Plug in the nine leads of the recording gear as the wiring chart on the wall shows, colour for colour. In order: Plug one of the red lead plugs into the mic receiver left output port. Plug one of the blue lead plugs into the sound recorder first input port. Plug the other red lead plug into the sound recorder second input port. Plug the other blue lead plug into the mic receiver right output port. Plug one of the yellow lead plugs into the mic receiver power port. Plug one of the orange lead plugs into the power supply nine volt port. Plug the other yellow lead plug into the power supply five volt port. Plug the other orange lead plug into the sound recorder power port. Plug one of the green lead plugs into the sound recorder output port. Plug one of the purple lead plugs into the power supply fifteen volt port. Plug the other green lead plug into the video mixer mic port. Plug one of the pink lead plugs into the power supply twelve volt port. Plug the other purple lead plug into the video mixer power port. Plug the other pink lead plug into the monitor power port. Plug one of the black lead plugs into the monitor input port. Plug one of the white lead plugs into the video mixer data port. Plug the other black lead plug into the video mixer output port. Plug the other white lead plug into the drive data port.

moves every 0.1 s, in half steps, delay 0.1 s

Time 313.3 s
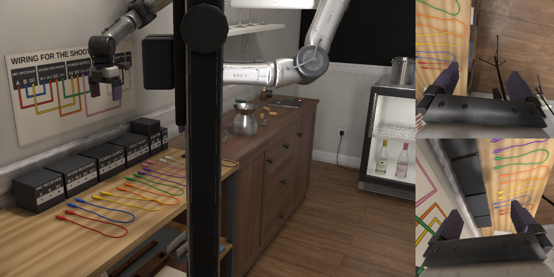C518 R409580606500600500586500449094e433508680 L493591538500600500586500449094e574540547

hold
R504502500
R515504494500496500500
R539510487500490500500e516526498
R564516478498486500500e530546498
R587518473498482498500e544560501
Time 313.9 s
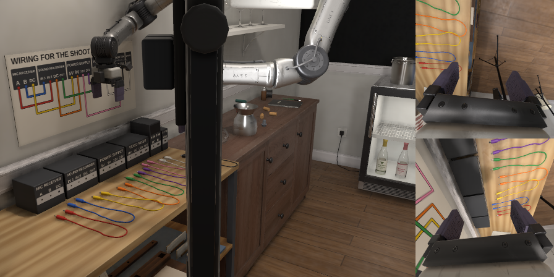C518 R412581605500600500588500452094e434510680 L493591538500600500586500449094e574540547

R603514469496480500500e556570499
R611506468494480503500e569576502
R616496474493484507500e583580506
R610484480491488509500e596578508
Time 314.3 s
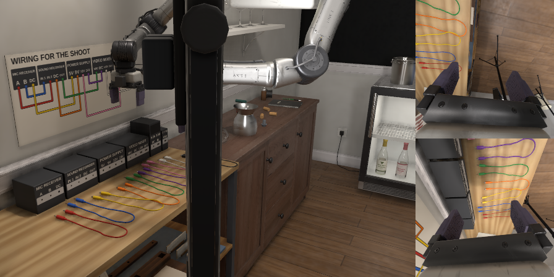C518 R432583599499600497593499464094e445524680 L493591538500600500586500449094e574540547

R599474488489494509500e604572509
R584466498489502511500e608564511
R569460507491508511500e608554511
R555458517493512511500e604542509
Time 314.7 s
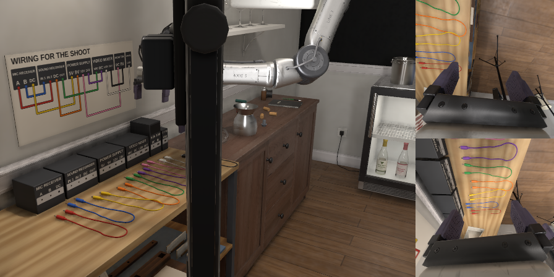C518 R453578596493599490595504468094e465539682 L493591538500600500586500449094e574540547

R541460523497514510500e592530509
R531466524499516508500e577522506
R523474521499514506500e559514505
R512484515499508504500e537508503
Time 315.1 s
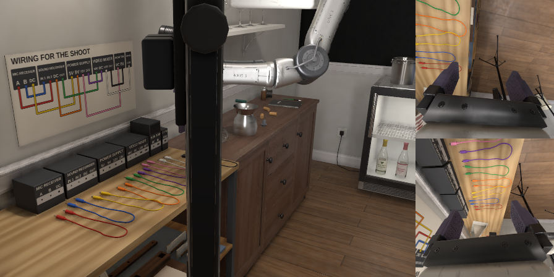C518 R461571600485598487591509461094e485545684 L493591538500600500586500449094e574540547

hold
hold
R500500500
hold
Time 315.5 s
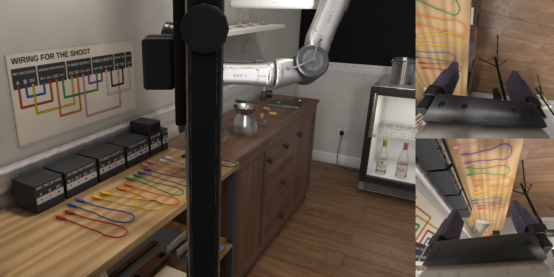C518 R464568603482598487589511456094e489546685 L493591538500600500586500449094e574540547

hold
L502500502502500500500
L508500503504498501500
L515502506509496505500e520514514
L525502507513496506500e529522523
L533502508517494506500e538528528
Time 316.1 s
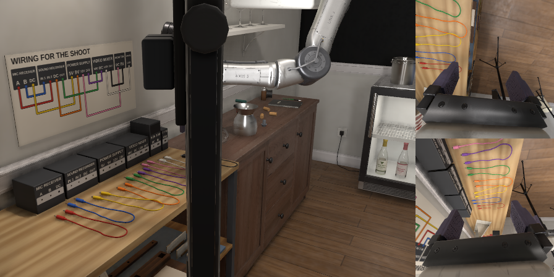C518 R464568603482598487589511456094e489546685 L494591538499600503587503450094e576542548

L545502503519492508500e548530530
L556504499519488510500e559532537
L572504493520486512500e568534544
L587504487517484510500e577534551
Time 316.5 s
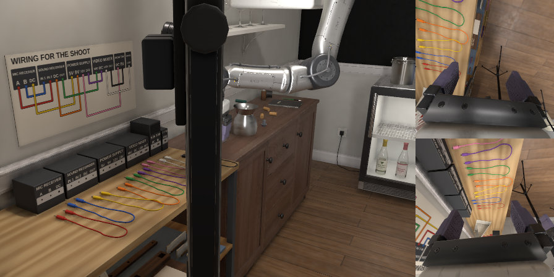C518 R464568603482598487589511456094e489546685 L501591539493599514589513455094e585548554

L604504481515482510500e584530558
L622504475513480508500e591526563
L640504473509480507500e595520567
L658502470504480503500e601514570
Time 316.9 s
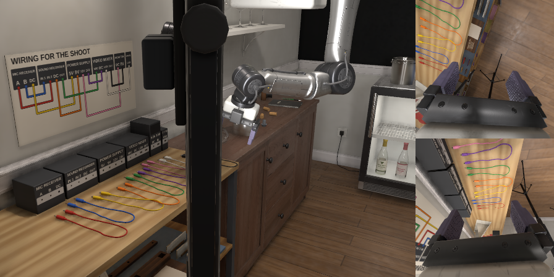C518 R464568603482598487589511456094e489546685 L520592536483595525592525468094e602554566

L672498473500480500500e604504572
L680490476496480497500e602496572
L683482483491482493500e600488572
L682472489489486489500e597480569
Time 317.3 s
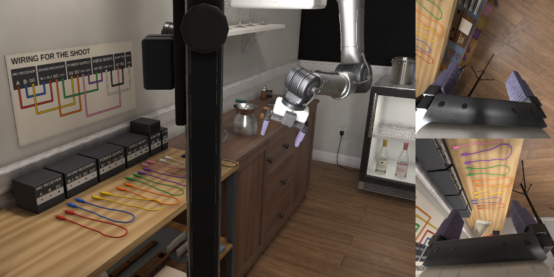C518 R464568603482598487589510456094e489546685 L558591530477595523595527484094e623555581

L677464496488488487500e592472563
L667456499486490486500e586468558
L654450505486494482500e577466553
L634446510486498482500e568464546
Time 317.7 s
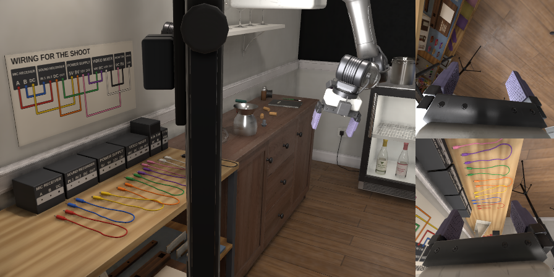C518 R464568603482598487589510456094e489546685 L595584529482598512598519491094e642550594

L614448508488500481500e559464537
L594452508490500483500e548468530
L574460509492500487500e539472523
L551468508495500491500e529478519
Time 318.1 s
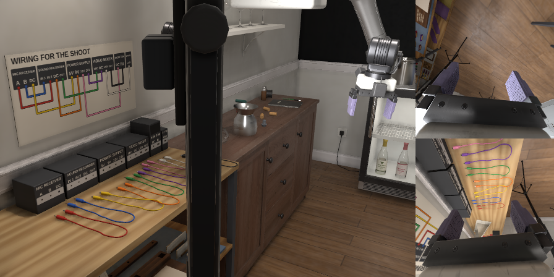C518 R464568603482598487589510456094e489546685 L617574531493600504599507491094e655543603

L533478504497502492500e517486510
L514490502e509494505
L504498500500500498500
L500500500
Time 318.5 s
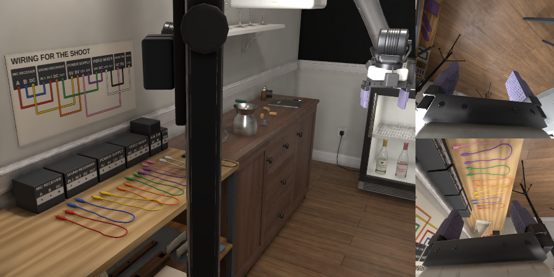C518 R464568603482598487589511456094e489546685 L627568532500600500600500490094e659539605

hold
hold
B500500499
B500500495
B500500489
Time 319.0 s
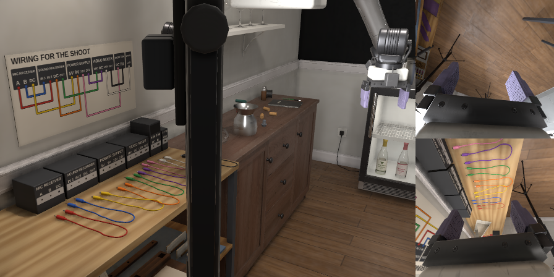C518 R464568603482598487589511456094e489546685 L627568532500600500600500490094e659540605

B500500483
B500500478
B500500472
B500500466
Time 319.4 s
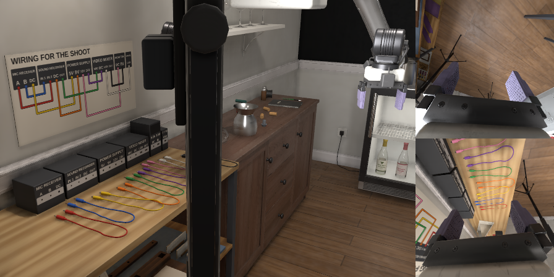C518 R463568607482598488587511452094e492546688 L623568529500600501599500486094e658540601

B500500461
B500500456
B500500450
B500500446
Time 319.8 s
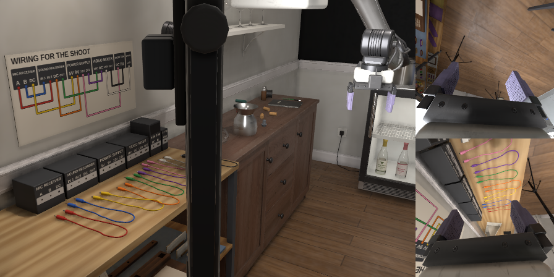C518 R462568618481598490581511443094e499546696 L612568524500600501597500475094e655540591

B500500441
B500500437
B500500432
B500500429
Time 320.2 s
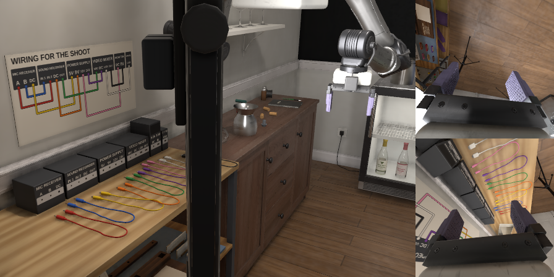C518 R462568633479598493573510432094e512546705 L597568518500600500592500462094e648540576

B500500425
B500500422
B500500419
B500500416
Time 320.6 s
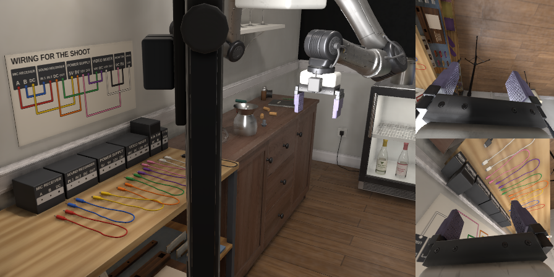C518 R466568656478598498555510417094e530546714 L571568513501600500581500441094e636540559

B500500414
B500500413
B500500412
B500500410
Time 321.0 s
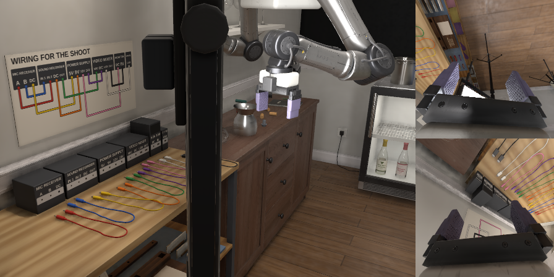C518 R477568679478598503533510406094e552546720 L544568514501600500564500423094e618540544

B500500409
B500500409
B500500410
B500500410
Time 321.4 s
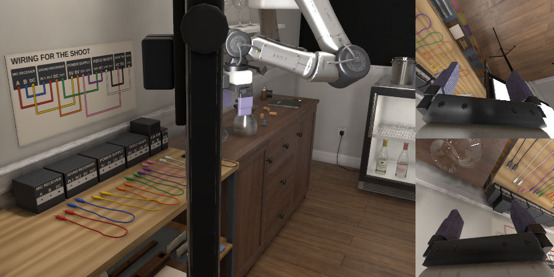C518 R493568699480598509507510401094e577546719 L516568523501600500542500409094e595540532

B500500410
B500500411
B500500413
B500500415
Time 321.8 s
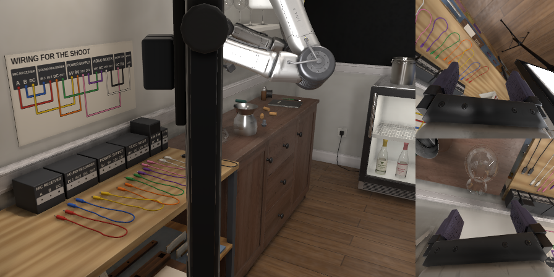C518 R515568715483598514482510402094e601546713 L491568538501600500518500402094e570540527

B500500418
B500500421
B500500423
B500500426
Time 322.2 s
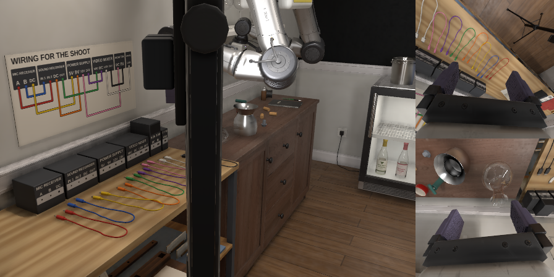C518 R537568724487598517459510409094e620546701 L472568558501600500494500400094e547540529

B500500430
B500500434
B500500438
B500500443
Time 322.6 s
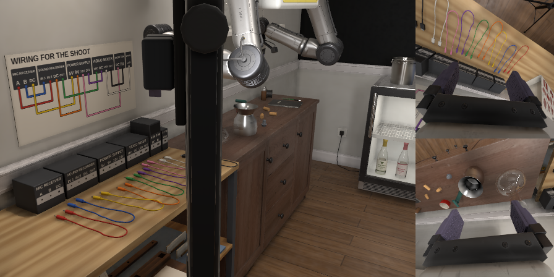C518 R558568727490598520442510419094e635546688 L461568578501600500474500404094e527540534

B500500448
B500500453
B500500458
B500500462
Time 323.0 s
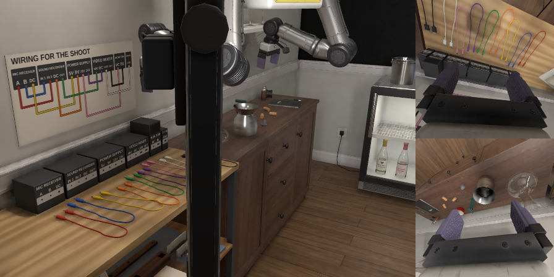C518 R573568727494598521430510429094e643546676 L455568594500600500459500409094e514540541

B500500468
B500500474
B500500480
B500500485
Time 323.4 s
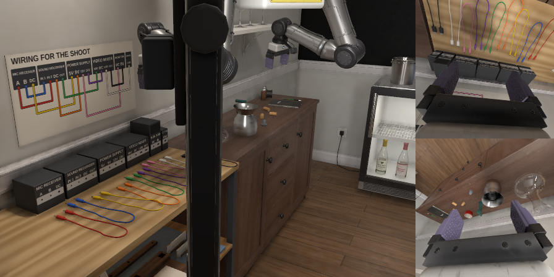C518 R583568725496598521424511436094e648546668 L452568604500600500451500413094e506540546

B500500491
hold
hold
hold
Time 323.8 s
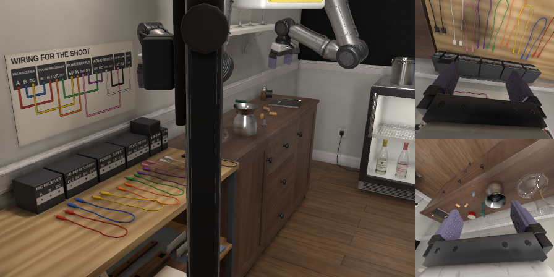C518 R586568725496598522422511439094e649546666 L451568608500600500448500414094e503540547

B506503500
B517508499
B528513499
B531515500
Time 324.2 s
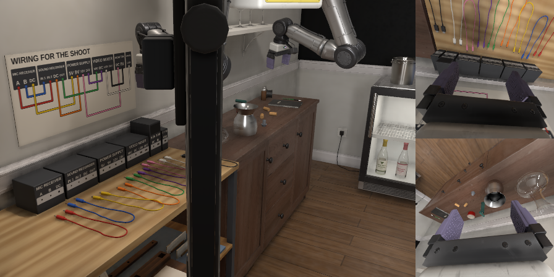C518 R582568727496598521422511439094e647546667 L448568610500600500448500414094e501540549

B522511500
hold
hold
hold
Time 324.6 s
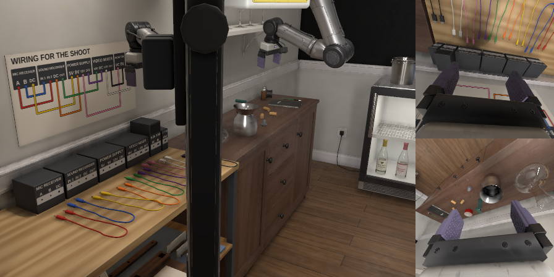C518 R574568731496598522422511439094e638546673 L439568615500600500448500415094e492540554

hold
hold
hold
R500502500 L500502500
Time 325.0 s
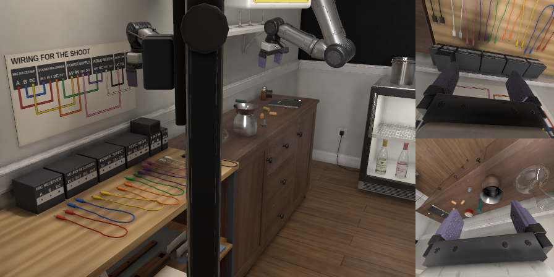C518 R575568731496598522422511439094e638546672 L441568614500600500448500415094e493540554

R500508500e500508500 L500508500e500508500
R500516500e500516500 L500516500e500516500
R500524500e500526500 L500524500e500526500
R500532500e500534500 L500532500e500534500
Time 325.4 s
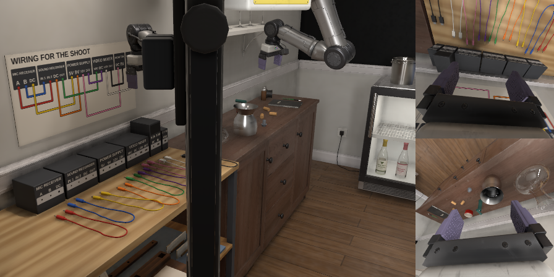C518 R575570731496598522422511439094e638548672 L441571614500600500448500415094e493541554

R500542500e500542500 L500542500e500542500
R500548500e502544499 L500548500e500544500
R500554500e501544497 L500554500e503544501
R500552500e501544497 L500552500e503544501
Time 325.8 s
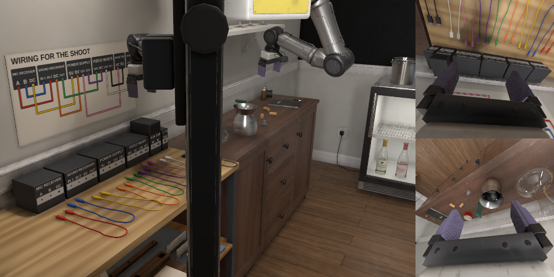C518 R575579731496598522422511439094e638556672 L441580614500600500448500414094e493549554

R502546499e501544497 L500546500e502544499
R500542500e500544500 L500540500e500544500
R500542500e500544500 L500542500e500544500
R500544500e500544500 L500544500e500544500
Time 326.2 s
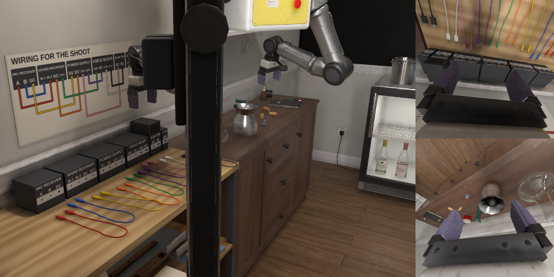C518 R575589731496598522422511439094e638565672 L441589614500600500448500414094e493558554

R500546500e500544500 L500546500e500544500
R500544500e500544500 L500542500e500544500
R500544500e500544500 L500544500e500544500
R500542500e500544500 L500542500e500544500
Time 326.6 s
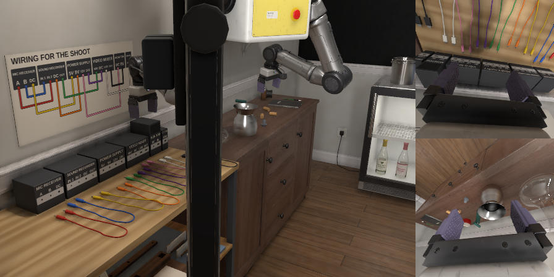C518 R575598731496598522422511439094e638574672 L441598614500600500448500415094e493567554

R500546500e500544500 L500546500e500544500
R500542500e500544500 L500544500e500544500
R500540500e501544502 L500542500e497542499
R500542500e500544500 L500542500e500544500
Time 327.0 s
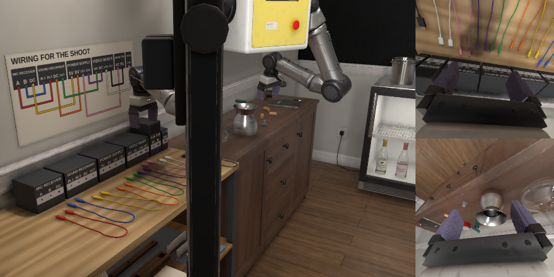C518 R575607731496598522422511439094e638583672 L441608614500600500448500414094e493576554

R500544500e500544500 L500542500e500544500
R500544500e500544500 L500544500e500544500
R500546500e500544500 L500546500e500544500
R500542500e500544500 L500542500e500544500
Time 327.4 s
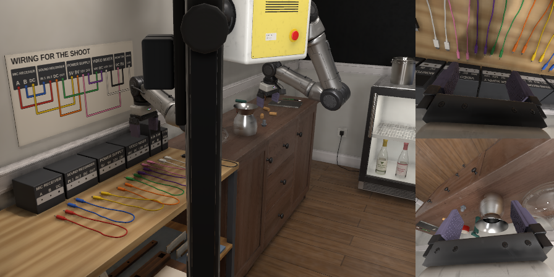C518 R575615731496598522422511439094e638592672 L441616614500600500448500414094e493585554

R500542500e500544500 L500542500e500544500
R500544500e500544500 L500544500e500544500
R500546500e500544500 L500544500e500544500
R500544500e500544500 L500544500e500544500
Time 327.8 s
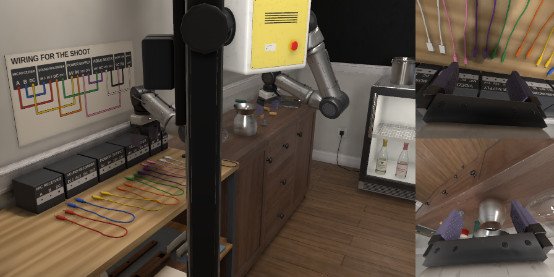C518 R575626731496598522422511439094e638601672 L441626614500600500448500415094e493594554

R500542500e500544500 L500542500e498544501
R500544500e500544500 L500544500e500544500
R500544500e500544500 L500544500e500544500
R500544500e500544500 L500544500e500544500
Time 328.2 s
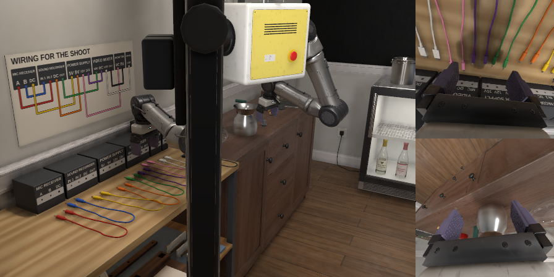C518 R575635731496598522422511439094e638610672 L441635614500600500448500415094e493604554

R500538500e499544503 L500538500e497544499
R500530500e499544506 L500530500e496544500
R500520500e499532506 L498522501e496532500
R500512500e498516501 L500514500e498516501
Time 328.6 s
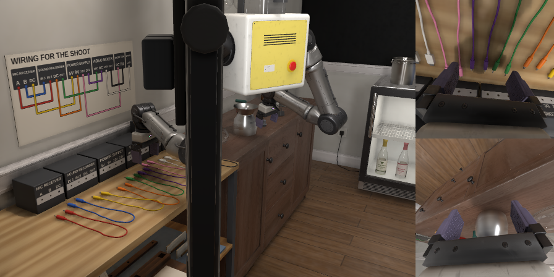C518 R575642731496598522422511439094e638619672 L441642614500600500448500415094e493613554

L500506500
hold
R500502500
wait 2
E503504
E516502
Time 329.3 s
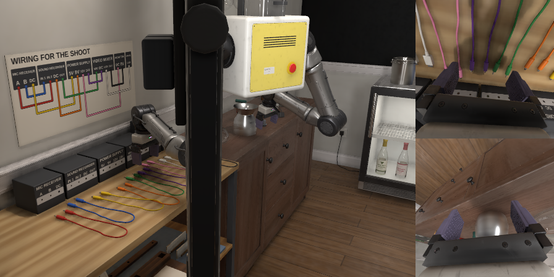C518 R575643731496598522422511439094e638621672 L441643614500600500448500415094e493615554

E538499
E565494
E593489
E619484
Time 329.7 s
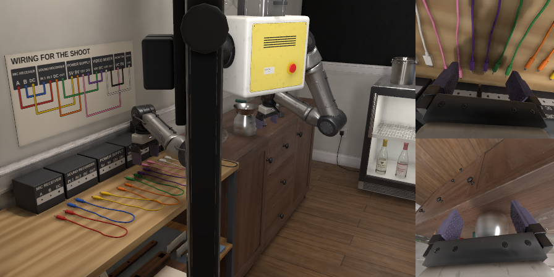C518 R575643731496598522422511439094e638621672 L441643614500600500448500415094e493615554

E642480
E660478
E672476
E679475
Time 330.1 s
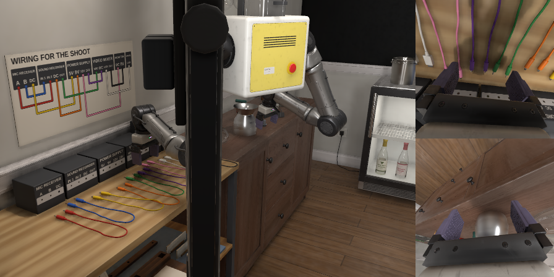C518 R575643731496598522422511439094e638621672 L441643614500600500448500414094e493615554

E680475
E676475
E666477
E650479
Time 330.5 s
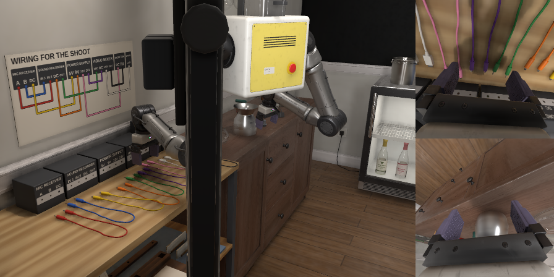C518 R575643731496598522422511439094e638621672 L441643614500600500448500414094e493615554

E630481
E606485
E579489
E549493
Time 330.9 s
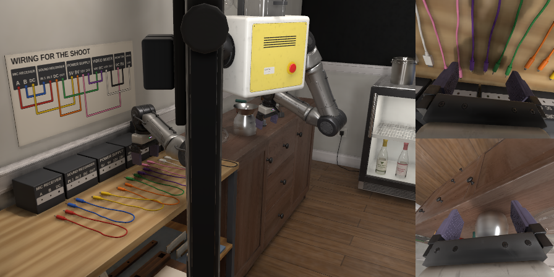C518 R575643731496598522422511439094e638621672 L441643614500600500448500415094e493615554

hold
hold
hold
hold
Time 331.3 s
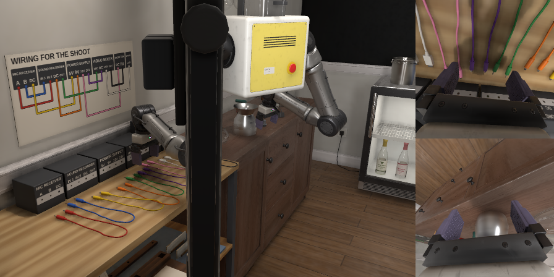C518 R575643731496598522422511439094e638621672 L441643614500600500448500415094e493615554

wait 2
L490502484500500500497e489484478
L479502467500500500492e477464455
L471504453500498500500e468448439
L467504449500498500487e475450445
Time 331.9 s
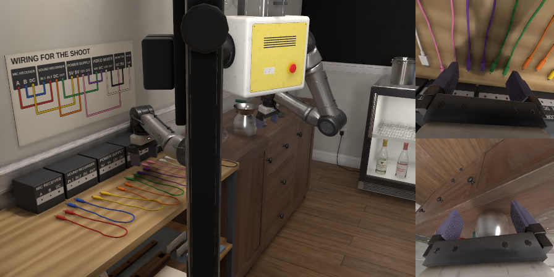C518 R575643731496598522422511439094e638621672 L439644611501600500448500414094e490611550

L465504443
L463502441500498500493
L460506435
L458508431500498500494
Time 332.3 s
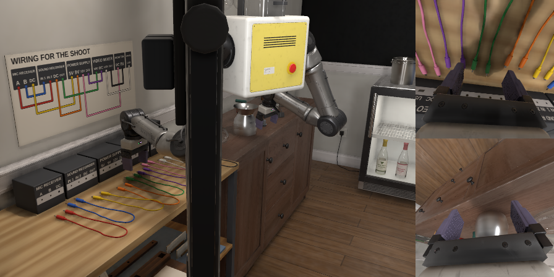C518 R575643731496598522422511439094e638621672 L432644600501600500449500414075e487603541

L456508427
L454506427500498502494
L452506423
L450508421500498500493
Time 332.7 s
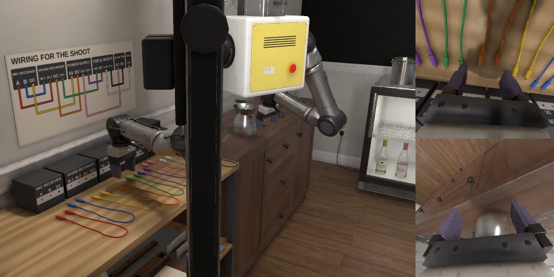C518 R575643731496598521422511439094e638621672 L423646585501600500450500413063e488598536

L450510421500496500500
L450508421500496500493
L454508419
L452506419498498502494
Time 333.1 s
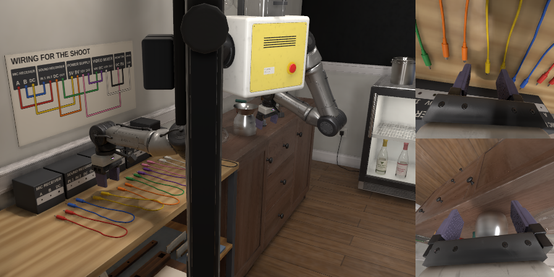C518 R575643731496598521422511439094e638621672 L413648569501600500452501412049e485594533

L452508421
L452508425500498500494
L454508429500498500500
L454506429498498502495
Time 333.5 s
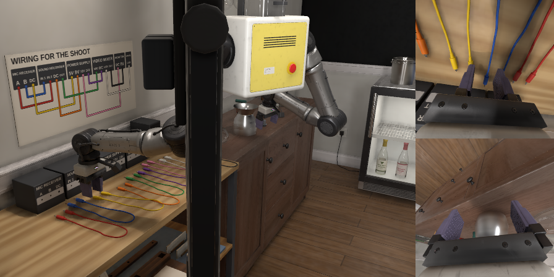C518 R575643731496598521422511439094e638621672 L403649552501600500453501412037e481590532

L458506433498498500500
L460506437500498500496
L463506443
L467504447498498502496
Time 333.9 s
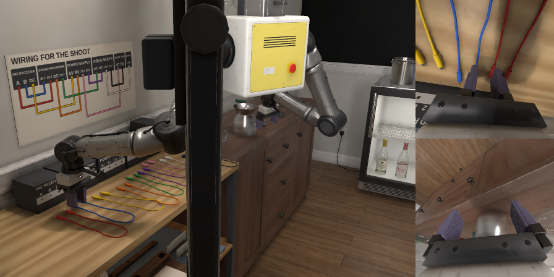C518 R575643731496598521422511439094e638621672 L394651538501600500455501411028e473588532

L471504453
L475504461
L485502478500500500500
hold
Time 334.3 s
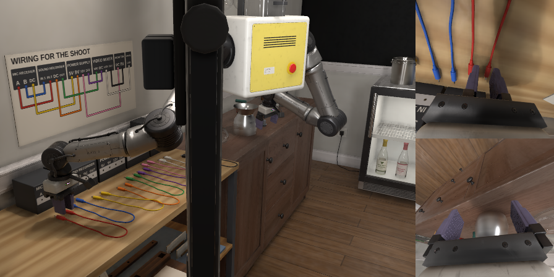C518 R575643731496598522422511439094e638621672 L388652528500600500455500411024e467586533

hold
hold
L502508498
L502516496
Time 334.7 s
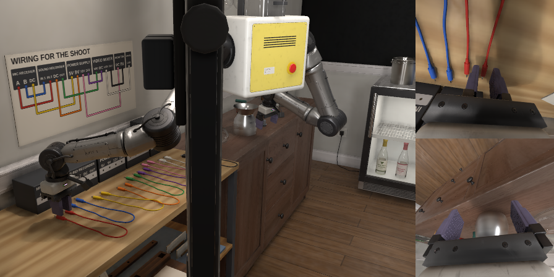C518 R575643731496598522422511439094e638621672 L387652527500600500455500411024e466586533

L502524496
L502526498
L502524498500502500500
L502520498
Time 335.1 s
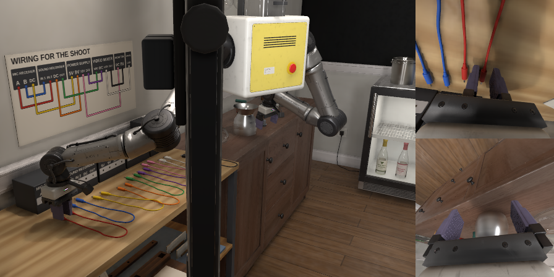C518 R575643731496598522422511439094e638621672 L388656527501600500455500411024e466588535

L502512498
hold
hold
L500500500500500500476
hold
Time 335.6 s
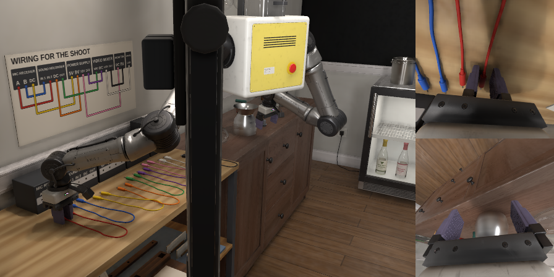C518 R575643731496598522422511439094e638621672 L388659526501600500454500411024e465589535

hold
hold
hold
hold
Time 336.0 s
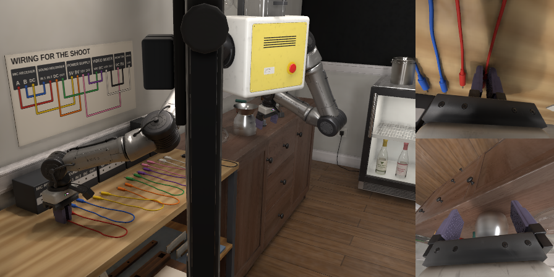C518 R575643731496598522422511439094e638621672 L388659526501600500454500411011e465589535

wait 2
L498484502500504500500
L494470504500508500500
L488462508500508500500
L484466512500506500500
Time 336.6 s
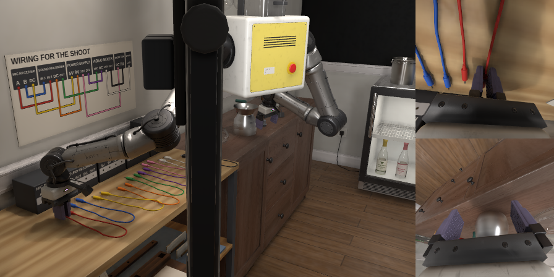C518 R575643731496598522422511439094e638621672 L387655527501600500451500413011e466587534

L473470521500504500500
L465478525
L459486529
L461492525
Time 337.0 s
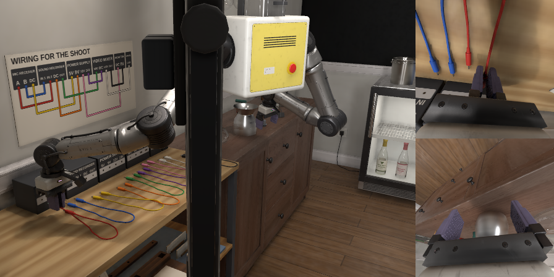C518 R575643731496598522422511439094e638621672 L381649531501600500449500414011e462585535

L476496515
L490500506
hold
hold
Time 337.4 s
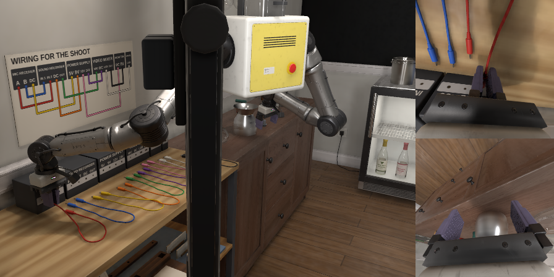C518 R575643731496598522422511439094e638621672 L377649534501600500450500414011e457584537

hold
hold
L500500502
hold
L498502504
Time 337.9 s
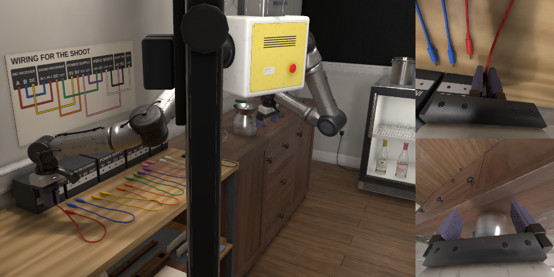C518 R575643731496598522422511439094e638621672 L377649534501600500449500414011e457584537

L496502504
L494500502
L494498502
hold
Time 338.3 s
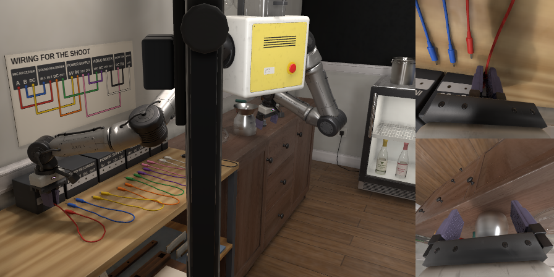C518 R575643731496598522422511439094e638621672 L376649535501600500449500414011e456585538

L496500502
L496500502
L494500502
L494500502
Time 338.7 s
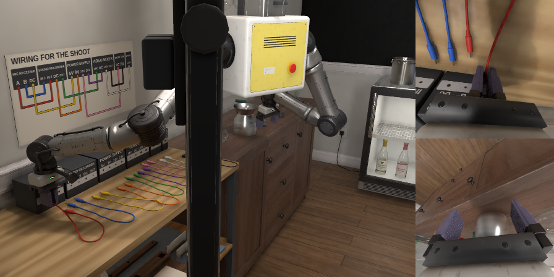C518 R575643731496598522422511439094e638621672 L376649535501600500449500414011e455584538

L494500504
L494500504
L492500504
L492500504
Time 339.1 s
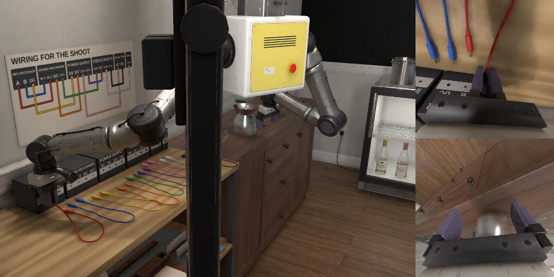C518 R575643731496598521422511439094e638621672 L375649535501600500449500414011e454584539

L492500504
L492500504
L492500504
L490500506
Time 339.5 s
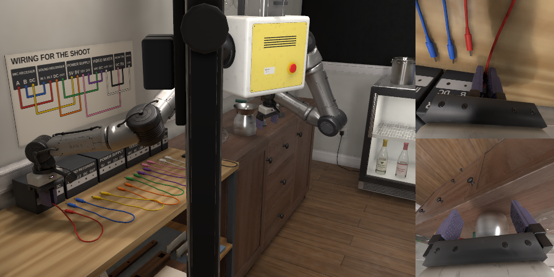C518 R575643731496598521422511439094e638621672 L375649536501600500449500414011e454584539

L490500506
L488500506
hold
hold
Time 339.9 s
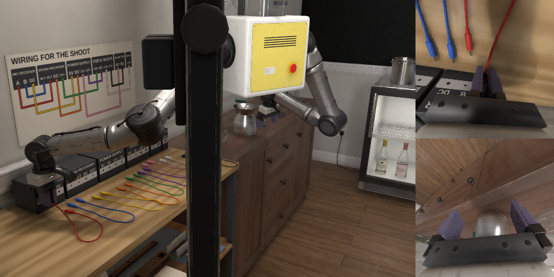C518 R576643731497598521422511439094e638621672 L374649536501600500449500414011e453584539

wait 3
L490498508
L488498508
L486498510
hold
L488498508
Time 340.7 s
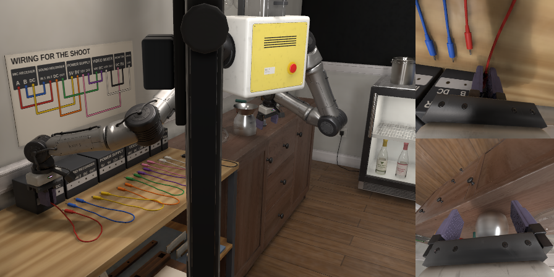C518 R576643731497598521422511439094e638621672 L374649536501600499450500414011e452584540

L488498508
L488498508
L486498510
hold
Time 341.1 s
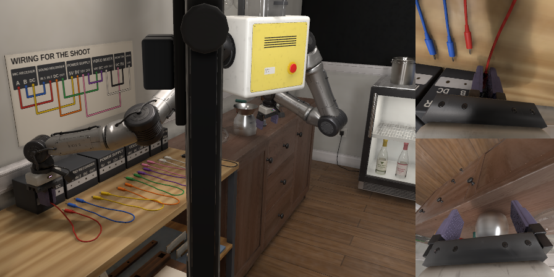C518 R576643731497598521422511439094e638621672 L373649536502600499449500414011e452584540

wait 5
L490498506
L494498504
L496498502
L498498502
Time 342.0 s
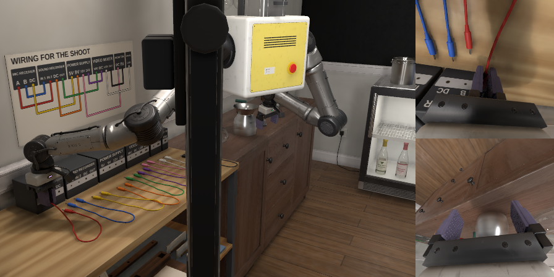C518 R575643731496598521422511439094e638621672 L373649536501600499450500414011e452584540

L500498500
hold
hold
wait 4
L500500500500500500500
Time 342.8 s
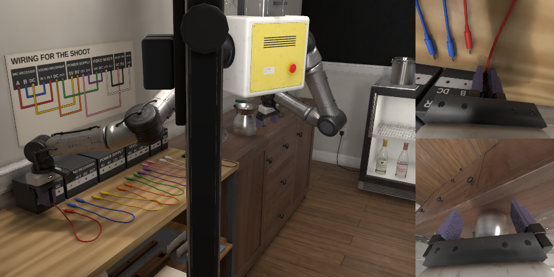C518 R575643731496598522422511439094e638621672 L373649536501600499450500414011e453584540

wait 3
L500500498500500500515
L500500498500500500509
hold
hold
L500500500
hold
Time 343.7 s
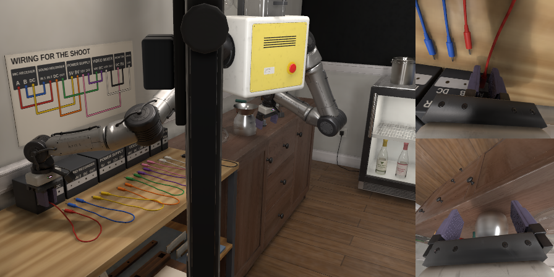C518 R575643731496598522422511439094e638621672 L373649536501600499450500414020e453584540

hold
hold
L502488498
L504478498
L506474496
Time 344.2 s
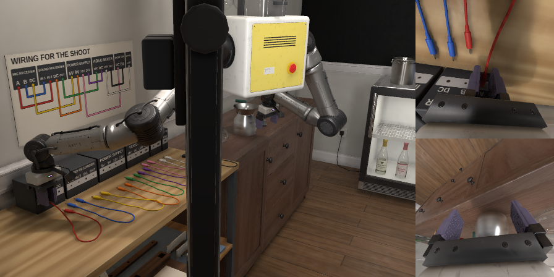C518 R575643731496598522422511439094e638621672 L374648536501600499450500414020e453584539

L508476498
L520482511
L533488527500498500504
L555494551500496500500
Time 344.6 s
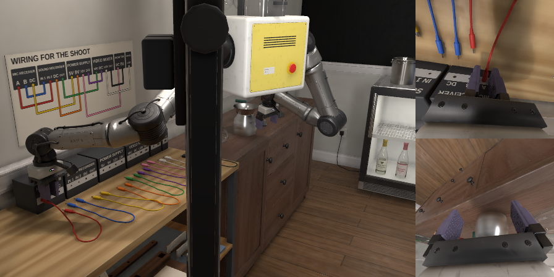C518 R575643731496598522422511439094e638621672 L376643537501600499450500414020e456583537

L568494568502496500500
L572496574502496500500
L564498570500496500500
L543502547500496500500
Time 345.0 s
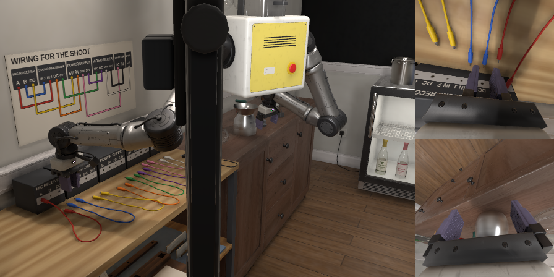C518 R575643731496598522422511439094e638621672 L390642551500600500452500412024e468587533

L523508525
L510522506
L504534500
L502540500500500500503
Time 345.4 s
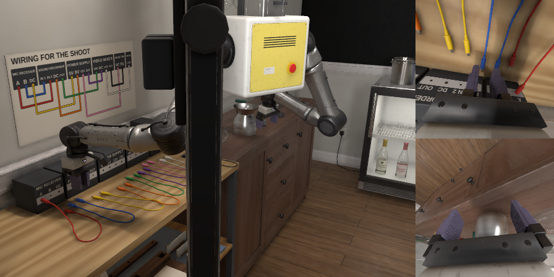C518 R575643731496598522422511439094e638621672 L394645555500600499453500411024e473589533

L500536500500500500500
L500524500
hold
L500500498500500500503
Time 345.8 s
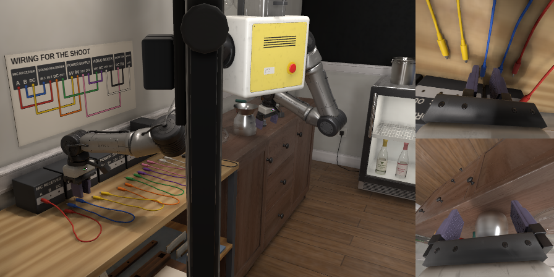C518 R575643731496598522422511439094e638621672 L395651555500600500454500411026e473592535

L500500498500500500495
hold
hold
hold
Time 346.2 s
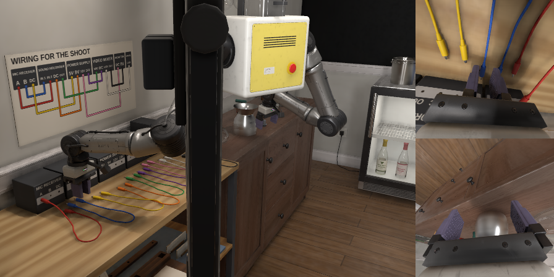C518 R575643731496598522422511439094e638621672 L395651555500600500454500411022e473592535

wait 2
L500508502
L500518502
L500526502500498500500
L500528502
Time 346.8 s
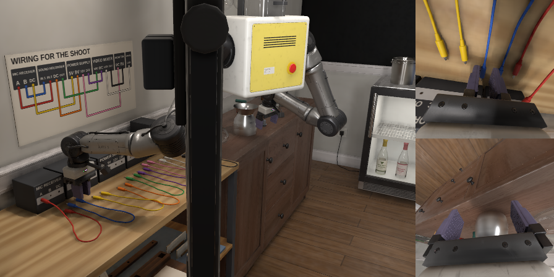C518 R575643731496598522422511439094e638621672 L395653555500600499454500411022e472592535

L500528502500498500500
L500524500500498500500
L500512500
L500504500
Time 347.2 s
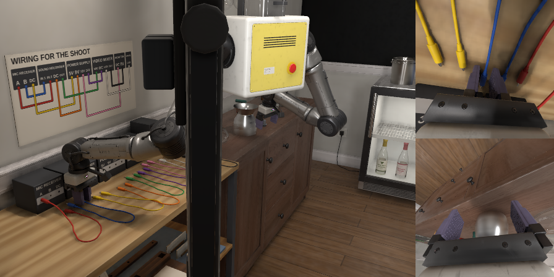C518 R575643731496598522422511439094e638621672 L395658556501600500455500411022e472594537

hold
L500500500500500500478
hold
hold
hold
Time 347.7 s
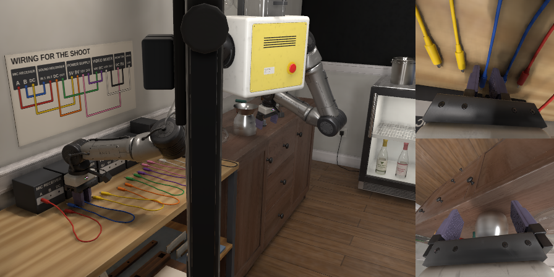C518 R575643731496598522422511439094e638621672 L395659556500600500455500411022e472595537

hold
hold
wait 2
L500490502500504500500
L502478504500508500500
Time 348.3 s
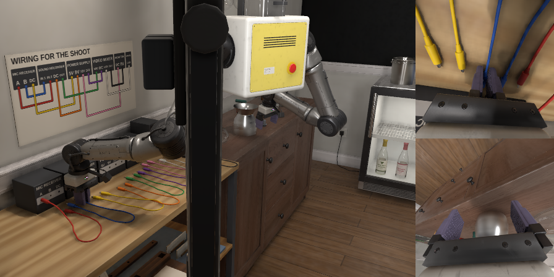C518 R575643731496598522422511439094e638621672 L395659556500600500455500411011e472595537

L500468504500510500500
L500468506500508500500
L498472510
L496476516
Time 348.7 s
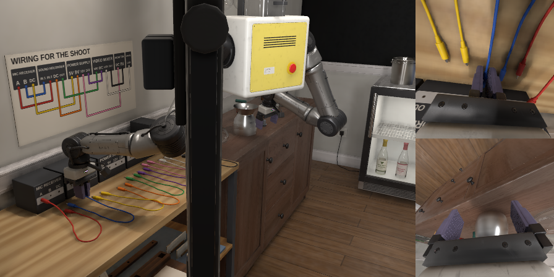C518 R575643731496598522422511439094e638621672 L395653557500600499450500414011e472592535

L492482516
L488488516
L490494510
hold
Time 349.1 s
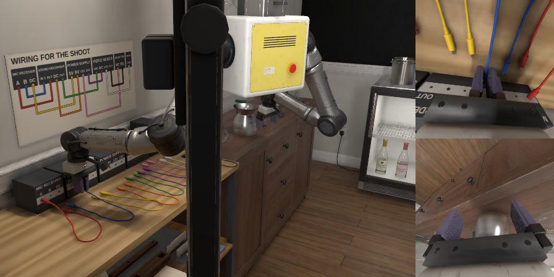C518 R575643731496598522422511439094e638621672 L393649560500600500450500414011e470591535

hold
hold
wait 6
L498498502
L498498504
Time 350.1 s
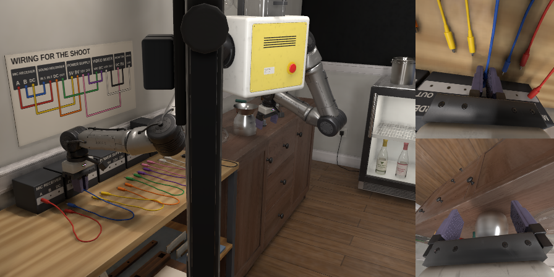C518 R575643731496598522422511439094e638621672 L393649560500600500450500414011e470591536

L496498504
L496500504
L496500502
L496500502
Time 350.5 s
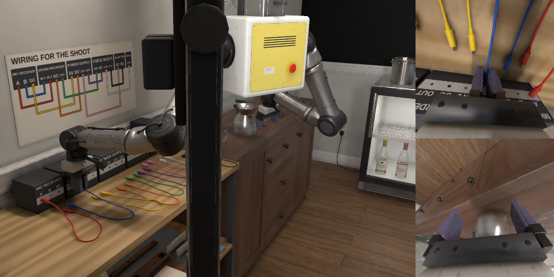C518 R575643731496598522422511439094e638621672 L392649561500600500450500414011e469591536

L496500502
L494500504
L494500504
L494500504
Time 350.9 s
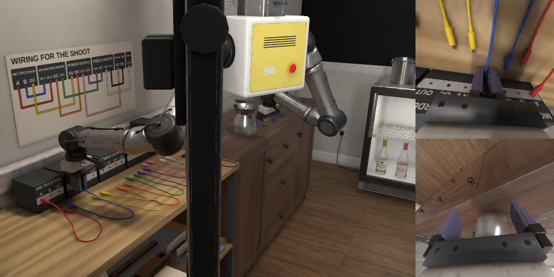C518 R575643731496598522422511439094e638621672 L391649561501600499450500414011e468591536

L494500504
L492500504
L492500506
L492498506
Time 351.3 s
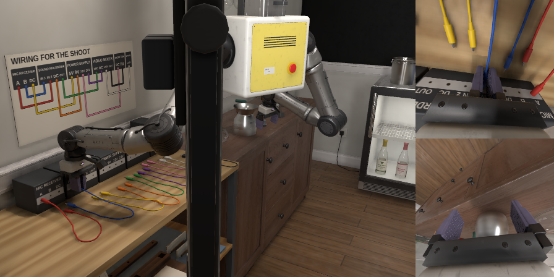C518 R575643731496598522422511439094e638621672 L390649562501600500450500414011e467591537

L492498506
L492498506
L490500508
L488500508
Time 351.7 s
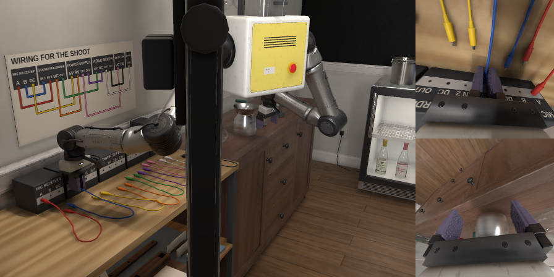C518 R575643731496598521422511439094e638621672 L390649562501600499450500414011e466591537

L488500508
L486500510
L484500510
hold
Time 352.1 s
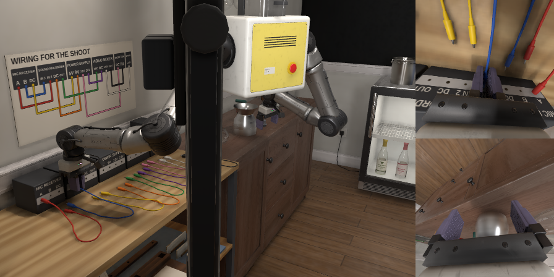C518 R576643731496598521422511439094e638621672 L389649562501600499450500414011e465591538

hold
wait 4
L494500504
L496500502
L498498502
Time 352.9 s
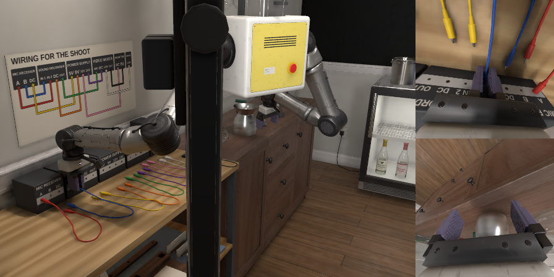C518 R576643731497598521422511439094e638621672 L388649563501600499450500414011e465591538

L500498500
L502498500
hold
hold
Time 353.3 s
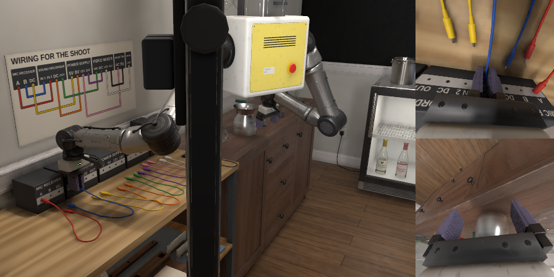C518 R575643731496598522422511439094e638621672 L388649563501600499450500414011e465591538

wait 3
L504498498
hold
hold
L500500500
hold
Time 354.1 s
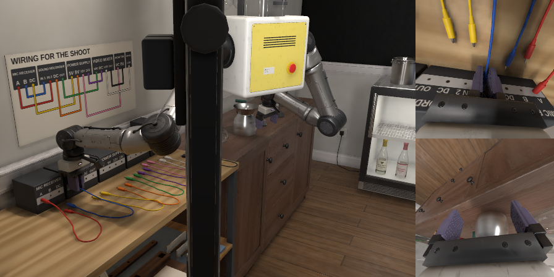C518 R575643731496598522422511439094e638621672 L388649563500600499450500414011e466592538

hold
hold
L502500498500500500514
L502500498500500500509
hold
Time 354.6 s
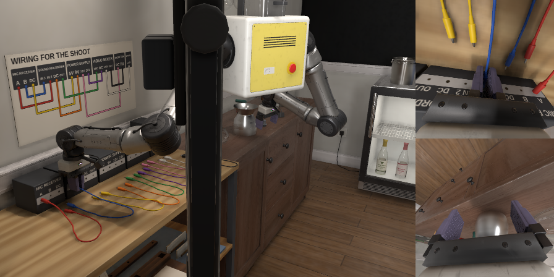C518 R575643731496598522422511439094e638621672 L388649563500600500450500414011e466592538

hold
hold
hold
hold
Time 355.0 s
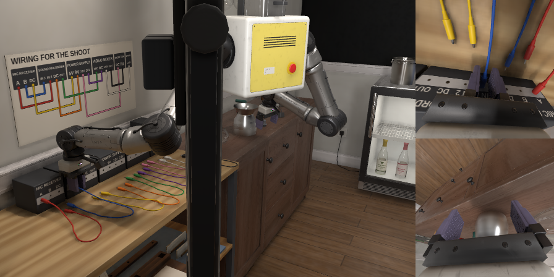C518 R575643731496598522422511439094e638621672 L389649562500600500450500414020e466592538

hold
L500494500
L502488500
L504480498
L506476498
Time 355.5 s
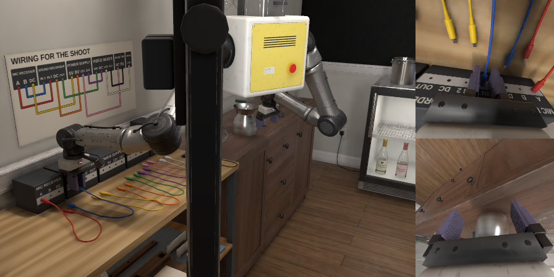C518 R575643731496598522422511439094e638621672 L389647562500600499450500414020e466591537

L506478494
L508484484
L509488456500498500500
L508490428500494500504
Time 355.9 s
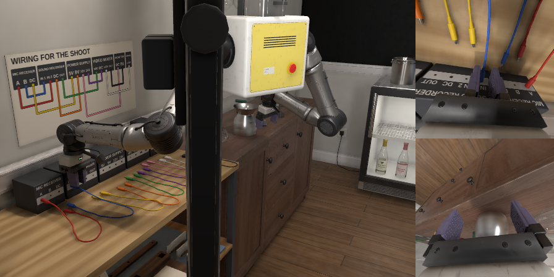C518 R575643731496598522422511439094e638621672 L390643560500600500450500414020e467590535

L504492406500492500500
L503494400500492500500
L504496416500494500500
L503500442500496500504
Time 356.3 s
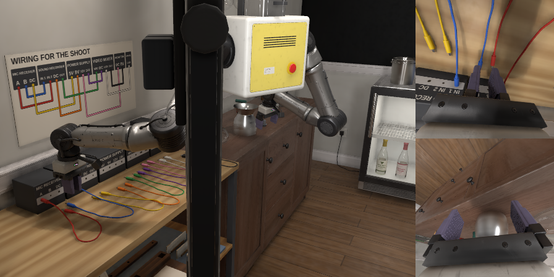C518 R575643731496598521422511439094e638621672 L392642541500600500454500411023e472587532

L503512472500498500497
L502524490
L504534498
L502536500
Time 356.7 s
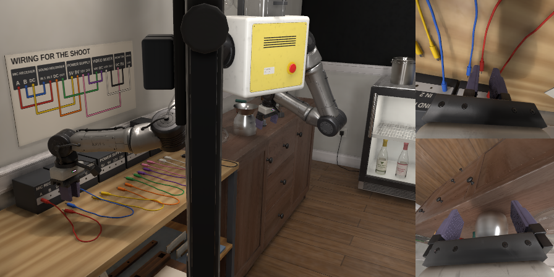C518 R575643731496598522422511439094e638621672 L392645536500600500455500410021e473586531

L502532500
L500522500
L500512500
hold
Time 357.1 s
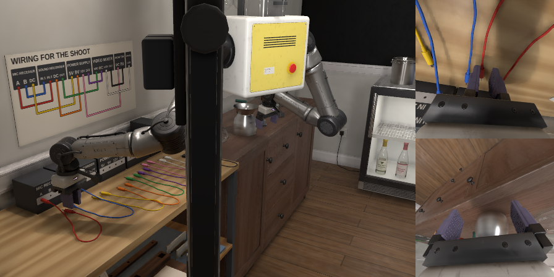C518 R575643731496598522422511439094e638621672 L392651536500600500455500410021e473588533

hold
hold
L500508502500496500500
L498516504500492500503
L498526508500490500500
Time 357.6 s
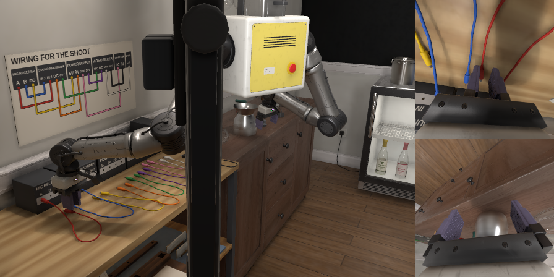C518 R575643731496598522422511439094e638621672 L392652536500600500457500410021e473589533

L498530510500490500500
L498528508500490500500
L498522506500492500495
L498512504
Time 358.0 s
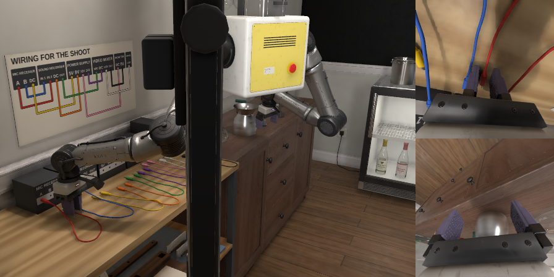C518 R575643731496598522422511439094e638621672 L392657537500600500464500407024e471592535

L498504502500498500500
L500500500500500500505
L500500500
L500500500500500500481
hold
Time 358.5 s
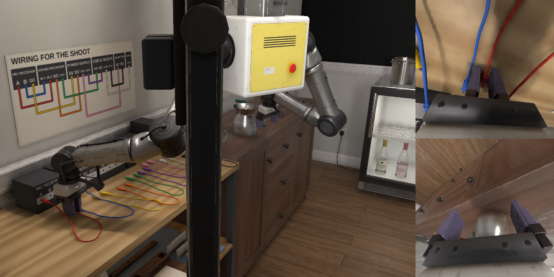C518 R575643731496598522422511439094e638621672 L392659538501600500465500407019e471593536

hold
hold
hold
hold
hold
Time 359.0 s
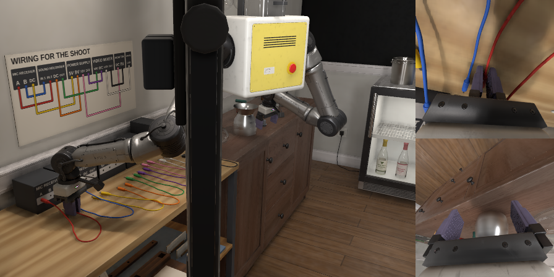C518 R575643731496598522422511439094e638621672 L392659538501600500465500406011e471593536

hold
L500490500
L500476502500502500500
L498460504500504500500
L498452506500504500500
L496450510500506500500
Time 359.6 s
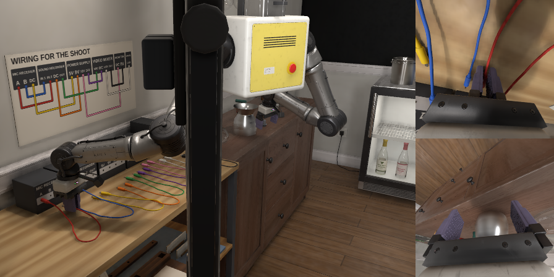C518 R575643731496598522422511439094e638621672 L392654538500600500463500407011e471591535

L498454516500506500500
L503464534500506500500
L509474552500506500500
L518484572500508498500
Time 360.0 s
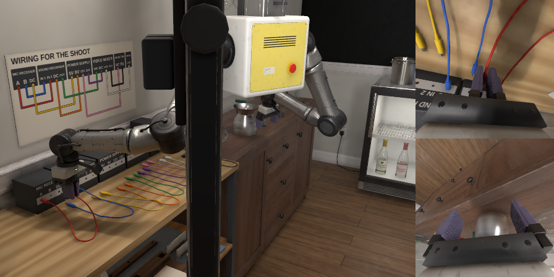C518 R575643731496598522422511439094e638621672 L391645541500600500460500408011e472588533

L522492581500508498500
L526502583500508500500
L526510577502508500500
L519514558502508500500
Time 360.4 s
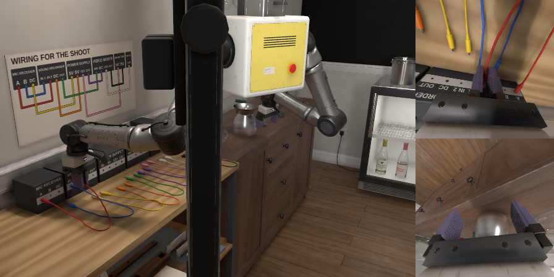C518 R575643731496598522422511439094e638621672 L395643558500600499455499411011e473590534

L507516536500506500500
L497518520500506500500
L496520512
L496518508
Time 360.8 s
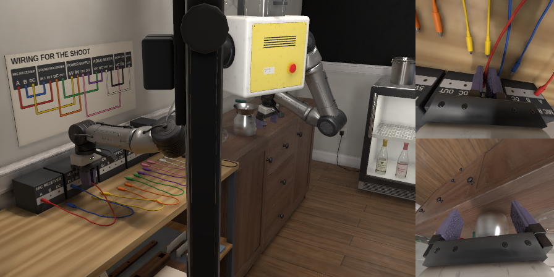C518 R575643731496598522422511439094e638621672 L398646567500600499451500413011e473593535

L496514504500502500500
L496508500
hold
hold
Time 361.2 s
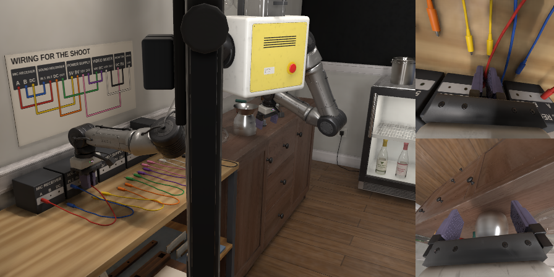C518 R575643731496598522422511439094e638621672 L397649568500600500449500414011e472593537

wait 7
L500498502
L498498502
L496498502
L494500502
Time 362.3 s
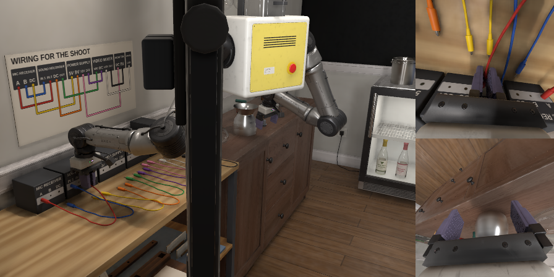C518 R575643731496598522422511439094e638621672 L397649568500600500449500414011e471593537

L494500504
L496500504
L496500504
L494500504
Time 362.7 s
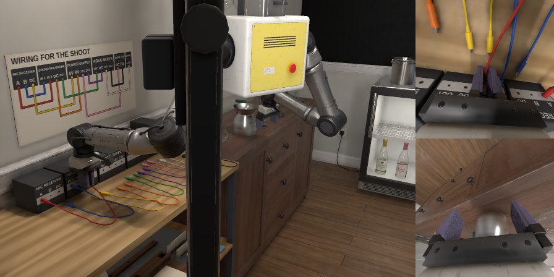C518 R575643731496598522422511439094e638621672 L396649568500600499449500414011e470593537

L494500504
L492500506
L492500506
L492500506
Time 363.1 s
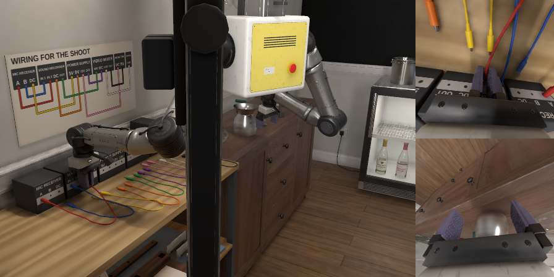C518 R575643731496598521422511439094e638621672 L395649569501600499449500414011e470594538

L492500506
L492500506
L490500506
L490500508
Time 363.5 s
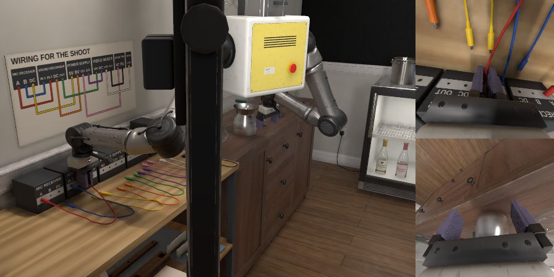C518 R575643731496598521422511439094e638621672 L394649569501600499449500414011e469594538

L488500508
L486500510
L484500510
hold
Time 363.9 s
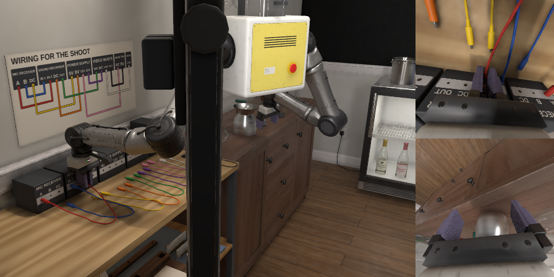C518 R576643731497598521422511439094e638621672 L394649569501600499449500414011e468594538

L490500508
hold
hold
hold
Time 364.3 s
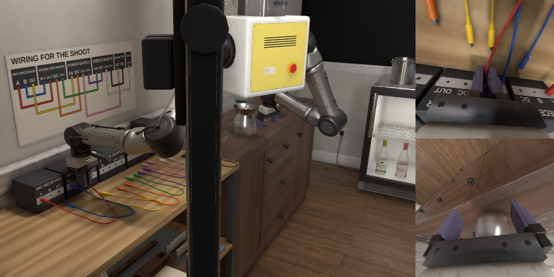C518 R576643730497598521422511439094e638621672 L393649570501600499449500414011e467594539

hold
L494500506
L498500504
L500500502
L502500500
hold
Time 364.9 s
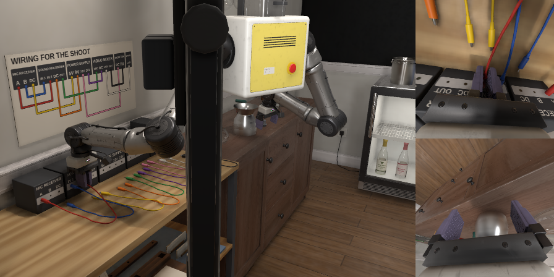C518 R575643731496598521422511439094e638621672 L393649570501600499449500414011e468594538

L504500500
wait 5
L502500500500500500500
hold
hold
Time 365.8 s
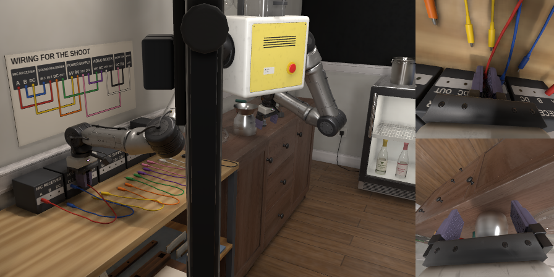C518 R575643731496598522422511439094e638621672 L393649570500600499450500414011e468594538

hold
L500500500
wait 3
L500500500500500500515
L500500500500500500509
hold
hold
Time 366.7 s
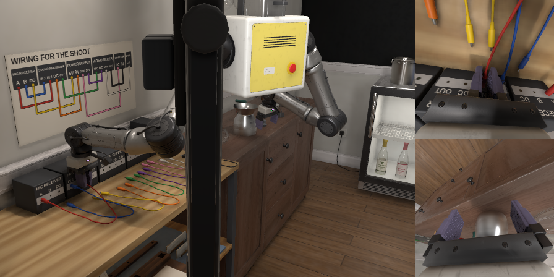C518 R575643731496598522422511439094e638621672 L393649570500600499450500414013e468594538

hold
hold
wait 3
L502494498
L504488498
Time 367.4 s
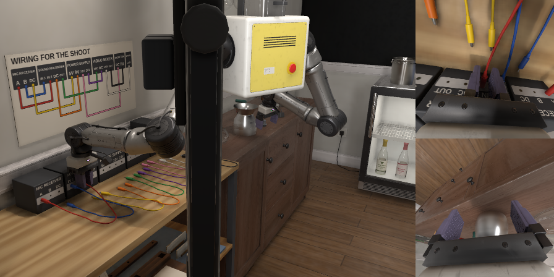C518 R575643731496598522422511439094e638621672 L393649570500600499450500414020e468594538

L506482498
L506478496
L502476492
L498478484
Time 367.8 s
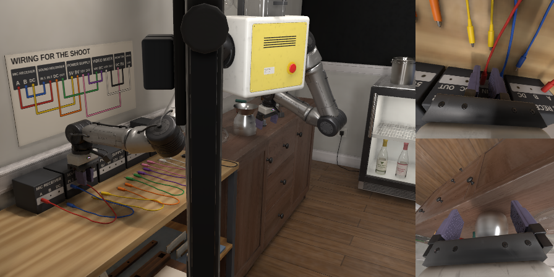C518 R575643731496598522422511439094e638621672 L394646569500600499449499414020e469593537

L491482462
L484486438
L480494421
L480506419
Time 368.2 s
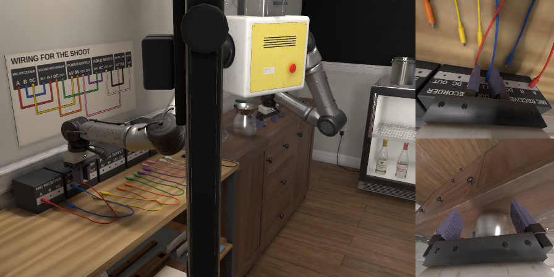C518 R575643731496598522422511439094e638621672 L393642562500600499449500414020e469590535

L486520434
L491530454500502500500
L497538478
L500544492500500500500
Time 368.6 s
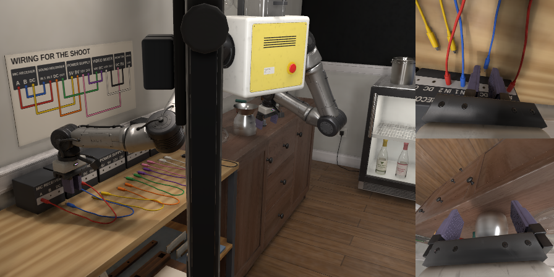C518 R575643731496598521422511439094e638621672 L389645548500600500449500414020e469588534

L500544500
L500542500
L500534500
L502528500
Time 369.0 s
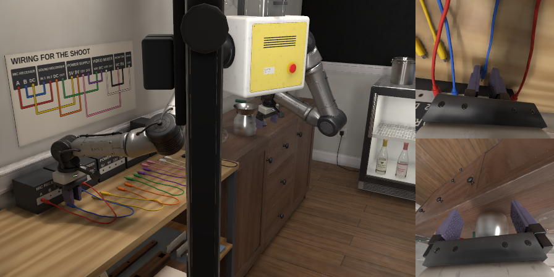C518 R575643731496598522422511439094e638621672 L389653547501600500449500414020e468591536

L502520500
L500514500
L498506500
hold
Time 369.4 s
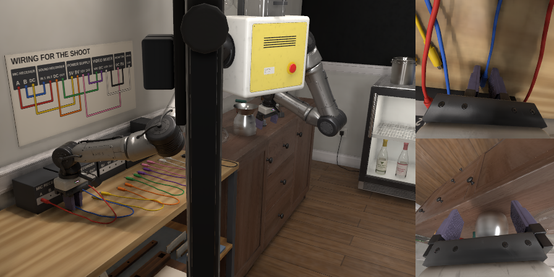C518 R575643731496598522422511439094e638621672 L390658547501600500449500414020e468593537

L500500500
L500500500500500500480
hold
L500500500
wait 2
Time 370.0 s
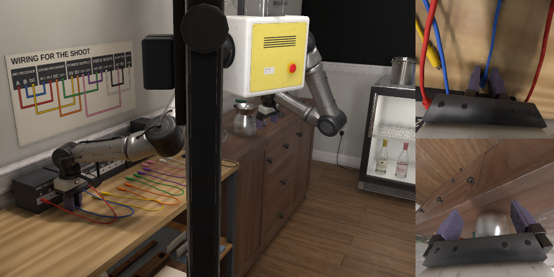C518 R575643731496598522422511439094e638621672 L389659547500600500449500414015e468593537

hold
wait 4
L500492498
L498484496
L492474494
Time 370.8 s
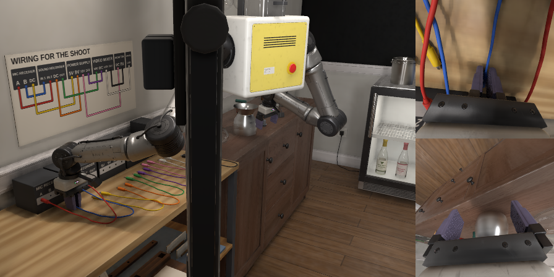C518 R575643731496598522422511439094e638621672 L390658547500600500449500414011e468593537

L486468490
L478464481
L475468473
L475476477
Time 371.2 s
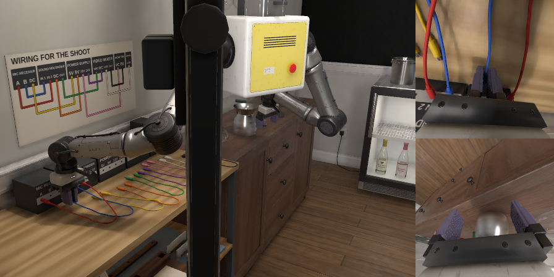C518 R575643731496598522422511439094e638621672 L387652545500600500449500414011e467590536

L478488485
L482496496
L486500500
hold
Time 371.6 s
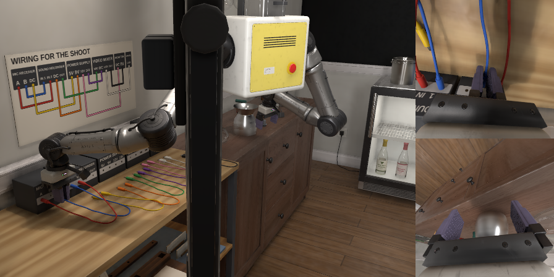C518 R575643731496598522422511439094e638621672 L382649541501600500449500414011e462588536

hold
hold
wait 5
L498498502
L496498502
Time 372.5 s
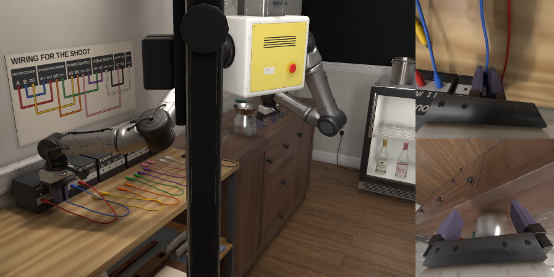C518 R575643731496598522422511439094e638621672 L382649541500600500449500414011e462587537

L496498502
L496500502
L496500504
L494500504
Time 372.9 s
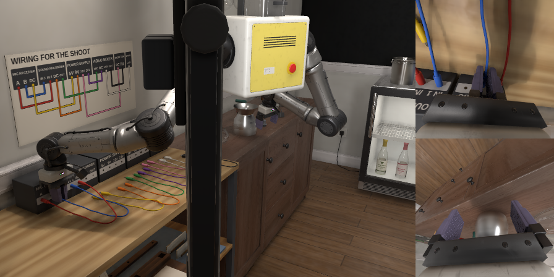C518 R575643731496598522422511439094e638621672 L381649542501600500449500414011e461587537

L494500504
L494500502
L494498504
L494498504
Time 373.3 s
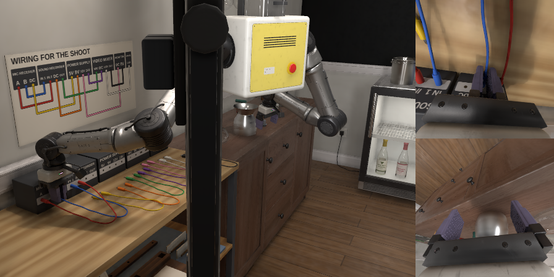C518 R575643731496598522422511439094e638621672 L380649542501600500449500414011e460587537

L494500504
L492500506
L492500506
L492500506
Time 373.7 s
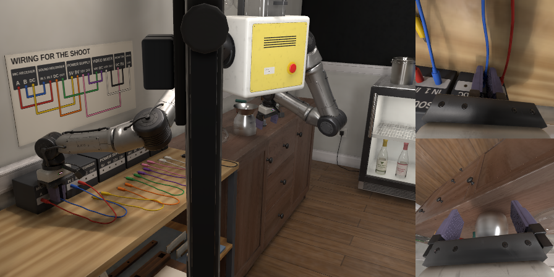C518 R575643731496598522422511439094e638621672 L379649543501600500449500414011e459587538

L492498506
L490500506
L490500506
L488500508
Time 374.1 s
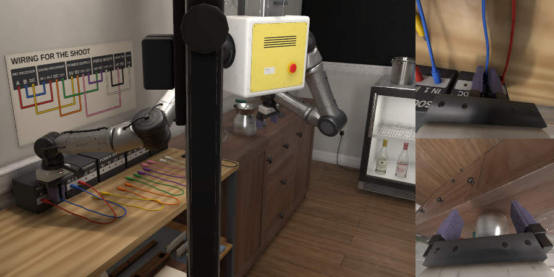C518 R575643731496598521422511439094e638621672 L378649543501600500449500414011e458587538

L488500508
L486500510
L486500510
L486498510
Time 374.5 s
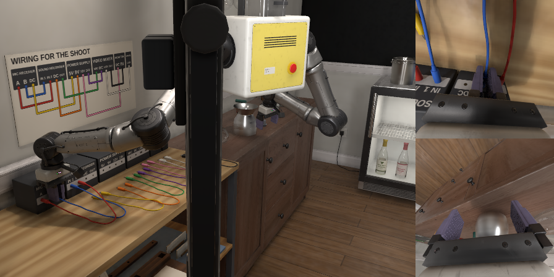C518 R576643731497598521422511439094e638621672 L378649544501600500449500414011e457587539

L488498508
L488498510
hold
hold
hold
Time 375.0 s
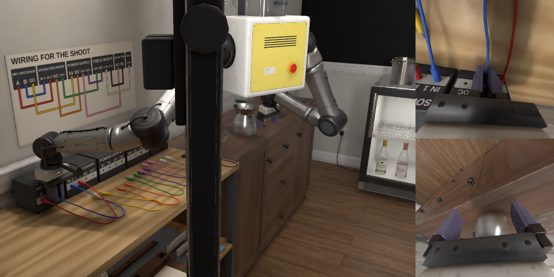C518 R576643730497598521422511439094e638621672 L377649544502600499449500414011e456587539

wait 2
L490498506
L494498504
L496498504
L498498502
L500498502
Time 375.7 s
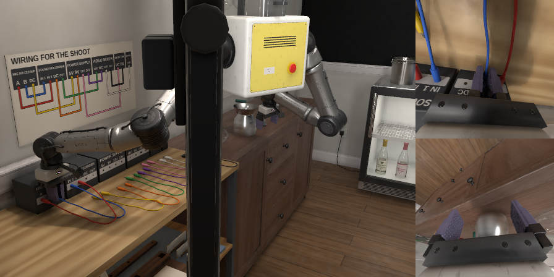C518 R575643731496598521422511439094e638621672 L377649544501600499449500414011e457587539

hold
L500498502
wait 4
L500500500500500500500
hold
hold
hold
L500500500500500500515
L500500500500500500509
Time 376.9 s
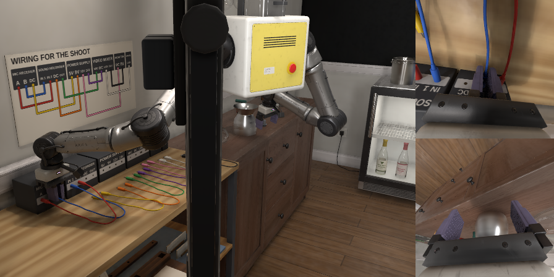C518 R575643731496598522422511439094e638621672 L377649544501600499449500414011e457587539

hold
hold
hold
hold
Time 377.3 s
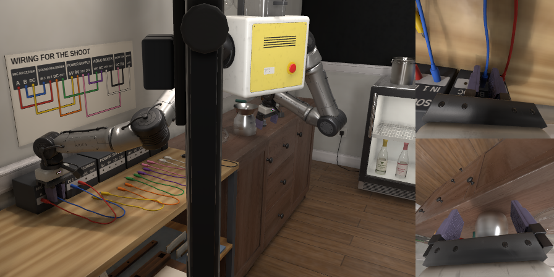C518 R575643731496598522422511439094e638621672 L377649544501600499449500414020e457587539

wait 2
L502496500
L502490500
L502482498
L502480498
L504480498
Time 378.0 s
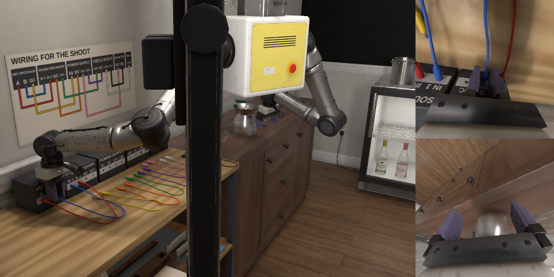C518 R575643731496598522422511439094e638621672 L378647544501600499449500414020e458587538

L508482500
L520482509500498500500
L533486521500494500500
L553490535500490500500
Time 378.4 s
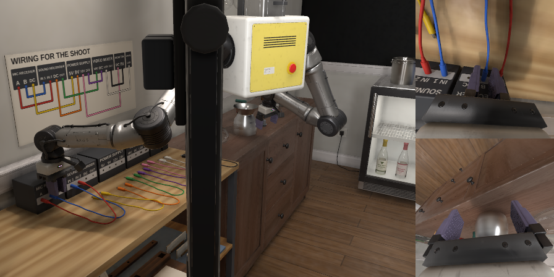C518 R575643731496598522422511439094e638621672 L380643544501600499450500414020e460586536

L567490548502488500500
L577494556502486500500
L579500556500486500500
L583506558500486500500
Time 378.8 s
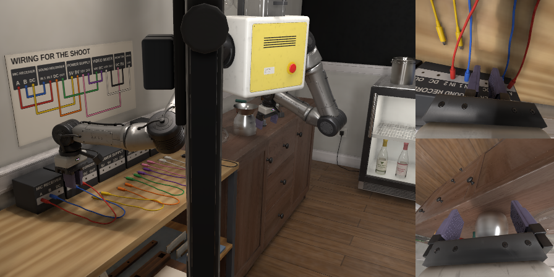C518 R575643731496598522422511439094e638621672 L392641553500600500457500410020e471589533

L585510556500486498500
L573514546502488498500
L553518533502490500500
L528528517
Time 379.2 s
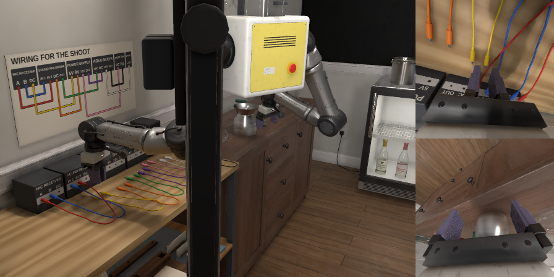C518 R575643731496598522422511439094e638621672 L408642564500600499466499406020e484594534

L510536506
L500540500500500498500
L498538498
L498530498
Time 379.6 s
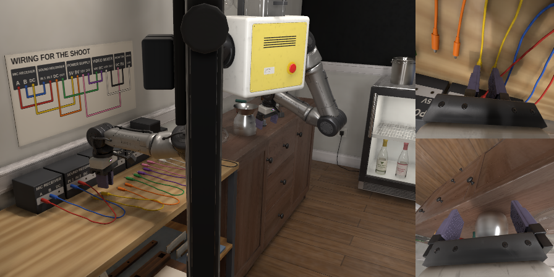C518 R575643731496598522422511439094e638621672 L412649566500600500468500405020e488597535

L498522496
L494512490
L490504484
L488498482
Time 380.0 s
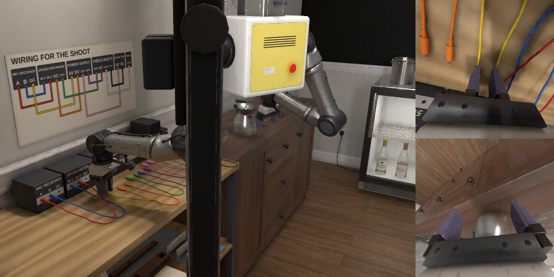C518 R575643731496598522422511439094e638621672 L411654565501600500468500405020e487598536

L488498482
L490500484
L492500488
hold
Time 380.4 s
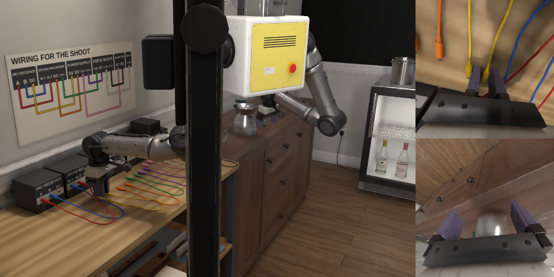C518 R575643731496598522422511439094e638621672 L409654562501600500468500405020e486597536

hold
hold
L500506500
L500512498
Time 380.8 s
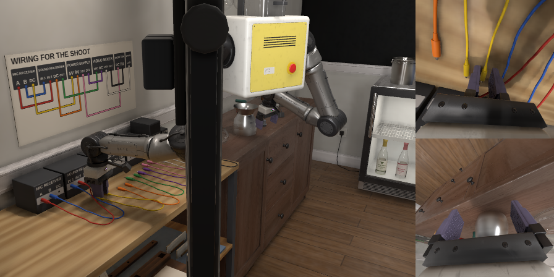C518 R575643731496598522422511439094e638621672 L409654561501600500468500405020e486597536

L500516500
L500518500500502500500
L500518500
L500514500
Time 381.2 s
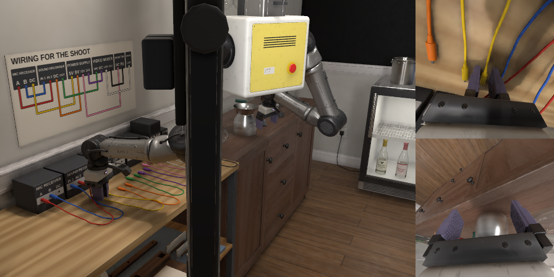C518 R575643731496598522422511439094e638621672 L409657561501600500467500405020e486598536

hold
L500502500
L500500500500500500480
hold
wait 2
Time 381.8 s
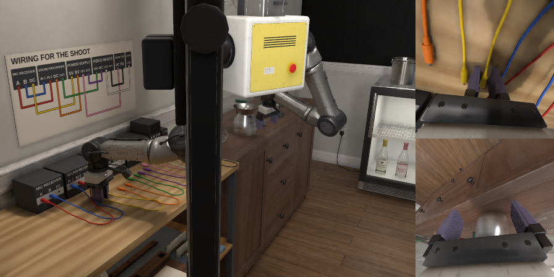C518 R575643731496598522422511439094e638621672 L409659561501600500467500406020e486598537

hold
hold
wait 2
L502496502
L502490504500502500500
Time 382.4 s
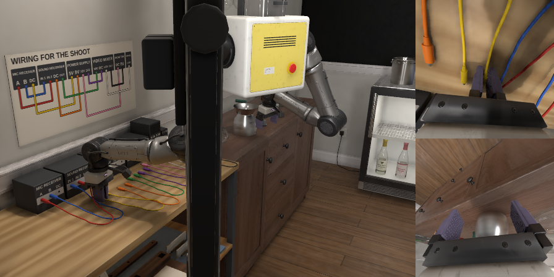C518 R575643731496598522422511439094e638621672 L409659561501600500467500405011e486598537

L504480506500504500500
L502474506500506500500
L500466504500506500500
L498462502500506500500
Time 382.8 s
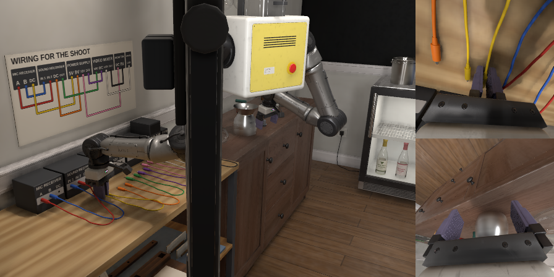C518 R575643731496598522422511439094e638621672 L409655562500600500465500406011e486597536

L492454500500506500500
L484452496500508500500
L468458487500508500500
L453470477500508500500
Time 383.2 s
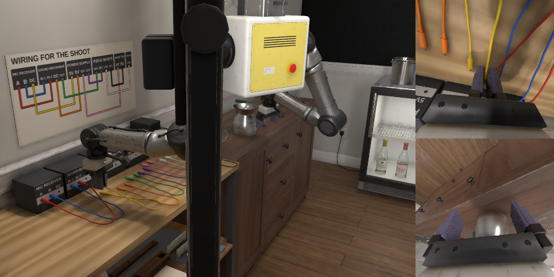C518 R575643731496598522422511439094e638621672 L408646562500600500461500408011e484594533

L437482464500508500500
L429490456500508500500
L431500454500508500500
L443510459500506500500
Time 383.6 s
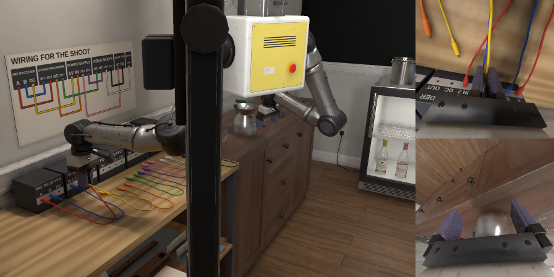C518 R575643731496598522422511439094e638621672 L396642555501600500455500411011e474589533

L459518473498506502500
L472520487498506502500
L484520498
L490522500500504500500
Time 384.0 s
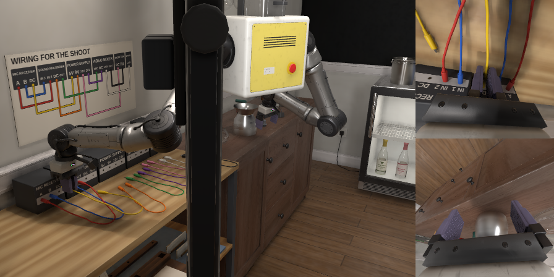C518 R575643731496598522422511439094e638621672 L387645549500600500451500413011e466588535

L494520502
L496514502
L500508502
hold
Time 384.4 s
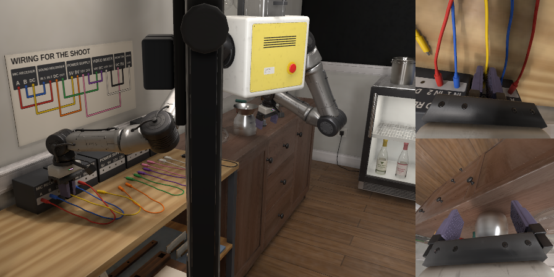C518 R575643731496598522422511439094e638621672 L385648549500600500450500414011e465589536

hold
hold
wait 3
L498500498
hold
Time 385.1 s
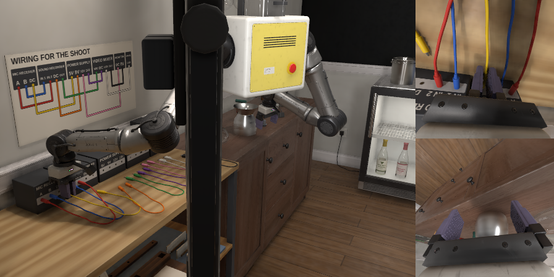C518 R575643731496598522422511439094e638621672 L385649549500600500450500414011e465589536

L496500500
L496500502
L496500504
L494500504
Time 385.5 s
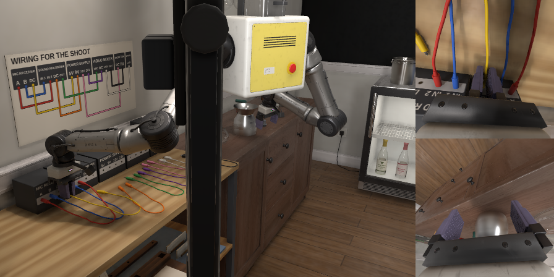C518 R575643731496598522422511439094e638621672 L385649549500600500450500414011e464589536

hold
L494500502
L494500502
L492500504
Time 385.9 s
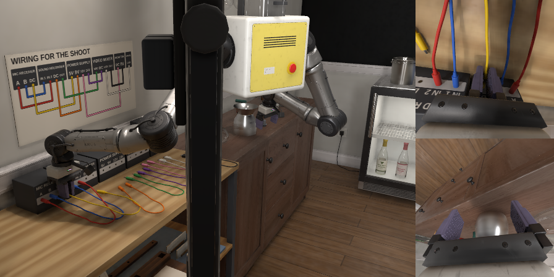C518 R575643731496598522422511439094e638621672 L384649550500600500449500414011e463589537

L492500504
L492500504
L492500504
L490500504
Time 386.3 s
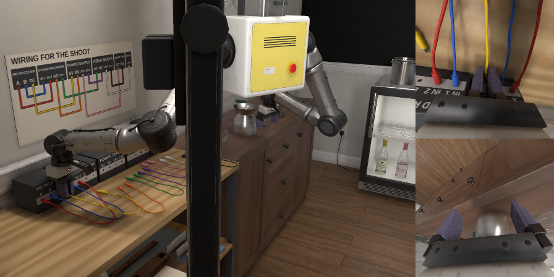C518 R575643731496598522422511439094e638621672 L383649550501600500449500414011e462589537

L488500506
L486500506
L486500508
L484500508
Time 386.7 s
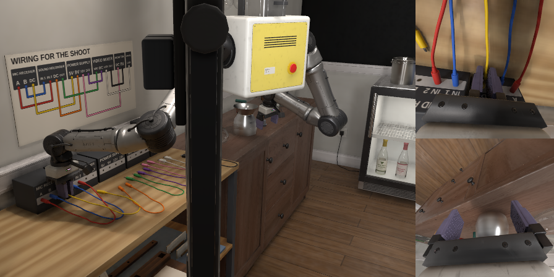C518 R576643731497598521422511439094e638621672 L383649550501600499449500414011e462589538

L486500508
L486500506
hold
hold
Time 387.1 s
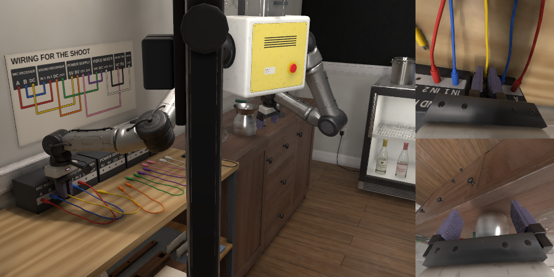C518 R576643731497598521422511439094e638621672 L382649551501600499449500414011e461589538

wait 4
L490500504
L494500502
L496498500
L498498500
L500498500
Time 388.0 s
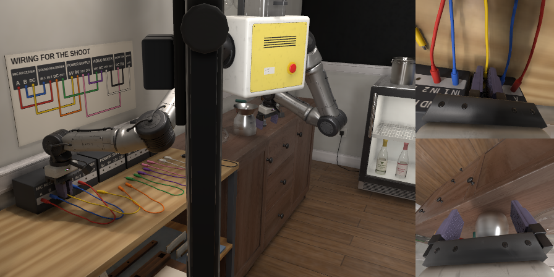C518 R575643731496598522422511439094e638621672 L382649551501600499449500414011e461589538

L500498498
hold
hold
hold
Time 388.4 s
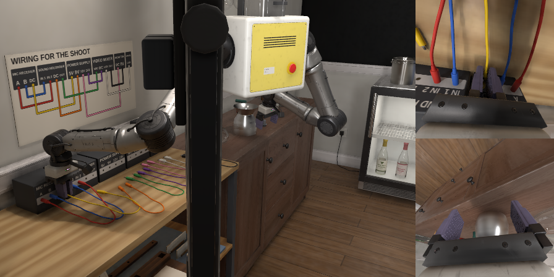C518 R575643731496598522422511439094e638621672 L382649551500600500449500414011e461589538

hold
hold
L500500498
hold
hold
hold
L500500498
hold
hold
hold
L500500498500500500514
L500500500500500500509
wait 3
L500500500
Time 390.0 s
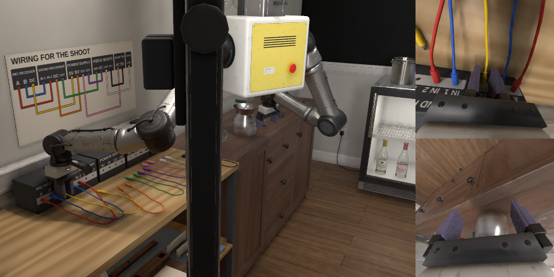C518 R575643731496598522422511439094e638621672 L382649551500600500449500414020e462589538

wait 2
L500494498
L502490498
L502484498
L504482500
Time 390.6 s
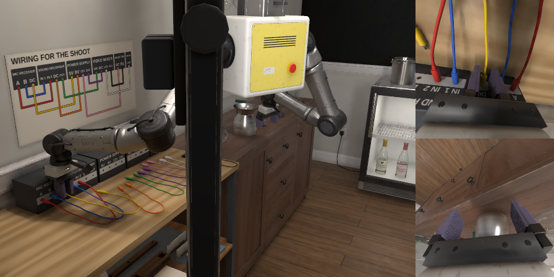C518 R575643731496598522422511439094e638621672 L382648551500600500449500414020e462589537

L504480500
L506480500
L514484502
L524488511500502500504
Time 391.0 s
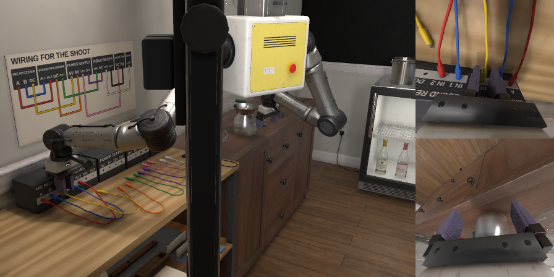C518 R575643731496598522422511439094e638621672 L383644551500600500449500414020e463587536

L539492527500506500500
L555492541500508500500
L571494554500510498500
L578494560500512498505
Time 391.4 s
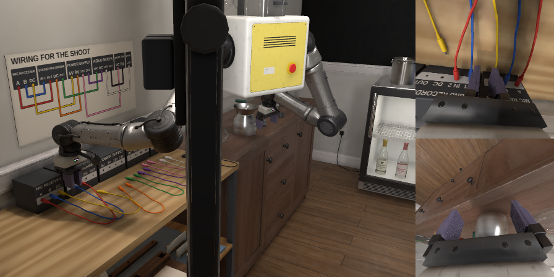C518 R575643731496598522422511439094e638621672 L391642555500600499447499415020e469588534

L578498562500512500500
L578500562502512500497
L582504562502512498500
L586504562500512498500
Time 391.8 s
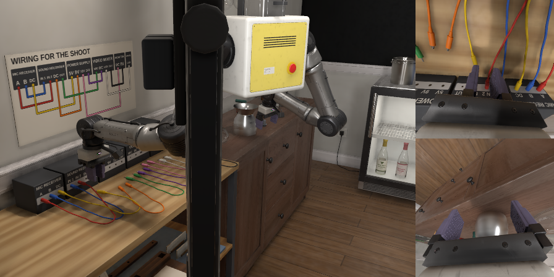C518 R575643731496598522422511439094e638621672 L407641568500600499440499420025e480590532

L586508560500512500500
L583510558500512500500
L567514548502510498500
L549516533502506498500
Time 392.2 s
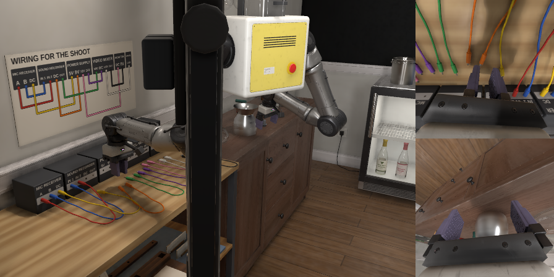C518 R575643731496598522422511439094e638621672 L424642580500600499433499426022e489592531

L526522517
L510530506500502500500
L500538502
L500540500
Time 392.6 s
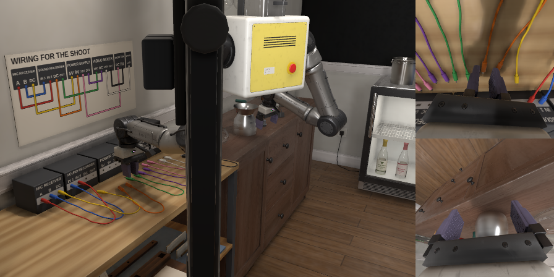C518 R575643731496598522422511439094e638621672 L431647585500600500431500428022e493594532

L500536500
L500532500
L498528500
L500524500
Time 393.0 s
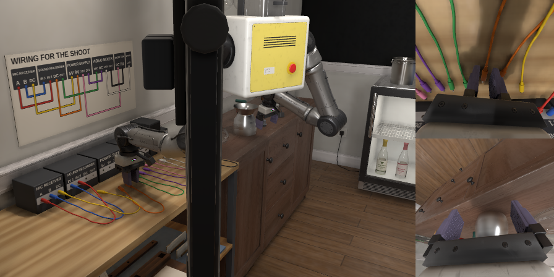C518 R575643731496598522422511439094e638621672 L431655585500600500431500428022e493596534

L500516500
L500510500
L500506500
hold
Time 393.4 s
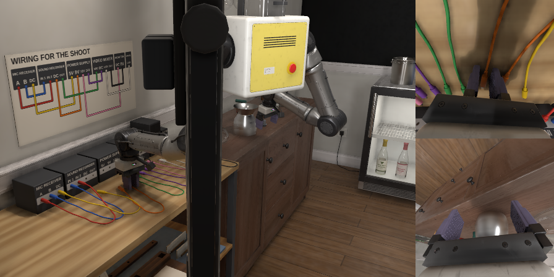C518 R575643731496598522422511439094e638621672 L430658585500600500431500428022e493597535

hold
L500500500500500500478
hold
hold
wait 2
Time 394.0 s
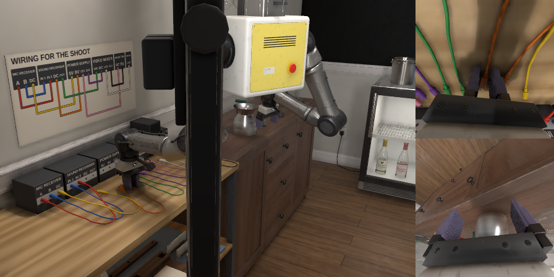C518 R575643731496598522422511439094e638621672 L430659585500600500431500428017e493598535

hold
hold
hold
L500490500500496500500
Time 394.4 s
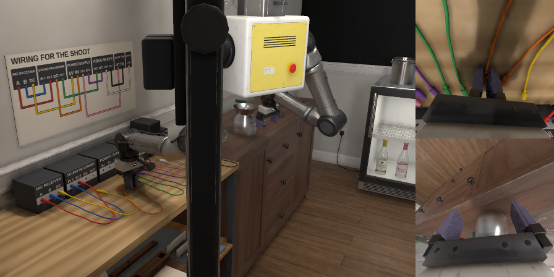C518 R575643731496598522422511439094e638621672 L430659585500600500431500428011e493598535

L498482502500494500500
L492472508500490500500
L484466516500488500500
L475466527500484500500
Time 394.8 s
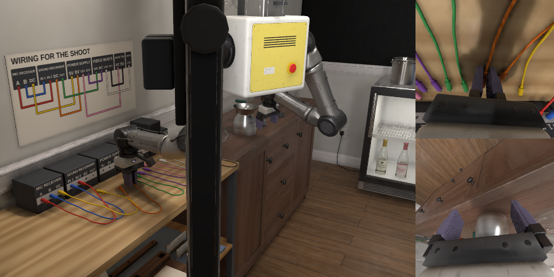C518 R575643731496598522422511439094e638621672 L430655586500600500435500424011e493598535

L465470539500484500500
L457476551500484500500
L453482555500484500500
L459492547500488500500
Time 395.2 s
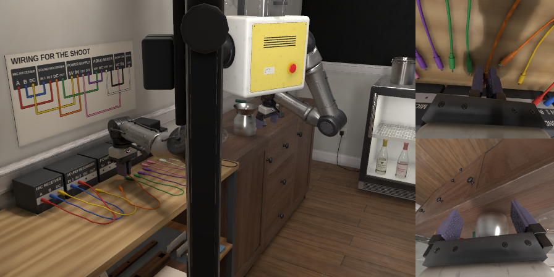C518 R575643731496598522422511439094e638621672 L422649595500600500444500417011e485601540

L469500533500490500500
L479504521
L488504514500496500500
L494502506
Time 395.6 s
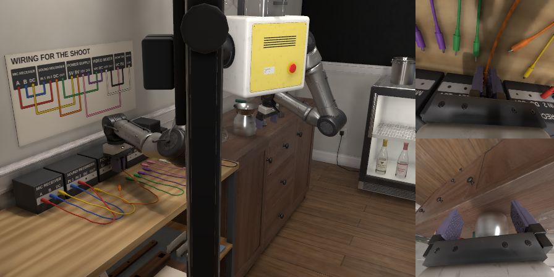C518 R575643731496598522422511439094e638621672 L416649601500600500449500414011e477605546

hold
hold
hold
hold
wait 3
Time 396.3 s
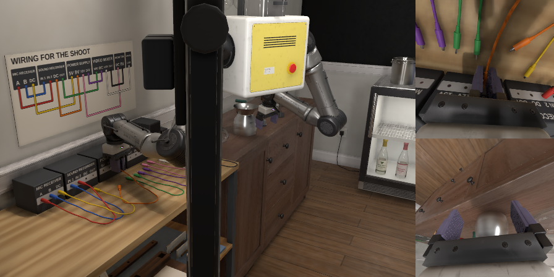C518 R575643731496598522422511439094e638621672 L416649602500600500449500414011e476606547

L498500500
hold
L496500502
L496500502
L496500502
L496500502
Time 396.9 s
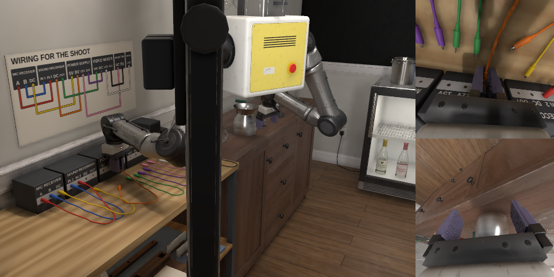C518 R575643731496598522422511439094e638621672 L415649602500600500449500414011e475606547

L494500504
L494500504
L494500504
L494500504
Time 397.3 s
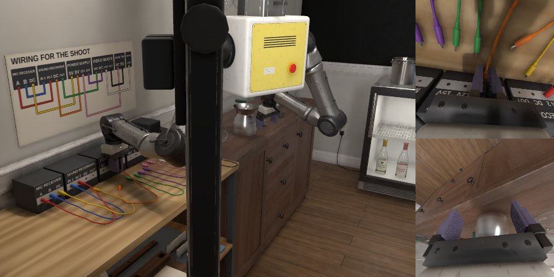C518 R575643731496598522422511439094e638621672 L414649602501600500449500414011e474606547

L492500504
L492500506
L490500506
L490500506
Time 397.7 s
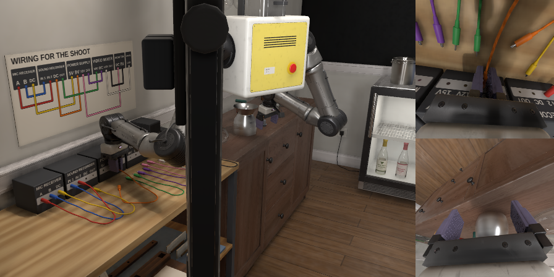C518 R575643731496598521422511439094e638621672 L414649602501600499449500414011e474606548

L488500508
L488500508
L486500508
L486500508
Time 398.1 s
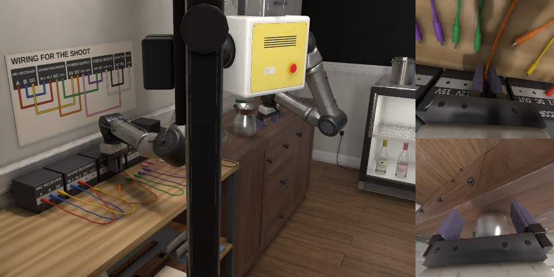C518 R576643731496598521422511439094e638621672 L413649603501600499449500414011e473606548

L488500508
L488500508
hold
hold
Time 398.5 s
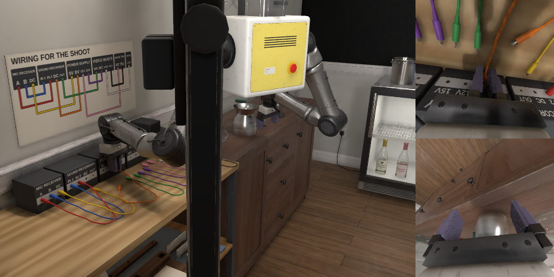C518 R576643730497598521422511439094e638621672 L413649603501600499449500414011e472606549

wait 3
L492500506
L494500502
L498500502
L500500500
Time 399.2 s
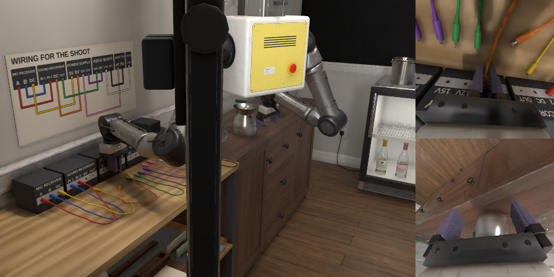C518 R575643731496598521422511439094e638621672 L413649603501600499449500414011e472606549

hold
L502498500
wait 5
L500500500
hold
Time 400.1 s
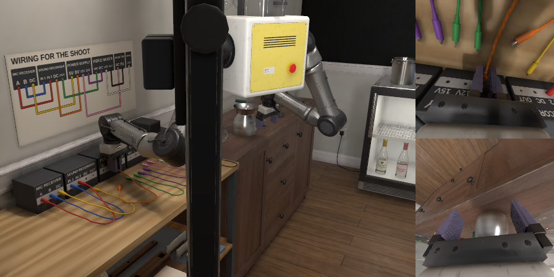C518 R575643731496598522422511439094e638621672 L413649603501600500449500414011e473606548

hold
hold
L502500500500500500514
L502500500500500500509
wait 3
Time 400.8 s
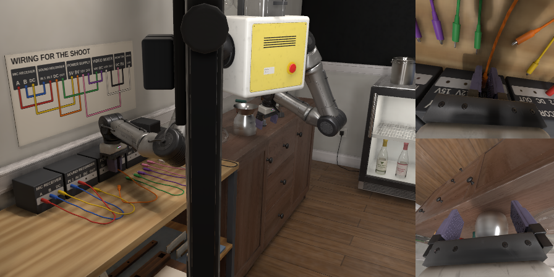C518 R575643731496598522422511439094e638621672 L413649603500600500449500414019e473606548

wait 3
L500494498
L500488498
L502482498
L502480498
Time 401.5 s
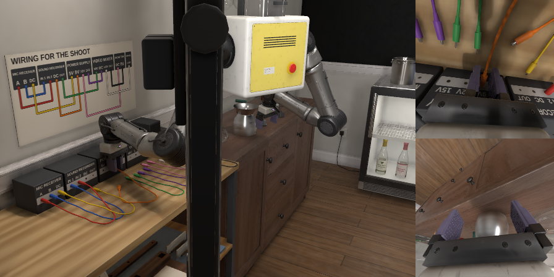C518 R575643731496598522422511439094e638621672 L413648603501600500449500414020e473606548

L504478496
L506480490500500500504
L505484476
L503488460
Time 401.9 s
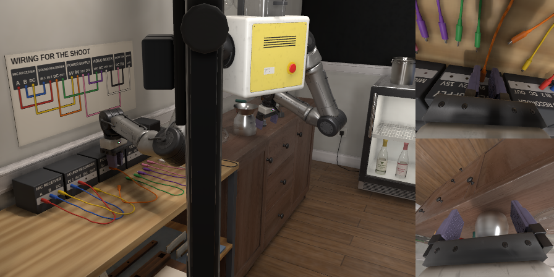C518 R575643731496598522422511439094e638621672 L414644602500600500449500414020e473605546

L491490454
L481492456500500500497
L469494459
L465498455
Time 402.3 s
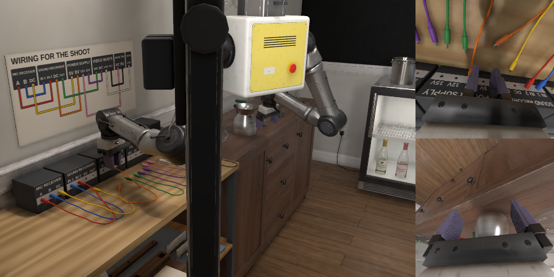C518 R575643731496598521422511439094e638621672 L412642593500600500449500414024e476602542

L466506437
L470514421
L480524433
L489532460
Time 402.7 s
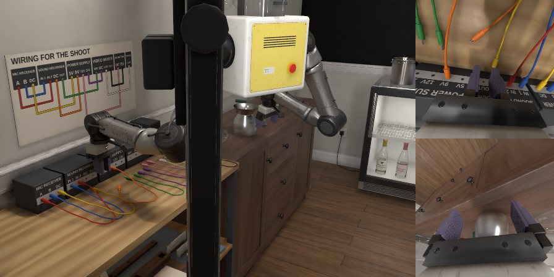C518 R575643731496598522422511439094e638621672 L406643581501600500449500414021e476598539

L496540486
L500542498
L500540500
L500536500
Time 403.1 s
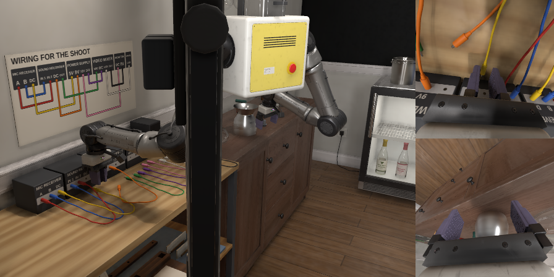C518 R575643731496598522422511439094e638621672 L404649576500600500449500414021e477599539

L500532500
L500526502
L502520500
L500514500
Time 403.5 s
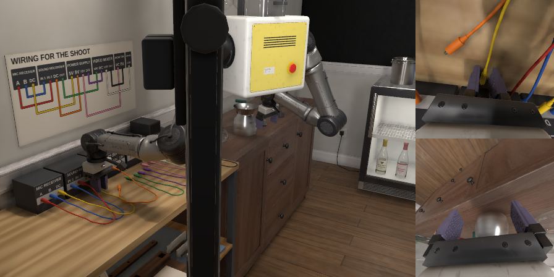C518 R575643731496598522422511439094e638621672 L404656576500600500449500414021e477601541

L500506500500502500500
hold
L500500500
hold
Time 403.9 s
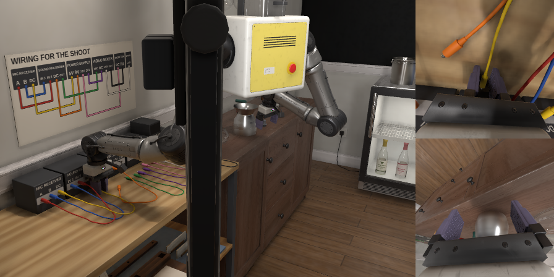C518 R575643731496598522422511439094e638621672 L404659576500600500449500414021e477601541

L500500500500500500479
hold
hold
hold
hold
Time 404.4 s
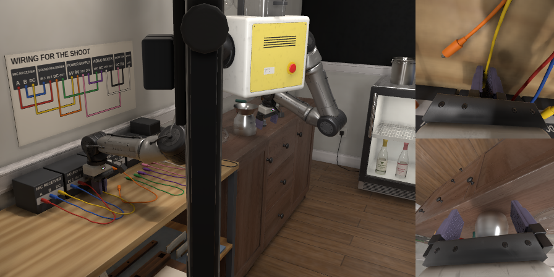C518 R575643731496598522422511439094e638621672 L404659576500600500449500414012e477601541

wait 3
L500494500
L502488502
L502480506
L506474510
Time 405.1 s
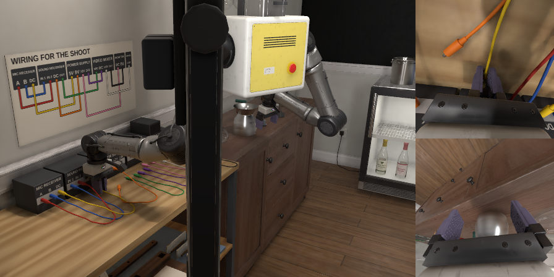C518 R575643731496598522422511439094e638621672 L404657576500600500449500414011e477601541

L511470520
L517468532500498500500
L523474545
L527480555
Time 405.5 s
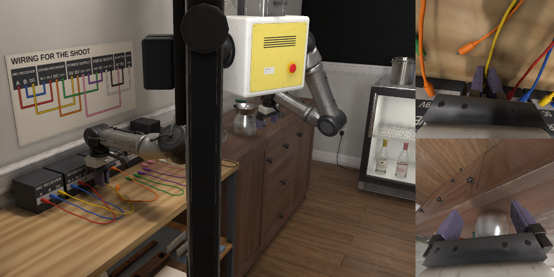C518 R575643731496598522422511439094e638621672 L406652580500600500449500414011e478600540

L527488555
L523494547
L513498534
L503500522
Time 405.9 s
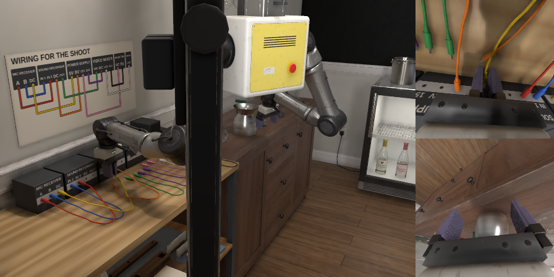C518 R575643731496598522422511439094e638621672 L412649590500600499449500414011e478602542

L498502512
L496502508
L496502504
hold
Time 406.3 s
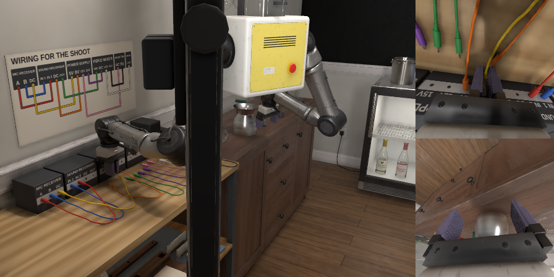C518 R575643731496598522422511439094e638621672 L412649594500600500449500414011e476604544

hold
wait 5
L498498500
L498498502
L496498502
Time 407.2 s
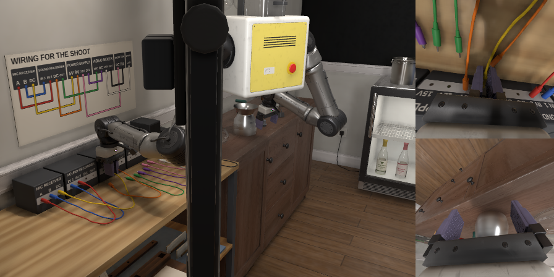C518 R575643731496598522422511439094e638621672 L411649594500600500449500414011e476604544

L496500502
L496500502
L496500502
L494500502
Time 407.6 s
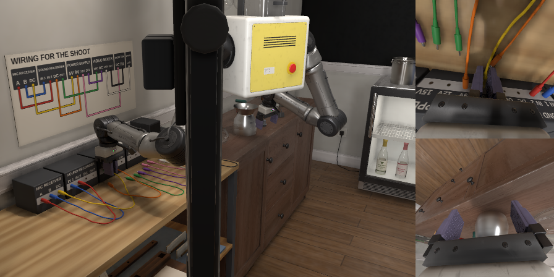C518 R575643731496598522422511439094e638621672 L411649594500600500449500414011e475604545

L494498504
L494498504
L492498504
L492498504
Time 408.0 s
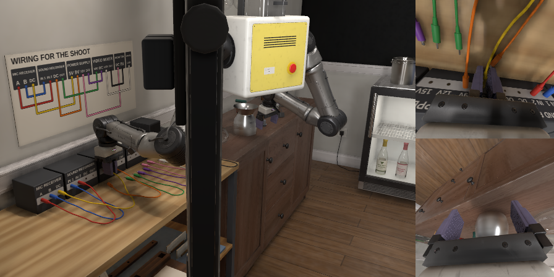C518 R575643731496598522422511439094e638621672 L410649595501600499449500414011e474604545

L490498506
L490498506
L490498506
L488498506
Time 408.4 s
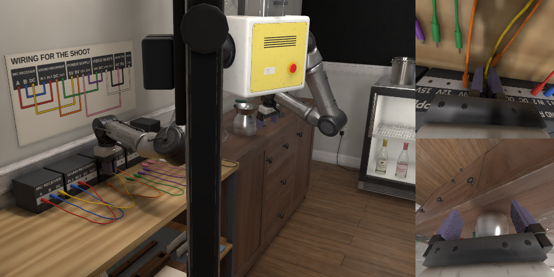C518 R576643731496598521422511439094e638621672 L410649595501600499449500414011e473604545

L486498508
L484498508
L484498510
L486498508
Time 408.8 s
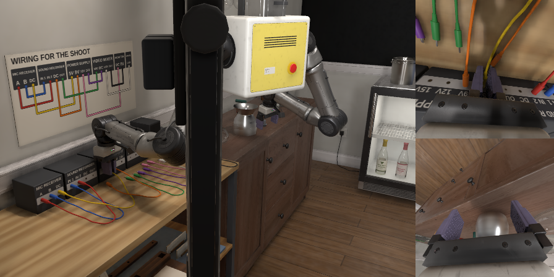C518 R576643731497598521422511439094e638621672 L409649595501600499449500414011e472604546

hold
hold
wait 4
L490498504
L494498502
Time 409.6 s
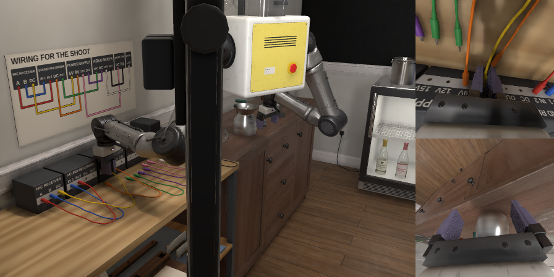C518 R576643731497598521422511439094e638621672 L408649596501600499449500414011e472604546

L496498502
L498498500
L500498500
hold
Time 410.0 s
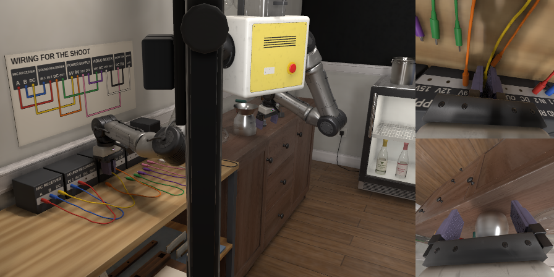C518 R575643731496598522422511439094e638621672 L408649596501600500449500414011e473604546

L502498498
hold
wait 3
L500500498
hold
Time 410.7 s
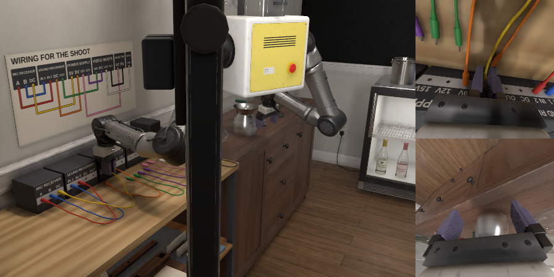C518 R575643731496598522422511439094e638621672 L408649596500600500449500414011e473604546

hold
hold
L500500500
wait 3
L500500498500500500515
L500500498500500500509
hold
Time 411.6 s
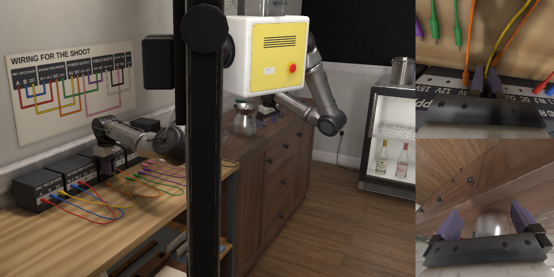C518 R575643731496598522422511439094e638621672 L408649596500600500449500414011e473604546

hold
hold
L500500502
hold
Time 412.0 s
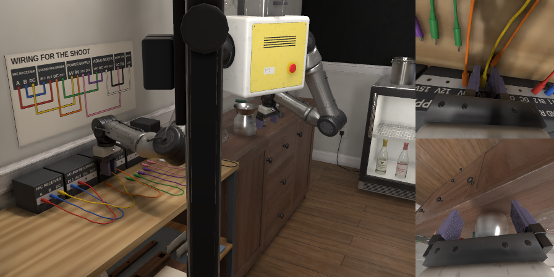C518 R575643731496598522422511439094e638621672 L408649595500600500449500414020e473604546

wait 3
L500494500
L502490498
L502484498
L504482498
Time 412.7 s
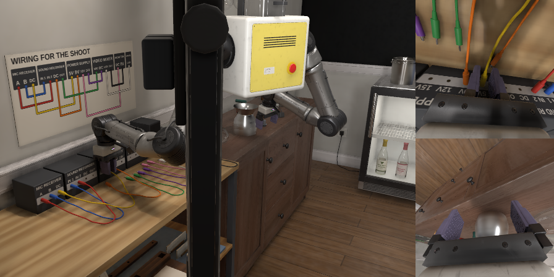C518 R575643731496598522422511439094e638621672 L408648596500600500449500414020e473604545

L504484496
L506490492500504500500
L507496480500514500500
L505500466500524500503
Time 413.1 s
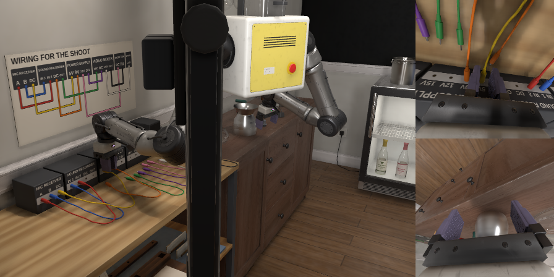C518 R575643731496598522422511439094e638621672 L409645595500600500449500414020e474603544

L503500454500532500500
L503502452500536500500
L503504464500528500500
L503508480500516498503
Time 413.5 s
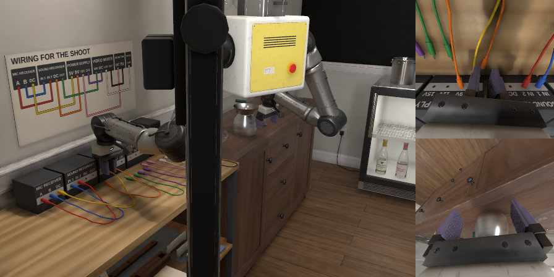C518 R575643731496598521422511439094e638621672 L410645586500600500432500427020e476597538

L500518492500506500495
L500530498500502500500
L500536500
L500534500500500500505
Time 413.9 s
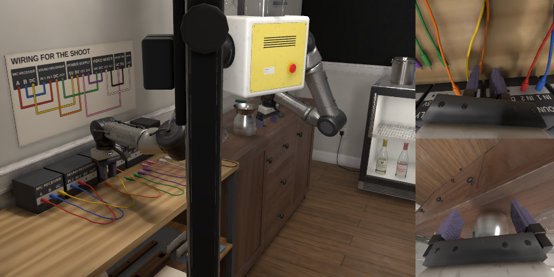C518 R575643731496598522422511439094e638621672 L411648584500600500426500432023e477596536

L500526502
L502516502
L504508504
L504502506
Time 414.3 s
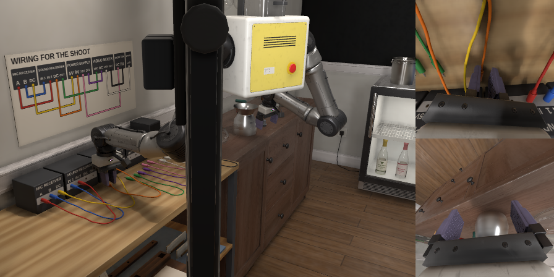C518 R575643731496598522422511439094e638621672 L411654584500600500426500432018e477597538

L504500508
L504500506
L502500504
hold
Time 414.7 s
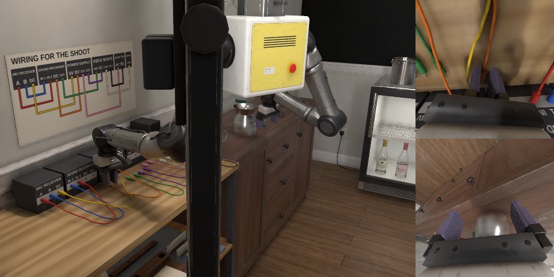C518 R575643731496598522422511439094e638621672 L412654585500600500426500432018e478598538

hold
L500504500
L500510500500502500500
L500516500500504500500
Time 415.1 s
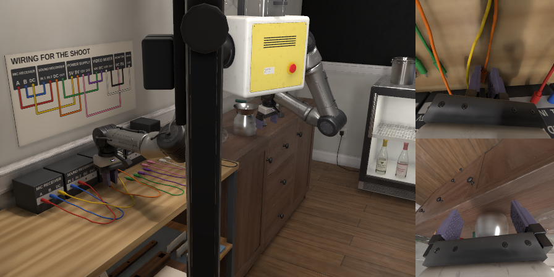C518 R575643731496598522422511439094e638621672 L412655585500600500426500432018e478598538

L500518502
L502516502500502500500
L502512502500502500500
L500508500
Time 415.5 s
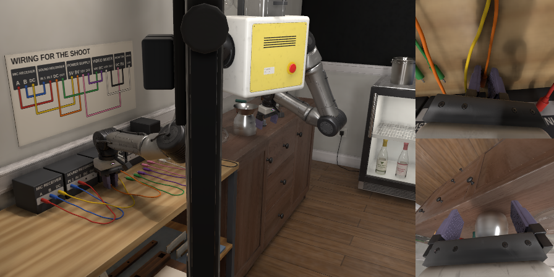C518 R575643731496598522422511439094e638621672 L412658586500600500425500434018e477599539

hold
hold
L500500500500500500482
hold
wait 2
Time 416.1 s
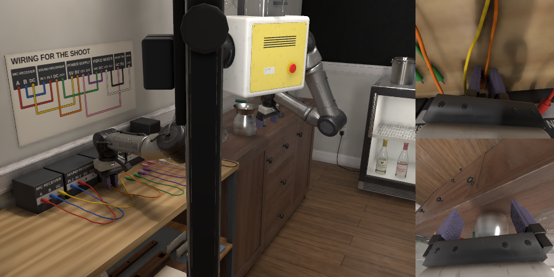C518 R575643731496598522422511439094e638621672 L412659586500600500425500434018e477599539

hold
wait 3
L500498498500498500500
L500494496500496500500
L498490494500492500500
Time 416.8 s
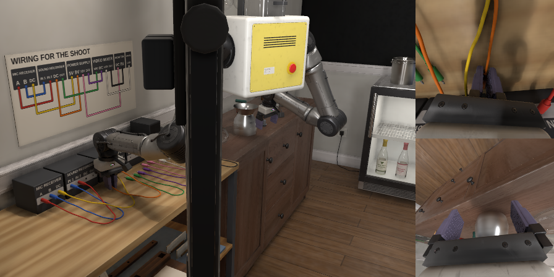C518 R575643731496598522422511439094e638621672 L412659586500600500425500434011e477599539

L496486490500490500500
L490482484500488500500
L487476480500486500500
L479470473500486500500
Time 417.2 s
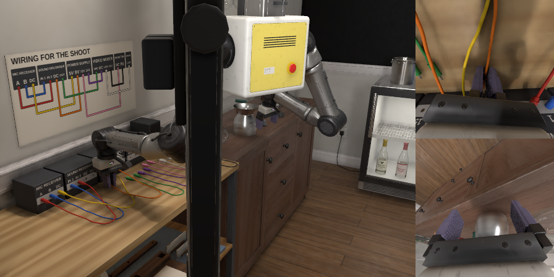C518 R575643731496598522422511439094e638621672 L411656583500600500430500429011e478598539

L473468469498486500500
L473474469498484500500
L475484473500482500500
L480492481500484500500
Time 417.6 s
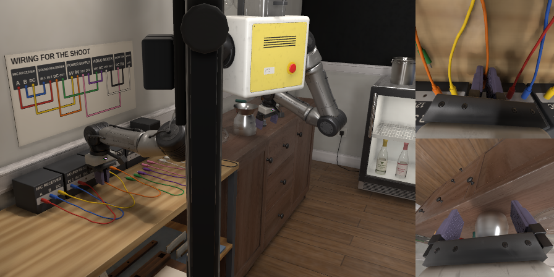C518 R575643731496598522422511439094e638621672 L406650578500600499438500422011e476596537

L482496488500486500500
L486498494500488500500
L488500500500490500500
L492500502500494500500
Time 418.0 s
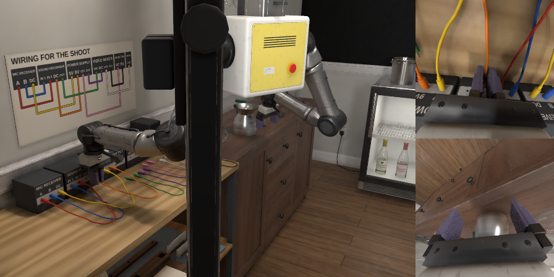C518 R575643731496598522422511439094e638621672 L402649574501600500446500416011e475597538

L494502502500496500500
hold
hold
hold
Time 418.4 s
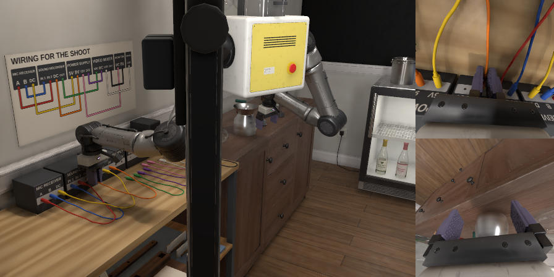C518 R575643731496598522422511439094e638621672 L401649575501600500449500414011e474597539

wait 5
L500498502
L498498504
hold
L496500502
L496500502
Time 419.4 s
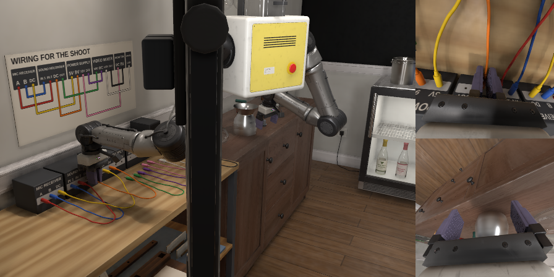C518 R575643731496598522422511439094e638621672 L401649575501600500449500414011e474597539

L496500504
L496500504
L494500504
L494500504
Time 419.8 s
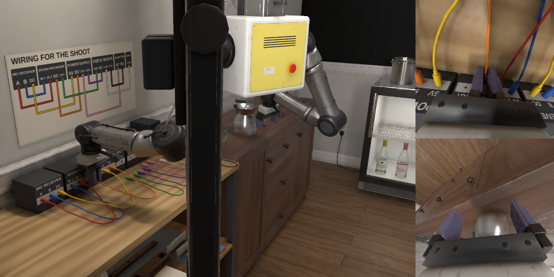C518 R575643731496598522422511439094e638621672 L400649576501600500449500414011e473598540

L494500504
L494500506
L492500506
L492500506
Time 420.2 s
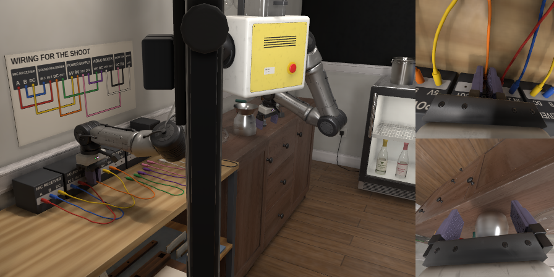C518 R575643731496598521422511439094e638621672 L399649576501600500449500414011e472598540

L490500508
L490500508
L488500508
L488500508
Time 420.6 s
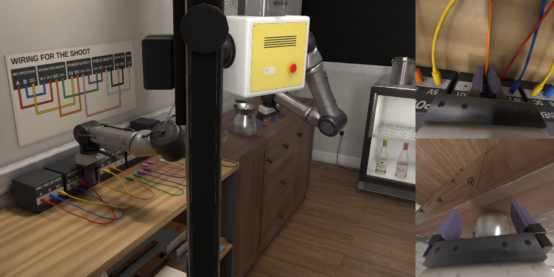C518 R576643730497598521422511439094e638621672 L399649576501600499449500414011e471598540

L486500510
L488498510
L490498508
hold
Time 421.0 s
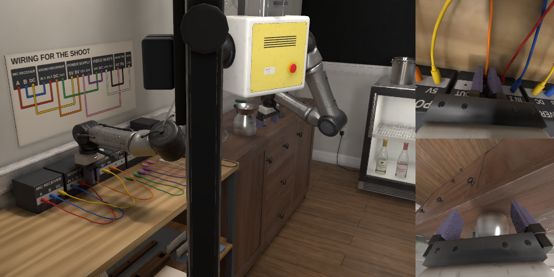C518 R576643731497598521422511439094e638621672 L398649577501600499449500414011e470598541

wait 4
L492498506
L496498504
L498498502
L500498502
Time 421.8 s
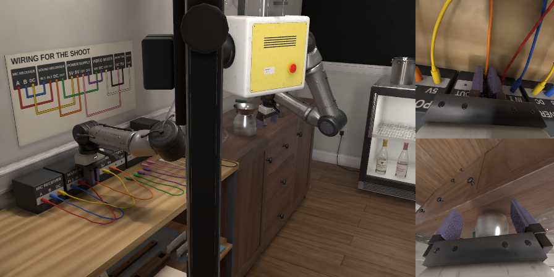C518 R575643731496598521422511439094e638621672 L398649577501600499449500414011e470598541

L502498502
L502498500
hold
hold
hold
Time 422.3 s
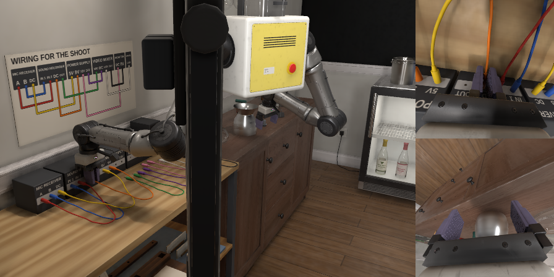C518 R575643731496598522422511439094e638621672 L398649577501600500449500414011e471598540

hold
hold
L500500500500500500500
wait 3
L502500500500500500515
L502500500500500500509
hold
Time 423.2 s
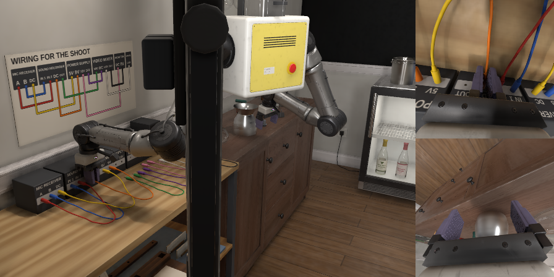C518 R575643731496598522422511439094e638621672 L398649577501600500449500414011e471598540

hold
hold
hold
hold
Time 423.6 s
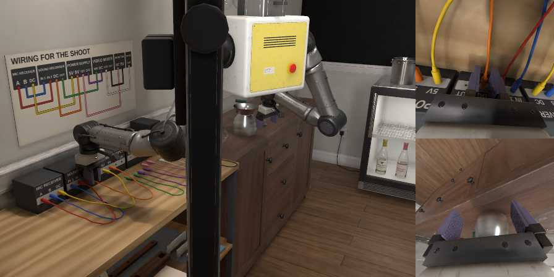C518 R575643731496598522422511439094e638621672 L398649577501600500449500414020e471598540

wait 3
L500496498
L502490498
L502484498
L504480498
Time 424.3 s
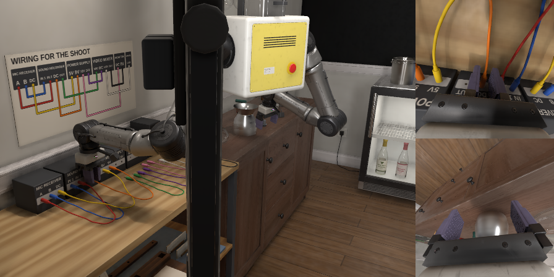C518 R575643731496598522422511439094e638621672 L398648576501600500449500414020e471597540

L504480498
L506480500
L514482508
L525484521500498500500
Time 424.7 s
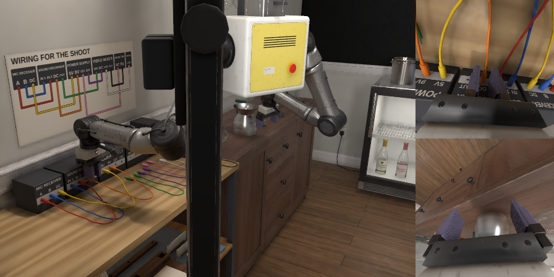C518 R575643731496598522422511439094e638621672 L399643576501600500449500414020e472596539

L537490535
L547494545500498500500
L555496549500496500500
L561498550
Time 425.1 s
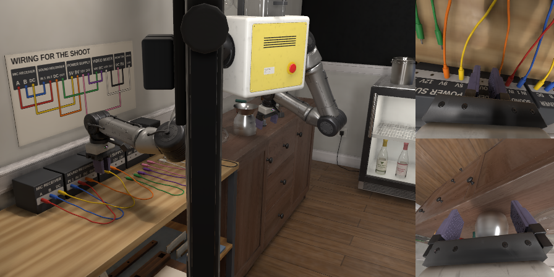C518 R575643731496598522422511439094e638621672 L408641584500600499451500413020e475598539

L567500550500496500500
L569502552
L569506552502496500500
L563512548
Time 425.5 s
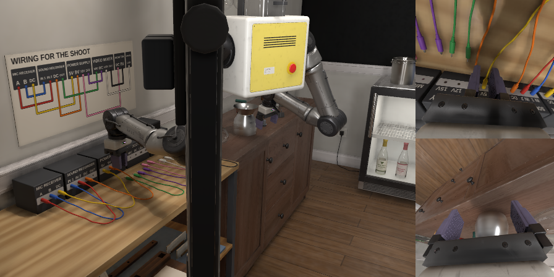C518 R575643731496598522422511439094e638621672 L419641593500600499453499412020e481601540

L545520535
L527528523
L512536510500498498500
L504540502
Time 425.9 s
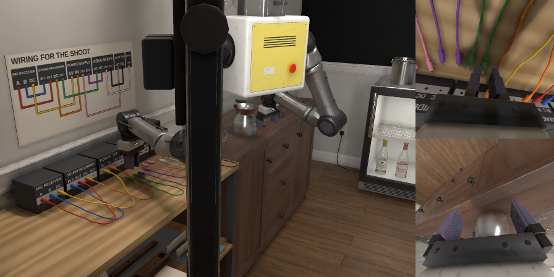C518 R575643731496598522422511439094e638621672 L430646601500600500454500411020e487605543

L500536498500500500500
L498528496
L498520494
L496514494
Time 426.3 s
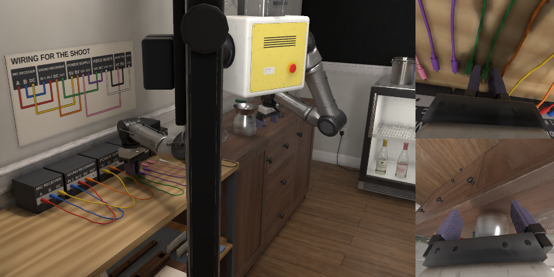C518 R575643731496598522422511439094e638621672 L430652601500600500454500411020e488606544

L496512496
L498514498
L500516500
L502518500
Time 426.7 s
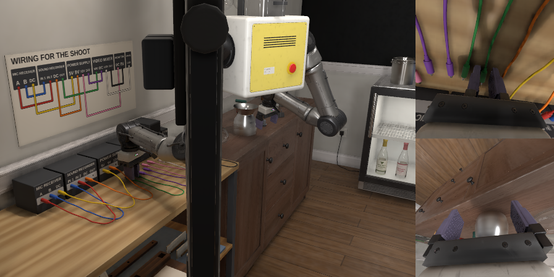C518 R575643731496598522422511439094e638621672 L429655600500600500454500411020e489606544

L500514500
L500510500
L500506500
hold
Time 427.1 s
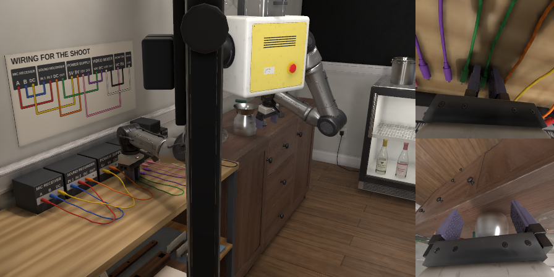C518 R575643731496598522422511439094e638621672 L429659600500600500454500411020e489607545

hold
L500500500500500500480
hold
hold
hold
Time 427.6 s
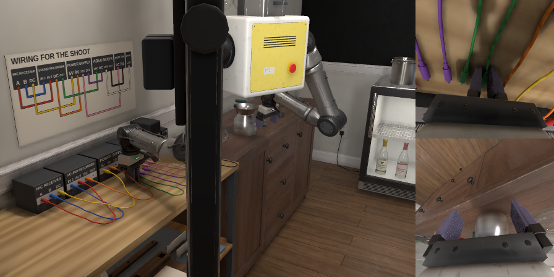C518 R575643731496598522422511439094e638621672 L429659600500600500454500411012e489607545

hold
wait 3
L500496500
L502490502
L502482502
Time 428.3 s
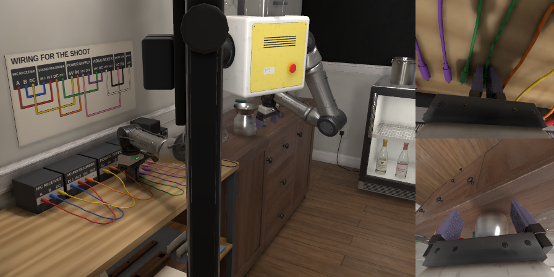C518 R575643731496598522422511439094e638621672 L429659600500600500454500411011e489607545

L502478502500502500500
L500472504
L498468504
L496460502500502500500
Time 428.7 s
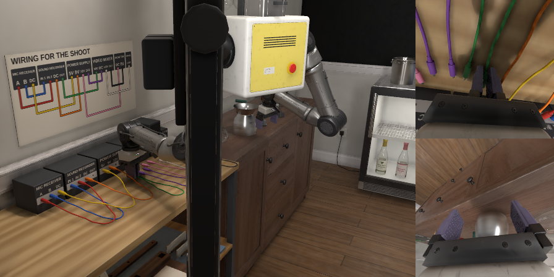C518 R575643731496598522422511439094e638621672 L430654601500600500453500412011e488606544

L492456498
L484458494500502500500
L474466489
L457474473500502500500
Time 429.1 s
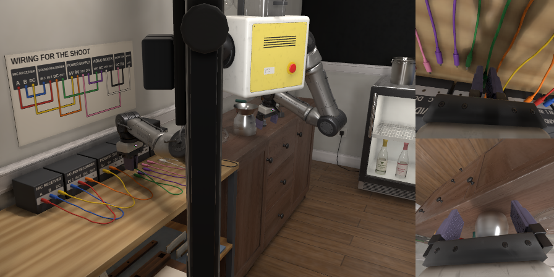C518 R575643731496598522422511439094e638621672 L428647601500600500453500412011e485604542

L441482454
L437492442500502500500
L440498440500502500500
L447506445500502500500
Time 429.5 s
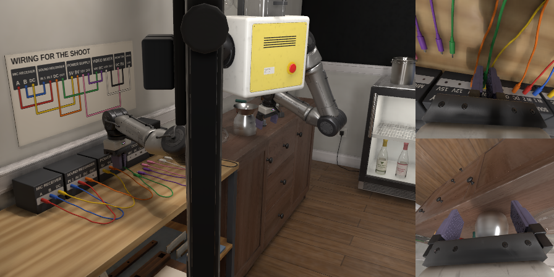C518 R575643731496598521422511439094e638621672 L417642592500600500451500413011e480600540

L453510449
L467516467498502500500
L478518485
L486520498
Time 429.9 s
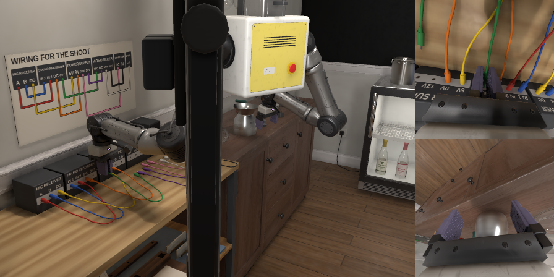C518 R575643731496598521422511439094e638621672 L408644582501600500450500413011e476597538

L490522500
L494518502
L496514502
hold
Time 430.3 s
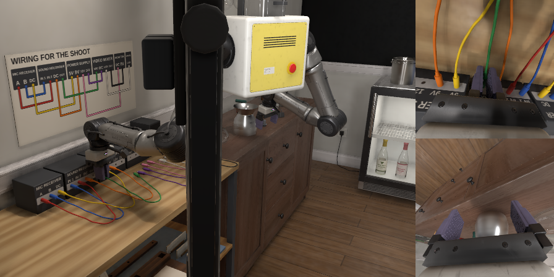C518 R575643731496598522422511439094e638621672 L406648582501600499450500413011e475598539

hold
L500500500
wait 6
L500502502
L498502502
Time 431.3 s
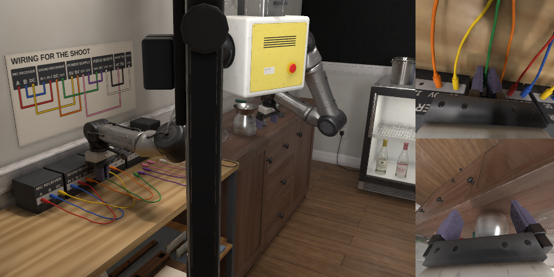C518 R575643731496598522422511439094e638621672 L405649582501600499450500413011e475599540

L496500504
hold
L496500502
L496502502
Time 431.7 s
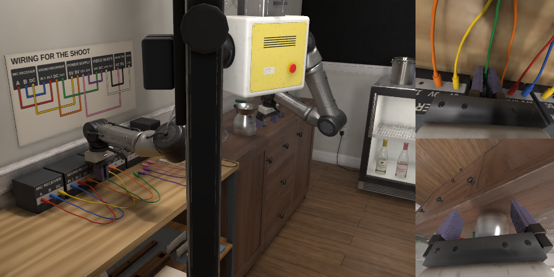C518 R575643731496598522422511439094e638621672 L405649583501600499450500413011e474599540

L496500504
L494500504
L494500504
L494500504
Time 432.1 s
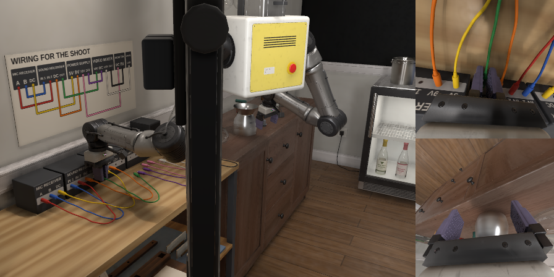C518 R575643731496598522422511439094e638621672 L404649583501600499450500413011e473599541

L494500504
L492500506
L492500506
L492500506
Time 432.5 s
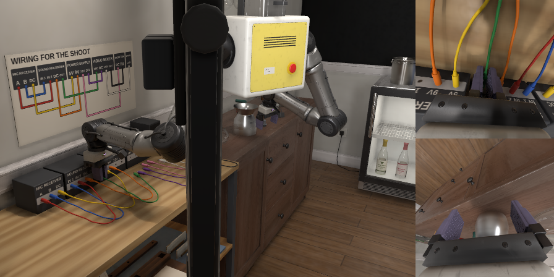C518 R575643731496598522422511439094e638621672 L403649584501600499450500413011e472599541

L492500506502502502500
L490500506
L490500506
L488500508
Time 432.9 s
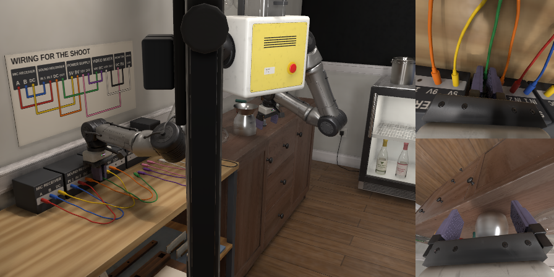C518 R575643731496598521422511439094e638621672 L403649584501600500449500414011e472599541

L488500508
L486500510
L486500510
L488500510
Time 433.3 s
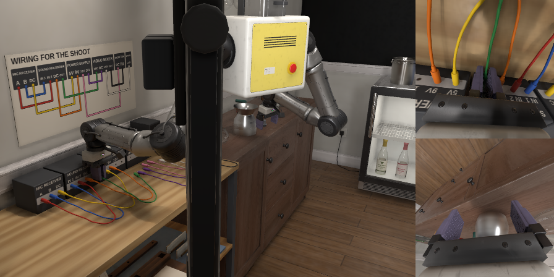C518 R575643731496598521422511439094e638621672 L402649584501600500449500414011e471599542

hold
hold
L488500508
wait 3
L492500506
L494500504
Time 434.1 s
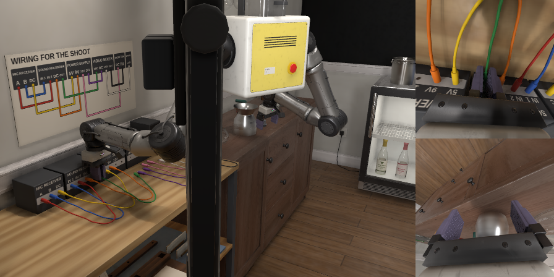C518 R576643730497598521422511439094e638621672 L402649584501600499449500414011e470599542

L498500504
L500500502
hold
L502500500500500500500
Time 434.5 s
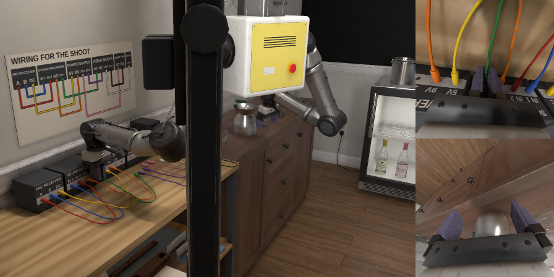C518 R575643731496598521422511439094e638621672 L402649584501600499449500414011e471599542

hold
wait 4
L502500500500500500514
L502500500500500500509
hold
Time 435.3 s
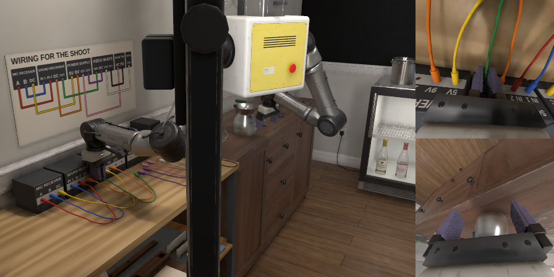C518 R575643731496598522422511439094e638621672 L402649584500600499450500414011e471599542

hold
hold
hold
hold
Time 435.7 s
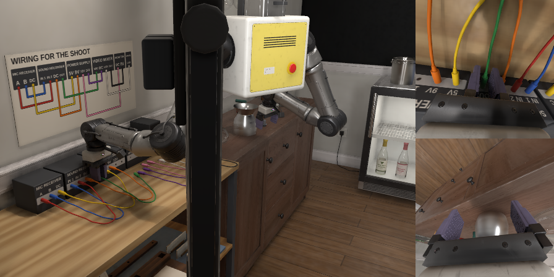C518 R575643731496598522422511439094e638621672 L402649584500600499449500414020e471599542

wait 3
L500494500
L500488500
L502482500
L502480500
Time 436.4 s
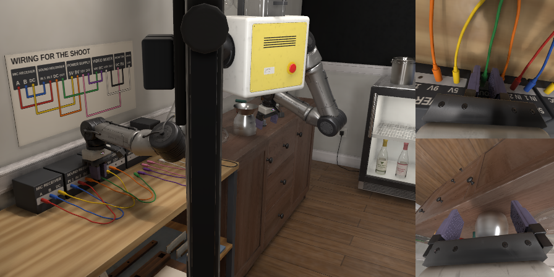C518 R575643731496598522422511439094e638621672 L402648584500600499450500414020e471599541

L506478500
L510478502500500500503
L524482517500498500500
L541486535500498500497
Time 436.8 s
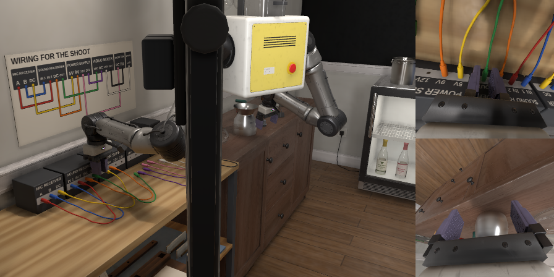C518 R575643731496598522422511439094e638621672 L403643585500600499449500414020e472598540

L555490547500498500500
L559494554500496500500
L563498554e528526515
L565500554502496498500
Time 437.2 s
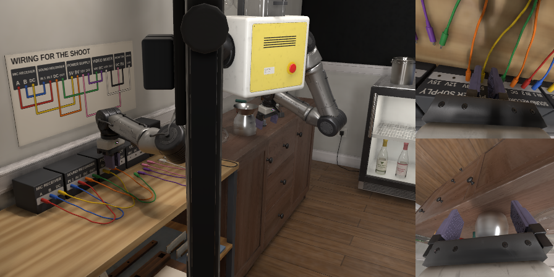C518 R575643731496598522422511439094e638621672 L414641595500600499452499412017e475600541

L569500552
L567500552500498500500e514506502
L569504552500496500500e504498496
L567510550e506506504
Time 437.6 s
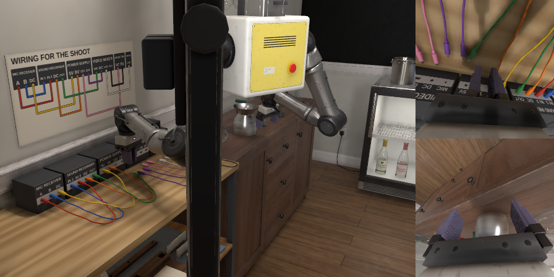C518 R575643731496598522422511439094e638621672 L428641606500600499453500412017e480604543

L557518541e514516512
L541524531500498500500
L520530517
L506534504
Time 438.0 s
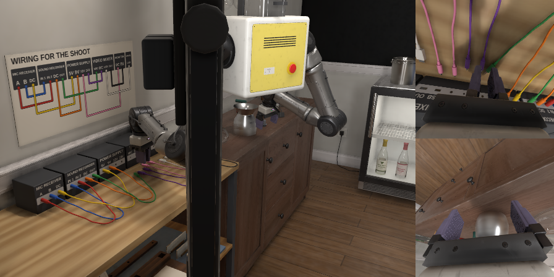C518 R575643731496598522422511439094e638622672 L439645613500600500455500411017e483606545

L500536498
L500534498
L500528500
L500520500
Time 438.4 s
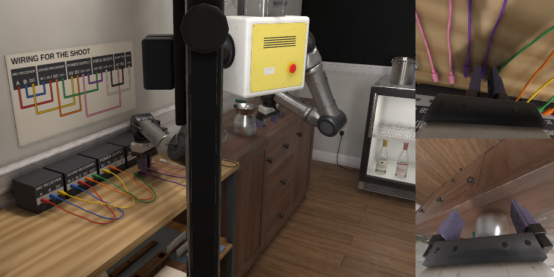C518 R575643731496598522422511439094e638622672 L439652613500600500455500411017e485608546

L500510500
hold
L500500500
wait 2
L500504500
L500510500
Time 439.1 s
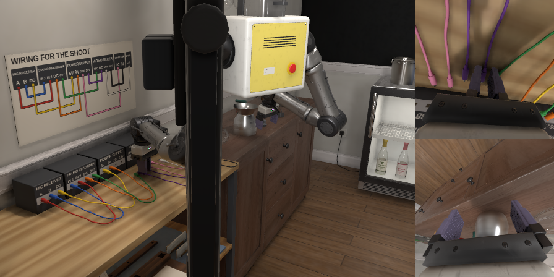C518 R575643731496598522422511439094e638622672 L439654613500600500455500411017e485608546

L502516500
L502518500500502500500
L500516502
L498512502
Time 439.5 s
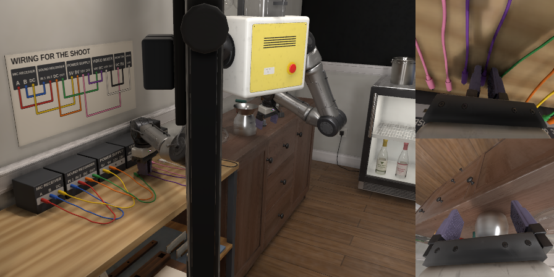C518 R575643731496598522422511439094e638622672 L439657613500600500455500411017e486608547

L500508500
hold
L500500500
L500500500500500500483
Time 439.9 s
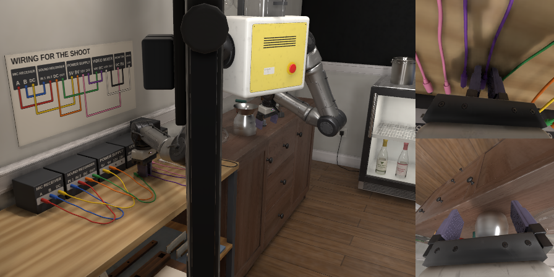C518 R575643731496598522422511439094e638622672 L439659614500600500454500411017e486609547

hold
L500500500
hold
hold
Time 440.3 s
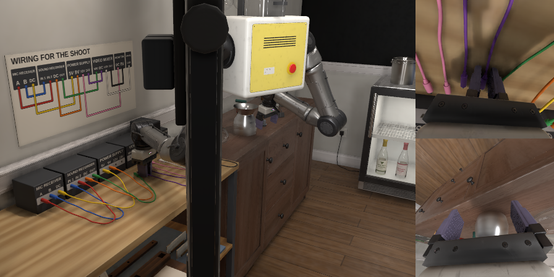C518 R575643731496598522422511439094e638622672 L439659614500600500454500411015e486609547

hold
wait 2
L500492500
L498484500500502500500
L494476500
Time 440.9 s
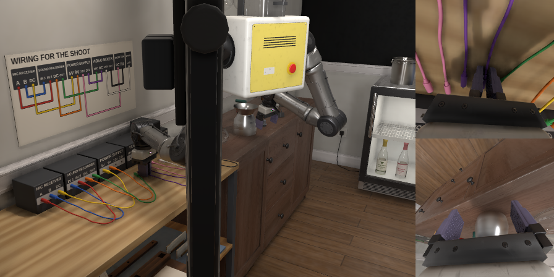C518 R575643731496598522422511439094e638622672 L439659614500600500454500411011e486609547

L486472502500504500500
L478468503
L468468503500504498500
L458474505500504500500
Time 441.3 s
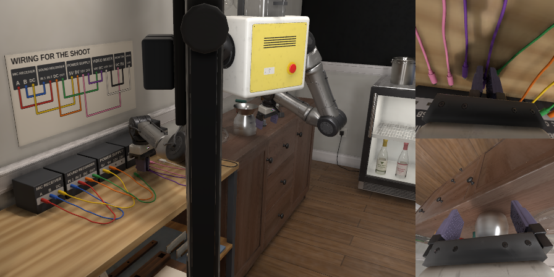C518 R575643731496598522422511439094e638622672 L437653614500600500452500412011e483608546

L452482505500504500500
L458492505
L468498505500502500500
L480500505
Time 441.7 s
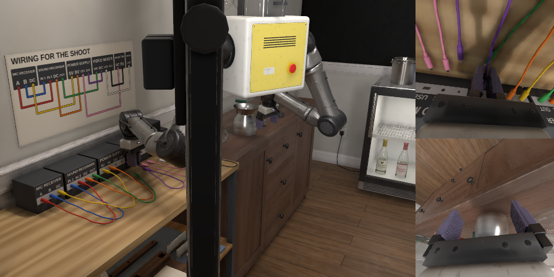C518 R575643731496598522422511439094e638622672 L428649615501600500450500413011e475607548

L488500506
hold
hold
L500500500
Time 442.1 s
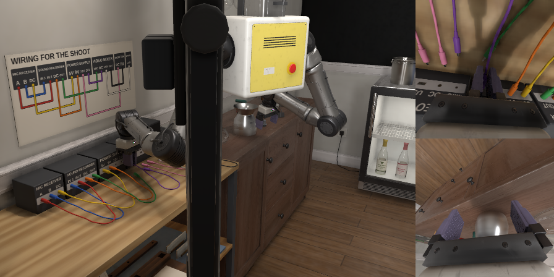C518 R575643731496598522422511439094e638622672 L425649616500600500450500413011e472607549

hold
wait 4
L498502500
hold
L496502502
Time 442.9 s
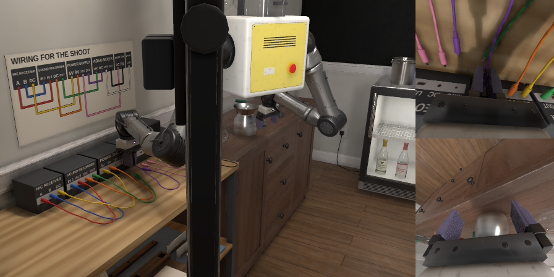C518 R575643731496598522422511439094e638622672 L425649616500600500450500413011e472607550

hold
L496500502
L496500502
L494500502
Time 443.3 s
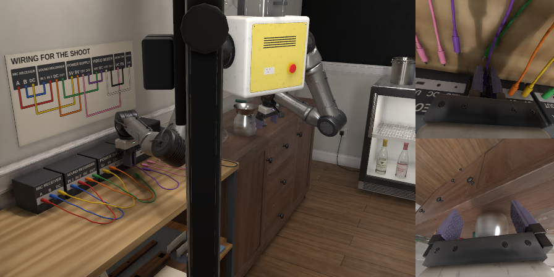C518 R575643731496598522422511439094e638622672 L424649616500600500450500414011e472607550

L494500502
L492500502
L492500504500500500500
L492500504
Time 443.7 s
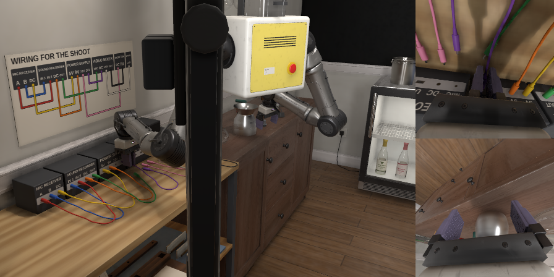C518 R575643731496598522422511439094e638622672 L423649617501600500450500414011e471607550

L490500504
L490500504
L490500506
L488500506
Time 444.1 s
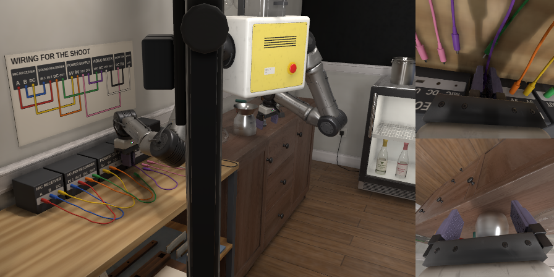C518 R576643731497598521422511439094e638622672 L423649617501600500449500414011e470607551

L486500506
L486500508
L486500508
L486500506
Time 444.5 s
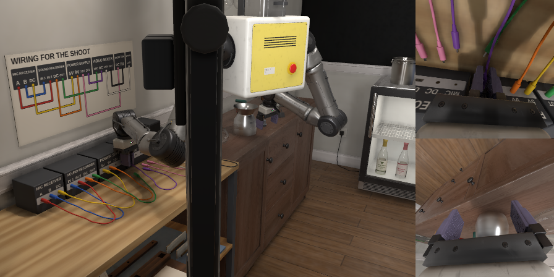C518 R576643731496598521422511439094e638622672 L422649617501600499449500414011e469608551

hold
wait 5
L490500504
L494500502
L496500500
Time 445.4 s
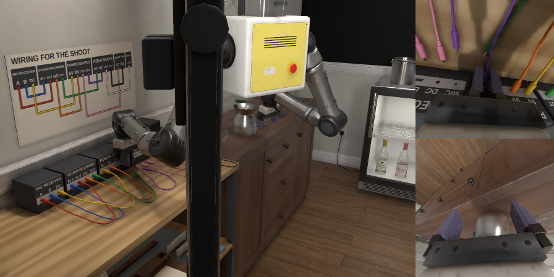C518 R576643731497598521422511439094e638622672 L422649617502600499449500414011e469608552

L498500500
L500500498
hold
hold
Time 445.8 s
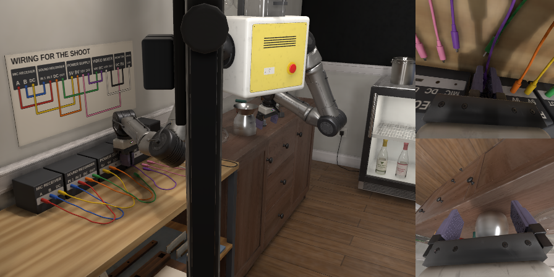C518 R575643731496598522422511439094e638622672 L422649617501600500449500414011e470608551

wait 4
L500500498500500500514
L500500498500500500509
hold
hold
hold
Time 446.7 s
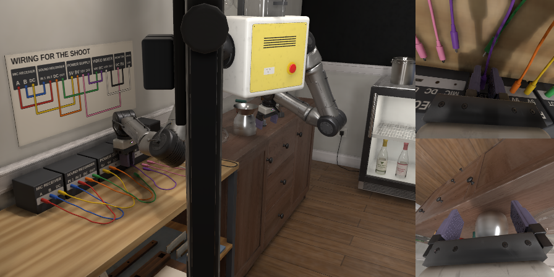C518 R575643731496598522422511439094e638622672 L422649617501600500449500414022e470607551

hold
hold
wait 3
L500494500
L500490500
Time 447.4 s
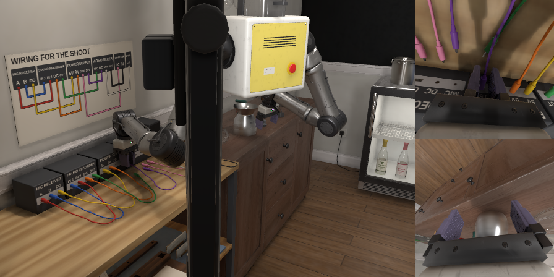C518 R575643731496598522422511439094e638622672 L422649617501600500449500414020e470608551

L502484498
L504482498
L506480496
L506482492500504500500
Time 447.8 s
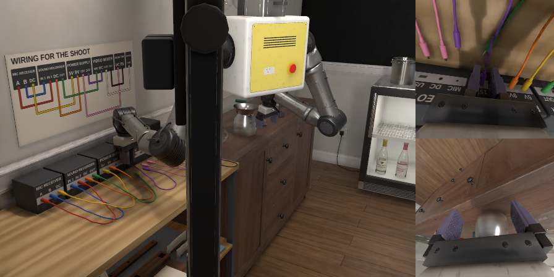C518 R575643731496598522422511439094e638622672 L423646617501600500449500414020e470607550

L511482480500514500500
L515484468500526500500
L519490458500532500500
L521498455500536500500
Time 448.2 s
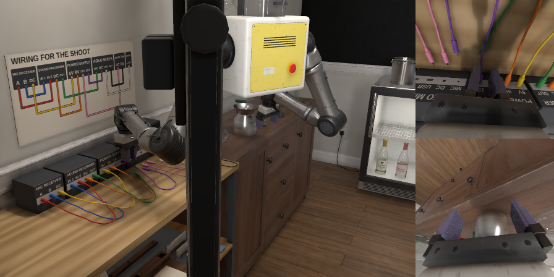C518 R575643731496598522422511439094e638622672 L425642612500600500439500421020e470603546

L525506453500536500500
L525514455500534500500
L519524468500522500500
L508532486500510500500
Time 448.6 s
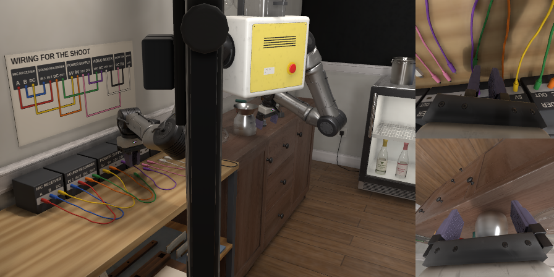C518 R575643731496598521422511439094e638622672 L430644603500600500422500438020e475595536

L502538498
L500538502
L500532502
L502524504
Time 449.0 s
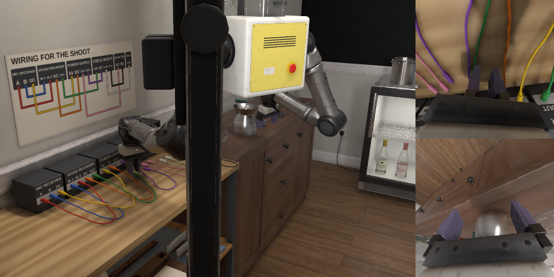C518 R575643731496598522422511439094e638622672 L431652602500600500420500440020e477595536

L506514508
L508506514
L510500518
L512500518
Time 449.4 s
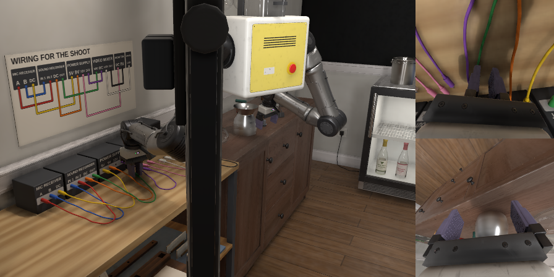C518 R575643731496598522422511439094e638622672 L432654604500600500420500439020e478597537

L510500516
L508500512
L506500508
hold
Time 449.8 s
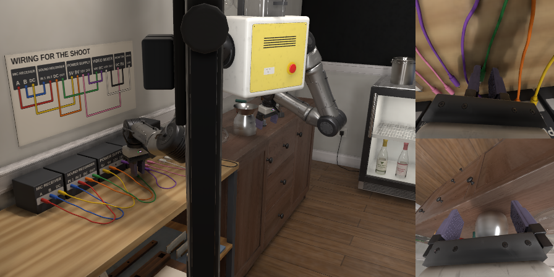C518 R575643731496598522422511439094e638622672 L433654607500600500420500439020e477599539

hold
hold
L500504500
L500510500
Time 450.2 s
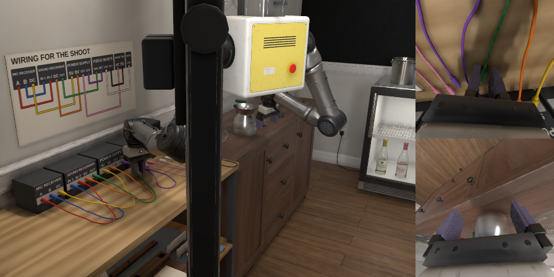C518 R575643731496598522422511439094e638622672 L434654608500600500420500439020e477599539

L500516500500502500500
L500518500
L500516500
L502512502
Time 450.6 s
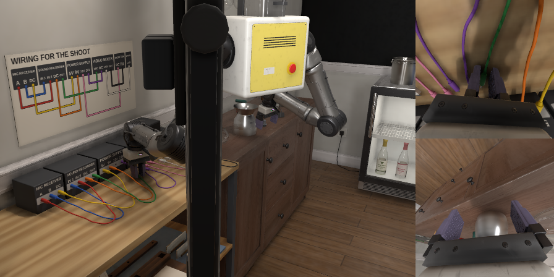C518 R575643731496598522422511439094e638622672 L433657607500600500420500440020e478599540

L502508502
hold
hold
L500500498500500500481
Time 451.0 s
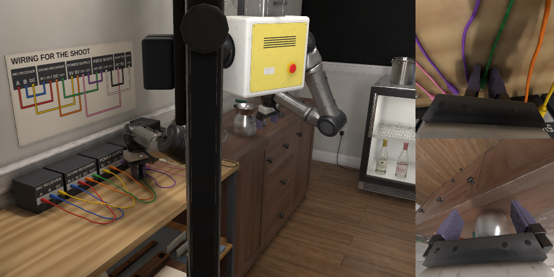C518 R575643731496598522422511439094e638622672 L434659608500600500420500440020e478600540

hold
L500500500
hold
hold
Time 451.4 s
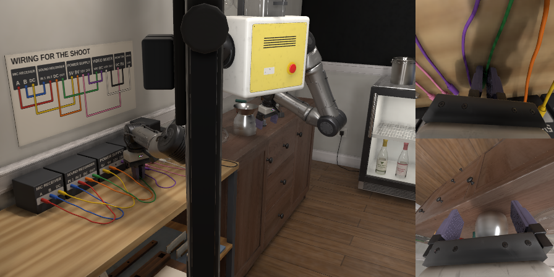C518 R575643731496598522422511439094e638622672 L434659608500600500420500440012e478600540

hold
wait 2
L498494498500498500500
L496488496500496500500
L496480494500494500500
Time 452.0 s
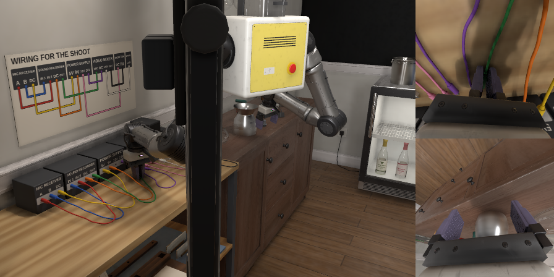C518 R575643731496598522422511439094e638622672 L433658607500600500420500439011e478600540

L496476494500492500500
L494470494500488500500
L494464496500486500500
L494456504500486500500
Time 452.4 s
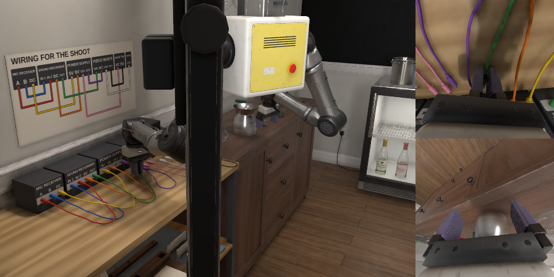C518 R575643731496598522422511439094e638622672 L432653606500600500425500434011e478599539

L494452510498486500500
L493458522500484500500
L495470536500484500500
L503482552500484500500
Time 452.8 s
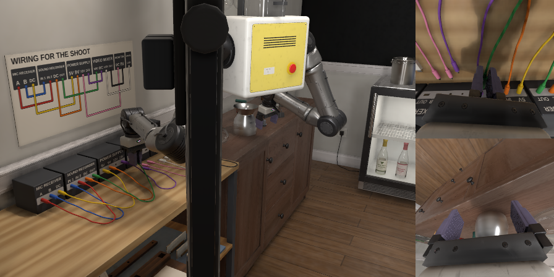C518 R575643731496598522422511439094e638622672 L431644609500600500432500426011e476599540

L508490562500484500500
L512500562500484498500e475530545
L511510554500484498500e469516535
L505516540500486500500e477512525
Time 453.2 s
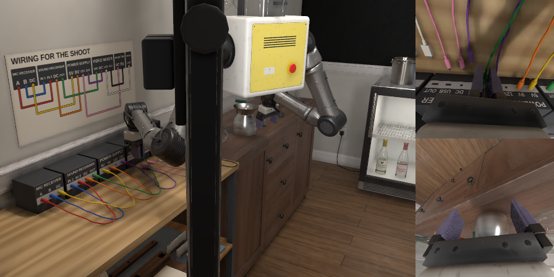C518 R575643731496598522422511439094e638621672 L433642621501600500441500419011e471606548

L499520526500488500500
L496522514500492500500
L494522508500494500500
L494520504
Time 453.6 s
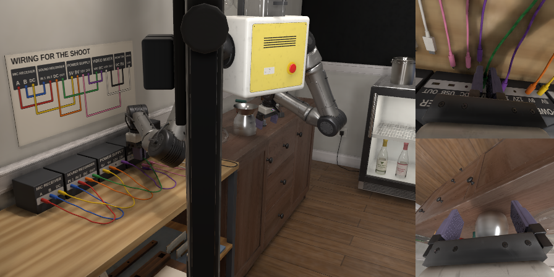C518 R575643731496598522422511439094e638621672 L433647626501600499448500415011e468609553

L496514504502496500500
L498508502
hold
hold
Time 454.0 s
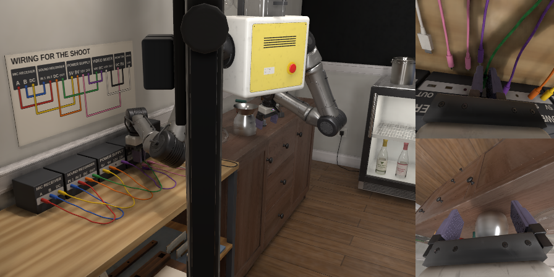C518 R575643731496598522422511439094e638621672 L432649627501600500450501414011e469610554

hold
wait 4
L500498502
hold
hold
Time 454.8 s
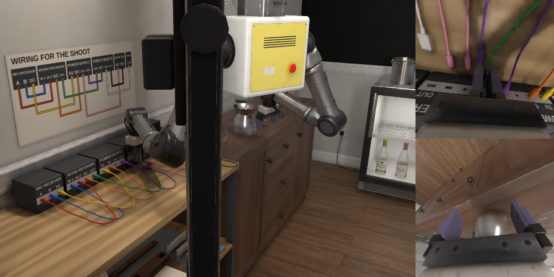C518 R575643731496598522422511439094e638621672 L432649627501600500450500414011e469610554

L498500502
L496500502
L496500504
L496500504
L496500502
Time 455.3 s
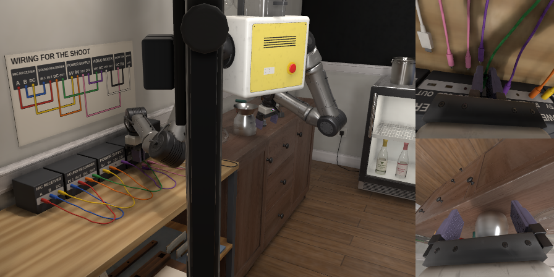C518 R575643731496598522422511439094e638621672 L431649627501600500449501414011e469610555

L494500502
L494500504
L494500504
L494500504
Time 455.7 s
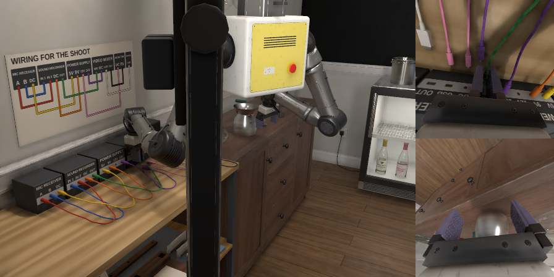C518 R575643731496598522422511439094e638621672 L431649628501600500449501414011e468610556

L492500506
L492500506
L492500506
L492500506
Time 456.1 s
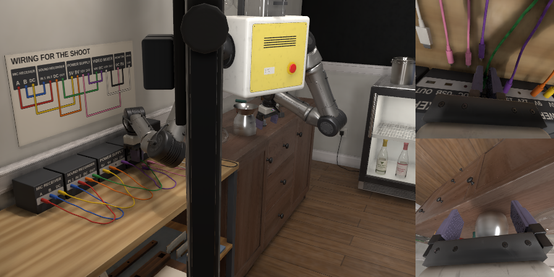C518 R575643731496598521422511439094e638621672 L430649628501600500450500414011e467610556

L490498506
L490498506500500502500
L488500508
L486500508
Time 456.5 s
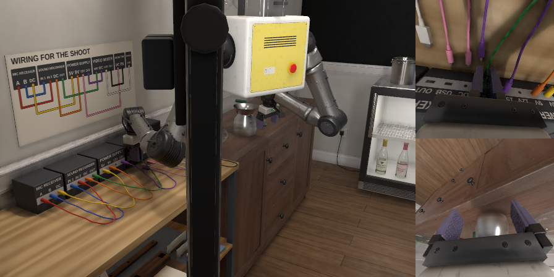C518 R576643731497598521422511439094e638621672 L429649628501600500449500414011e466610557

L486500510
L488498508
L488498508
hold
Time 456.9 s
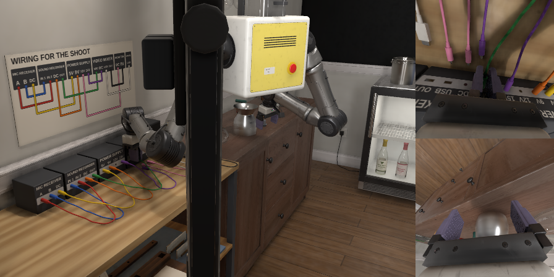C518 R576643731496598521422511439094e638621672 L428649629501600499450500414011e466610557

hold
hold
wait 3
L492500506
L494500504
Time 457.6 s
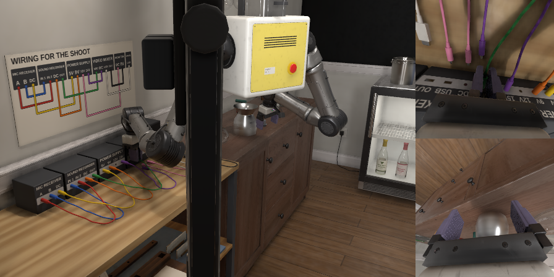C518 R576643730497598521422511439094e638621672 L428649629501600499450500414011e465610558

L498500502
hold
L500498500
L502498500
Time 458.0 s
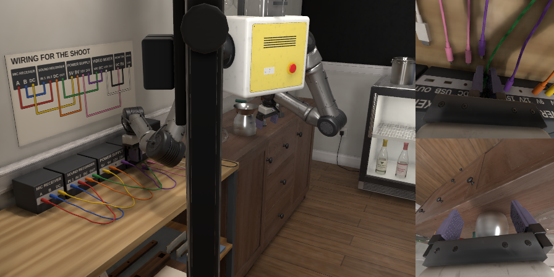C518 R575643731496598521422511439094e638621672 L428649629501600500450500414011e466610557

hold
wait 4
L500500500
hold
hold
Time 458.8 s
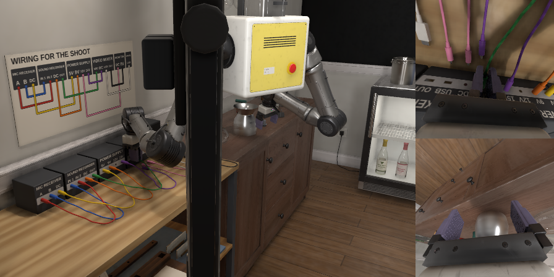C518 R575643731496598522422511439094e638621672 L428649629500600500450500414011e466610557

hold
L500500500500500500515
L500500500500500500509
hold
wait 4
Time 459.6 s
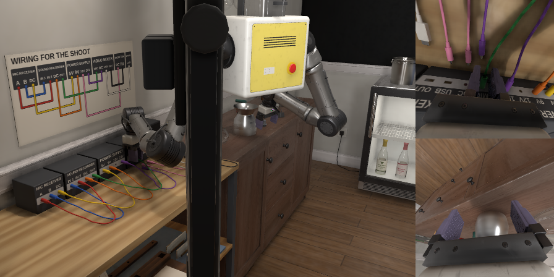C518 R575643731496598522422511439094e638621672 L428649629500600500450500414020e466610557

hold
L502494500
L502486500
L502480498
L504478498
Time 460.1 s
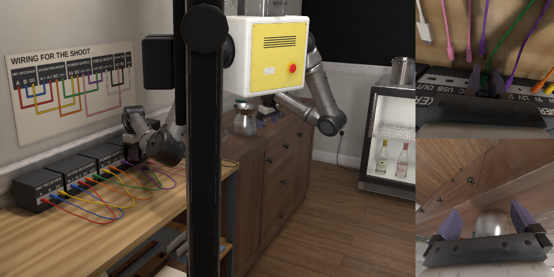C518 R575643731496598522422511439094e638621672 L429647629500600500449500414020e466610557

L514482502e488488492
L526492509500498500503e484484490
L544498519500494500500e496498500
L555504529500492500500e500508510
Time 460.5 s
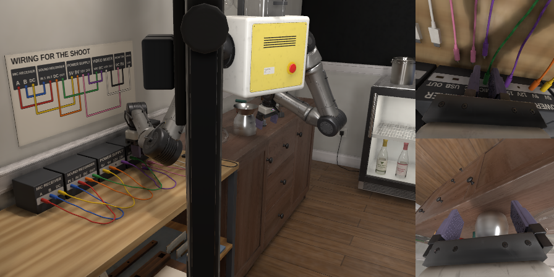C518 R575643731496598522422511439094e638621672 L432644630500600500450500413020e464608555

L543516525500494498500e492500506
L520526511500496500503e492494498
L500532500500500500495
L500536498
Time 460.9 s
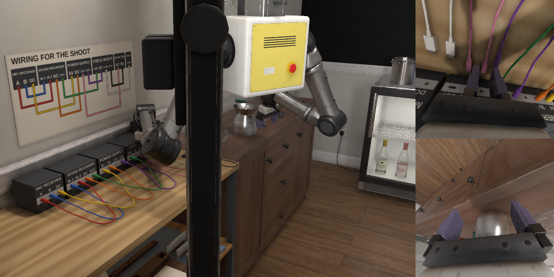C518 R575643731496598522422511439094e638621672 L439647634500600500454500411023e463608556

L502536500
L502534498500500500505
L500528498
L500524498
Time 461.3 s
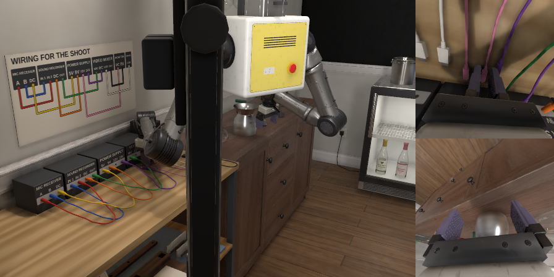C518 R575643731496598522422511439094e638622672 L439655634500600499453500412018e465609556

L500518500
L500514500
hold
hold
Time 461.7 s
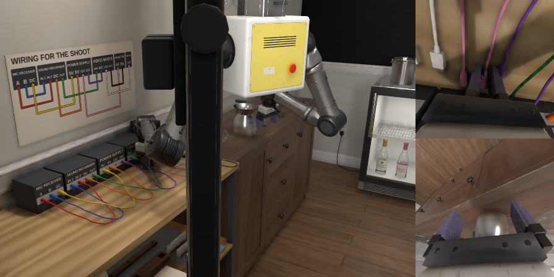C518 R575643731496598522422511439094e638622672 L440659633500600500453500412018e466610556

hold
L500500500500500500482
hold
hold
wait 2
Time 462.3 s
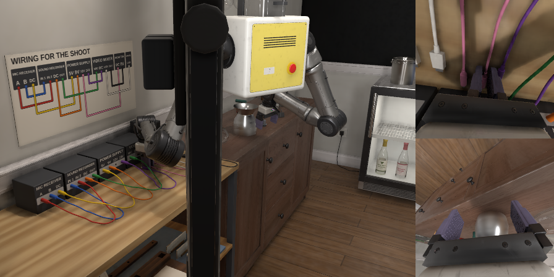C518 R575643731496598522422511439094e638622672 L439659634500600500453500412012e466610556

hold
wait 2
L500496500
L502490500
L502482500
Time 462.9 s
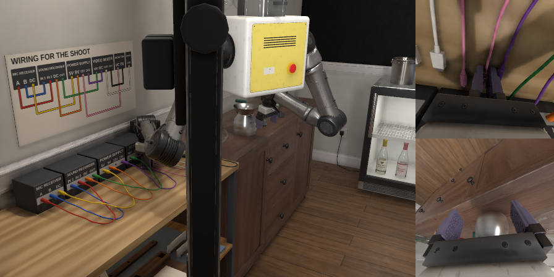C518 R575643731496598522422511439094e638622672 L440658634500600500453500412011e466610556

L502476500
L502472500
L504466500500502500500
L502458496
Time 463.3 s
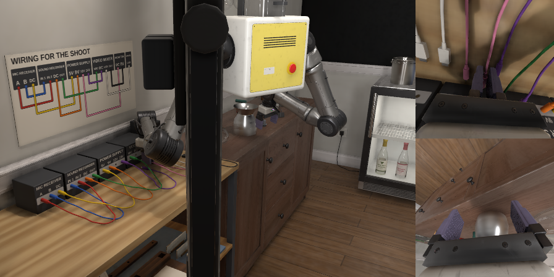C518 R575643731496598522422511439094e638622672 L440653634500600500453500412011e465609556

L498452492500502500500
L492458484500502500500
L485468476
L471478455
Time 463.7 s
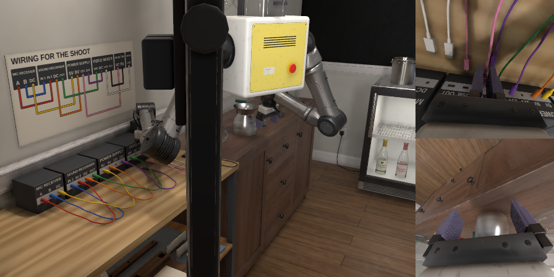C518 R575643731496598522422511439094e638621672 L439644631500600500452500412011e463606554

L458484435500502500500
L448492425
L446498425498502500500
L448506433498502500500
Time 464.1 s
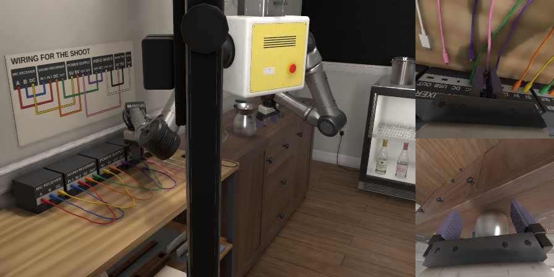C518 R575643731496598521422510439094e638621672 L431642618500600500451500413011e463598545

L453512445500502500500
L465516465
L476520483
L486522498
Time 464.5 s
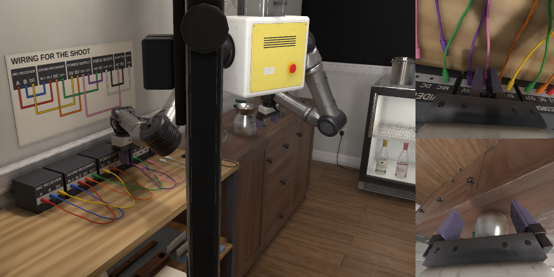C518 R575643731496598521422511439094e638621672 L422644608501600500450500413011e465593539

L490522502500502500500
L494518502
L496514502
L498508502
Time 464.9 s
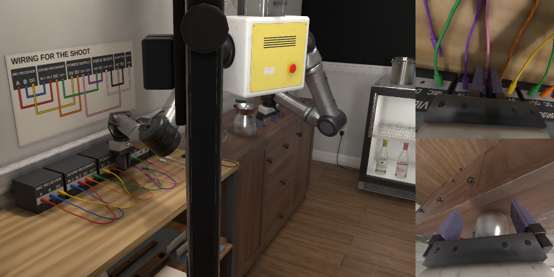C518 R575643731496598522422511439094e638622672 L420648608501600500449500414011e464594540

hold
hold
L500500500
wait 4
L498500500
L498500502
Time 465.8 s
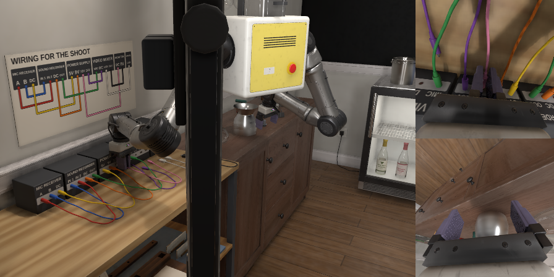C518 R575643731496598522422511439094e638622672 L420649609501600500449500414011e464594540

L496500502
L496500502
L496500502
L496500504
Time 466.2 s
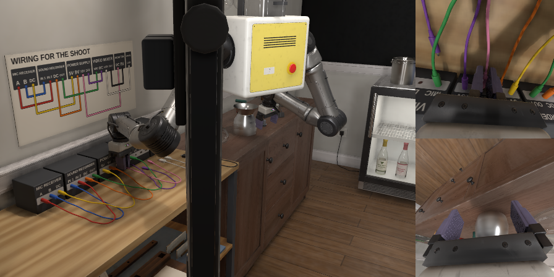C518 R575643731496598522422511439094e638622672 L419649609501600500449500414011e463594541

L496500504
L494500504
L494500504
L492500504
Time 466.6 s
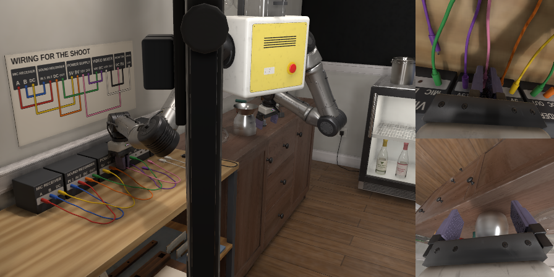C518 R575643731496598522422511439094e638621672 L419649609501600500449500414011e463594541

L492500504
L490500504
L490500506
L490500506
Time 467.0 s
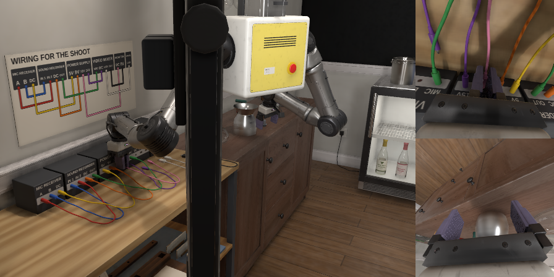C518 R575643731496598521422511439094e638621672 L418649610501600500449500414011e462594542

L488500506
L486500508
L486500508
L486500508
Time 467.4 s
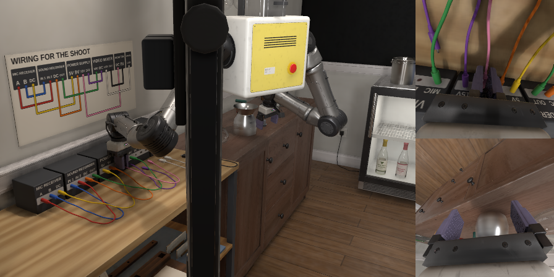C518 R576643731497598521422511439094e638621672 L418649610501600500449500414011e461594542

L486500508
hold
hold
hold
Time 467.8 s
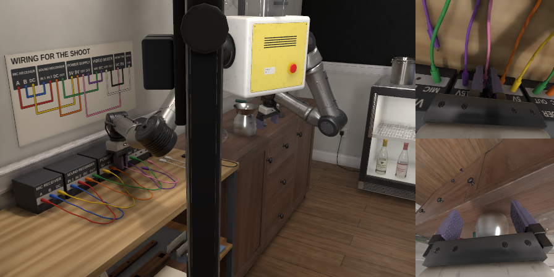C518 R576643730497598521422511439094e638621672 L417649610502600499449500414011e460595543

hold
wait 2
L490500504
L494500502
L496500502
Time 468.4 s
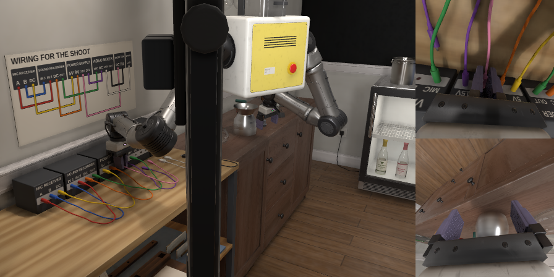C518 R576643731497598521422511439094e638622672 L417649610502600500449500414011e460595543

L498500500
L500500500
L502498498
hold
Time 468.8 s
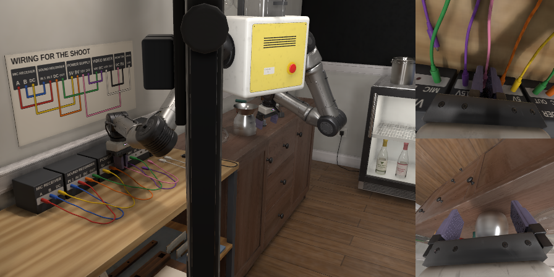C518 R575643731496598522422511439094e638622672 L417649610501600500449500414011e461595542

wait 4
L500500498
hold
hold
hold
L500500500
hold
hold
hold
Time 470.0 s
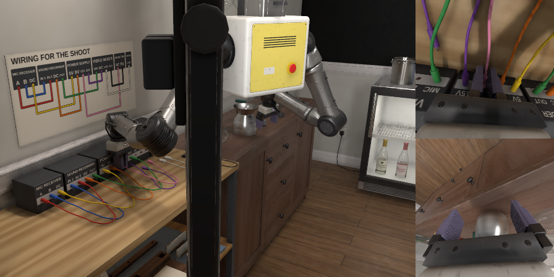C518 R575643731496598522422511439094e638621672 L417649610501600500449500414011e461595542

L500500500500500500514
L500500500500500500509
hold
hold
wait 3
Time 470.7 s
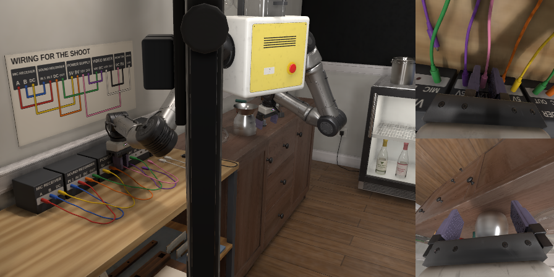C518 R575643731496598522422511439094e638622672 L417649610501600500449500414020e461595542

hold
L502496498
L502490498
L502484498
L502480498
L504480498
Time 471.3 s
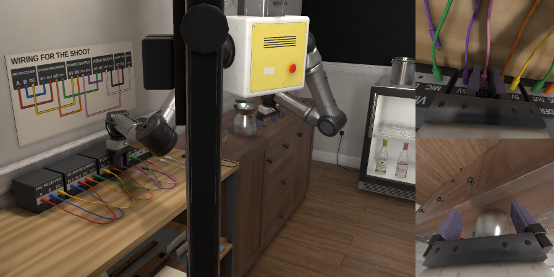C518 R575643731496598522422511439094e638622672 L417647610501600500449500414020e461594542

L506480498
L512480506500498500500
L522482517
L533488529500496500500
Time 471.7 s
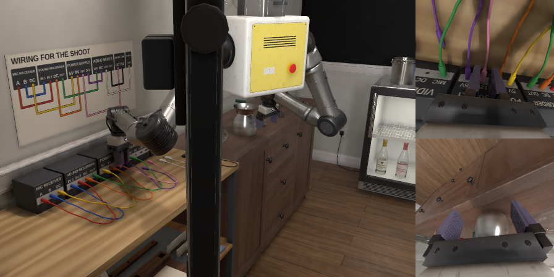C518 R575643731496598522422511439094e638622672 L419643610501600500450500414020e461593541

L543492537500496500500
L555496543500494500500
L565498546500492500500
L569502546500492500500
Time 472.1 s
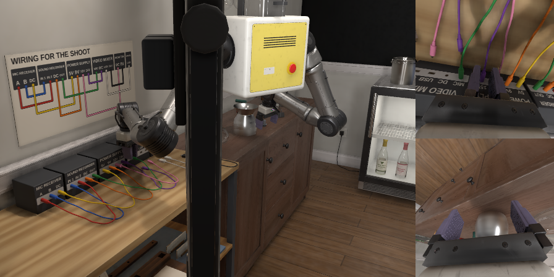C518 R575643731496598522422511439094e638622672 L427641617500600500452500412020e462596543

L565506544500494500500
L555514537500496500500
L543522529500496500500
L526532515
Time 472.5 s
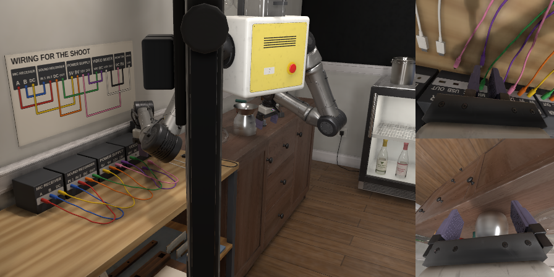C518 R575643731496598522422511439094e638622672 L440642626500600500456500410020e465603548

L510538504
L500542498500500498500
L498538498
L494528490
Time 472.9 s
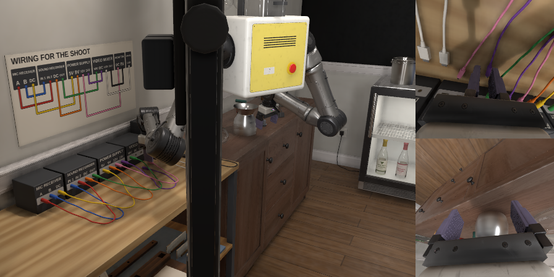C518 R575643731496598522422511439094e638622672 L443650628500600500458500409020e468606550

L490516484
L490510484
L494508492
L498512498
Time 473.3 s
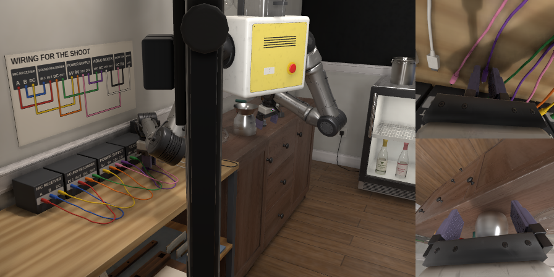C518 R575643731496598521422511439094e638621672 L442654626501600500457500410020e469605549

L500514498
L500514498
L500514500
L500514500
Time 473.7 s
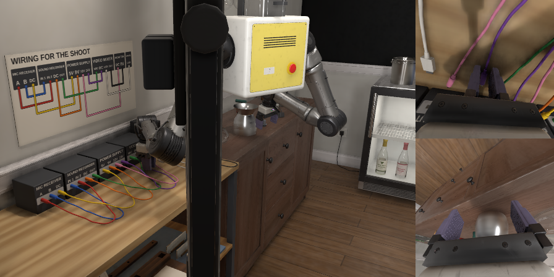C518 R575643731496598522422511439094e638622672 L442657625501600500457500410020e469605549

L500512500
hold
hold
hold
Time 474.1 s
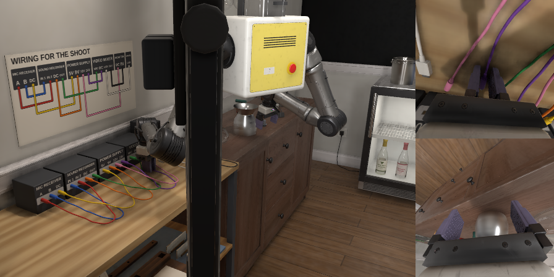C518 R575643731496598522422511439094e638622672 L442659625501600500457500409020e470606549

L500500500500500500480
hold
hold
hold
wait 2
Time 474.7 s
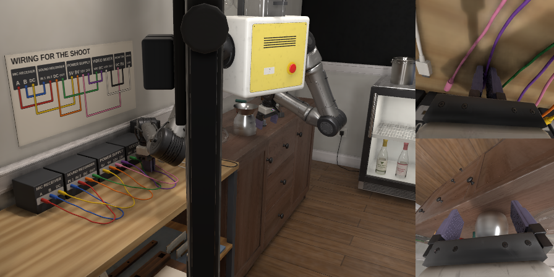C518 R575643731496598522422511439094e638622672 L442659625501600500457500409011e470606549

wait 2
L502492504500502500500
L502484510
L502476516500504500500
L497470520500506500500
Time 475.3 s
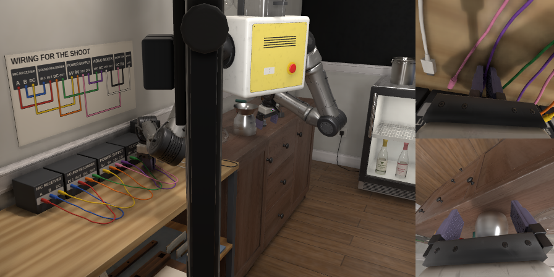C518 R575643731496598522422511439094e638622672 L442657626501600500457500410011e469606549

L489464526500508500500
L481464530500508500500
L475474527500506500500
L475488521500506500500
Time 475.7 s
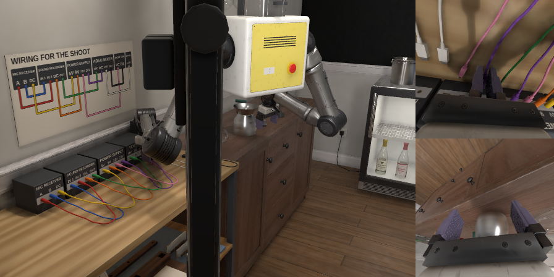C518 R575643731496598522422511439094e638622672 L439650632500600500452500412011e464606553

L480498513
L486500510500502500500
hold
hold
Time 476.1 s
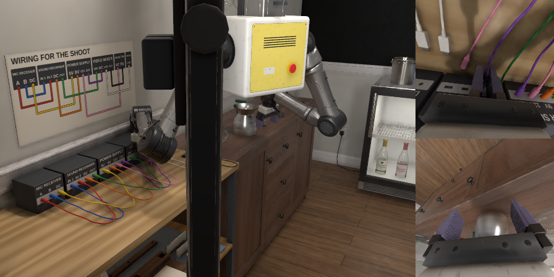C518 R575643731496598522422511439094e638622672 L436649634500600499450500414011e460607556

hold
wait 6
L498500502
hold
L496500502
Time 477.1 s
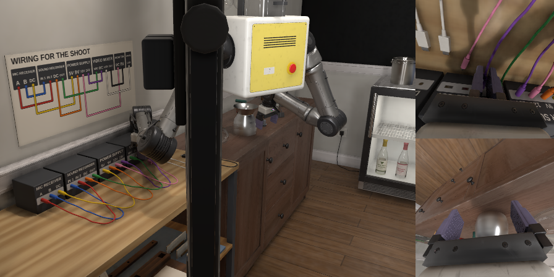C518 R575643731496598522422511439094e638622672 L436649635500600500450500414011e460607557

L496500502
L496500504
L496500504
L494500504
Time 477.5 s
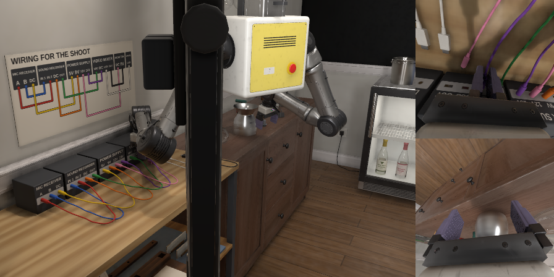C518 R575643731496598522422511439094e638622672 L435649635500600499450500414011e459607557

L494500504
L492500504
L492500506
L492500506
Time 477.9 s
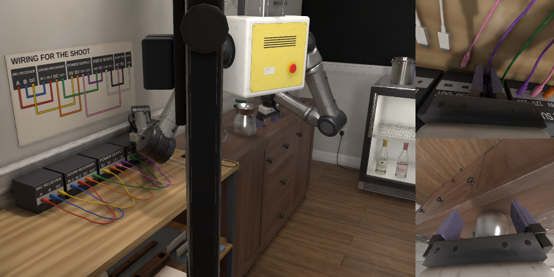C518 R575643731496598521422511439094e638621672 L434649635501600499450500414011e459607558

L490500506
L490500506
L488500508
L488500508
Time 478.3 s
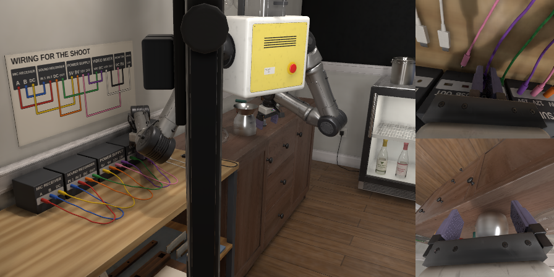C518 R576643731496598521422511439094e638621672 L434649636501600499450500414011e458607558

L486500508
L486500508
L486500508
hold
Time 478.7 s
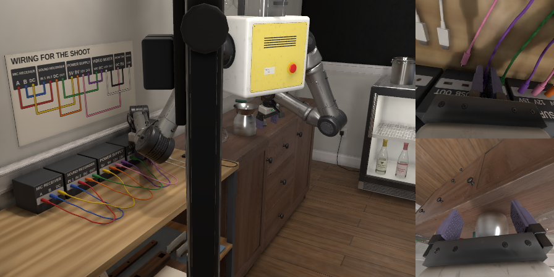C518 R575643731496598521422511439094e638622672 L433649636501600499450500414011e457607559

L488500508
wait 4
L492500506
L496500504
L498500502
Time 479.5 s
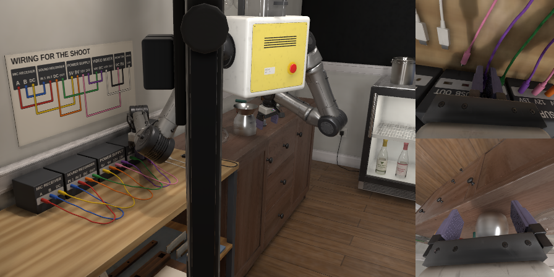C518 R576643730497598521422511439094e638622672 L433649636501600499450500414011e457607559

L500500502
L500500500
L502500500
hold
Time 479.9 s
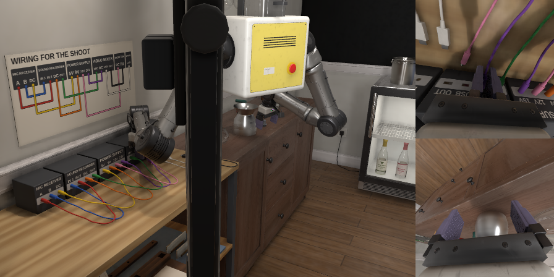C518 R575643731496598521422511439094e638622672 L433649636501600499450500414011e458607559

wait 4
L502500500500502500514
L502500500500502500509
hold
hold
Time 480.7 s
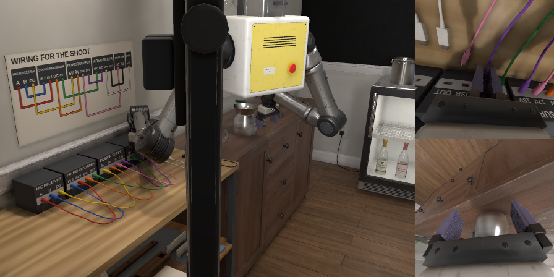C518 R575643731496598522422511439094e638622672 L433649636500600499449500414011e458607559

hold
hold
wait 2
R500496500 L500496500
R500484500e500484500 L500484500e502484500
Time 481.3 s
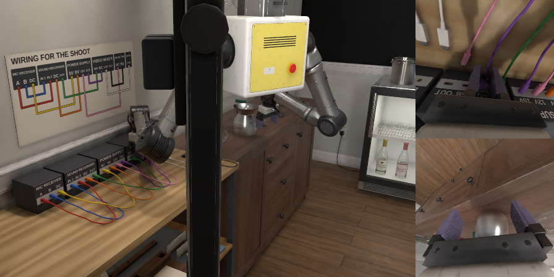C518 R575643731496598522422511439094e638622672 L433649636500600499449500414020e458607559

R500468500e500466500 L500468500e502468500
R500454500e500456500 L500454500e500454500
R500446500e498456504 L500446500e498454498
R500446500e498456504 L498446500e498454498
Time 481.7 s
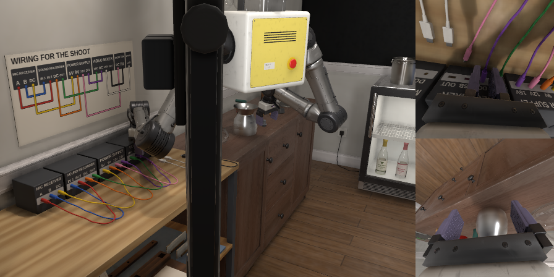C518 R575637731496598522422511439094e638616672 L433643636500600500449500414020e458602559

R500452500e500456502 L498450500e498454500
R500458500e500456500 L500458500e500456500
R500458500e500456500 L502458500e500456500
R500458500e500456500 L502458500e502456500
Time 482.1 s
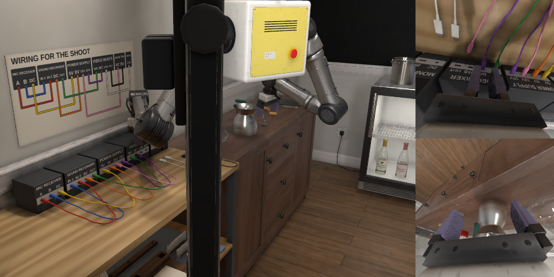C518 R575626731496598522422511439094e638607673 L433633636500600499449500414020e457592559

R500460500e500456500 L500460500e502456500
R500470500e502456496 L500470500e504458500
R500484500e500470496 L500484500e504472500
hold
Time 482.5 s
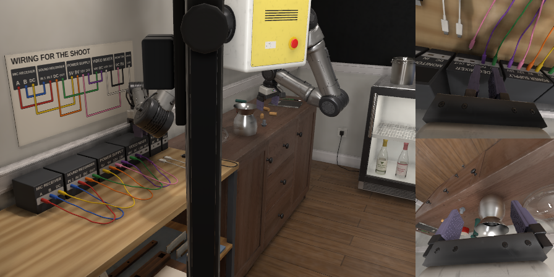C518 R575619731496598522422511439094e638598673 L433625636500600499449500414020e458584559

hold
hold
hold
L500498500500504504500
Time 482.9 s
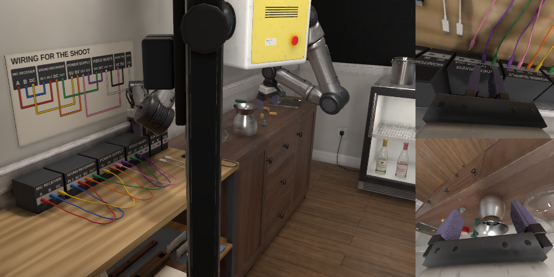C518 R575618731496598521422511439094e638596672 L433624636500600499449500414020e458582559

L500498500500510508500
L500500498500514510500
L500500498498516510500
L500500500498518510500
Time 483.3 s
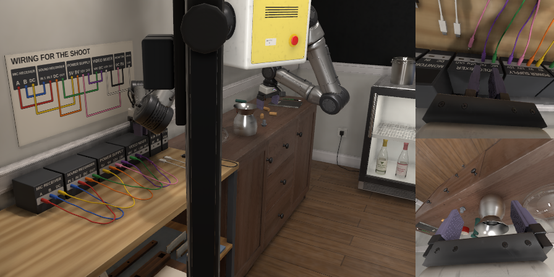C518 R575618731496598522422511439094e638596672 L433624636495600499443497418020e457581558

L500500502498518512500
L500500500498518512500
L500498500498518512500
L502498500498520512500
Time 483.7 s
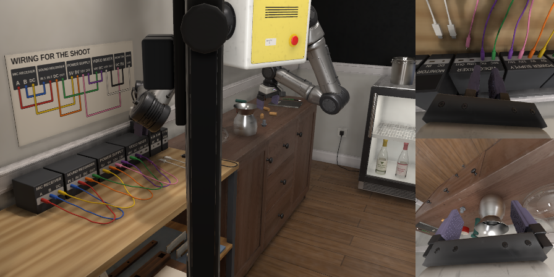C518 R575618731496598522422511439094e638596672 L433624636487599499434490426020e455579557

L502500500496522514500
L502500500496522514500
L502500500496522514500
L502500500496524514500
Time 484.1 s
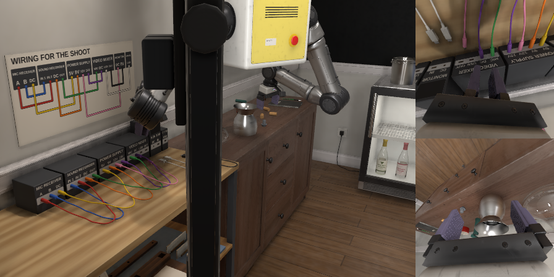C518 R575618731496598522422511439094e638596672 L434624636477597499424481437020e453577556

L502500500494524514500
L502500500494526514500
L502500500492526514500
L504500500492526514500
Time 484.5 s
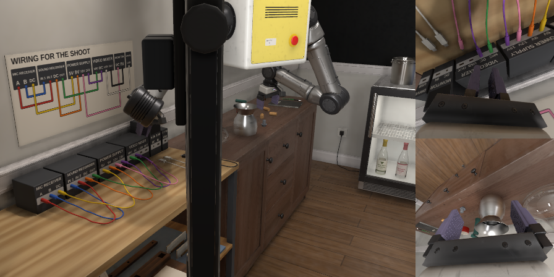C518 R575618731496598522422511439094e638596672 L434624636467594500417471453020e450574555

L504500502492526514500
L504502502492528516500
L502502500490528516500
L504502500490528516500
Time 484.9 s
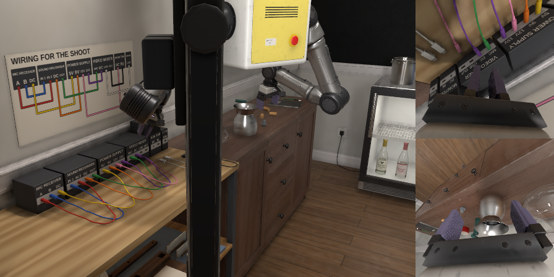C518 R575618731496598522422511439094e638596672 L435625636457590501413459472020e448572555

L504500502490530516500
L504500502490530516500
L502500502488530516500
L502502504488530516500
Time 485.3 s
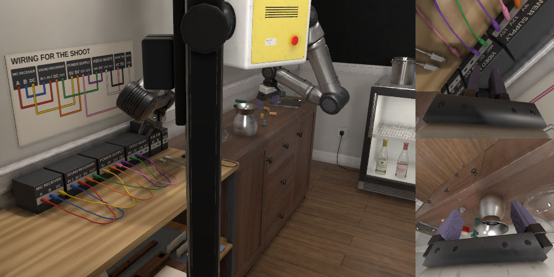C518 R575618731496598522422511439094e638596672 L435625637448585504415448494020e445571556

L504502504486532516500
L506504502486532516500
L506504502486532516500
L504504504486532518500
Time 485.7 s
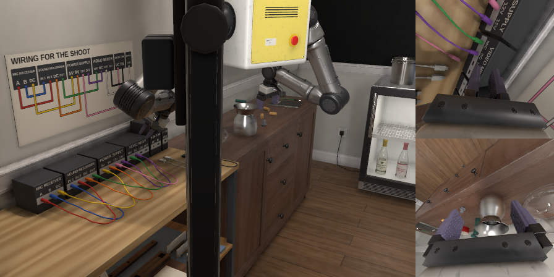C518 R575618731496598522422511439094e638596672 L436625637440579509423439518020e443569557

L504504504486532518500
L506506504484532518500
L506506504484532516500
L506508504484532516500
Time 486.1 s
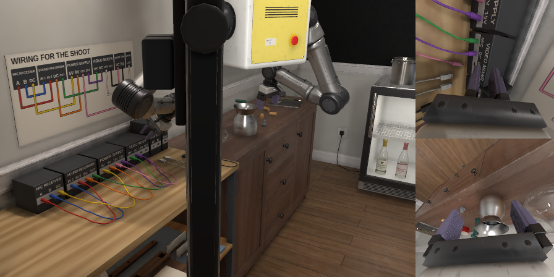C518 R575618731496598522422511439094e638596672 L437626638433573515438434542020e442569558

L506508504484532518500
L506510504484532518500
L504510506484532518500
L504508506484530518500
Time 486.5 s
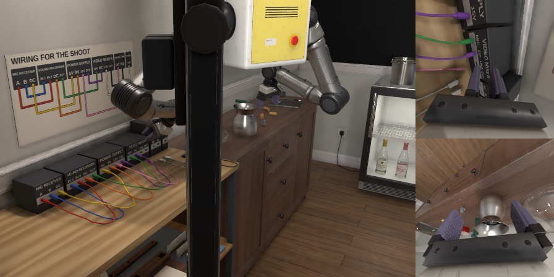C518 R575618731496598522422511439094e638596672 L439628639429566522458434562020e441569558

L504508504482530518500
L504510506482532518500
L502510506484532518500
L500512506484530518500
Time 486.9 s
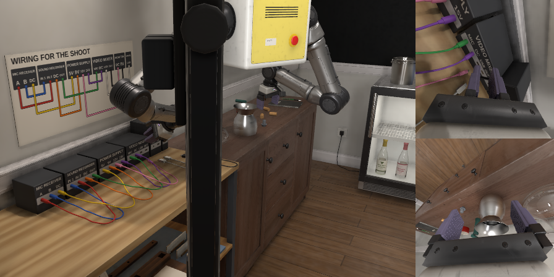C518 R575618731496598522422511439094e638596672 L439630640427561531482439577020e440569560

L502514504482530518500
L502514504482530518500
L502514504484530518500
L502516506484530516500
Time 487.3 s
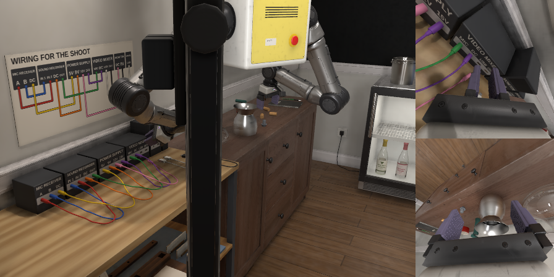C518 R575618731496598522422511439094e638596672 L440633641427556539507449586020e438568560

L502518506484530516500
L500518506484528518500
L500518504484528518500
L502516504486528516500
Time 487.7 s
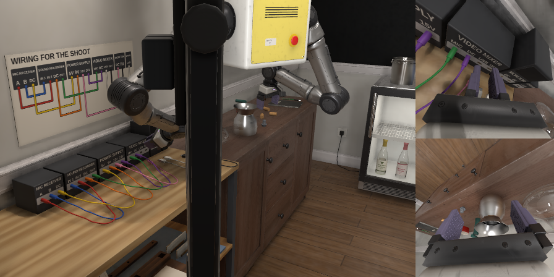C518 R575618731496598522422511439094e638596672 L440636642429552548530462587020e437568561

L502516502486526516500
L502514502486526518500
L502514504486526516500
L500514504486524516500
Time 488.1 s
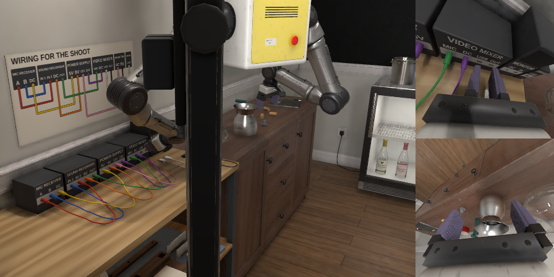C518 R575618731496598522422511439094e638596672 L440639643433550555548474584020e437567562

L500514504488524516500
L502512504488524516500e490496510
L502512502488522514500
L500510504490520514500
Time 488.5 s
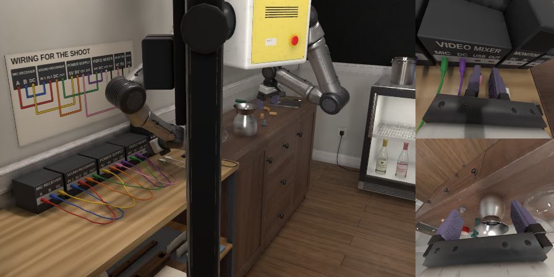C518 R575618731496598522422511439094e638596672 L440642644437548561564488575020e435567563

L500512504490520512500
L500512502492514508500
L500510500496508504500
L500508500
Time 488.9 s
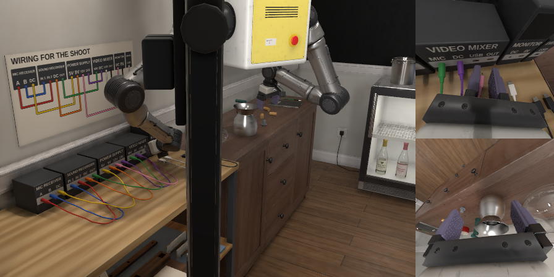C518 R575618731496598522422511439094e638596672 L440645644442547566574499567020e434566565

L500508502
L500506502500500500500
L500506502
L500506500
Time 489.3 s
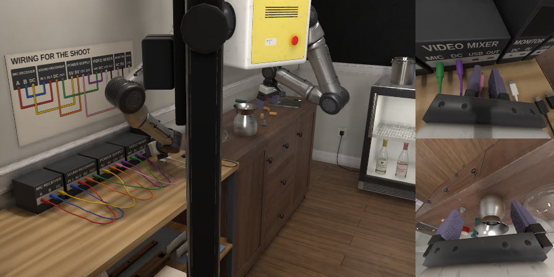C518 R575618731496598522422511439094e638596672 L440646645442547567575500566020e434567565

L498506500
L498504500
hold
hold
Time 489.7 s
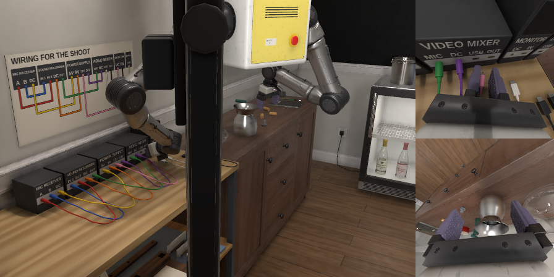C518 R575618731496598522422511439094e638596672 L440647645442547566575500566020e435568565

hold
hold
hold
L500502500
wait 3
L500504500
L500510500
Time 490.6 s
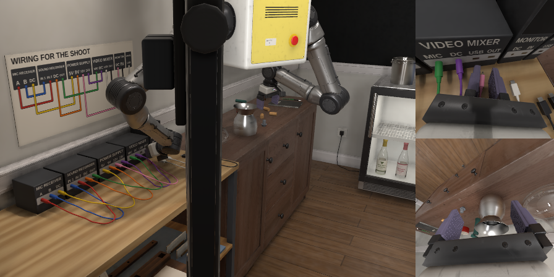C518 R575618731496598522422511439094e638596672 L440648645442547566575500566020e435568565

L500516500
L500522500
L500524502
L500524502
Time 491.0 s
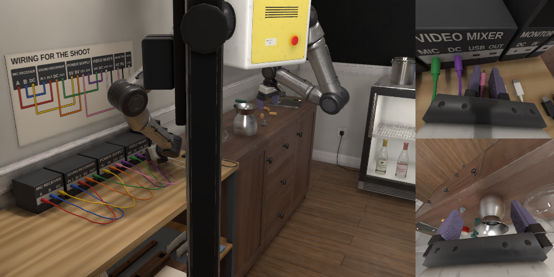C518 R575618731496598522422511439094e638596672 L440651645442547567575500566020e436570566

L500520502
L500516500
hold
hold
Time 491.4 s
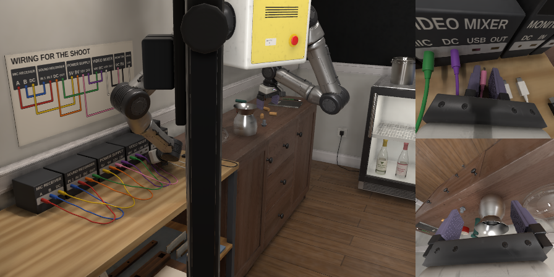C518 R575618731496598522422511439094e638596672 L440655645442547567575500566020e438573567

L498502500500498500480
hold
hold
hold
hold
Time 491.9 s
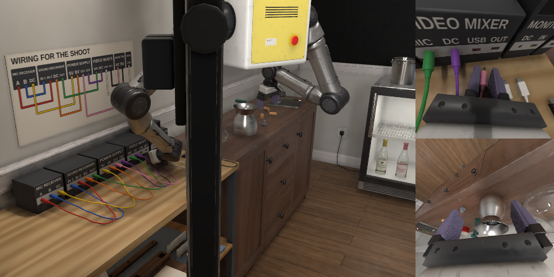C518 R575618731496598522422511439094e638596672 L440655645442547566575500566020e438573567

hold
hold
L502502502
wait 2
L502496502
L502488502500496500500
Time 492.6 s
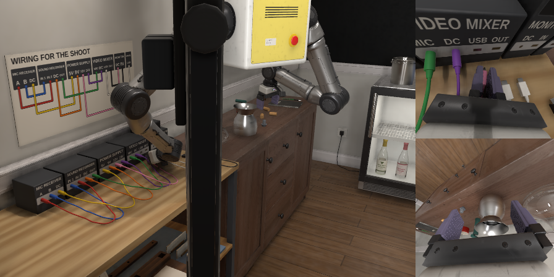C518 R575618731496598521422511439094e638596672 L440655645441547566575500566011e438573567

L500480500500492500500
L500474500500488500500
L502472506500488500500
L508472514500486500500
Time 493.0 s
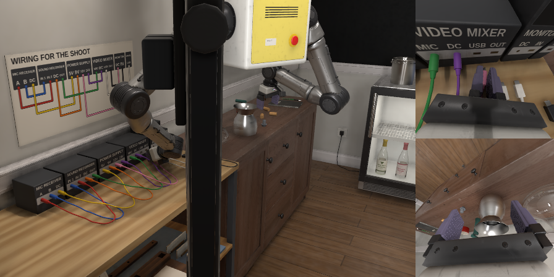C518 R575618731496598522422511439094e638596672 L440651645438547563571500570011e438572566

L517472528500484500500
L525476543500484500500
L527486553500484500500
L527494553500484500500
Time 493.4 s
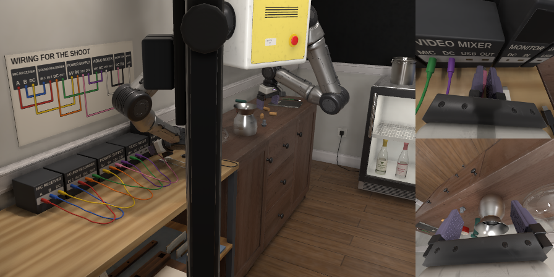C518 R575618731496598522422511439094e638596672 L442646649433547557565500576011e440575568

L523496547500486500500
L517498538500488500500
L507500528500488500500
L501500520500490500500
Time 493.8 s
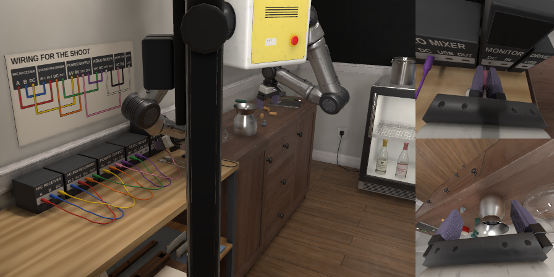C518 R575618731496598522422511439094e638596672 L447645660427548549556500583011e445583575

L498500512500494500500
L496502506500496500500
L496502502
hold
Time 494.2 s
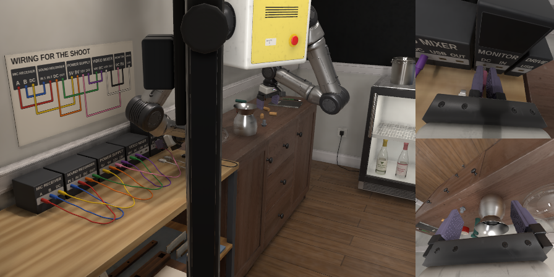C518 R575618731496598522422511439094e638596672 L447645663424548545551500586011e447586578

hold
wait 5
L498500500
L496500502
Le494498506
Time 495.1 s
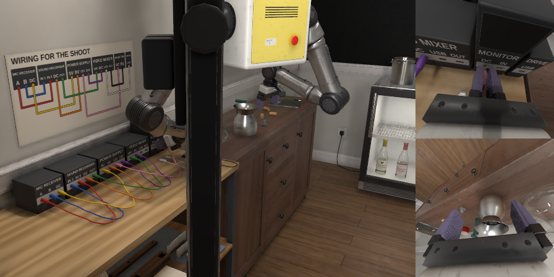C518 R575618731496598522422511439094e638596672 L447645663424548545551500586011e447586578

L496500504
L496500504
L494500504
L494500504
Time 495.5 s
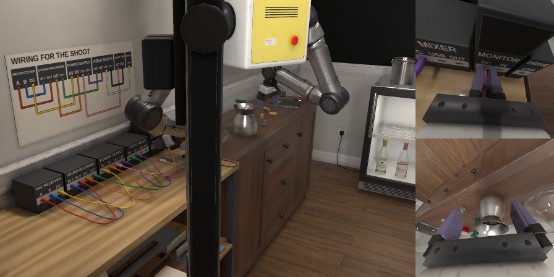C518 R575618731496598522422511439094e638596672 L446645664424548545551500586011e446586579

L494500504
L494500504
L494500504
L492500506
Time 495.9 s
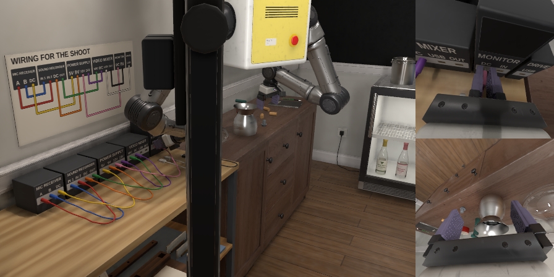C518 R575618731496598522422511439094e638596672 L445645664424548545551500586011e446586579

L490500506
L490500506
L488500508
hold
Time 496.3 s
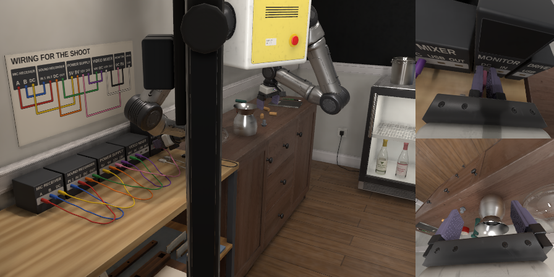C518 R575618731496598521422511439094e638596672 L445645664424548545551500586011e446586579

L486500508
L484500510
hold
hold
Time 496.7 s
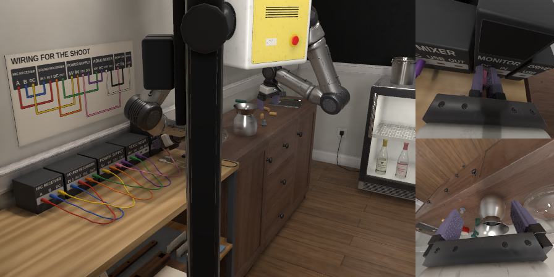C518 R576618731497598521422511439094e638596672 L444645664425548544551500586011e445585579

L488500508
hold
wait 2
L494500504
L496500502
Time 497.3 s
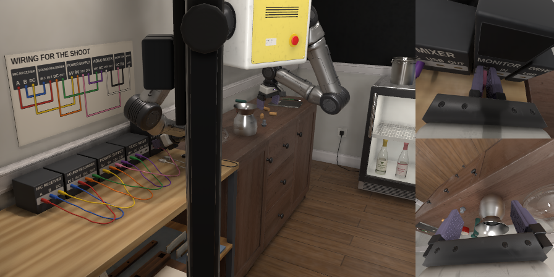C518 R575618731496598521422511439094e638596672 L444645665424548544551500586011e445585580

L498500502
L500500500
L502500500
hold
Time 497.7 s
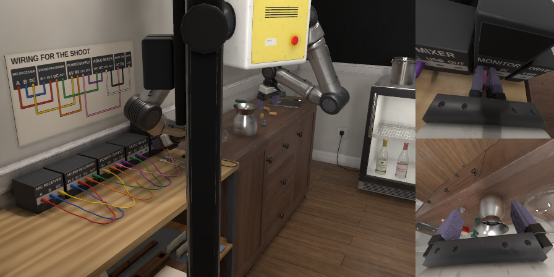C518 R575618731496598522422511439094e638596672 L444645665424548545551500586011e446586580

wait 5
L504500498
hold
hold
L506500498
hold
hold
hold
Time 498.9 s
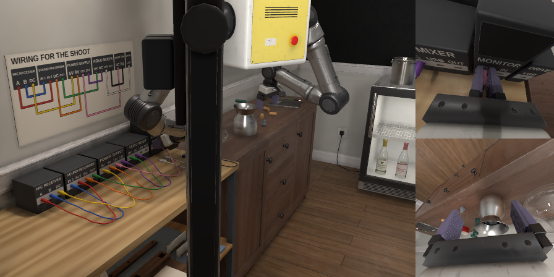C518 R575618731496598522422511439094e638596672 L444645665424547544550500586011e446586580

hold
hold
L502500500
hold
hold
hold
L500500500
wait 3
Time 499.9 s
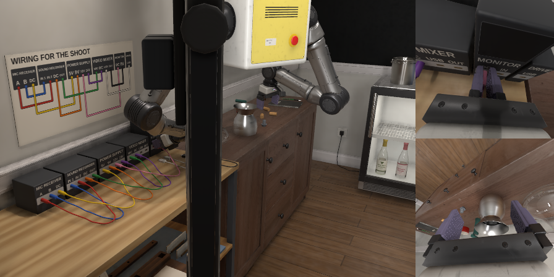C518 R575618731496598522422511439094e638596672 L444645665424548545551500586011e446586580

L500500500500500500514
L500500500500500500508
hold
hold
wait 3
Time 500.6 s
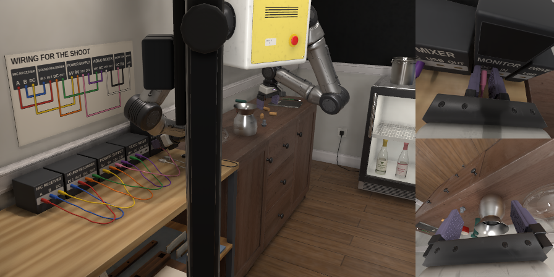C518 R575618731496598522422511439094e638596672 L444645665424548545551500586019e446586580

hold
L504494498
L506486496
L510480494
L510476494
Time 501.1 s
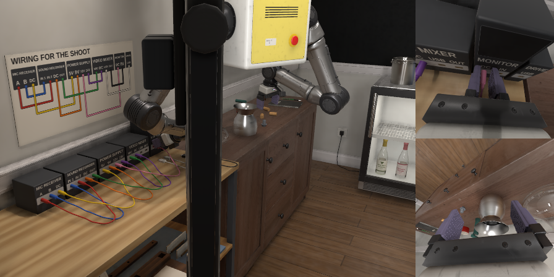C518 R575618731496598522422511439094e638596672 L445643664424548545551500586019e446585579

L516478492
L524484491500500502506
L548492495
L572498500500498500508
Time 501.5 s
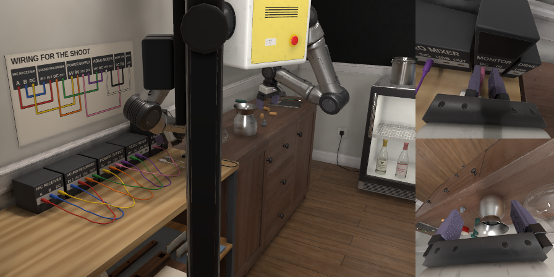C518 R575618731496598522422511439094e638596672 L449639663424547544551500586019e446585577

L586502500
L590504498500496500500
L586514494500496500500
L578522494500496500500
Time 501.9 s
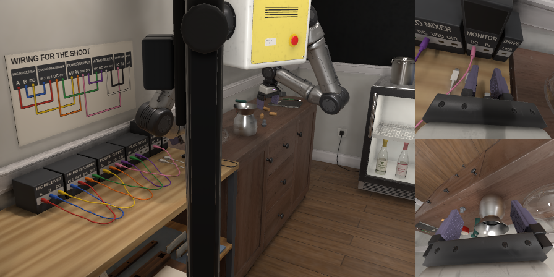C518 R575618731496598522422511439094e638596672 L466640663423547543549500587027e455591579

L556528495
L530528499500498500500
L510528500
L504526500
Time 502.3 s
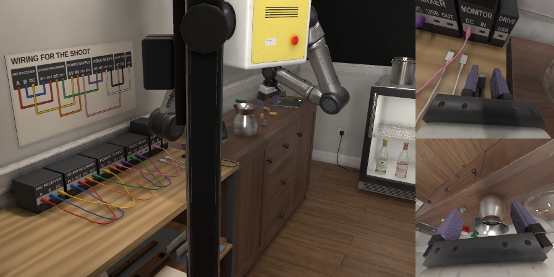C518 R575618731496598522422511439094e638596672 L476645662422547542547500588027e465597581

L502522500
L502518500
hold
hold
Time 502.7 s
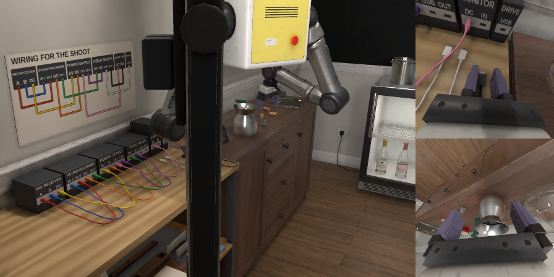C518 R575618731496598522422511439094e638596672 L477650662422547542547500588027e467598582

hold
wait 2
L498504500
L498508500
L500512500
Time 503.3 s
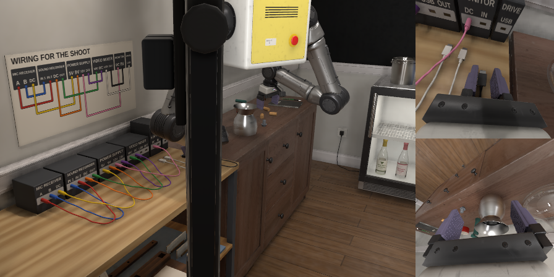C518 R575618731496598522422511439094e638596672 L477650662422547542547500588027e467598582

L500514498
L500516498
L500516498
L500512500500498500500e500502510
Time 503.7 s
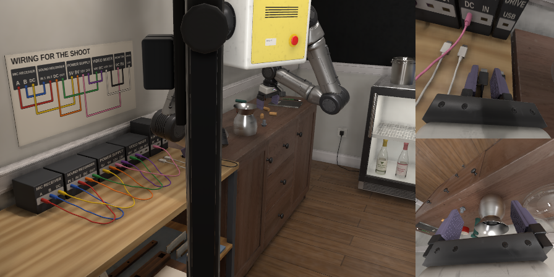C518 R575618731496598522422511439094e638596672 L476653662422547542547500588027e468598582

L500508500
hold
R500500500 L500502500
L500502500500500500473
hold
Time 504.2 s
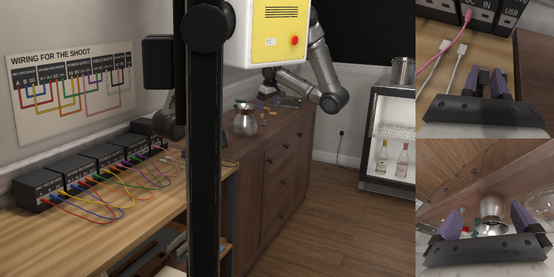C518 R575618731496598521422511439094e638596672 L477655662422547541547500588027e468598584

hold
hold
hold
hold
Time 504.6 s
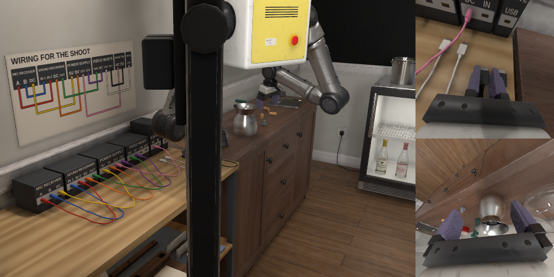C518 R575618731496598522422511439094e638596672 L477655662422547541546500589020e468598584

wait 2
L498494500
L496488502
L494480504500502500500
L488476508
L480472509500502500500
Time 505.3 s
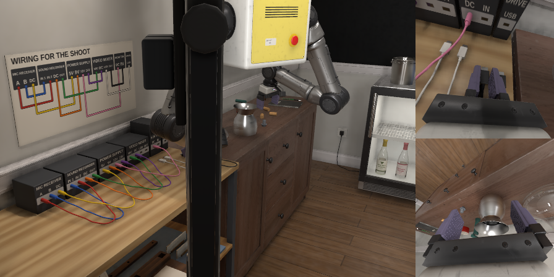C518 R575618731496598522422511439094e638596672 L476653662422547541547500588019e467598583

L468472513
L450472517500502500500
L434476518
L429482520500502500500
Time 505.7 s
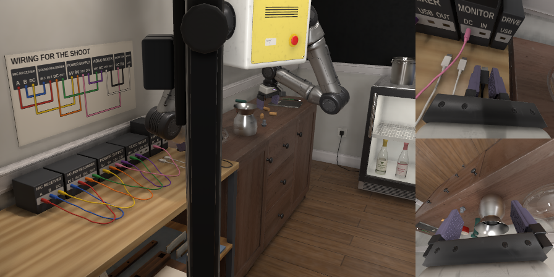C518 R575618731496598522422511439094e638596672 L470647664423548542548500588019e461595583

L440492516500504500500
L452496515
L464498513
L472500511500502500500
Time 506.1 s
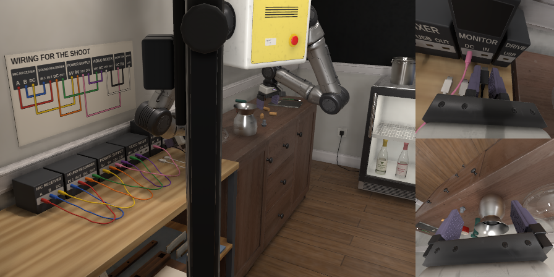C518 R575618731496598522422511439094e638596672 L457645668424547544550500587019e453591583

L480500511
L486500508
L492502504
hold
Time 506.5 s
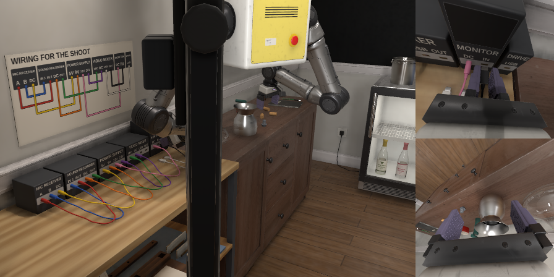C518 R575618731496598522422511439094e638596672 L452645670424547545551500586019e451590584

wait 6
L500500502
L498500502
hold
L496500500
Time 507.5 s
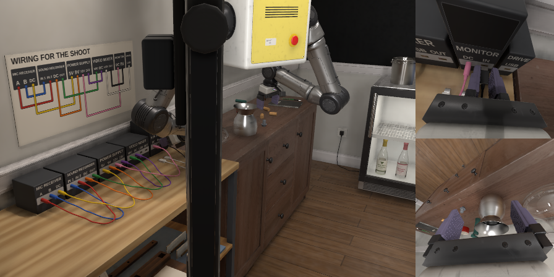C518 R575618731496598522422511439094e638596672 L451645670424547544551500586019e451590584

L496500502
L496500504
L496500504
L494500504
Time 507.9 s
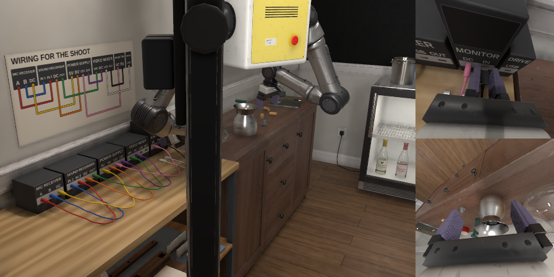C518 R575618731496598522422511439094e638596672 L451645671424547544550500586019e450590584

L494500504
L494500504
L492500504
L492500504
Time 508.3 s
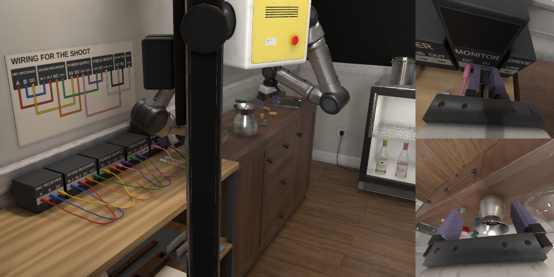C518 R575618731496598522422511439094e638596672 L450645671424548544551500586019e450590584

L490500506
L488500508
L488500508
L488500508
L486500510
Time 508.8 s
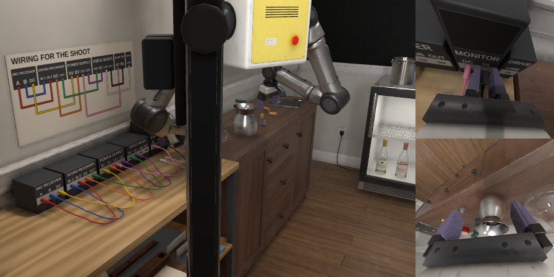C518 R575618731496598521422511439094e638596672 L450645671424548544551500586019e450590585

L484500510
L482500512
L480500511
L482500512
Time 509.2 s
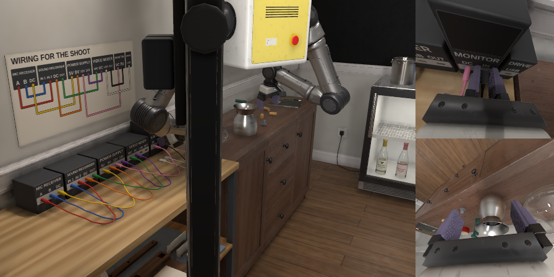C518 R576618731497598521422511439094e638596672 L449645672424548544551500586019e450590585

hold
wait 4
L490500508
L494500504
L498500502
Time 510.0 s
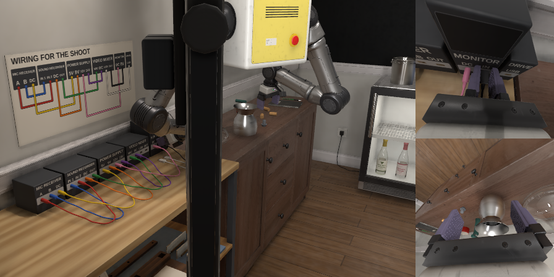C518 R576618731497598521422511439094e638596672 L448645672424548544551500586019e449590585

L500500500
hold
L502500500
hold
hold
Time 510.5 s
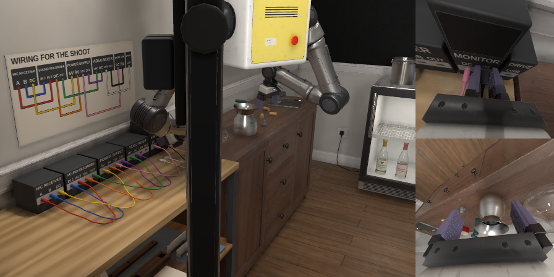C518 R575618731496598522422511439094e638596672 L448645672424547544551500586019e450590585

hold
hold
hold
L504500498
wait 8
L506500498500500500515
L506500498500500500508
hold
hold
hold
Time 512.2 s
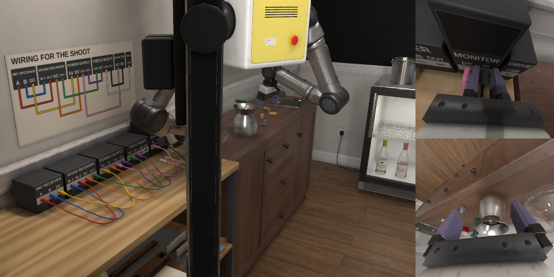C518 R575618731496598522422511439094e638596672 L449645672424547545551500586027e450590585

hold
hold
hold
hold
L500492498
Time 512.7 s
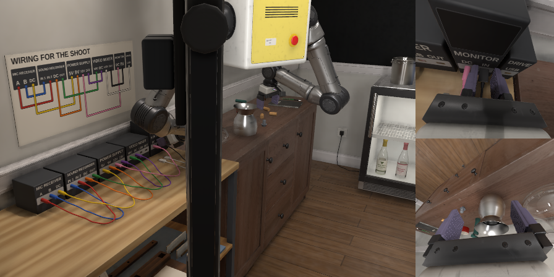C518 R575618731496598522422511439094e638596672 L449645672424547544551500586027e450590585

L502486498
L506480496
L510476492
L514476484
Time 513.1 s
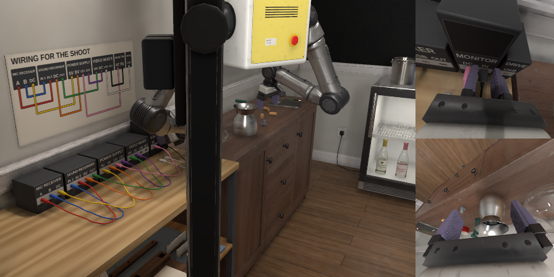C518 R575618731496598522422511439094e638596672 L450642671424547545551500586027e450590584

L513482474500500500503
L507488452500502500500e485478468
L498494430500504500500
L490504416500506500500
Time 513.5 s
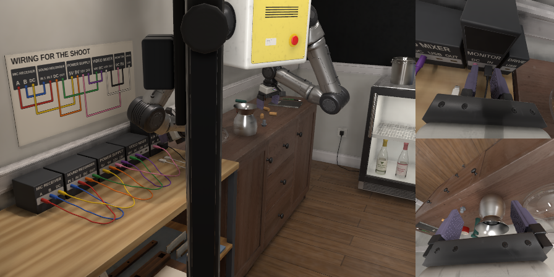C518 R575618731496598522422511439094e638596672 L452638664424547545551500586027e448587579

L490516416500506500503
L496526434500504500495
L499534456
L501538478
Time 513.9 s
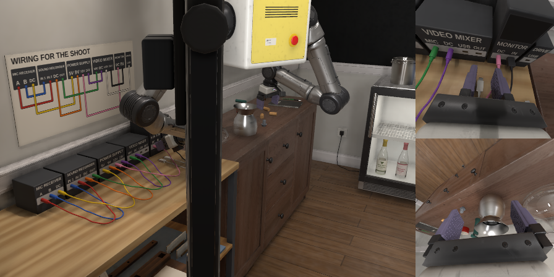C518 R575618731496598521422510439094e638596672 L451642649426547548554500584030e445579569

L502538492500500500505
L504528502
L506520508
L506512508
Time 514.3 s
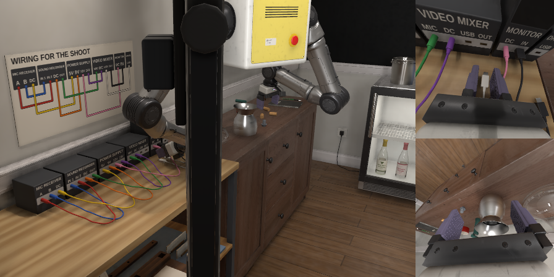C518 R575618731496598522422511439094e638596672 L451649647426547548554500584025e447581569

L504508508
hold
hold
hold
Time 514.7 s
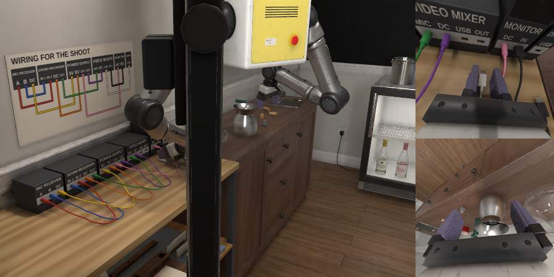C518 R575618731496598522422511439094e638596672 L452650648426547548554500584025e448583570

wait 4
L500502500
L500506500
L502510500
L502514500
L502516500
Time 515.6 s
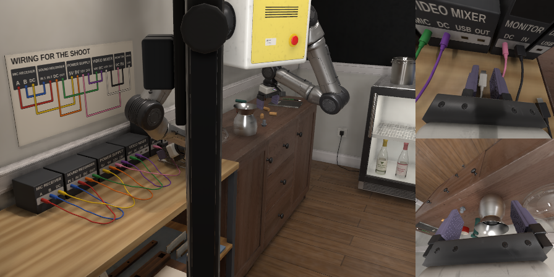C518 R575618731496598522422511439094e638596672 L452651648426547548554500584025e449583570

L500514502500498500503
L500512502500498500503
L500510500500500500503
L502506498500500500503
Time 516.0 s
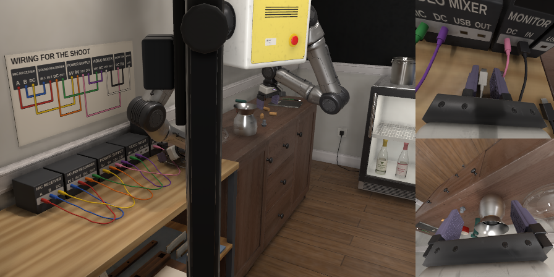C518 R575618731496598522422511439094e638596672 L452654649426547547554500584026e450585571

L500502498500500500496
hold
L500500500500500500472
hold
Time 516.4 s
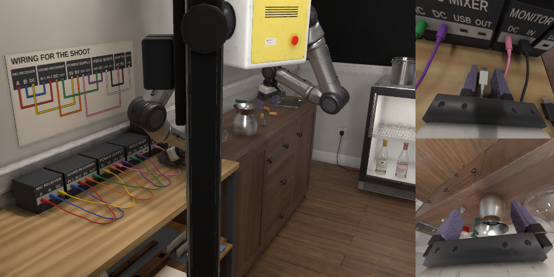C518 R575618731496598522422511439094e638596672 L452655649426547547554500584029e450585571

hold
hold
hold
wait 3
L500494500
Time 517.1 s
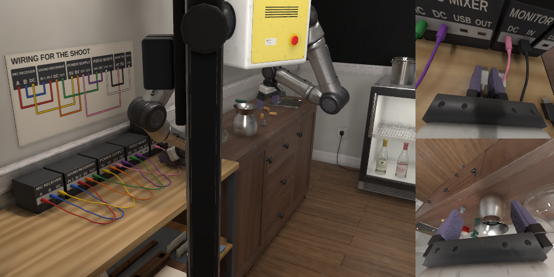C518 R575618731496598522422511439094e638596672 L452655649426547547554500584016e450585571

L498486500
L496478498500498500500
L492472498
L480468491500498500500
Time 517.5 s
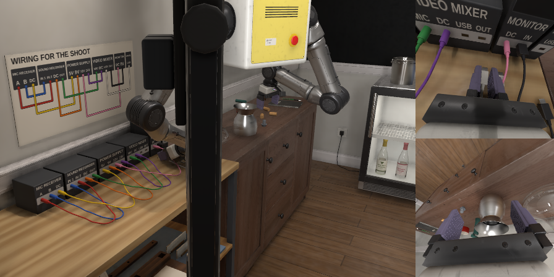C518 R575618731496598522422511439094e638596672 L452652648425547547553500585016e449584570

L466466485500496500500
L454472483
L450482485
L452490491500498502500
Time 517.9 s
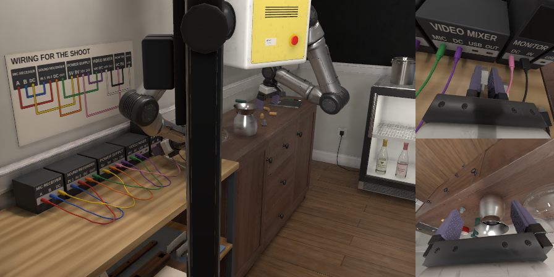C518 R575618731496598522422511439094e638596672 L445646645425548545551500586016e445579567

L458496495
L468500497e480486503
L478500499
L488500500
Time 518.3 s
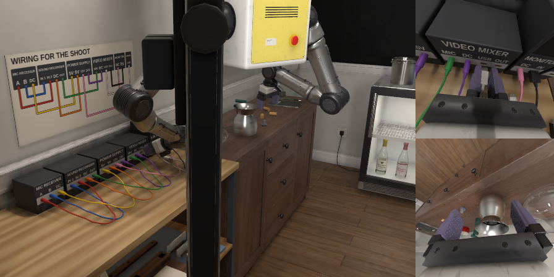C518 R575618731496598521422511439094e638596672 L437645644424547545551500586016e440574567

hold
L500500500
hold
hold
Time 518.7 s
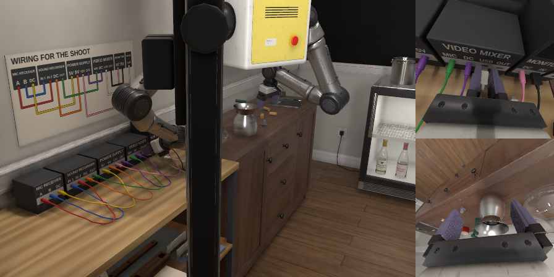C518 R575618731496598522422511439094e638597672 L436645644424547545551500586016e439574567

hold
hold
hold
hold
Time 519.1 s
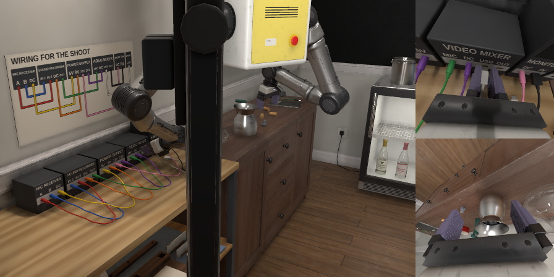C518 R575618731496598522422511439094e638597672 L436645644424547545551500586016e439574567

hold
hold
hold
hold
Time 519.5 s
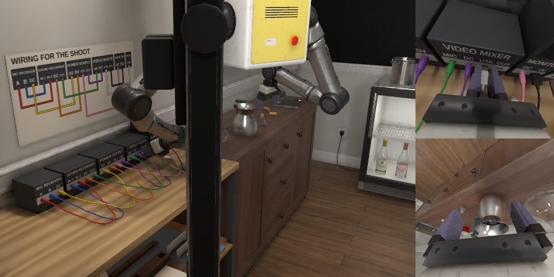C518 R575618731496598522422511439094e638597672 L436645644424547545551500586016e439574567

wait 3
L498500502
hold
L496502502
L496502502
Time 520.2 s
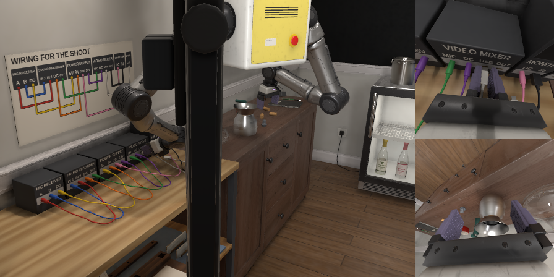C518 R575618731496598522422511439094e638597672 L436645644424547545551500586016e439574567

L496500504
L496500504
L496500502
L494500502
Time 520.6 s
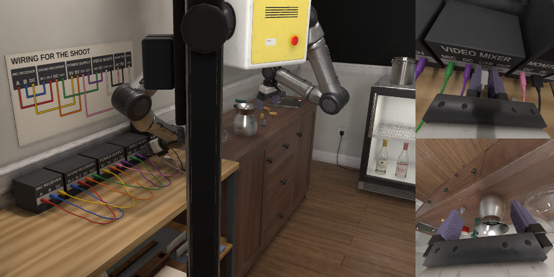C518 R575618731496598522422511439094e638597672 L435645645424547545551500586016e439574567

L492500504
L492500504
L492500506
L490500506
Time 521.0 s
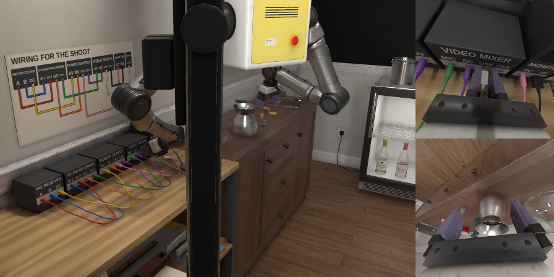C518 R575618731496598521422511439094e638597672 L434645645424547545551500586016e438573567

L488500508
L488500508
L486500508
L486500510
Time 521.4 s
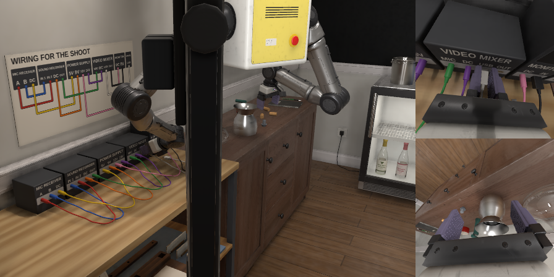C518 R575618731496598521422511439094e638597672 L434645645424547544551500586016e438573568

L484500510
L484500512
L482500512
hold
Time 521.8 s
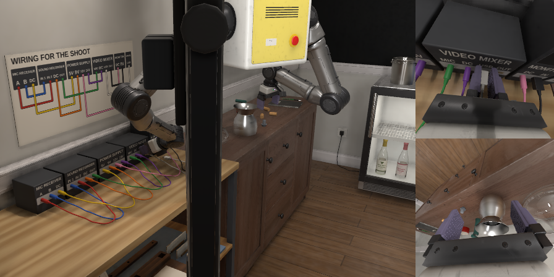C518 R575618731496598521422511439094e638597672 L433645646424548544551500586016e438573568

L486500508502500500500
hold
hold
hold
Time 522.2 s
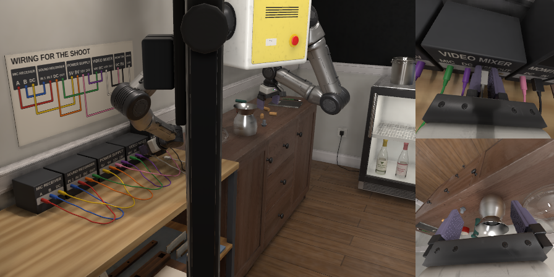C518 R576618731497598521422511439094e638597672 L433645646424548545551500586016e438573568

L492500506
L496500504
L498500502
L502500500
L502500498
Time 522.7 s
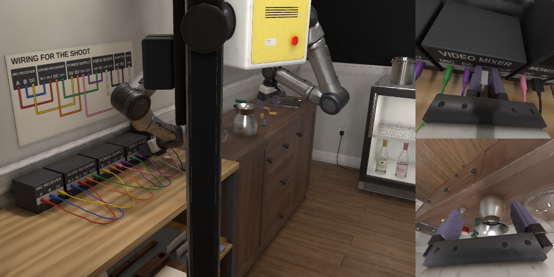C518 R575618731496598521422511439094e638597672 L433645646424548545551500586016e438573568

L504500498
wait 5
L504500498500500500515
L504500498500500500508
hold
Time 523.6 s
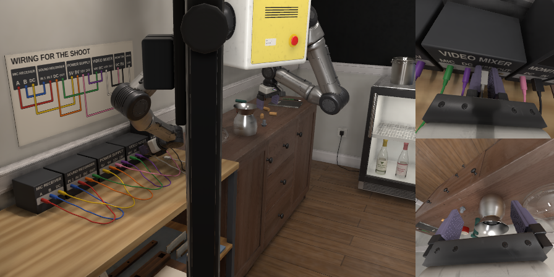C518 R575618731496598522422511439094e638597672 L433645646424547545551500586016e438573568

hold
hold
hold
hold
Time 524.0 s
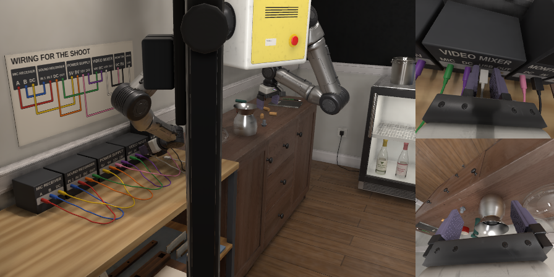C518 R575618731496598522422511439094e638597672 L434645646424547545551500586024e438573567

hold
L500494500
L502488498
L506484496
L508480494
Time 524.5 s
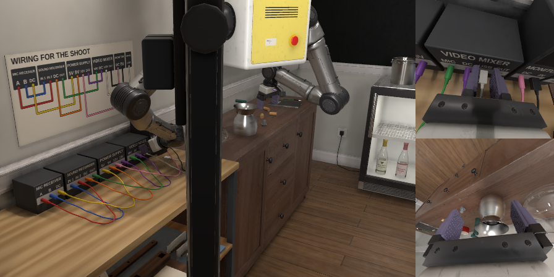C518 R575618731496598522422511439094e638597672 L434643646424547545551500586024e438573567

L512478494
L518478494500502500503
L536480509500506500500
L553482527500512500505
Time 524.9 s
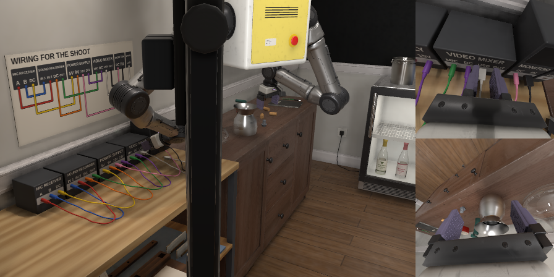C518 R575618731496598522422511439094e638597672 L437639644425547545552500586024e437571566

L571486548500518500500
L578490560500524500500
L584496564500528500500
L584502562500528500500
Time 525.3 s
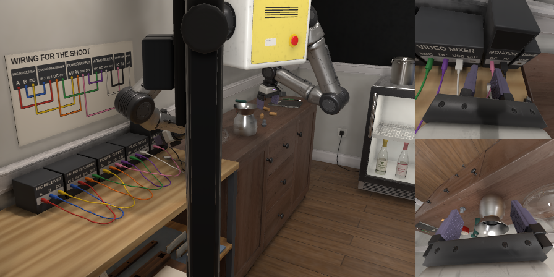C518 R575618731496598522422511439094e638597672 L452636655432547555563500578029e441576568

L584510560500530500500e523538539
L582514560500530500500e521534543
L573518554500530500500
L563522546500526500500
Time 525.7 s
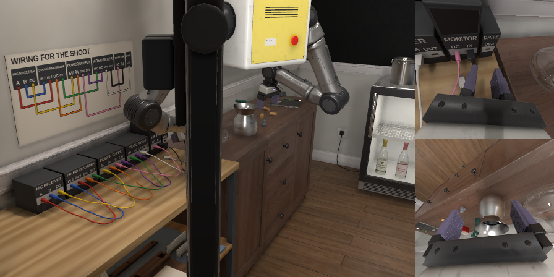C518 R575618731496598522422511439094e638596672 L467638666443547567576500565029e446584576

L551528533500520500500
L541532527502516498500
L530534519500512498500
L518532512500508500500
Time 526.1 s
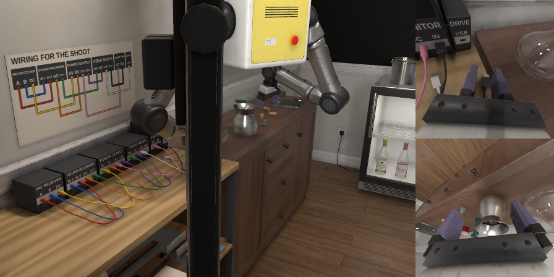C518 R575618731496598522422511439094e638596672 L479644674455547576586500552029e450589582

L508524506
L504520502
L500514502
L500508502
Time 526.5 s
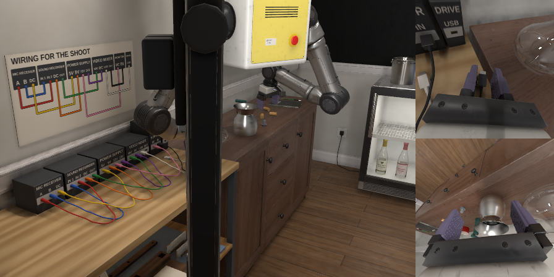C518 R575618731496598522422511439094e638596672 L481649675456547577587500550029e453592584

L500502502
hold
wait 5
L500504500
L500508498
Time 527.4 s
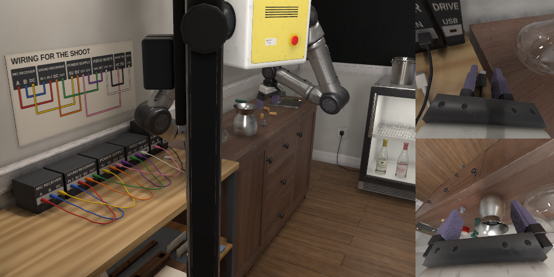C518 R575618731496598522422511439094e638596672 L481650676456547577587500550029e453592585

L500512498
L500514498
L500514500
L500514500500498500503
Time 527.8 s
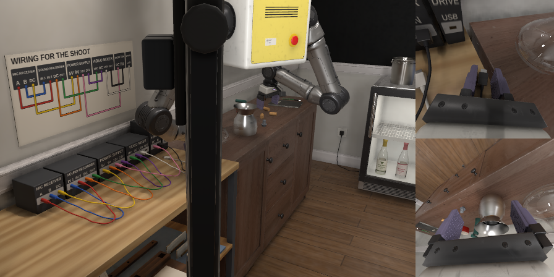C518 R575618731496598522422511439094e638596672 L480652675456547577587500550029e454592585

L500512500
L500510500
hold
L498502500500500500496
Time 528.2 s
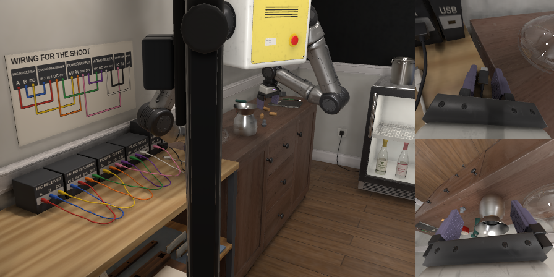C518 R575618731496598522422511439094e638596672 L480655676455547576586500550032e455593586

hold
L500500500500500500468
hold
hold
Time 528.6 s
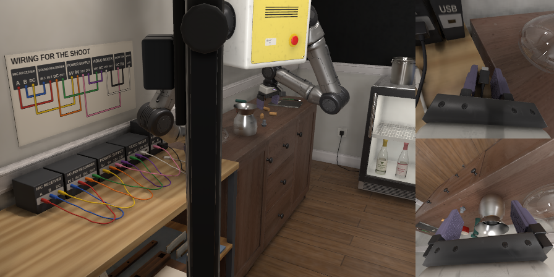C518 R575618731496598522422511439094e638596672 L480655675455547576586500550024e455593586

hold
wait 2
L500494500500498500500
L498488498500496500500
L496480496500492500500
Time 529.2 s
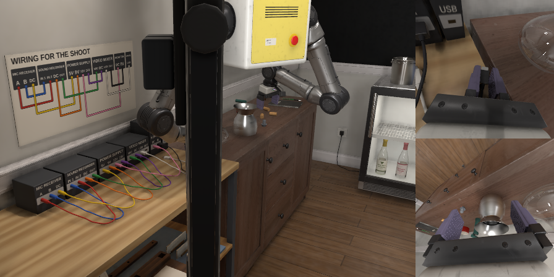C518 R575618731496598522422511439094e638596672 L480654676455547576586500551019e455593585

L494476494500490500500
L494468494500486500500
L488462490500484500500
L474454483500482500500e484488486
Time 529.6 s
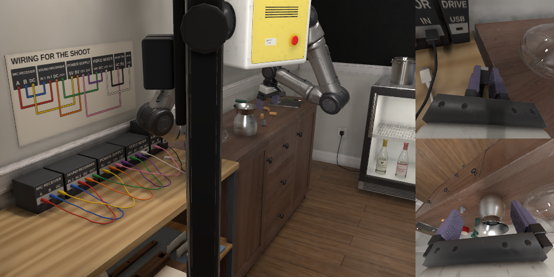C518 R575618731496598522422511439094e638596672 L479650674450547573582500557019e455593584

L455450473500482500500
L439458464500482500500
L431474456500482500500
L429490450500484500500
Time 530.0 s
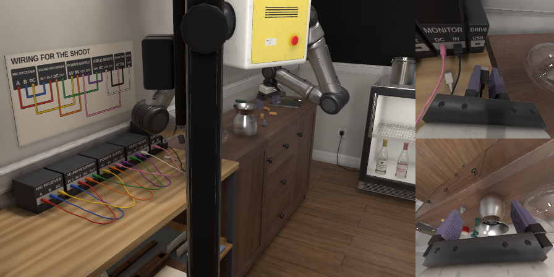C518 R575618731496598522422511439094e638596672 L471640669442548566575500566019e451589579

L427498448500486500500
L427500450500486502500
L431502452500484502500
L437512458500482500500
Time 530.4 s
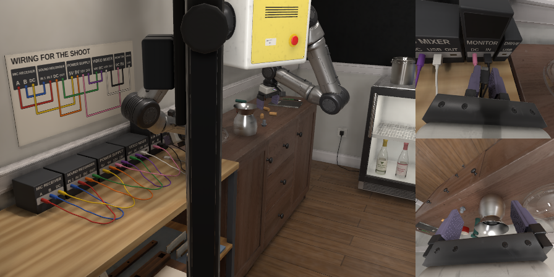C518 R575618731496598521422511439094e638596672 L456639659435547559567500574019e444581572

L441524464500482500500
L451526477500482500500
L464522489500484500500
L478514499500488500500
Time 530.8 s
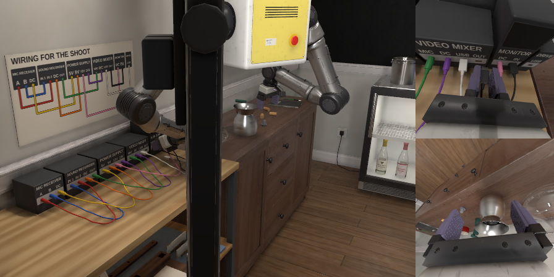C518 R575618731496598521422511439094e638596672 L444643651428547551557500582019e442577569

L486508502500492500500
L490504504500494500500
L492502502500496500500
hold
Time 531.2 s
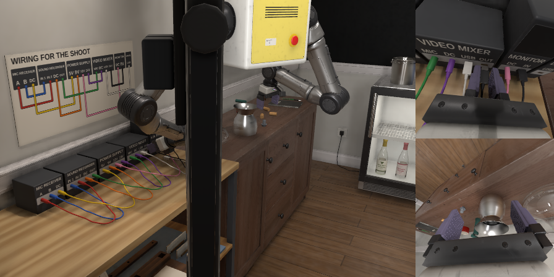C518 R575618731496598522422511439094e638596672 L441645651424547546552500586019e443579570

L500500500
Le496500506
hold
hold
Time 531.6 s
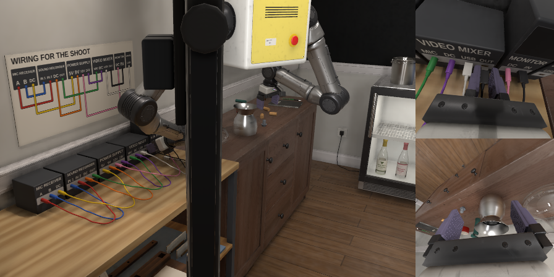C518 R575618731496598522422511439094e638596672 L440645652424547545551500586019e443579570

hold
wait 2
L498500500
hold
L498500500
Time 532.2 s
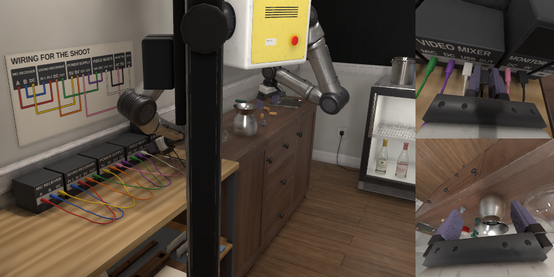C518 R575618731496598522422511439094e638596672 L440645652424547545551500586019e442579570

L498500502
L496500502
L494500504
L494500504
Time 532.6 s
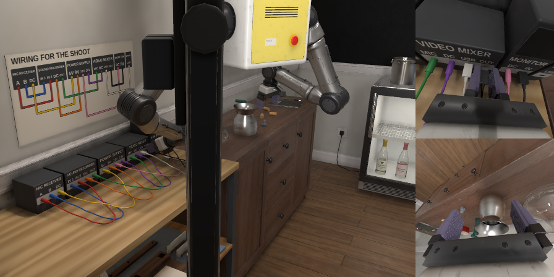C518 R575618731496598522422511439094e638596672 L440645652424547545551500586019e442579571

L494500504
L494500504
L492500504
L492500506
L490500506
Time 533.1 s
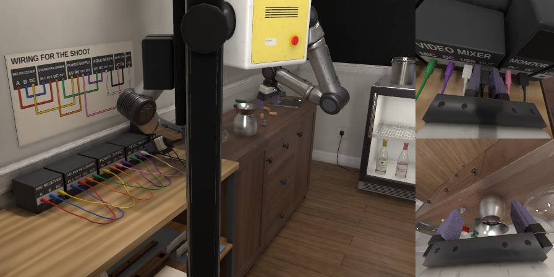C518 R575618731496598522422511439094e638596672 L439645652424547545551500586019e442578571

L490500508
L488500508
L488500508
L486500510
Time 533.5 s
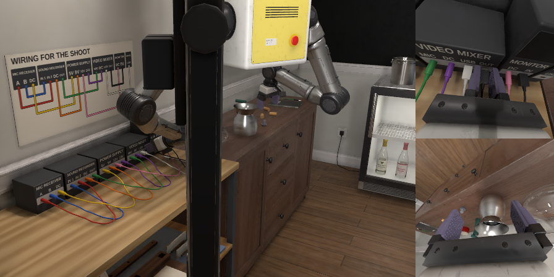C518 R575618731496598521422511439094e638596672 L439645652424547545551500586019e442578571

L484500510
L484498510
L482498512
hold
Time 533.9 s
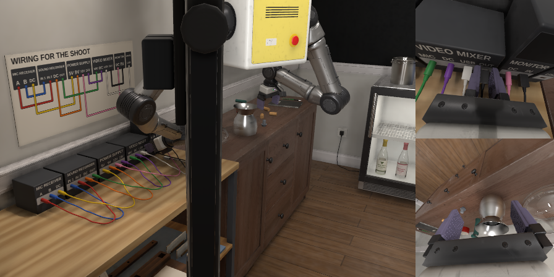C518 R576618731497598521422511439094e638596672 L438645653425548545551500586019e441578571

hold
L488498508
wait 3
L492498506
L496498502
L500498500
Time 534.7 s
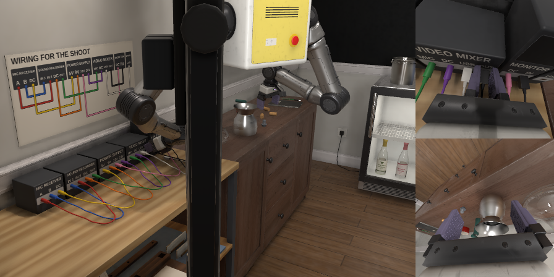C518 R576618731497598521422511439094e638596672 L437645653425548545551500586019e441578571

L502498498
L504498498
hold
hold
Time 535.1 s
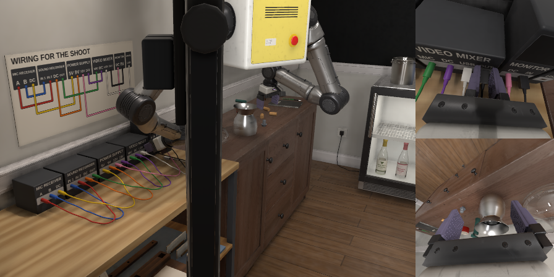C518 R575618731496598522422511439094e638596672 L438645653424547545551500586019e441578571

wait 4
L500500500
hold
hold
hold
L500500498500500500515
L500500500500500500508
hold
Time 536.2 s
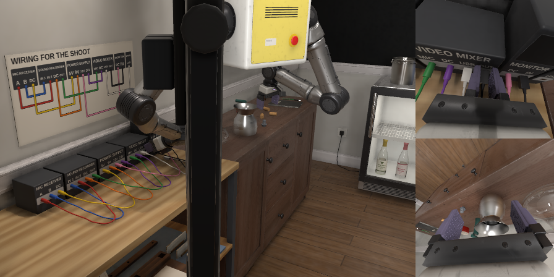C518 R575618731496598522422511439094e638596672 L438645653424547545551500586019e442578571

hold
hold
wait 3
L504494498
L508488496
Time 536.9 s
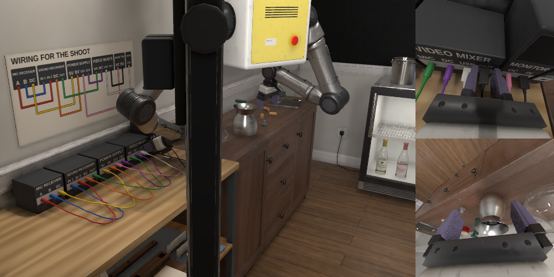C518 R575618731496598522422511439094e638596672 L438645653424547545551500586027e442579571

L508482494
L508480494
L512478494
L518478494500498500483
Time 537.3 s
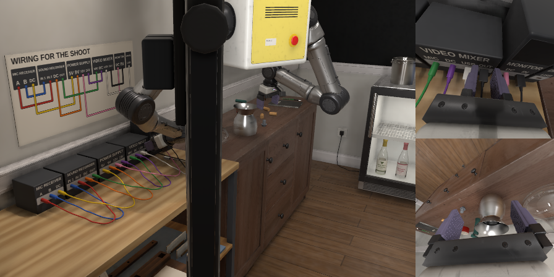C518 R575618731496598522422511439094e638596672 L439642652424547545551500586027e441577570

L534482503500496500500
L550486513500494500479
L561492526500490500500
L561500530500490500500
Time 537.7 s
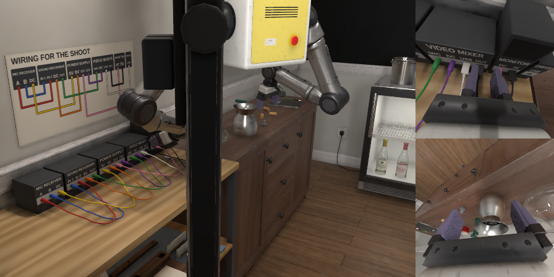C518 R575618731496598521422511439094e638596672 L446638653423547543549500587022e444580570

L553512529500490500500
L541522525500492500500
L526530517500494500500
L514534508
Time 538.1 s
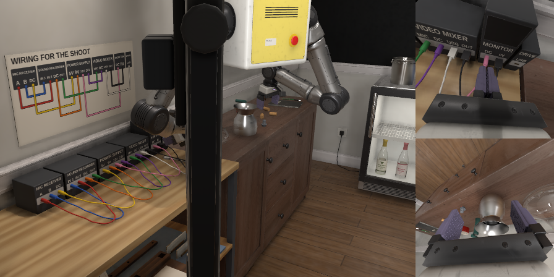C518 R575618731496598522422511439094e638596672 L457640658420547538543500590002e453589576

L504536502
L502536500500500500505
L500530500
L500524498500500500515
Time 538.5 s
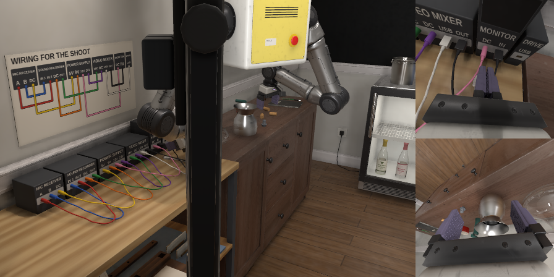C518 R575618731496598522422511439094e638596672 L458646660420547537541500591002e457592579

L496514492
L494508488500502500512
L494504486
L494502488
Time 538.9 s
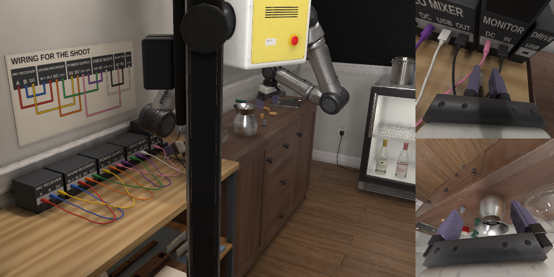C518 R575618731496598522422511439094e638596672 L458650658420547537542500591025e457592578

hold
hold
hold
hold
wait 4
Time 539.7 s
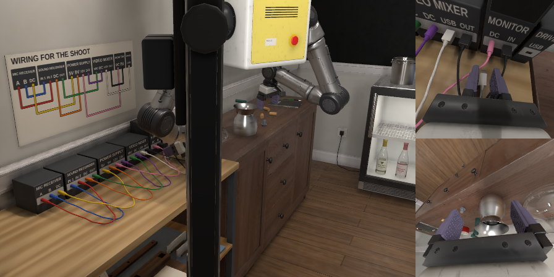C518 R575618731496598522422511439094e638596672 L457651657420547537542500591025e457592577

hold
L500504500
L500506500500498500500
L500510500
L500512500
L500512500500498500500
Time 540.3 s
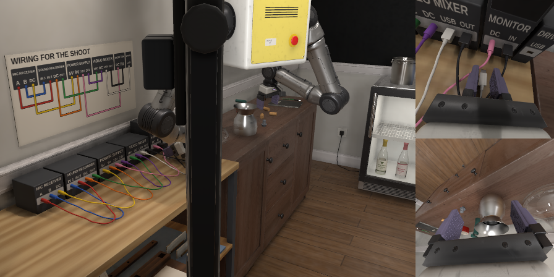C518 R575618731496598522422511439094e638596672 L457652657420547537541500591025e457592578

L500512500
L500510500
L500508500
hold
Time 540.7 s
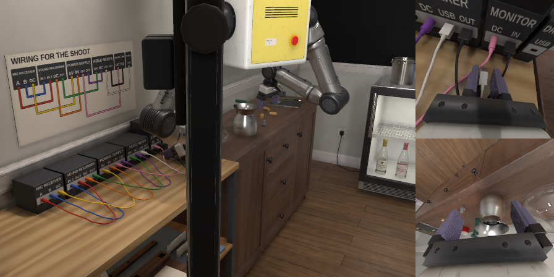C518 R575618731496598522422511439094e638596672 L457654657419547536540500591025e458593578

hold
hold
L500502500500500500475
hold
hold
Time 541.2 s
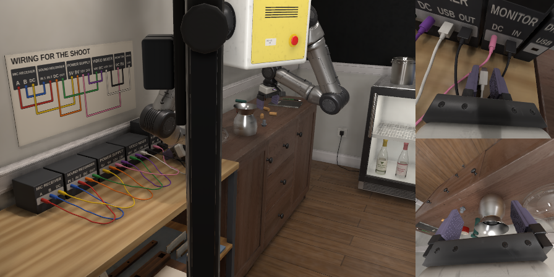C518 R575618731496598522422511439094e638596672 L457655657419547536540500591025e459593579

L502500498
hold
hold
hold
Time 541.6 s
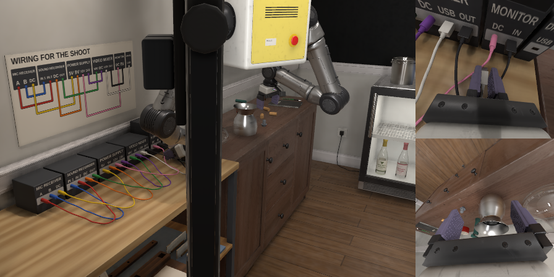C518 R575618731496598522422511439094e638596672 L457655657419547536540500591016e459593579

hold
L502500502
L506498502
L510496504
L512494504e498502506
L514490506
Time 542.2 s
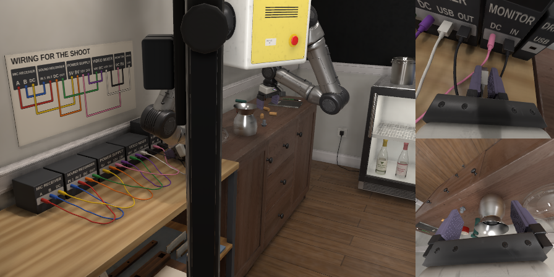C518 R575618731496598522422511439094e638596672 L458654658419547536540500591016e459593579

L514484506498502500500
L514478506498504498500
L510470506500504500500
L508462506500506500500
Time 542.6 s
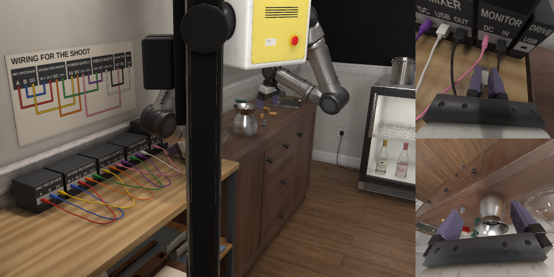C518 R575618731496598522422511439094e638597672 L461650659420548537542500591016e459593579

L508458510500506500500
L506456516500506500500
L505458526502506500500
L505472534502506500500
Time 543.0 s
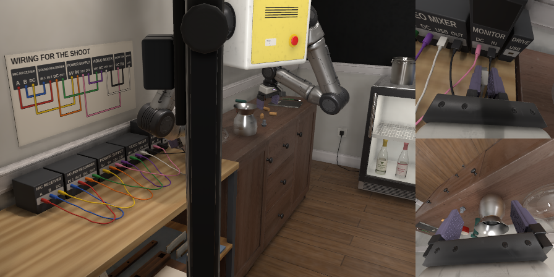C518 R575618731496598522422511439094e638597672 L462642661422548540546500589016e457592579

L503488542500506500500
L503500550
L503506554500504500500
L499510550
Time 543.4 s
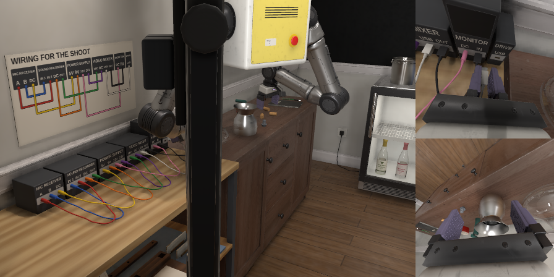C518 R575618731496598522422511439094e638597672 L463640670423548543549500587016e456594583

L495512542
L487514532500502500500
L485518526
L483516520
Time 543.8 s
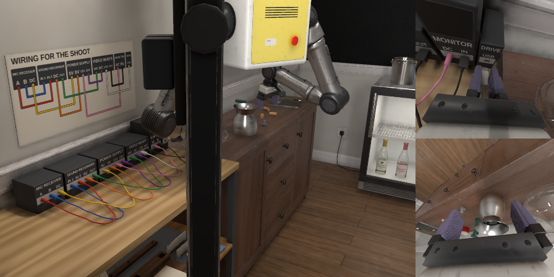C518 R575618731496598522422511439094e638597672 L462642678424547544550500587016e458596590

L488512516
L490506510
L492504506
L494502504
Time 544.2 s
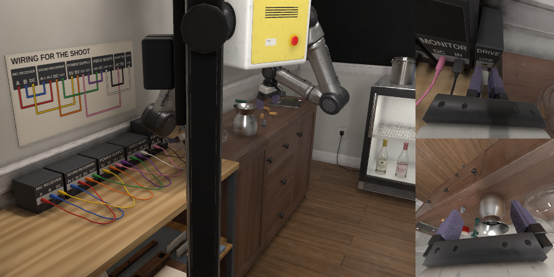C518 R575618731496598522422511439094e638597672 L459644682424547544550500586016e457596593

hold
hold
L500500500
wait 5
L498500500
L498502500
L496502502
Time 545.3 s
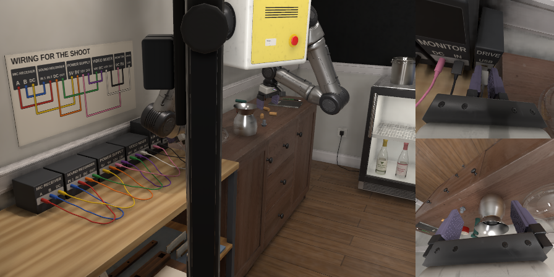C518 R575618731496598522422511439094e638597672 L458645682424547544550500586016e457596593

L496502502
L496502502
L496500502
L496500502
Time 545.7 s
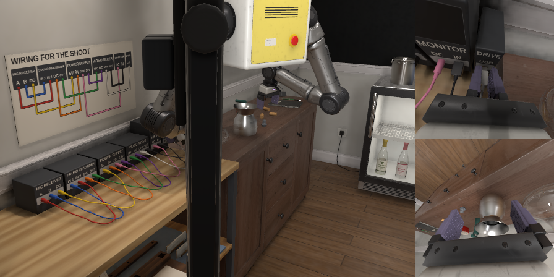C518 R575618731496598522422511439094e638597672 L457645682424547544550500586016e457596593

L494498504
L494500504
L494500504
L494500504
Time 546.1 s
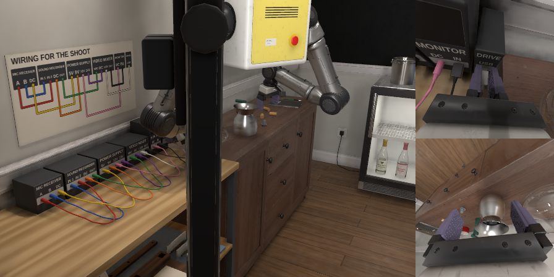C518 R575618731496598522422511439094e638597672 L457645683424548544550500586016e456596593

L492500504
L490500506
L488500508
L488500508
L488500508
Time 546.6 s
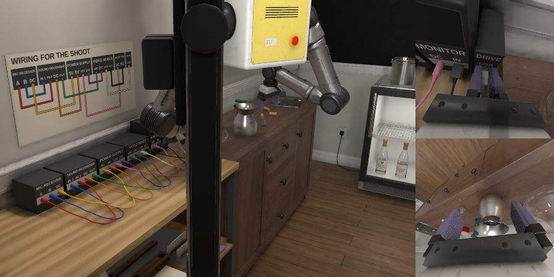C518 R575618731496598521422511439094e638597672 L456645683424548544550500586016e456596594

L486500510
L484500510
L482500512
L480500511
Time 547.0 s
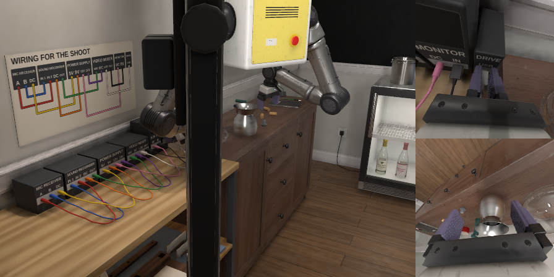C518 R576618731497598521422511439094e638597672 L456645683424548544550500586016e456596594

hold
hold
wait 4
L490500506
L494500504
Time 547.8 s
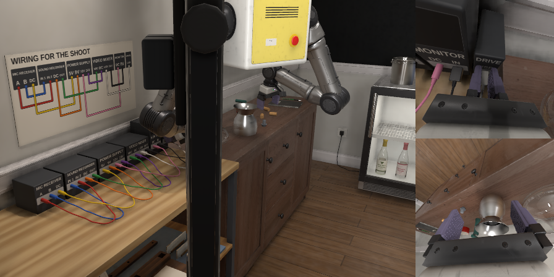C518 R576618731497598521422511439094e638597672 L455645684424548544551500586016e456596594

L498500502
L500500500
L502500498
hold
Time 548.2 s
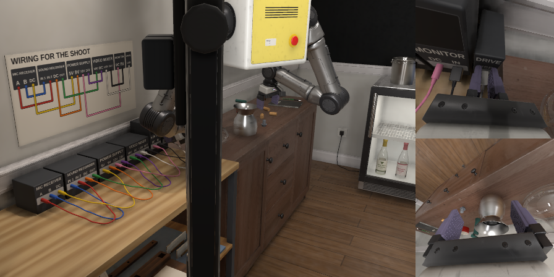C518 R575618731496598522422511439094e638597672 L455645684424548544551500586016e456596594

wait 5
L504500498500500500514
L504500498500500500508
hold
L502500498
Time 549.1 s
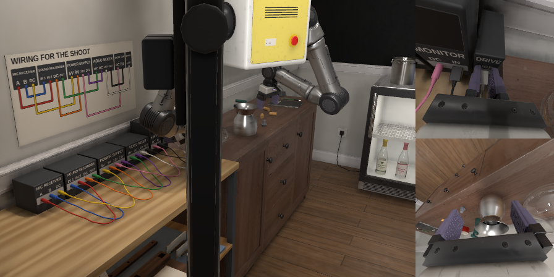C518 R575618731496598522422511439094e638597672 L455645683424547545551500586023e456596594

hold
hold
hold
hold
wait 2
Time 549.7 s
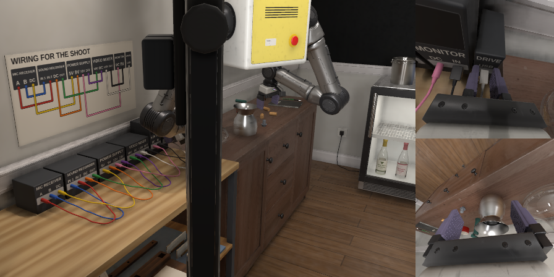C518 R575618731496598522422511439094e638597672 L455645683424547545551500586024e456596594

L502496500
L504492498
L506486496
L508482494
L512474492e492494496
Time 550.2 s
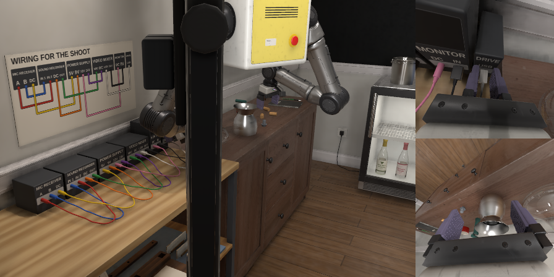C518 R575618731496598522422511439094e638597672 L456644683424547545551500586024e456596593

L518466488500500500513
L525454477
L531448463500500500528
L535446449
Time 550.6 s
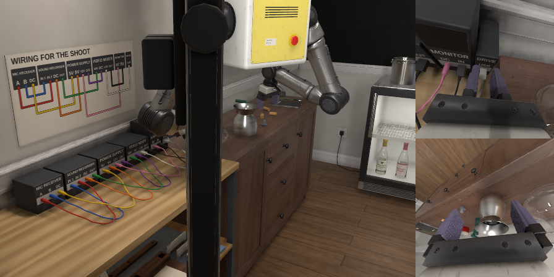C518 R575618731496598522422511439094e638596672 L460637680424547545551500586024e455595591

L536450439500500500529
L534458435
L532466431498500500521
L530470427498502500500
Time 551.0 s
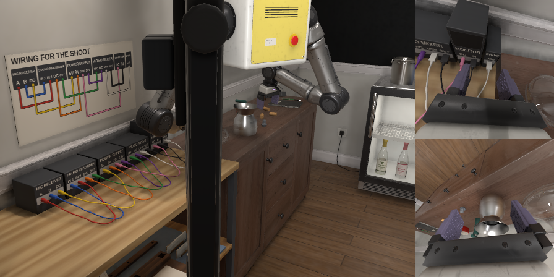C518 R575618731496598521422511439094e638596672 L467626669424548545551500586060e455592582

L526472423498502498512
L522476419498504496500
L518480416496504496506
L512484416496504496500e475454445
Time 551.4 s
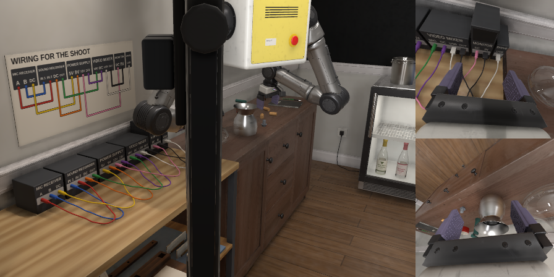C518 R575618731496598521422511439094e638596672 L473620653426550545552500585081e454587570

L510488418496504494505
L506492422496504494500
L506494426496504494500
L506496434496506496500
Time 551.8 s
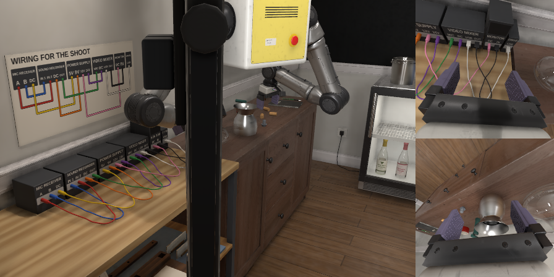C518 R575618731496598521422510439094e638596672 L475618636430554546555500583091e449577559

L501498444498504496503
L501500458498502496500
L501502470498502498500
L500502484
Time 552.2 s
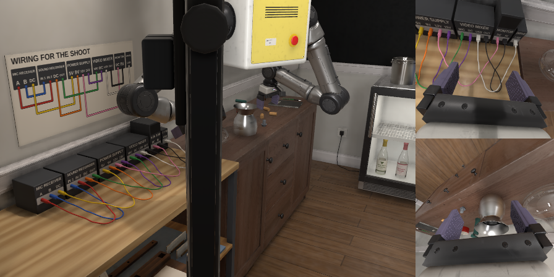C518 R575618731496598521422511439094e638596672 L476617624433557547558500582094e446568552

hold
hold
hold
hold
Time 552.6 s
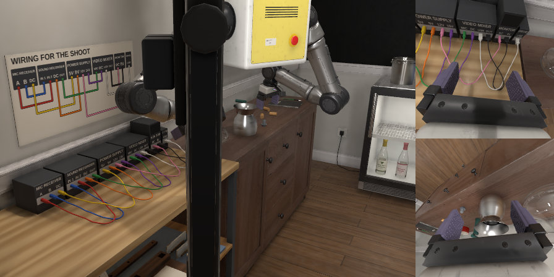C518 R575618731496598522422511439094e638596672 L476617622433557548558500581094e445567552

hold
hold
hold
hold
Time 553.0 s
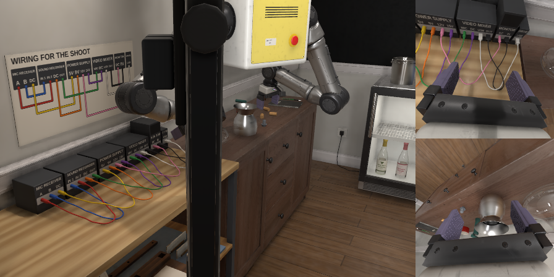C518 R575618731496598522422511439094e638596672 L476617622433557548558500581094e445567552

hold
hold
hold
hold
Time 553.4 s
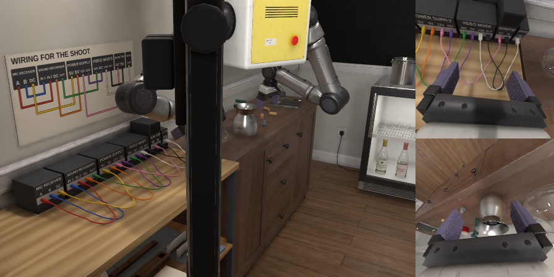C518 R575618731496598522422511439094e638596672 L476617622433557548558500581094e445567552

done
